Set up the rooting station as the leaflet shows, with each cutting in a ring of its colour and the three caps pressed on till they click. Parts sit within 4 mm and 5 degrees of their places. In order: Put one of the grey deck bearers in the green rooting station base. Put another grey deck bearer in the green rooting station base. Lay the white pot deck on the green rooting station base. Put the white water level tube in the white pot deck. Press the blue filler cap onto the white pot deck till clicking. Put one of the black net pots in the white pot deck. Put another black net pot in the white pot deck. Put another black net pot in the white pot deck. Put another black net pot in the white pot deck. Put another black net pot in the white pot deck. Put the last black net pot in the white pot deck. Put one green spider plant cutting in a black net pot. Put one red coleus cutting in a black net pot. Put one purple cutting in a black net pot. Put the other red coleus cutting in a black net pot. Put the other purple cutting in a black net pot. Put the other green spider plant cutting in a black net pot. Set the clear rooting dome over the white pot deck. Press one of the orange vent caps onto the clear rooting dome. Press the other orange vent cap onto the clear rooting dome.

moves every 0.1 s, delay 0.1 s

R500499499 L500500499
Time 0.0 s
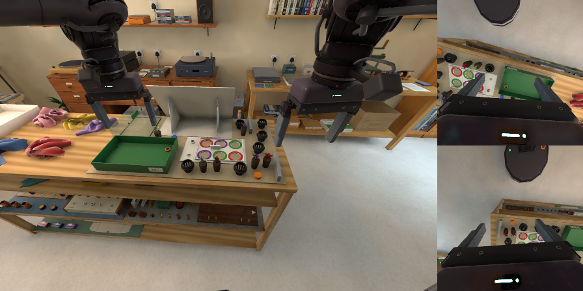C542 R546555314500600500401500490110e592490253 L440561339500600500401500490110e418495266 E494541

R500498499 L500498498
R500495498e499495502 L500495498e502496502
R499490498e499490502 L500490499e501491502
R499486498e499486503 L500486498e501487503
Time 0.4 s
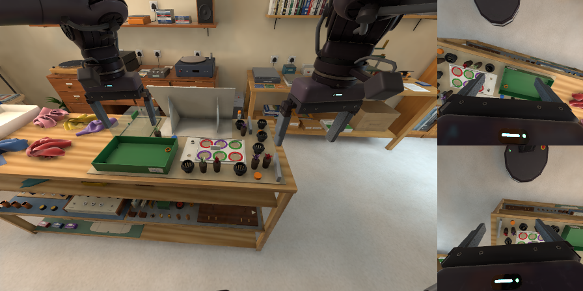C542 R546555314500600500401500490110e591491253 L440561339500600500401500490110e419495266 E494541

R500483499e499482503 L499483498e501484503
R500479499e498479502 L499479499e502481502
R500474499e496477501 L500475499e505479502
R500474498e496477501 L500474498e505479502
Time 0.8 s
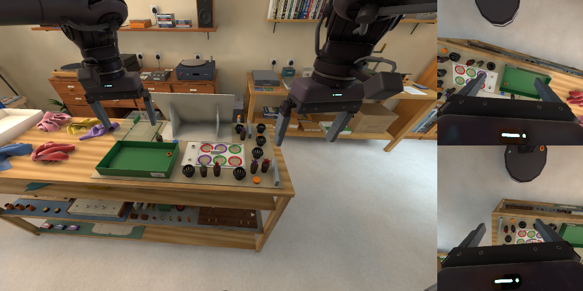C542 R546555314500600500401500490110e591491253 L440560339500600500401500490110e419496266 E494541

R500476498e497478501 L500476498e504480502
R499478499e497479502 L500478499e503481503
R499479499e498480503 L500480499e502481503
R500480499e498479503 L499480499e502481503
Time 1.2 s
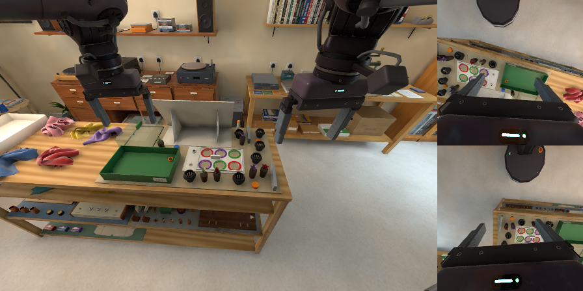C542 R545553314500600500401500490110e591491253 L440559339500600500401500490110e420495266 E494541

R500481499e499480502 L499480499e501481502
R500479498e498480502 L500479498e502481502
R500479498e498480502 L500480498e502481502
R499481498e499480503 L500481498e501482503
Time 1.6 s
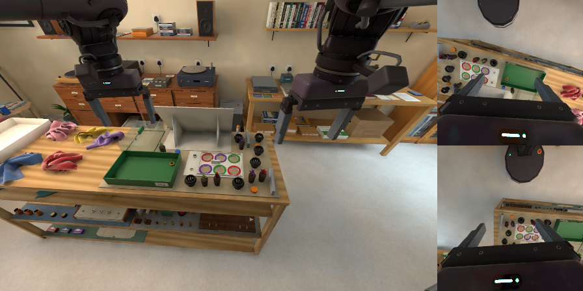C542 R546553314500600500401500490110e591491252 L440559339500600500401500490110e420495266 E494541

R499480499e499480503 L500480498e502481503
R500480499e498480503 L500480499e502481503
R500479499e498479502 L500479499e502481503
R500478498e498479502 L499479498e502481502
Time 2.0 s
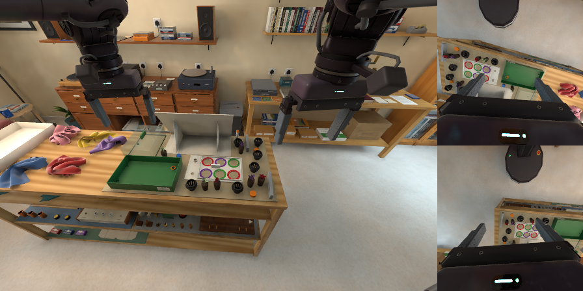C542 R546554314500600500401500490110e591491253 L440559339500600500401500490110e420495266 E494541

R500480498e499480503 L499480498e502481502
R499480498e499480503 L500480498e502481503
R499479499e498479503 L500479498e502481503
R500479499e498479502 L500479499e502481503
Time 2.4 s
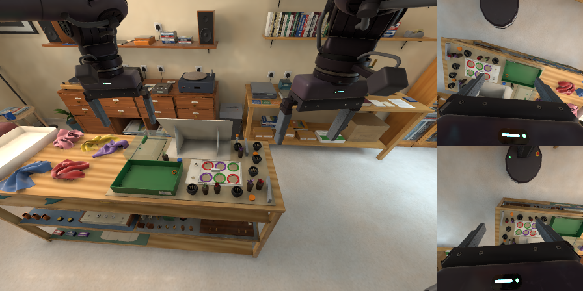C542 R545553314500600500401500490110e591491253 L440559339500600500401500490110e419495266 E494541

R500480499e498479502 L500480499e502481503
R500479498e498479502 L500479498e502480503
R500479498e498479503 L499479498e502480502
R500479498e498479503 L499479498e502480502
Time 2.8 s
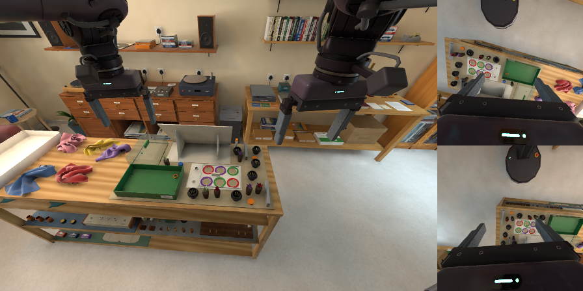C542 R546554314500600500401500490110e591491252 L440559339500600500401500490110e419495266 E494541

R499480498e499480504 L500481498e501481503
R499483499e501481505 L500484498e499482504
R500489499e501486504 L500489498e499487504
R500494498e500492503 L500493499e501494503
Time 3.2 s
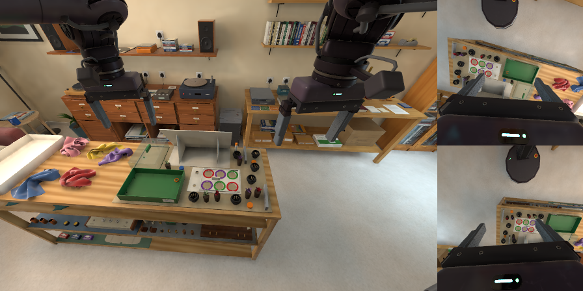C542 R546555314500600500401500490110e591491253 L440561339500600500400500490110e419495266 E494541

R500497498
hold
hold
hold
hold
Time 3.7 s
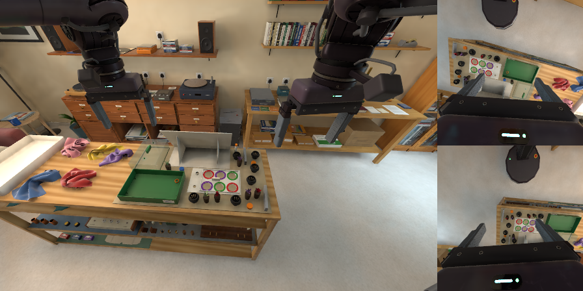C542 R546555314500600500401500490110e592490253 L440561339500600500401500490110e418495266 E494541

B500498502
B499495504
B499492506
B498490509
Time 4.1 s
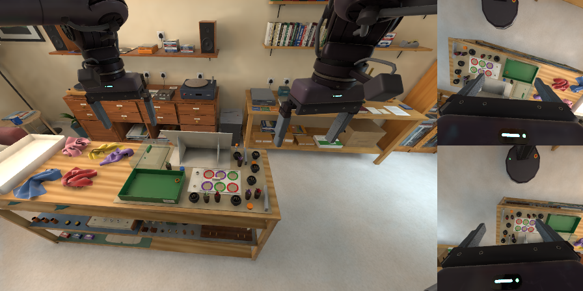C542 R546555314500600500401500490110e592490253 L440561339500600500401500490110e419495266 E494541

L502499498 B498487511
B498484514
B497481516
B496478518
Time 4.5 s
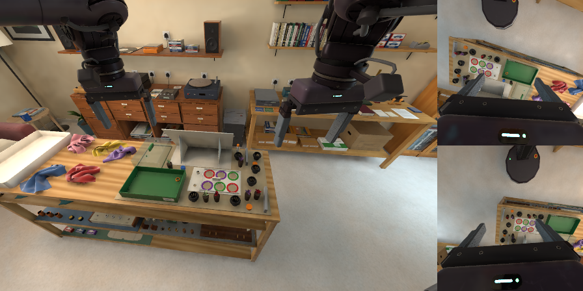C542 R546555314500600500401500490110e591490252 L440561339500600500401500490110e418495267 E494541

B496475521
B497473523
B496470525
B496468527
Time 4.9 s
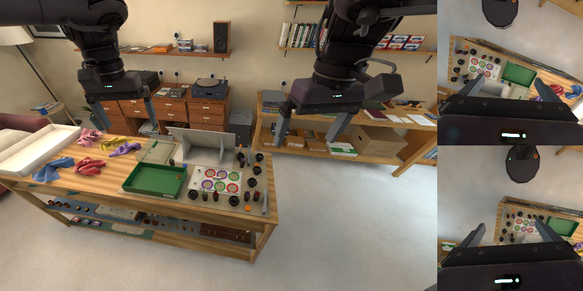C542 R546555314500600500401500490110e591490252 L440561339500600500401500490110e417495267 E494541

B495465530
B495463531
B495461533
B495458535
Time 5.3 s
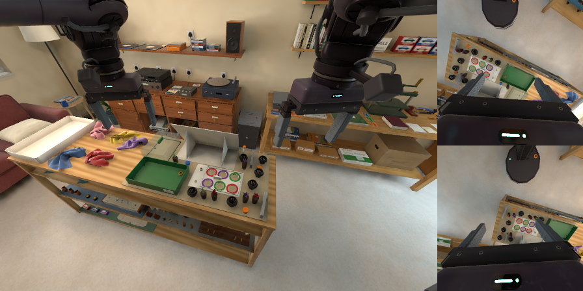C542 R546555314500600500401500490110e590490252 L440561339500600500401500490110e417495267 E494541

B494456537
B494454539
B494452541
B494450542
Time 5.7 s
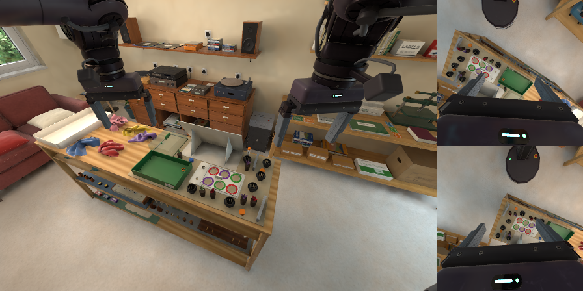C542 R546555314500600500401500490110e590490252 L440561339500600500401500490110e417495268 E494541

B494448543
B493447545
B493445546
B493443548
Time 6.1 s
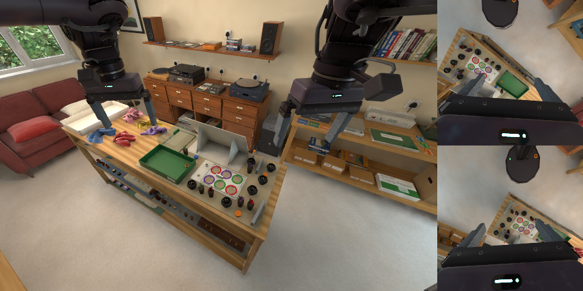C542 R546555314500600500401500490110e589490252 L440561339500600500401500490110e416495268 E494541

B494442549
B493441550
B493440551
B493439551
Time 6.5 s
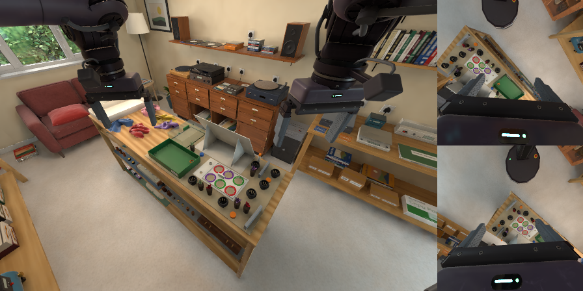C542 R546555314500600500401500490110e589490252 L440561340500600500401500490110e416495268 E494541

B493438552
B493437553
B493437554
B493436554
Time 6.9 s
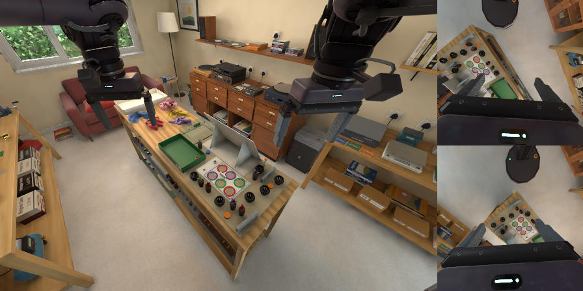C542 R546555314500600500401500490110e589490252 L440561340500600500401500490110e416495269 E494541

B493436554
B493435554
B493435554
B493435555
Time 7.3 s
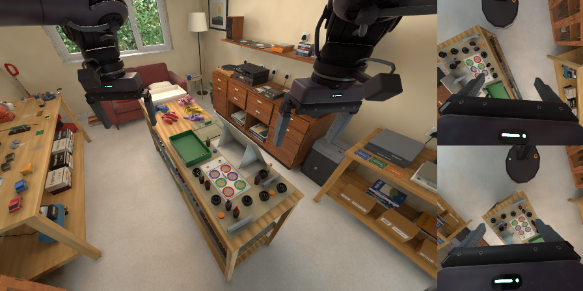C542 R546555314500600500401500490110e589490252 L440561340500600500401500490110e416495269 E494541

B492436554
B492436554
B493437554
B493437554
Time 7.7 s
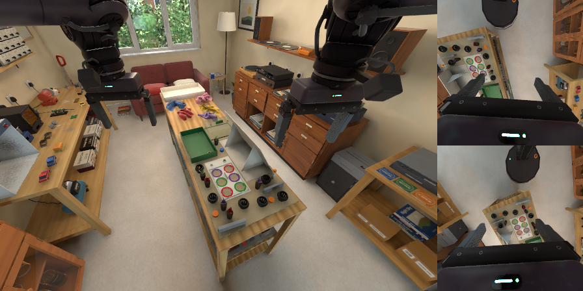C542 R546555314500600500401500490110e589490252 L440561340500600500401500490110e416495269 E494541

B493438552
B493438551
B493439551
B493440551
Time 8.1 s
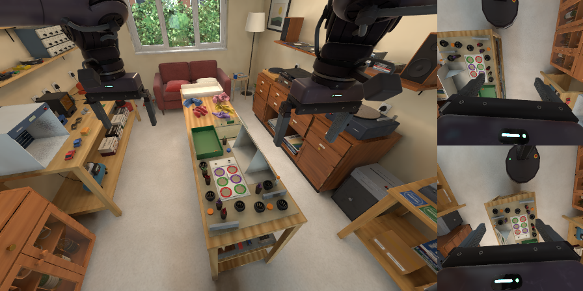C542 R546555314500600500401500490110e589490252 L440561340500600500401500490110e416495268 E494541

B493442549
B493443548
B494444547
B494446546
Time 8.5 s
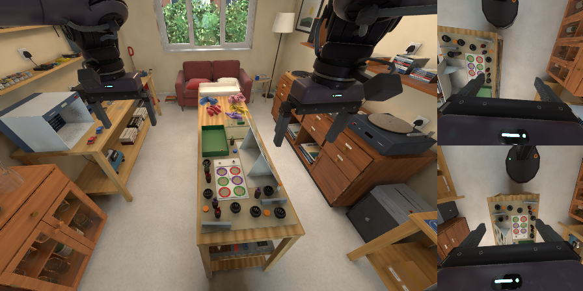C542 R546555314500600500401500490110e589490252 L440561340500600500401500490110e416495268 E494541

B494448544
B494449543
B494451541
B494453539
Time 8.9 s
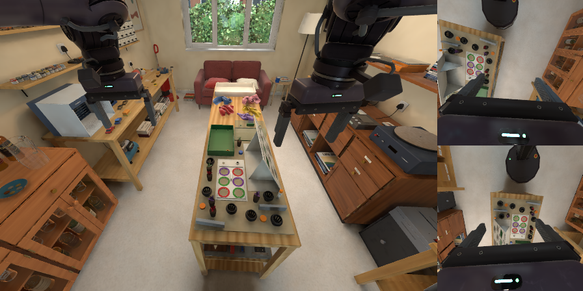C542 R546555314500600500401500490110e589490252 L440561340500600500401500490110e416495268 E494541

B494455538
B494458536
B495460534
B495462532
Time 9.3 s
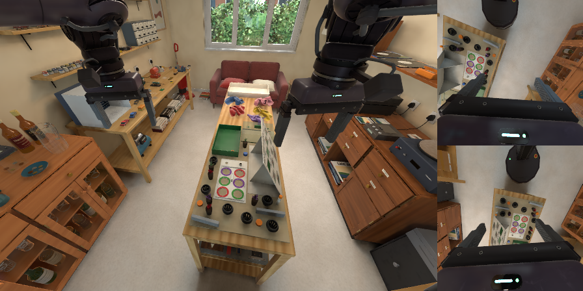C542 R546555314500600500401500490110e589490252 L439561339500600500401500490110e416495268 E494541

B495464531
B495466529
B496469526
B496472523
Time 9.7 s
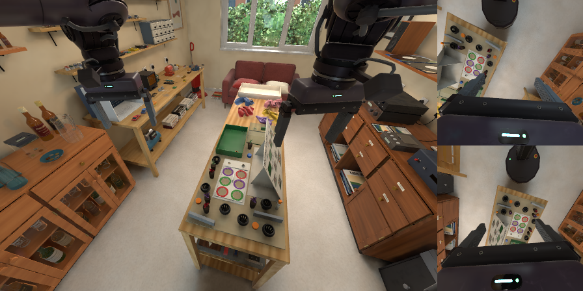C542 R546555314500600500401500490110e590490252 L440561339500600500401500490110e417495267 E494541

B496475521
B497477520
B497480517
B497482515
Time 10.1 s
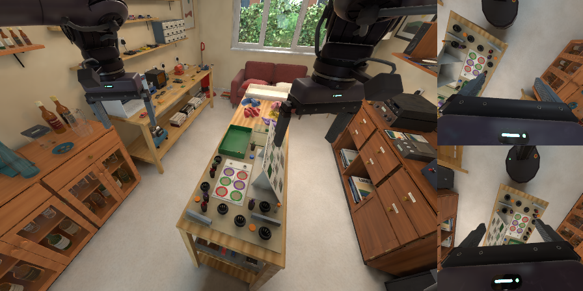C542 R546555314500600500401500490110e590490252 L439561339500600500401500490110e417495267 E494541

B498485512
B498488510
B499492508
B499494505
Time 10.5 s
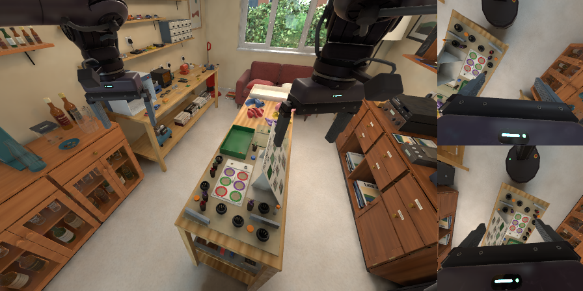C542 R546555314500600500401500490110e591490253 L439561339500600500401500490110e418495266 E494541

B500497502
hold
hold
hold
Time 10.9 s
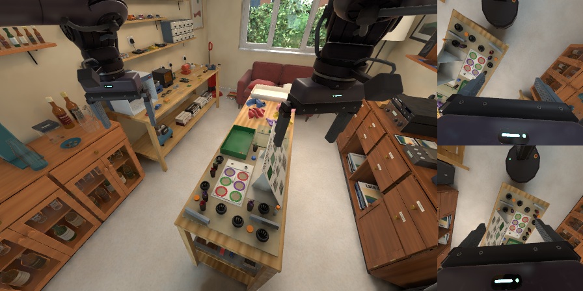C542 R546555314500600500401500490110e592490253 L439561339500600500401500490110e418495266 E494541

hold
hold
hold
B498498504
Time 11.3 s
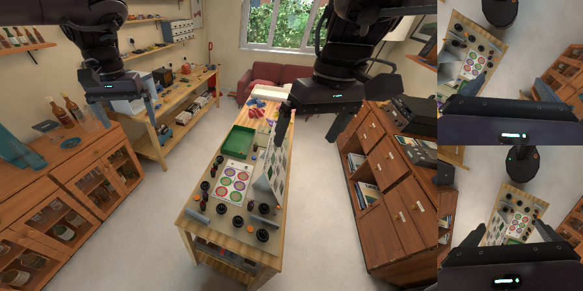C542 R546555314500600500401500490110e592490253 L440561339500600500401500490110e418495266 E494541

B496494511
B492489519
B489484526
B486480534
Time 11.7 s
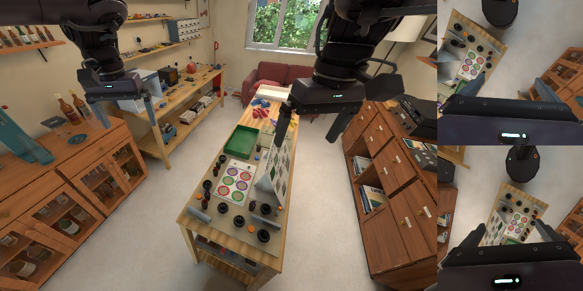C542 R546555313500600500401500490110e592490251 L440561339500600500401500490110e419494266 E494541

B484476541
B482473548
B480469553
B477465559
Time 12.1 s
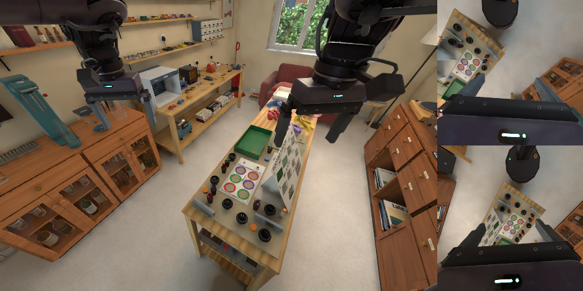C542 R546555314500600500401500490110e591490252 L440561339500600500401500490110e418494269 E494541

B475462564
B474460569
B473458573
B472455576
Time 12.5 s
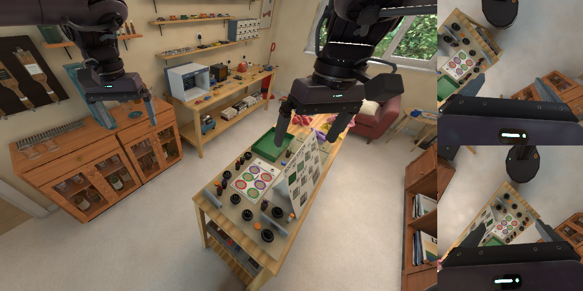C542 R546555314500600500401500490110e591490251 L440561339500600500401500490110e418495270 E494541

B471454578
B471453580
B470452581
B470452581
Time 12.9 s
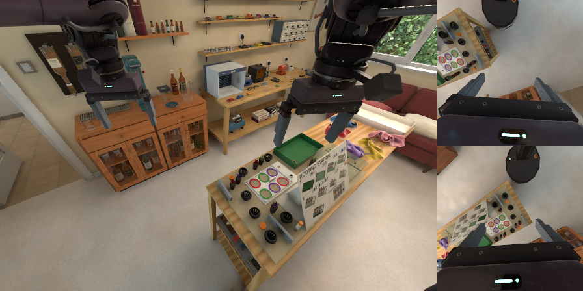C542 R546555314500600500401500490110e591490252 L440561340500600500401500490110e418495271 E494541

B470452581
B471453579
B472455577
B472456575
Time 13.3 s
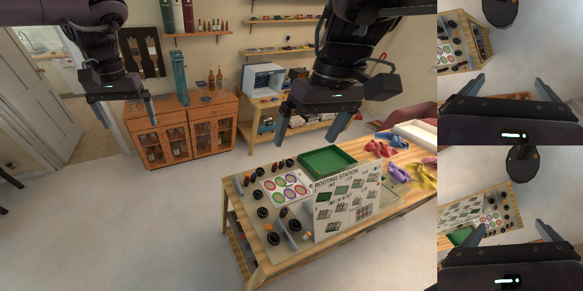C542 R546555314500600500401500490110e590490252 L440561340500600500401500490110e418495271 E494541

B473458571
B475461567
B477464562
B478467557
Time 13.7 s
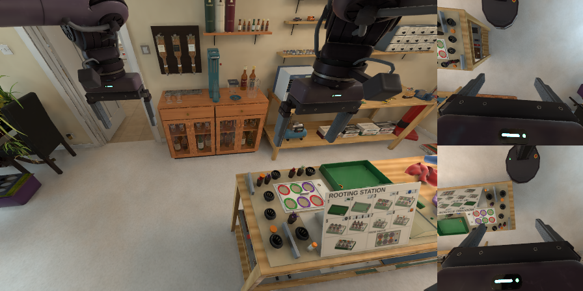C542 R546555314500600500401500490110e590490253 L439561340500600500401500490110e418495270 E494541

B480471551
B483474544
B486478537
B488483531
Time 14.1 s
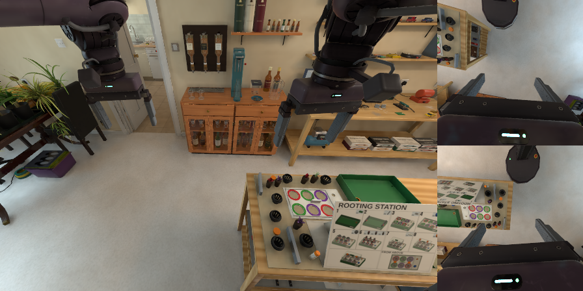C542 R546555314500600500401500490110e591490253 L440561340500600500401500490110e418495269 E494541

B491487523
B494491515
B497496508
hold
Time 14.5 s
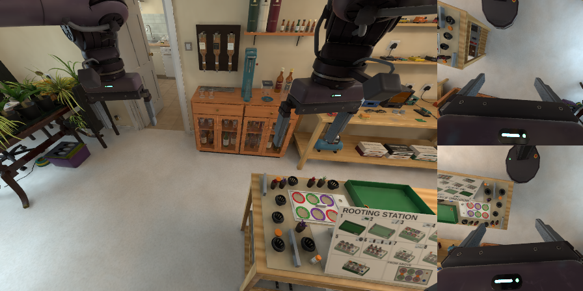C542 R545555314500600500401500490110e591490253 L439561340500600500401500490110e418495267 E494541

hold
hold
hold
hold
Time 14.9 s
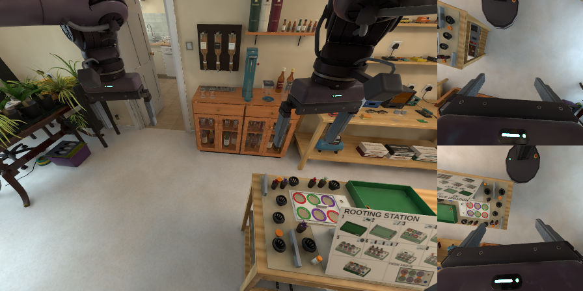C542 R546555314500600500401500490110e592490253 L440561339500600500401500490110e419495266 E494541

hold
hold
hold
hold
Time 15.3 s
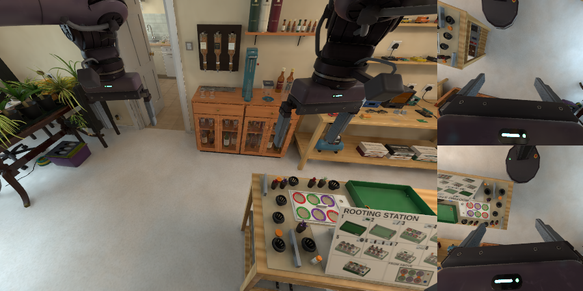C542 R546555314500600500401500490110e592490253 L440561339500600500401500490110e418495266 E494541

E497501
E479508
E450518
E421528
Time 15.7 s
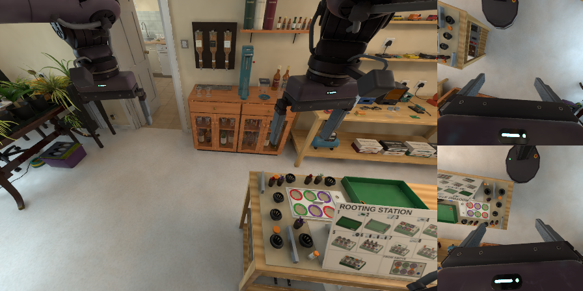C543 R542555316500600500401500485110e590490257 L434560337500600500401500485110e417494262 E491542

E407533
E414531
E441522
hold
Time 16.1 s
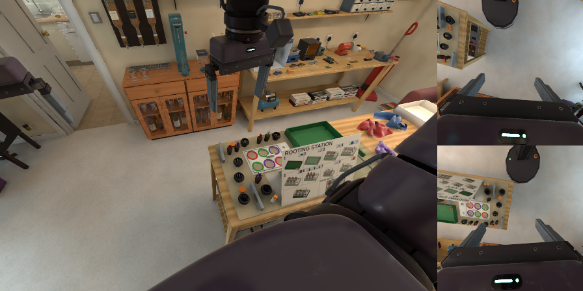C550 R506552328500600500413500450110e573487291 L399557308500600500413500450110e409491232 E470550

hold
hold
hold
hold
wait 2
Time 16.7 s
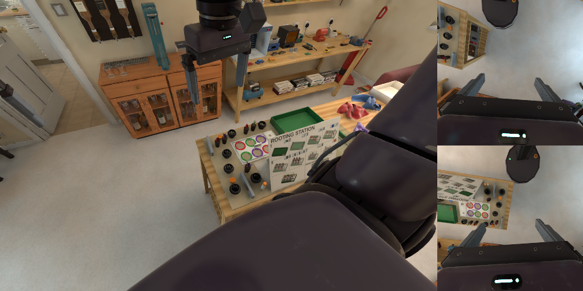C552 R499551328500600500417500444110e569486296 L394557301500600500417500445110e409491227 E466552

hold
R501500502501499501500
R502501506502498502500
R502501510502497503500
R503502514503495505500
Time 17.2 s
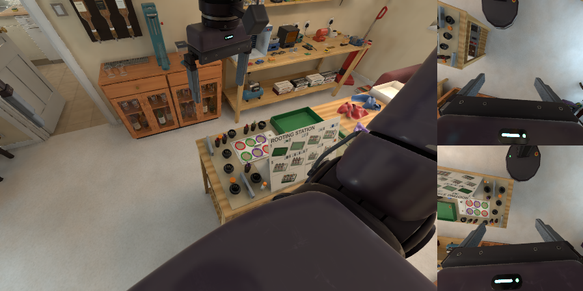C552 R500552331498600502418499443110e570487297 L394557301500600500417500445110e409491227 E466552

R503503519504495506500
R503504522505494507500
R503506526507493508500
R504507529508493509500
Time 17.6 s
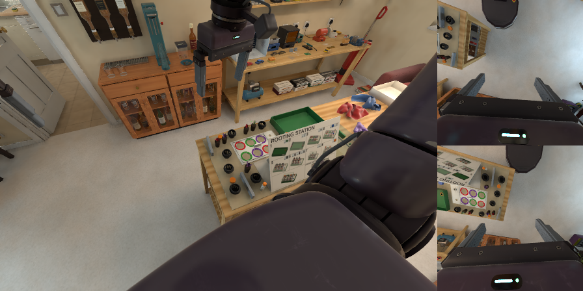C552 R501553340488599507424496436110e575491299 L394557301500600500417500445110e409491227 E466552

R504508531509493509500
R503509533511492510500e520525512
R502510535512492511500e522530513
R502511537513494511500e522532511
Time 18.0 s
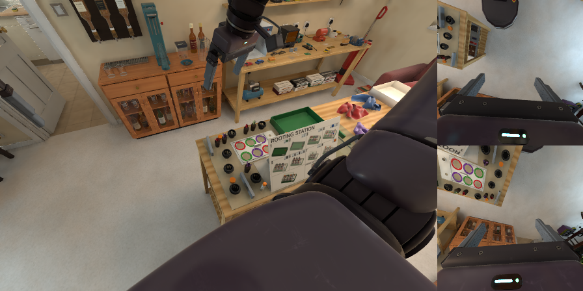C552 R502558355472594519433495426110e585501303 L394557301500600500417500445110e409491227 E466552

R502512538514495511500
R502514537515495511500
R501516537515497511500
R500517536516499511500
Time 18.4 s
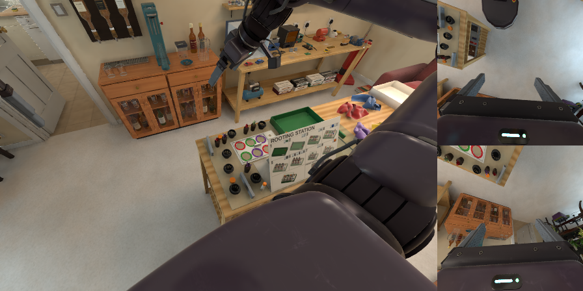C552 R503564372455583534440500420110e595516306 L394557301500600500417500445110e409491226 E466552

R500518534516501510500
R501520531516503509500
R501522528516504509500
R500524525514506508500
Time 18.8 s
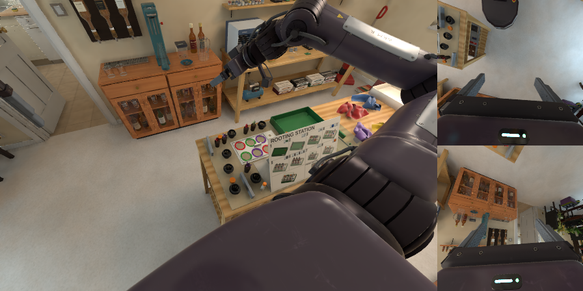C552 R503573388445565553437510423110e601537308 L394557301500600500417500445110e409491226 E466552

R500526521512509506500e499547499
R500529516511510504500e495548497
R498530510509511503500e491549496
R497532505506512502500e487549495
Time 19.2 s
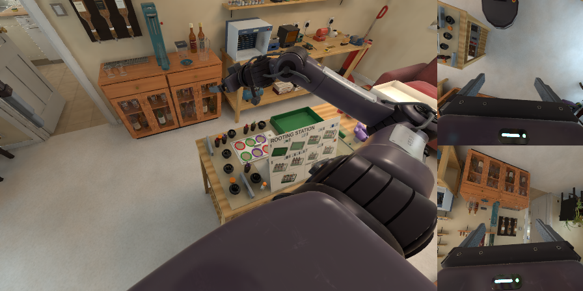C552 R503586398449550570427517434110e601562308 L393557301500600500417500445110e409491226 E466552

R496531501504512501500e483551493
R494530498502512501500e479550491
R493527496499511502500e477546490
R494525496498510504500e476542488
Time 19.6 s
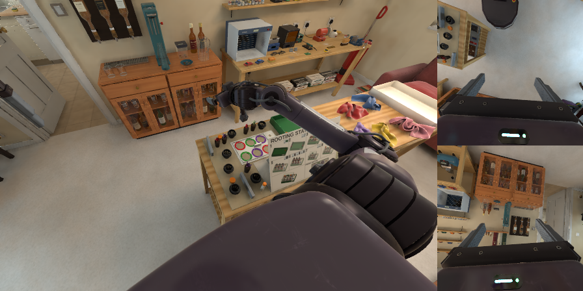C552 R501600399461546580416518449110e595583304 L394557301500600500417500445110e409491226 E466552

R495524497497510504500e475539487
R495525496495510504500e473535486
R495524494494509504500e473531485
R495525491493508503500e474527485
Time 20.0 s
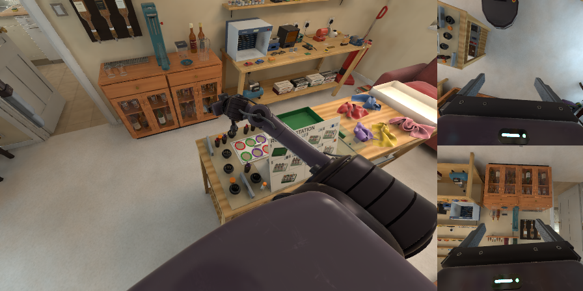C552 R499611398471549582408510461110e585601298 L394557301500600500417500445110e409491226 E466552

R494525489493507502500e475524486
R494523487492506502500e476521487
R494522486492506502500e477517488
R493520486493505501500e478514489
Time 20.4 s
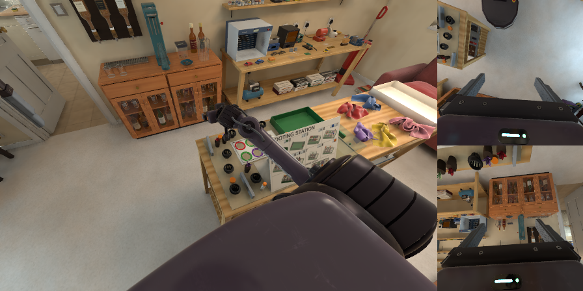C552 R496622394477558578405502470110e574611291 L394557301500600500417500445110e409491226 E466552

R493518486493503501500e480512490
R493515487493503501500e482509492
R494513489494502501500e485507494
R495510490496501501500e488505495
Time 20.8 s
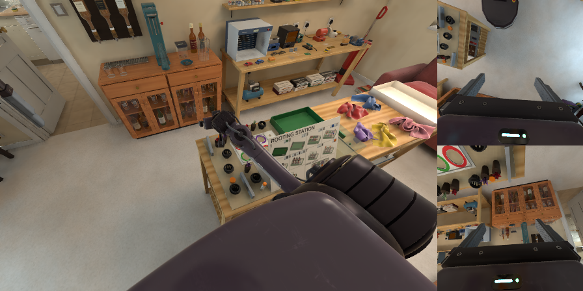C552 R493630388480566572403497475110e566617286 L394557301500600500417500445110e409491227 E466552

R497507492497501500500e490504497
R498504494498501500500e493502499
hold
R500500498
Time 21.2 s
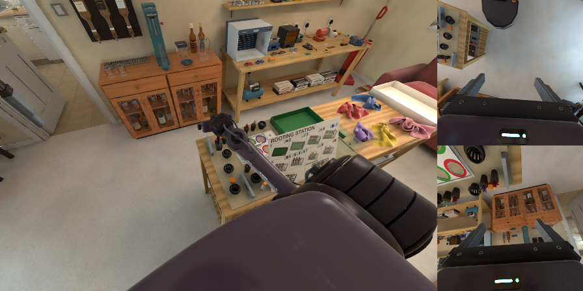C552 R491633386481569570403496477110e562619283 L394557301500600500417500445110e409491227 E466552

hold
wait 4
R500498498
hold
hold
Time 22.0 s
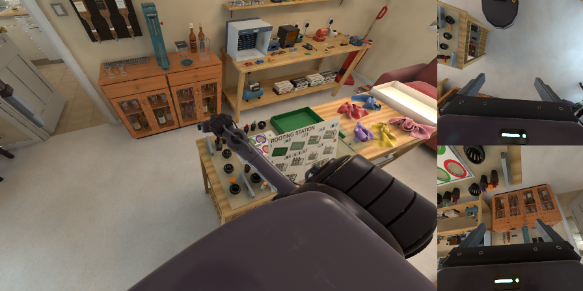C552 R491633386481569570403496477110e563619283 L394557301500600500417500445110e409491226 E466552

hold
R500496501497500499460
R499495503494500498460
R498503506491499497460
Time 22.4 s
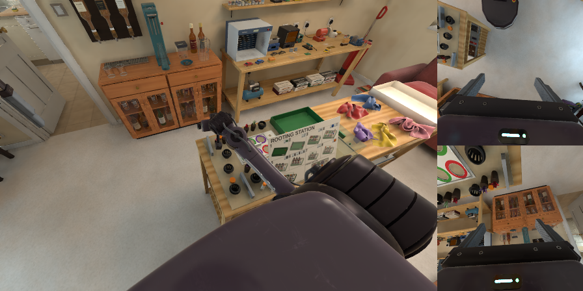C552 R491632386481571568403496477110e560619283 L394557301500600500417500445110e409491227 E466552

R497514509488499495500
R496521511485499495500
R497526511484499495460
R497532510484499495460
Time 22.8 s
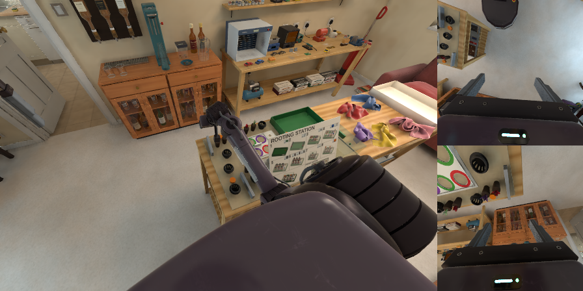C552 R490640391485584552403498476077e546620287 L394557301500600500417500445110e409491227 E466552

R498537510485499495460
R498541507488499495470
R498544505491499496500
R500541503494500498500
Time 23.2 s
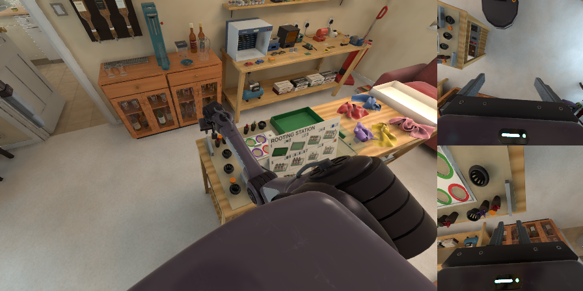C552 R489658395491594533403500475026e536616296 L394557301500600500417500445110e409491226 E466552

R500534501497500499500
R501525499
R501515499
R501507499
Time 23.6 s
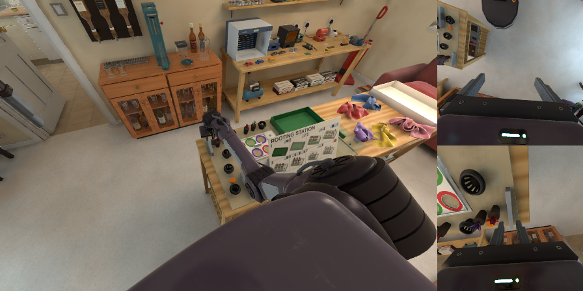C552 R488672396493596528403500475026e534614300 L394557301500600500417500445110e409490226 E466552

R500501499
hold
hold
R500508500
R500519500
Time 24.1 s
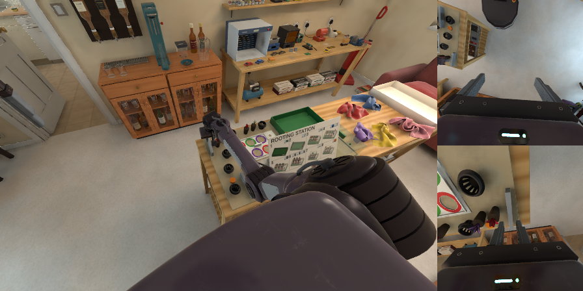C552 R488673396493596528403500475026e534614300 L394557301500600500417500445110e409491226 E466552

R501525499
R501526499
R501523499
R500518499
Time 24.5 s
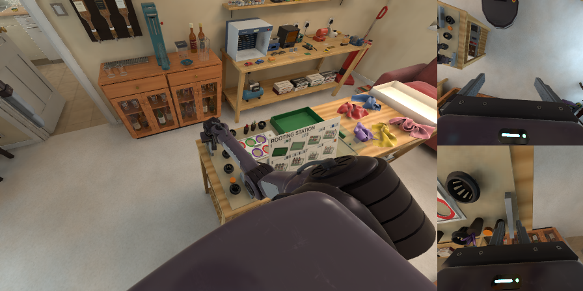C552 R488684396493596528403500475026e534613302 L394557301500600500417500445110e409491226 E466552

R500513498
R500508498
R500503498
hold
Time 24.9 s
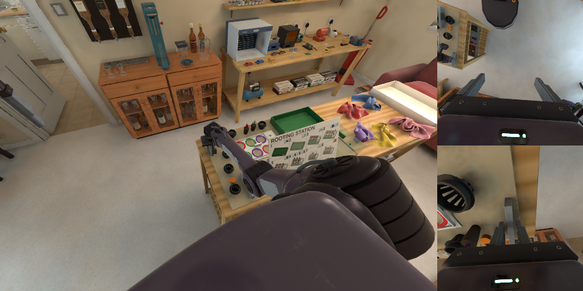C552 R488691396493596528403500475026e532611303 L394557301500600500417500445110e409490226 E466552

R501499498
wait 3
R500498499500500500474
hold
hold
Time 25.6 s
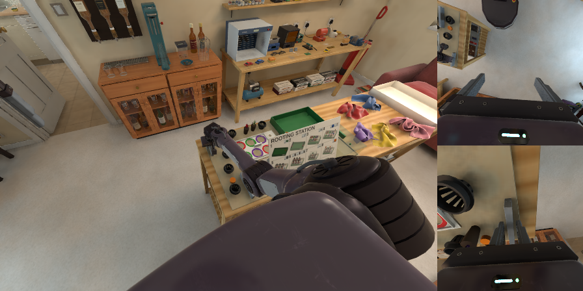C552 R488691396493596528403500475026e532611303 L394557301500600500417500445110e409491226 E466552

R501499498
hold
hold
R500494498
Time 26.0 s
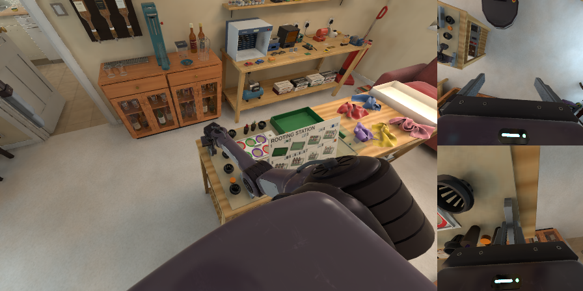C552 R488691396493596528403500475013e532611303 L394557301500600500417500445110e409491226 E466552

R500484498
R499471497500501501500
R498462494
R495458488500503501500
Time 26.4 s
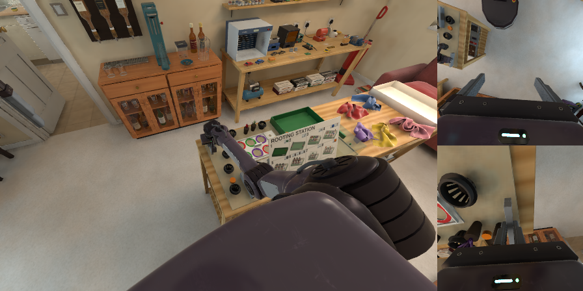C552 R488684396492596528403500475013e534613301 L394557301500600500417500445110e409490226 E466552

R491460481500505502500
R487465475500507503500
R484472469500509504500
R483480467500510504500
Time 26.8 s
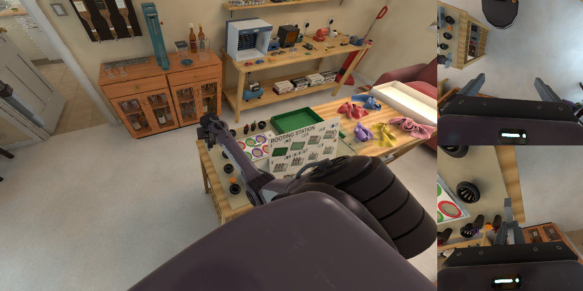C552 R484667389491595529402496482013e534617294 L394557301500600500417500445110e409490226 E466552

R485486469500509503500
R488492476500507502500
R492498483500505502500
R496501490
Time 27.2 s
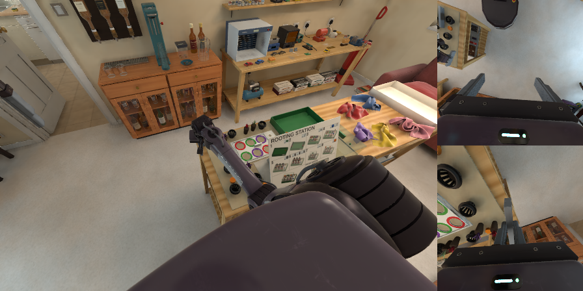C552 R478661377491595531400492495013e536620287 L394557301500600500417500445110e409491226 E466552

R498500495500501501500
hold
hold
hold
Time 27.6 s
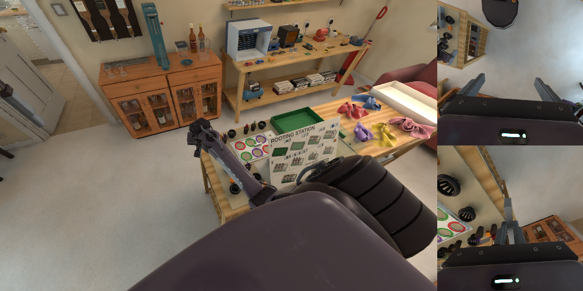C552 R476661374490595531400490498013e537620285 L394557301500600500417500445110e409491226 E466552

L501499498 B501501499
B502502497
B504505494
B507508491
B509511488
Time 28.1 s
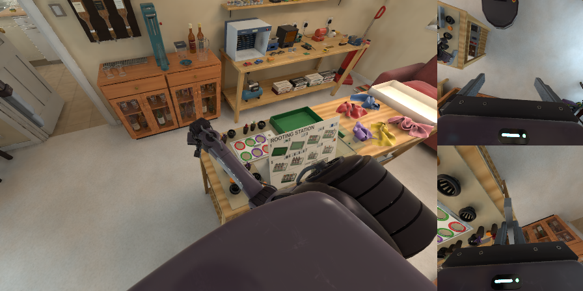C552 R476661374490595531401490498013e536620285 L394557301500600500417500444110e409491227 E466552

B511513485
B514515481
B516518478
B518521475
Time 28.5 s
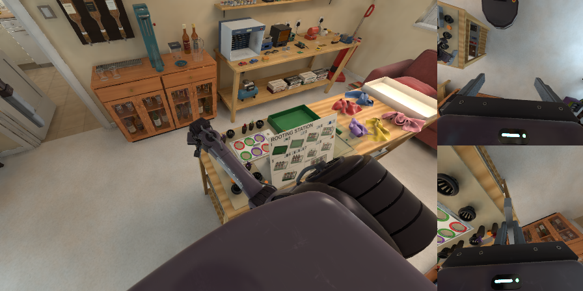C552 R476661374490595531400490498013e536620286 L394557301500600500417500445110e409491227 E466552

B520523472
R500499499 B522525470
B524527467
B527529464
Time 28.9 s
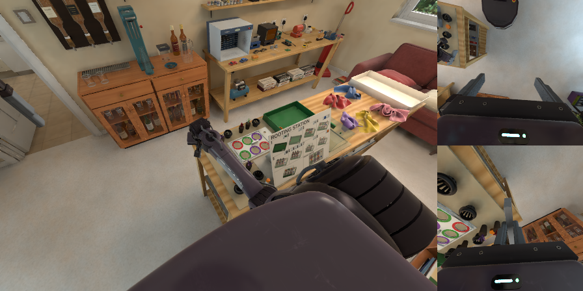C552 R476661374490595531400490498013e536620285 L394557301500600500417500445110e409491227 E466552

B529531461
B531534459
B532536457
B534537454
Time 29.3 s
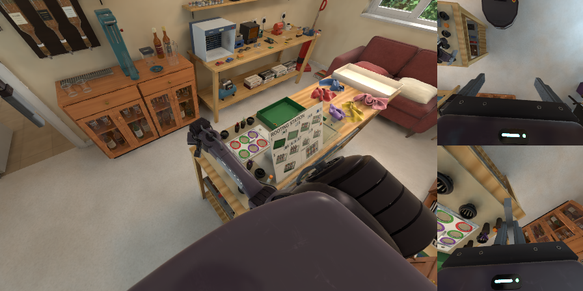C552 R476661374490595531400490498013e536620286 L394557301500600500417500445110e409491227 E466552

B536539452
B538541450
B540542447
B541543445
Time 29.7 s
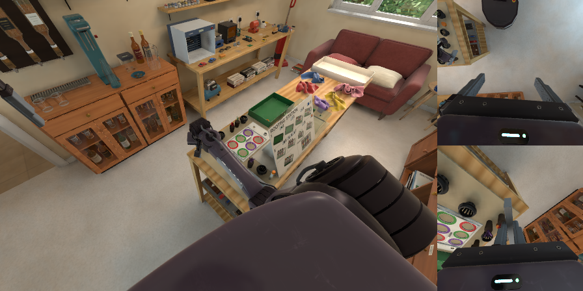C552 R476661374490595531400490498013e536620286 L394557301500600500417500445110e409491227 E466552

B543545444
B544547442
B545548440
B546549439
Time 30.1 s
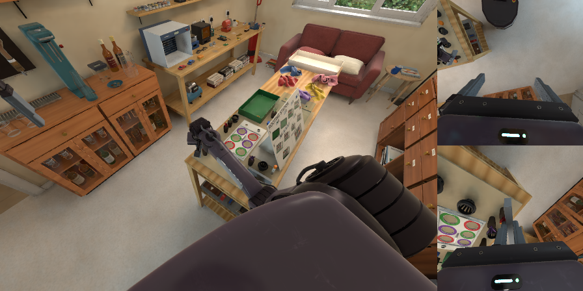C552 R476661374490595531400490498013e536620286 L394557301500600500417500445110e409491227 E466552

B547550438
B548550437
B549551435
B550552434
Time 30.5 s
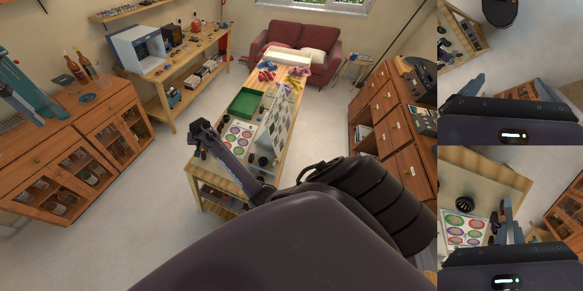C552 R476661375490595531400490498013e537620286 L394557301500600500417500445110e410491227 E466552

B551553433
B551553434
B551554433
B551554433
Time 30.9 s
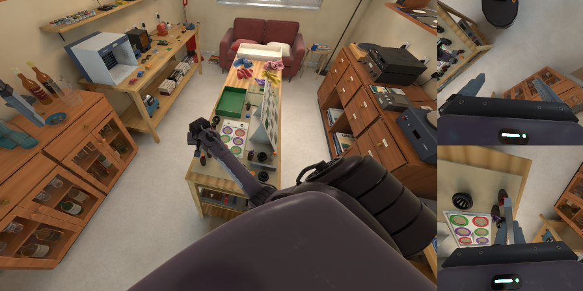C552 R476661374490595531400490498013e536620286 L394557301500600500417500445110e410491227 E466552

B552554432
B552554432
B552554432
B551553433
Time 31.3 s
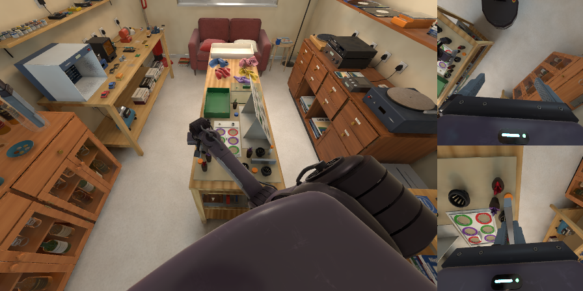C552 R476661374490595531400490498013e537620286 L394557301500600500417500445110e410491227 E466552

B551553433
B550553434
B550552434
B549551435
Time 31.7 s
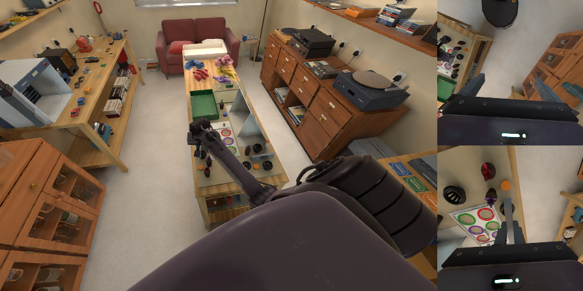C552 R476661374490595531400490498013e537620286 L394557301500600500417500445110e410491227 E466552

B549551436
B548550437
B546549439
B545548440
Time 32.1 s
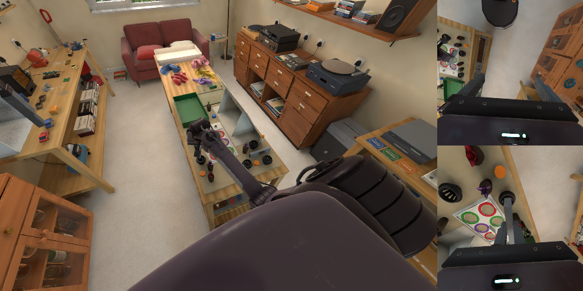C552 R476661374490595531400490498013e537620286 L394557301500600500417500445110e410491227 E466552

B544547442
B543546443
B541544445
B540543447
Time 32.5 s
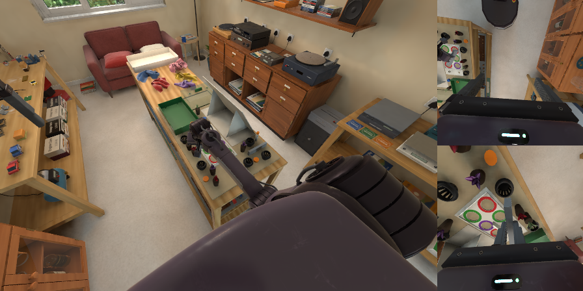C552 R476661374490595531400490498013e537620286 L394557301500600500417500445110e410491227 E466552

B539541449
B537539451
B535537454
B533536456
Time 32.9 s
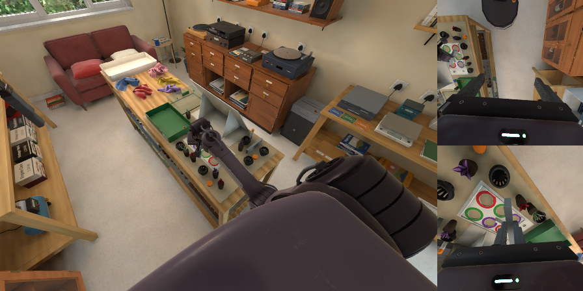C552 R477661374490595531400490498013e537620285 L394557301500600500417500445110e410491227 E466552

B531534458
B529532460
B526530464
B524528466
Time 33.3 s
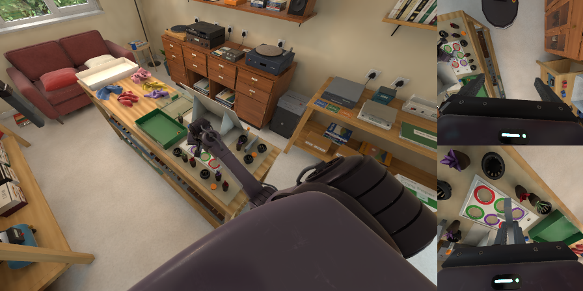C552 R477661374490595531400490498013e537620285 L394557301500600500417500445110e410490226 E466552

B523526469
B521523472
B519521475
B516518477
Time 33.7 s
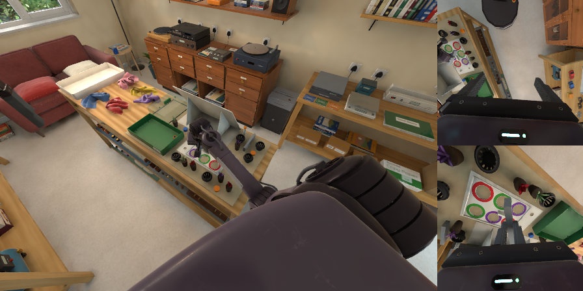C552 R477661374490595531400490498013e537620285 L394557301500600500417500445110e410490226 E466552

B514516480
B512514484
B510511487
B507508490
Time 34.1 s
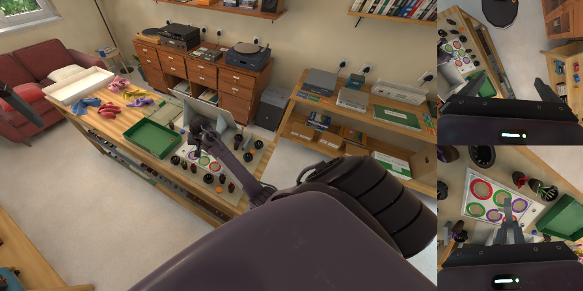C552 R476661374490595531400490498013e537620285 L394557301500600500417500445110e410490226 E466552

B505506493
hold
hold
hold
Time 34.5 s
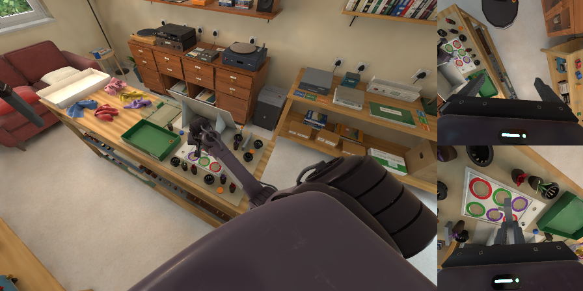C552 R477661374490595531400490498013e537620285 L394557301500600500417500445110e410490226 E466552

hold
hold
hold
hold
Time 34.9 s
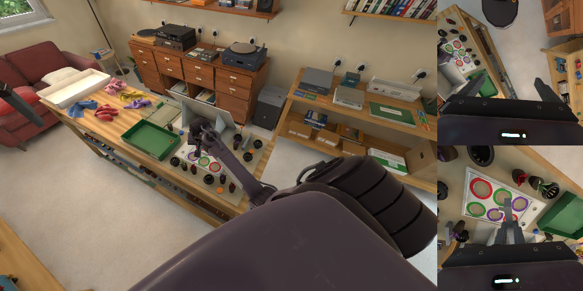C552 R476661374490595531400490498013e536620285 L394557301500600500417500445110e409491226 E466552

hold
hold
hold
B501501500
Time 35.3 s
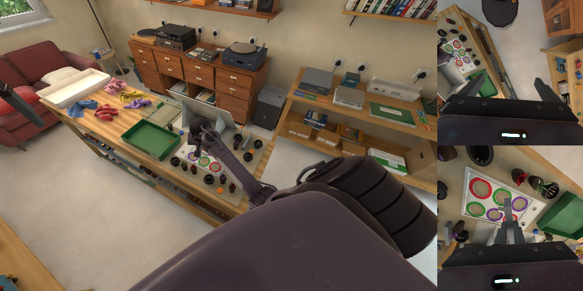C552 R476661374490595531400490498013e537620285 L394557301500600500417500445110e410491226 E466552

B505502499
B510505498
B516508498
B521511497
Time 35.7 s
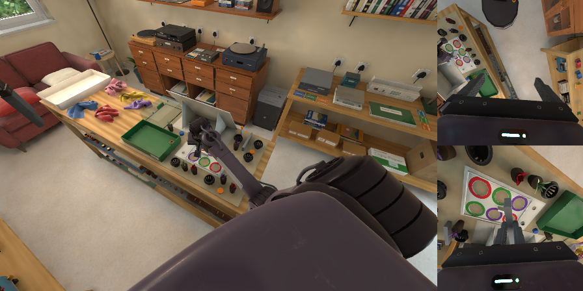C552 R476661375490595531401490498013e535620286 L393556301500600500417500444110e408491227 E466552

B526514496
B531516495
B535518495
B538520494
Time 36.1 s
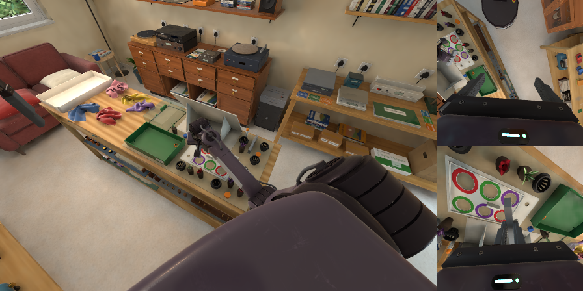C552 R476661375490595531401490498013e536620286 L393557302500600500417500445110e409491227 E466552

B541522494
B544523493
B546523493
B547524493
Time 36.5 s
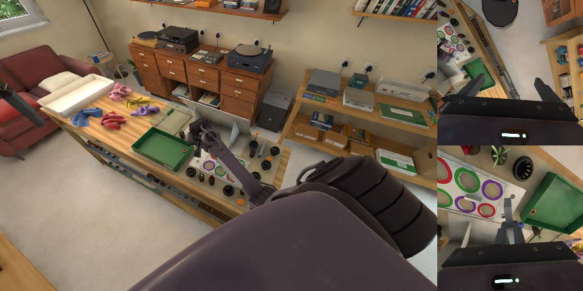C552 R476661374490595531400490498013e536620286 L394557301500600500417500445110e409491227 E466552

B547524493
B547524492
B547524493
B545524493
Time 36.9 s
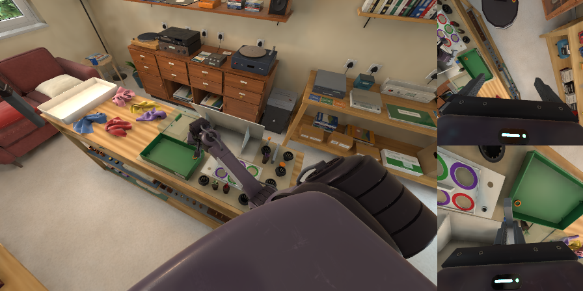C552 R476661374490595531400490498013e537620285 L394557301500600500417500445110e410491226 E466552

B543522494
B540521494
B536519494
B533517495
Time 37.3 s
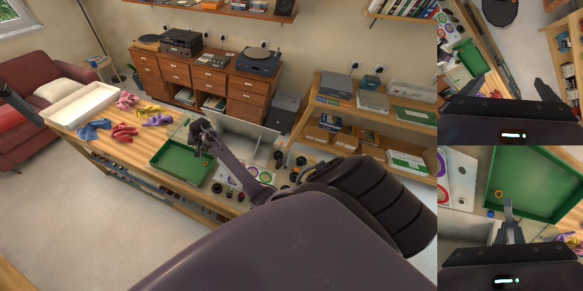C552 R477661374490595531400490498013e537620285 L394557301500600500417500445110e410490226 E466552

B528514496
B523512496
B519510497
B514507498
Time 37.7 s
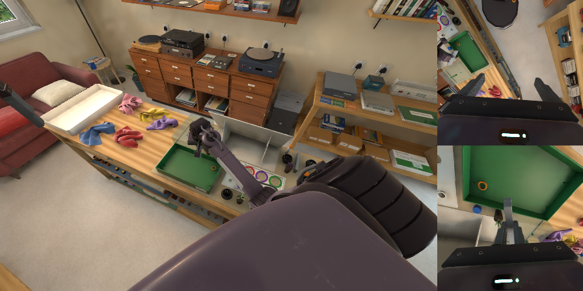C552 R477661374490595531400490498013e538620284 L394557301500600500417500445110e410490225 E466552

B508504499
hold
hold
hold
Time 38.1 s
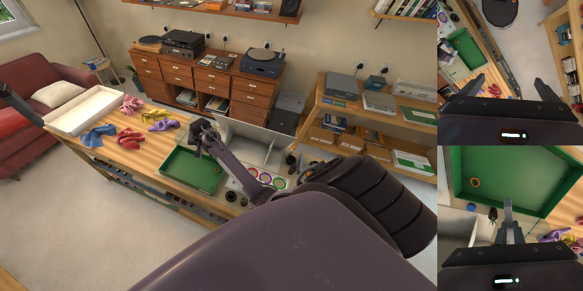C552 R477661374490595531400491498013e538620284 L394557301500600500417500445110e410490225 E466552

E488503
E466510
E444517
E439519
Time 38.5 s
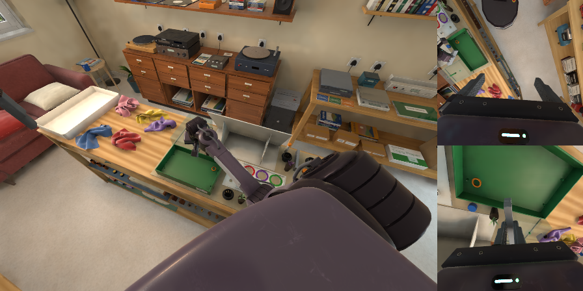C553 R469661373489595530401490493013e533620288 L390556296500600500420500440110e409490222 E463552

E455514
hold
hold
hold
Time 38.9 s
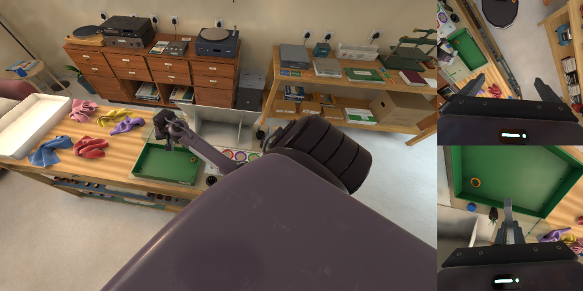C556 R439659365482595527404490472013e521619294 L379555273500600500434500425110e413489205 E451556

hold
hold
hold
R498490498500501500500
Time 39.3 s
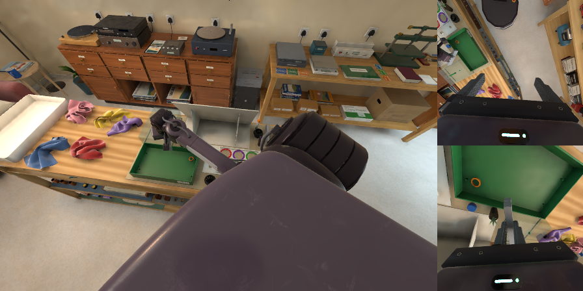C557 R438659364482595527405490471013e520619295 L378555272500600500435500424110e414489204 E450556

R494482496500502501500
R482483491500506502500
R470489486499509504500
R461495483499512505500
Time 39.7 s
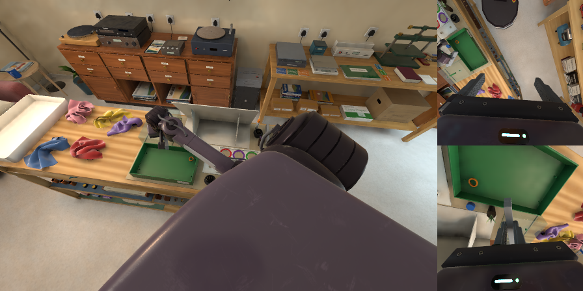C557 R434654362482594528404489476013e518618297 L378555272500600500435500424110e413489204 E450556

R455500481499514506500
R453506481499514506500
R455511481499513506500
R460518481499512505500
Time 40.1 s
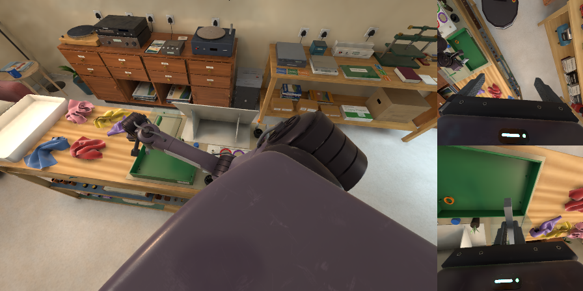C557 R415655355480593530402481496013e507614299 L378555272500600500435500424110e414489204 E450556

R465525483500511505500
R475530488500508504500
R486532493500505503500
R494526496
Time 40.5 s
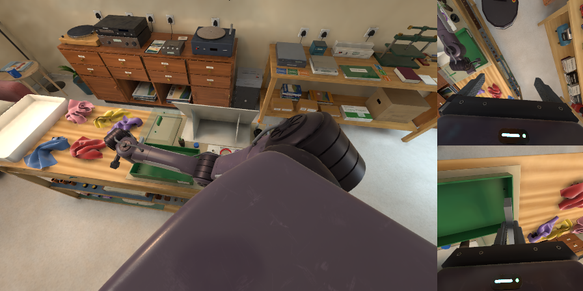C557 R399665349480592533404475512013e494608297 L378555272500600500435500424110e414489204 E450556

R499518498
R501509499
hold
hold
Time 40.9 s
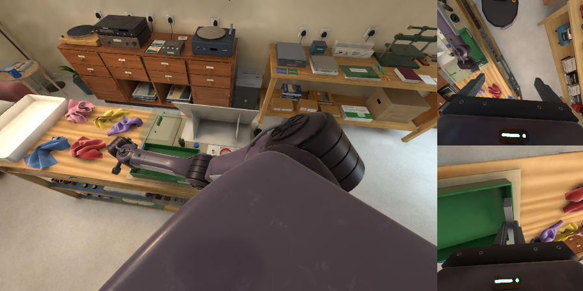C557 R396674348479592533405473514013e490606296 L378555272500600500435500424110e414489204 E450556

hold
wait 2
R502499501
hold
hold
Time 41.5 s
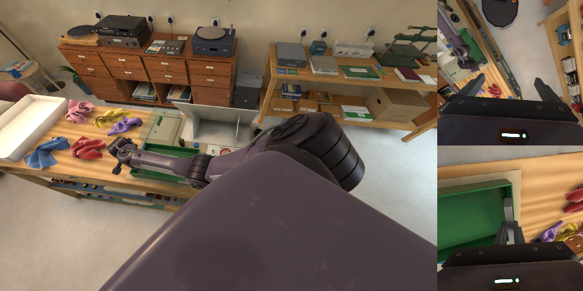C557 R397675348479592533405473514013e490606296 L378555272500600500435500424110e414489204 E450556

hold
R504508499499501500500
R505518499
R503521498
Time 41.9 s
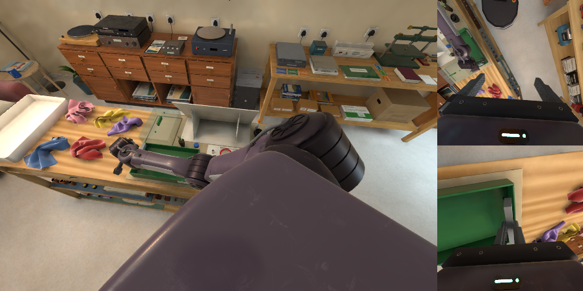C557 R397677348480592532405474515013e490606296 L378555272500600500435500424110e414489204 E450556

R502519499
R501515499
R502510499
R502504499
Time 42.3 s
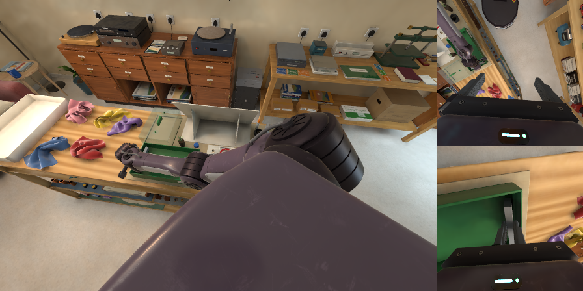C557 R397686348480592532405474515013e486603296 L378555272500600500435500424110e414489204 E450556

hold
hold
hold
R504499500499500500514
R504499500499500500505
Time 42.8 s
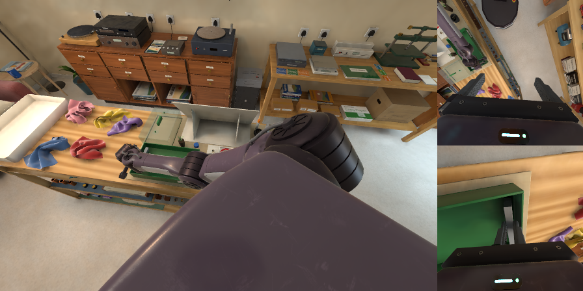C557 R397687348479592532405473515013e486602296 L378555272500600500435500424110e414489204 E450556

R504499499500500500500
hold
hold
R502497500
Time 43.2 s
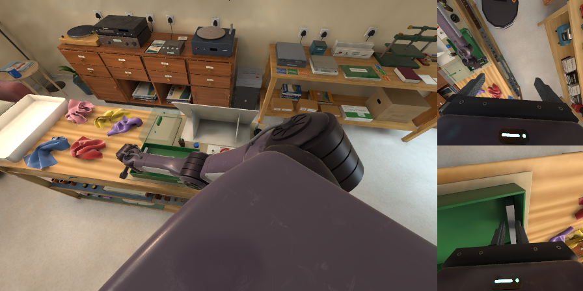C557 R397687348479592532405473515018e486603296 L378555272500600500435500424110e414489204 E450556

R505493498
R506487495
R506485494
R506487495
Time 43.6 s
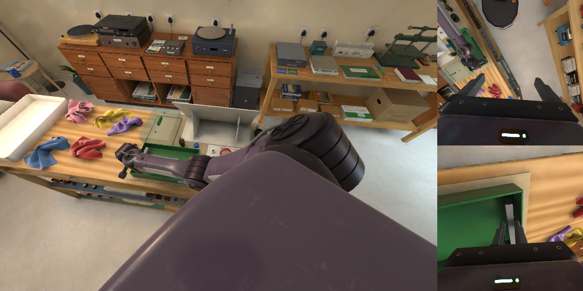C557 R399683347479592532405473515018e489605294 L379555272500600500435500424110e414489204 E450556

R503492498
hold
hold
hold
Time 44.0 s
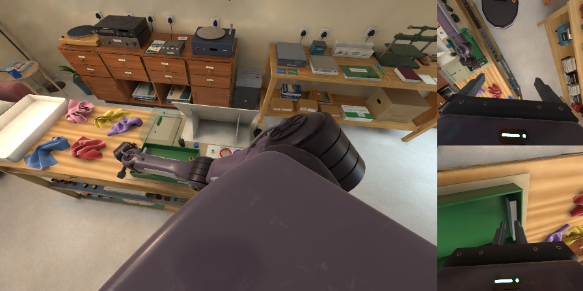C557 R399681346479592532405473515018e491607294 L378555272500600500435500424110e414489204 E450556

hold
hold
R503498498
hold
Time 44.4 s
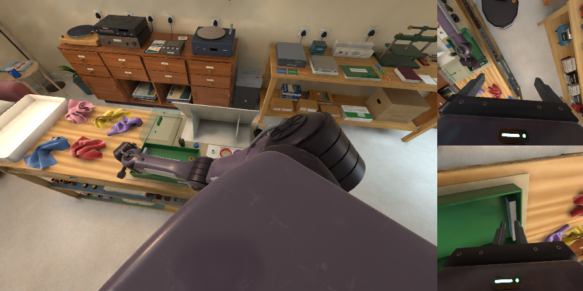C557 R399681346479592532405473515018e491607294 L378555272500600500435500424110e414489204 E450556

hold
hold
hold
hold
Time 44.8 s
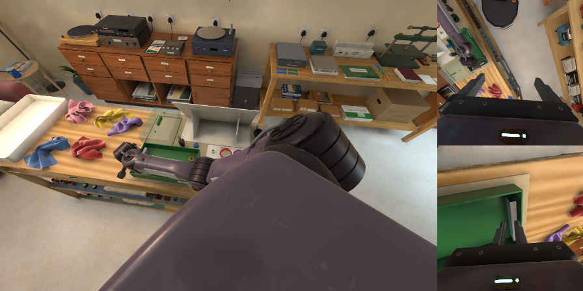C557 R399681346479592532405473515018e491607294 L378555272500600500435500424110e414489204 E450556

Re493496496
R504492499500500500508
R505480499
R512472502
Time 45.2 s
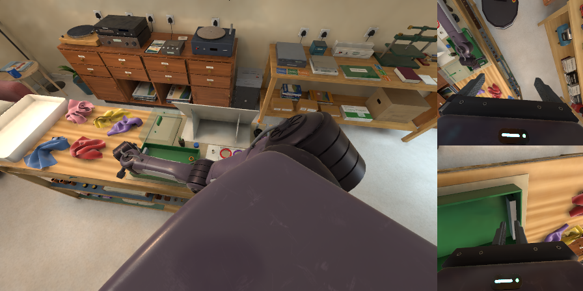C557 R400678346479593532405473515018e491607292 L378555272500600500435500424110e414489204 E450556

R523469502499500499500
R535473504499500498500
R545481505498500498500
R552490506498500497500
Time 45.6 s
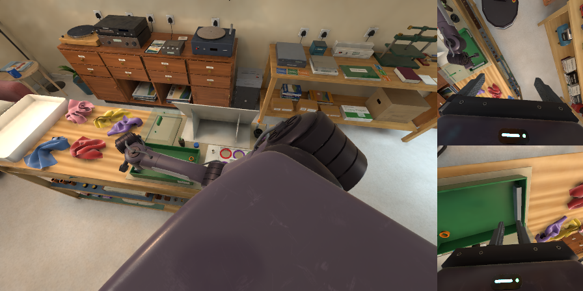C557 R411666347480593531404475515026e501613293 L378555272500600500435500424110e414489204 E450556

R554496507498500497500
R554500506498500497500
R554502506498500497500
R554503506498500497500
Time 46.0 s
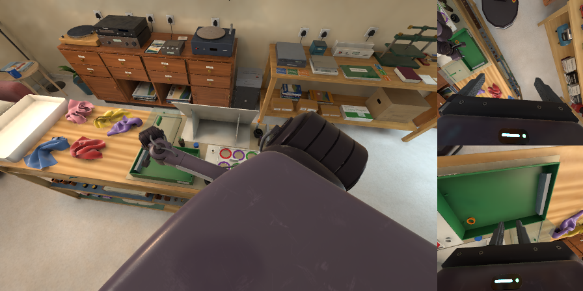C557 R433665349484595528403479515026e518619291 L378555272500600500435500424110e414489204 E450556

R554503506498500496500
R554503506
R553503505499500497500
R553503505498500497500
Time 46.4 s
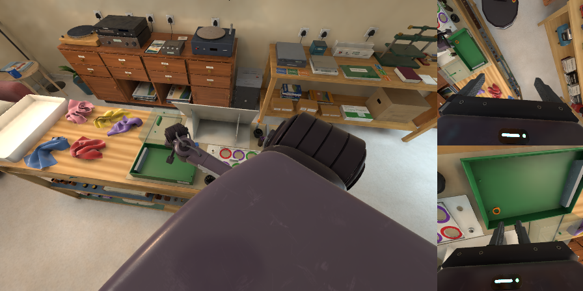C557 R457666352487596525403483516026e533622284 L378555272500600500435500424110e413489204 E450556

R553502506498500497500
R553503505498500497500
R552503505498500497500
R552502505498500497500
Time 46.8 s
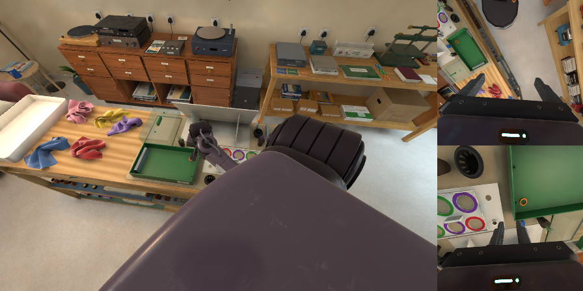C557 R480667354491597522402488516026e541622273 L378555272500600500435500424110e413489204 E450556

R552502506499500497500
R553502506499500497500
R553502506498500497500
R552503506498500497500
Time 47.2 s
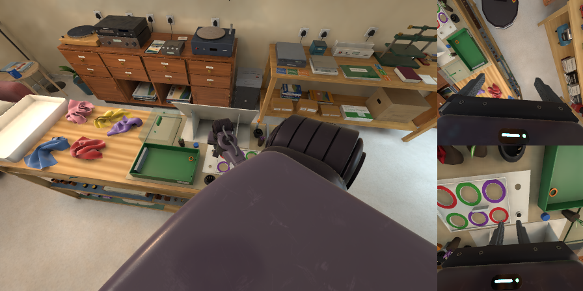C557 R504668357495598520402492515026e540621263 L378555272500600500435500424110e413489205 E450556

R552502506498500497500
R553502506498500497500
R553502507499500497500
R552502507499500497500
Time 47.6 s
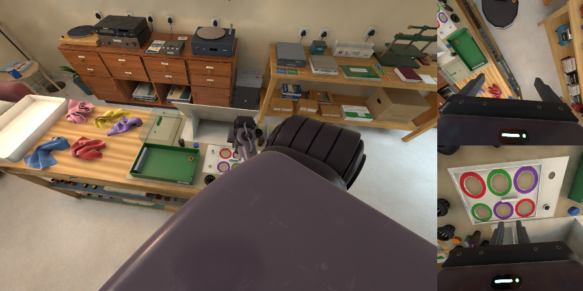C557 R527670359499599516401496515026e533621260 L378555272500600500435500424110e413489205 E450556

R552502507499500497500
R552501507
R552501508
R552502509
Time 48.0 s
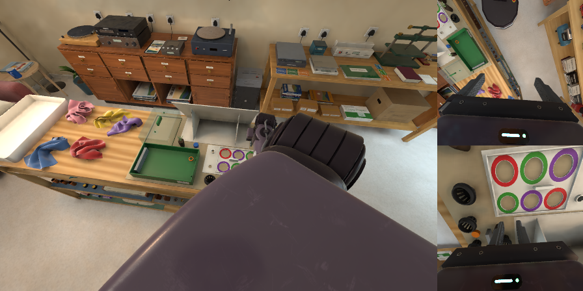C557 R550671363501599515401499515026e528622265 L378555272500600500435500424110e413489204 E450556

R552501510
R551501511500500499500
R550502512
R548502515
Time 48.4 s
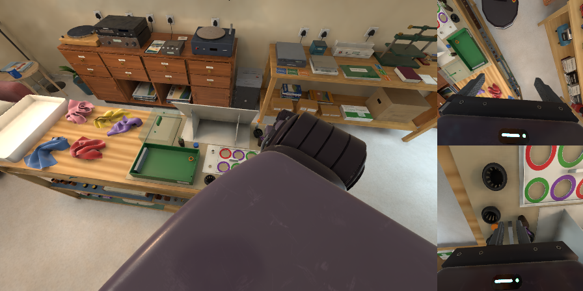C557 R572672367502599515401499515026e528622278 L378555272500600500435500424110e413489204 E450556

R543502518
R532503521
R516504525
R499505529
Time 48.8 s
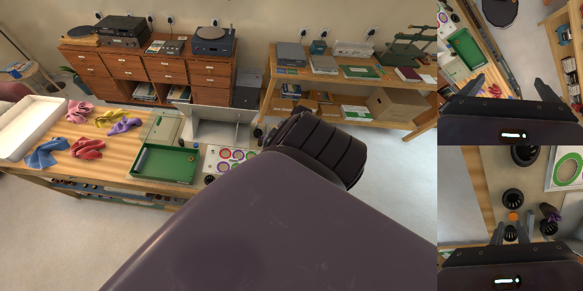C557 R589674376502599515401499515026e536620292 L378555272500600500435500424110e413489204 E450556

R483507533
R475510533
R473511529
R477510522
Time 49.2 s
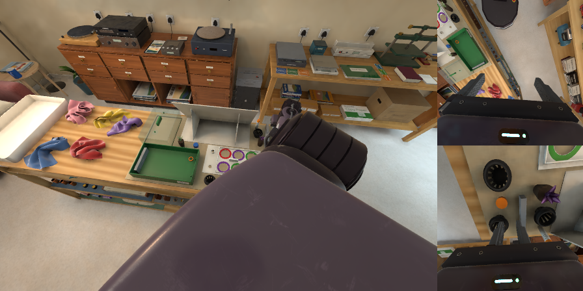C557 R581678391502599514401500515026e541617301 L378555272500600500435500424110e413489204 E450556

R484508514
R491504507
hold
R500499499
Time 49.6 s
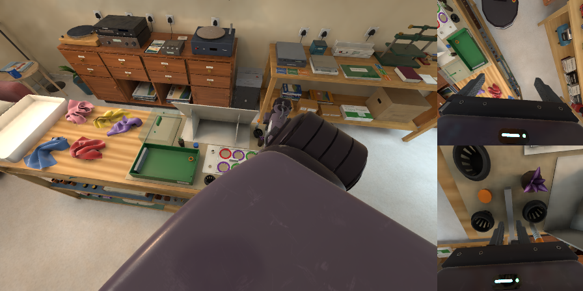C557 R575682397502599515401500515026e540616305 L378555272500600500435500424110e413489204 E450556

hold
hold
hold
hold
R498499499
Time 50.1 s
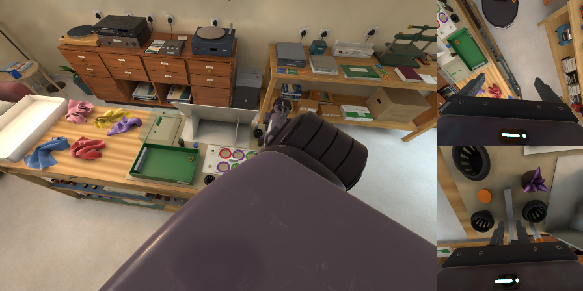C557 R575682397502599515401500515026e540616305 L378555272500600500435500424110e413489204 E450556

hold
hold
hold
R500506498
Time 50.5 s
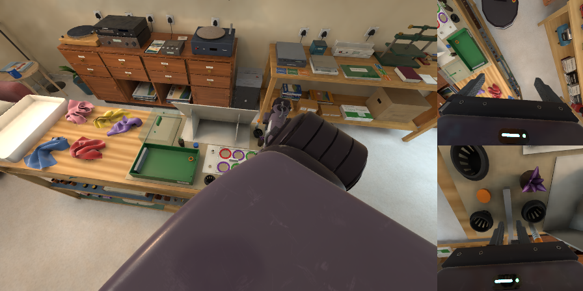C557 R575682397502599515401500515026e540616305 L378555272500600500435500424110e413489204 E450556

R501514498
R501516498
R500513498
R500507498
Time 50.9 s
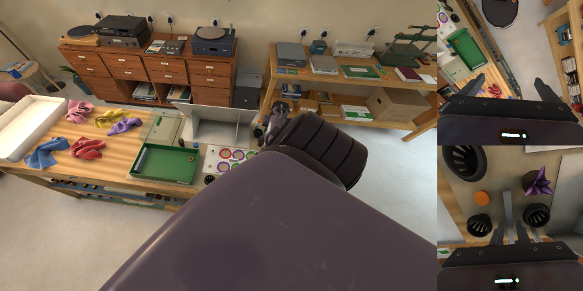C557 R575687397502599515401500515026e541615306 L378555272500600500435500424110e413489204 E450556

hold
R500499499
hold
R500499499500501500474
hold
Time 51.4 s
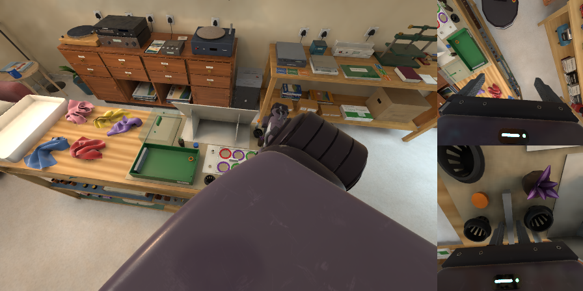C557 R575689397502599515401500515026e541615306 L378555272500600500435500424110e413489204 E450556

hold
hold
hold
hold
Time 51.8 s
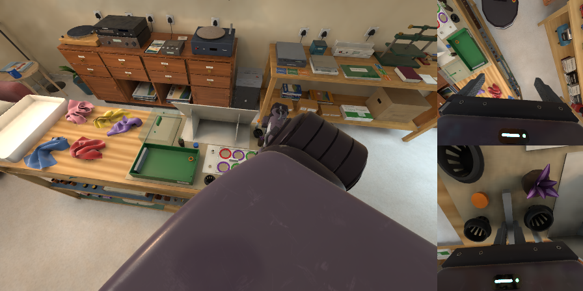C557 R575689397502599515401500516013e541615306 L378555272500600500435500424110e413489204 E450556

hold
hold
Re493498505
Re489497508
R499497499e491497507
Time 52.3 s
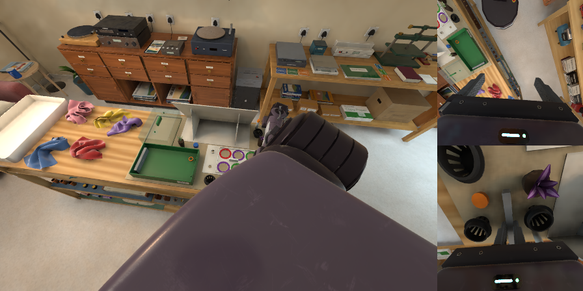C557 R575689397502599515401500516013e539615307 L378555272500600500435500424110e413489204 E450556

R500487498e495500501
R501474495e497503494
R500464488501500499500
R498460478502500498500
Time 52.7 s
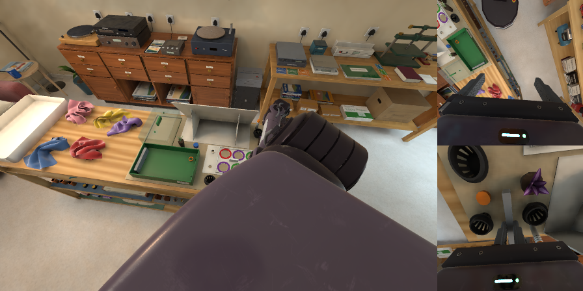C557 R575682395503599515401500516013e536615307 L378555272500600500435500424110e413489203 E450556

R497464466503500497500
R495472457503500496500
R492481452503500496500
R489488450503500496500
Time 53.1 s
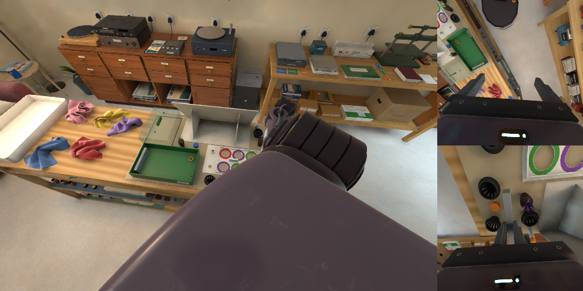C557 R573668381508598520401505516013e534621290 L378555272500600500435500424110e413489204 E450556

R482493451502500496500
R473495456501500497500
R464495464501500498500
R457495472501500498500
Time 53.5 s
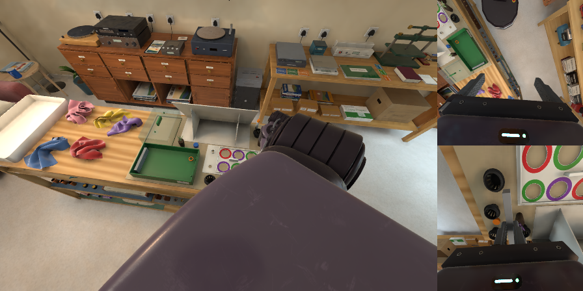C557 R563664361513596523402510516013e533622266 L378555272500600500435500424110e413489205 E450556

R453496478
R451496482500501500500
R449496486
R448496488499500500500
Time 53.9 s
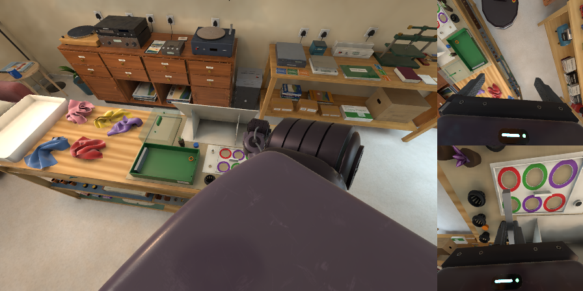C557 R542662353516596524402512517013e550617254 L378555272500600500435500424110e413489205 E450556

R447496490
R448496491498500500500
R448496491498500499500
R448495491498500499500
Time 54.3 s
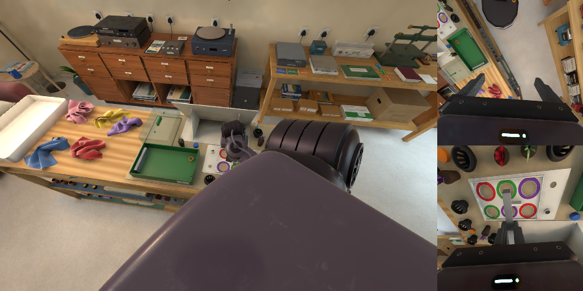C557 R518660349516596522402513517013e569612272 L378555272500600500435500424110e413489205 E450556

R448496492498500499500
R448497492498500499500
R449501493497500498500
R449506493497500497500
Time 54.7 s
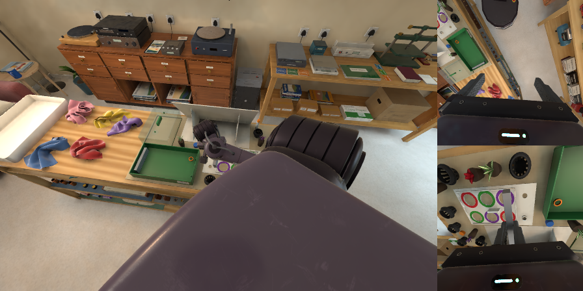C557 R495659346519596519403516516013e564613293 L378555272500600500435500424110e413489204 E450556

R450512494497500497500
R453517494496500496500
R460522494496500496500
R468523495497500497500
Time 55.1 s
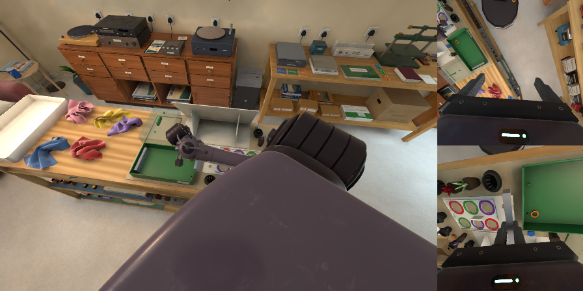C557 R474666343525596513404523515013e544617302 L378555272500600500435500424110e413489204 E450556

R478519496498500498500
R486513497499500498500
R494507499
hold
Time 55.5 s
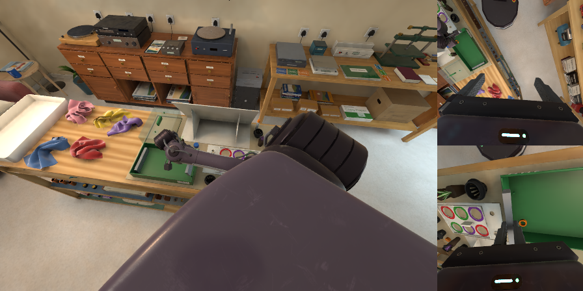C557 R465674342529595510405527515013e531618301 L378555272500600500435500424110e414489204 E450556

R501499499
R501499499
hold
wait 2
R501500500
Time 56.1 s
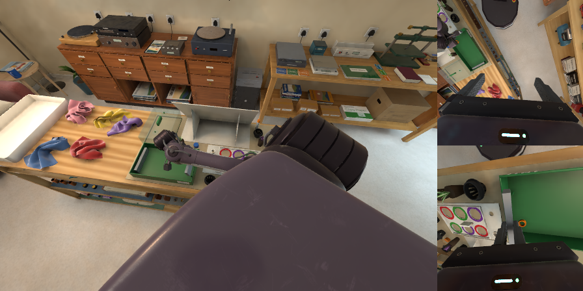C557 R465674342529595511405527515013e530618301 L378555272500600500435500424110e413489204 E450556

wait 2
R501499499
hold
R501504499
R501513498
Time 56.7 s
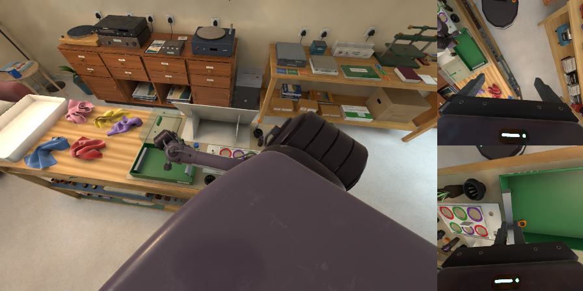C557 R465674342529595511405527515013e530618301 L378555272500600500435500424110e413489204 E450556

R501520498
R501522499501500501500
R500519499
R500514499
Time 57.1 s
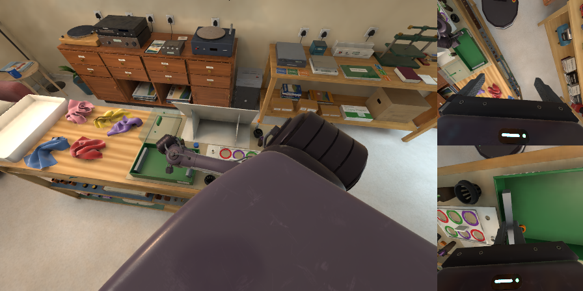C557 R465682342529595511405527515013e529619298 L378555272500600500435500424110e413489204 E450556

R500508499
R501503499
hold
hold
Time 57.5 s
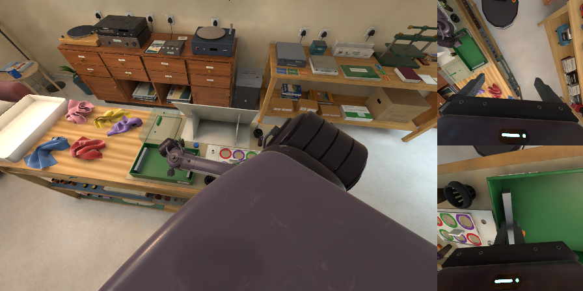C557 R465687342528595511405527515013e527619297 L378555272500600500435500424110e413489204 E450556

R500499499500500500515
R499499499500500500505
hold
hold
hold
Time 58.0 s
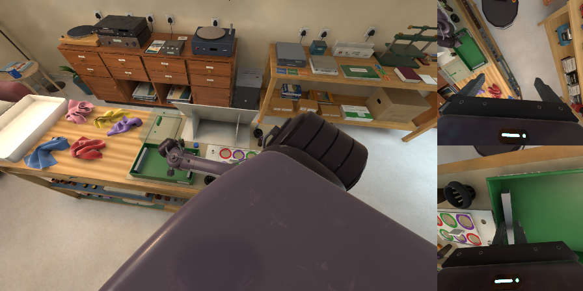C557 R464687342528595511405527515025e527619297 L378555272500600500435500424110e413489204 E450556

R501498500
R498493499
R495487499
R494485498
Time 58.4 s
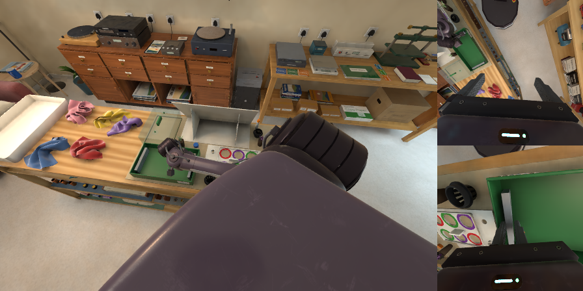C557 R464686342529595511405527515018e527619297 L378555272500600500435500424110e413489204 E450556

R495487498
R499492498
hold
hold
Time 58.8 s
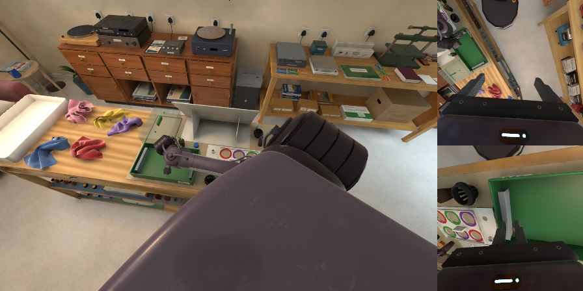C557 R463681341528595511405527515018e528618299 L378555272500600500435500424110e414489204 E450556

hold
R504488500500502500517
R507476501500505501500
R513475502501510502500
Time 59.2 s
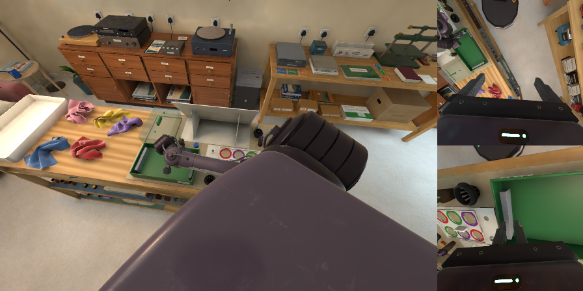C557 R463679341528595511405527516018e528618300 L378555272500600500435500424110e413489204 E450556

R519480502502514501500
R523487503503516501500
R524492504503518502500
R524496504503518502500
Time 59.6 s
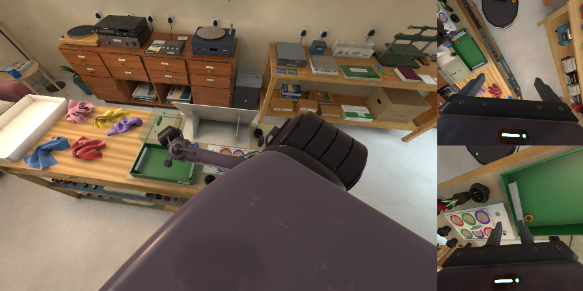C557 R470670343528596508409523535035e535617302 L378555272500600500435500424110e413489204 E450556

R523499503502518502500
R523501503502518502500
R523502503503518502500
R524502503503518502500
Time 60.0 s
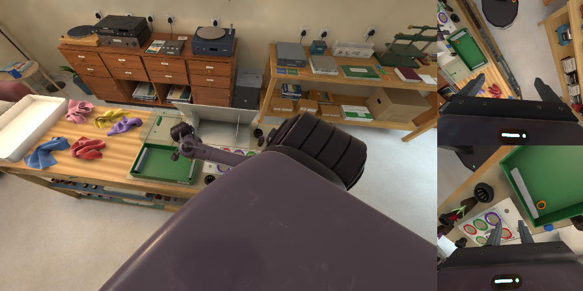C557 R480669345526596504422519560035e542617301 L378555272500600500435500424110e413489204 E450556

R524503504503518501500
R523503504503518501500
R523504503503518502500
R523505503503518502500
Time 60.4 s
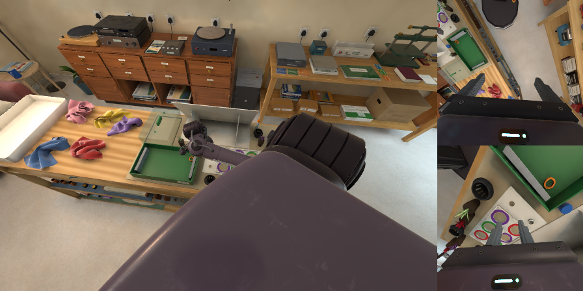C557 R491671347524597501441514580035e548617299 L378555272500600500435500424110e413489204 E450556

R523505503502517502500
R523505504503517502500
R523507503503518502500
R523508503503518502500
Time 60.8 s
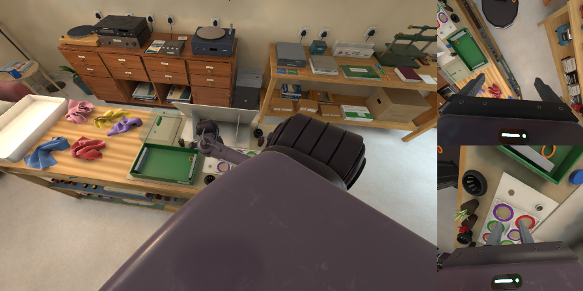C557 R501673348521598499465508593035e552617294 L378555272500600500435500424110e413489204 E450556

R523509504503518501500e498502492
R523511504503518501500e494504489
R522512504503517502500e490506482
R520512503502516502500e487506482
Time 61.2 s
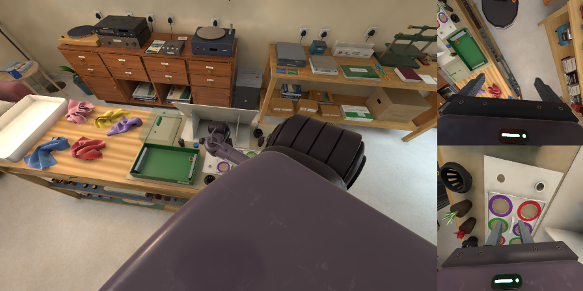C557 R511678350518598498492504600035e552619288 L378555272500600500435500424110e413489204 E450556

R517510502502514501500
R512508501502509501500
R508506501502506501500
R504502500501503500500
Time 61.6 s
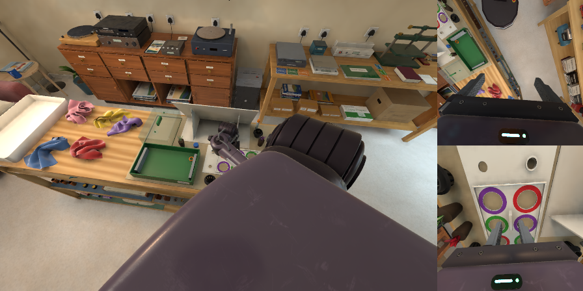C557 R518683352514599497513501599035e546621280 L378555272500600500435500424110e413489204 E450556

hold
hold
hold
R501507499
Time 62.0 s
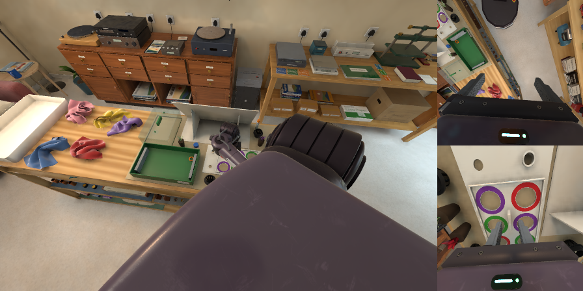C557 R519684352514599497516500599035e545621280 L378555272500600500435500424110e413489204 E450556

R501515499
R500516499
R500514499
R500511498
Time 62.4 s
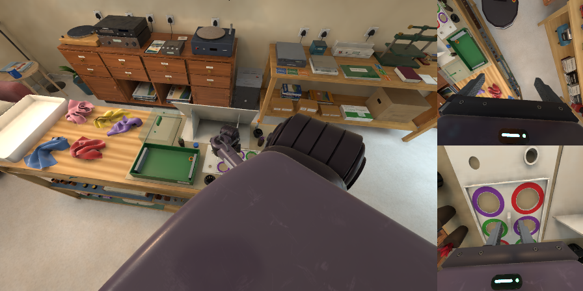C557 R519689352514599497515501599035e538622277 L378555272500600500435500424110e413489204 E450556

R500507499
R501503499
hold
hold
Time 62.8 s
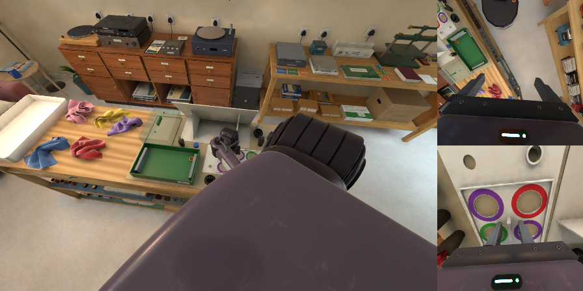C557 R520693352514599497515500599035e534622275 L378555272500600500435500424110e413489204 E450556

hold
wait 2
R501500499500500500465
hold
R500499499
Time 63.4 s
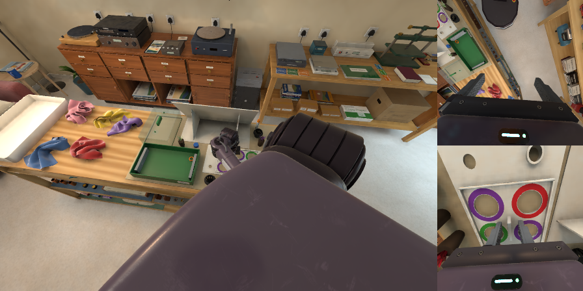C557 R520693352515599497515500599035e534622275 L378555272500600500435500424110e413489204 E450556

hold
hold
hold
hold
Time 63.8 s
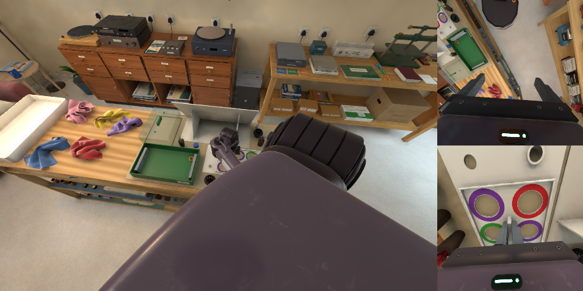C557 R519693352514599497515500599007e534622275 L378555272500600500435500424110e413489204 E450556

hold
R501492500
R501479500
R501465500501500500500
R500453498500499500500e553488524
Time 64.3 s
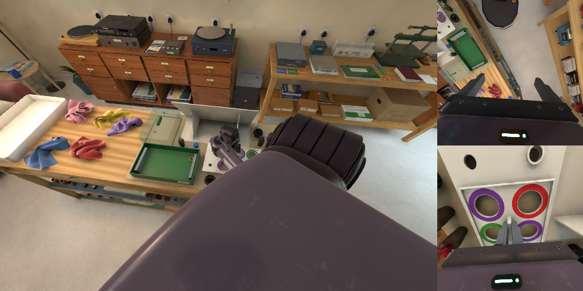C557 R520686352515599498515500599007e539622277 L378555272500600500435500424110e413489204 E450556

R499451494499494500500
R497457489500489500500
R493468487500485500500
R491478485499483500500
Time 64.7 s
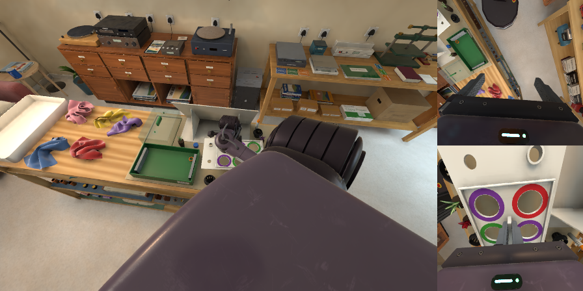C557 R518668349515599500503499600007e560616285 L378555272500600500435500424110e413489204 E450556

R491486485499482500500
R491491486500482500500
R491494486500482500500
R491496485500482500500
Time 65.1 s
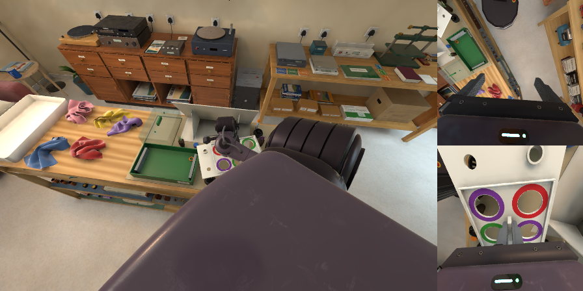C557 R514662343515599503476500597007e566613285 L378555272500600500435500424110e413489204 E450556

R491498486500482500500
R489499486500482500500
R488500486500482500500
R488500487500482501500
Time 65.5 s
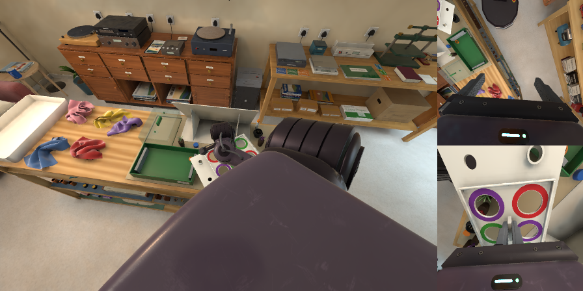C557 R509662338514599507449501586007e568612283 L378555272500600500435500424110e413489204 E450556

R488499488500482501500
R488499488500482500500
R488499488500482500500
R487499489500482500500
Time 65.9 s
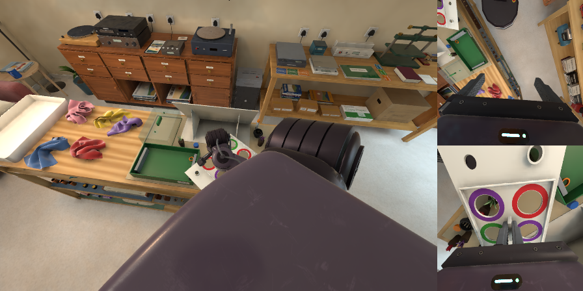C557 R504662333511599511427501568007e569612281 L378555272500600500435500424110e413489205 E450556

R487500490500482500500
R486500491500482500500
R485499491500482500500
R484499491500482501500
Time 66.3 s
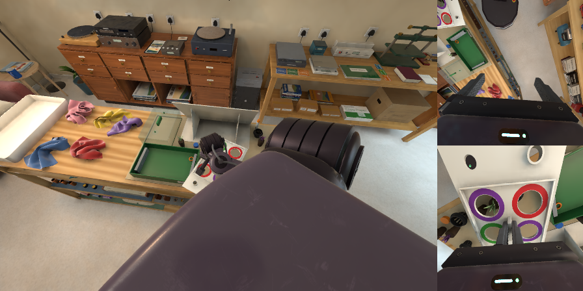C557 R497663329508599513411501545007e568613280 L378555272500600500435500424110e413489204 E450556

R485499493500482501500
R484499493500482500500
R484499495500482500500
R484499496500482500500
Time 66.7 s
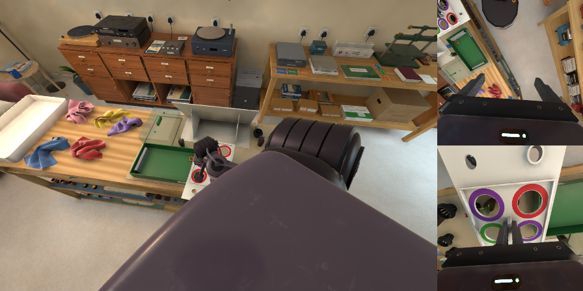C557 R490663326503599515402501518007e566614279 L378555272500600500435500424110e413489205 E450556

R483500496500482500500
R483499497500482501500
R483499499500482501500
R484499499500482500500
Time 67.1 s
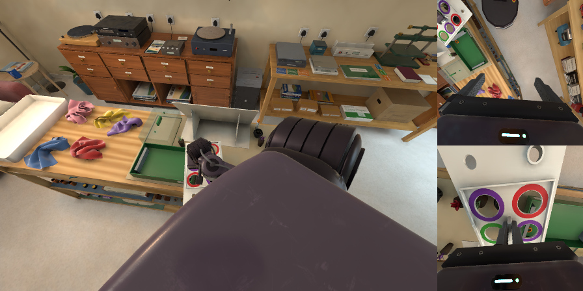C557 R482663325499599514401500490007e562616278 L378555272500600500435500424110e413489204 E450556

R484499500500482500500
R483499501500482500500
R483499502501482500500
R484499503501482500500
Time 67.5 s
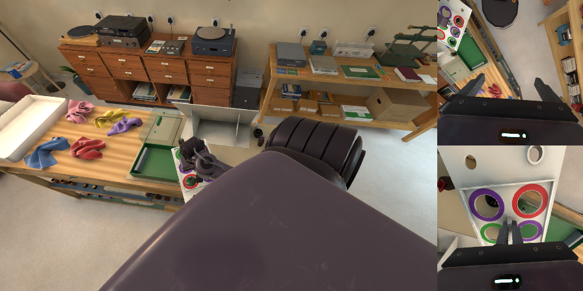C557 R474663326495599514407501462007e556619276 L378555272500600500435500424110e413489204 E450556

R484499504500482501500
R485500504500482501500
R485501504500482500500
R485502505500482500500
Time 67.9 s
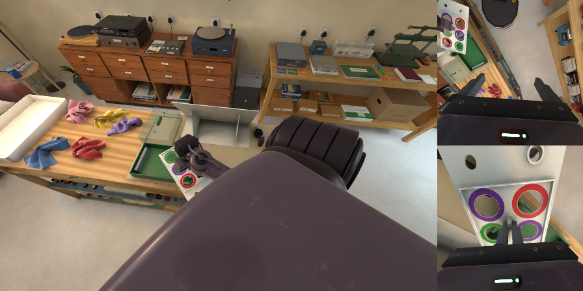C557 R467664328491599512422500437007e548621273 L378555272500600500435500424110e413489204 E450556

R485503506500482500500
R485504506500482500500
R486505506500482500500
R487506507500482500500
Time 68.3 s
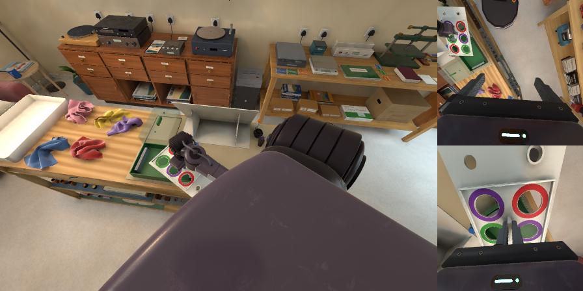C557 R460666331488599508443500418007e539622272 L378555272500600500435500424110e413489204 E450556

R486508507501482501500
R486511507501482501500
R488512507500484500500
R490512506500486500500
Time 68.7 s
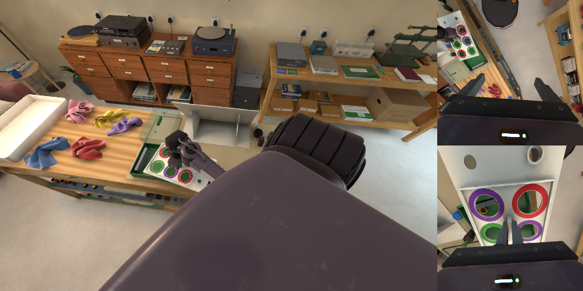C557 R454671335486599505468500405007e531622272 L378555272500600500435500424110e413489204 E450556

R492510505500488500500
R495507504500492500500
R497504502500496500500
hold
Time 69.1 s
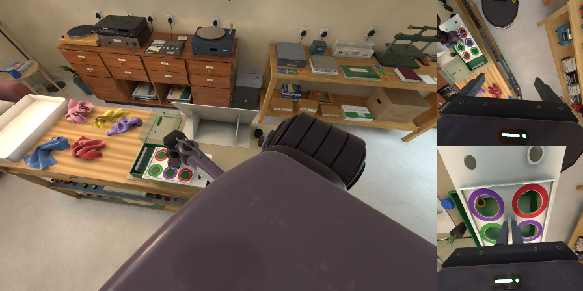C557 R450676337486599502484500401007e526622274 L378555272500600500435500424110e414489204 E450556

hold
hold
hold
R492499504500499500500
R482500509499499500500
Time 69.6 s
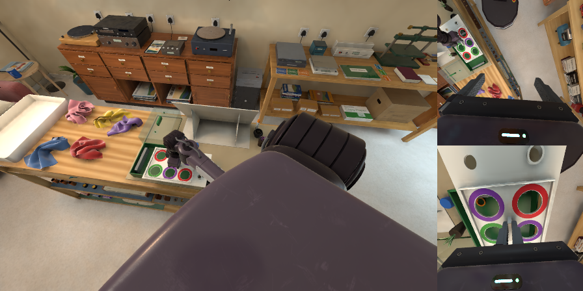C557 R450676337486599502484500401007e525622274 L378555272500600500435500424110e413489204 E450556

R476501512
R475501513499500500500
R476500512498500500500
R478500511
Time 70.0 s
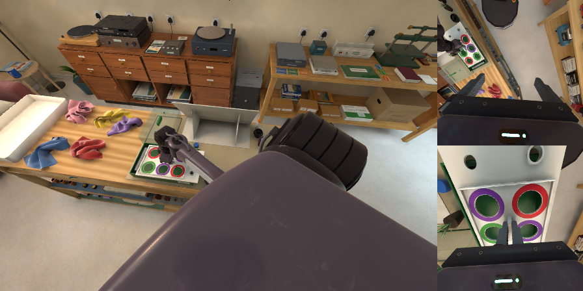C557 R439677343486599500485498401007e516620282 L378555272500600500435500424110e414489204 E450556

R484499507499500500500
R491499504
R496501502
R499503500
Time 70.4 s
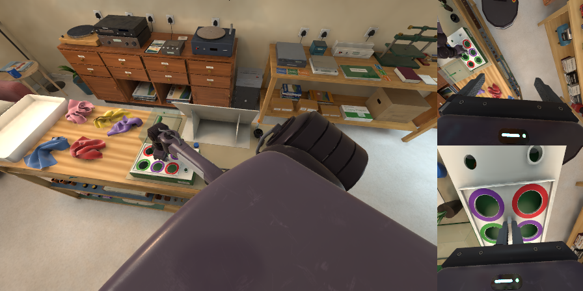C557 R432678346487599498485496401007e509618287 L378555272500600500435500424110e414489204 E450556

R500502501
R499501502
R499502502503500501500
R501505500505500502500
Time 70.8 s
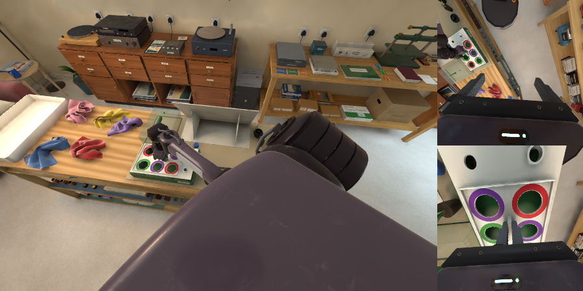C557 R432680347486599499485497401007e508617288 L378555272500600500435500424110e414489204 E450556

R502506498
R502506498
R501503499500499500500
hold
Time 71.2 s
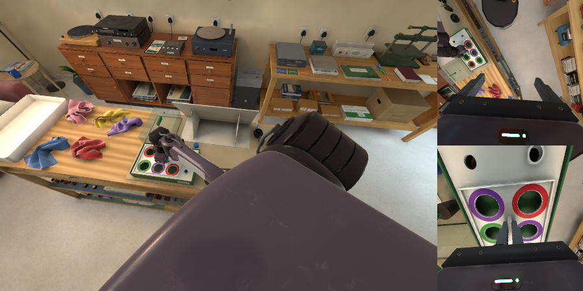C557 R432683347485599502485500401007e510618288 L378555272500600500435500424110e414489204 E450556

hold
hold
R501500499500500500533
hold
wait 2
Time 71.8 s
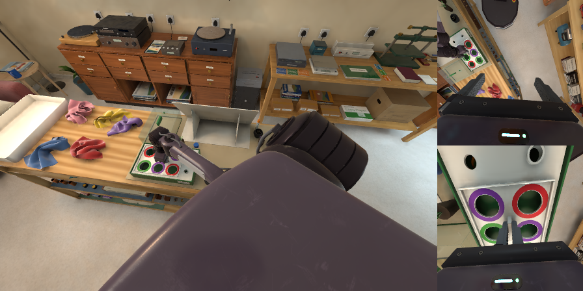C557 R432683347485599502485500401008e510618288 L378555272500600500435500424110e414489204 E450556

hold
hold
R501498499
R501493499
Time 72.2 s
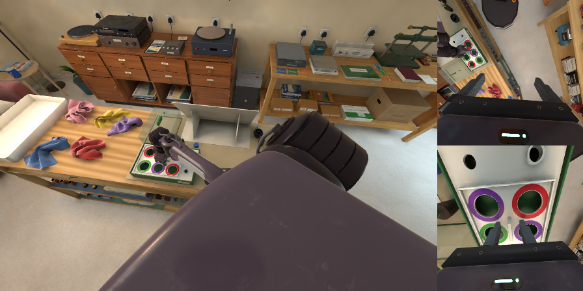C557 R432683347485599502486500401040e510618288 L378555272500600500435500424110e414489204 E450556

R503488499500502501500
R510490498500507500500
R519494497500513499500
R530497497500516498500
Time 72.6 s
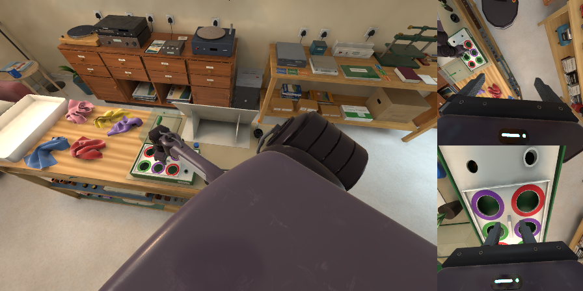C557 R433679347485599503481500402040e512619287 L378555272500600500435500424110e414489204 E450556

R539498496500517498500
R544498496501518498500
R547498497501519497500
R548498498501518498500
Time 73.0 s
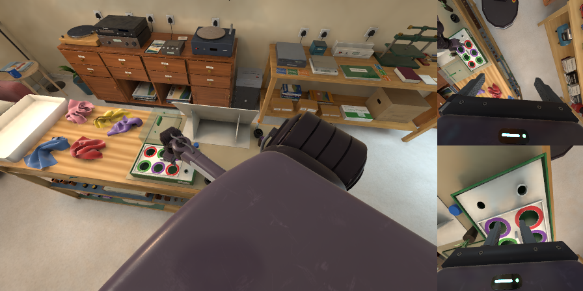C557 R449678345489599507456502410040e523622281 L378555272500600500435500424110e414489204 E450556

R549499499501518498500
R549499499501519498500
R549498500501518498500
R550498502502518498500
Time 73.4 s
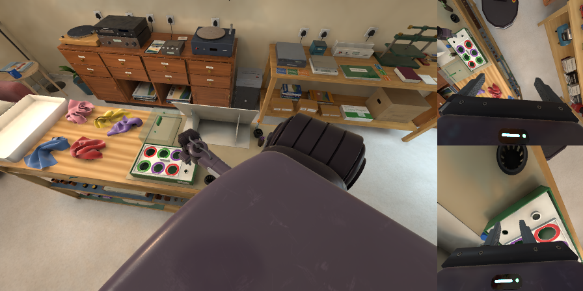C557 R470678345495599511432504427040e537622274 L378555272500600500435500424110e413489204 E450556

R550498503502518498500
R550497504502518498500
R550497504502518499500
R550497505502519499500
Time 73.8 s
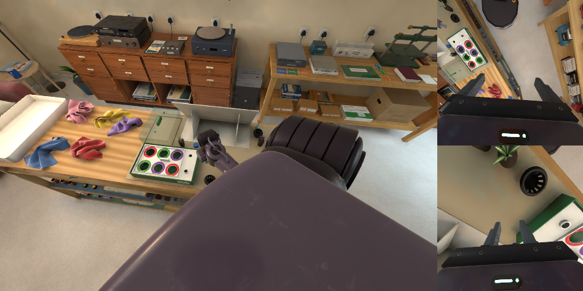C557 R492677346501599514415508448040e547620267 L378555272500600500435500424110e413489204 E450556

R550497506502519499500
R549496508502518499500
R549496509502518500500
R548496510502518500500
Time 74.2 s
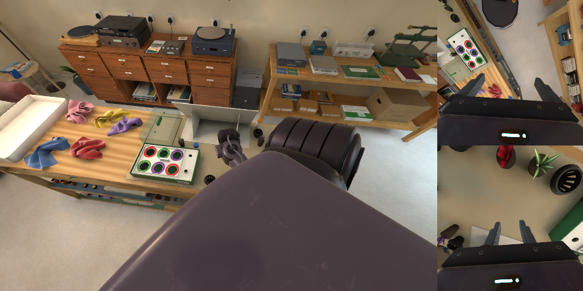C557 R514675349506599516404510475040e549618259 L378555272500600500435500424110e413489205 E450556

R548496511503518500500
R547496513503518500500
R546496514502518501500
R546495516502519501500
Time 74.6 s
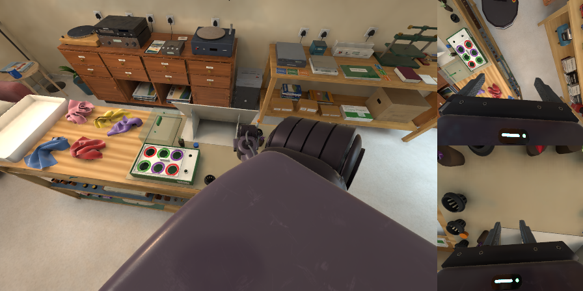C557 R536674354510598517401510503040e543619255 L378555272500600500435500424110e413489205 E450556

R545496516502519501500
R543495517503518502500
R540495517503518502500
R539495519502518502500
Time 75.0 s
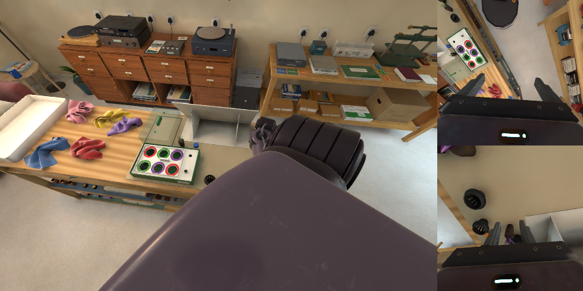C557 R555672361512598517405506531040e535621263 L378555272500600500435500424110e413489205 E450556

R537495520502518503500
R534496520502518503500
R531496521501518503500
R528496522501518504500
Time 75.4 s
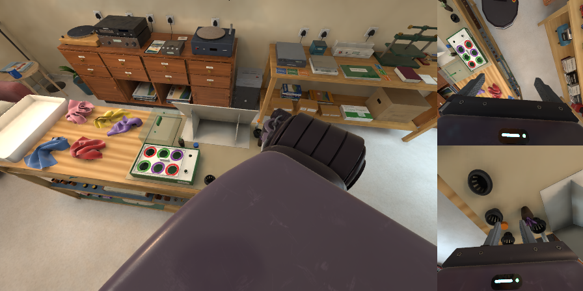C557 R571671369512598517418501557040e535622277 L378555272500600500435500424110e413489204 E450556

R525496522501518505500
R520496521501517505500
R516496522501517505500
R512497522500517506500
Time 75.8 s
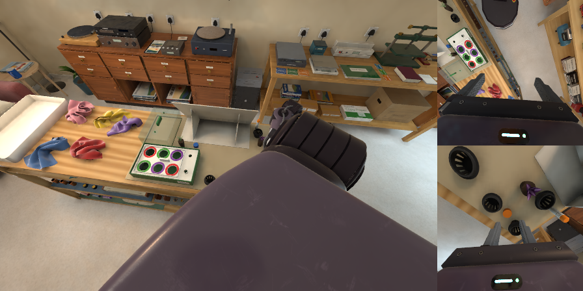C557 R582669380509599514436494577040e538620292 L378555272500600500435500424110e413489204 E450556

R508497522500517506500
R503498521500517506500
R499498521499517507500
R494498520499517507500
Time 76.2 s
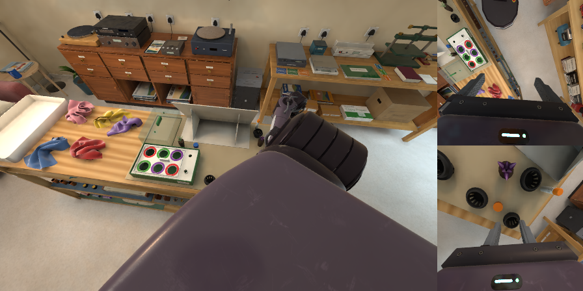C557 R586669390503599513460490591040e540615307 L378555272500600500435500424110e413489204 E450556

R489499520498517507500
R483500519498516508500e497480530
R480499518498516508500
R475500517497516507500
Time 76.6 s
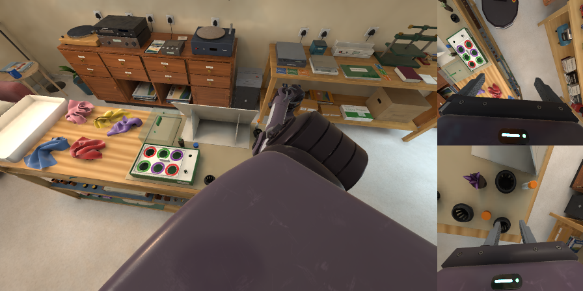C557 R582669399494599510486489598040e540607319 L378555272500600500435500424110e413489204 E450556

R471501515496516507500
R468501514496515507500
R469501512496514507500
R473502508497511505500
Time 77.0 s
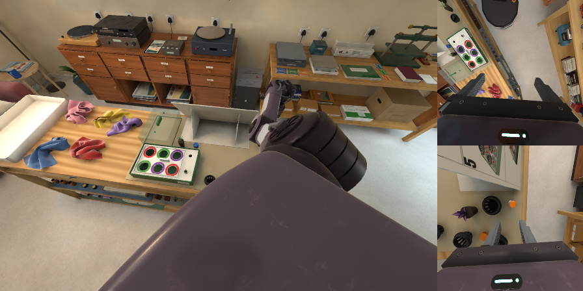C557 R569670407485599507511495599040e538599329 L378555272500600500435500424110e413489203 E450556

R480502505498508503500
R489501501
hold
hold
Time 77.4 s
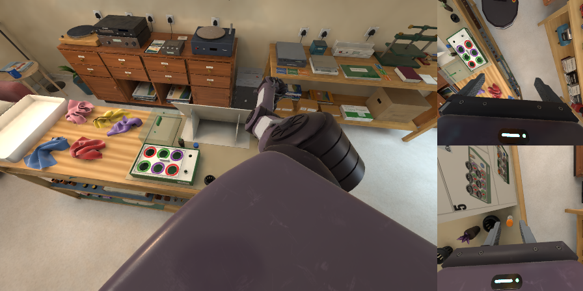C557 R561672410481598505524500597040e536595332 L378555271500600500435500424110e413489203 E450556

hold
hold
hold
R499498497
hold
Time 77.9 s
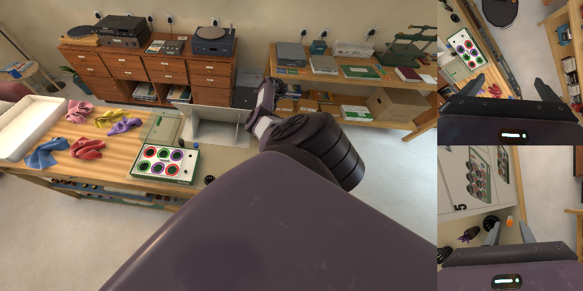C557 R561672410481598505524500597040e535595333 L378555272500600500435500424110e413489203 E450556

hold
hold
R501508498
R501518498
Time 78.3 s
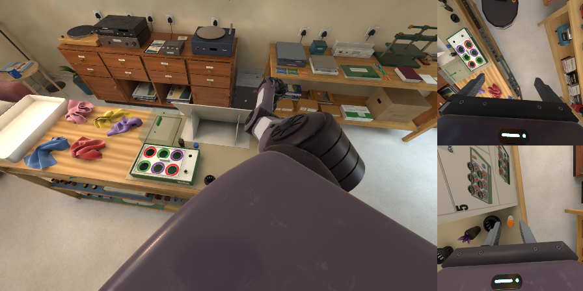C557 R560672410481598505524500597040e535596332 L378555272500600500435500424110e413489203 E450556

R500520498
R501517499500501500500
R501512498
R500508498
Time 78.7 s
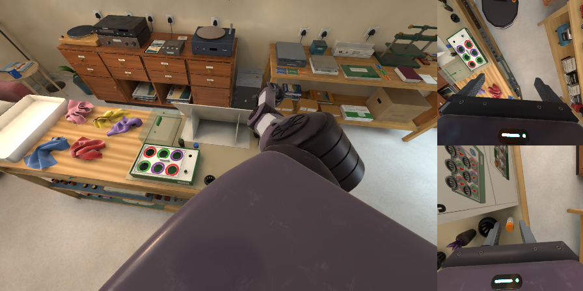C557 R561681410480598505524500597040e538594334 L378555272500600500435500424110e413489203 E450556

R500503498
hold
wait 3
R500499497500500500460
hold
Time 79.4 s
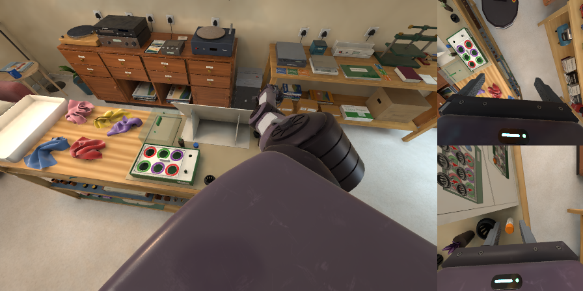C557 R561683410480598505524500597040e539593334 L378555272500600500435500424110e413489203 E450556

hold
R500498498
hold
hold
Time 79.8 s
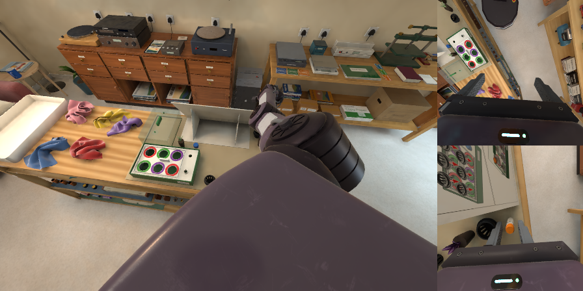C557 R561683410480598505524500597026e539593334 L378555272500600500435500424110e413489203 E450556

hold
hold
R500493498
R501483497
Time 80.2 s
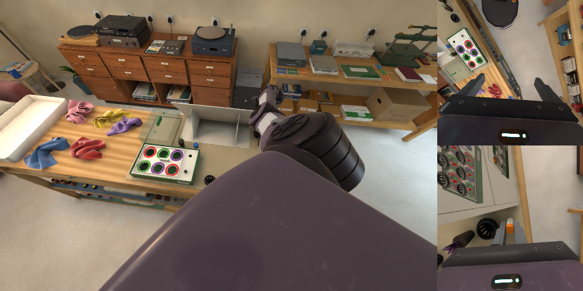C557 R561683410480598505524500597016e539593334 L378555272500600500435500424110e413489203 E450556

R503471492501500501500
R506460485502500503500
R507455478504501504500
R508455471505501504500
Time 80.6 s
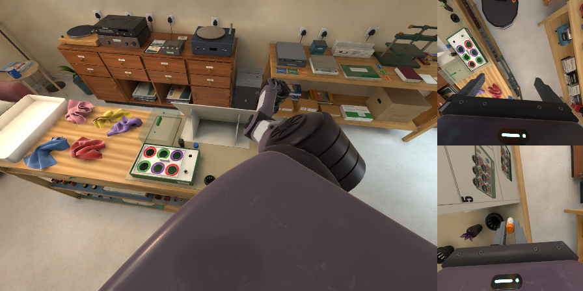C557 R563669406478597508525498597016e535598330 L378555271500600500435500424110e413489203 E450556

R505459465505501503500
R500464461505501502500
R494469458505501501500e517527451
R488474456504501499500e511523448
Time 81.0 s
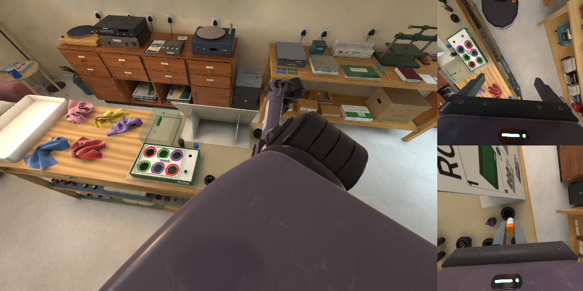C557 R563652391476595518527489596016e540612313 L378555272500600500435500424110e413489204 E450556

R481479455502502497500e505519448
R474485456501503495500e501514448
R468492460499503494500e507508452
R463498464497502493500
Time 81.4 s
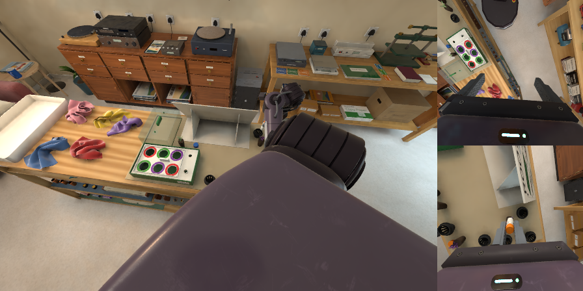C557 R554643373483596522530484594016e543620289 L378555272500600500435500424110e413489204 E450556

R459504470496502494500
R456508475496503495500
R454511479495503496500
R452513483494503497500
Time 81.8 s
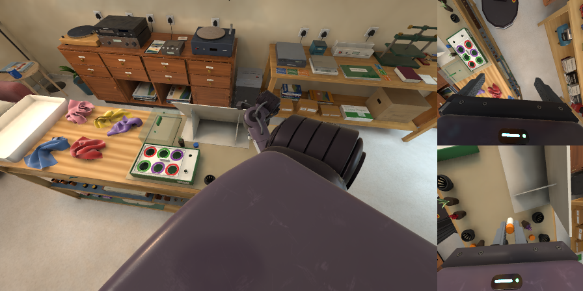C557 R535646362493598517532487594016e552620276 L378555272500600500435500424110e413489205 E450556

R451515487495502498500
R451515490495502499500
R450514493496502501500
R449514495497502502500
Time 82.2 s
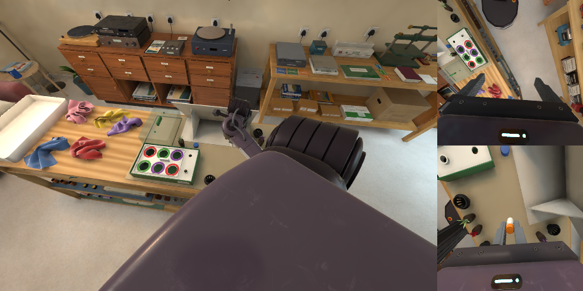C557 R513652357496600509535493593016e555618280 L378555272500600500435500424110e413489205 E450556

R449514495497501503500
R449514496498501503500
R448513497499501504500
R448511498500501505500
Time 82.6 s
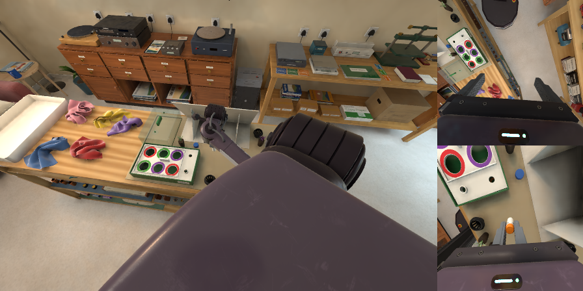C557 R490659355492600505537499593016e544621286 L378555272500600500435500424110e413489204 E450556

R449510498501501506500
R452510498502501506500
R460508498502501505500
R471506498502501503500
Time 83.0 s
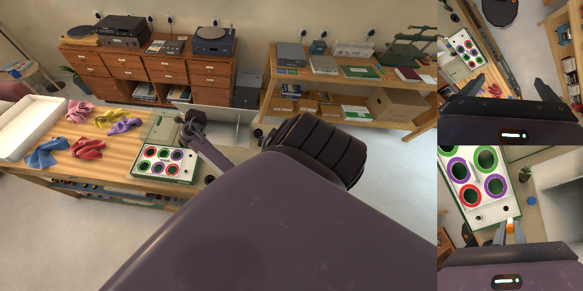C557 R468664355484599506538501592016e526622285 L378555272500600500435500424110e414489204 E450556

R483504498502501502500
hold
hold
hold
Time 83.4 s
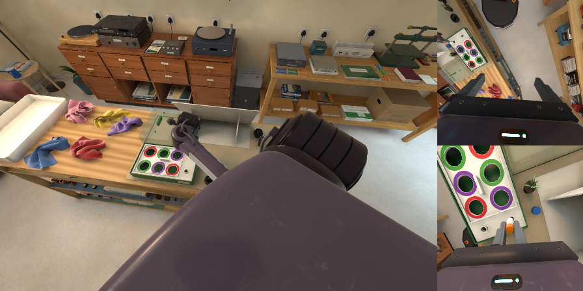C557 R462665355482598508539500592016e519621282 L378555272500600500435500424110e414489204 E450556

hold
hold
hold
R501500501
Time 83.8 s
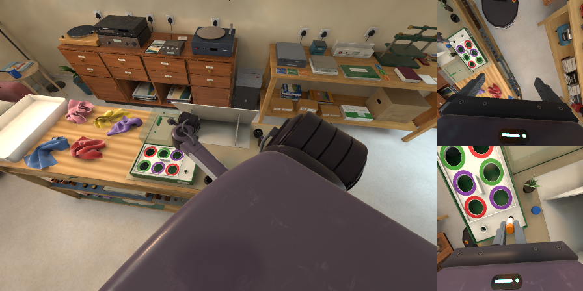C557 R462666355482598508539500592016e518621282 L378555272500600500435500424110e413489204 E450556

hold
hold
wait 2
Re500500498
Re503501495
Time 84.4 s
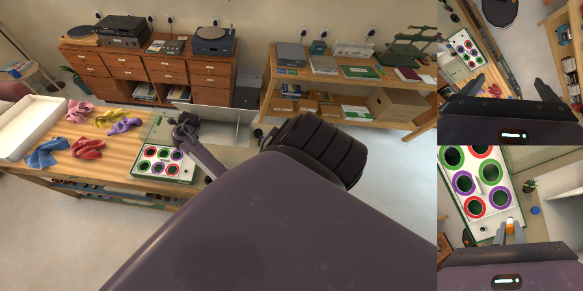C557 R462666356482598508539500592016e518621282 L378555272500600500435500424110e413489204 E450556

hold
Re502501494
hold
Re501500495
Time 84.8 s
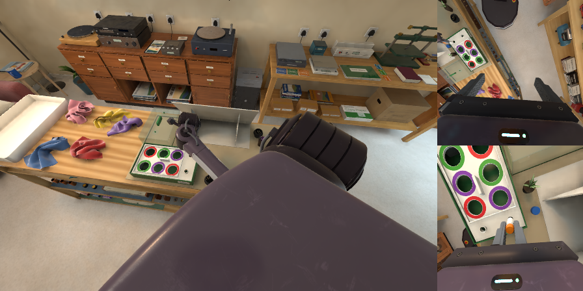C557 R462666356482598508539500592016e520621280 L378555272500600500435500424110e413489204 E450556

R501503499
R503510499
R502512498
R501510498
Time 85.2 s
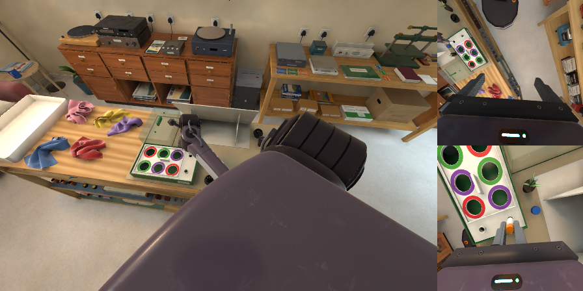C557 R462668356482598508539500592016e520621277 L378555272500600500435500424110e413489204 E450556

R501509499
R501509499e498500499
R501511499e498500498
R502515500e495499498
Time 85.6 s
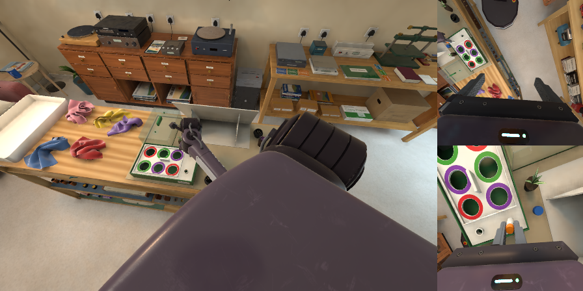C557 R462673355482598508539500592016e520621275 L378555272500600500435500424110e413489204 E450556

R500514499
R500511499
R501508499
R501507500
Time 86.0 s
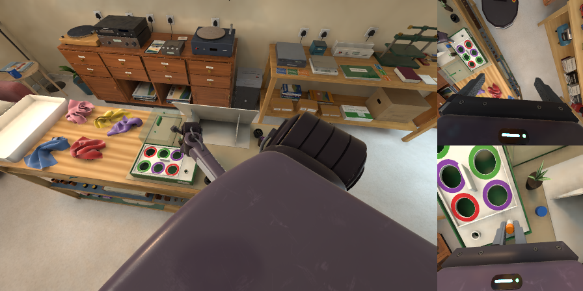C557 R462679355482598508539500592016e518621274 L378555272500600500435500424110e413489204 E450556

R501505499
hold
hold
R501499500500500500530
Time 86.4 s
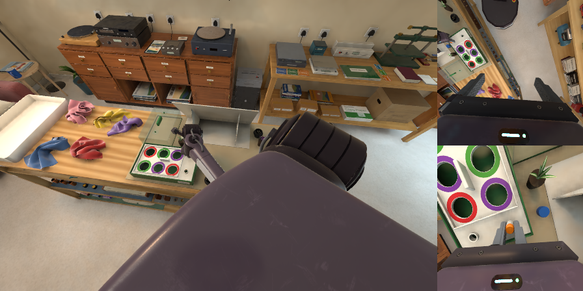C557 R462681355482598508539500592016e517621273 L378555272500600500435500424110e413489204 E450556

hold
hold
hold
hold
hold
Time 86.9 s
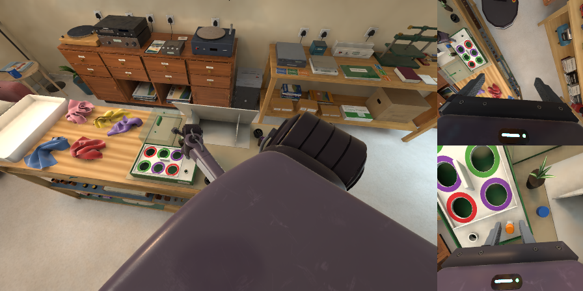C557 R462681355482598508539500592046e517621273 L378555272500600500435500424110e413489204 E450556

hold
R501491499
R501479499
R501467501501496500500
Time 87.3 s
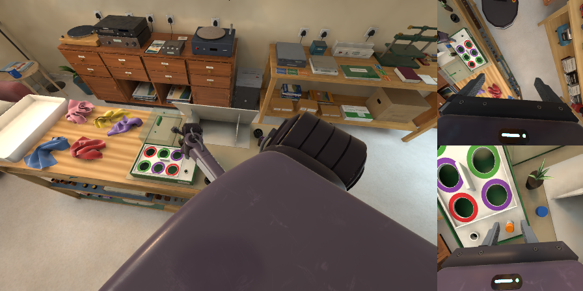C557 R462679355482598508539500592046e518621274 L378555272500600500435500424110e413489204 E450556

R501458503502492501500
R502458506503488501500
R502466507504484501500
R501475508505483500500
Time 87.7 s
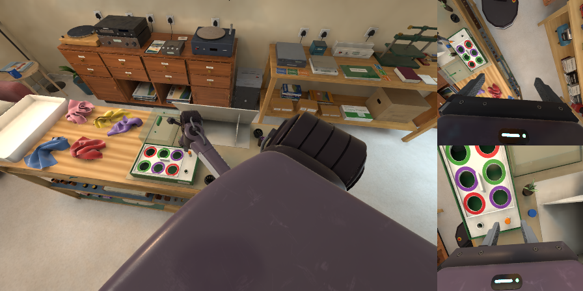C557 R462662357480597509526496597046e521622277 L378555272500600500435500424110e413489204 E450556

R501481508505483499500
R502485508504482498500
R502488508503482498500
R502490507503483498500
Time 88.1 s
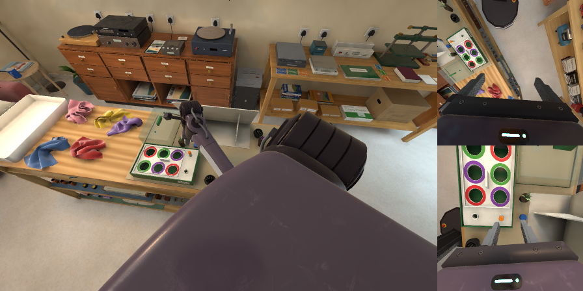C557 R463654361479597510498489599046e521621280 L378555272500600500435500424110e413489204 E450556

R502491507503483497500
R503491508503483497500
R503491508503483497500
R503491507503482496500
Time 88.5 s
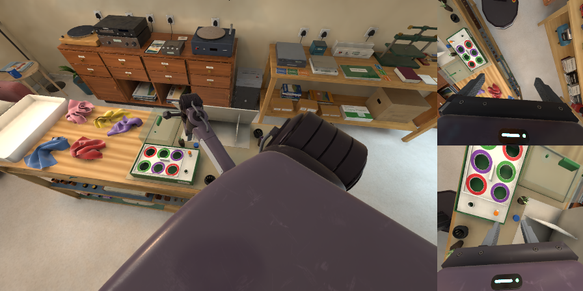C557 R464650365481598509472486595046e519621284 L378555272500600500435500424110e413489204 E450556

R503491507502482496500
R503492507502483497500
R502491508502483497500
R502491507502483496500
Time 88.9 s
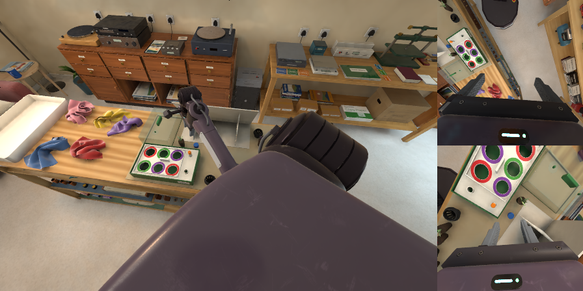C557 R465647368484598508446485583046e517620288 L378555272500600500435500424110e413489204 E450556

R503491507502483496500
R504492507502482496500
R503492507502482496500
R502494507501483496500e490494513
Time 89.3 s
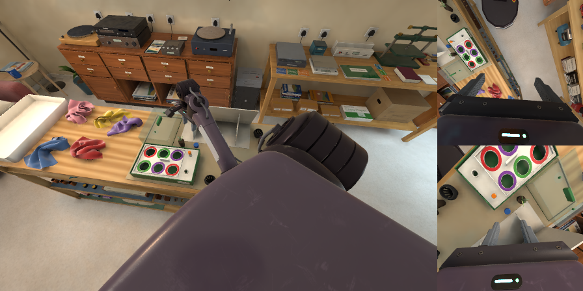C557 R466643372488599507425487565046e515618293 L378555272500600500435500424110e413489204 E450556

R503495507500483495500
R503499507499483495500
R503504507499483495500
R503511506498484495500
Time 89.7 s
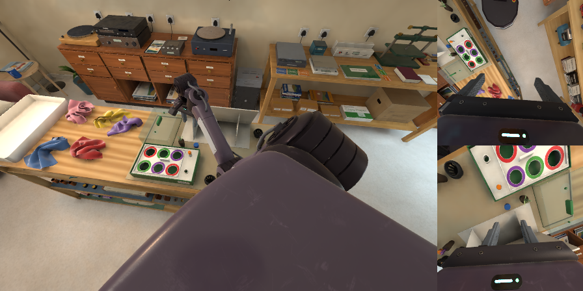C557 R467642376494600504410493542046e512616298 L378555272500600500435500424110e413489204 E450556

R503519505498486496500
R503531503498490497500
R502543501499495498500
R501550500500498499500
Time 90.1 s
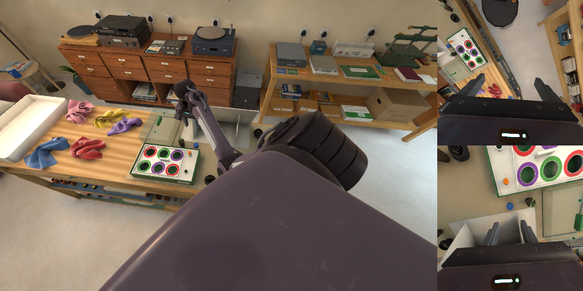C557 R468654378500600500403500525046e512615301 L378555272500600500435500424110e413489204 E450556

R501552499500499500500
R500548498
R500543498
R501534499
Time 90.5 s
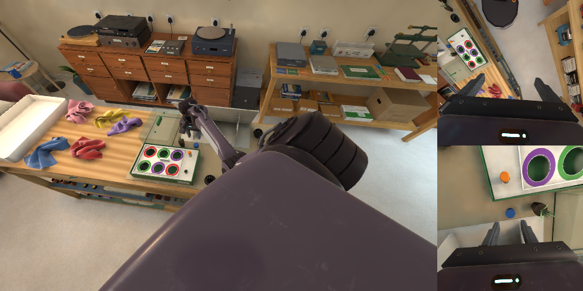C557 R467676378501600499403501523046e516615302 L378555272500600500435500424110e413489204 E450556

R501523499
R500512499
hold
hold
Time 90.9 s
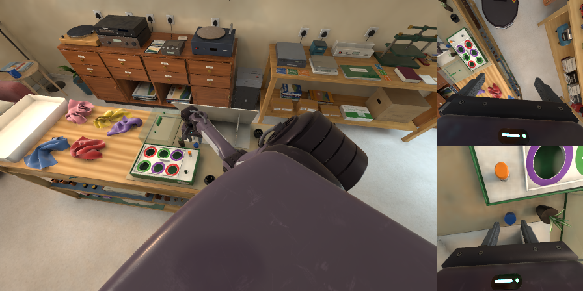C557 R468686378500600499403501523046e517615304 L378555272500600500435500424110e413489204 E450556

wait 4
R500499498
hold
hold
R501501498
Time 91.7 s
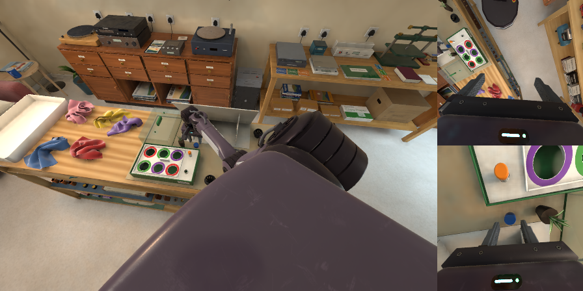C557 R467685378500600499403500523046e517615304 L378555272500600500435500424110e413489204 E450556

R501509498
R501518498501500501500
R500517499
R500512499
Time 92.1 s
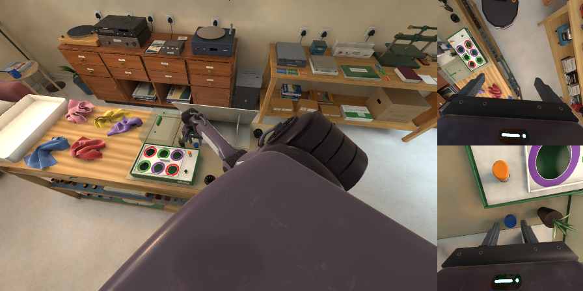C557 R468690378500600500403500523046e517615304 L378555272500600500435500424110e413489204 E450556

R500505500
hold
hold
hold
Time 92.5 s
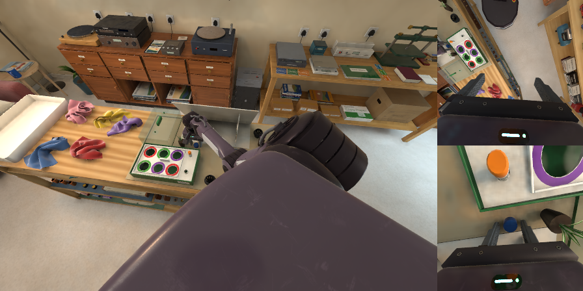C557 R468693378500600500403500523046e517615305 L378555272500600500435500424110e413489204 E450556

R501499498500500500460
R501499498500500500460
R500499499500500500460
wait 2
R501499499500500500468
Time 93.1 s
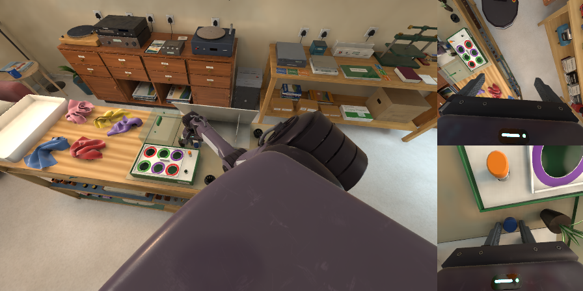C557 R467694378500600500403500523032e517614305 L378555272500600500435500424110e413489204 E450556

R501497498
R501487498
R500475497
R499464490500501500500
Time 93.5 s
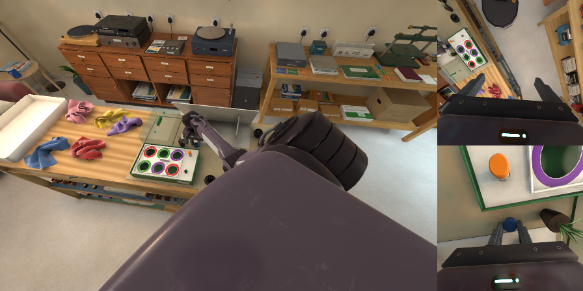C557 R468691378500600500403500523030e517615304 L378555272500600500435500424110e413489204 E450556

R498459482500502500500
R496461472500503500500
R494466463500504499500
R493473457500505499500
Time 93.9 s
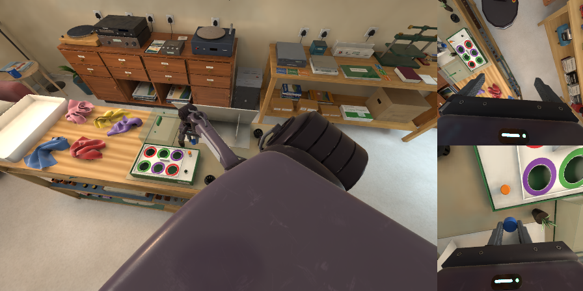C557 R466675371499600501403499526030e518618295 L378555272500600500435500424110e413489204 E450556

R492480454499505500500
R492486451499505500500
R492492451499505499500e509504478
R493500454499504499500
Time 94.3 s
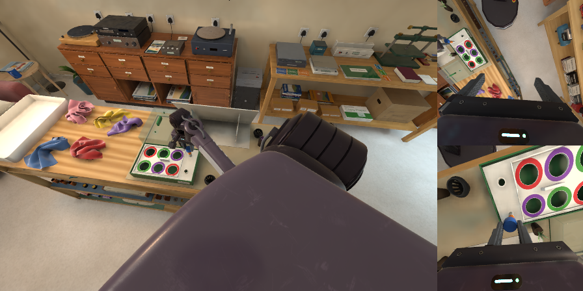C557 R463665352500600501406499533030e523621284 L378555272500600500435500424110e413489204 E450556

R494507460500504500500
R495517470500503500500
R497523480499502500500
R499522489
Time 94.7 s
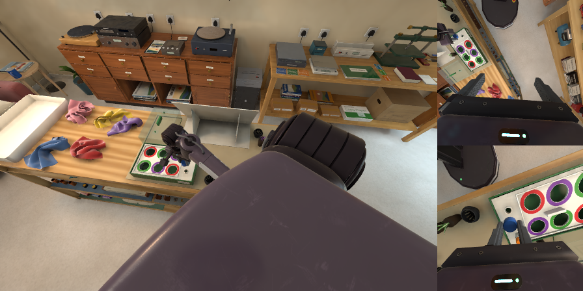C557 R459668335501600501408500539030e529622277 L378555272500600500435500424110e413489205 E450556

R500516495
R501508499
hold
hold
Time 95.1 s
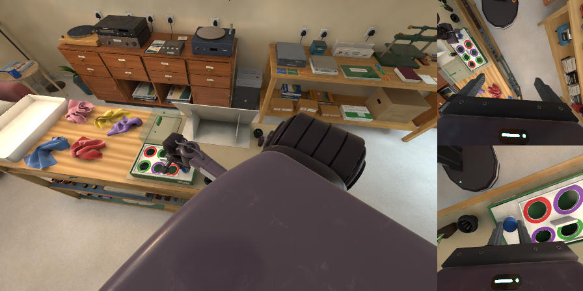C557 R459676332501600500408501540030e530622276 L378555272500600500435500424110e413489204 E450556

R501499499
R501500499
R501504500
R501509500501500501500
R501509500
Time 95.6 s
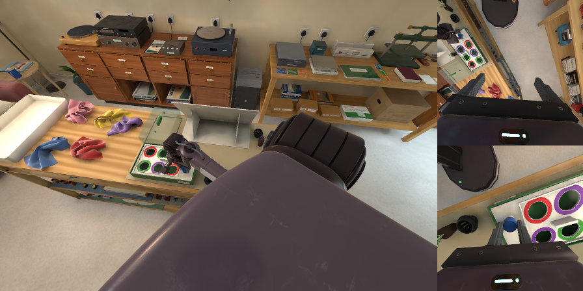C557 R459677332501600500408501540030e531622276 L378555272500600500435500424110e413489204 E450556

R502508499
R501507499
R501507499
R501506499
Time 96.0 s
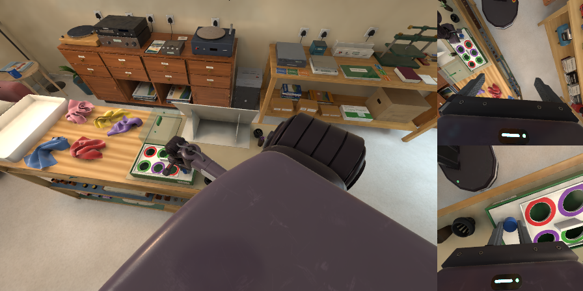C557 R459681332500600501408499540030e531622276 L378555272500600500435500424110e413489204 E450556

R500506499
hold
hold
R501502499
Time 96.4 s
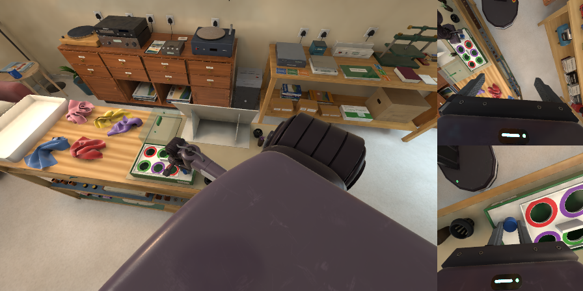C556 R458682332500600501408499540030e531622277 L378555272500600500435500424110e413489205 E450556

R501500499
R501499499
hold
hold
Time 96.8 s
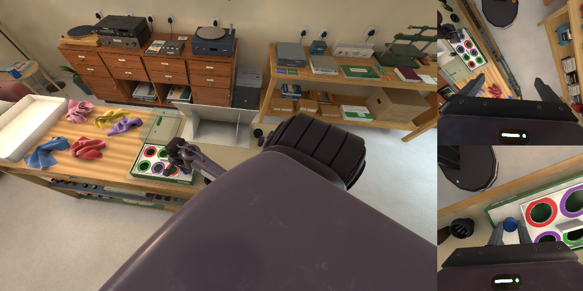C557 R459682332500600500408500540030e531622276 L378555272500600500435500424110e413489205 E450556

R501499499500500500514
R501499499500500500509
hold
hold
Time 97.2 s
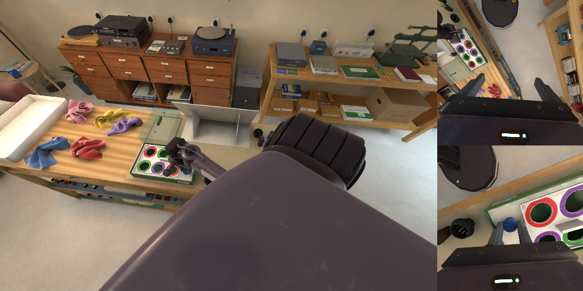C557 R459682332500600500408500540030e531622276 L378555272500600500435500424110e413489204 E450556

hold
hold
R501496500
R501490500
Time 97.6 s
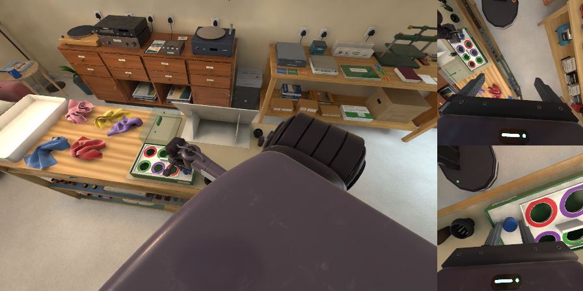C557 R459682332500600500408500540039e531622276 L378555272500600500435500424110e413489204 E450556

R500485499
R501484499
R502484499
R503485499
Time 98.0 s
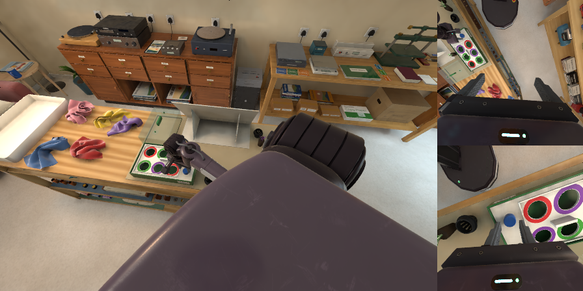C557 R459676332500600501408500540039e531622276 L378555272500600500435500424110e413489204 E450556

R510489502501501499500
R523495506502501499500
R538500510503501498500
R548503512504501498500
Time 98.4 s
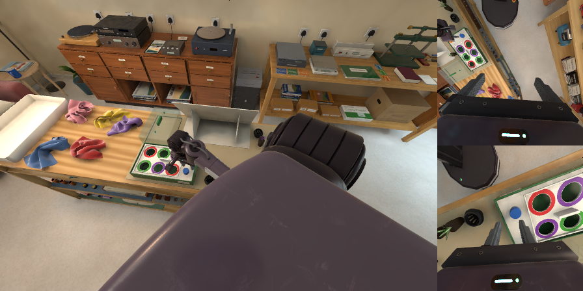C557 R466672333501600503409500541039e534622275 L378555272500600500435500424110e414489204 E450556

R553504513504501497500
R553505513504500497500
R552505513504500497500
R552505513503501496500
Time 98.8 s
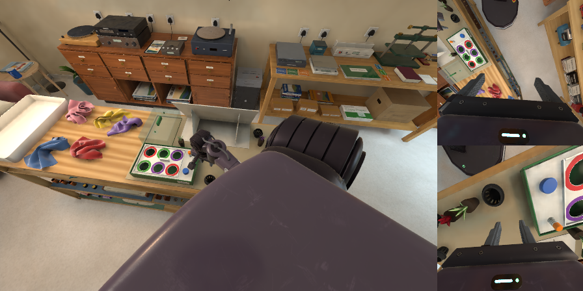C557 R489674339505600509409501541039e546621269 L378555272500600500435500424110e413489204 E450556

R553504513503501496500
R553504512503501497500
R553503511503501497500
R553502511503501496500
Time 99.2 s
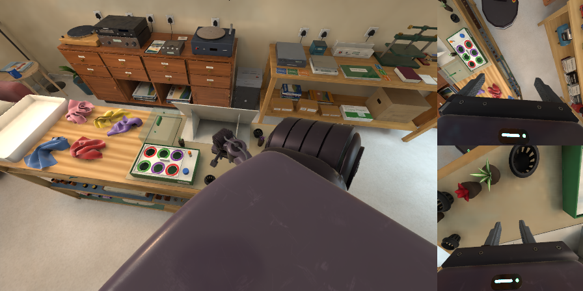C557 R512676345510599513410504543039e553618261 L378555272500600500435500424110e413489205 E450556

R553502512502501496500
R553501512501501497500
R552500513501501498500
R551500514500501498500
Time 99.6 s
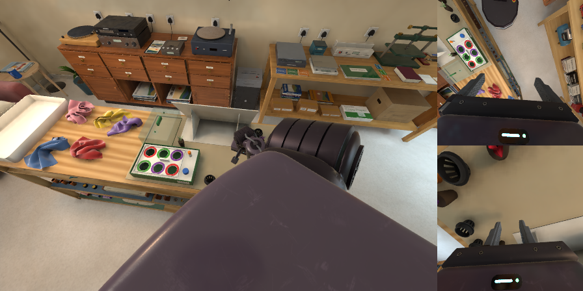C557 R536677350515598515411507544039e552617256 L378555272500600500435500424110e413489205 E450556

R551500516499501498500
R550499518499502499500e488508522
R549499522499502500500e490508530
R547499525499501501500e493506537
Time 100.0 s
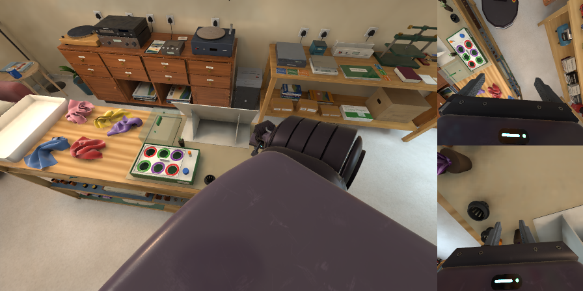C557 R558677358517598513412509546039e545619260 L378555272500600500435500424110e413489205 E450556

R543499529499501502500
R540499533499501503500
R537500536499501503500
R535500539499501503500
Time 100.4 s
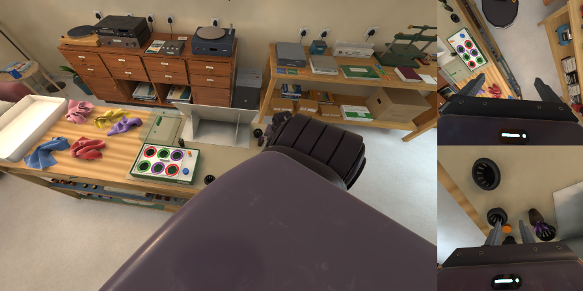C557 R577678371512599511412506547039e544621278 L378555272500600500435500424110e413489205 E450556

R531501540499500503500
R526501539500501503500
R520501533501501503500
R514502525
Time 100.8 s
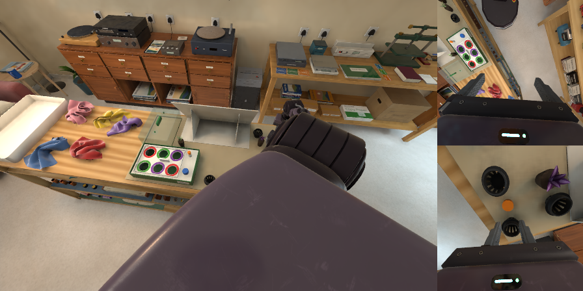C557 R589679389507599509412502548039e552615300 L378555272500600500435500424110e413489204 E450556

R508502514502501500500
R503500504
hold
R500498499500500500500
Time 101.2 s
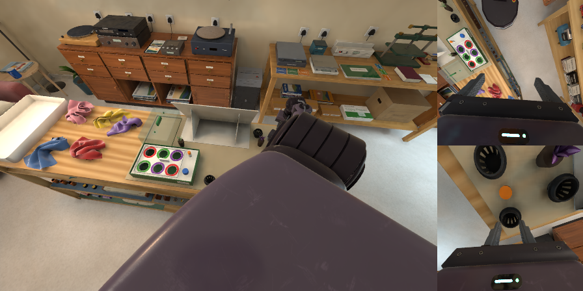C557 R593680394506599511413500548039e556611307 L378555272500600500435500424110e413489204 E450556

R500499499
hold
hold
R500499498500500500519
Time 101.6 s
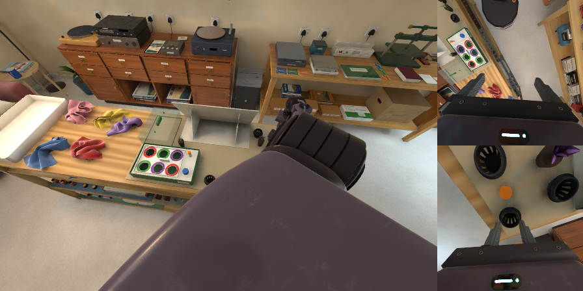C557 R593680395506599510413500548039e556610308 L378555272500600500435500424110e413489204 E450556

hold
hold
hold
hold
hold
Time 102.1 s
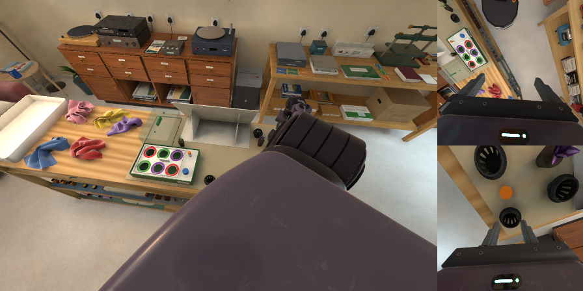C557 R593680395506599510413500548053e556610308 L378555272500600500435500424110e413489204 E450556

R500499499
R499504500
R499510500
R500512499
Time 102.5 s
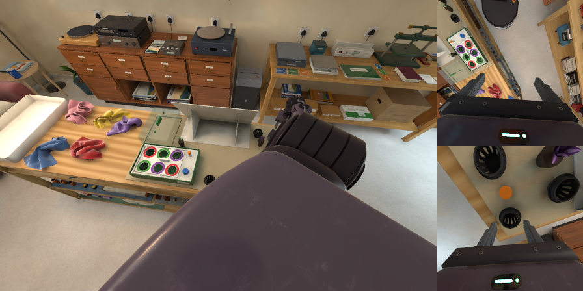C557 R592681395506599510413500548058e556610308 L378555272500600500435500424110e413489204 E450556

R501510498501499499500
hold
R500501498500500500500
hold
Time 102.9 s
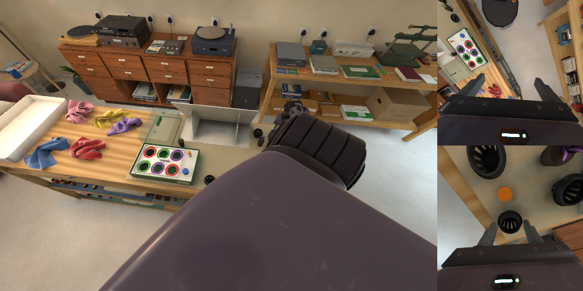C557 R592685395506599511412500548058e557610308 L378555272500600500435500424110e413489204 E450556

hold
R500498498500500500460
R500498498500500500460
R500499498500500500460
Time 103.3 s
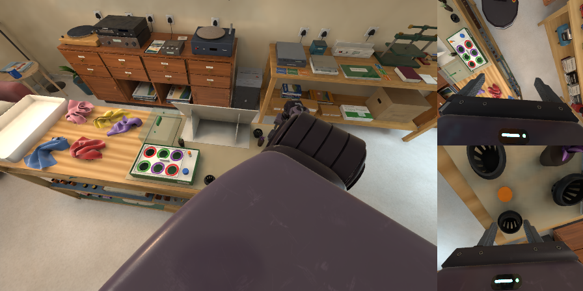C557 R592685395506599510412500548058e557610308 L378555272500600500435500424110e413489204 E450556

hold
R500499499
R500499499501500500460
R500499499501500500490
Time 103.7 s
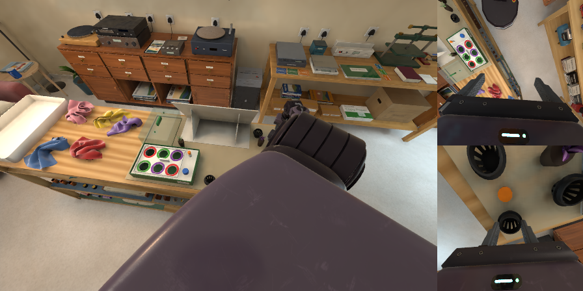C557 R592686395506599510412500548045e557610308 L378555272500600500435500424110e413489204 E450556

R500499498500500500490
R500499498500500500490
R500499499e495500502
Re490502503
Re487503503
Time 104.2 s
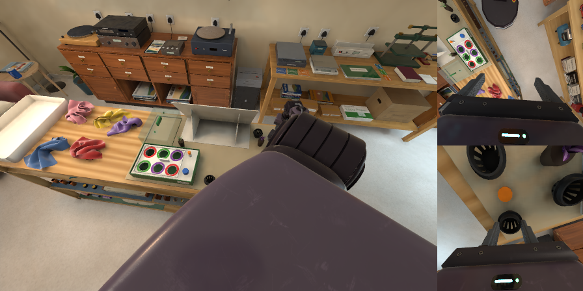C557 R592686395506599511412500548045e556610308 L378555272500600500435500424110e413489204 E450556

R499499499500500500500e487503504
Re488501505
Re489500506
Re489499507
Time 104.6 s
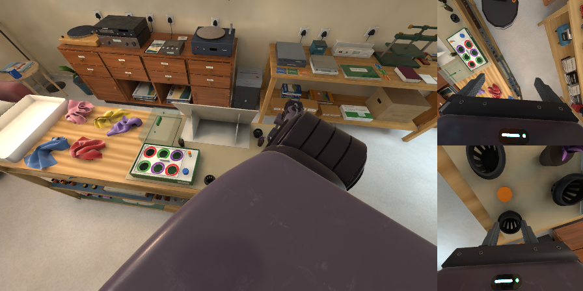C557 R592686395506599511412500548045e551611309 L378555272500600500435500424110e413489204 E450556

R500492498
R500480496
R499469490
R497464481502500499500
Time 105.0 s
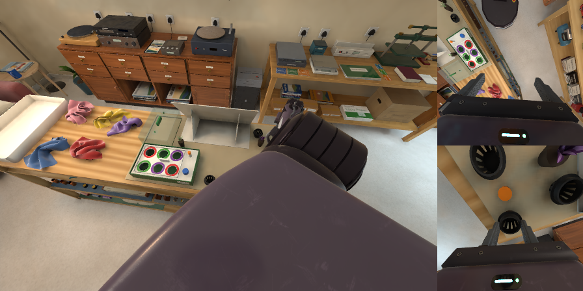C557 R592682394506599511412500548045e547612309 L378555272500600500435500424110e413489204 E450556

R495466470503500499500
R490473460502499499500
R483482456502499498500
R474490457503499498500
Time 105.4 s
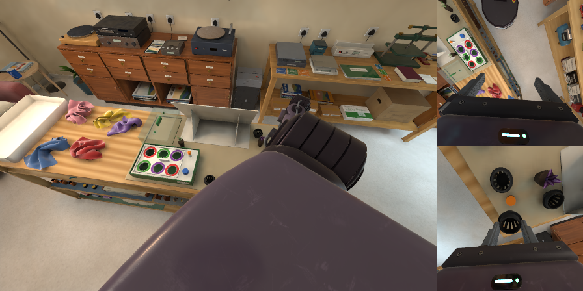C557 R589668383508599514412500547045e541619296 L378555272500600500435500424110e413489204 E450556

R465494463
R458496470502500500500
R454498476502499500500
R451498480502499501500
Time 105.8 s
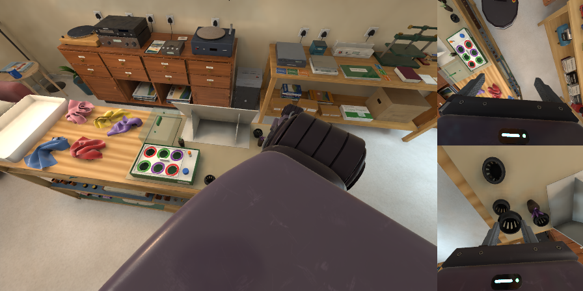C557 R575664367510598518411500547045e533622276 L378555272500600500435500424110e413489205 E450556

R450497483
R450497485501499502500
R449498486501499502500
R448497488501499502500
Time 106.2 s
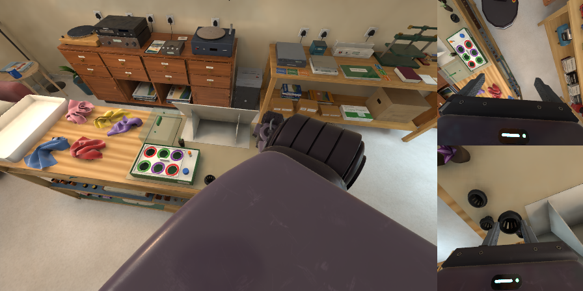C557 R553663360509597521411498545045e533621261 L378555272500600500435500424110e413489205 E450556

R449497489500499503500
R449497489500499503500
R448497489500499502500
R448498489500499502500
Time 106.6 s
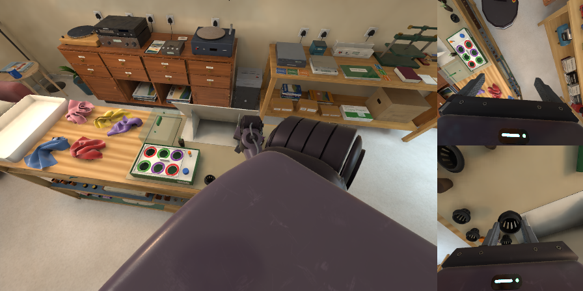C557 R529662356505597522411495544045e544619256 L378555272500600500435500424110e413489205 E450556

R448497490500499503500
R448497491499499503500
R449497491499499502500
R449496491499499502500
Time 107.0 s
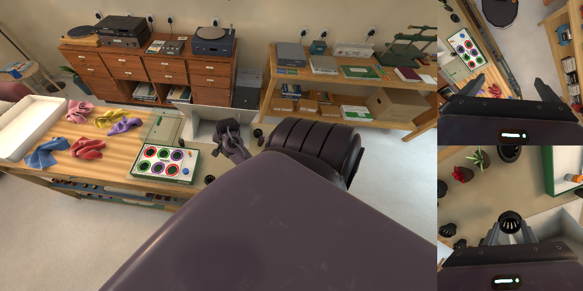C557 R506661351502598521410492543045e553618265 L378555272500600500435500424110e413489205 E450556

R448496491499499502500
R448496491499499502500
R448496491498499502500
R449496491498499501500
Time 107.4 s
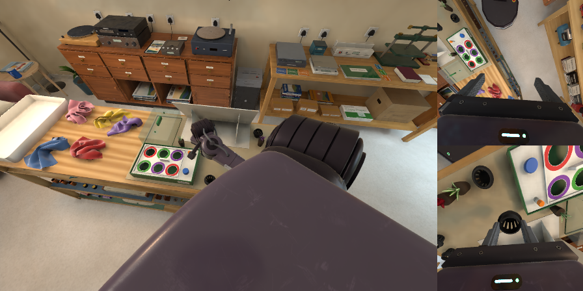C557 R483660348500598520410491542045e551620280 L378555272500600500435500424110e413489204 E450556

R448497491499499501500
R449498491499499500500
R449499491498499500500
R449502490497499500500
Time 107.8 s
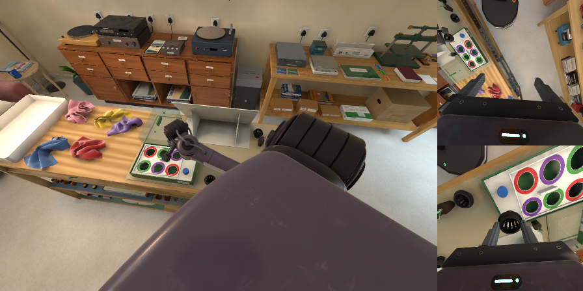C557 R460659344499598517409492542045e537620292 L378555272500600500435500424110e413489204 E450556

R450506490498498499500
R451510490498499498500
R455514491498499498500
R462516492498499498500
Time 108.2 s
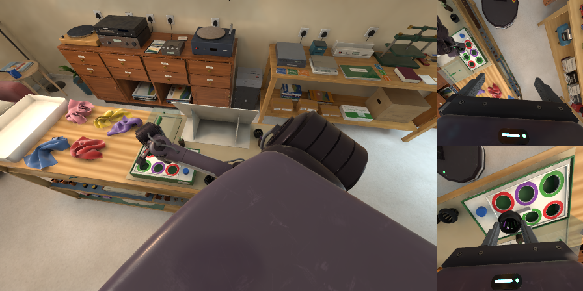C557 R437663340502599514409496541045e517618296 L378555272500600500435500424110e414489204 E450556

R471515494
R480511496499500500500
R490507498
R498502499500500500500
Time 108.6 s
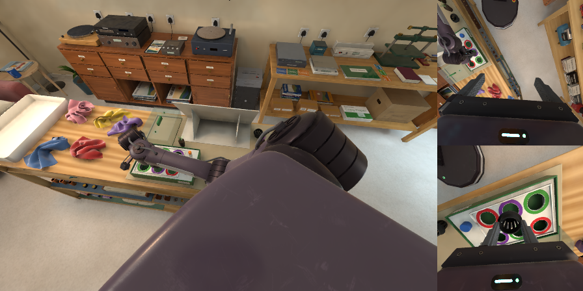C557 R423669338505599511408500540045e503613295 L378555272500600500435500424110e414489204 E450556

hold
hold
hold
hold
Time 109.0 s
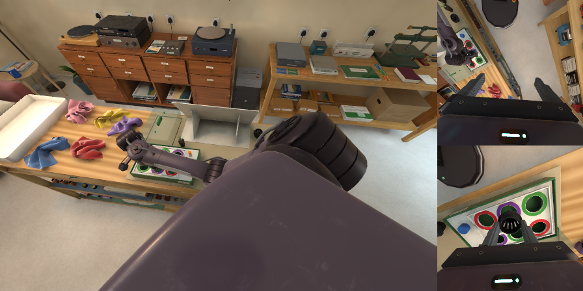C557 R422670338505599511408500540045e502613295 L378555272500600500435500424110e414489204 E450556

hold
R502500500
hold
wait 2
R502509500
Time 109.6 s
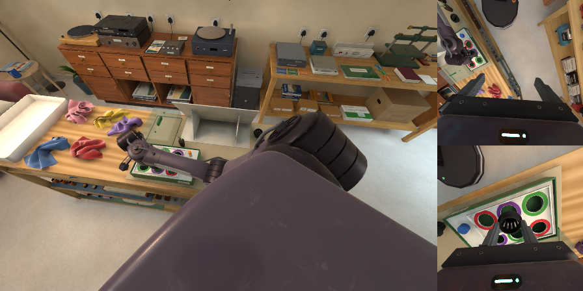C557 R422670338505599511408500540045e502613295 L378555272500600500435500424110e414489204 E450556

R503519499
R503521499
R502518499
R501514499
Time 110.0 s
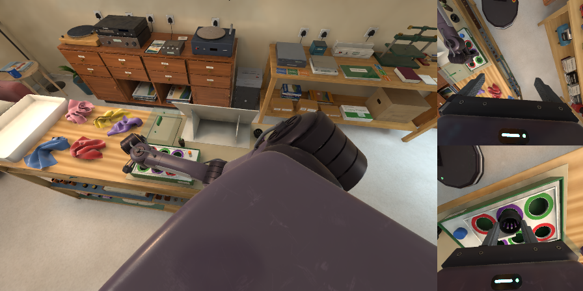C557 R423677338505599511408500540045e501613294 L378555272500600500435500424110e414489204 E450556

R501509499
R501504500
hold
hold
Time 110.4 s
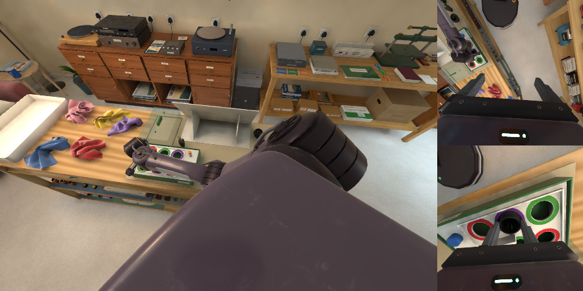C557 R423682338505599511408500540045e500613293 L378555272500600500435500424110e414489204 E450556

R501499500500500500515
R501499500500500500513
hold
hold
hold
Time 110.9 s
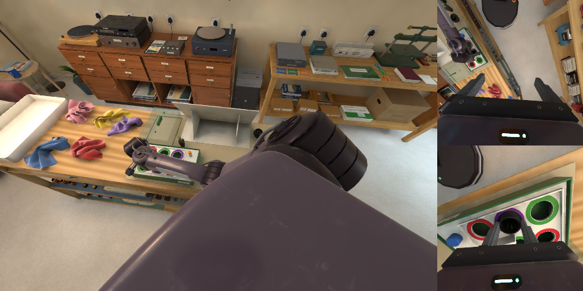C557 R423682338505599511408500540049e500613293 L378555272500600500435500424110e414489204 E450556

hold
R502497500
R502487499
R504476499
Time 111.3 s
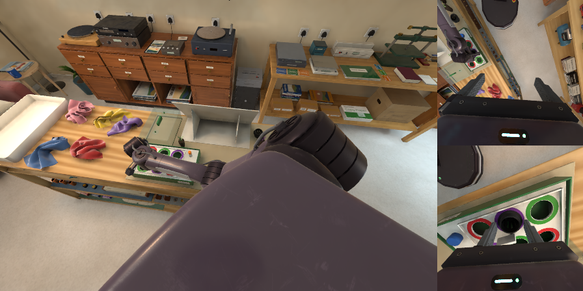C557 R423681338505599511408500540058e500613293 L378555272500600500435500424110e414489204 E450556

R510469498499501500500
R518466496499502500500
R530471493499504501500
R540479491498506501500
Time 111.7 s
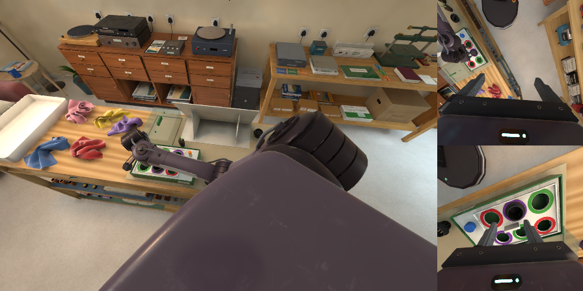C557 R428667337504599510409499542058e507615295 L378555272500600500435500424110e414489204 E450556

R547488489498507501500
R549495489498508501500
R550501489497508501500
R550504489497508501500
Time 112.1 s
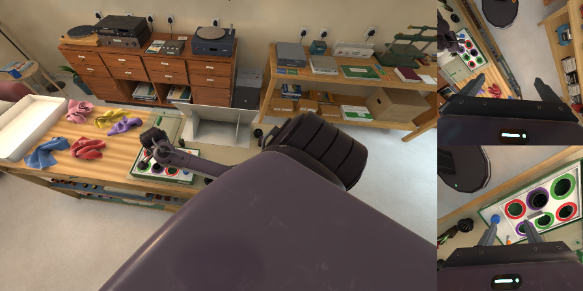C557 R448663332502600507414499551058e524620293 L378555272500600500435500424110e413489204 E450556

R550507488498507500500
R550509488498507500500
R549510489498508501500
R547512489498507501500
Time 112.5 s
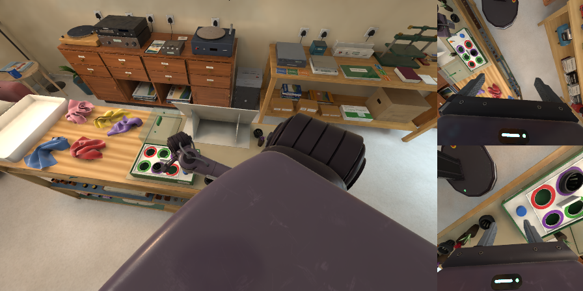C557 R469666327501600503420499561058e543621284 L378555272500600500435500424110e413489204 E450556

R541513490498506500500
R534513491498505500500
R525510494499504500500
R517507496500503500500
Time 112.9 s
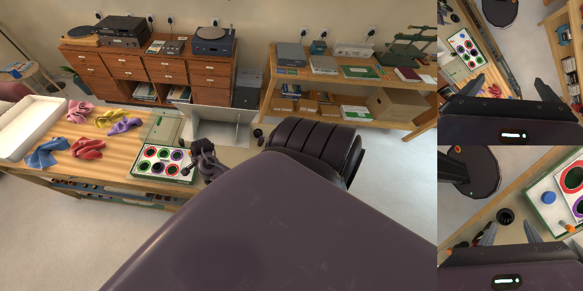C557 R486671323500600500426500567058e553619269 L378555272500600500435500424110e413489205 E450556

R509504498
hold
hold
hold
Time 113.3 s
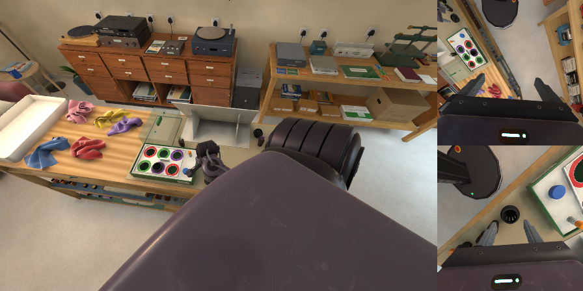C557 R489673322500600500427500569058e555618264 L378555272500600500435500424110e413489205 E450556

hold
R500499498
hold
hold
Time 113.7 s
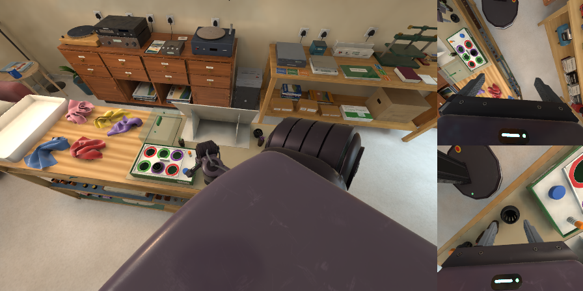C557 R489673322500600500427500569058e555618265 L378555272500600500435500424110e413489205 E450556

hold
R500511500
R500521500
R500524499499500501500
R500521499
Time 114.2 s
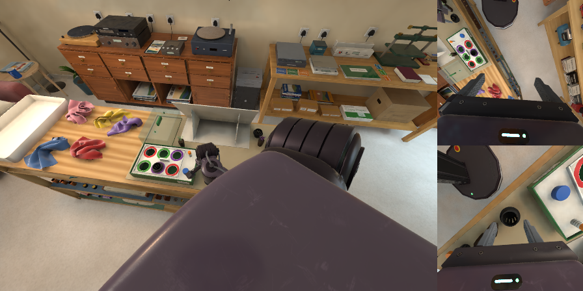C557 R489678322500600500427500569058e552618262 L378555272500600500435500424110e413489205 E450556

R500516499
R501511499
hold
R501501499
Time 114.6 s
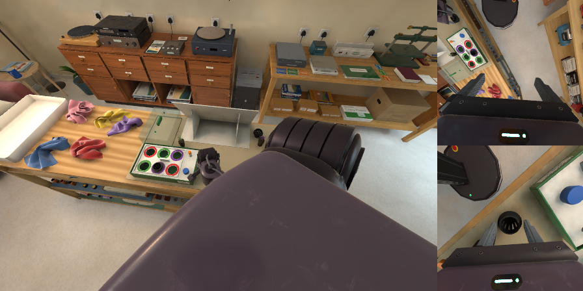C557 R489685322500600499427500569058e546619257 L378555272500600500435500424110e413489205 E450556

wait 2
R501499500500500500460
R501499500500500500460
R501500500500500500460
hold
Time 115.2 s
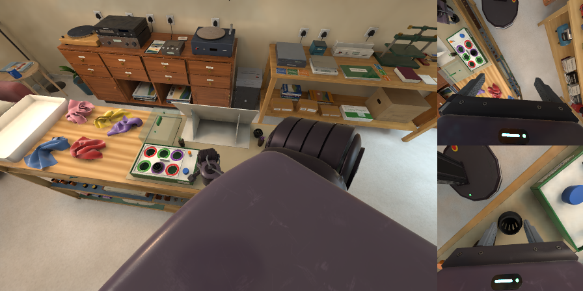C557 R489686322500600499427500569058e546619257 L378555272500600500435500424110e413489205 E450556

R500499499500500500460
R500499499500500500490
R501498500501500500490
R501489500501500500490
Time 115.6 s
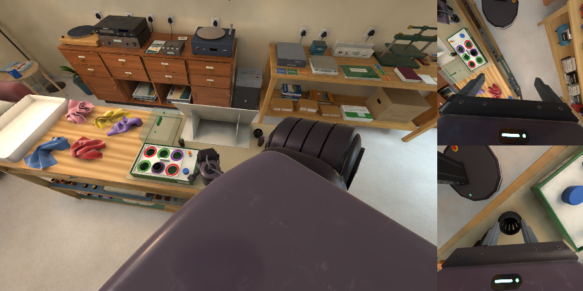C557 R489686322500600499427500569046e546619257 L378555272500600500435500424110e413489205 E450556

R499477501
R493468505
R486465510
R478470517499499500500
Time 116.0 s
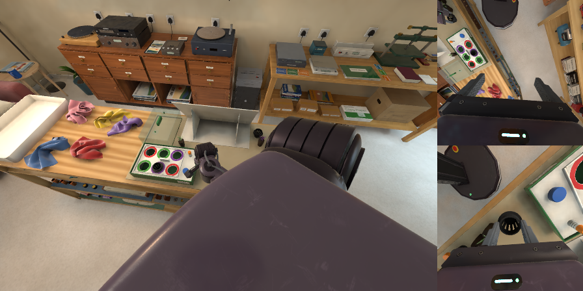C557 R486675324500600500427500569046e551619264 L378555272500600500435500424110e413489205 E450556

R471477523499498500500
R465485526500498500500
R462492527500498500500
R462497527500497500500
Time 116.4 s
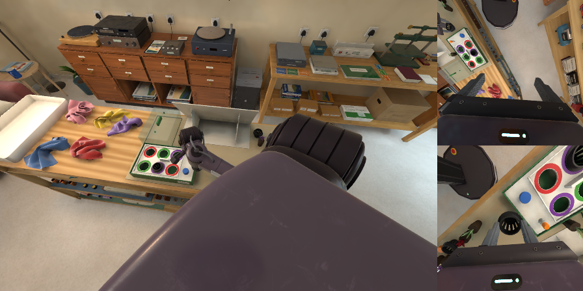C557 R473666334500600500426501567046e544621279 L378555272500600500435500424110e413489204 E450556

R462500527
R462502528501498501500
R463503527501498501500
R468505524501498501500
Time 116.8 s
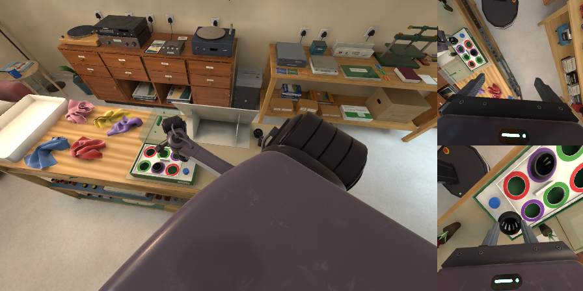C557 R456667347501600499423501564046e525621290 L378555272500600500435500424110e413489204 E450556

R473507520501498501500
R481507514
R488505508501499500500
R495502503
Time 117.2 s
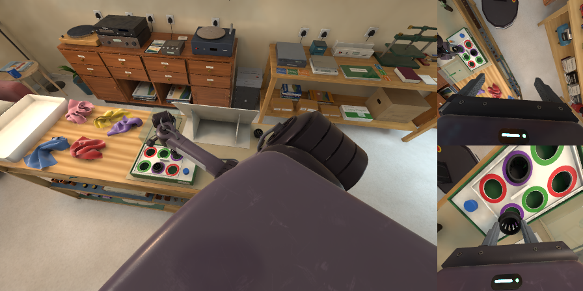C557 R445670355500600500422501563046e511617295 L378555272500600500435500424110e414489204 E450556

hold
hold
hold
hold
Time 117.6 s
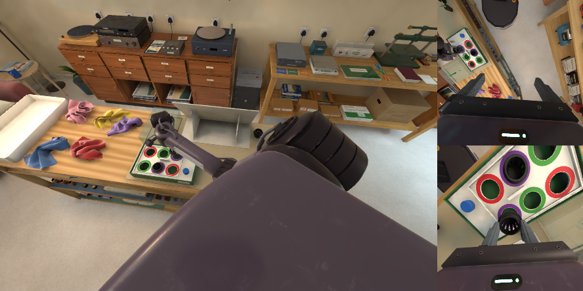C557 R444670356501600500422500562046e509616296 L378555272500600500435500424110e413489204 E450556

hold
R501509499500500501500
R502519499499500501500
R502521498
R501517499
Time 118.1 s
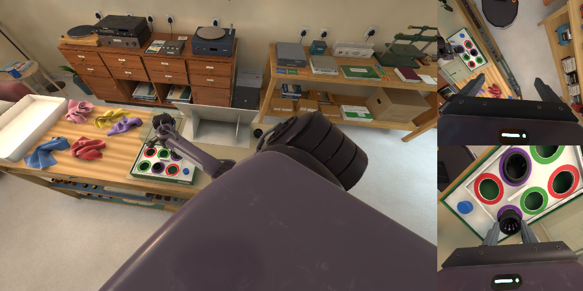C557 R444675356500600499422500562046e508616294 L378555272500600500435500424110e414489204 E450556

R501513499
R501509499
R501504499
R501501500
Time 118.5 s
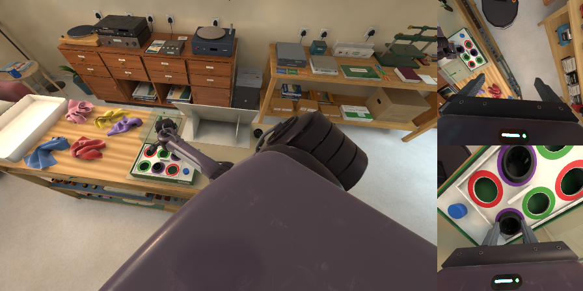C557 R444682356500600499422500562046e507616293 L378555272500600500435500424110e414489204 E450556

hold
R501499499
R501499499500500500515
R501499499500500500512
hold
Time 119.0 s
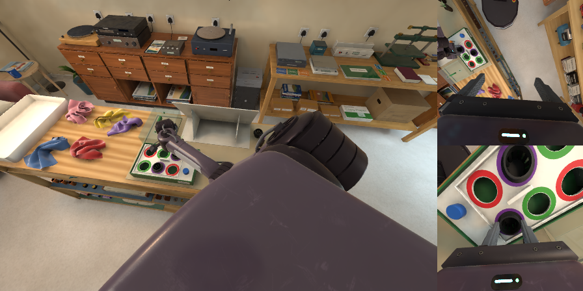C557 R444682356500600499422500562046e507616293 L378555272500600500435500424110e414489204 E450556

hold
hold
hold
R501497500
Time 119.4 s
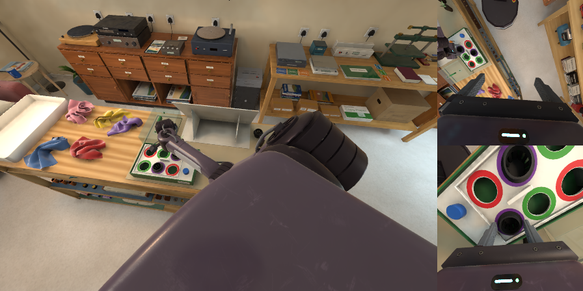C557 R444682356500600499422500562058e507616293 L378555272500600500435500424110e414489204 E450556

R502487500
R504475499
R511467497500502500500
R521465496500504500500
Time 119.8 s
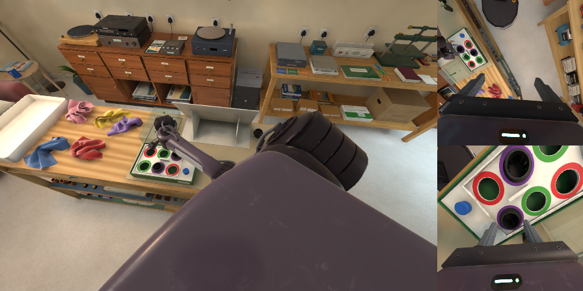C557 R446675356500600499422500562058e509616294 L378555272500600500435500424110e414489204 E450556

R533472494500506500500
R543481492500508500500
R549489492500509500500
R552496493500509500500
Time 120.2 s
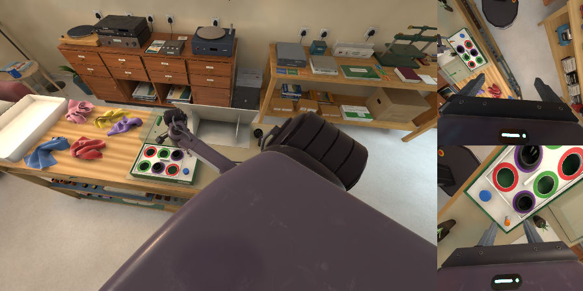C557 R460664353499600500429499570058e522620293 L378555272500600500435500424110e414489204 E450556

R554501495499509499500
R553503496499510499500
R553504497500510500500
R553504497500509500500
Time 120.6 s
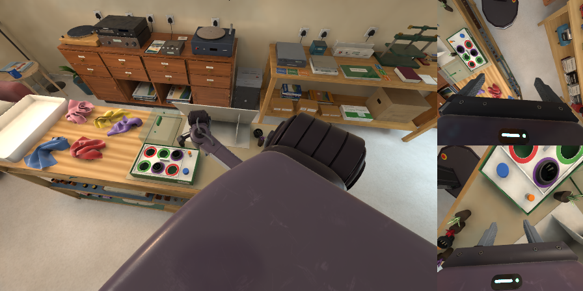C557 R483664351499600500439500580058e537621286 L378555272500600500435500424110e413489204 E450556

R553503498500509499500
R552503500500509499500e511499478
R552503502500509499500
R552504502500509499500
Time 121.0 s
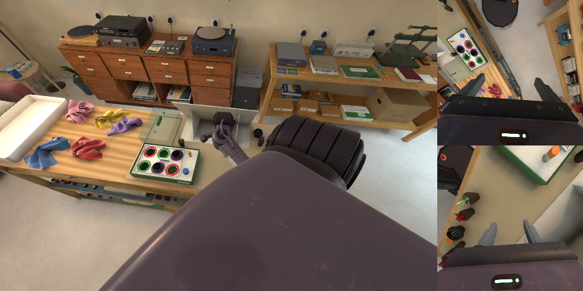C557 R507666351499600500451500587058e545621274 L378555272500600500435500424110e413489204 E450556

R552504503500510500500
R552503505500510500500
R551503507500509499500
R552503508500509499500
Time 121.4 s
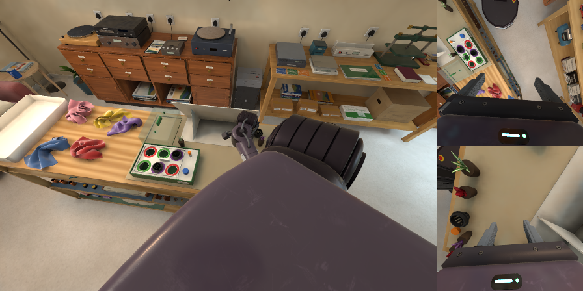C557 R530667353499600500464500593058e543621267 L378555272500600500435500424110e413489205 E450556

R552504509500509499500
R551505510501509499500
R550506511501509500500
R550508511500509500500
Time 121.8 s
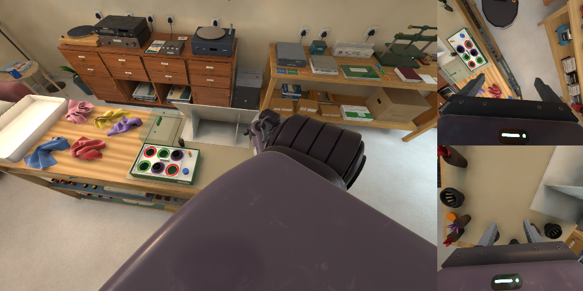C557 R553670357499600500478500597058e540622270 L378555272500600500435500424110e413489204 E450556

R549511513500509499500
R547513514500509499500
R542514513501508499500
R535514511501506499500
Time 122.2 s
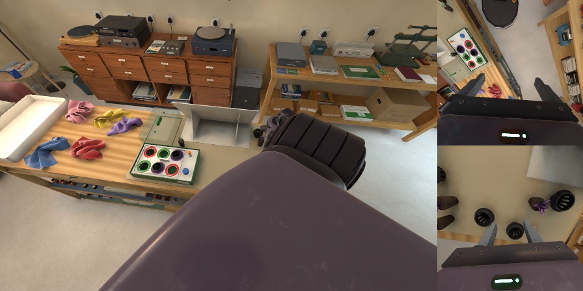C557 R574675362499600500491500600058e538622282 L378555272500600500435500424110e413489204 E450556

R525511508500505499500
R516507505500503499500
R508503502
hold
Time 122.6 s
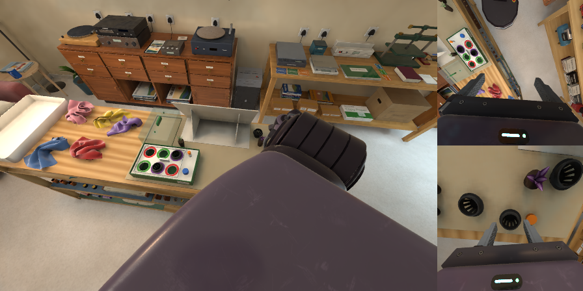C557 R583680365500600500498500600058e538620290 L378555272500600500435500424110e413489204 E450556

R500499499501500500500
hold
hold
R500505499
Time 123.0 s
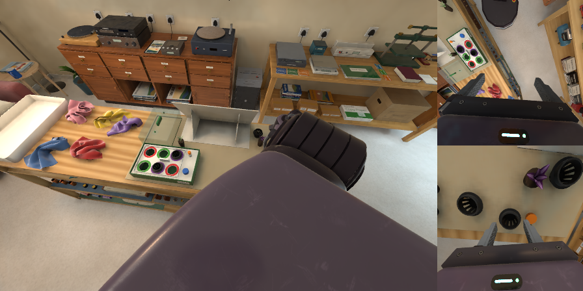C557 R584680366500600500498500600058e538620291 L378555272500600500435500424110e413489204 E450556

R499511499
R499512498
R500509498
R500505499
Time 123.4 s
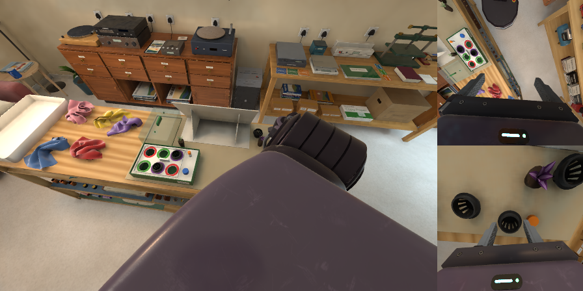C557 R584685366500600500498500600058e537620292 L378555272500600500435500424110e413489204 E450556

hold
hold
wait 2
R500499498499500500460
R500499498499500500460
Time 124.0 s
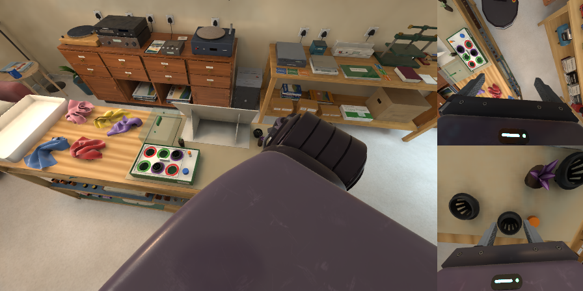C557 R584686366500600500498500600058e536620293 L378555272500600500435500424110e413489204 E450556

R500499499500500500460
hold
hold
R500499499500500500460
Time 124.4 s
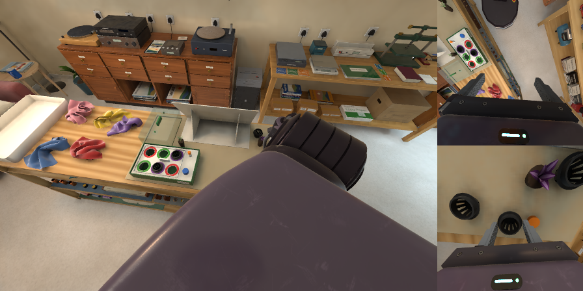C557 R584686366500600500498500600048e537620293 L378555272500600500435500424110e413489204 E450556

R500497499501500500490
R499487498501500500490
R496475497500500500490
R488466496
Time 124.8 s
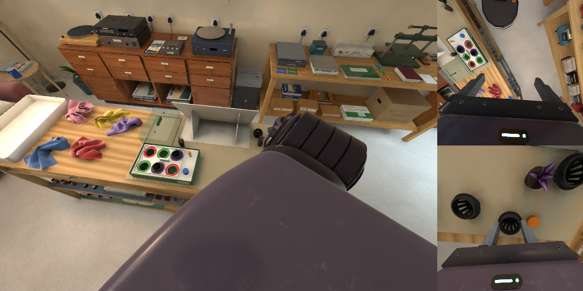C557 R583683366500600500498500600046e537620292 L378555272500600500435500424110e413489204 E450556

R478464493
R465470490
R455478488500499500500
R451486487
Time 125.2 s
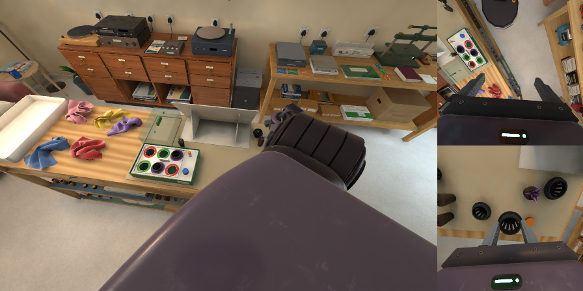C557 R573669364500600500498500600046e542621283 L378555272500600500435500424110e413489204 E450556

R449492487499499501500
R448495487499499501500
R448497487
R449497487500499501500
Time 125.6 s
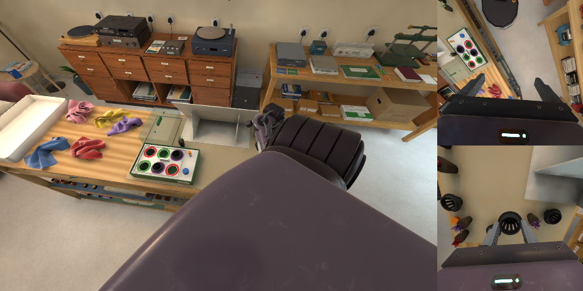C557 R551665359501600500496500600046e546621274 L378555272500600500435500424110e413489205 E450556

R449497487
R449496487500499500500
R449496487500499500500
R449497488
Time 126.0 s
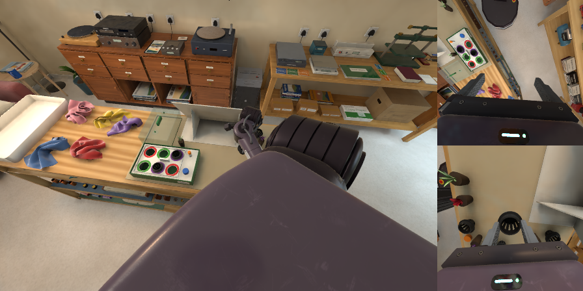C557 R528664354501600500495501600046e549620272 L378555272500600500435500424110e413489205 E450556

R449497488500499501500
R449496488500498501500
R448496488
R448496488
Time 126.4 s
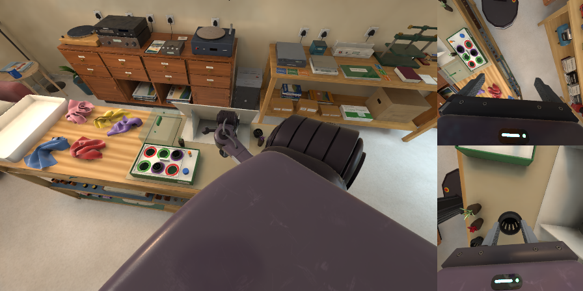C557 R505663349501600499493501600046e551620278 L378555272500600500435500424110e413489204 E450556

R449496488500499501500
R449497488
R449498488500499500500
R449500488
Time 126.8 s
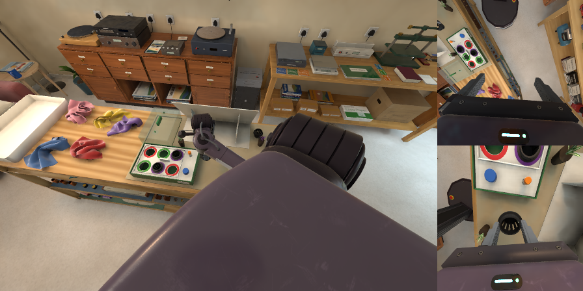C557 R482662344500600499492501600046e544620287 L378555272500600500435500424110e413489204 E450556

R449502488500499501500
R449506488
R451509488501499501500
R456512489501498501500
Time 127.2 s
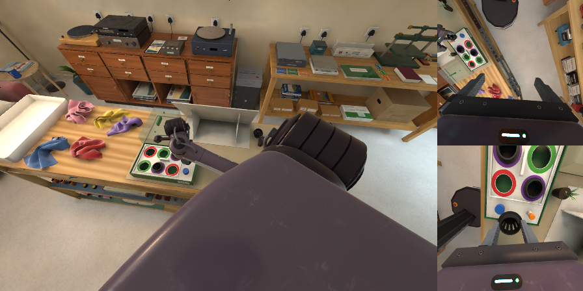C557 R459663339501600499491501600046e530620293 L378555272500600500435500424110e413489204 E450556

R463513490
R474511493
R484508496
R493504498
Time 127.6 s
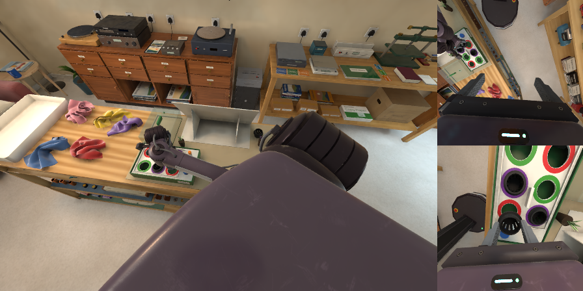C557 R443669335501600500489500599046e517619291 L378555272500600500435500424110e414489204 E450556

hold
R502500500500500500500
hold
R501501500
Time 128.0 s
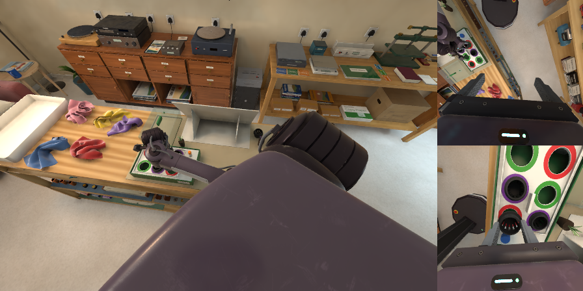C557 R441670335500600500489500599046e514619290 L378555272500600500435500424110e414489204 E450556

R502508500
R503517499
R502520499
R501518499
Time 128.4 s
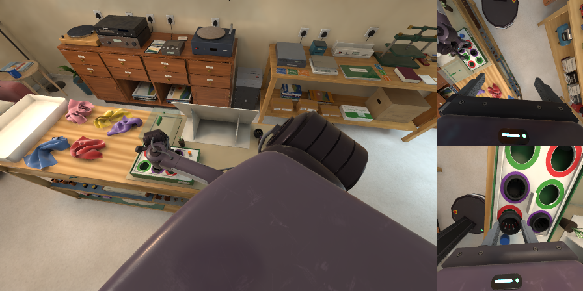C557 R441674335500600499489501599046e514619288 L378555272500600500435500424110e414489204 E450556

R501514499
R502510500
R501504499500500501500
R501501499
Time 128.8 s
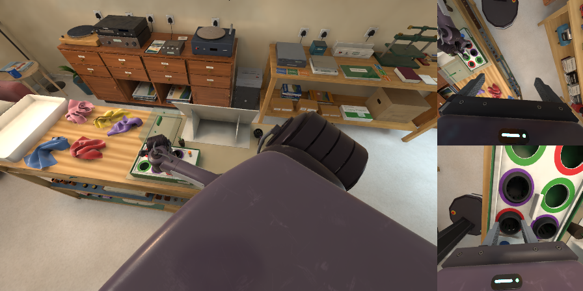C557 R441681335500600500489500599046e511619285 L378555272500600500435500424110e414489204 E450556

hold
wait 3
R501499500
R502498501
hold
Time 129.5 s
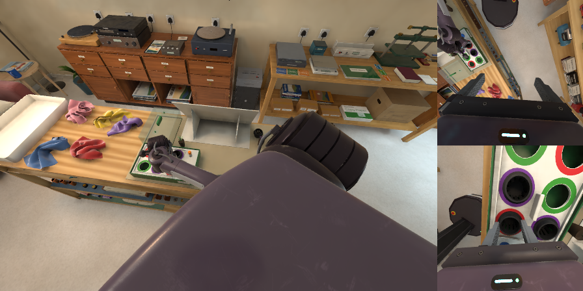C557 R441682335500600500489500599046e511619284 L378555272500600500435500424110e414489204 E450556

hold
hold
R501500499500500500514
R501500499500500500512
R501499500
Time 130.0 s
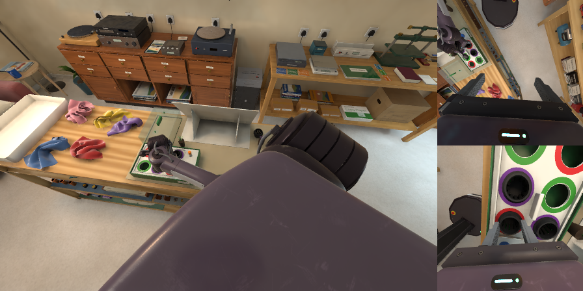C557 R441682335500600499489501599046e511619284 L378555272500600500435500424110e414489204 E450556

hold
hold
hold
R501492499
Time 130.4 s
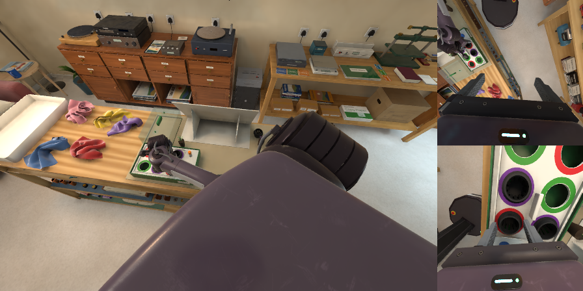C557 R441682335500600499489501599058e511619284 L378555272500600500435500424110e414489204 E450556

R502480499
R507470502500501500500
R516465505500502499500
R527469509500503499500
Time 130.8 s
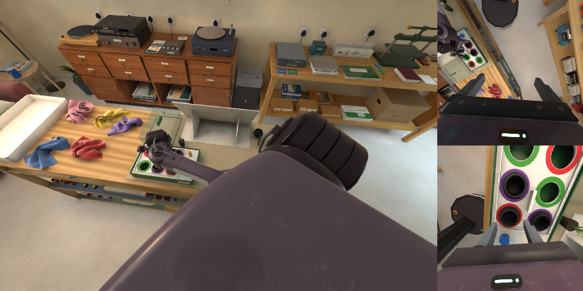C557 R443672336500600500490500599058e515619288 L378555272500600500435500424110e414489204 E450556

R539477513500505499500
R547486514499507499500
R551494514499507498500
R552499513500507498500
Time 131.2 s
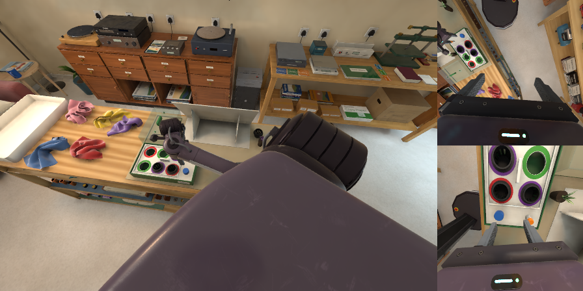C557 R461663341501600499498501600058e528620294 L378555272500600500435500424110e413489204 E450556

R553502512500507498500
R553504510499507498500
R552504509499507498500
R553504508500507498500
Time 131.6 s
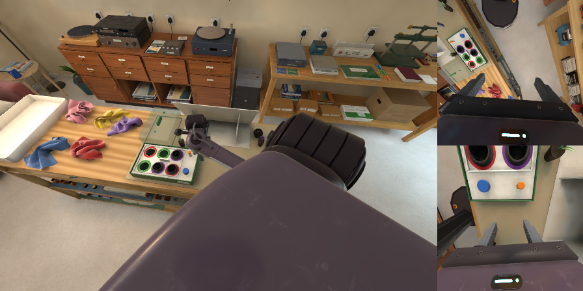C557 R484664346503600498509501600058e542620291 L378555272500600500435500424110e413489204 E450556

R554504506500507498500
R553504504500507498500
R553504503500507498500
R553504502500507498500
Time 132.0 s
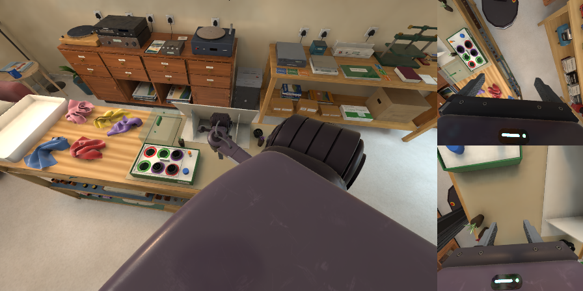C557 R507666349505600498520501598058e552619283 L378555272500600500435500424110e413489204 E450556

R553503501500507498500
R553504499500507498500
R553505497500507498500
R553506495500507498500
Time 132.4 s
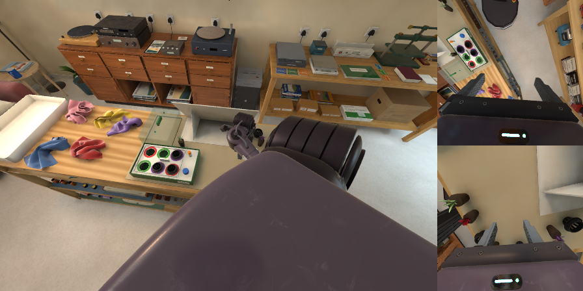C557 R531668349507600496530501595058e556618274 L378555272500600500435500424110e413489204 E450556

R553508495500507498500
R552510494500507498500
R550512493500506498500
R547515492500506498500
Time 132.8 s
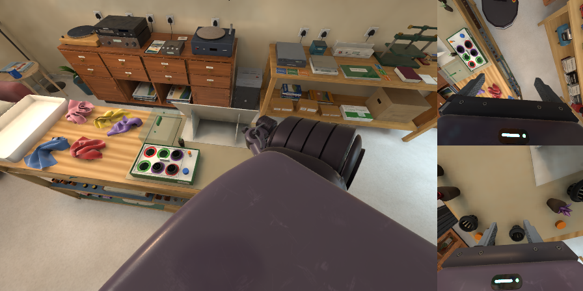C557 R554672347509599495540501591058e553619267 L378555272500600500435500424110e413489205 E450556

R541517492500506499500
R532515493500504499500
R522511495500503499500
R512507496
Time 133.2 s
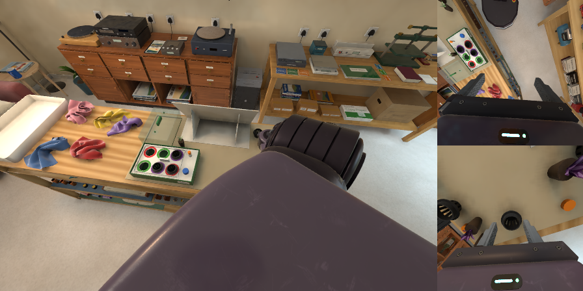C557 R571679343510599494547501588058e543621266 L378555272500600500435500424110e413489205 E450556

R504502498
hold
R500499499
hold
hold
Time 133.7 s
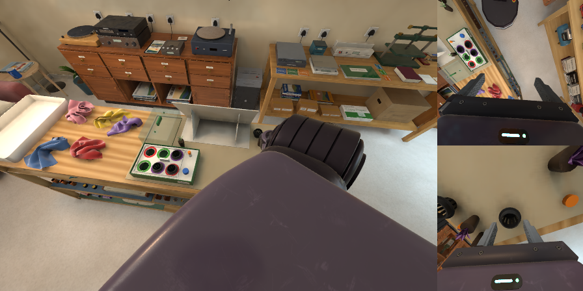C557 R573680343510599494548500588058e541621267 L378555272500600500435500424110e413489205 E450556

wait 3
R500505499
R500510499
R499511499501500499500
R500509499
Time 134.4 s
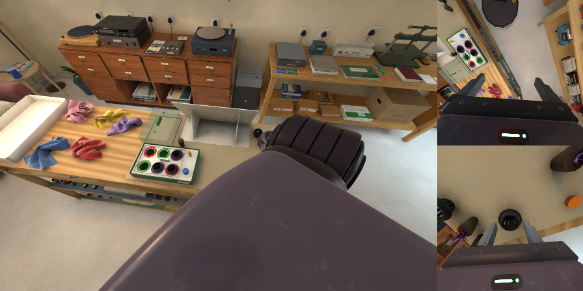C557 R573683343510599494548500588058e539622268 L378555272500600500435500424110e413489205 E450556

R500505499500500500500
hold
hold
hold
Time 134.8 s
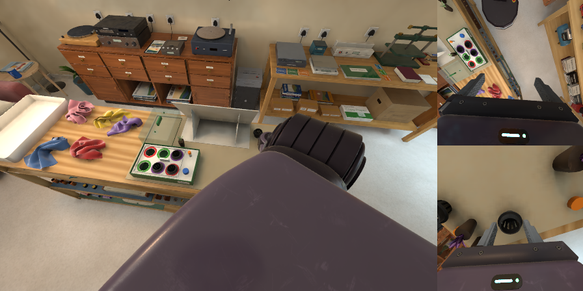C557 R573685343511599494548500588058e536622268 L378555272500600500435500424110e413489205 E450556

R500500498500500500460
R500500499500500500460
R500499499500500500460
hold
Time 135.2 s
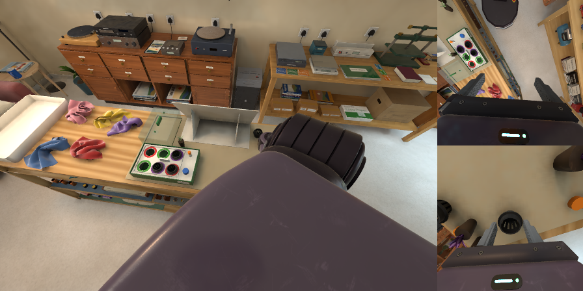C557 R573686343511599494548500588058e536622269 L378555272500600500435500424110e413489205 E450556

hold
R501500499500500500460
R501498499500500500490
R500486499501500500490
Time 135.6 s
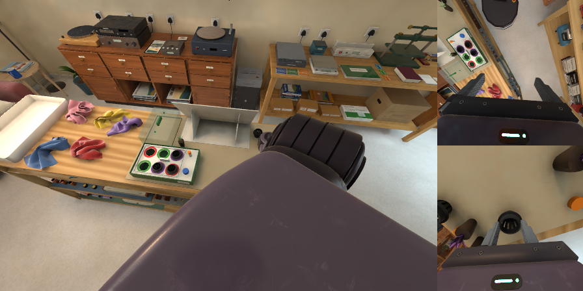C557 R573685343511599494548500588046e536622269 L378555272500600500435500424110e413489205 E450556

R497473500501499500490
R489465500500496500500
R478462501500493500500
R465467502500489501500
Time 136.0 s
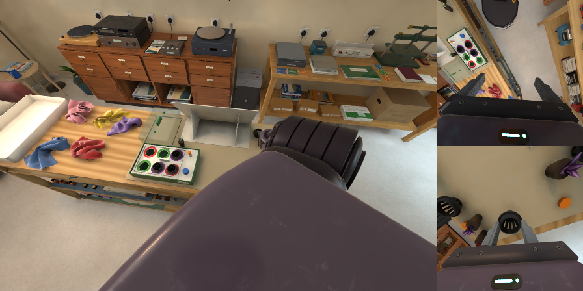C557 R569673343512599495544499590046e547620265 L378555272500600500435500424110e413489204 E450556

R455475502499485501500
R449484503499483500500
R447491504500483500500
R446494505500483501500
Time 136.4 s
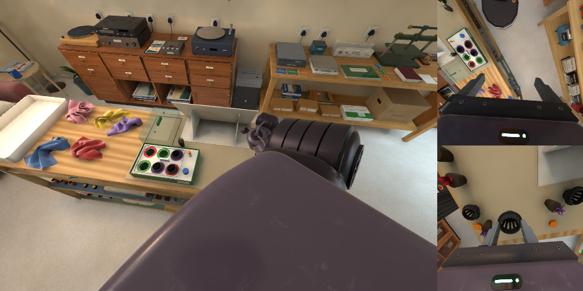C557 R549664346513599497523500597046e561616265 L378555272500600500435500424110e413489205 E450556

R446496505500482501500
R446496505500482501500
R446496505500482501500
R446496505501483501500
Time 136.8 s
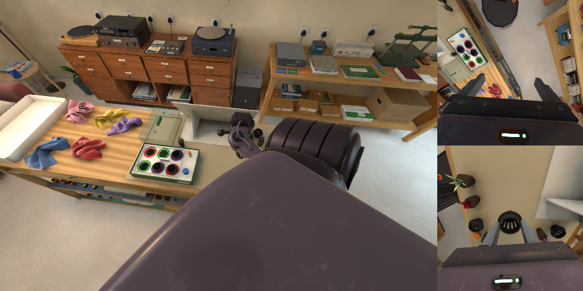C557 R525662348513599500496500600046e563616274 L378555272500600500435500424110e413489205 E450556

R446496505501483501500
R446496505500482501500
R445496505500482501500
R445496505500482501500
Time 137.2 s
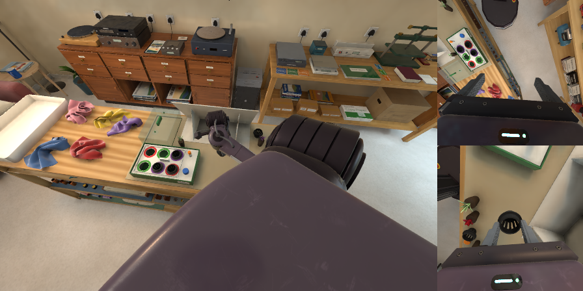C557 R502661350512599504470500595046e556618285 L378555272500600500435500424110e413489204 E450556

R446496505500482501500
R446496505501483501500
R445496505501483501500
R446496505500482500500
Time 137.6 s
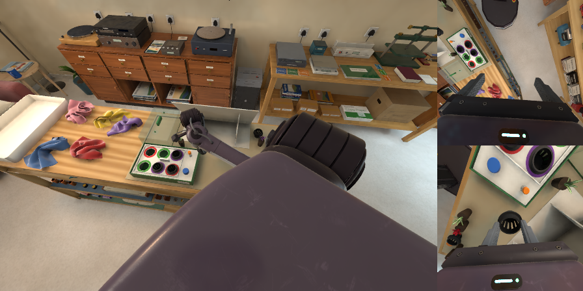C557 R478660353511599507446500584046e542619295 L378555272500600500435500424110e413489204 E450556

R446497505500482501500
R446500505500483501500
R446503504500483501500
R447507504501483501500
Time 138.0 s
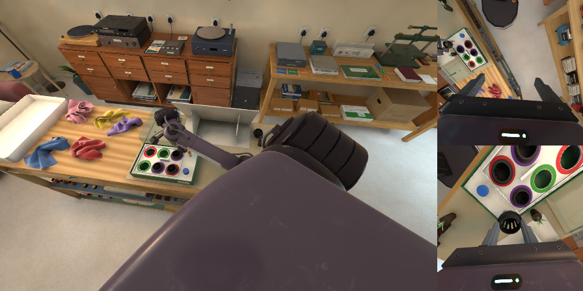C557 R454660356509599509425501567046e524618301 L378555272500600500435500424110e413489204 E450556

R448511504501483501500
R454515504500485501500
R462516503500487501500
R473514501500490501500
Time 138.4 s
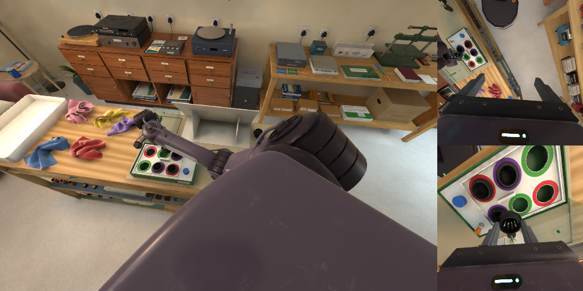C557 R433666358507599510412501547046e506612302 L378555272500600500435500424110e414489204 E450556

R483509500500494501500
R492504500
R499501499501499501500
R501499500
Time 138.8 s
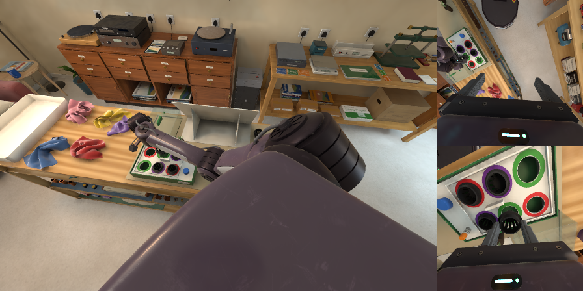C557 R426670358505599511408501540046e498608302 L379555272500600500435500424110e414489204 E450556

hold
R501500500
R502509500
R502517500499500501500
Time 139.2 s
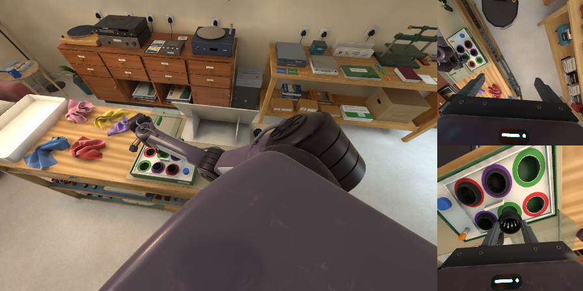C557 R426671359505599512408500539046e498608302 L378555272500600500435500424110e414489204 E450556

R502520500
R501517500
R501513499
R502509499
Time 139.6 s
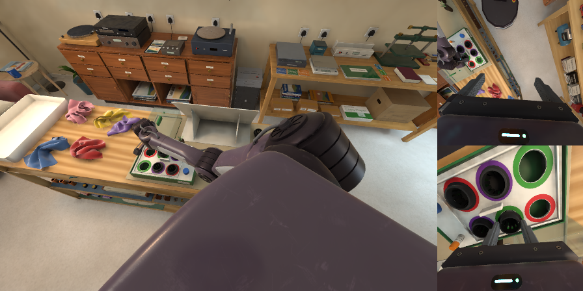C557 R426679359504599511408500539046e496608302 L378555272500600500435500424110e414489204 E450556

R502505499
hold
hold
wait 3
R503498500
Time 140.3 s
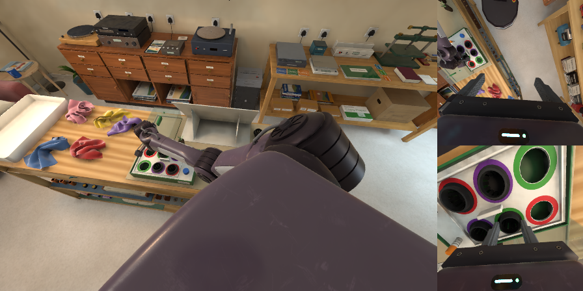C557 R426681359504599511408500539046e496607302 L378555272500600500435500424110e414489204 E450556

hold
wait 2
R501499499500500500515
R501499499500500500512
hold
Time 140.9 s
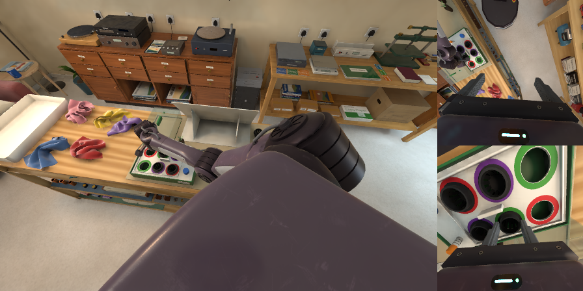C557 R426681359504599510408500539046e496608302 L378555272500600500435500424110e414489204 E450556

hold
hold
hold
R502492499
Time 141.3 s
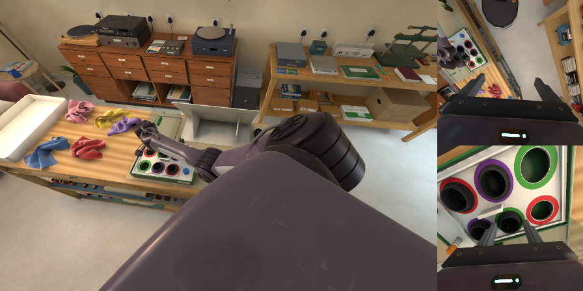C557 R426681359504599511408500539058e496607302 L378555272500600500435500424110e414489204 E450556

R503481499
R507471498500502500500
R514466495501503499500
R525469491501505499500
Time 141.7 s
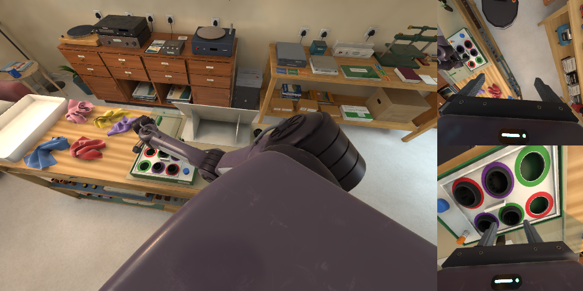C557 R428672358504599511409500541058e499609301 L378555272500600500435500424110e414489204 E450556

R536476487501507498500
R544484484501509498500
R548492482502510498500
R550499482502511497500
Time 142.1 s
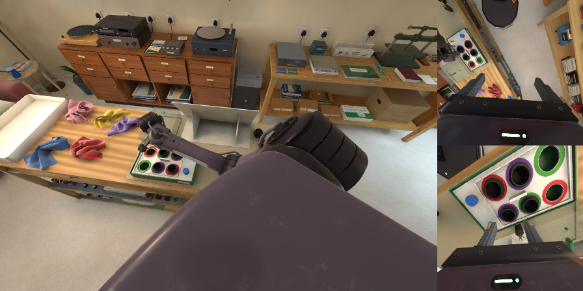C557 R444662352507599512414500551058e514616301 L378555272500600500435500424110e414489204 E450556

R551503482501511497500
R550504482501510497500
R550504481502510497500
R550504481502511497500
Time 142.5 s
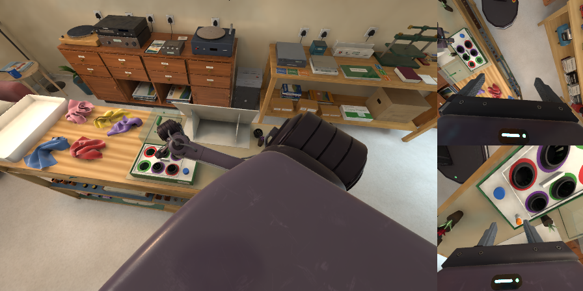C557 R465663344513598514423501564058e534619299 L378555272500600500435500424110e413489204 E450556

R550504482502511497500
R550504482501511497500
R549503481501510497500
R549503481502510497500
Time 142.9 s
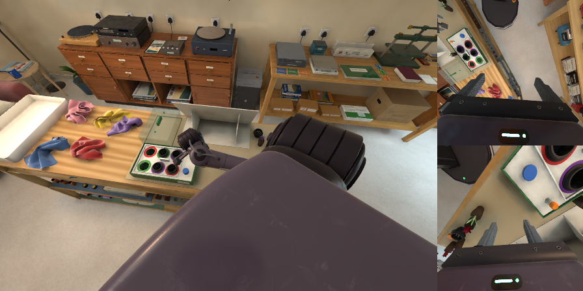C557 R486665336519597513435502576058e554616296 L378555272500600500435500424110e413489204 E450556

R549504481502510497500
R549504481502510498500
R549505481502510498500
R549507481502511497500
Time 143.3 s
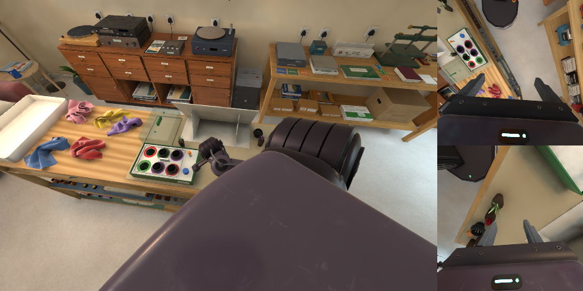C557 R508667328524596513447502585058e572608291 L378555272500600500435500424110e413489204 E450556

R548509481502511497500
R547512482502510497500
R545515482502509498500
R541517483502508498500
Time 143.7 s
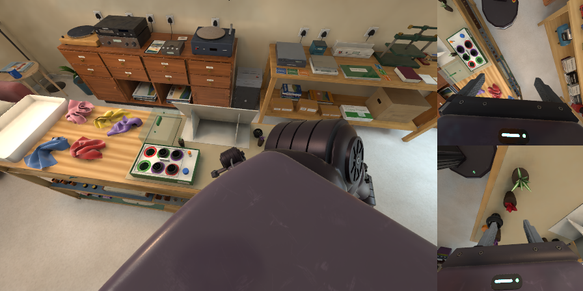C557 R529672320529595511461501592058e585600280 L378555272500600500435500424110e413489205 E450556

R536517485501507498500
R528515488501506498500
R520512491501504498500
R511508495501502499500
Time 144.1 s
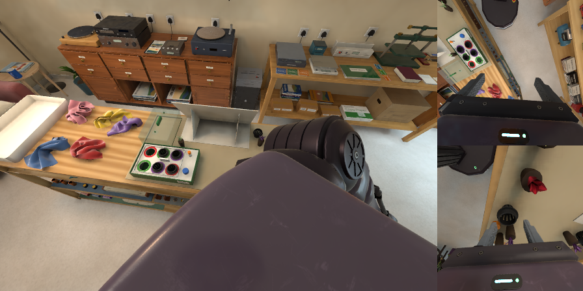C556 R543679314533594510471500596058e583599258 L378555272500600500435500424110e413489205 E450556

R505504498
hold
hold
hold
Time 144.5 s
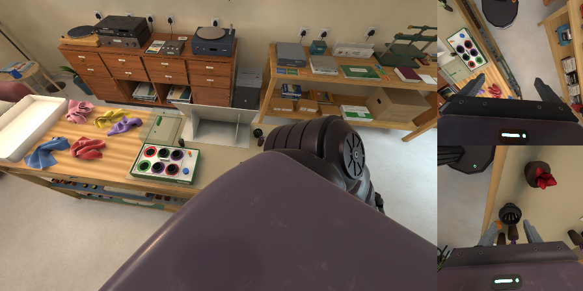C557 R545680313533594510472500596058e580599251 L378555272500600500435500424110e413489205 E450556

hold
hold
R499500500
hold
hold
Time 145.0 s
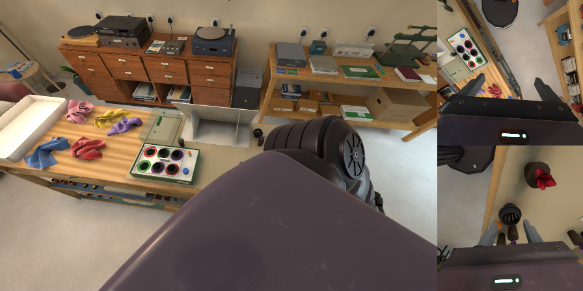C557 R545680314533594510472500596058e581599252 L378555272500600500435500424110e413489205 E450556

hold
R500508499
R500515499500500501500
R501511499
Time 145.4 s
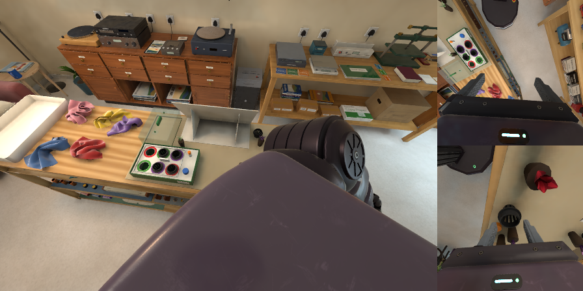C557 R544683314533594510472500596058e579600251 L378555272500600500435500424110e413489205 E450556

hold
R500500499
hold
R501500500500500500460
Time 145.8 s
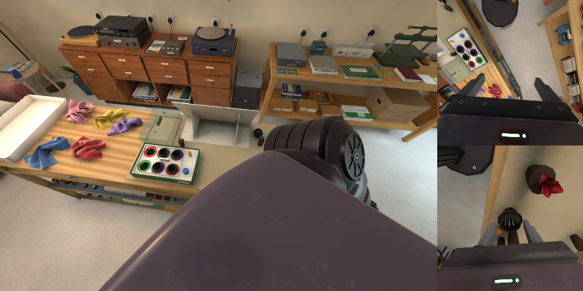C557 R545685313533594510472500596058e575601247 L378555272500600500435500424110e413489205 E450556

R501500500500500500460
R501500499500500500460
hold
R501499499
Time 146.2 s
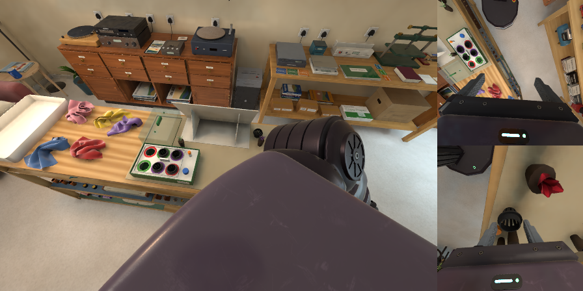C557 R545685313533594509472500596052e575601247 L378555272500600500435500424110e413489205 E450556

R501499499500500500460
R501497500500500500490
R500487501500500500490
R498475503500499500490
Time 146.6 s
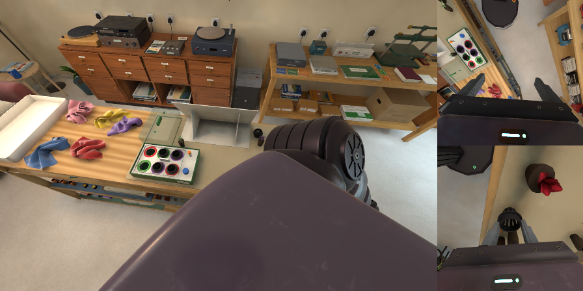C557 R545684314533594509472500596046e576601247 L378555272500600500435500424110e413489205 E450556

R492467511500496500500e533486546
R486464519500492500500e528487556
R478469529500489500500
R470478536500487500500
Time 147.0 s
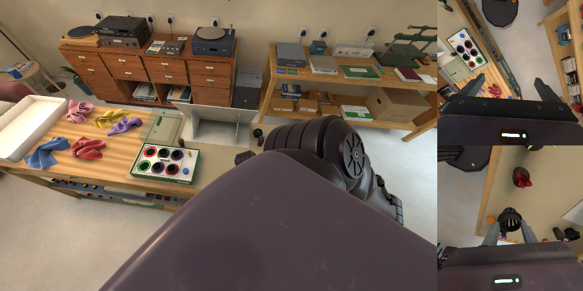C557 R539670320532594513464500593046e588596266 L378555272500600500435500424110e412489205 E450556

R465486538500485500500
R462491538500484500500
R460493536500484500500
R459494534500484501500
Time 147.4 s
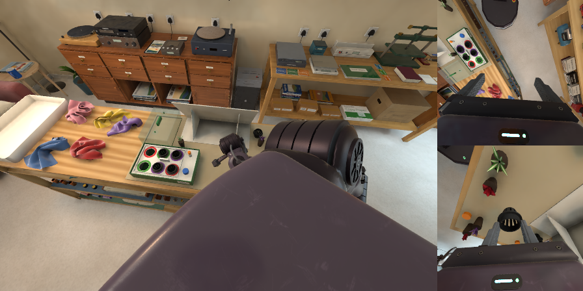C557 R524664338529594519443500582046e583602283 L378555272500600500435500424110e413489205 E450556

R457495531500484501500
R455495529500484501500
R453495526501483501500
R451495522501483501500
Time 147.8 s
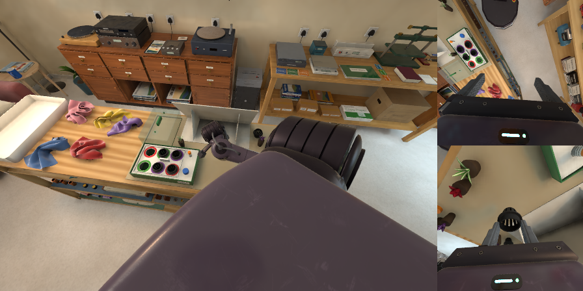C557 R505662352523594525425501566046e569610292 L378555272500600500435500424110e413489204 E450556

R450495519500484501500
R448495515500484501500
R447495510501484500500
R446495506501484500500
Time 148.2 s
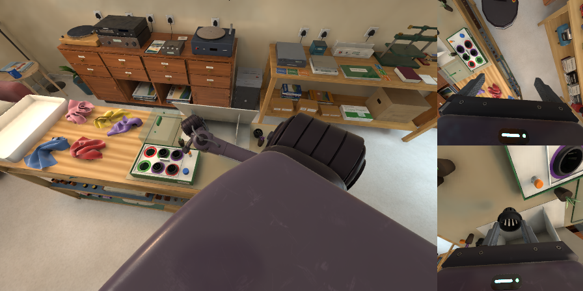C557 R482660361516594530411500545046e553615300 L378555272500600500435500424110e413489204 E450556

R446495502500484501500
R446495498500484501500
R446496493500483501500
R446495490500483501500
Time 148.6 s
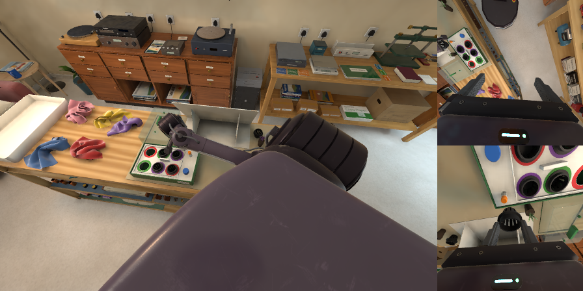C557 R458659362508594533402501522046e536616305 L378555272500600500435500424110e413489204 E450556

R447496486500484501500
R448497483500484501500
R450501480500484500500
R451504478500484500500
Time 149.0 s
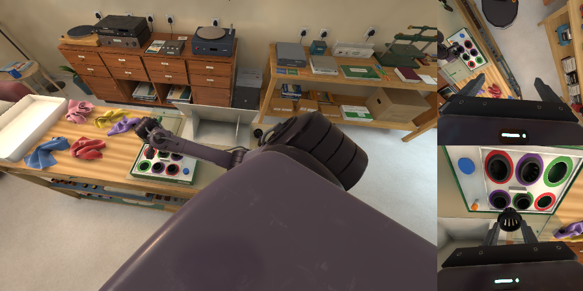C557 R434658356499594534400500497046e520615305 L378555272500600500435500424110e414489204 E450556

R453509476500484501500
R455514476500485501500
R462517477500487501500
R469518480500489501500
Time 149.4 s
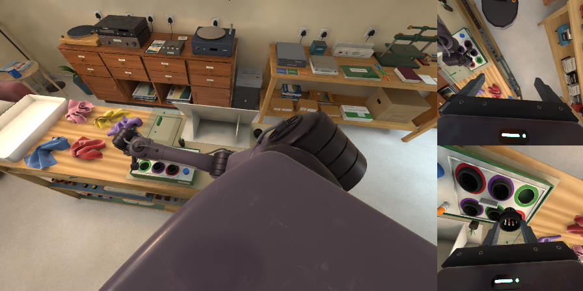C557 R413663347492594533404501474046e506612302 L378555272500600500435500424110e414489204 E450556

R479516485500492501500
R488511490500495501500
R496506495
R500501499500499500500
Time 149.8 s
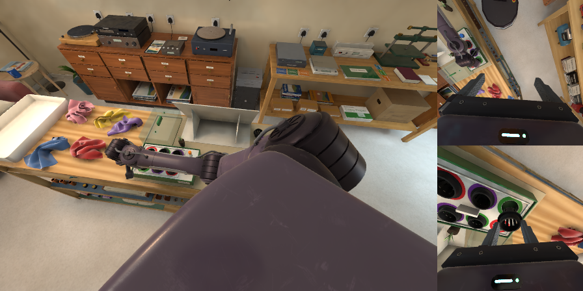C557 R404669341487594532407500464046e499610299 L378555272500600500435500424110e414489204 E450556

hold
hold
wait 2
R502499500
R503499500
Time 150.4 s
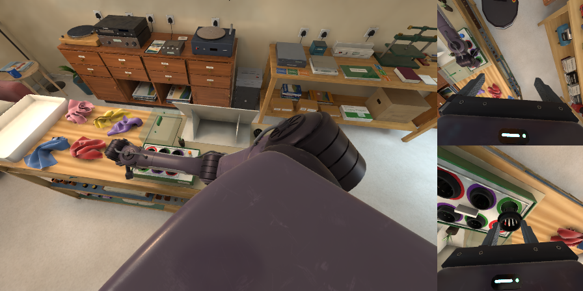C557 R404670341487594532407500463046e498610299 L378555272500600500435500424110e414489204 E450556

hold
hold
hold
R501508499
R501518499
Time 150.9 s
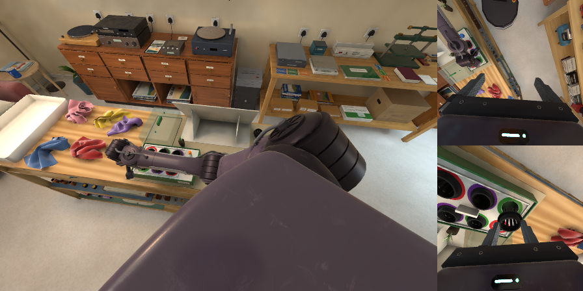C557 R404670341487594532407500463046e499610299 L378555272500600500435500424110e414489204 E450556

R501520499
R501517499
R501513499
R502509500
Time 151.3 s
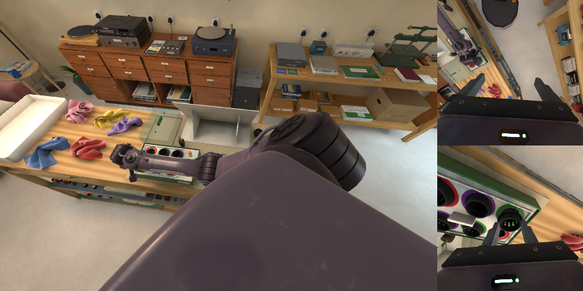C557 R404678341488594532407500463046e497610298 L378555272500600500435500424110e414489204 E450556

R502504500
hold
hold
R501499499499500500514
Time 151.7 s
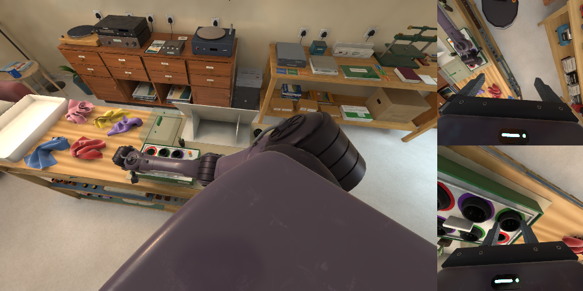C557 R404681341487594532407500463046e496609298 L378555272500600500435500424110e414489204 E450556

R501499499499500500512
hold
R502499500
hold
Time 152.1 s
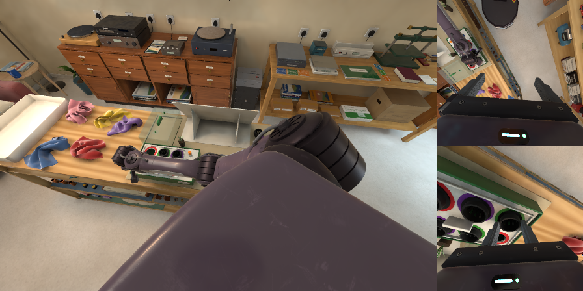C557 R404681341488594531407500463051e496609297 L378555272500600500435500424110e414489204 E450556

hold
R502498500
R502492500
R504487500
R516486501501498499500
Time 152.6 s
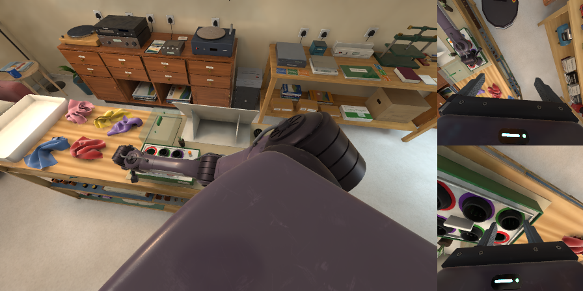C557 R404679341487594531407500463058e497610298 L378555272500600500435500424110e414489204 E450556

R530488503501497497500
R543491505501495496500
R551492507501494495500
R555495507500494495500
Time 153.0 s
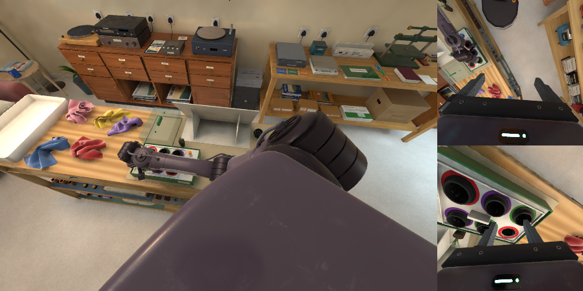C557 R416674342489594532409504459058e509615299 L378555272500600500435500424110e414489204 E450556

R554496507500493494500
R554497507500493494500
R554498506499493494500
R555499506499493494500
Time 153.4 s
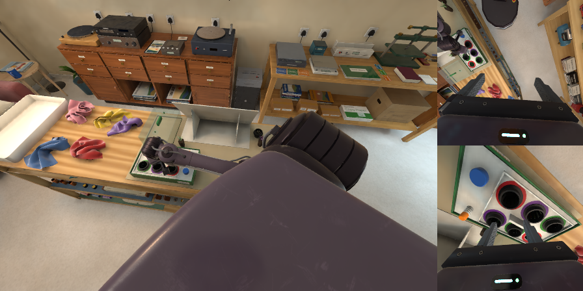C557 R439672345493595531414511449058e529619298 L378555272500600500435500424110e413489204 E450556

R555499506499493493500
R554500506499493493500
R553500506499493494500
R554500506498493494500
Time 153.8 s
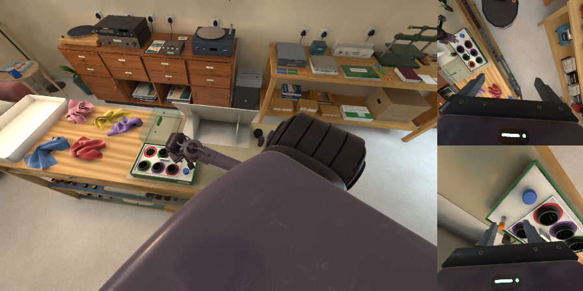C557 R463672347499596529422517440058e545620291 L378555272500600500435500424110e413489204 E450556

R554500505497492493500
R553500504497492493500
R553501504497492494500
R553501504497492494500
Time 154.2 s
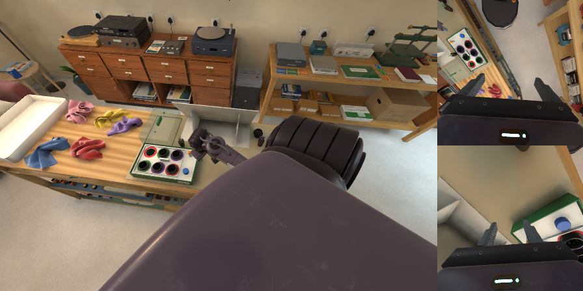C557 R487672350505597525432522430058e555619279 L378555272500600500435500424110e413489204 E450556

R553501504496492494500
R554500504496492494500
R553500503496492495500
R553500503495491495500
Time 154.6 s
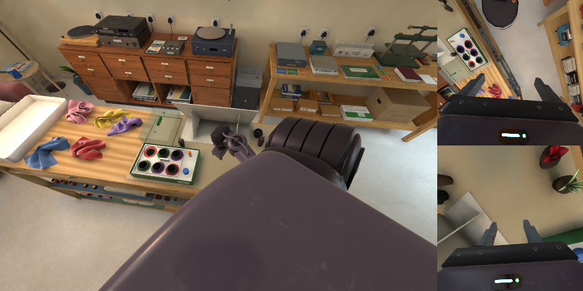C557 R510673352510597520444522421058e555618266 L378555272500600500435500424110e413489205 E450556

R553500503494491496500
R553499504494491497500
R553498505494490498500
R552497509494489500500
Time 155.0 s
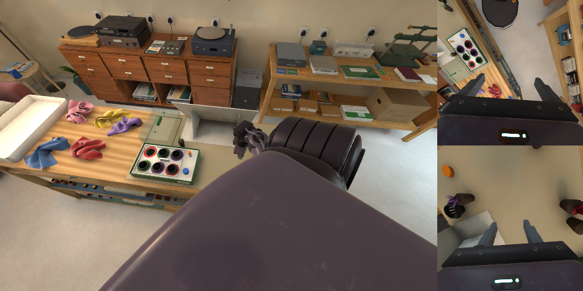C557 R534673353513598513457518412058e545619259 L378555272500600500435500424110e413489205 E450556

R549496513494489503500
R542494520495489507500
R534492528496489510500
R523491536497490513500
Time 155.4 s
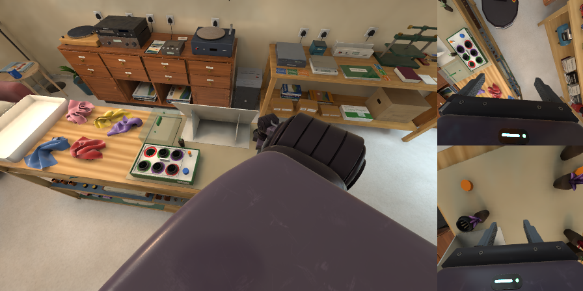C557 R555672359505600506472507404058e528622272 L378555272500600500435500424110e413489205 E450556

R513492543498490514500
R505493548499491514500
R501494550500492514500
R498498547501492513500
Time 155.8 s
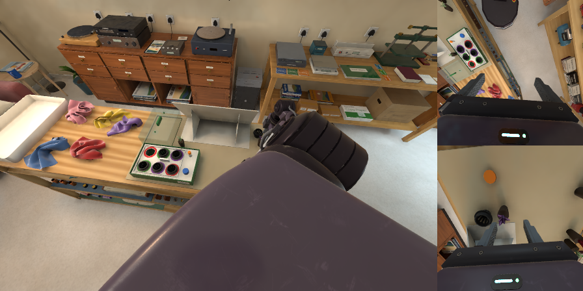C557 R562670376483599501487499401058e527617301 L378555272500600500435500424110e413489204 E450556

R496501540502492511500
R496504527502493507500
R497506514501495503500
R499503505501497501500
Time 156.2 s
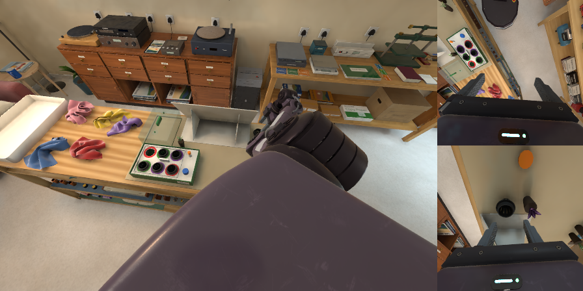C557 R560671394466594499500499400058e538608318 L378555272500600500435500424110e412489203 E450556

R500500500
hold
hold
hold
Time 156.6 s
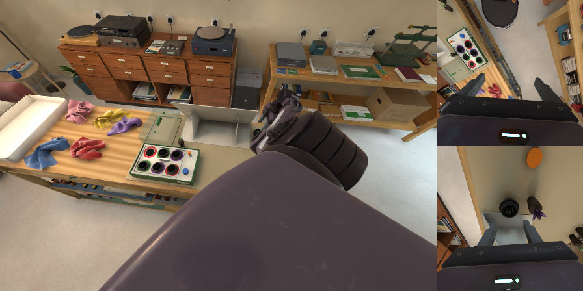C557 R560672395465594499502499400058e540607319 L378555272500600500435500424110e413489204 E450556

hold
hold
R499498498
hold
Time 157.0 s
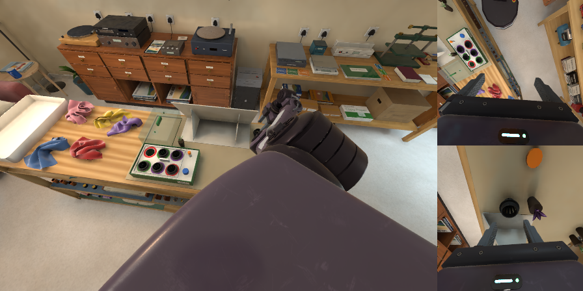C557 R560672395465594499502499400058e540607319 L378555272500600500435500424110e413489204 E450556

hold
hold
hold
R499510499
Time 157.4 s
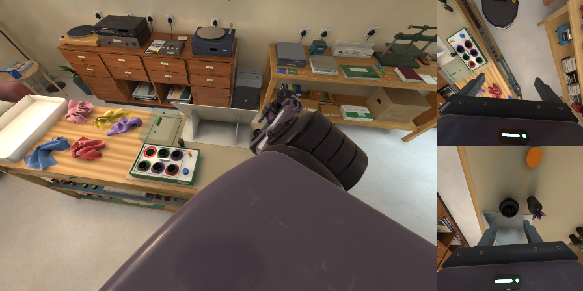C557 R560672395465594499502500400058e540608319 L378555272500600500435500424110e413489204 E450556

R499520499
R500523499
R500520499
R500516498
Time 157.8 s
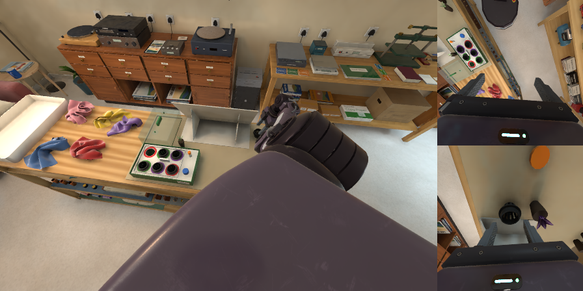C557 R559681396465594498502499400058e543607319 L378555272500600500435500424110e413489204 E450556

R500510498
R500504498
R500500498
hold
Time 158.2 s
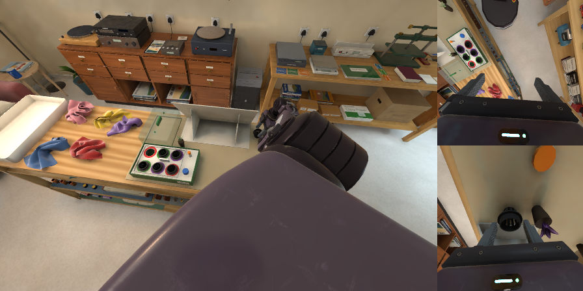C557 R559685395465594499502500400058e546607319 L378555272500600500435500424110e413489204 E450556

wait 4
R499498498
hold
hold
hold
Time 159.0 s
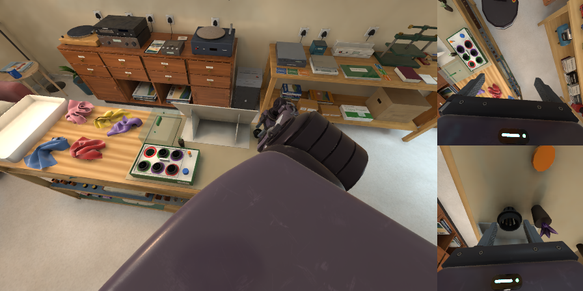C557 R559685395465594499502500400058e546607319 L378555272500600500435500424110e413489204 E450556

R500498499501500500460
R500498499501500500460
R500499498500500500460
hold
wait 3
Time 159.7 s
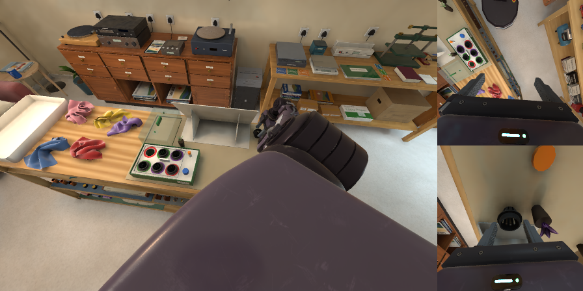C557 R559685395465594499502500400058e546607319 L378555272500600500435500424110e413489204 E450556

hold
R500499499500500500460
R500499499500500500490
R500499499500500500490
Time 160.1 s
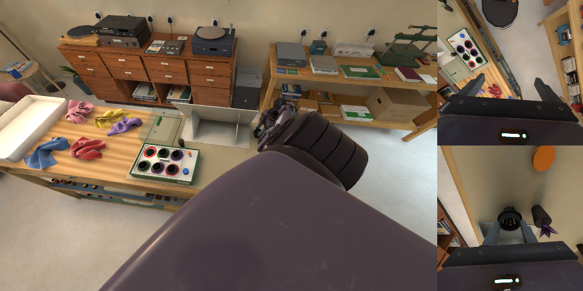C557 R559685395466594499502500400044e546607319 L378555272500600500435500424110e413489204 E450556

R500499499500500500490e493503499
Re488504498
R499499498
Re491502499
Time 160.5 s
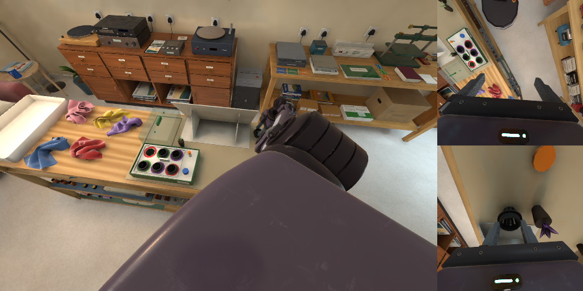C557 R559685396465594499502500400044e543608318 L378555272500600500435500424110e413489204 E450556

hold
R500498498e491500500
R501490498
R501479498501499499500
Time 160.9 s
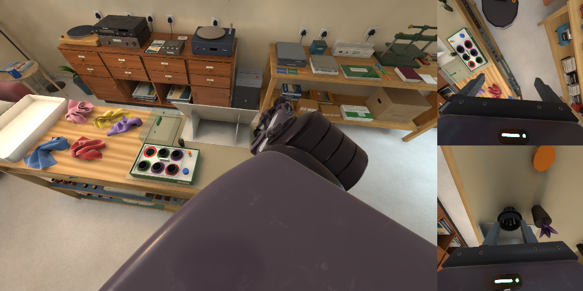C557 R559685395465594499502500400044e539609318 L378555272500600500435500424110e413489204 E450556

R505466495501498497500
R509456491502497496500
R515453486503498494500
R519456480504499491500
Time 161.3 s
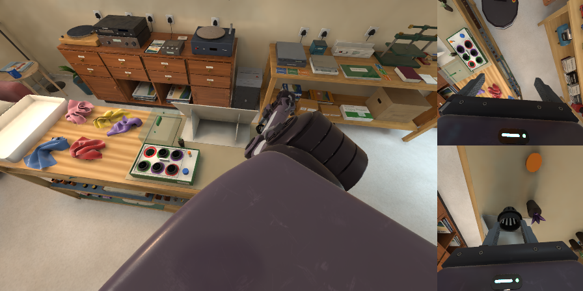C557 R561671394469595500505502400044e534611314 L378555272500600500435500424110e413489204 E450556

R519461472505501489500
R517465466505503488500
R507471462505505488500
R496478460505505489500
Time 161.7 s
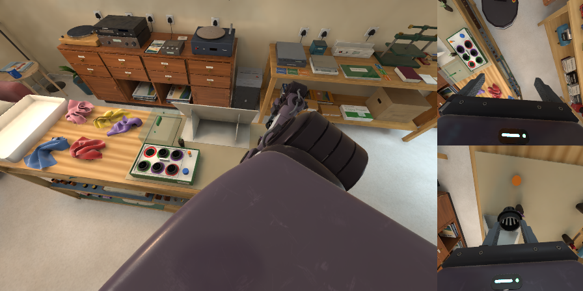C557 R569654383485599508504509400044e530617304 L378555272500600500435500424110e413489204 E450556

R481485462504505492500
R468490466503506495500e489507452
R458495474501505498500e493504456
R453499481500504501500e495501466
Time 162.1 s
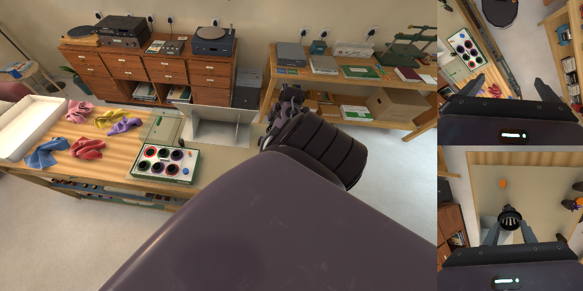C557 R561646367500599515497515401044e524622283 L378555272500600500435500424110e413489204 E450556

R450501487499504503500e497499474
R448503492499504504500
R447504496499503505500
R447505499498503505500
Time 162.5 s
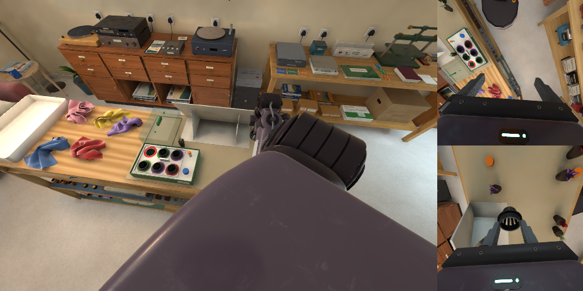C557 R539646362498599515491514402044e523622270 L378555272500600500435500424110e413489205 E450556

R447505501498503505500
R448505502498503506500
R448505503499503506500
R448505504499503505500
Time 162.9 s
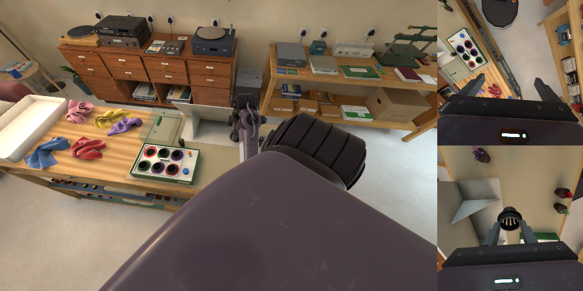C557 R516649363491599512485511402044e522622270 L378555272500600500435500424110e413489204 E450556

R448506505498502505500
R448506505498502506500
R448506505499503506500
R448506505499503505500
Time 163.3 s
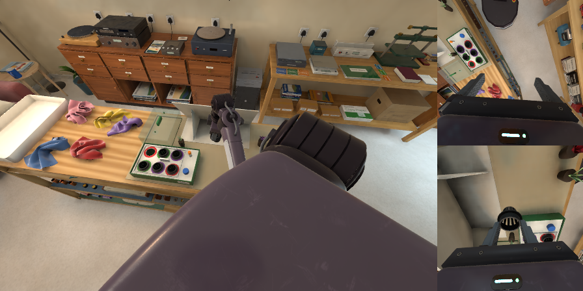C557 R492652365484598510480507402044e520621274 L378555272500600500435500424110e413489204 E450556

R449506504499503505500
R449506503500503505500
R448506502500504505500
R449507502500504505500
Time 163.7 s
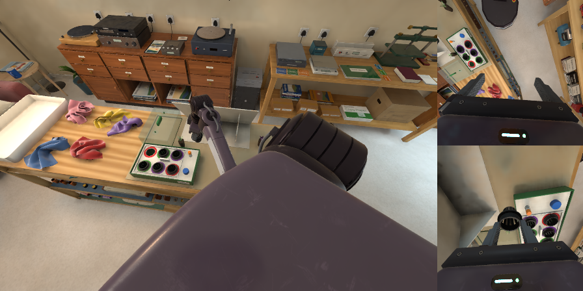C557 R469655368478597509475504403044e516620280 L378555272500600500435500424110e413489204 E450556

R449507501500504504500
R449508499500505504500
R449508497500505504500
R450508495500506503500
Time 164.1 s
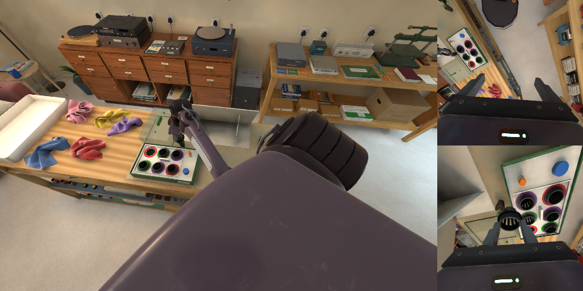C557 R446659369473596511468501405044e510618287 L378555272500600500435500424110e413489204 E450556

R450509494500507503500
R451510492501508503500
R452510489501510502500
R455511487501512501500
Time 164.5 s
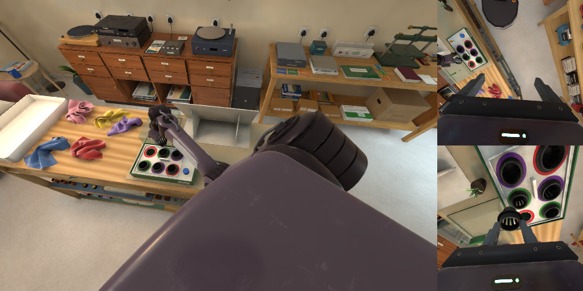C557 R423663367470595513458500409044e501614292 L378555272500600500435500424110e414489204 E450556

R466510489501512501500
R479508492501512501500
R491505495501509501500
R498503497501506500500
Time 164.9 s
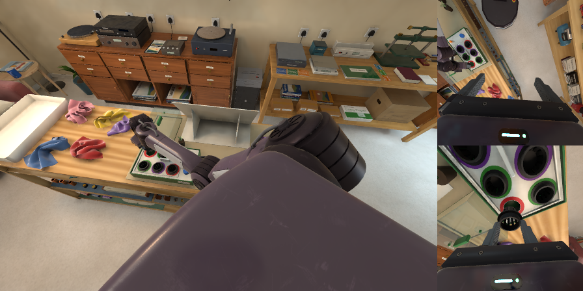C557 R408668363473594520442500418044e494608295 L378555272500600500435500424110e414489204 E450556

R501501499500503500500
R501499499
hold
hold
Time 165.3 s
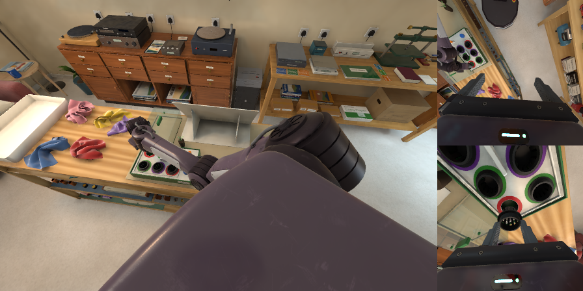C557 R407669362474594522438501421044e492608295 L378555272500600500435500424110e414489204 E450556

hold
hold
R502499500
R503499500
hold
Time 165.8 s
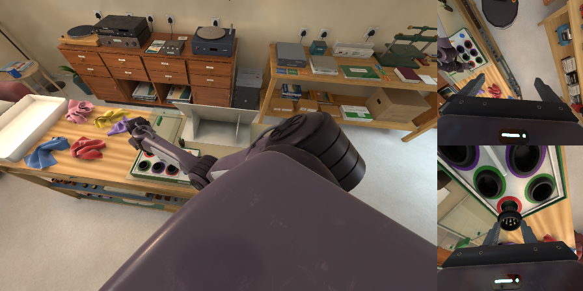C557 R407669362474594522438501421044e492608295 L378555272500600500435500424110e414489204 E450556

hold
hold
R502509499500501501500
R502518499
R502521498
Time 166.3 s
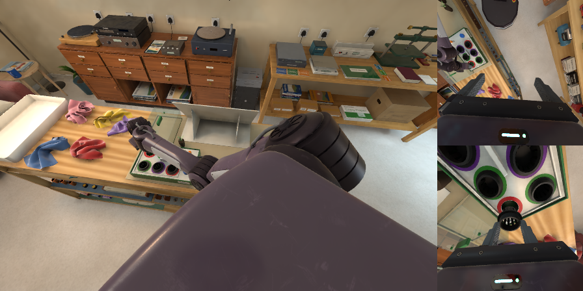C557 R407671362473594522438501422044e492608295 L378555272500600500435500424110e414489204 E450556

R501518499
R501513499
R501508499
R502504499
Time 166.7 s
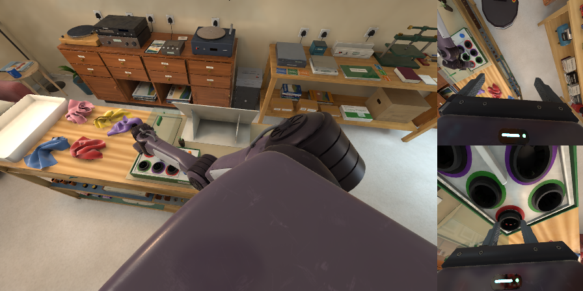C557 R407679362473594522437500422044e491607295 L378555272500600500435500424110e414489204 E450556

hold
hold
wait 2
R502499499500500500514
hold
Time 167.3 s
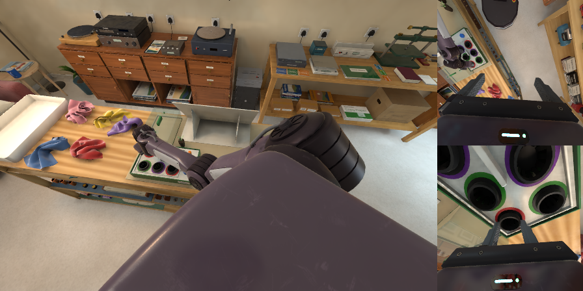C557 R407681362473594522438500422044e491607295 L378555272500600500435500424110e414489204 E450556

hold
hold
hold
hold
R501492499
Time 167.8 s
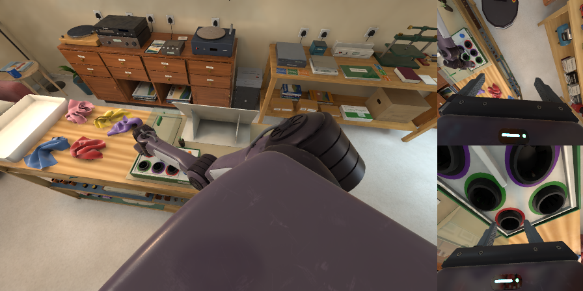C557 R407681362473594522438500422058e491607295 L378555272500600500435500424110e414489204 E450556

R502479499
R508468497499503500500
R518463494498507500500
R527466490498511500500
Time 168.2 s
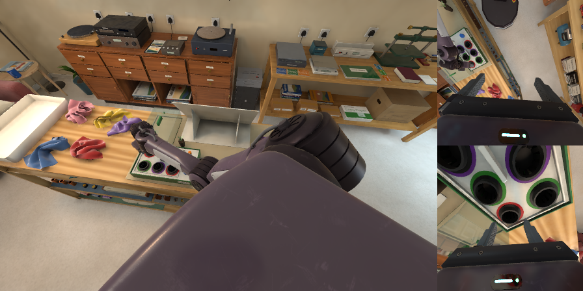C557 R409673361473594522436500423058e494609293 L378555272500600500435500424110e414489204 E450556

R534474487498516500500
R539483485497518499500
R540490484496518499500
R539495485496518499500
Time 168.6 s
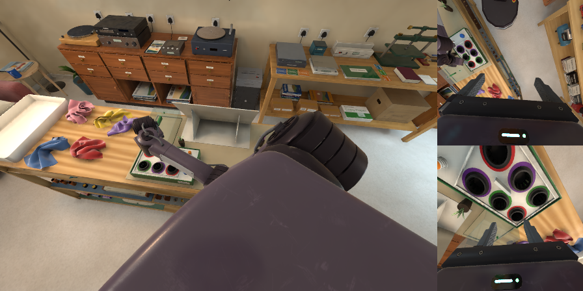C557 R422661356478595524421497439058e505616290 L378555272500600500435500424110e414489204 E450556

R540498485496519499500
R540499484497519499500
R540499484497519499500
R540500484496518499500
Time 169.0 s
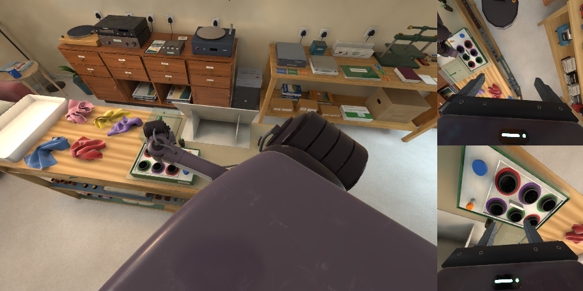C557 R439659349485596524407495463058e519619291 L378555272500600500435500424110e414489204 E450556

R541500484496518499500e530498518
R541500484497519499500
R540499484497519499500
R540500484496519499500e535493511
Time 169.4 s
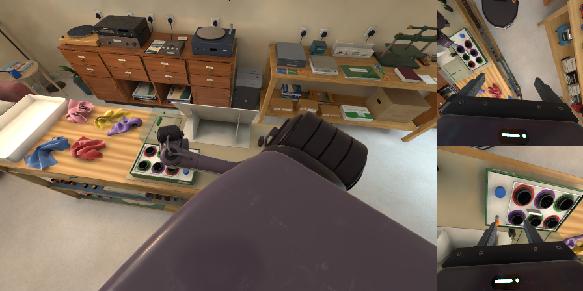C557 R455659341492597522401494490058e535619299 L378555272500600500435500424110e413489204 E450556

R540500484496519499500e534494502
R540501484497519499500e533493499
R539502483497518500500e531494495
R539504483496518500500e530494490
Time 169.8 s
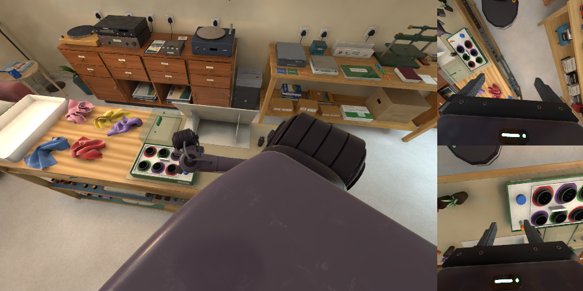C557 R472659334498598519402495519058e551615301 L378555272500600500435500424110e413489204 E450556

R539507483497518499500e528495484
R538510483497518499500e526495478
R538513483497518499500e522496471
R536516483497517499500e517498463
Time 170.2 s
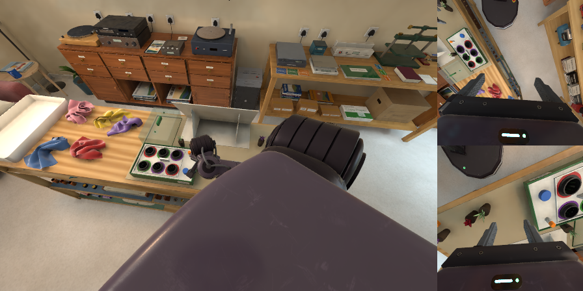C557 R489662327503599513411497546058e564613293 L378555272500600500435500424110e413489204 E450556

R532518484497515499500e510501456
R525517487498512500500
R518513491499509500500
R511508495500505499500
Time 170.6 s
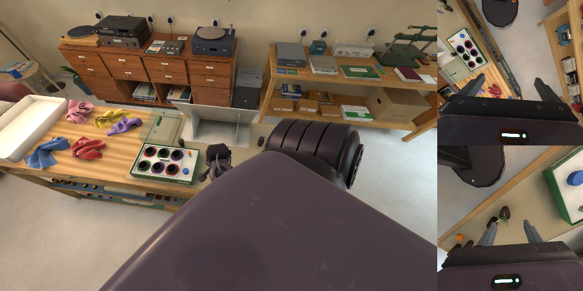C557 R503670320506600508424499565058e569612274 L378555272500600500435500424110e413489205 E450556

R505504498500502499500
hold
hold
R501499499
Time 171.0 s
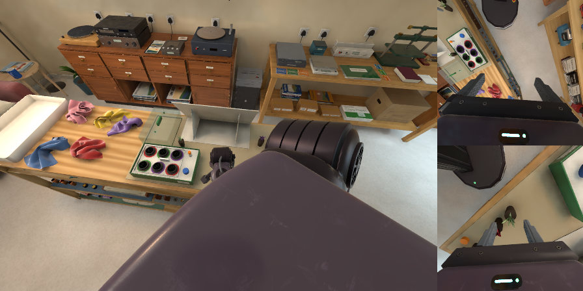C557 R506672319507600507428500569058e569612270 L378555272500600500435500424110e413489205 E450556

R500505500
R500515500
R499521500
R499521499501500500500
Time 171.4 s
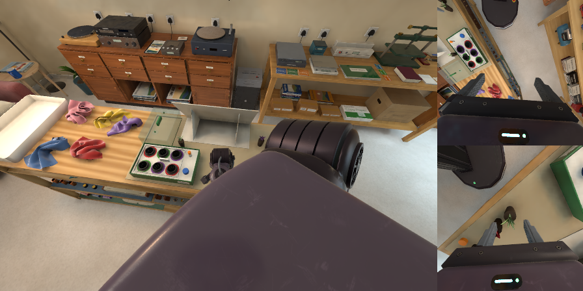C557 R506675319507600507428500569058e565614266 L378555272500600500435500424110e413489205 E450556

R500517499
R501513499
R501508499
hold
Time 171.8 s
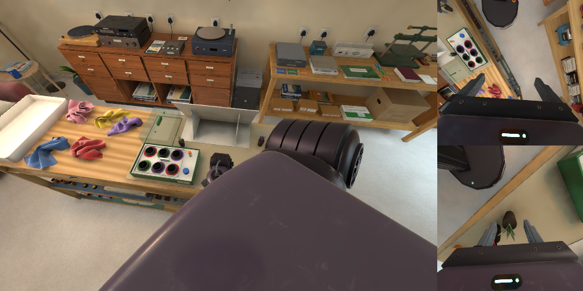C557 R506683320507599507428500569058e555615254 L378555272500600500435500424110e413489205 E450556

hold
hold
hold
hold
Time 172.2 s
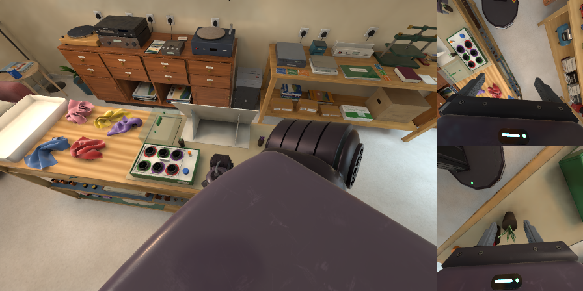C557 R505684319507599507428500569058e553615252 L378555272500600500435500424110e413489205 E450556

hold
R501500500
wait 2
R500500499
hold
R501500499500500500471
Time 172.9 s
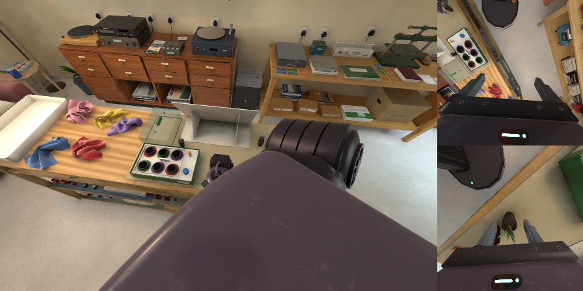C557 R505684320507599507428500569058e553615252 L378555272500600500435500424110e413489205 E450556

hold
hold
hold
hold
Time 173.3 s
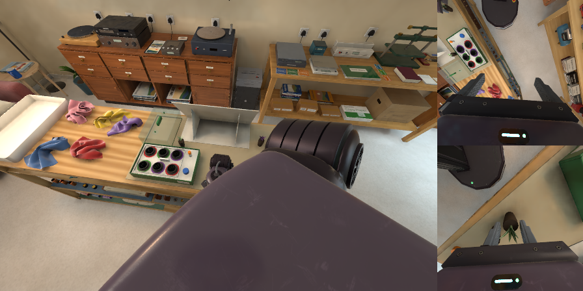C557 R505684320507599507428500569036e553615252 L378555272500600500435500424110e413489205 E450556

hold
R501497500
R499486501500500501495
R496474502
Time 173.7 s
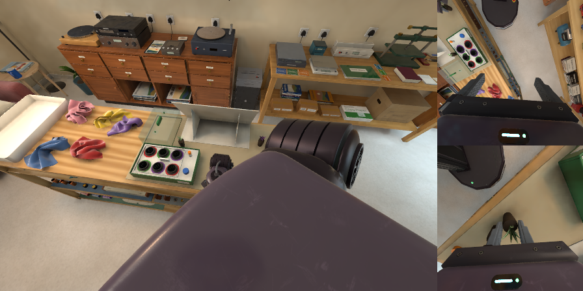C557 R505683320507599507428500569033e554615253 L378555272500600500435500424110e413489205 E450556

R488467505e537496566
R480464510499499500500e524494574
R470468516e498499565
R459475520499499500500
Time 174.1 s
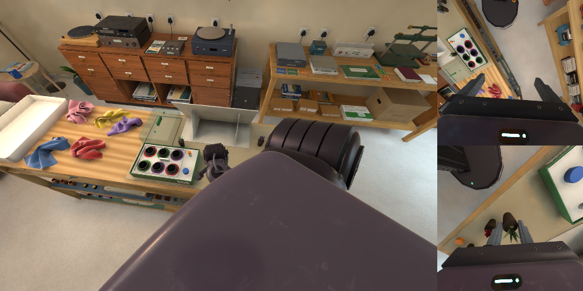C557 R498669323506600508427499568033e567614278 L378555272500600500435500424110e413489205 E450556

R454483521500498500500
R452488521
R452492521500498501500
R452492522
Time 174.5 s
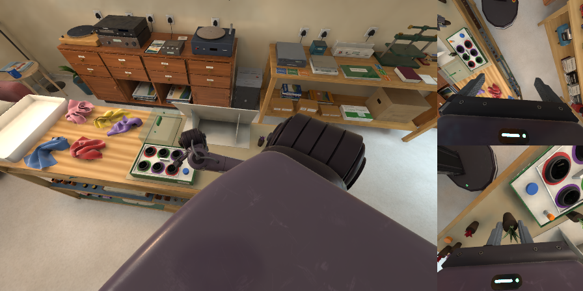C557 R478662333507599507426500567033e554616295 L378555272500600500435500424110e413489204 E450556

R453493522500498501500
R453495523
R452497523501498501500
R452499523
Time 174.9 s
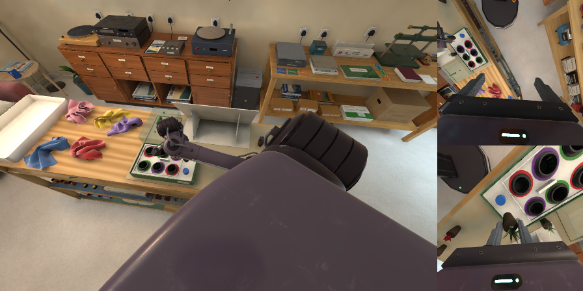C557 R457660344507600507424500565033e532618301 L378555272500600500435500424110e413489204 E450556

R453502522500498500500
R454506522
R459509520501499501500
R465510516
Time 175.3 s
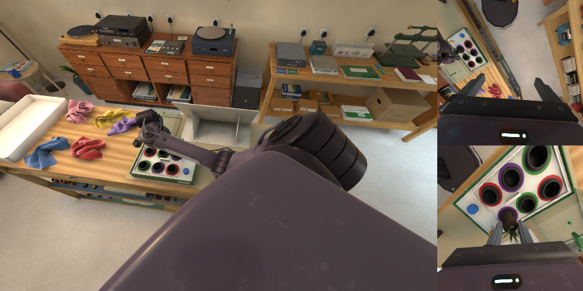C557 R437662354507600507423501563033e508613303 L378555272500600500435500424110e414489204 E450556

R475509511501498501500
R484507507
R494504503
hold
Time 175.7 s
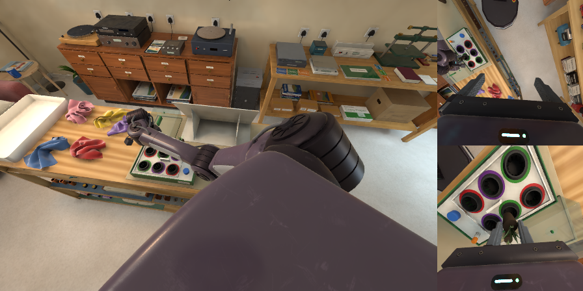C557 R426666359507600507421501562033e494605303 L379555272500600500435500424110e414489204 E450556

hold
R502499500
R501500500500500501500
R500505500501500505500
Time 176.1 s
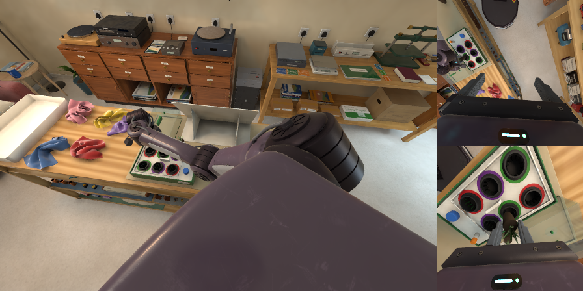C557 R426666359506600508421500562033e493605303 L378555272500600500435500424110e414489204 E450556

R500511500502500508500
R500519499
R501525499501500502500
R501522499
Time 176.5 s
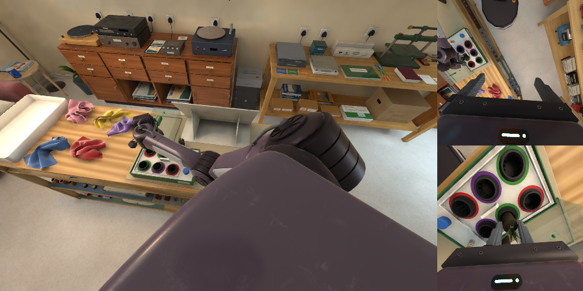C557 R425673359499600509422493562033e494608299 L378555272500600500435500424110e414489204 E450556

R501514499
R501506500
hold
hold
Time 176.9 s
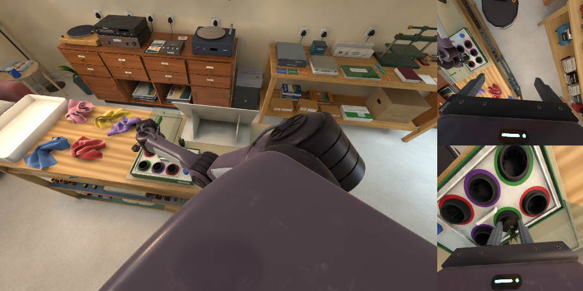C557 R426679359498600510422492562033e493607297 L378555272500600500435500424110e414489204 E450556

hold
hold
hold
R502498500
hold
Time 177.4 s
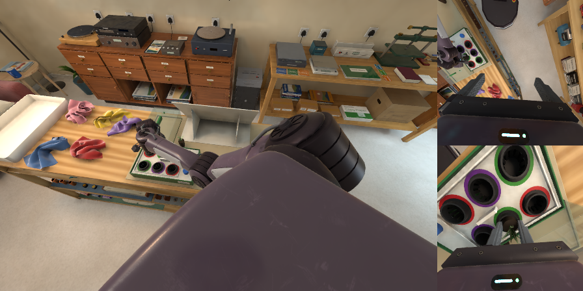C557 R425679359498600510422492562033e493607297 L378555272500600500435500424110e414489204 E450556

hold
R502499499
hold
hold
R501499499500500500521
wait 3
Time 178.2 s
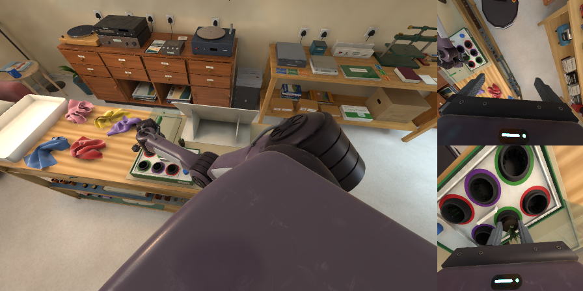C557 R426679359498600510422492562033e493607297 L378555272500600500435500424110e414489204 E450556

hold
hold
R502492499
R502480499
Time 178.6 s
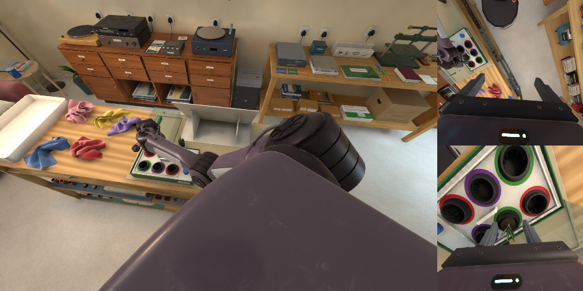C557 R426679359498600510422492562054e493607297 L378555272500600500435500424110e414489204 E450556

R506468499500501500500
R512460497
R521460492500502500500
R532467487499504499500
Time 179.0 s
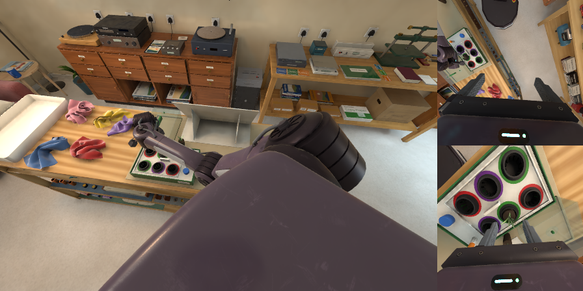C557 R428666359498599510422492562054e498610299 L378555272500600500435500424110e414489204 E450556

R541478483499505498500
R547487481499505498500
R550494479499505499500
R550498479499505499500
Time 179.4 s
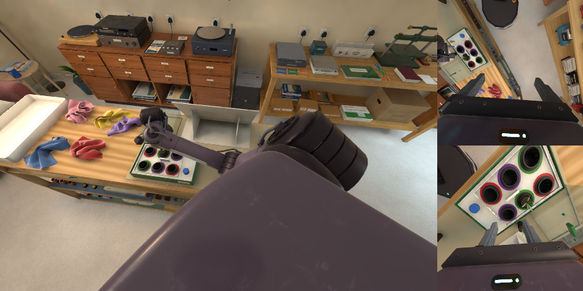C557 R444656352500600510426493567054e516615303 L378555272500600500435500424110e414489204 E450556

R550501479499505498500
R550501479499506498500
R550501479499506498500
R551501479499506498500
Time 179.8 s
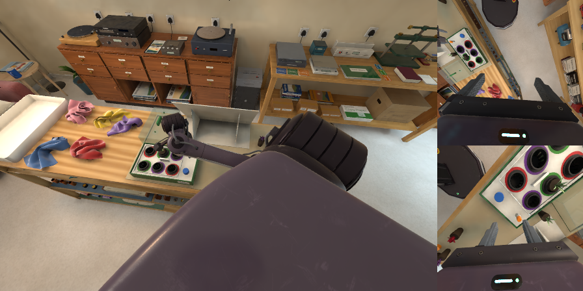C557 R465655342501600509432495573054e539617302 L378555272500600500435500424110e413489204 E450556

R550502480499506498500
R550503480499505498500
R550506479499505498500
R549509479500506498500
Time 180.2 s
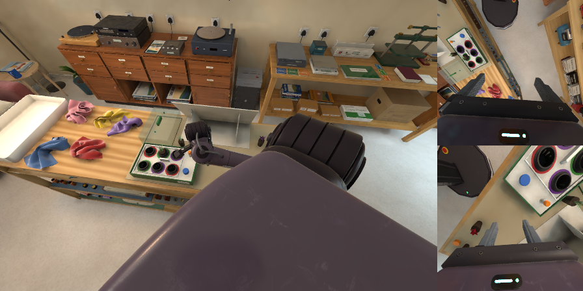C557 R486656333504600507438497578054e559614297 L378555272500600500435500424110e413489204 E450556

R548513480500506498500e531491462
R546518481500505498500e522494450
R541521482500504499500e510497441
R535523485500504499500e496500439
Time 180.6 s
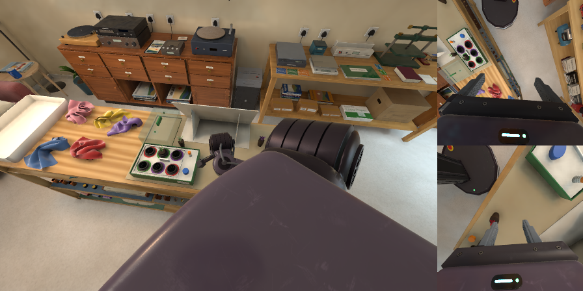C557 R507662324506600506444499583054e573610280 L378555272500600500435500424110e413489204 E450556

R528521488500503498500e487501450
R519516492500502498500
R511510495
R505505498
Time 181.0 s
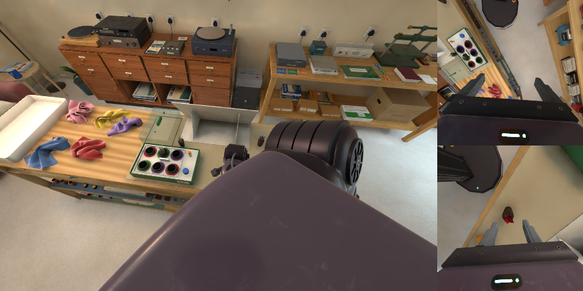C556 R519671320508600505448500585054e569610257 L378555272500600500435500424110e413489205 E450556

hold
hold
hold
hold
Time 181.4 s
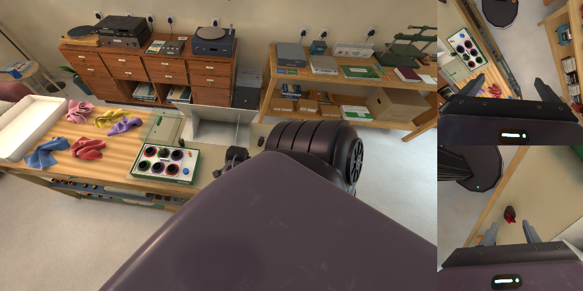C557 R520672319509600505448500585054e567610254 L378555272500600500435500424110e413489205 E450556

hold
R500500499
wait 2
R501500499
hold
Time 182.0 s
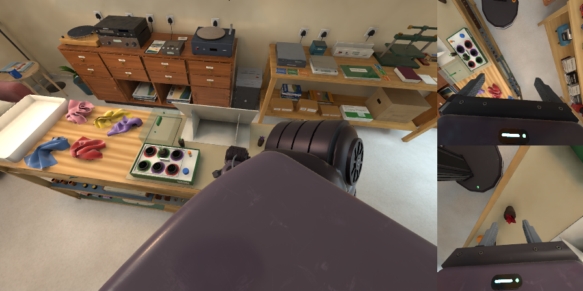C557 R520672319509599505448500585054e567610254 L378555272500600500435500424110e413489205 E450556

hold
Re499499494
Re497497487
Re497496486
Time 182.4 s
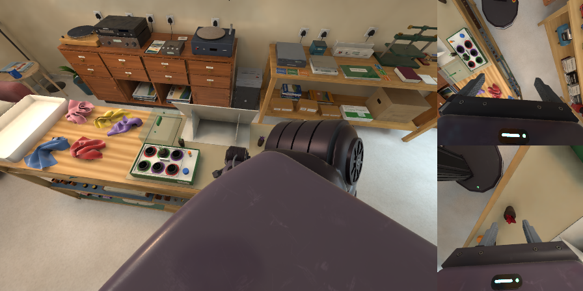C557 R520672319509600505448500585054e567609253 L378555272500600500435500424110e413489205 E450556

Re497497487
Re497497487
Re496497488
Re495497489
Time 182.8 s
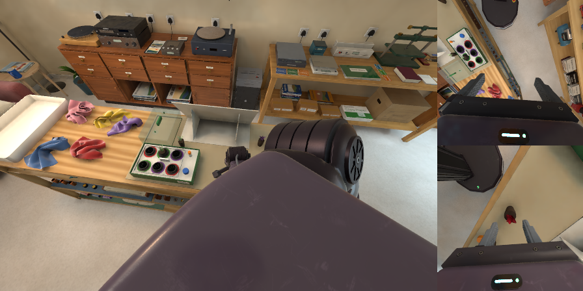C557 R520672319509599505448500585054e566607247 L378555272500600500435500424110e413489205 E450556

Re495498490
hold
R500503499e493500493
R501513499e489501492
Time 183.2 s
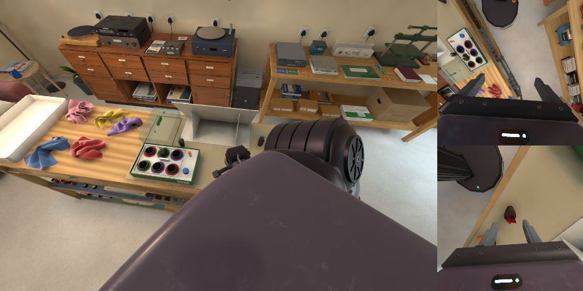C557 R520672319509599505448500585054e565606243 L378555272500600500435500424110e413489205 E450556

R501521499
R500521500
R501518500
R501514499
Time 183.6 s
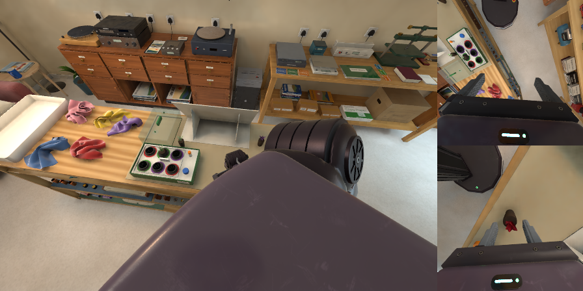C557 R520681319509599505448500585054e561607240 L378555272500600500435500424110e413489205 E450556

R501509499
hold
hold
hold
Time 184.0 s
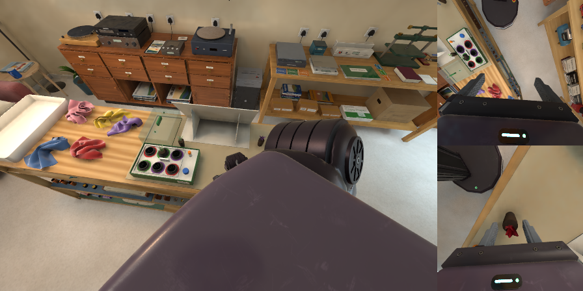C557 R520684319509599505448500585054e559607240 L378555272500600500435500424110e413489205 E450556

hold
R501500499500500500475
hold
hold
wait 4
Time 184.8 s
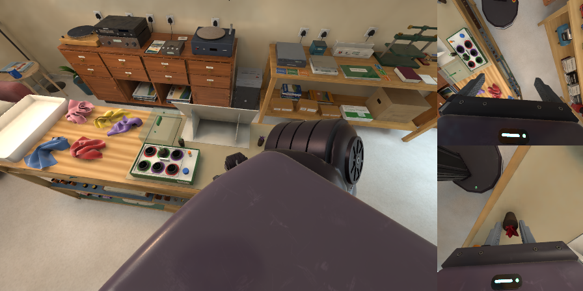C557 R520684319509599505448500585033e559607240 L378555272500600500435500424110e413489205 E450556

hold
R500495500
R499484500
R495474500
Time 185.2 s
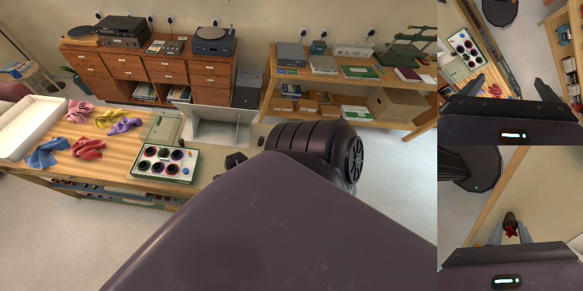C557 R520682319509599505448500585032e559607240 L378555272500600500435500424110e413489205 E450556

R487467502
R478465504500499501500
R467470506
R459477508499499500500
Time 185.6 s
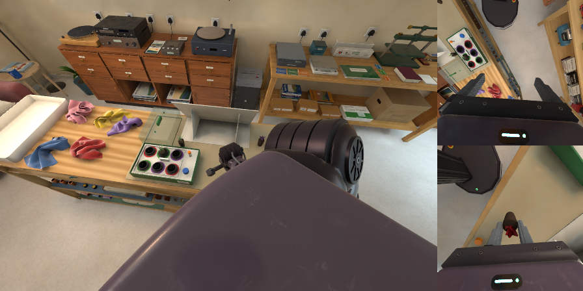C557 R512668321508600506448499585032e566608248 L378555272500600500435500424110e413489205 E450556

R455484509499498499500
R453489509500498500500
R452492509e468517535
R452493508500498501500
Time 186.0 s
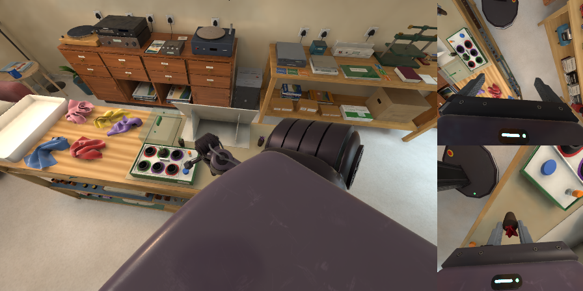C557 R492662325508599505446500584032e563615268 L378555272500600500435500424110e413489205 E450556

R452494508
R452496508500498500500
R452499508
R452501509500498501500
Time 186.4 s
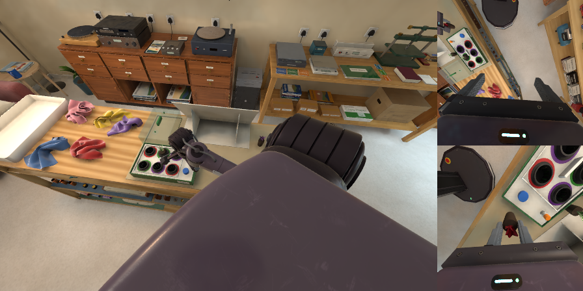C557 R470660329509599506443500582032e546621282 L378555272500600500435500424110e413489205 E450556

R452504509
R455507508500499501500
R461509506500498501500
R469509504
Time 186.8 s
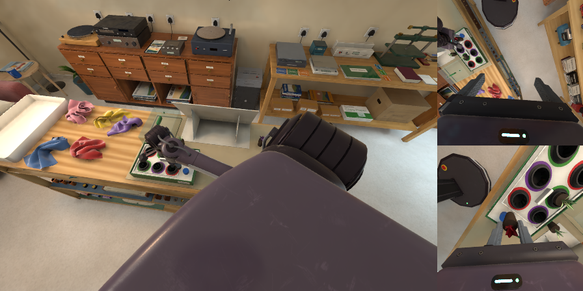C557 R450663333509599505442501581032e528621290 L378555272500600500435500424110e414489204 E450556

R479508503
R488505502
R496502501
hold
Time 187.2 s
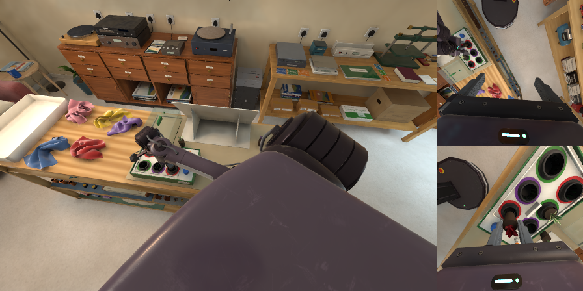C557 R441666335508600505441500581032e519619292 L378555272500600500435500424110e414489204 E450556

hold
hold
R501510499501500499500
R500520498
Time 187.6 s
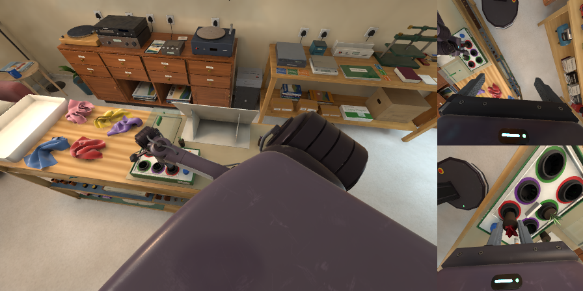C557 R441667335508600506441500581032e518619292 L378555272500600500435500424110e413489204 E450556

R501523498500500499500
R501521499
R501516500
R501511500
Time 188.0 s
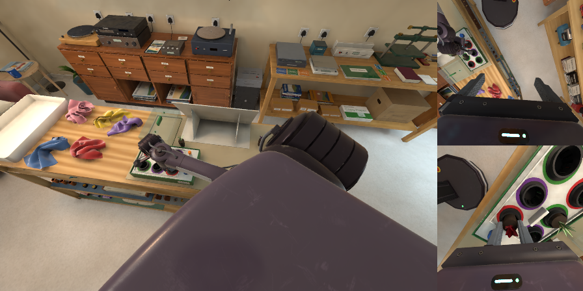C557 R441677335509599506441501581032e517619291 L378555272500600500435500424110e414489204 E450556

R501505499
hold
hold
hold
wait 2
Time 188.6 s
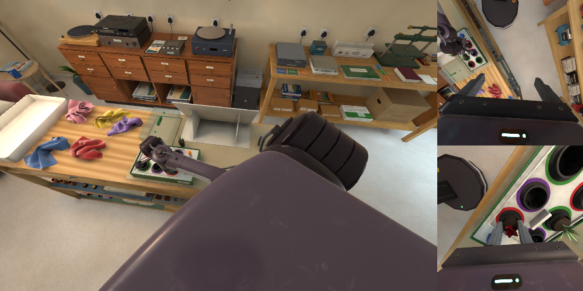C557 R441679335509599506441501581032e517619291 L378555272500600500435500424110e414489204 E450556

R502499500
hold
hold
R501499500
hold
R501499500500500500522
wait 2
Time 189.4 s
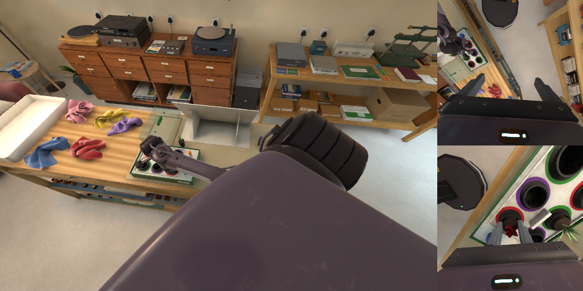C557 R441679335509599506441501581032e517619291 L378555272500600500435500424110e414489204 E450556

hold
hold
hold
R501498499
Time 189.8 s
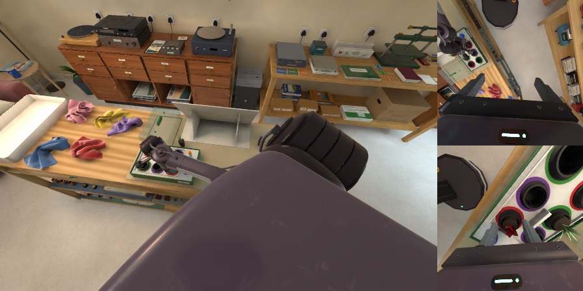C557 R441679335509599506441501581054e517619291 L378555272500600500435500424110e414489204 E450556

R501493499
R504488502
R514488510501500500500
R526490518502500500500
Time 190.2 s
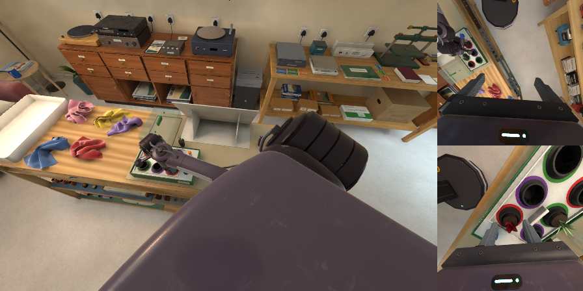C557 R442675336509599506441500581054e518619291 L378555272500600500435500424110e414489204 E450556

R536490524502500501500
R543491528
R545491528501500501500
R545492527502500501500
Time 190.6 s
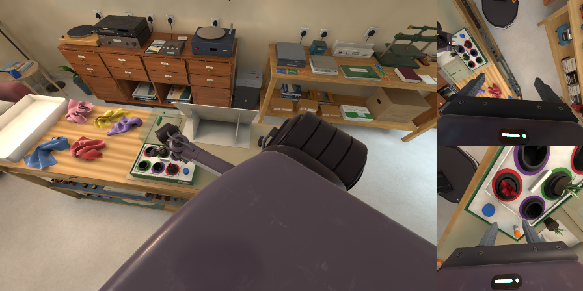C557 R459672347508599508441498581054e527621291 L378555272500600500435500424110e413489204 E450556

R546492525502501500500
R547492523
R548492520501500500500
R549492517501500500500
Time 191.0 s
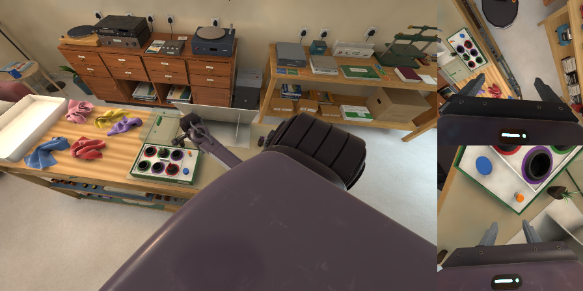C557 R479668358507599510441496581054e536621287 L378555272500600500435500424110e413489204 E450556

R551493514501501499500
R552493511
R552494506500501498500e507500484
R553494501e505500483
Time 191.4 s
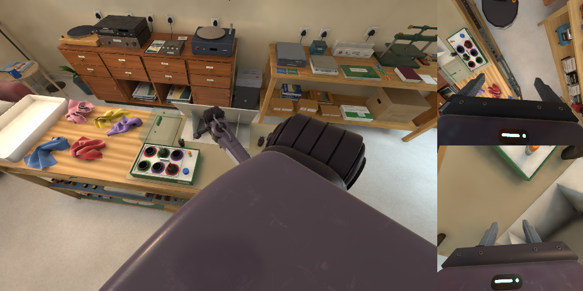C557 R502665364508599511442495581054e542622280 L378555272500600500435500424110e413489204 E450556

R553495497499501498500
R553496493499501498500
R552497489499501498500
R551498486498502498500
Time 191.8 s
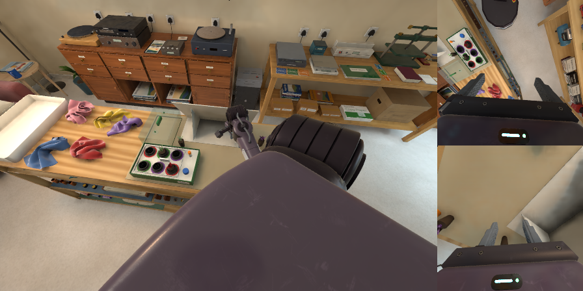C557 R525663362510599510443498582054e543621271 L378555272500600500435500424110e413489204 E450556

R552500487497502499500
R552502490497501500500
R550504498497501502500
R547505507496502505500
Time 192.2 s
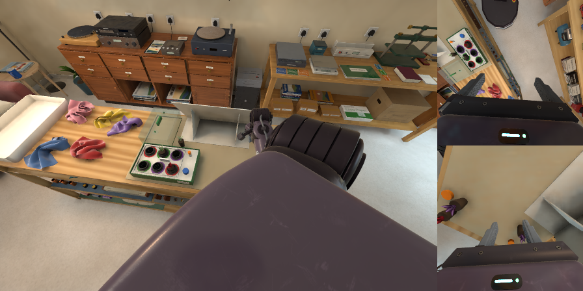C557 R548664357510599505445501583054e540621264 L378555272500600500435500424110e413489205 E450556

R538507519494502508500
R527509530494502510500
R515510537494502511500
R504509537494501511500
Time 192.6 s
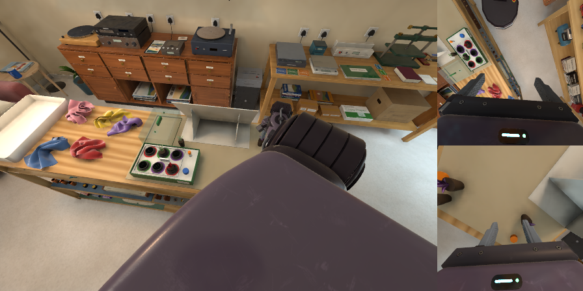C557 R563668367496600497447501585054e533622281 L378555272500600500435500424110e413489205 E450556

R496507529495501509500
R493506518497501507500
R495502508
R498499501500500501500
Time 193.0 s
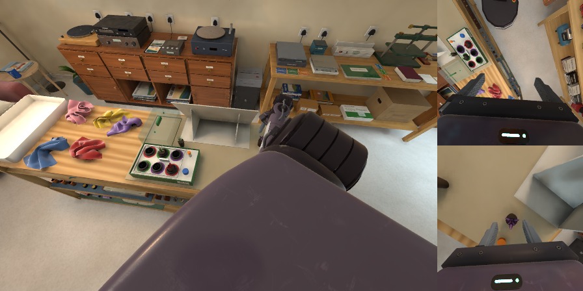C557 R562672378483598490448500585054e534618299 L378555272500600500435500424110e413489203 E450556

hold
hold
hold
hold
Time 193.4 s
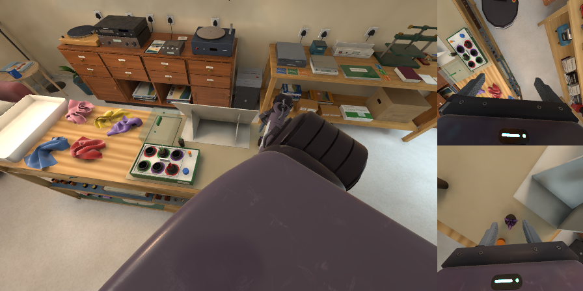C557 R561672378483598490448500585054e534618301 L378555272500600500435500424110e413489204 E450556

hold
hold
hold
R499510498
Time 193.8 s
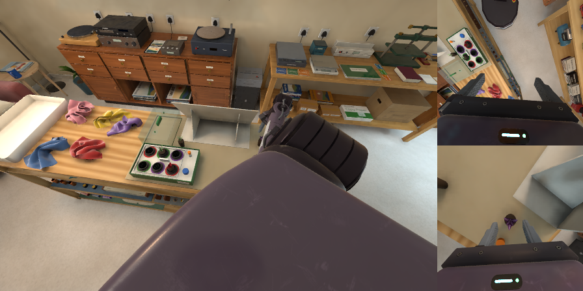C557 R561672378483598490448500585054e534618301 L378555272500600500435500424110e413489204 E450556

R499520499
R500522499
R500519499
R500514498
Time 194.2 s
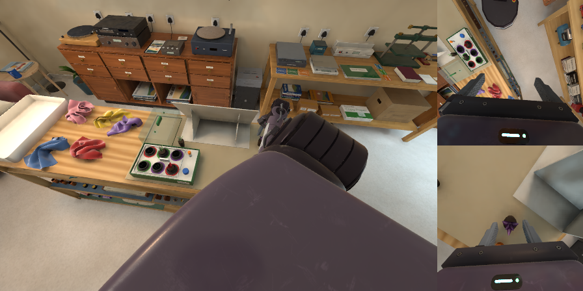C557 R561680378483598489448500585054e534618301 L378555272500600500435500424110e413489204 E450556

R500509498
R500504499
hold
hold
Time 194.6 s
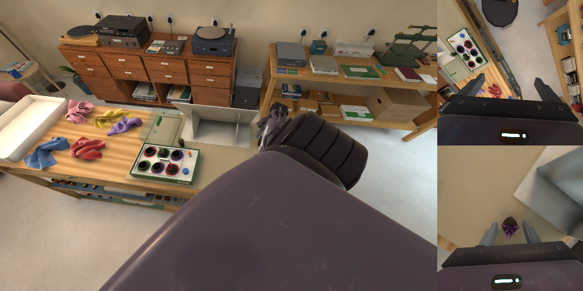C557 R561684378483598490448500585054e535618302 L378555272500600500435500424110e413489204 E450556

R500499498
R500499498500501500475
hold
hold
hold
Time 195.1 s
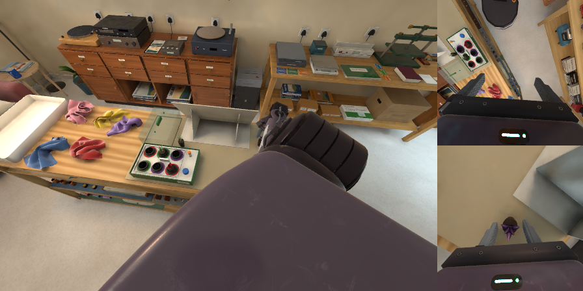C557 R561684378483598490448500586054e534618301 L378555272500600500435500424110e413489204 E450556

hold
hold
R501498498
R502494494501500499500
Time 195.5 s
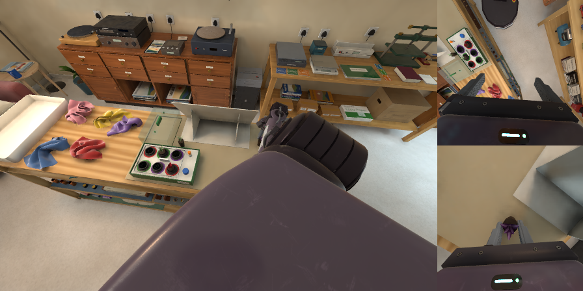C557 R561684378483598490448500586032e534618301 L378555272500600500435500424110e413489204 E450556

R503489488502500497500
R504488474503499494500
R502488461503499492500
R492488458503500491500
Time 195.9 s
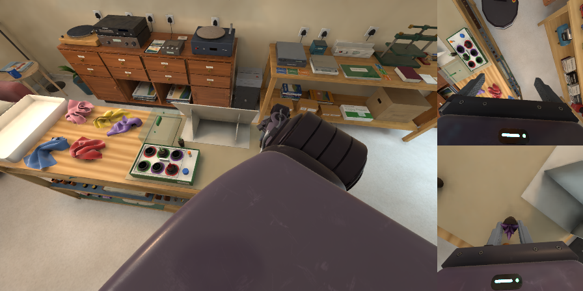C557 R562680370490599493448501585032e533620293 L378555272500600500435500424110e413489204 E450556

R480487463503499491500
R467486471503499493500
R458486479502499495500
R454486487501499497500
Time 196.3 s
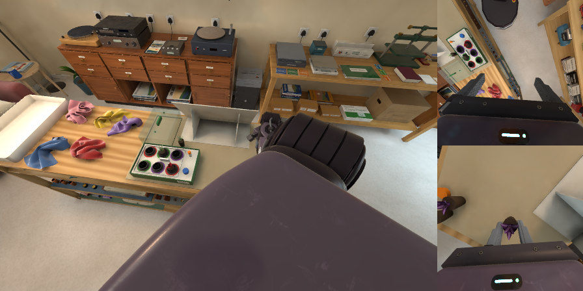C557 R551674357502600498447503585032e532622271 L378555272500600500435500424110e413489205 E450556

R452486492501499499500e508498489
R450486496e505499498
R450486498500499501500
R450487500500498502500
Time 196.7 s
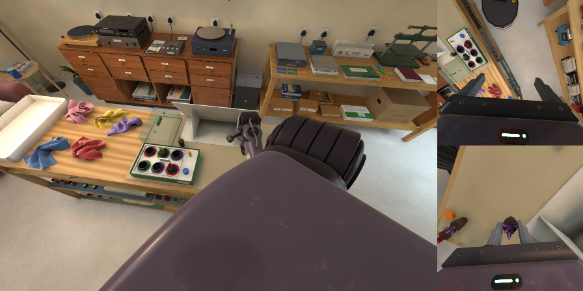C557 R529668354504600499446503584032e537621264 L378555272500600500435500424110e413489205 E450556

R449487501
R448487502500499503500
R449488502500499504500
R449489502500499504500
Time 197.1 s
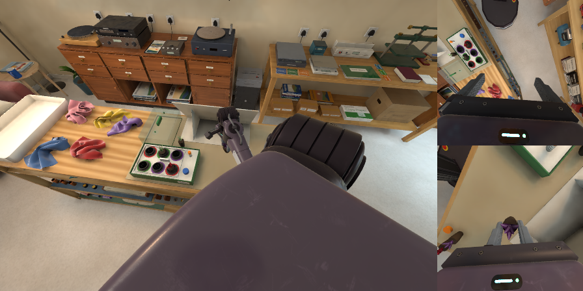C557 R506663355501600499444501583032e537622270 L378555272500600500435500424110e413489204 E450556

R449490502499499504500
R448491501499499504500
R448492501499499504500
R448494500499499505500
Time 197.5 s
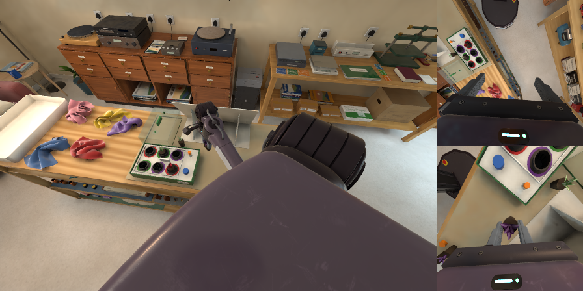C557 R483659356496600498443499582032e530622278 L378555272500600500435500424110e413489204 E450556

R447497499498498505500
R447500497498498505500
R449504497497499505500
R454509497496499504500
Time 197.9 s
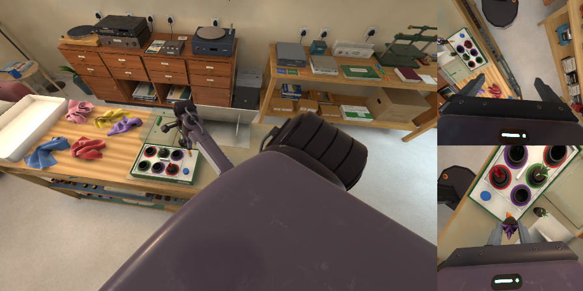C557 R460659356489599494442498581032e518620285 L378555272500600500435500424110e413489204 E450556

R461513498496499504500
R474515498497500503500
R487514499
R495508499500500501500
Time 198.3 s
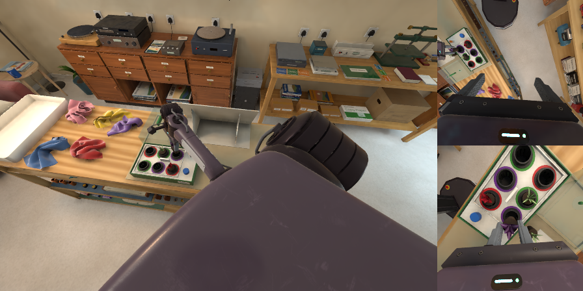C557 R445665355485598489441500581032e507617288 L378555272500600500435500424110e414489204 E450556

hold
hold
hold
hold
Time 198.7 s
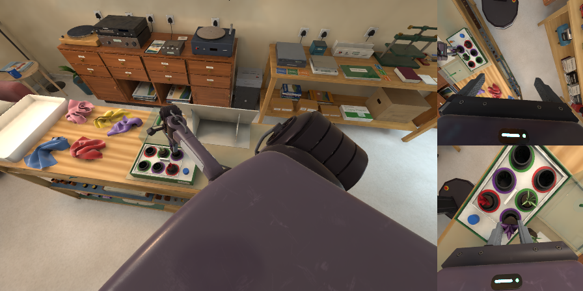C557 R444666356484598489441500581032e506616289 L378555272500600500435500424110e413489204 E450556

hold
R501499500
R502499500
hold
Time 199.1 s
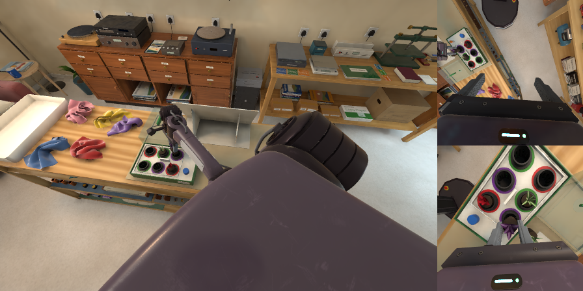C557 R444666356485598489441500581032e506616289 L378555272500600500435500424110e414489204 E450556

hold
hold
R501510499499500499500
R501520499498500498500
R501523499499500498500
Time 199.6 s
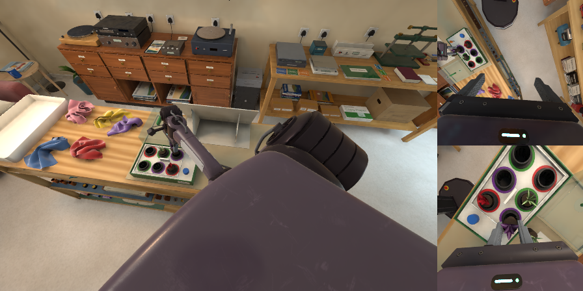C557 R444668356485598488441501581032e506616289 L378555272500600500435500424110e413489204 E450556

R501521500
R501516499
R501511498
R501505499
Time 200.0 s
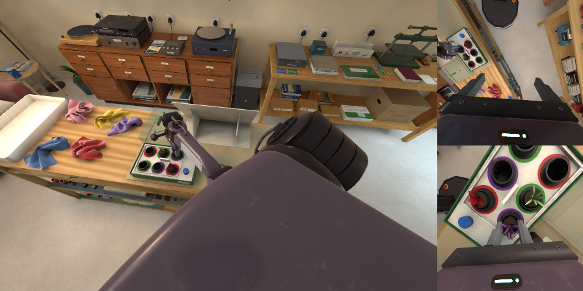C557 R444678356487598487441503581032e505616290 L378555272500600500435500424110e414489204 E450556

hold
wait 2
R501499499500500500522
hold
hold
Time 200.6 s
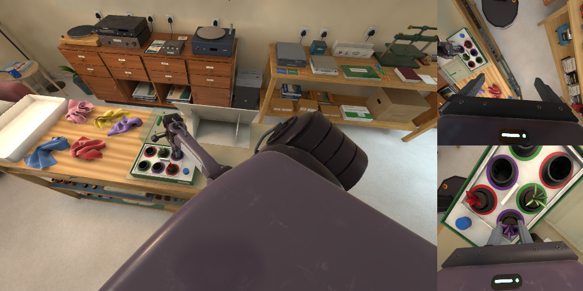C557 R444679356487598487441503581032e505616290 L378555272500600500435500424110e414489204 E450556

hold
hold
hold
R501493499
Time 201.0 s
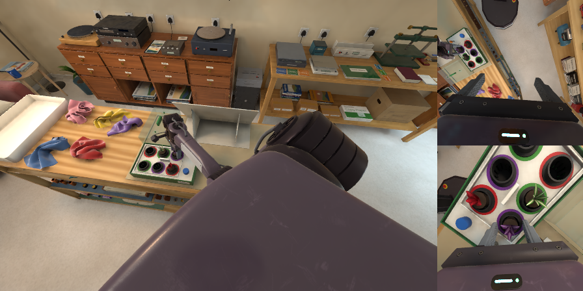C557 R444679356487598487441503581054e505616290 L378555272500600500435500424110e414489204 E450556

R501480499
R503467500
R508459500500501500500
R517459501500503500500
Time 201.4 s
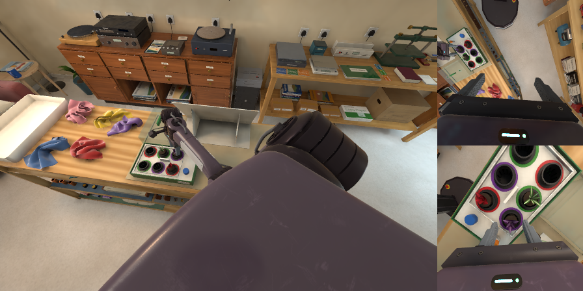C557 R445669356487598487441502581054e506616290 L378555272500600500435500424110e414489204 E450556

R529466502500504499500
R541476503500506498500
R549485504500507498500e518507493
R553492504500507499500e518506490
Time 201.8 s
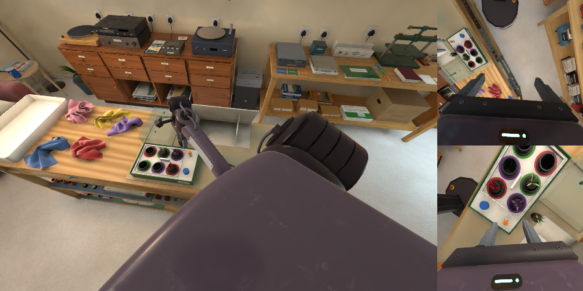C557 R459655357487599489448503585054e513619289 L378555272500600500435500424110e414489204 E450556

R554498503500508499500e520505490
R554501502500508498500e520504490
R554502501500508498500e518504489
R553501500500508498500e516503489
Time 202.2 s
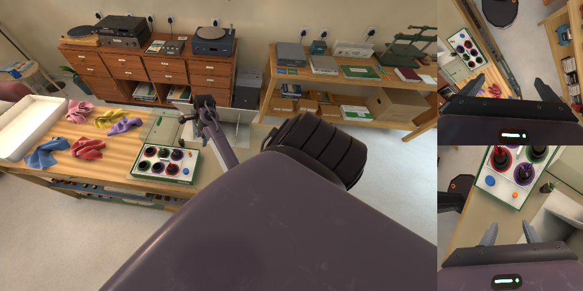C557 R482655358488599491458503591054e521621282 L378555272500600500435500424110e413489204 E450556

R553501499500508498500
R554501499501508498500
R554502498501508498500
R553502496500508498500
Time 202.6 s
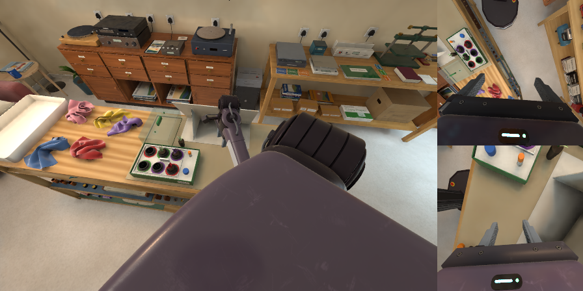C557 R506655358489599493470503595054e528622276 L378555272500600500435500424110e413489204 E450556

R553501496500508497500
R553500496501508497500
R554501494501507498500
R553501493501507498500
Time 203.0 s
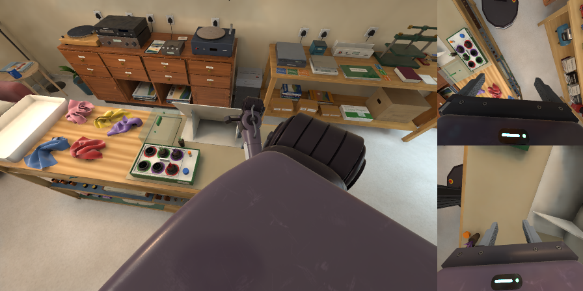C557 R530656356491600495482503598054e532622272 L378555272500600500435500424110e413489204 E450556

R553501493500508498500
R553501492500508498500
R553502491501508498500
R553502490501508498500
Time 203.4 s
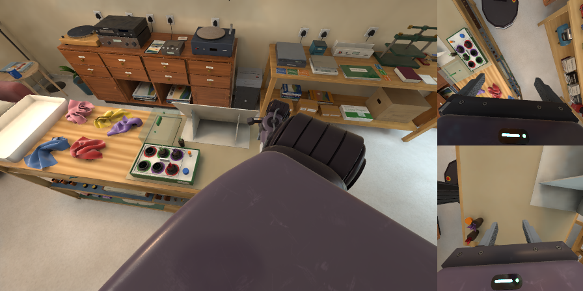C557 R553657353493600496494503600054e533622271 L378555272500600500435500424110e413489204 E450556

R553501489500508498500
R552501489500508498500
R552501488501508498500
R552503487501508498500
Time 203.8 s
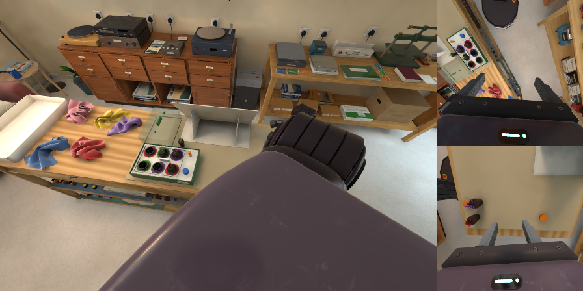C557 R577658348495600498507502600054e535622273 L378555272500600500435500424110e413489204 E450556

R551504487500508497500
R551506485500508497500
R551509484501507498500
R547511485501507498500
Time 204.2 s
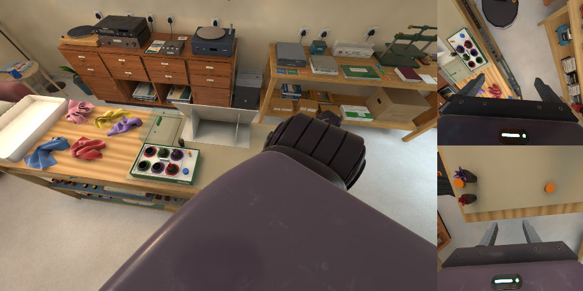C557 R599661342498600499519501598054e540622277 L378555272500600500435500424110e413489205 E450556

R541512487500506498500
R532511489500505498500
R522509491500504499500
R513505494500502499500
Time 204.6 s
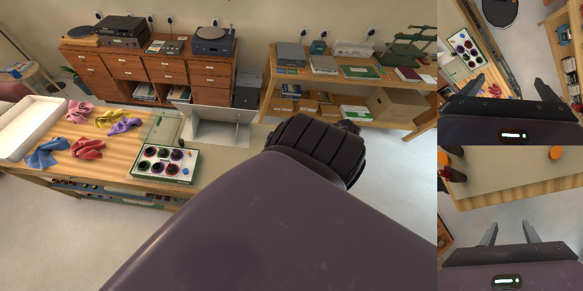C557 R615666337499600500527501596054e545621282 L378555272500600500435500424110e412489205 E450556

R505502497
hold
hold
hold
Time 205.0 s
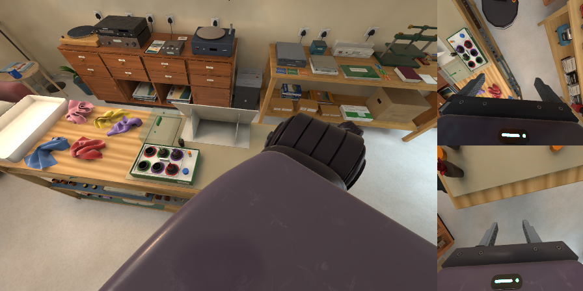C557 R618667336500600499528501596054e546620283 L378555272500600500435500424110e413489205 E450556

hold
hold
R500499498
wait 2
R500499498
hold
B501501500
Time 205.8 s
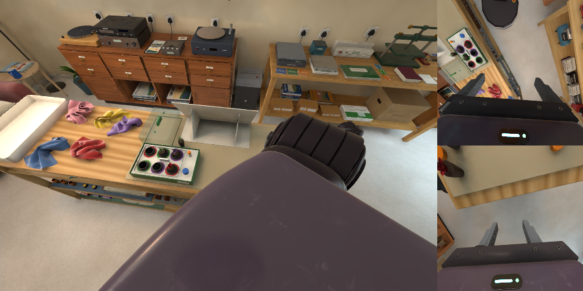C557 R618667336500600499528501596054e546621283 L378555272500600500435500424110e413489205 E450556

B505505497
B513513491
B523522485
B532529480
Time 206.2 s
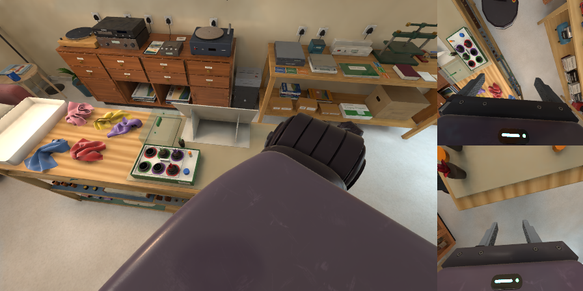C557 R616668336499600499528501596054e545621283 L377555272499600500435499424110e411489204 E450556

B538535476
B542540472
B545542470
B545542470
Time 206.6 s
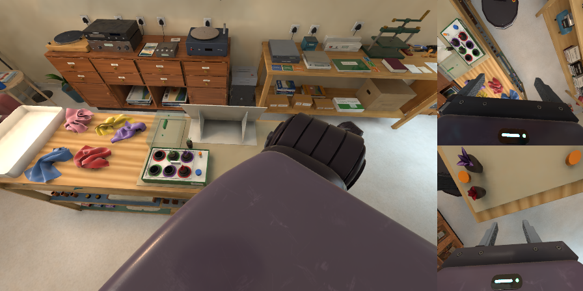C557 R617667336500600499528500596054e549621284 L377556272500600500435500424110e416489204 E450556

B543540472
B539536474
B534531478
B527525483
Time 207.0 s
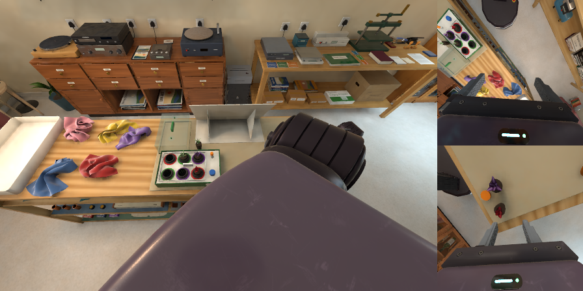C557 R618667336500600499528500596054e549621284 L378555272500600500435500424110e416489204 E450556

B518517488
B508508494
hold
hold
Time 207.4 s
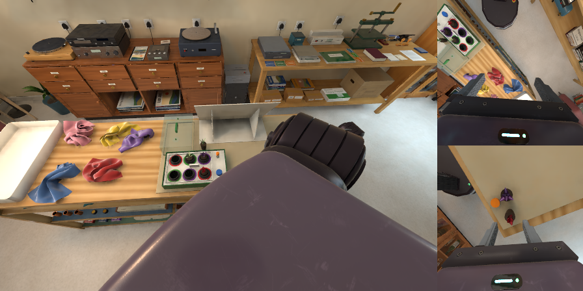C557 R619666335500600500528500596054e549620283 L379556272500600500435500424110e415489204 E450556

hold
hold
hold
hold
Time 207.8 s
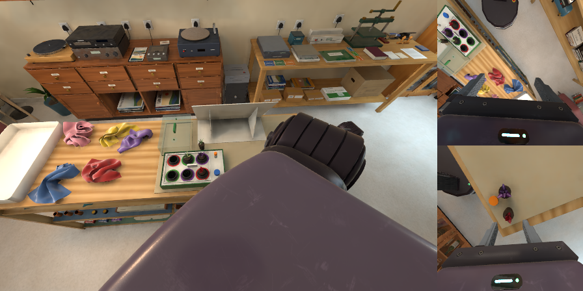C557 R617667336500600499528501596054e545621283 L377555272500600500435500424110e411489205 E450556

hold
hold
hold
L502499498
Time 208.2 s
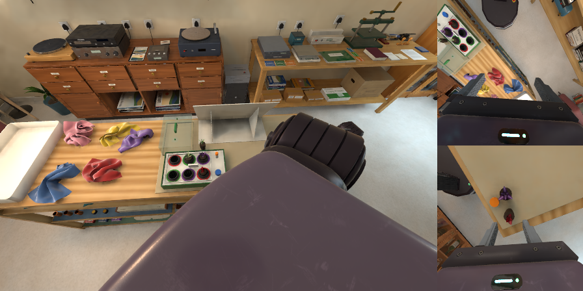C557 R618667336500600499528501596054e547621283 L378555272500600500435500424110e413489205 E450556

E490499
E470497
E454496
E454496
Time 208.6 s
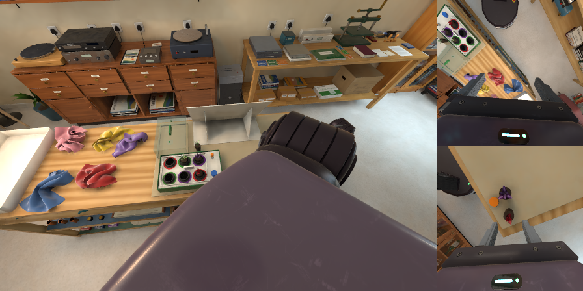C556 R610667344500600499522501598054e542621286 L375555263500600500440500420110e414489199 E446556

hold
hold
hold
hold
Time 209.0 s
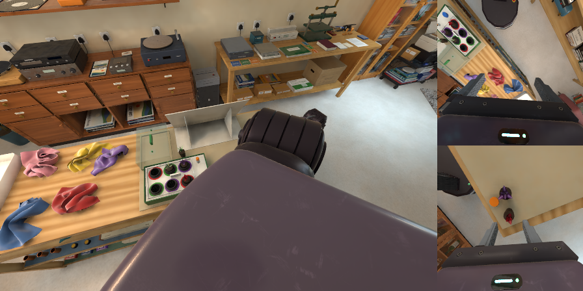C556 R594667357500600499509501600054e535621291 L372556247500600500451500413110e419490188 E438555

hold
hold
hold
R500489498
R501478498
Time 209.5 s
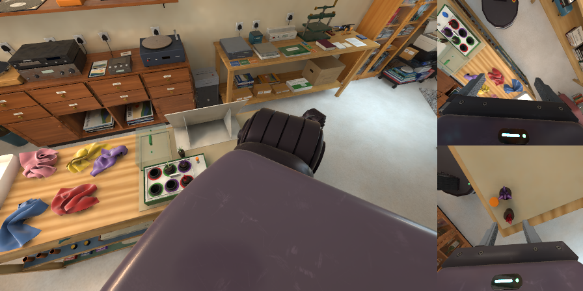C556 R594667358500600499508501600054e535621291 L372556246500600500452500413110e420490188 E438555

R501472498
R501472498
R501481498
R502494498
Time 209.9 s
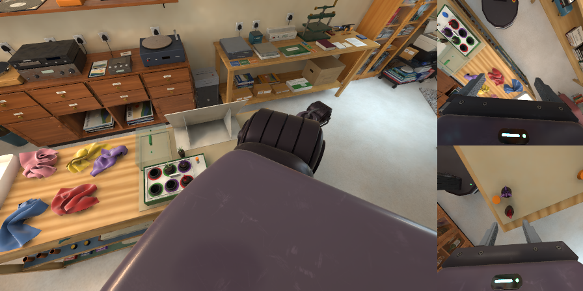C556 R594657357500600500508500600054e537620291 L372556246500600500452500413110e419490188 E438555

R502512498
R501526498
R500531498
R500530498501500500500
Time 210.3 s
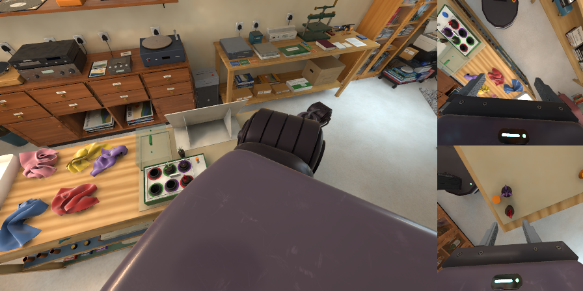C556 R594661357500600499508501600054e537621291 L372556247500600500452500413110e419490188 E438555

R501523498
R501515499
R501507499
hold
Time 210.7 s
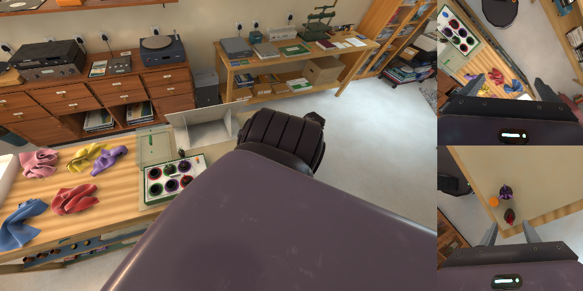C556 R595672357500600500508500600054e534621292 L372556246500600500452500413110e420490187 E438555

hold
R500499499
R500501499
R500510498
R501519497
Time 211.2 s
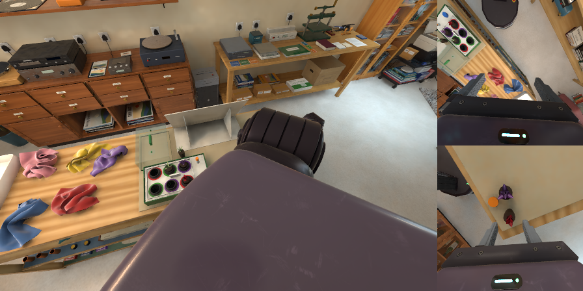C556 R595672357500600500508500600054e533621292 L372556246500600500452500413110e420490188 E438555

R501522498
R500520499
R500515499
R501510499
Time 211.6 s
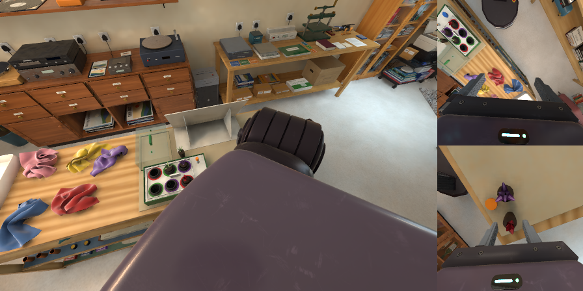C556 R595682356500600500508500600054e532621293 L372556247500600500452500413110e420490188 E438555

hold
R500501498
hold
hold
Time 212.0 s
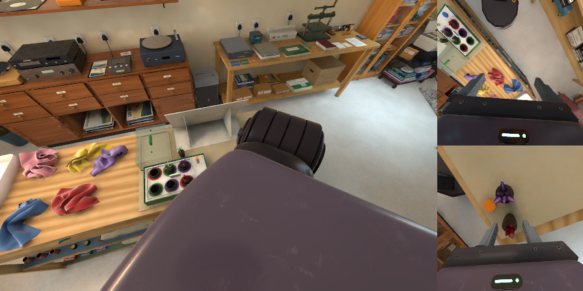C556 R595685356500600500508500600054e531621294 L372556246500600500452500413110e420490188 E438555

R501499499500500500475
hold
R500499499
hold
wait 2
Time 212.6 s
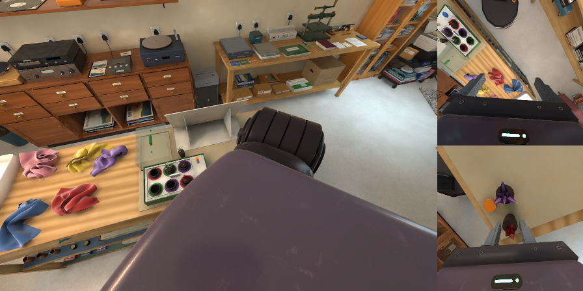C556 R595685356500600500508500600033e531621294 L372556246500600500452500413110e420490188 E438555

R501497499
R501486499
R501472499
R499459498
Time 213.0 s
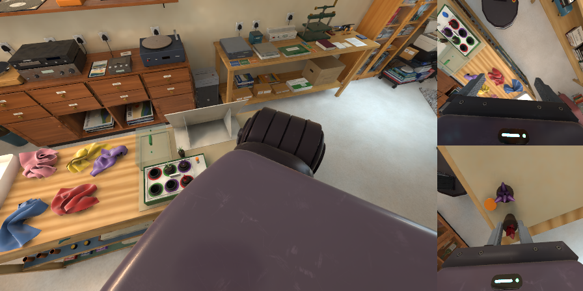C556 R595680356500600500508500600032e532621293 L372556246500600500452500413110e420490187 E438555

R495451499
R486454500
R475461500500499500500
R462471501500498500500
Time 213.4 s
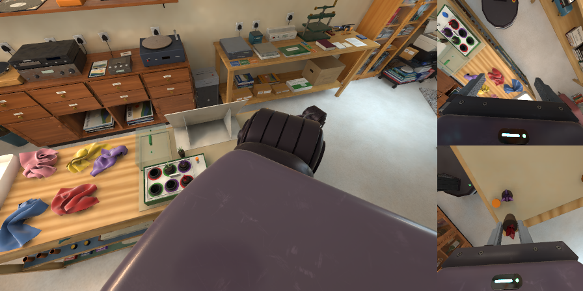C556 R590661357501600500508500600032e534621289 L372556246500600500452500413110e419490188 E438555

R453479501500497501500
R449488501500497501500
R447494500500497501500
R446498499500497501500
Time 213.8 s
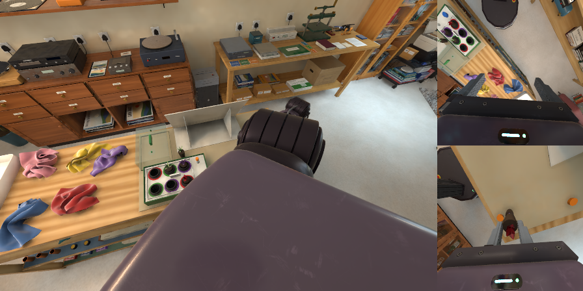C556 R569653358501600500504500600032e533622281 L372556247500600500452500413110e420490188 E438555

R446499498500497500500
R447499497500497500500e496499486
R447499497500497501500
R446499497500497501500
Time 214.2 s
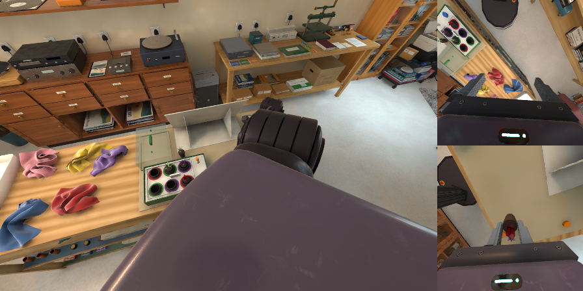C556 R546653358501600500499500600032e531622274 L372556247500600500452500413110e420489188 E438555

R446499496500497501500
R447499495500497501500
R447499494500497501500
R448499493500497501500
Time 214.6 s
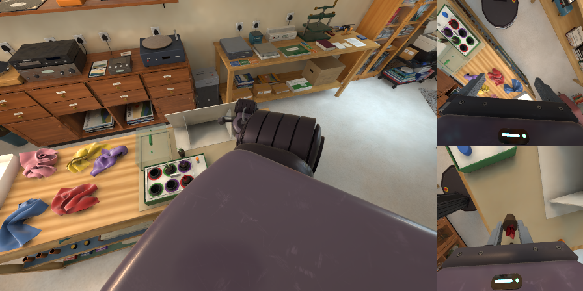C556 R522652357501600500494500600032e533621271 L372556247500600500452500413110e420489188 E438555

R447499492500497500500
R447499492500497500500
R448499491500497501500
R448499491500497501500
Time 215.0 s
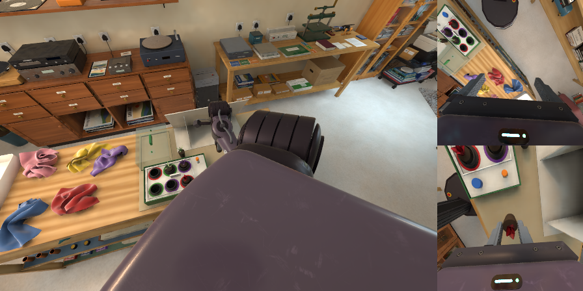C555 R498652354501600500490500599032e535621275 L372556247500600500452500413110e420489188 E438555

R448498490500497501500
R448498489500497501500
R448499488500497500500
R448499487500497500500
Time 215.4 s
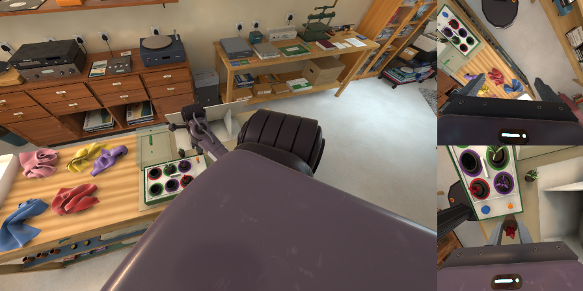C556 R475652350500600500485500599032e532622283 L372556246500600500452500413110e420489187 E438555

R448498487500497501500
R448498486500497501500
R449498485501497501500
R449499484501497501500
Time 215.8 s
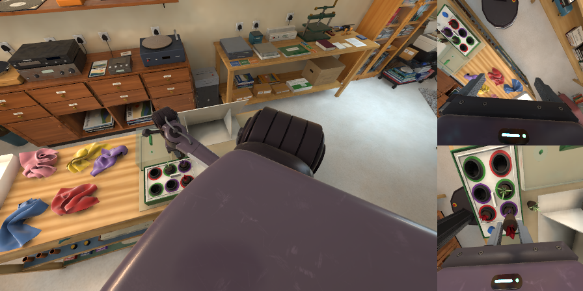C556 R451652344501600500481500598032e522622292 L372556246500600500452500413110e420489187 E438555

R450502483500497501500
R451508483500497501500
R455514484500497501500
R465521487500498501500
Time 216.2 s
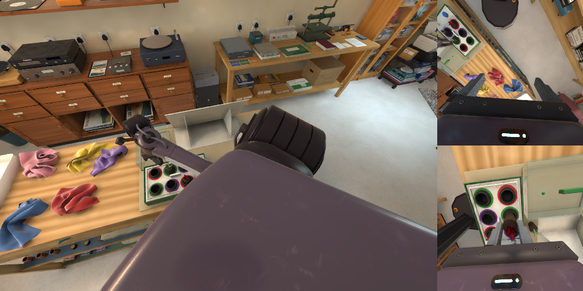C556 R429655337501600500476500597032e509620297 L372556246500600500452500413110e421489187 E438555

R476527491500498501500
R488525494
R496518498
R500510499
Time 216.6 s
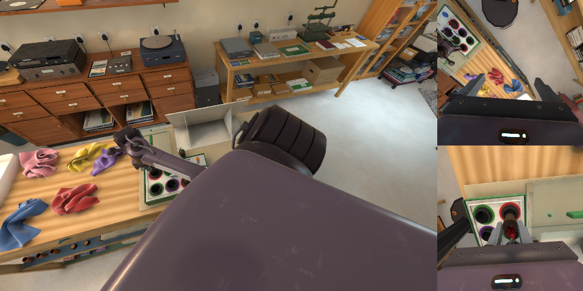C556 R420665334501600500474500597032e501618295 L373556246500600500452500413110e421489187 E438555

hold
hold
hold
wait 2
R502499500
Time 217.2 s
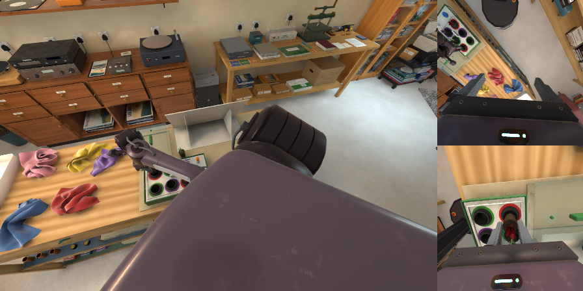C556 R420667334500600500474500597032e500618294 L372556246500600500452500413110e421489187 E438555

R502499501
R502499501
hold
hold
R501510499500500499500
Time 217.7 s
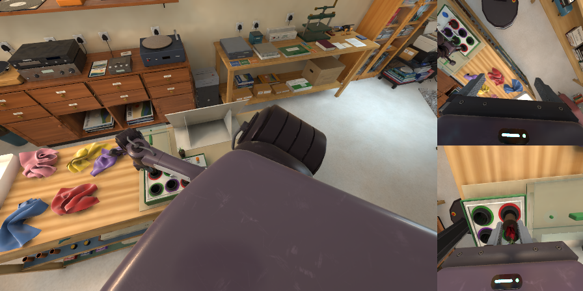C556 R420667334500600500474500597032e500618294 L372556246500600500452500413110e421489187 E438555

R501520499499500499500
R501523499
R501521499
R501517499
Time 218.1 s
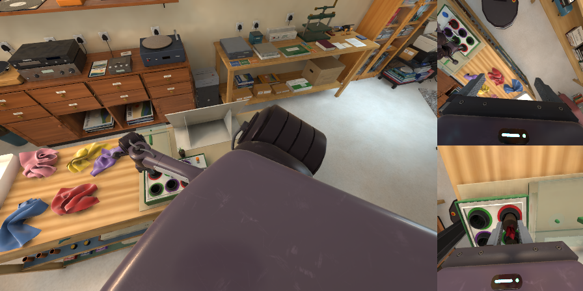C556 R420674334501600499474501597032e499618293 L372556246500600500452500413110e421489187 E438555

R501511499
R501505499
hold
hold
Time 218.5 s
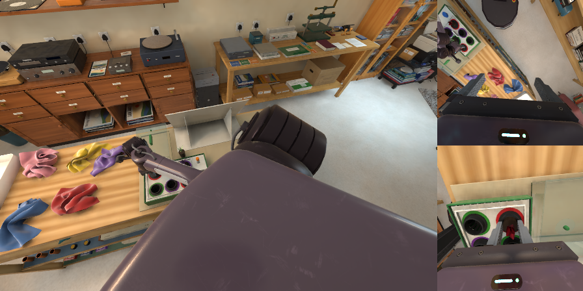C556 R420680334501600499474501597032e499618292 L372556246500600500452500413110e421489187 E438555

hold
R501499500500500500522
hold
hold
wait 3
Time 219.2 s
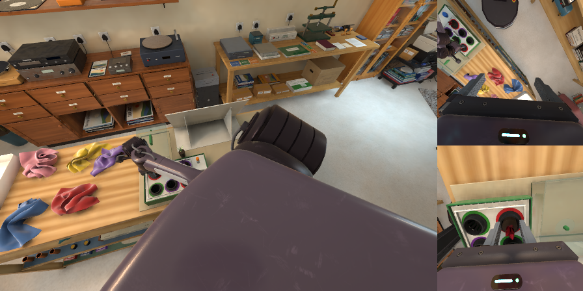C556 R420680334501600499474501597047e499618292 L372556246500600500452500413110e421489187 E438555

hold
hold
R501492500
R501480500
R504467501
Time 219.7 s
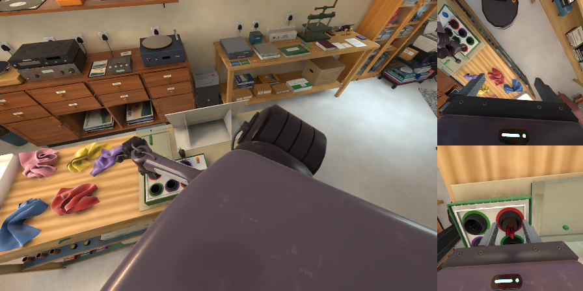C556 R420678334501600499474501597054e499618292 L372556246500600500452500413110e421489187 E438555

R509458504
R517459510500501500500
R527467517500502500500
R536477523500503500500e517504504
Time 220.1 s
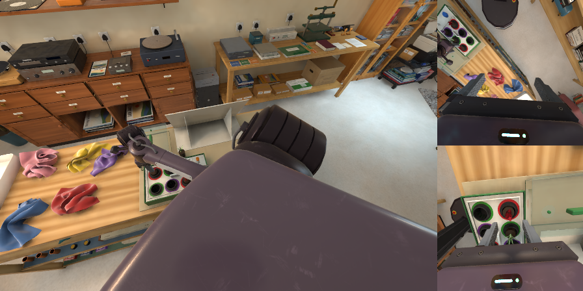C555 R423662336501600500475500597054e503619296 L372556246500600500452500413110e421489187 E438555

R543487526500503499500
R547495526500503499500
R548500525500504500500
R549503523500504500500
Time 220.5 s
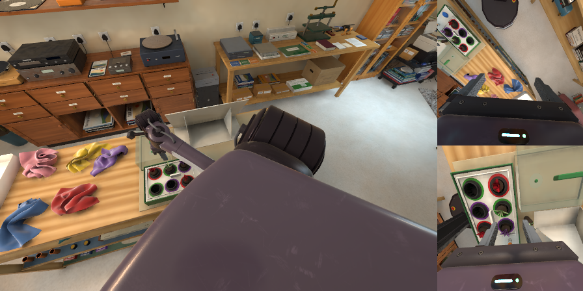C556 R441655347501600500479500598054e512621296 L372555246500600500452500413110e421489187 E438555

R549503521500503500500
R550503520500503499500
R550503518500503499500
R551503517500503500500
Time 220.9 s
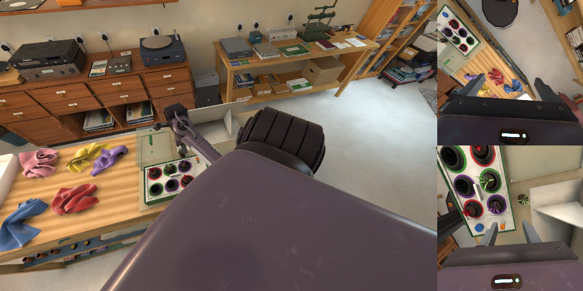C556 R463657357500600499484501599054e521622292 L372555246500600500452500413110e420489187 E438555

R552503515501503500500
R553503512501503499500
R553503510500503499500
R552503509500503500500
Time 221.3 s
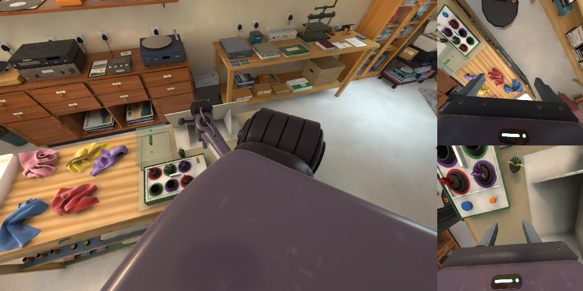C556 R486659364500600500489500599054e527622286 L372556246500600500452500413110e420489187 E438555

R553503507501503500500
R553503505500504500500e499500490
R554503503500504499500e498500493
R554503501500503499500
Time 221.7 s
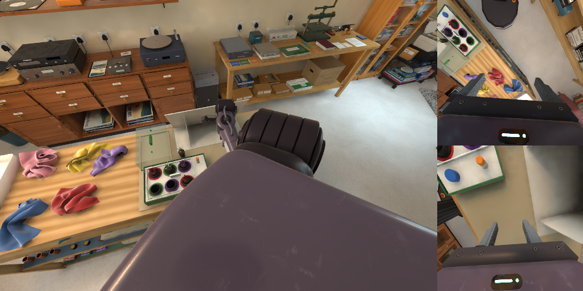C556 R509660367500600500494500600054e527623281 L372556246500600500452500413110e420489187 E438555

R554502499500503500500
R553502498501503500500
R553504496501503499500
R554505493500503499500
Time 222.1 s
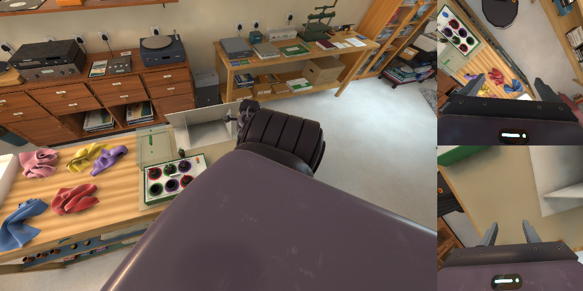C556 R533662367500600500499500600054e526623279 L372556246500600500452500413110e420489187 E438555

R553506492500503500500
R552508491500504500500
R552510489500504499500
R549512488500503499500
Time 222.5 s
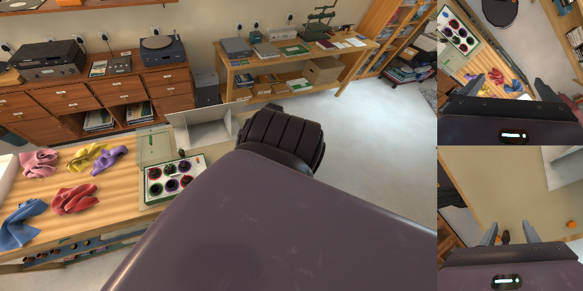C556 R556665364499600500504500600054e525623281 L372556246500600500452500413110e420489188 E438555

R542513489
R533511490500502500500
R524508493
R514505495
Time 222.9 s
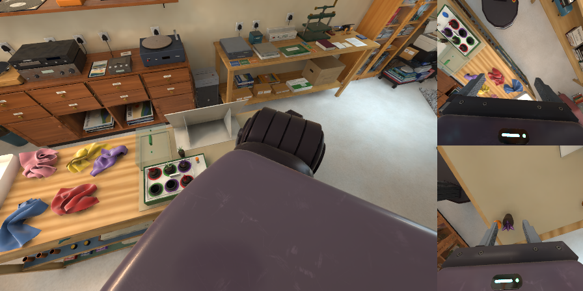C556 R575671359499600500508500600054e526623284 L372555247500600500452500413110e420489188 E438555

R505502497
hold
hold
hold
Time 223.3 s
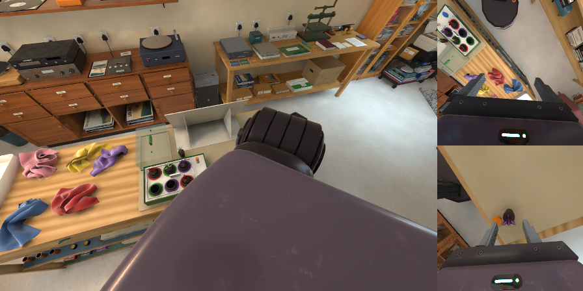C556 R578672358500600500508500600054e526622285 L372556247500600500452500413110e420489188 E438555

hold
hold
R500499498
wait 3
R501510497501501500500
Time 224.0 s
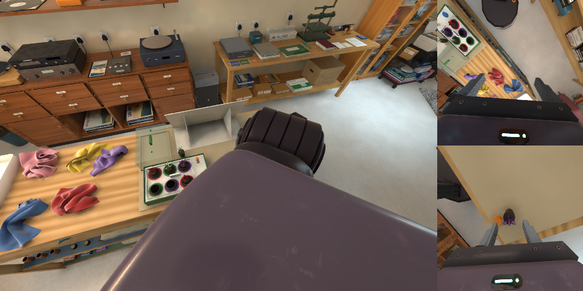C556 R578672358500600500508500600054e526623285 L372556247500600500452500413110e420489188 E438555

R501520496
R500522497
R500520498500500499500
R500516499
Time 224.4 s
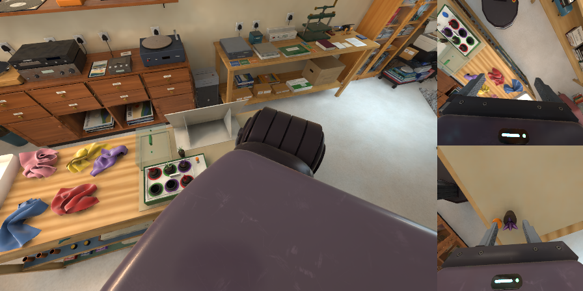C556 R578679357500600500509500600054e524623285 L372556247500600500452500413110e420489188 E438555

R500510499
R501504499
hold
hold
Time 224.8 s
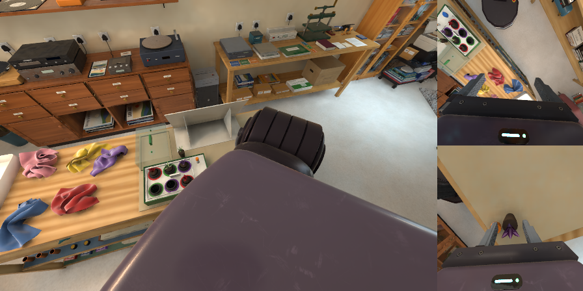C556 R578684357501600500509500600054e524623285 L372556247500600500452500413110e420489188 E438555

hold
R500499499500500500475
hold
hold
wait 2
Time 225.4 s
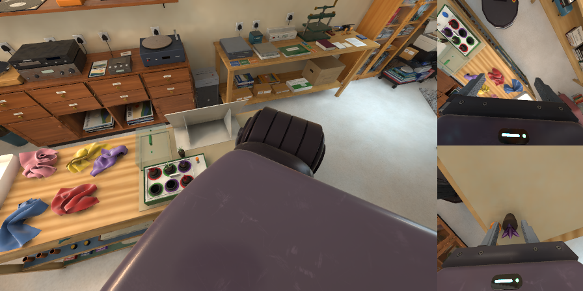C556 R578684357501600500509500600041e524623285 L372556247500600500452500413110e420489188 E438555

hold
hold
hold
R500493499
R499481499
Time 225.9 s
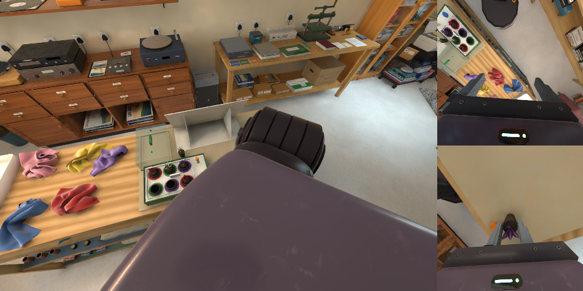C556 R578684357501600500509500600032e524623285 L372556247500600500452500413110e420489188 E438555

R492470500500498500500
R483463502500497501500
R472465504500495501500
R462472505500493500500
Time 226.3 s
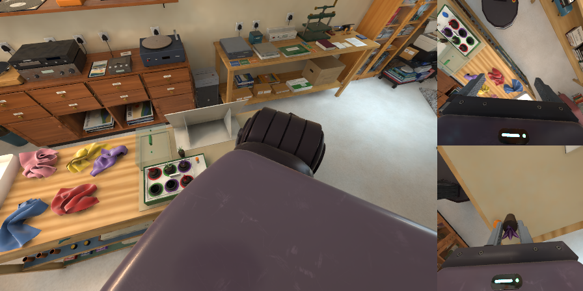C556 R573671358500600501506499600032e525623283 L372556246500600500452500413110e420489188 E438555

R454480505500492500500
R450487505500492501500
R449491503500491501500e495499490
R449493501500491501500
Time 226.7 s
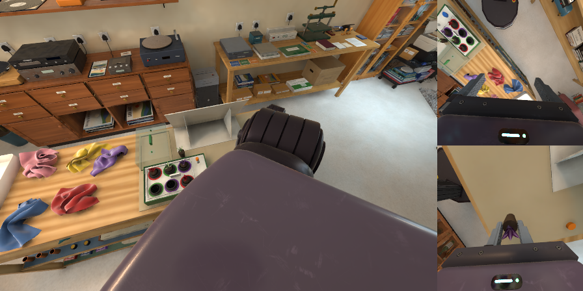C556 R552663361501600500493500600032e525623277 L372556247500600500452500413110e420489188 E438555

R449495499500491501500
R449495496500491500500
R449494494500491500500
R450494493500491501500
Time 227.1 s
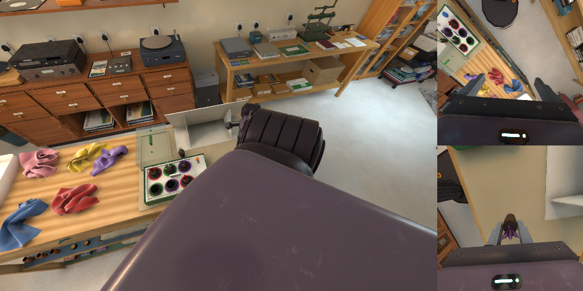C556 R529661361501600500479500598032e525622272 L372556247500600500452500413110e420489187 E438555

R450494491500491501500
R450494488500491501500
R451495485500491501500
R452494483500491501500
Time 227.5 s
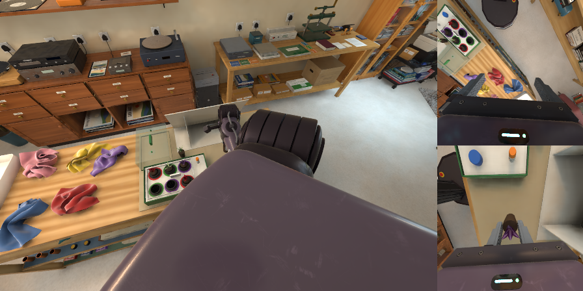C556 R507659357500600500466500594032e528622271 L372556246500600500452500413110e420489187 E438555

R453494481500491501500
R453494479500491500500
R454494477500492500500
R456495476500491501500e496502508
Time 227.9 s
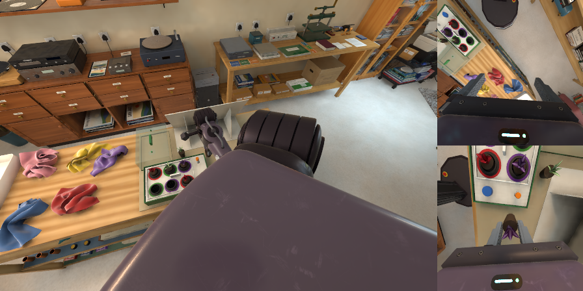C555 R485656349501600500453500589032e531622273 L372556246500600500452500413110e420489188 E438555

R456495474500491501500e493502507
R457494471500491501500
R458494469500491501500
R460496468499491500500
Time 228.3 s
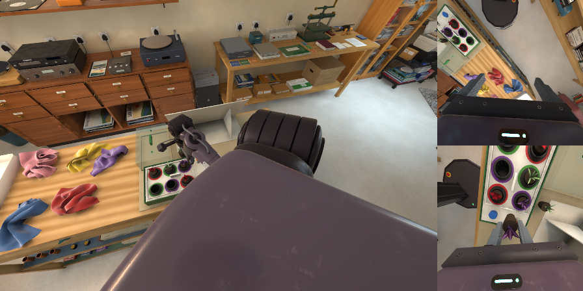C556 R465654337500600501442499581032e530622276 L372556246500600500452500413110e420489187 E438555

R462502468499492500500
R464508468500492501500
R471515472500493501500
R480523478500495501500
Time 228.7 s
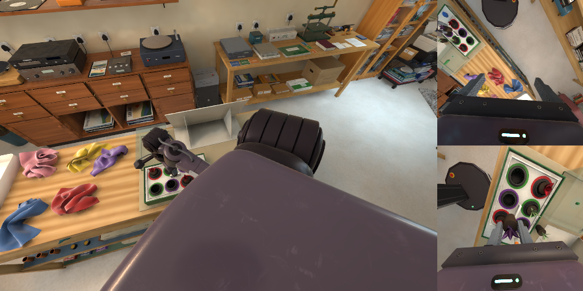C555 R448656323500600501432500573032e527623281 L372556246500600500452500413110e420489187 E438555

R488524486500497501500
R495520494
R499513499
hold
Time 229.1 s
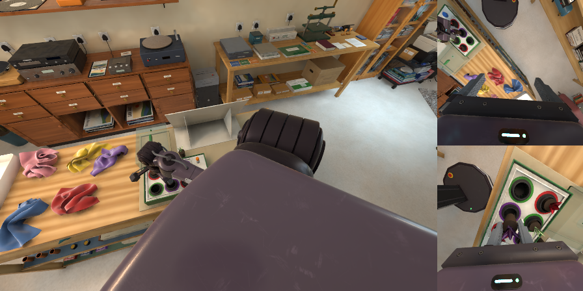C555 R443666318500600501429500571032e526623281 L372556246500600500452500413110e420489187 E438555

R501501499500499500500
hold
hold
R501509499499500499500
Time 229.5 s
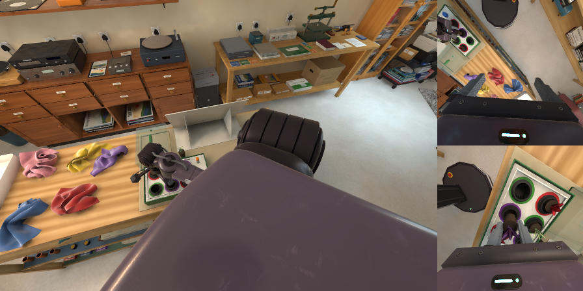C555 R443667318500600500428500570032e526623281 L372556246500600500452500413110e420489187 E438555

R501519499498500498500
R501523500
R501521500
R501516499
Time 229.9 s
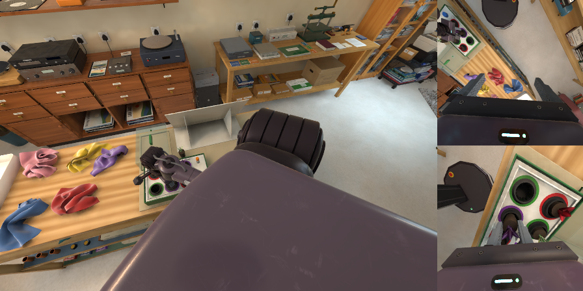C555 R443675318502600498429502570032e525623280 L372556246500600500452500413110e420489187 E438555

R501511499
hold
R501501500
hold
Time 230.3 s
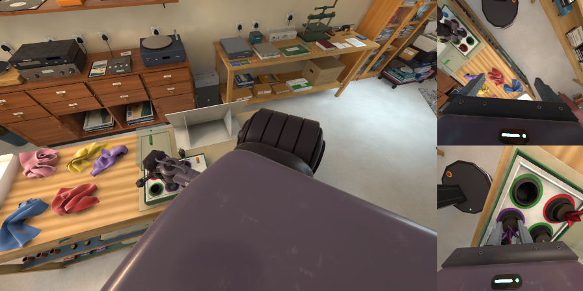C555 R443680318502600499428502570032e525623280 L372556246500600500452500413110e420489187 E438555

hold
hold
hold
R502499500
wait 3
R501499500500500500522
hold
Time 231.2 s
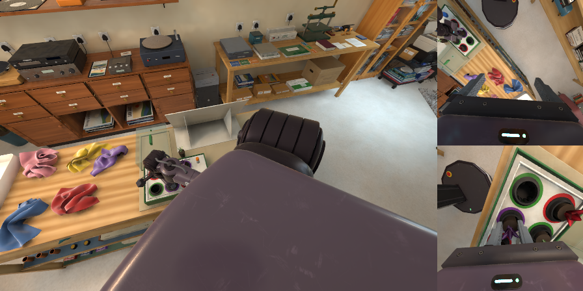C555 R444679318502600499428502570032e525623280 L372556246500600500452500413110e420489187 E438555

hold
hold
hold
hold
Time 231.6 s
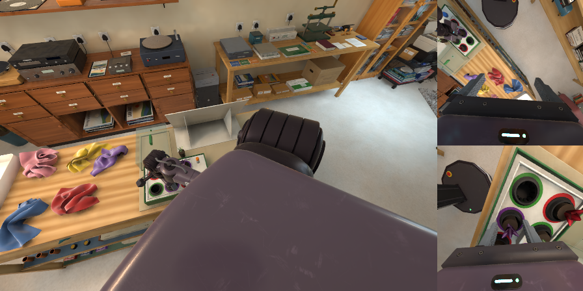C555 R444679318502600499428502570054e525623280 L372556246500600500452500413110e420489187 E438555

R501494499
R501483499
R501471502
R501462506500499500500
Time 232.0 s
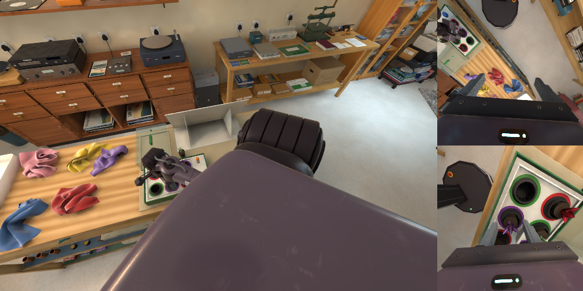C555 R444674318502600499428502570054e525623280 L372556246500600500452500413110e420489187 E438555

R502463513501497500500
R504470521502494499500
R505480531502492499500e485500508
R505491540502490499500
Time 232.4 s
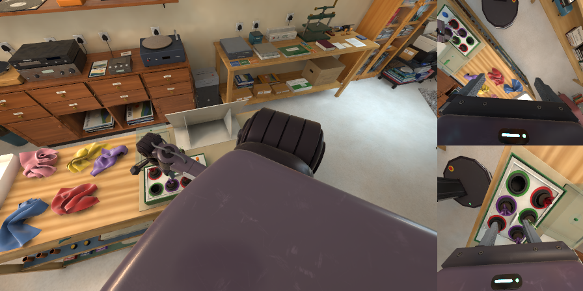C555 R444660326502600501424501565054e523623284 L372556246500600500452500413110e420489188 E438555

R505500545502488499500
R506506548503488499500
R507511547503488499500
R506515545503489499500
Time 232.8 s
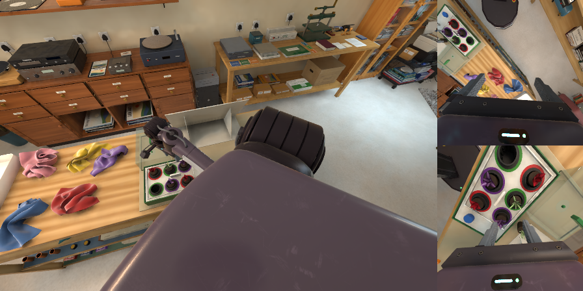C556 R447661346503600505414501551054e517622288 L372556246500600500452500413110e421489187 E438555

R505517540503490499500
R504518533503491500500
R504516525502493500500
R503512516501496500500
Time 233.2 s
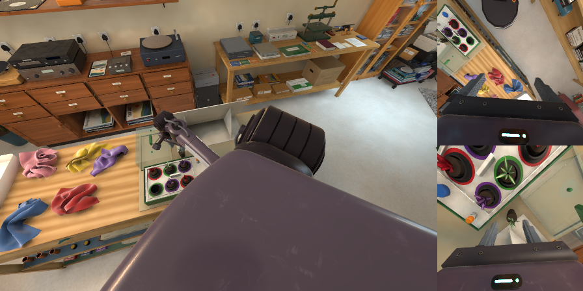C556 R449669362504600508407500537054e514621296 L372555246500600500452500413110e420489187 E438555

R502507508501498500500
R501503502
hold
hold
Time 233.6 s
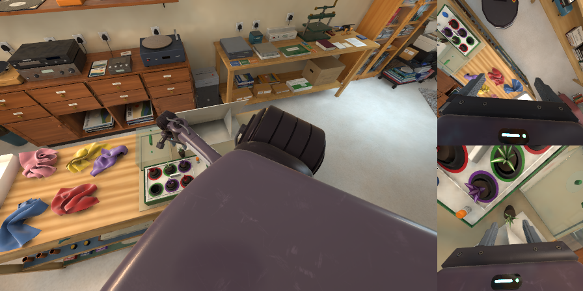C556 R449672366504600509406500534054e513620299 L372555246500600500452500413110e420489187 E438555

hold
hold
R501510498
R501520498501500501500
R501523498
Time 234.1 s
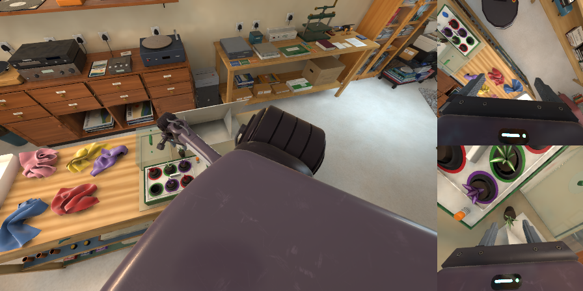C556 R449675366504600509406500534054e513620299 L372556246500600500452500413110e420489187 E438555

R501520499
R501515500
R500509499
R500504499
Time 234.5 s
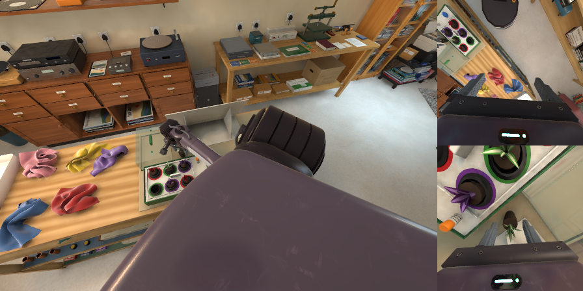C556 R449684366503599510406500534054e514620299 L372555246500600500452500413110e420489187 E438555

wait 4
R501499499500500500475
hold
hold
hold
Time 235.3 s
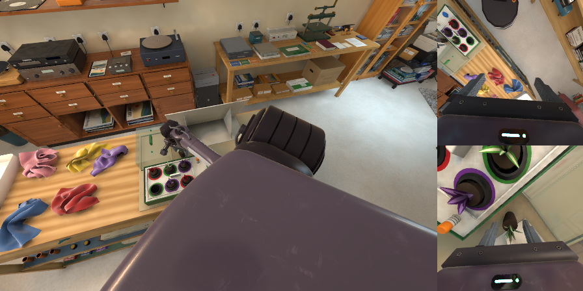C556 R449684366503599510406500534054e514620299 L372555246500600500452500413110e420489187 E438555

hold
hold
hold
hold
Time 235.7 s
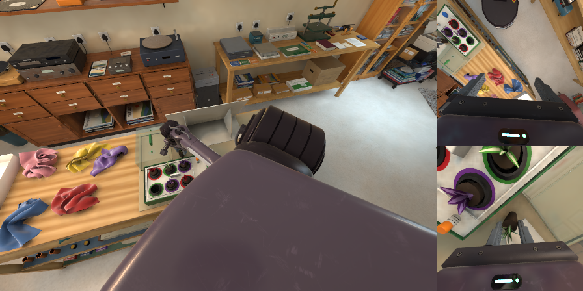C556 R449684366503599510406500534034e514620299 L372556246500600500452500413110e420489187 E438555

R501497499
R500486499500500500495
R500473498
R500461496
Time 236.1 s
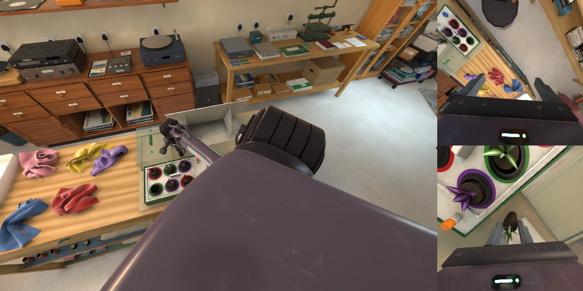C556 R449680366503599510406499534033e514620299 L372556246500600500452500413110e421489187 E438555

R498453492500499500500
R494454483
R489461473499499499500
R485471463499498499500
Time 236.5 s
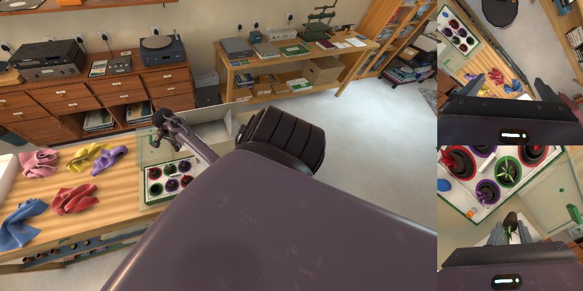C556 R447661361503599510406499534033e513621296 L372555246500600500452500413110e420489187 E438555

R482479457500497500500e495501490
R480486453
R480491452499498500500
R480496451499497500500
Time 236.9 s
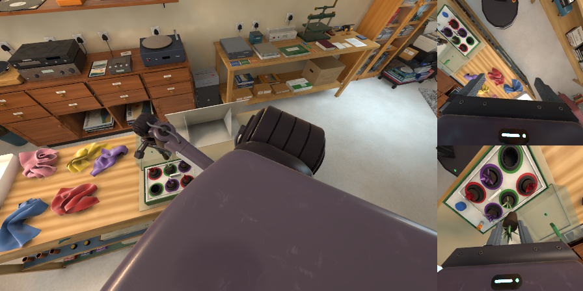C556 R438653342503599510405500530033e513621292 L372556246500600500452500413110e421489187 E438555

R480500451500497500500
R481506454500498500500
R482514459499498500500
R486522468
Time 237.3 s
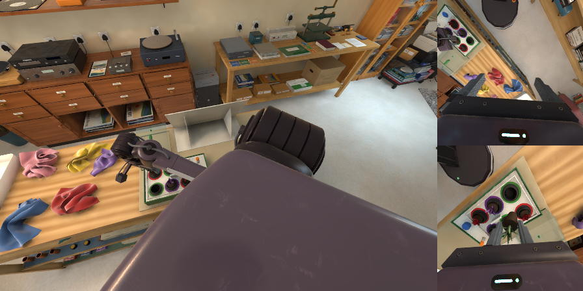C555 R429655322503599510404500527033e512621290 L372556246500600500452500413110e421489187 E438555

R492526479500499501500
R497524489
R500518496
R501509499
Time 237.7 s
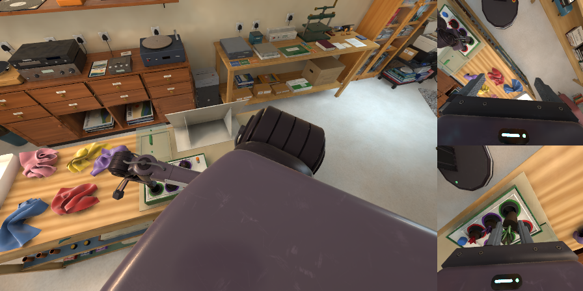C555 R426665314503599510403500525033e513622290 L372556246500600500452500413110e421489187 E438555

R501502499
hold
hold
R502503500499500496500
R503507500499500492500
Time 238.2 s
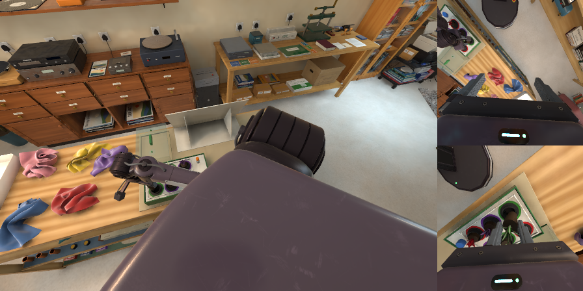C555 R425667313502600510403500525033e513622290 L372556246500600500452500413110e421489187 E438555

R502511500499500493500
R502516500499500495500
R502518500
R502518500
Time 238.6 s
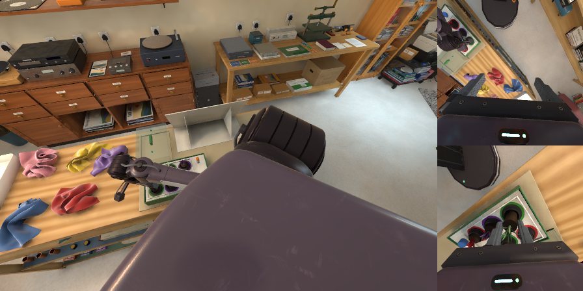C555 R426672313513599508404510525033e508621291 L372556246500600500452500413110e421489187 E438555

R502515500
R501510500
R501505500
hold
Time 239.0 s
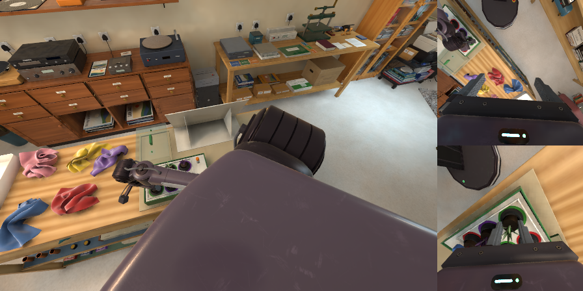C555 R426679313513599508404511525033e508621291 L372556246500600500452500413110e421489187 E438555

hold
hold
R501499500500500500525
hold
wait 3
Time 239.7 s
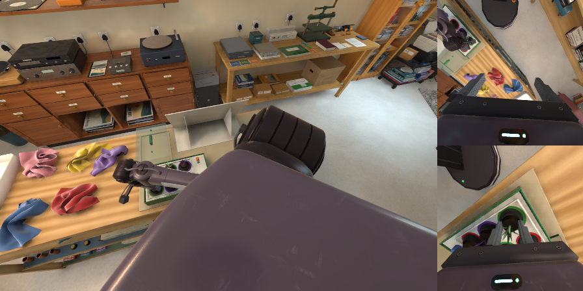C555 R426679314513599508404510525033e508621291 L372556246500600500452500413110e421489187 E438555

hold
hold
hold
R501497499
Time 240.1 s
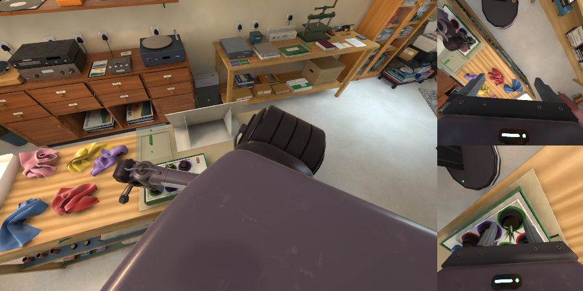C555 R426679314513599508404510525058e508621291 L372556246500600500452500413110e421489187 E438555

R501488500
R501477502500499500500
R499467508500498500500
R497463515501496501500
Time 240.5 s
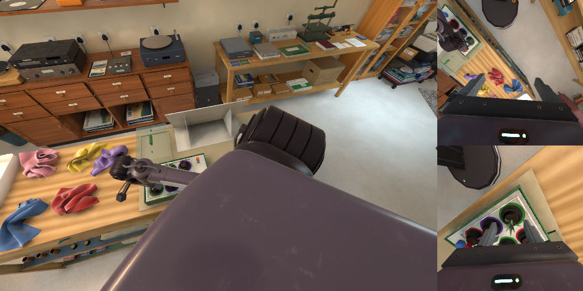C555 R426672314513599508404510524058e508621291 L372556246500600500452500413110e421489187 E438555

R493467526501494501500
R491474536501492501500
R489482542501490502500
R488489546501490502500
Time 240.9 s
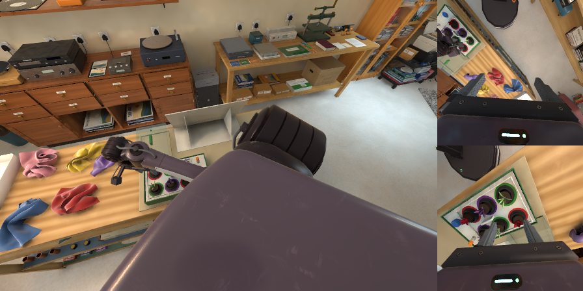C555 R422659327510599510401508514058e504619295 L372556246500600500452500413110e421489187 E438555

R488494547501490502500
R488497547501489503500
R488499547501489503500
R488502547501489502500
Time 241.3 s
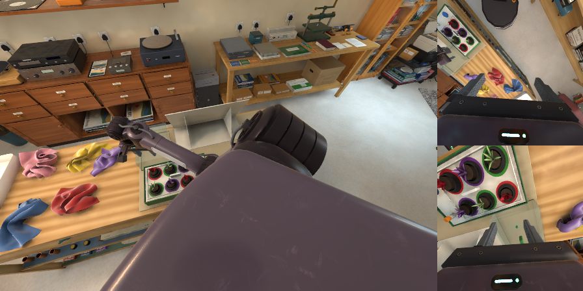C556 R417657348504599512400505498058e497615302 L372556246500600500452500413110e421489187 E438555

R488505546501489502500
R488508544501490503500
R490509539501491503500e485476528
R492510533502492502500
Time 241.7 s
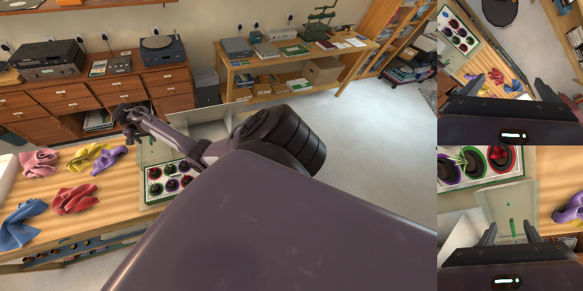C556 R411661369500599513402502482058e489607312 L372556246500600500452500413110e421489187 E438555

R495508523501495502500
R497505514501497502500
R499502506501498501500
hold
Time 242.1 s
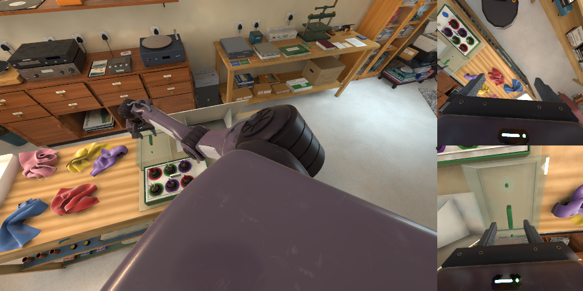C556 R409664378496599514403500474058e485600320 L373556246500600500452500413110e421489186 E438555

hold
hold
hold
hold
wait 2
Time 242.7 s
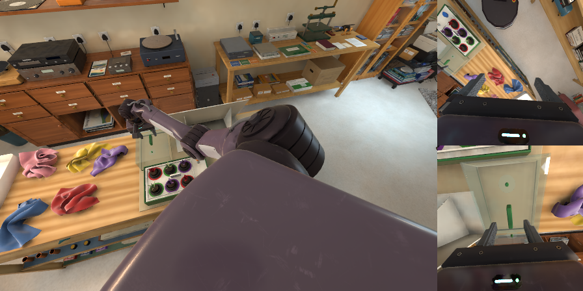C556 R409664378496599515403500474058e485599320 L373556246500600500452500413110e421489186 E438555

hold
R502510497
R502520497
R501519498
R501512499
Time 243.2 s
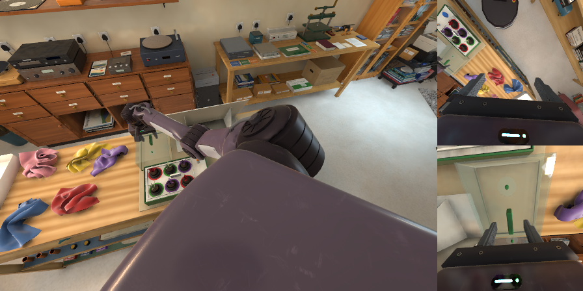C556 R409670378496599515403500474058e485599321 L373556246500600500452500413110e421489187 E438555

R502506498
hold
hold
hold
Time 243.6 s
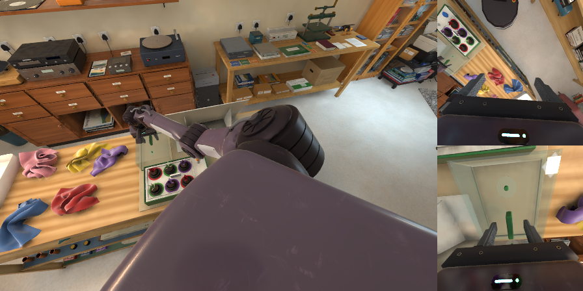C556 R409673378496599515403500474058e484598321 L373556246500600500452500413110e421489186 E438555

hold
R501499499500500500460
R501499499500500500460
R501498498500500500460
R501498498500500500460
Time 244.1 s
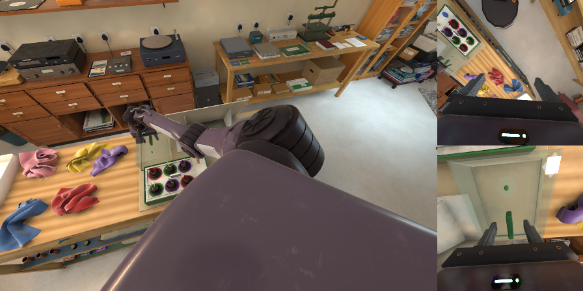C556 R409673378496599515403500474054e484598321 L373556246500600500452500413110e421489187 E438555

R501498498500500500460
hold
hold
hold
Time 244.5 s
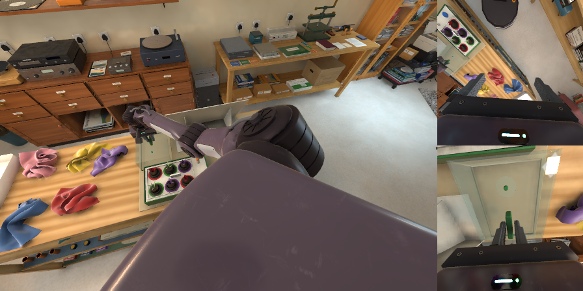C556 R408673378497599515403500474018e484598321 L373556246500600500452500413110e421489187 E438555

hold
hold
hold
Re496499497
Re495502493
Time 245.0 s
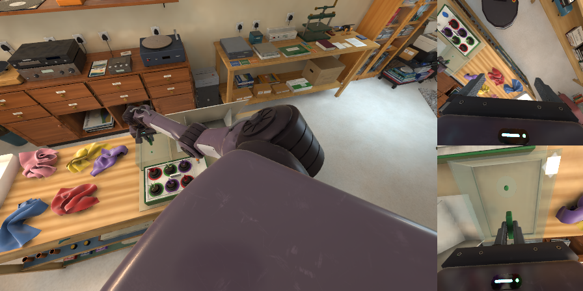C556 R408673378496599514403500474011e484598321 L373556246500600500452500413110e421489186 E438555

Re494501491
Re492499492
Re491497492
Re489496493
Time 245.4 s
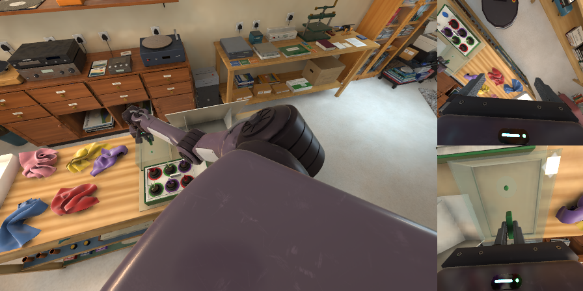C556 R408673378496599514403500474011e483600317 L373555246500600500452500413110e421489187 E438555

Re488493494
R502493498
R502480498
R502464500
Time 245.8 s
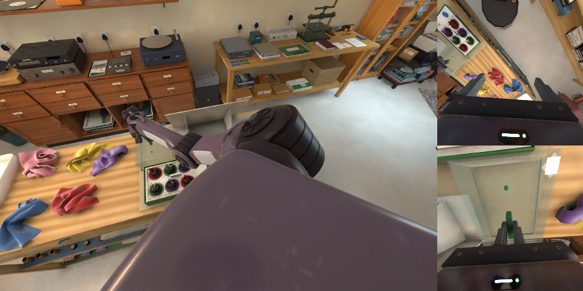C556 R409671378497599514403501474011e481600314 L373556246500600500452500413110e421489187 E438555

R501452499
R502447497501499502500
R503450495504496505500
R505458492507492507500
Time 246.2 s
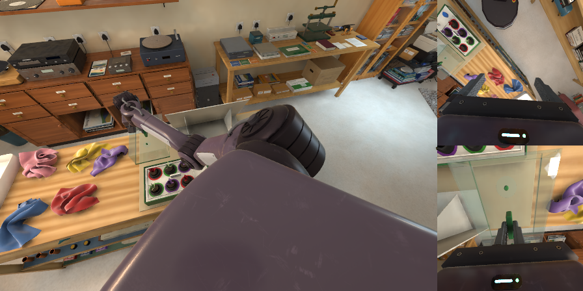C556 R409651377494599516404498472011e484603314 L373555246500600500452500413110e421489186 E438555

R507468490509489508500
R508476488509488509500
R508481486509487508500
R509485485509486506500
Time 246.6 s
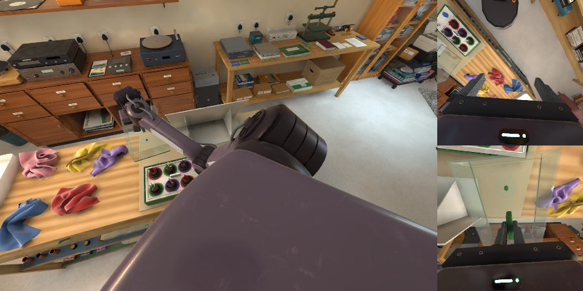C556 R411638373478594526411491456011e493611309 L373555246500600500452500413110e421489187 E438555

R510488483509485505500
R511491481508484503500
R512493481507483501500
R513495480506483499500
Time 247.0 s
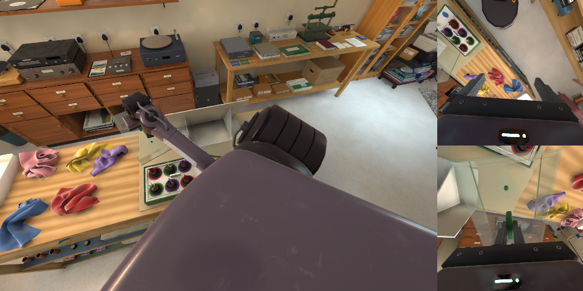C556 R416634366465588531425494434011e503618300 L372556246500600500452500413110e421489187 E438555

R514495479506483498500
R514496479506483498500
R514496479505483497500
R514496479504483497500
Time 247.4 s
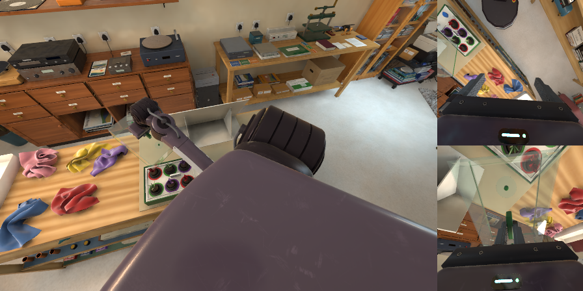C556 R421633357460587529445503416011e509621291 L372556246500600500452500413110e421489187 E438555

R514496479504483496500
R514497479504483496500
R515497479504483495500e505500484
R514498479503483495500e504500487
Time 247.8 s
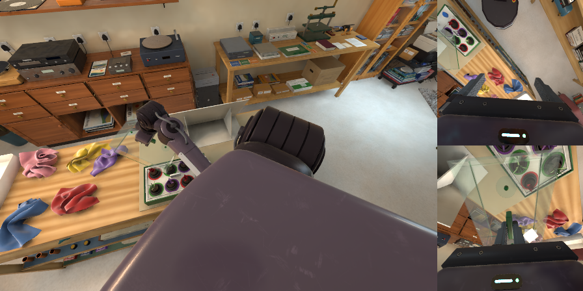C556 R427632348458588523470511405011e511622281 L372556246500600500452500413110e421489187 E438555

R515499479502483494500e500500487
R515502479500484492500e498499489
R514504480499485491500e499499496
R514507481497486490500e500500501
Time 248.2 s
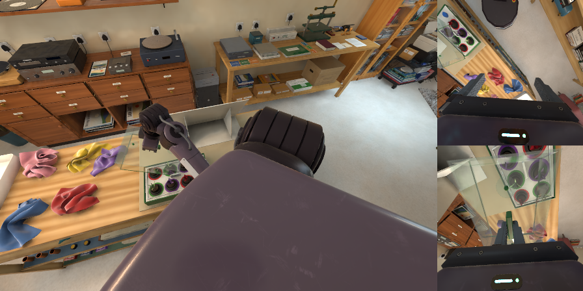C555 R433632339463592514497514401011e512622274 L372556246500600500452500413110e420489187 E438555

R514511483496486489500e500501505
R513515485495487489500e499500505
R512521486494489489500e498500503
R510528488495492491500
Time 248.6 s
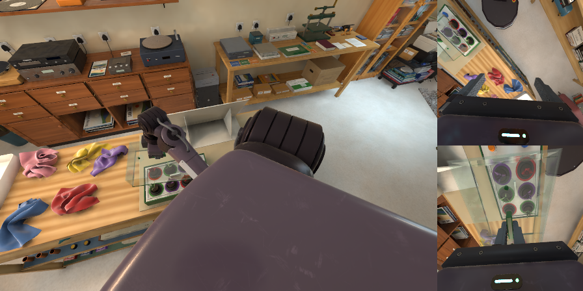C556 R439639331478597501519506402011e512622274 L372556246500600500452500413110e420489187 E438555

R507535492497495494500
R504534496
R502525499500499499500
R501515499
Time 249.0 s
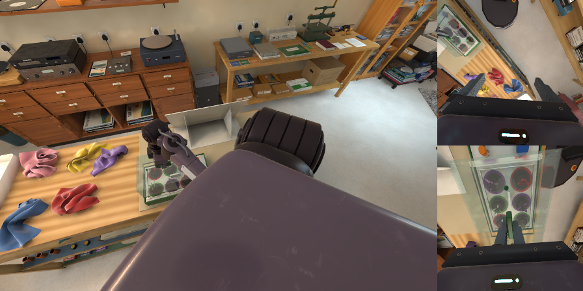C556 R441653329485599496526500403011e515622273 L372556246500600500452500413110e421489187 E438555

hold
hold
R501498500
hold
hold
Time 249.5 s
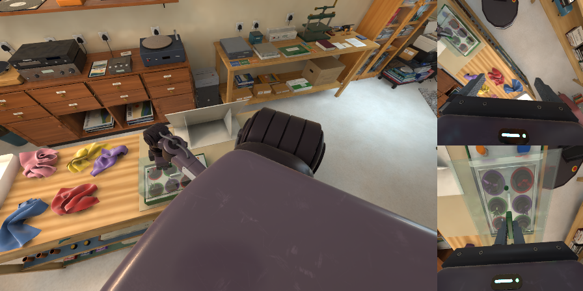C555 R441656329486599496526500404011e516622273 L372556246500600500452500413110e420489187 E438555

hold
R501498500
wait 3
R497502501498501499500
R494506502496501497500
R496506501
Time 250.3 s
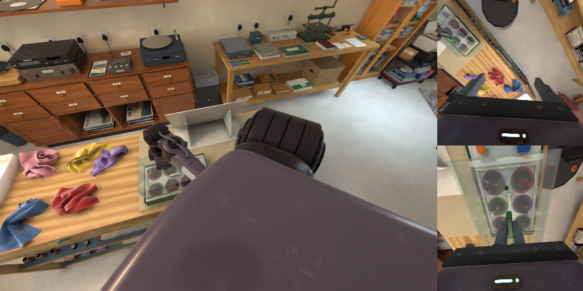C555 R440657329486599495526499403011e514622274 L372556246500600500452500413110e420489187 E438555

R500505500
R504502498
R506500497
R506502496501500503500
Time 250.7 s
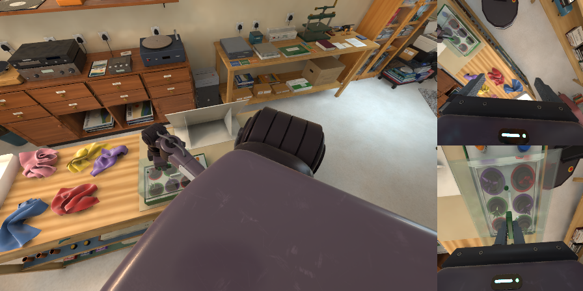C556 R439659329489599493525496403011e513622274 L372556246500600500452500413110e421489187 E438555

R505504496503500504500
R503504498502500503500
R500502500
hold
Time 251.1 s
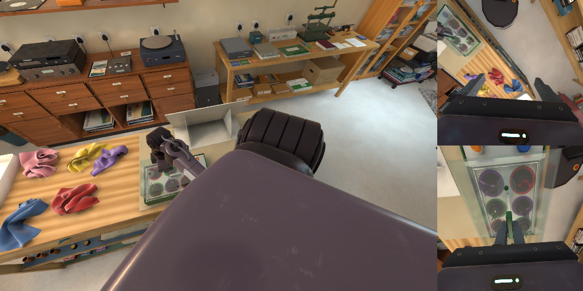C555 R441661328484599496526500403011e516622272 L372556246500600500452500413110e420489187 E438555

hold
hold
hold
R501500499500499501536
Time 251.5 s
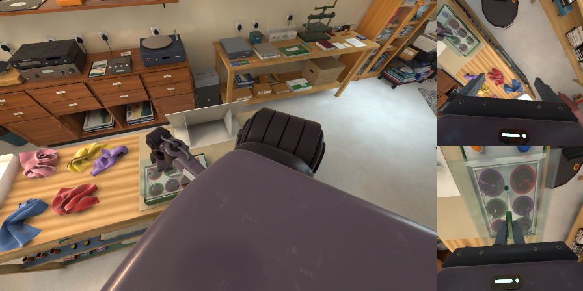C555 R440662329485599496525500403011e517622272 L372556246500600500452500413110e420489187 E438555

hold
hold
hold
hold
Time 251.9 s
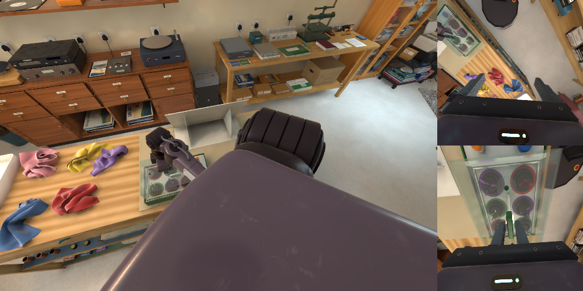C555 R440662329485599496526500403028e517622272 L372556246500600500452500413110e420489187 E438555

hold
R501497499
R502489500500501500500
R504481503500502500500
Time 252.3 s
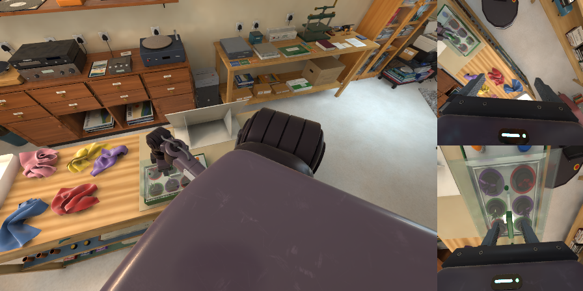C555 R440661328485599496526500403047e516622272 L372556246500600500452500413110e420489187 E438555

R511480511500505500500
R518483520500509500500
R527491528499513500500
R534497534499516499500
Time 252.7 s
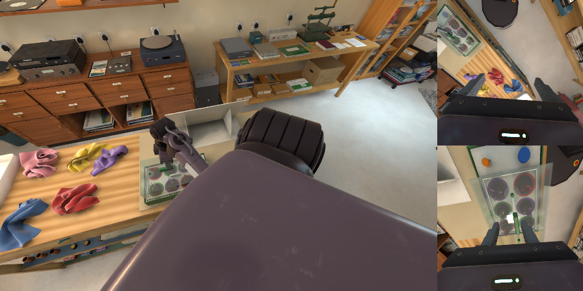C555 R446653335484599497516500401047e515622273 L372556246500600500452500413110e420489187 E438555

R537502536500517499500
R539505535500517499500
R540507532500517500500
R541507531500517500500
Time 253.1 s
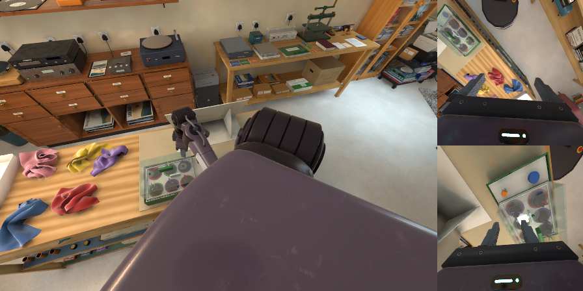C556 R463655350485599500490498401047e515622274 L372556246500600500452500413110e420489187 E438555

R543508528500517499500
R544508526500517499500
R546507524500517499500
R547507521500517499500
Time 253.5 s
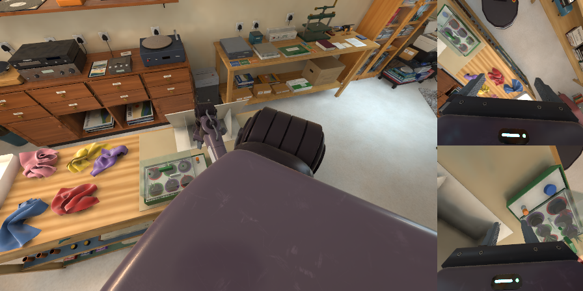C556 R482658363485599503464498407047e515622275 L372556246500600500452500413110e420489187 E438555

R548507517500517499500
R549507514500517499500
R550507510500517499500
R551507507500517499500
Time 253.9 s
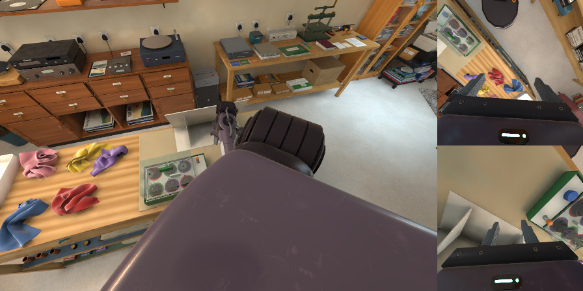C556 R503662370488599506441497420047e515622277 L372556246500600500452500413110e420489187 E438555

R552507503500517499500
R552507500500517499500
R552507496499517499500
R551507492499517499500
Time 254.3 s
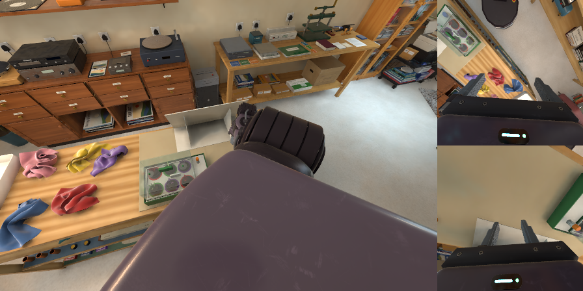C556 R526666371490599508422497438047e515622278 L372556246500600500452500413110e420489187 E438555

R550507489500517499500
R549507486500517499500
R549508483500517499500
R548510481500517499500
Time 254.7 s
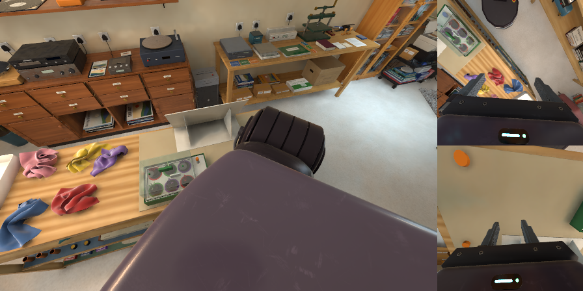C556 R548669366493599510408498461047e514622279 L372556246500600500452500413110e420489187 E438555

R546512479499517499500
R545514478499517499500
R543517476499516499500
R540520476500515499500
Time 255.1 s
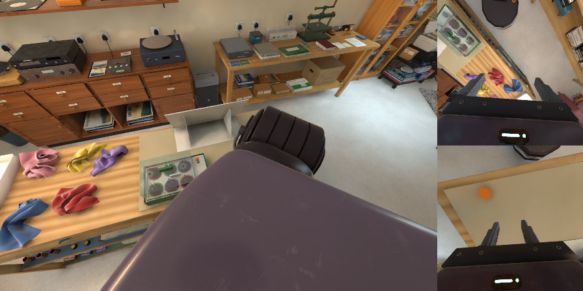C556 R568675356497599510401498486047e514622281 L372556247500600500452500413110e420489188 E438555

R535521478500513499500
R528520481499511499500
R520516485499508499500
R513510490500505499500
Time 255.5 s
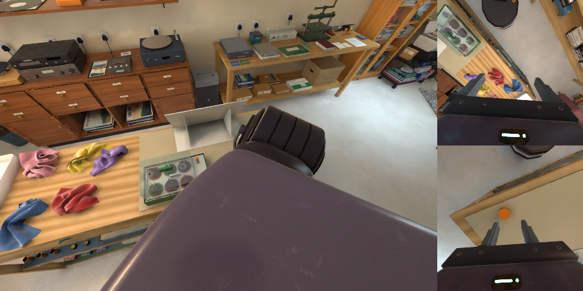C556 R582685348499600509400499505047e514622284 L372556247500600500452500413110e420490188 E438555

R506505494
R502501497500501500500
hold
hold
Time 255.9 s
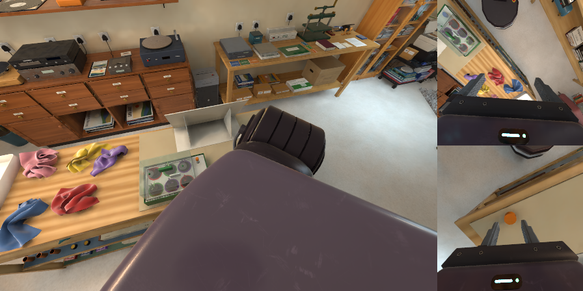C556 R584687346500600510400499508047e514622285 L372556247500600500452500413110e420490188 E438555

hold
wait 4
R499509499501500499500
R499519499
R499519500
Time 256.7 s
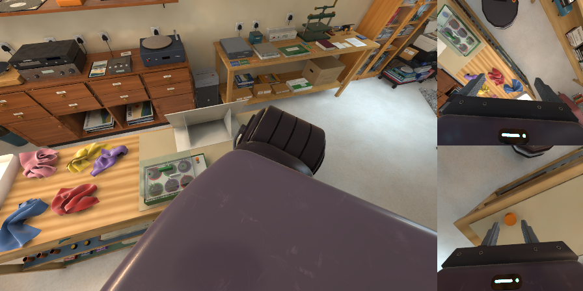C555 R584690346501599510400500508047e514622286 L372556247500600500452500413110e420490188 E438555

R500512500
R500506499
hold
R501499499
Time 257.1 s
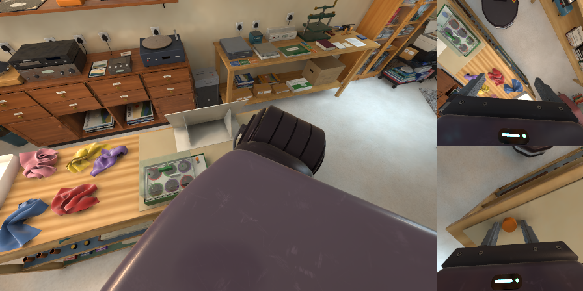C556 R583695346501599510400500508047e513622287 L372556247500600500452500413110e420490188 E438555

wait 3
R501499499500500500460
R501499499500500500460
R500500499500500500460
hold
hold
R501499499500500500460
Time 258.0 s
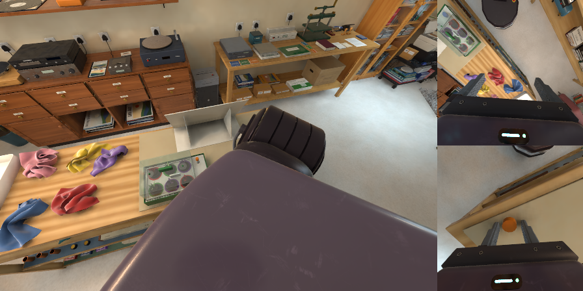C556 R584695346501600510400500508041e513622287 L372556247500600500452500413110e420490188 E438555

hold
hold
R500492499
R499480500
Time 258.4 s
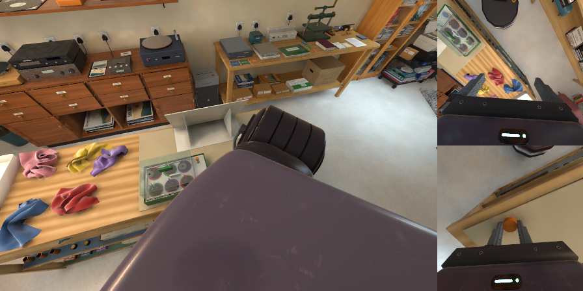C556 R584694346501600510400500508030e514622287 L372556247500600500452500413110e420490188 E438555

R492469503500498500500
R483462508500494500500
R473462513500490500500
R464469517500488501500
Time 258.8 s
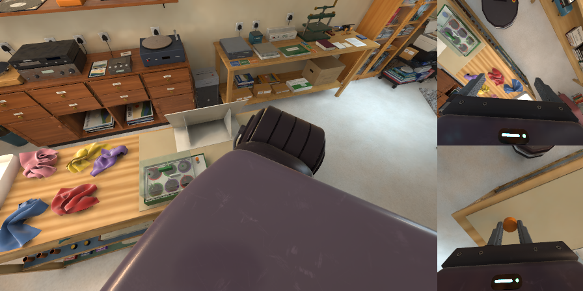C556 R578680349501599510400501502030e513622282 L372556247500600500452500413110e420490188 E438555

R457478520500486501500
R454484521500485501500
R452488519500484501500
R451489517501484500500
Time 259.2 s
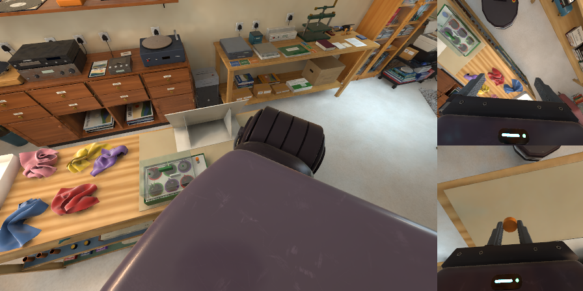C556 R559671358499600509402500480030e515622276 L372556247500600500452500413110e420490188 E438555

R450490515501484500500
R450490513500484501500
R449490511500484501500
R448490509500484501500e509501503
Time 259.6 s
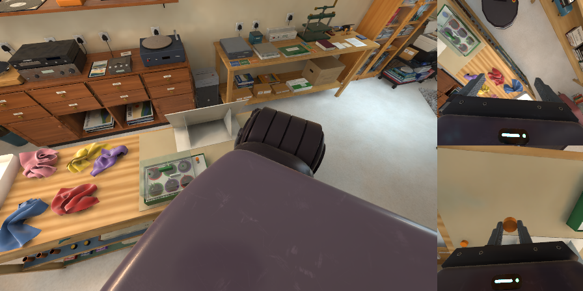C555 R537667366496600509410501457030e517622274 L372556247500600500452500413110e420489188 E438555

R448491507500484501500
R448491504500484500500
R448490501500484500500
R448490497500485501500
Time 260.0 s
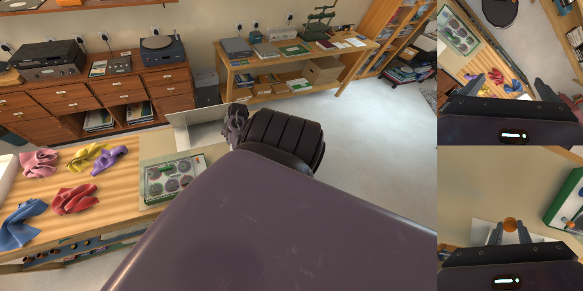C556 R513663369495600508423501436030e521622275 L372556246500600500452500413110e420489187 E438555

R447490494500484501500
R449489492500484501500
R449490489500484501500
R449490486500485501500
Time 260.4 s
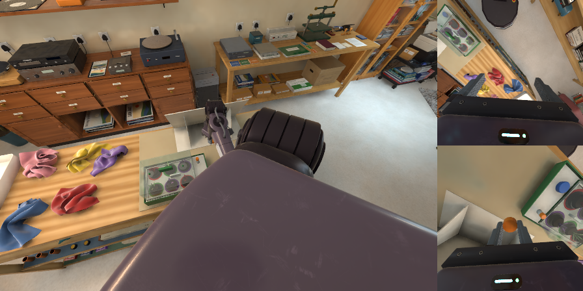C556 R490658366492600506441500419030e521623279 L372556246500600500452500413110e420489187 E438555

R451490483500485500500
R452490480500484500500
R452490478500484501500
R453490476500484501500
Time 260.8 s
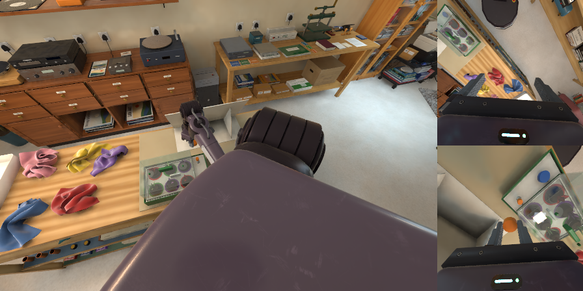C556 R467655359492600504462500407030e520623282 L372556246500600500452500413110e420489187 E438555

R455490473500484500500
R456491471500484500500
R457492469500484501500
R458495467499484501500
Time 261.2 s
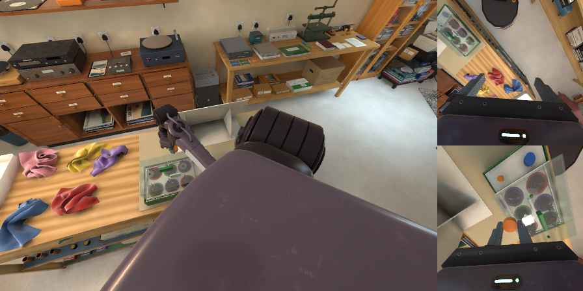C556 R447651348491600502486501401030e515622285 L372556246500600500452500413110e420489187 E438555

R459498465499484500500
R460502464500484501500
R464506465500485501500
R470509468500487500500
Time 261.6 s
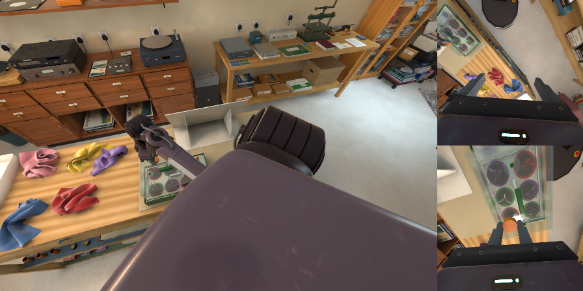C556 R428651332491600499511500401030e508621286 L372556246500600500452500413110e421489187 E438555

R477509475500490501500
R485508483499493501500
R492505490499496501500
R497502496500498500500
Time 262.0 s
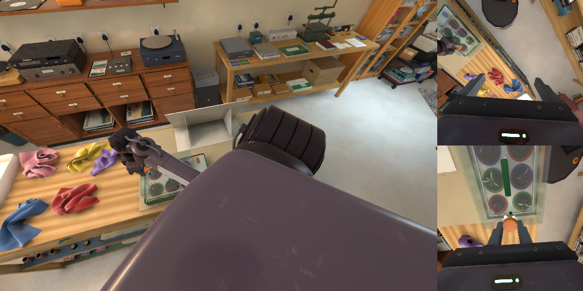C555 R419655323491600497525500403030e504620285 L372556246500600500452500413110e421489187 E438555

hold
R502499500
hold
R505501501
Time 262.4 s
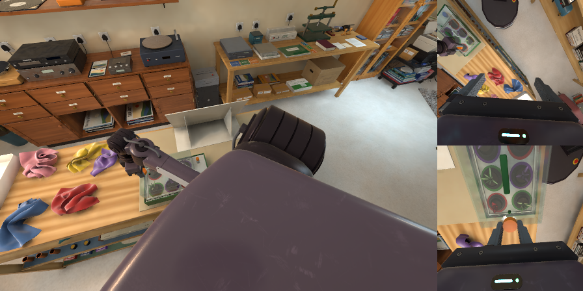C555 R418655322491600497526500403030e503620285 L372556246500600500452500413110e421489187 E438555

R512503503
R514506503500500501500
R510507502
R505506501
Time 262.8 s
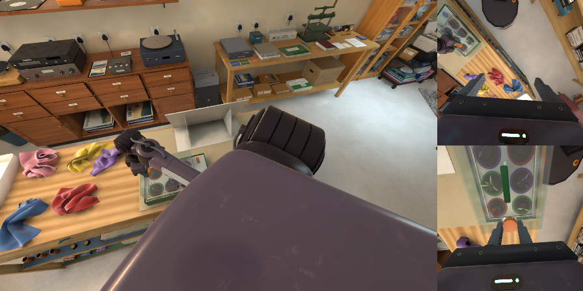C555 R422658323490599497526500403030e506621283 L372556246500600500452500413110e421489187 E438555

R503507500
R501507500
R501507500
R501508499
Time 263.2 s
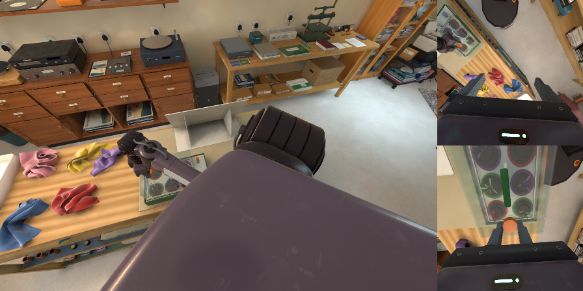C555 R423660324490599497526500403030e507621283 L372556246500600500452500413110e420489188 E438555

R501508500
R501506500
R502506500
R502504500
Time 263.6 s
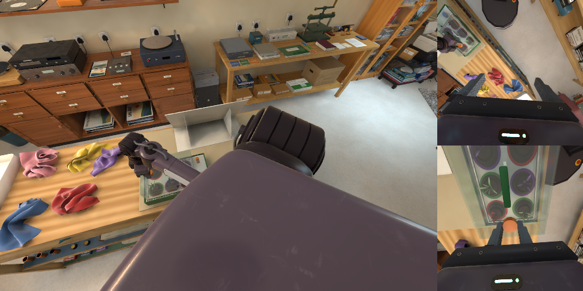C555 R422662324490599498526500403030e507621283 L372556246500600500452500413110e420489188 E438555

R502501500
R502500500
hold
hold
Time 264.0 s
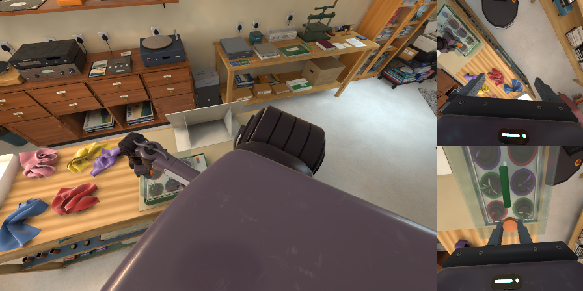C555 R423662324490599498526500403030e508621283 L372556246500600500452500413110e421489188 E438555

R502499500500500500500
hold
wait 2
R501499500500500500518
hold
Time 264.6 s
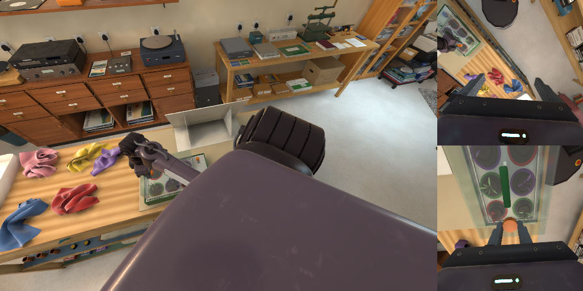C555 R423662324490599498526500403030e508621283 L372556246500600500452500413110e421489187 E438555

hold
hold
hold
hold
R501499499
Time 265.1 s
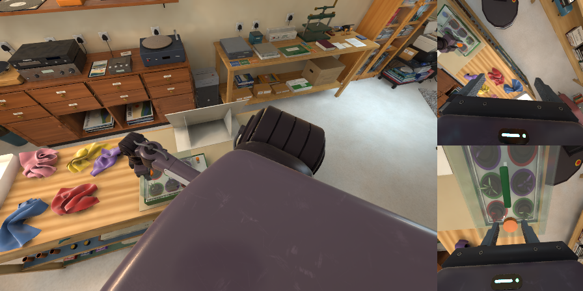C555 R423662324490599498526500403048e508621283 L372556246500600500452500413110e421489187 E438555

R502490499
R503478500500501500500
R510473503500503500500
R519473506499504500500
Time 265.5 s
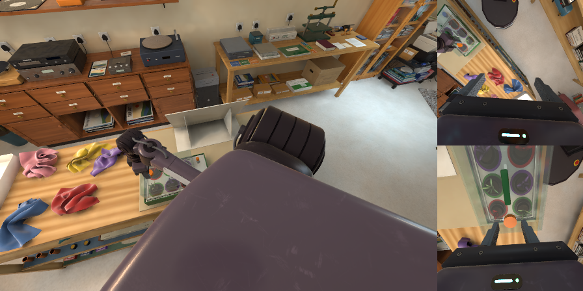C555 R424655324490599498524500403048e507621283 L372556246500600500452500413110e421489187 E438555

R531479511499507499500
R541487516500509499500
R548496518500511499500
R550502518499511498500
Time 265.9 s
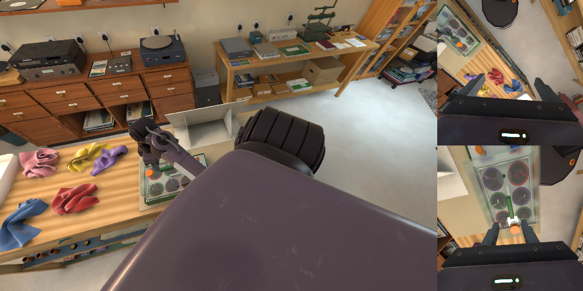C555 R438648330490600498513500401048e512622281 L372556246500600500452500413110e421489187 E438555

R549506518499511498500
R548508518500511499500
R544509517500510499500
R538509514500509499500
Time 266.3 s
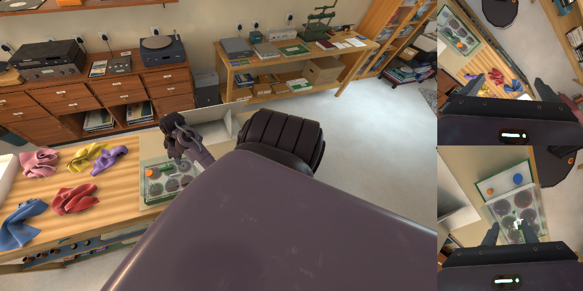C555 R460651337492600499496499400048e521622274 L372556246500600500452500413110e420489187 E438555

R529508510500507499500
R519507507500505499500
R510504504
R504501501
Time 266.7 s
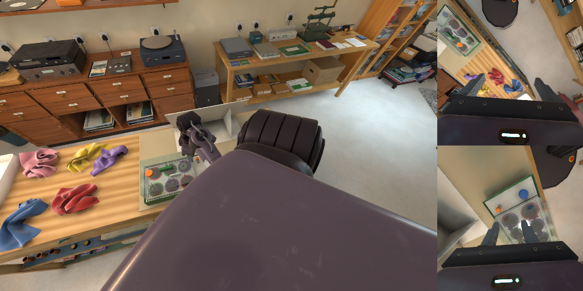C555 R470654342493600499486498401048e524622270 L372556246500600500452500413110e420489188 E438555

hold
hold
hold
B496495500
B488486500
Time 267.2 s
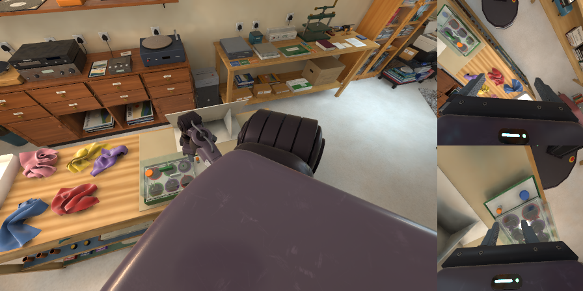C555 R471654342493600499486498401048e525622270 L372556246500600500452500413110e420489187 E438555

B479475500
B472465500
B466458499
B464456499
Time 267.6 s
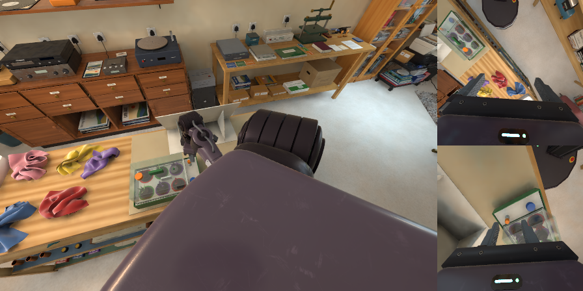C555 R473654343493600500486499401048e524622269 L374556247500600500452500413110e420489187 E438555

R501500500500500500500 B465457499
B469462500
B475470500
R495499497 B483479500
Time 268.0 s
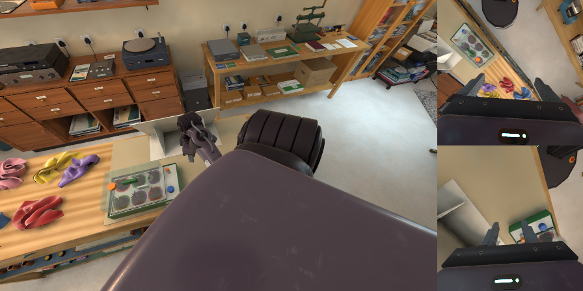C556 R470655341493600499486498401048e521622268 L371555246499600499451499413110e416489186 E438555

B492490500
hold
hold
hold
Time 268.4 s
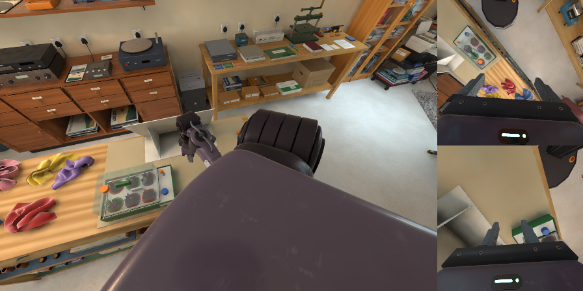C556 R470654342493600499486498401048e524622270 L371556246500600500452500413110e419490187 E438555

hold
hold
hold
hold
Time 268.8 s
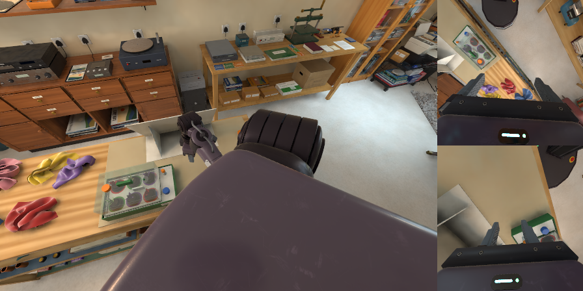C555 R471654342493600499486498401048e525622270 L372556246500600500452500413110e420489187 E438555

hold
hold
hold
E514500
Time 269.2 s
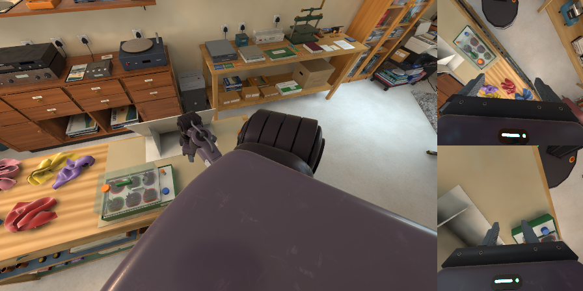C555 R471654342493600499486498401048e525622270 L372556246500600500452500413110e420489188 E438555

E540501
E568502
E582503
E572503
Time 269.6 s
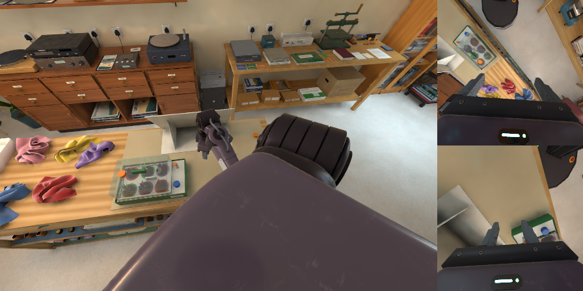C556 R492654345493600501468498405048e532622265 L377555270500600500436500423110e413489203 E449556

E546502
hold
hold
hold
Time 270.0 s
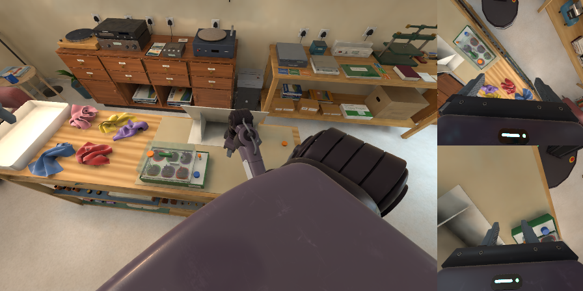C556 R515654344494600502450498414048e538622257 L388555293500600500422500438110e410489221 E461556

hold
hold
hold
R505492499500501500500
R513486499500503500500
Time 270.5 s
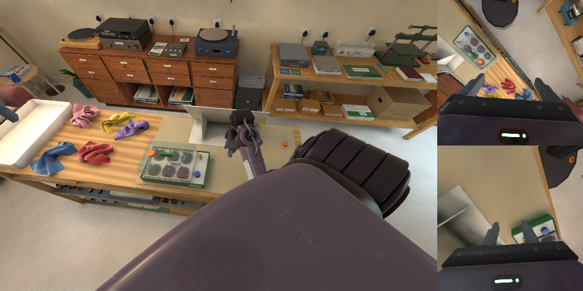C556 R516654344494600502449498414048e538622257 L388555294500600500422500438110e410489221 E461556

R526488501500506500500
R538495502499508499500
R545503504499510499500
R548509506500510499500
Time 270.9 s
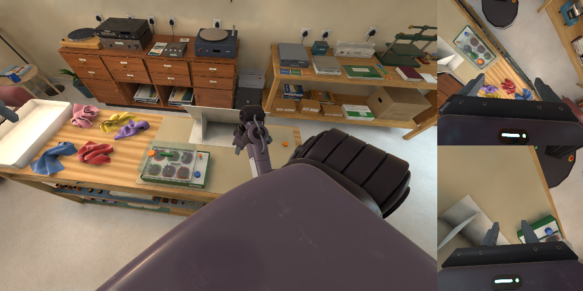C556 R527650345494600502442498418048e538622257 L388555294500600500422500438110e410489221 E461556

R549513508500511499500
R548514511499511499500
R547514514499511499500
R547514516500511498500
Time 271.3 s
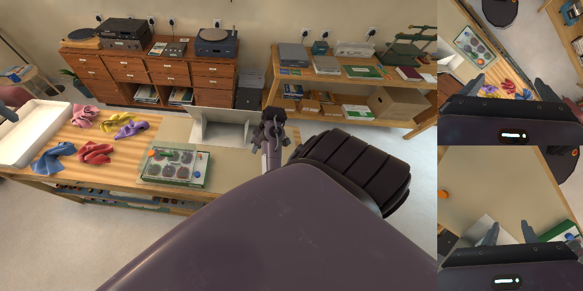C556 R548655348495600501429498429048e537622261 L388555294500600500422500438110e410489221 E461556

R546514518500511498500
R546514520500511499500 L501499498
R543515522500510499500
R541517523500510498500
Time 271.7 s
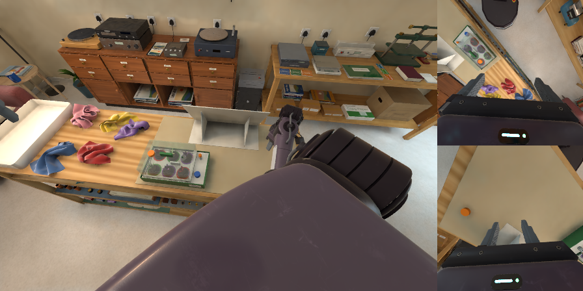C556 R568662356497600501418498442048e540622271 L388555294500600500422500438110e410489221 E461556

R539519525500511498500
R537521526500510498500
R535524527500510499500
R532526527500509499500
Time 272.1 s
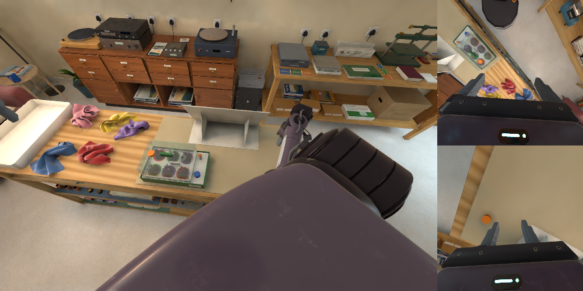C556 R585671367498600500410499456048e547620285 L388555294500600500422500438110e409489221 E461556

R526525524500508498500
R521523519500507498500
R515517513501505499500
R509511508501503499500
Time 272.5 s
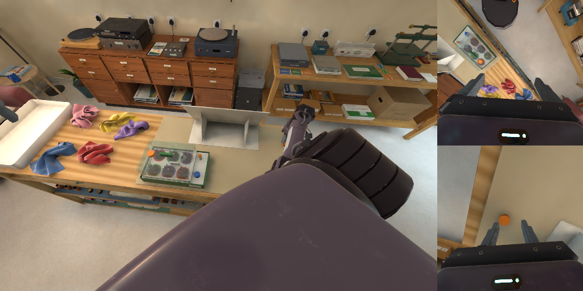C556 R597683378499600499405499467048e554614299 L388555294500600500422500438110e409489220 E461556

R504504504
R501500500
hold
hold
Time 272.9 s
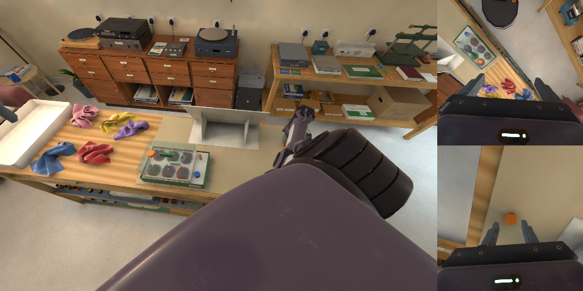C556 R600686380500600500405500470048e556611303 L388555294500600500422500438110e409489220 E461556

R499510499
R498520498
R498518498
R499512499
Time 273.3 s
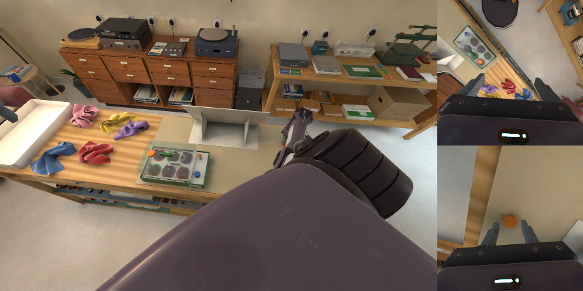C556 R600691380500600500405500470048e557611304 L388555294500600500422500438110e409489221 E461556

R500505499
hold
hold
hold
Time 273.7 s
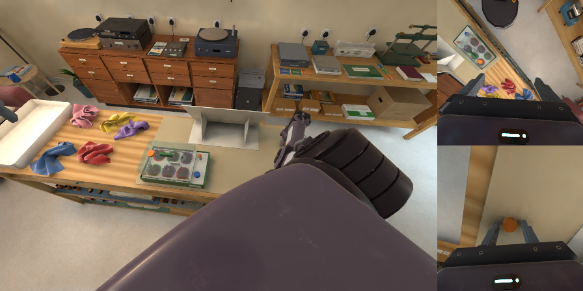C556 R600694380500600500405500470048e557610305 L388555294500600500422500438110e409489220 E461556

hold
hold
R500499499500500500460
R500499499500500500460
R500499498500500500460
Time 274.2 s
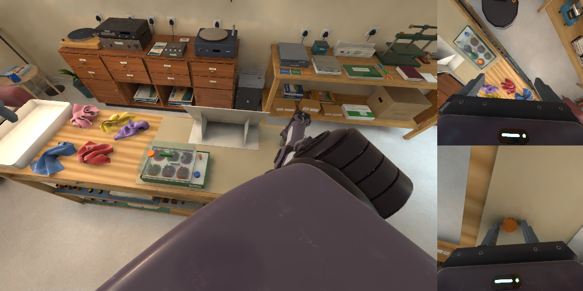C556 R600694380500600500405500470048e557610306 L388555294500600500422500438110e409489220 E461556

R499499498500500500460
R499499498500500500469
hold
R499491498
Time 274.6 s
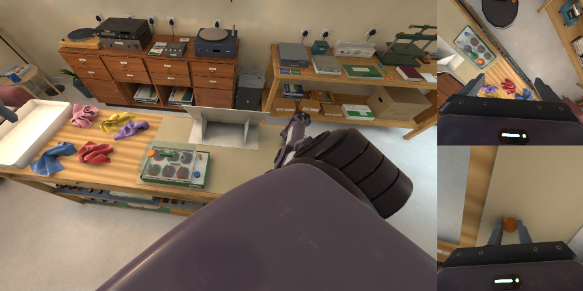C556 R600695380500600500405500470031e557610306 L388555294500600500422500438110e409489220 E461556

R499479497501499500500
R494468493501497500500
R485460485500495500500
R476461478499493500500
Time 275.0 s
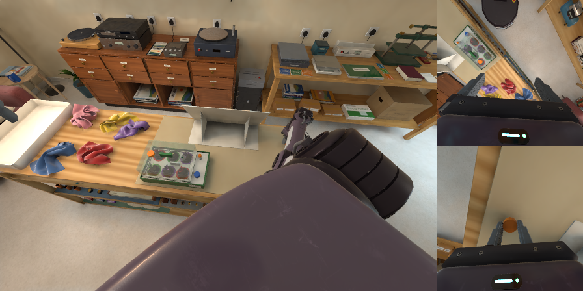C556 R598687379500600501405500468031e555613301 L388555294500600500422500438110e409489220 E461556

R468468472499490500500
R462476468499488500500
R459482467499487501500
R457487468500486501500
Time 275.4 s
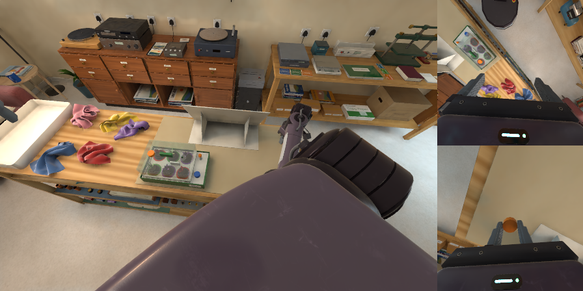C556 R585672368501600500411501455031e548620285 L388555294500600500422500438110e409489221 E461556

R456489470500486501500
R454489471499487500500
R453489472499487500500e496500467
R453489474500487501500
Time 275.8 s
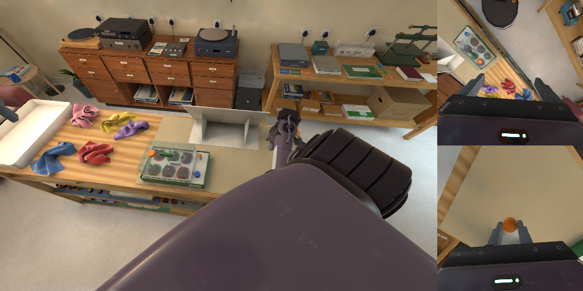C556 R566667356501600500422501437031e541622269 L388555294500600500422500438110e410489221 E461556

R452489475500486501500
R451490478499486500500
R450490480499487500500
R450489482500487501500
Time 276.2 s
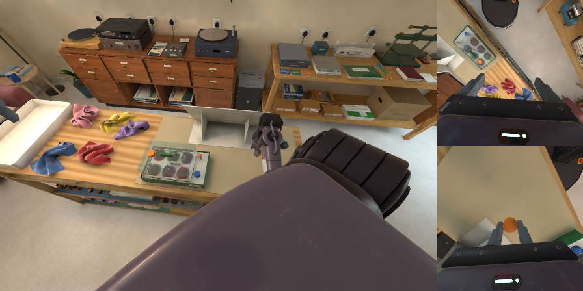C556 R545662346501600500437501423031e541621256 L388555294500600500422500438110e410489221 E461556

R449489484500486501500
R449489486500486501500
R449490488499487500500
R448489491500487500500
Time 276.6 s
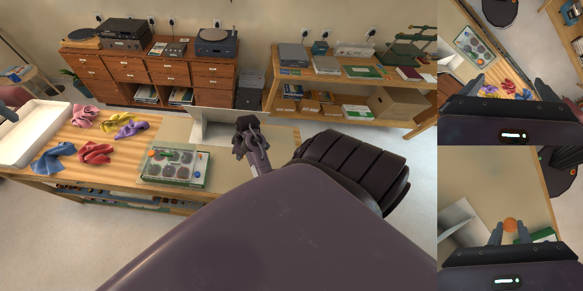C556 R522657339501600501454501411031e545621253 L388555294500600500422500438110e410489221 E461556

R447489493500486501500
R447490495500486501500
R448490497500487500500
R448491499500487500500
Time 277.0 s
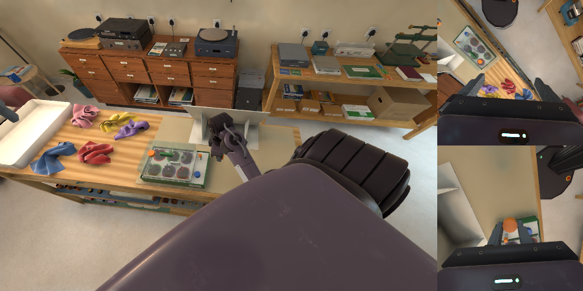C556 R499653337501600500473501404031e543622261 L388555294500600500422500438110e410489221 E461556

R447493501499487501500
R447497502500486501500
R447501504500486500500
R451505505500488501500
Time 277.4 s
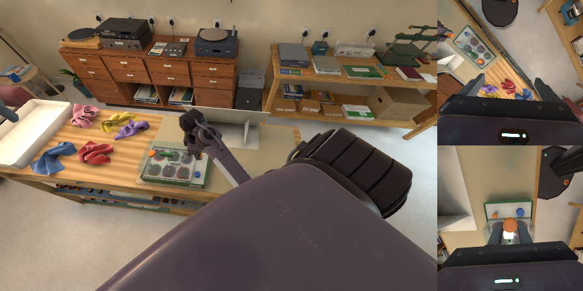C556 R475650337501600500494500400031e533622273 L388555294500600500422500438110e410489221 E461556

R457508506500489501500
R466509505501491501500
R477508503501494501500
R488506502500496501500
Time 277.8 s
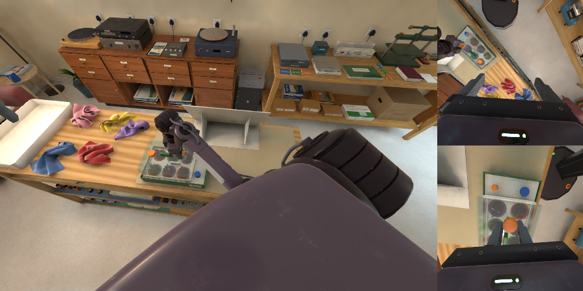C556 R456654340501600500511500401031e522619282 L388555294500600500422500438110e410489220 E461556

hold
hold
hold
hold
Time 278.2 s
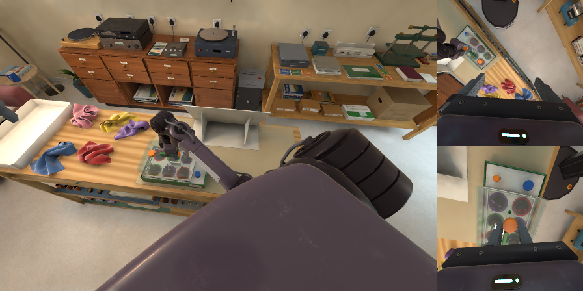C556 R452655341500600500514500401031e520618283 L388555294500600500422500438110e410489220 E461556

hold
hold
hold
R502499500
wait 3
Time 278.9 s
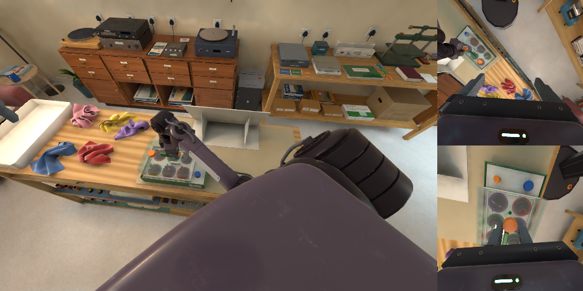C556 R453655341500600500514500401031e520618283 L388555294500600500422500438110e410489221 E461556

R508503500
R514507500
R513508500
R507506499
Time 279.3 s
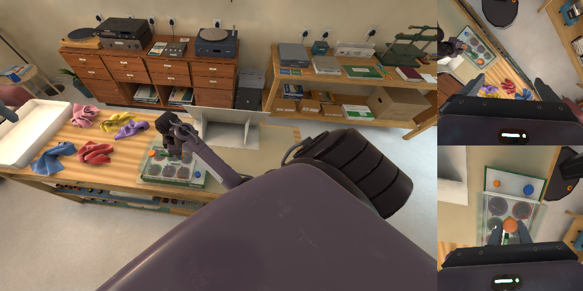C556 R456658341500600500514500401031e522619282 L388555294500600500422500438110e410489221 E461556

R503507499
R501507499
R501506499
R501506499
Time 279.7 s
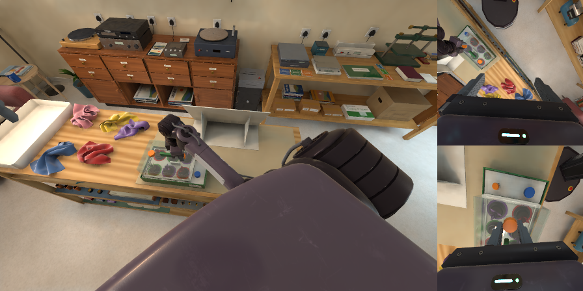C556 R457661341500600500514500401031e524619281 L388555294500600500422500438110e410489221 E461556

R501506500
R501508499
hold
hold
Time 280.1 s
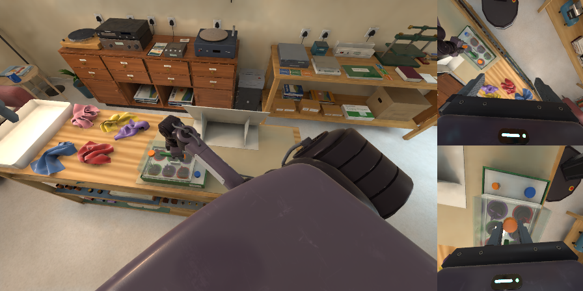C556 R457662342500600500514500401031e523620282 L388555294500600500422500438110e410489221 E461556

R501504499
R501502499
R501501499
hold
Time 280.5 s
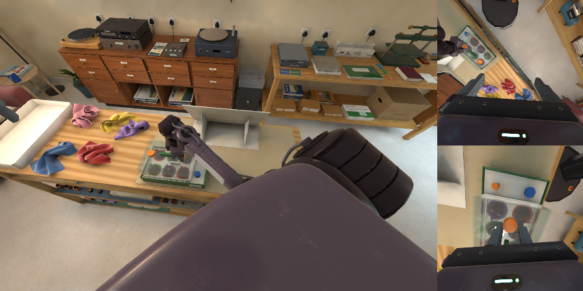C556 R457662342500600500514500401031e523619281 L388556294500600500422500438110e410489221 E461556

hold
R501499499
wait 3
R501499499500500500517
hold
hold
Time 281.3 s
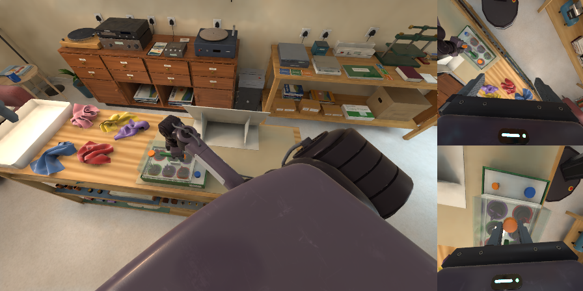C556 R457662341500600500514500401031e524619281 L388555294500600500422500438110e410489221 E461556

hold
hold
hold
R501496500
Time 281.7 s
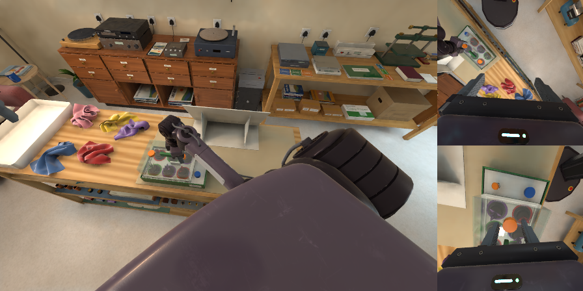C556 R457662341500600500514500401048e524619281 L388555294500600500422500438110e410489221 E461556

R501487500
R502477498
R504471496501500501500
R507470494503500503500
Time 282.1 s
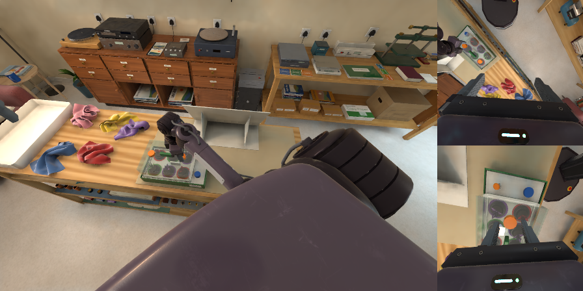C556 R457656341500600500514500401048e523619281 L388555294500600500422500438110e410489220 E461556

R511473491506500507500
R514478489508500510500
R515482488508500509500
R513485490507500507500
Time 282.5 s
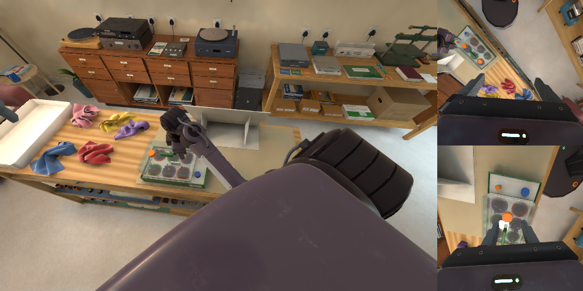C556 R461645338490599508514510401048e528621274 L388555294500600500422500438110e410489220 E461556

R509489493505500506500
R505493495503500504500
hold
hold
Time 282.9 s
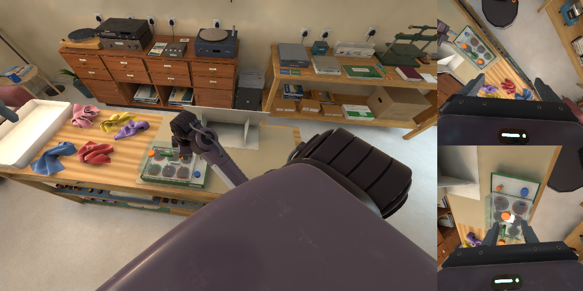C556 R465639335482597517512519403048e535622268 L388555294500600500422500438110e410489221 E461556

hold
hold
hold
hold
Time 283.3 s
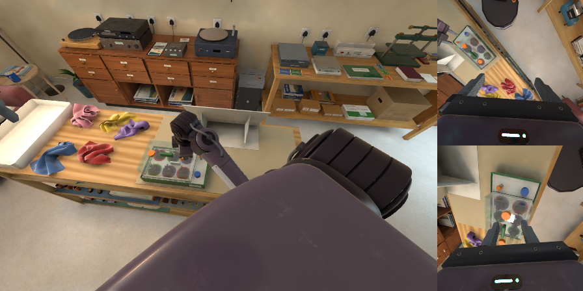C556 R465639334482597517512519403048e535622268 L388555294500600500422500438110e410489221 E461556

hold
hold
hold
hold
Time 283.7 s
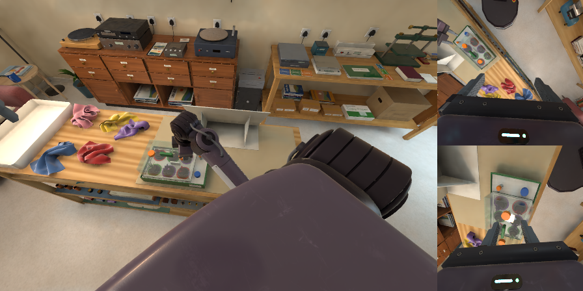C556 R465639334482597517512519403048e535622268 L388555294500600500422500438110e410489221 E461556

hold
hold
hold
hold
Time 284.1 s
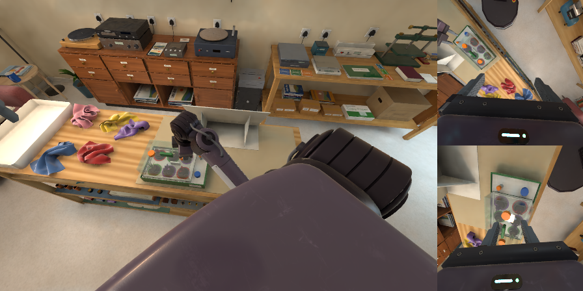C556 R465639334482597517512519403048e535622268 L388555294500600500422500438110e410489221 E461556

done
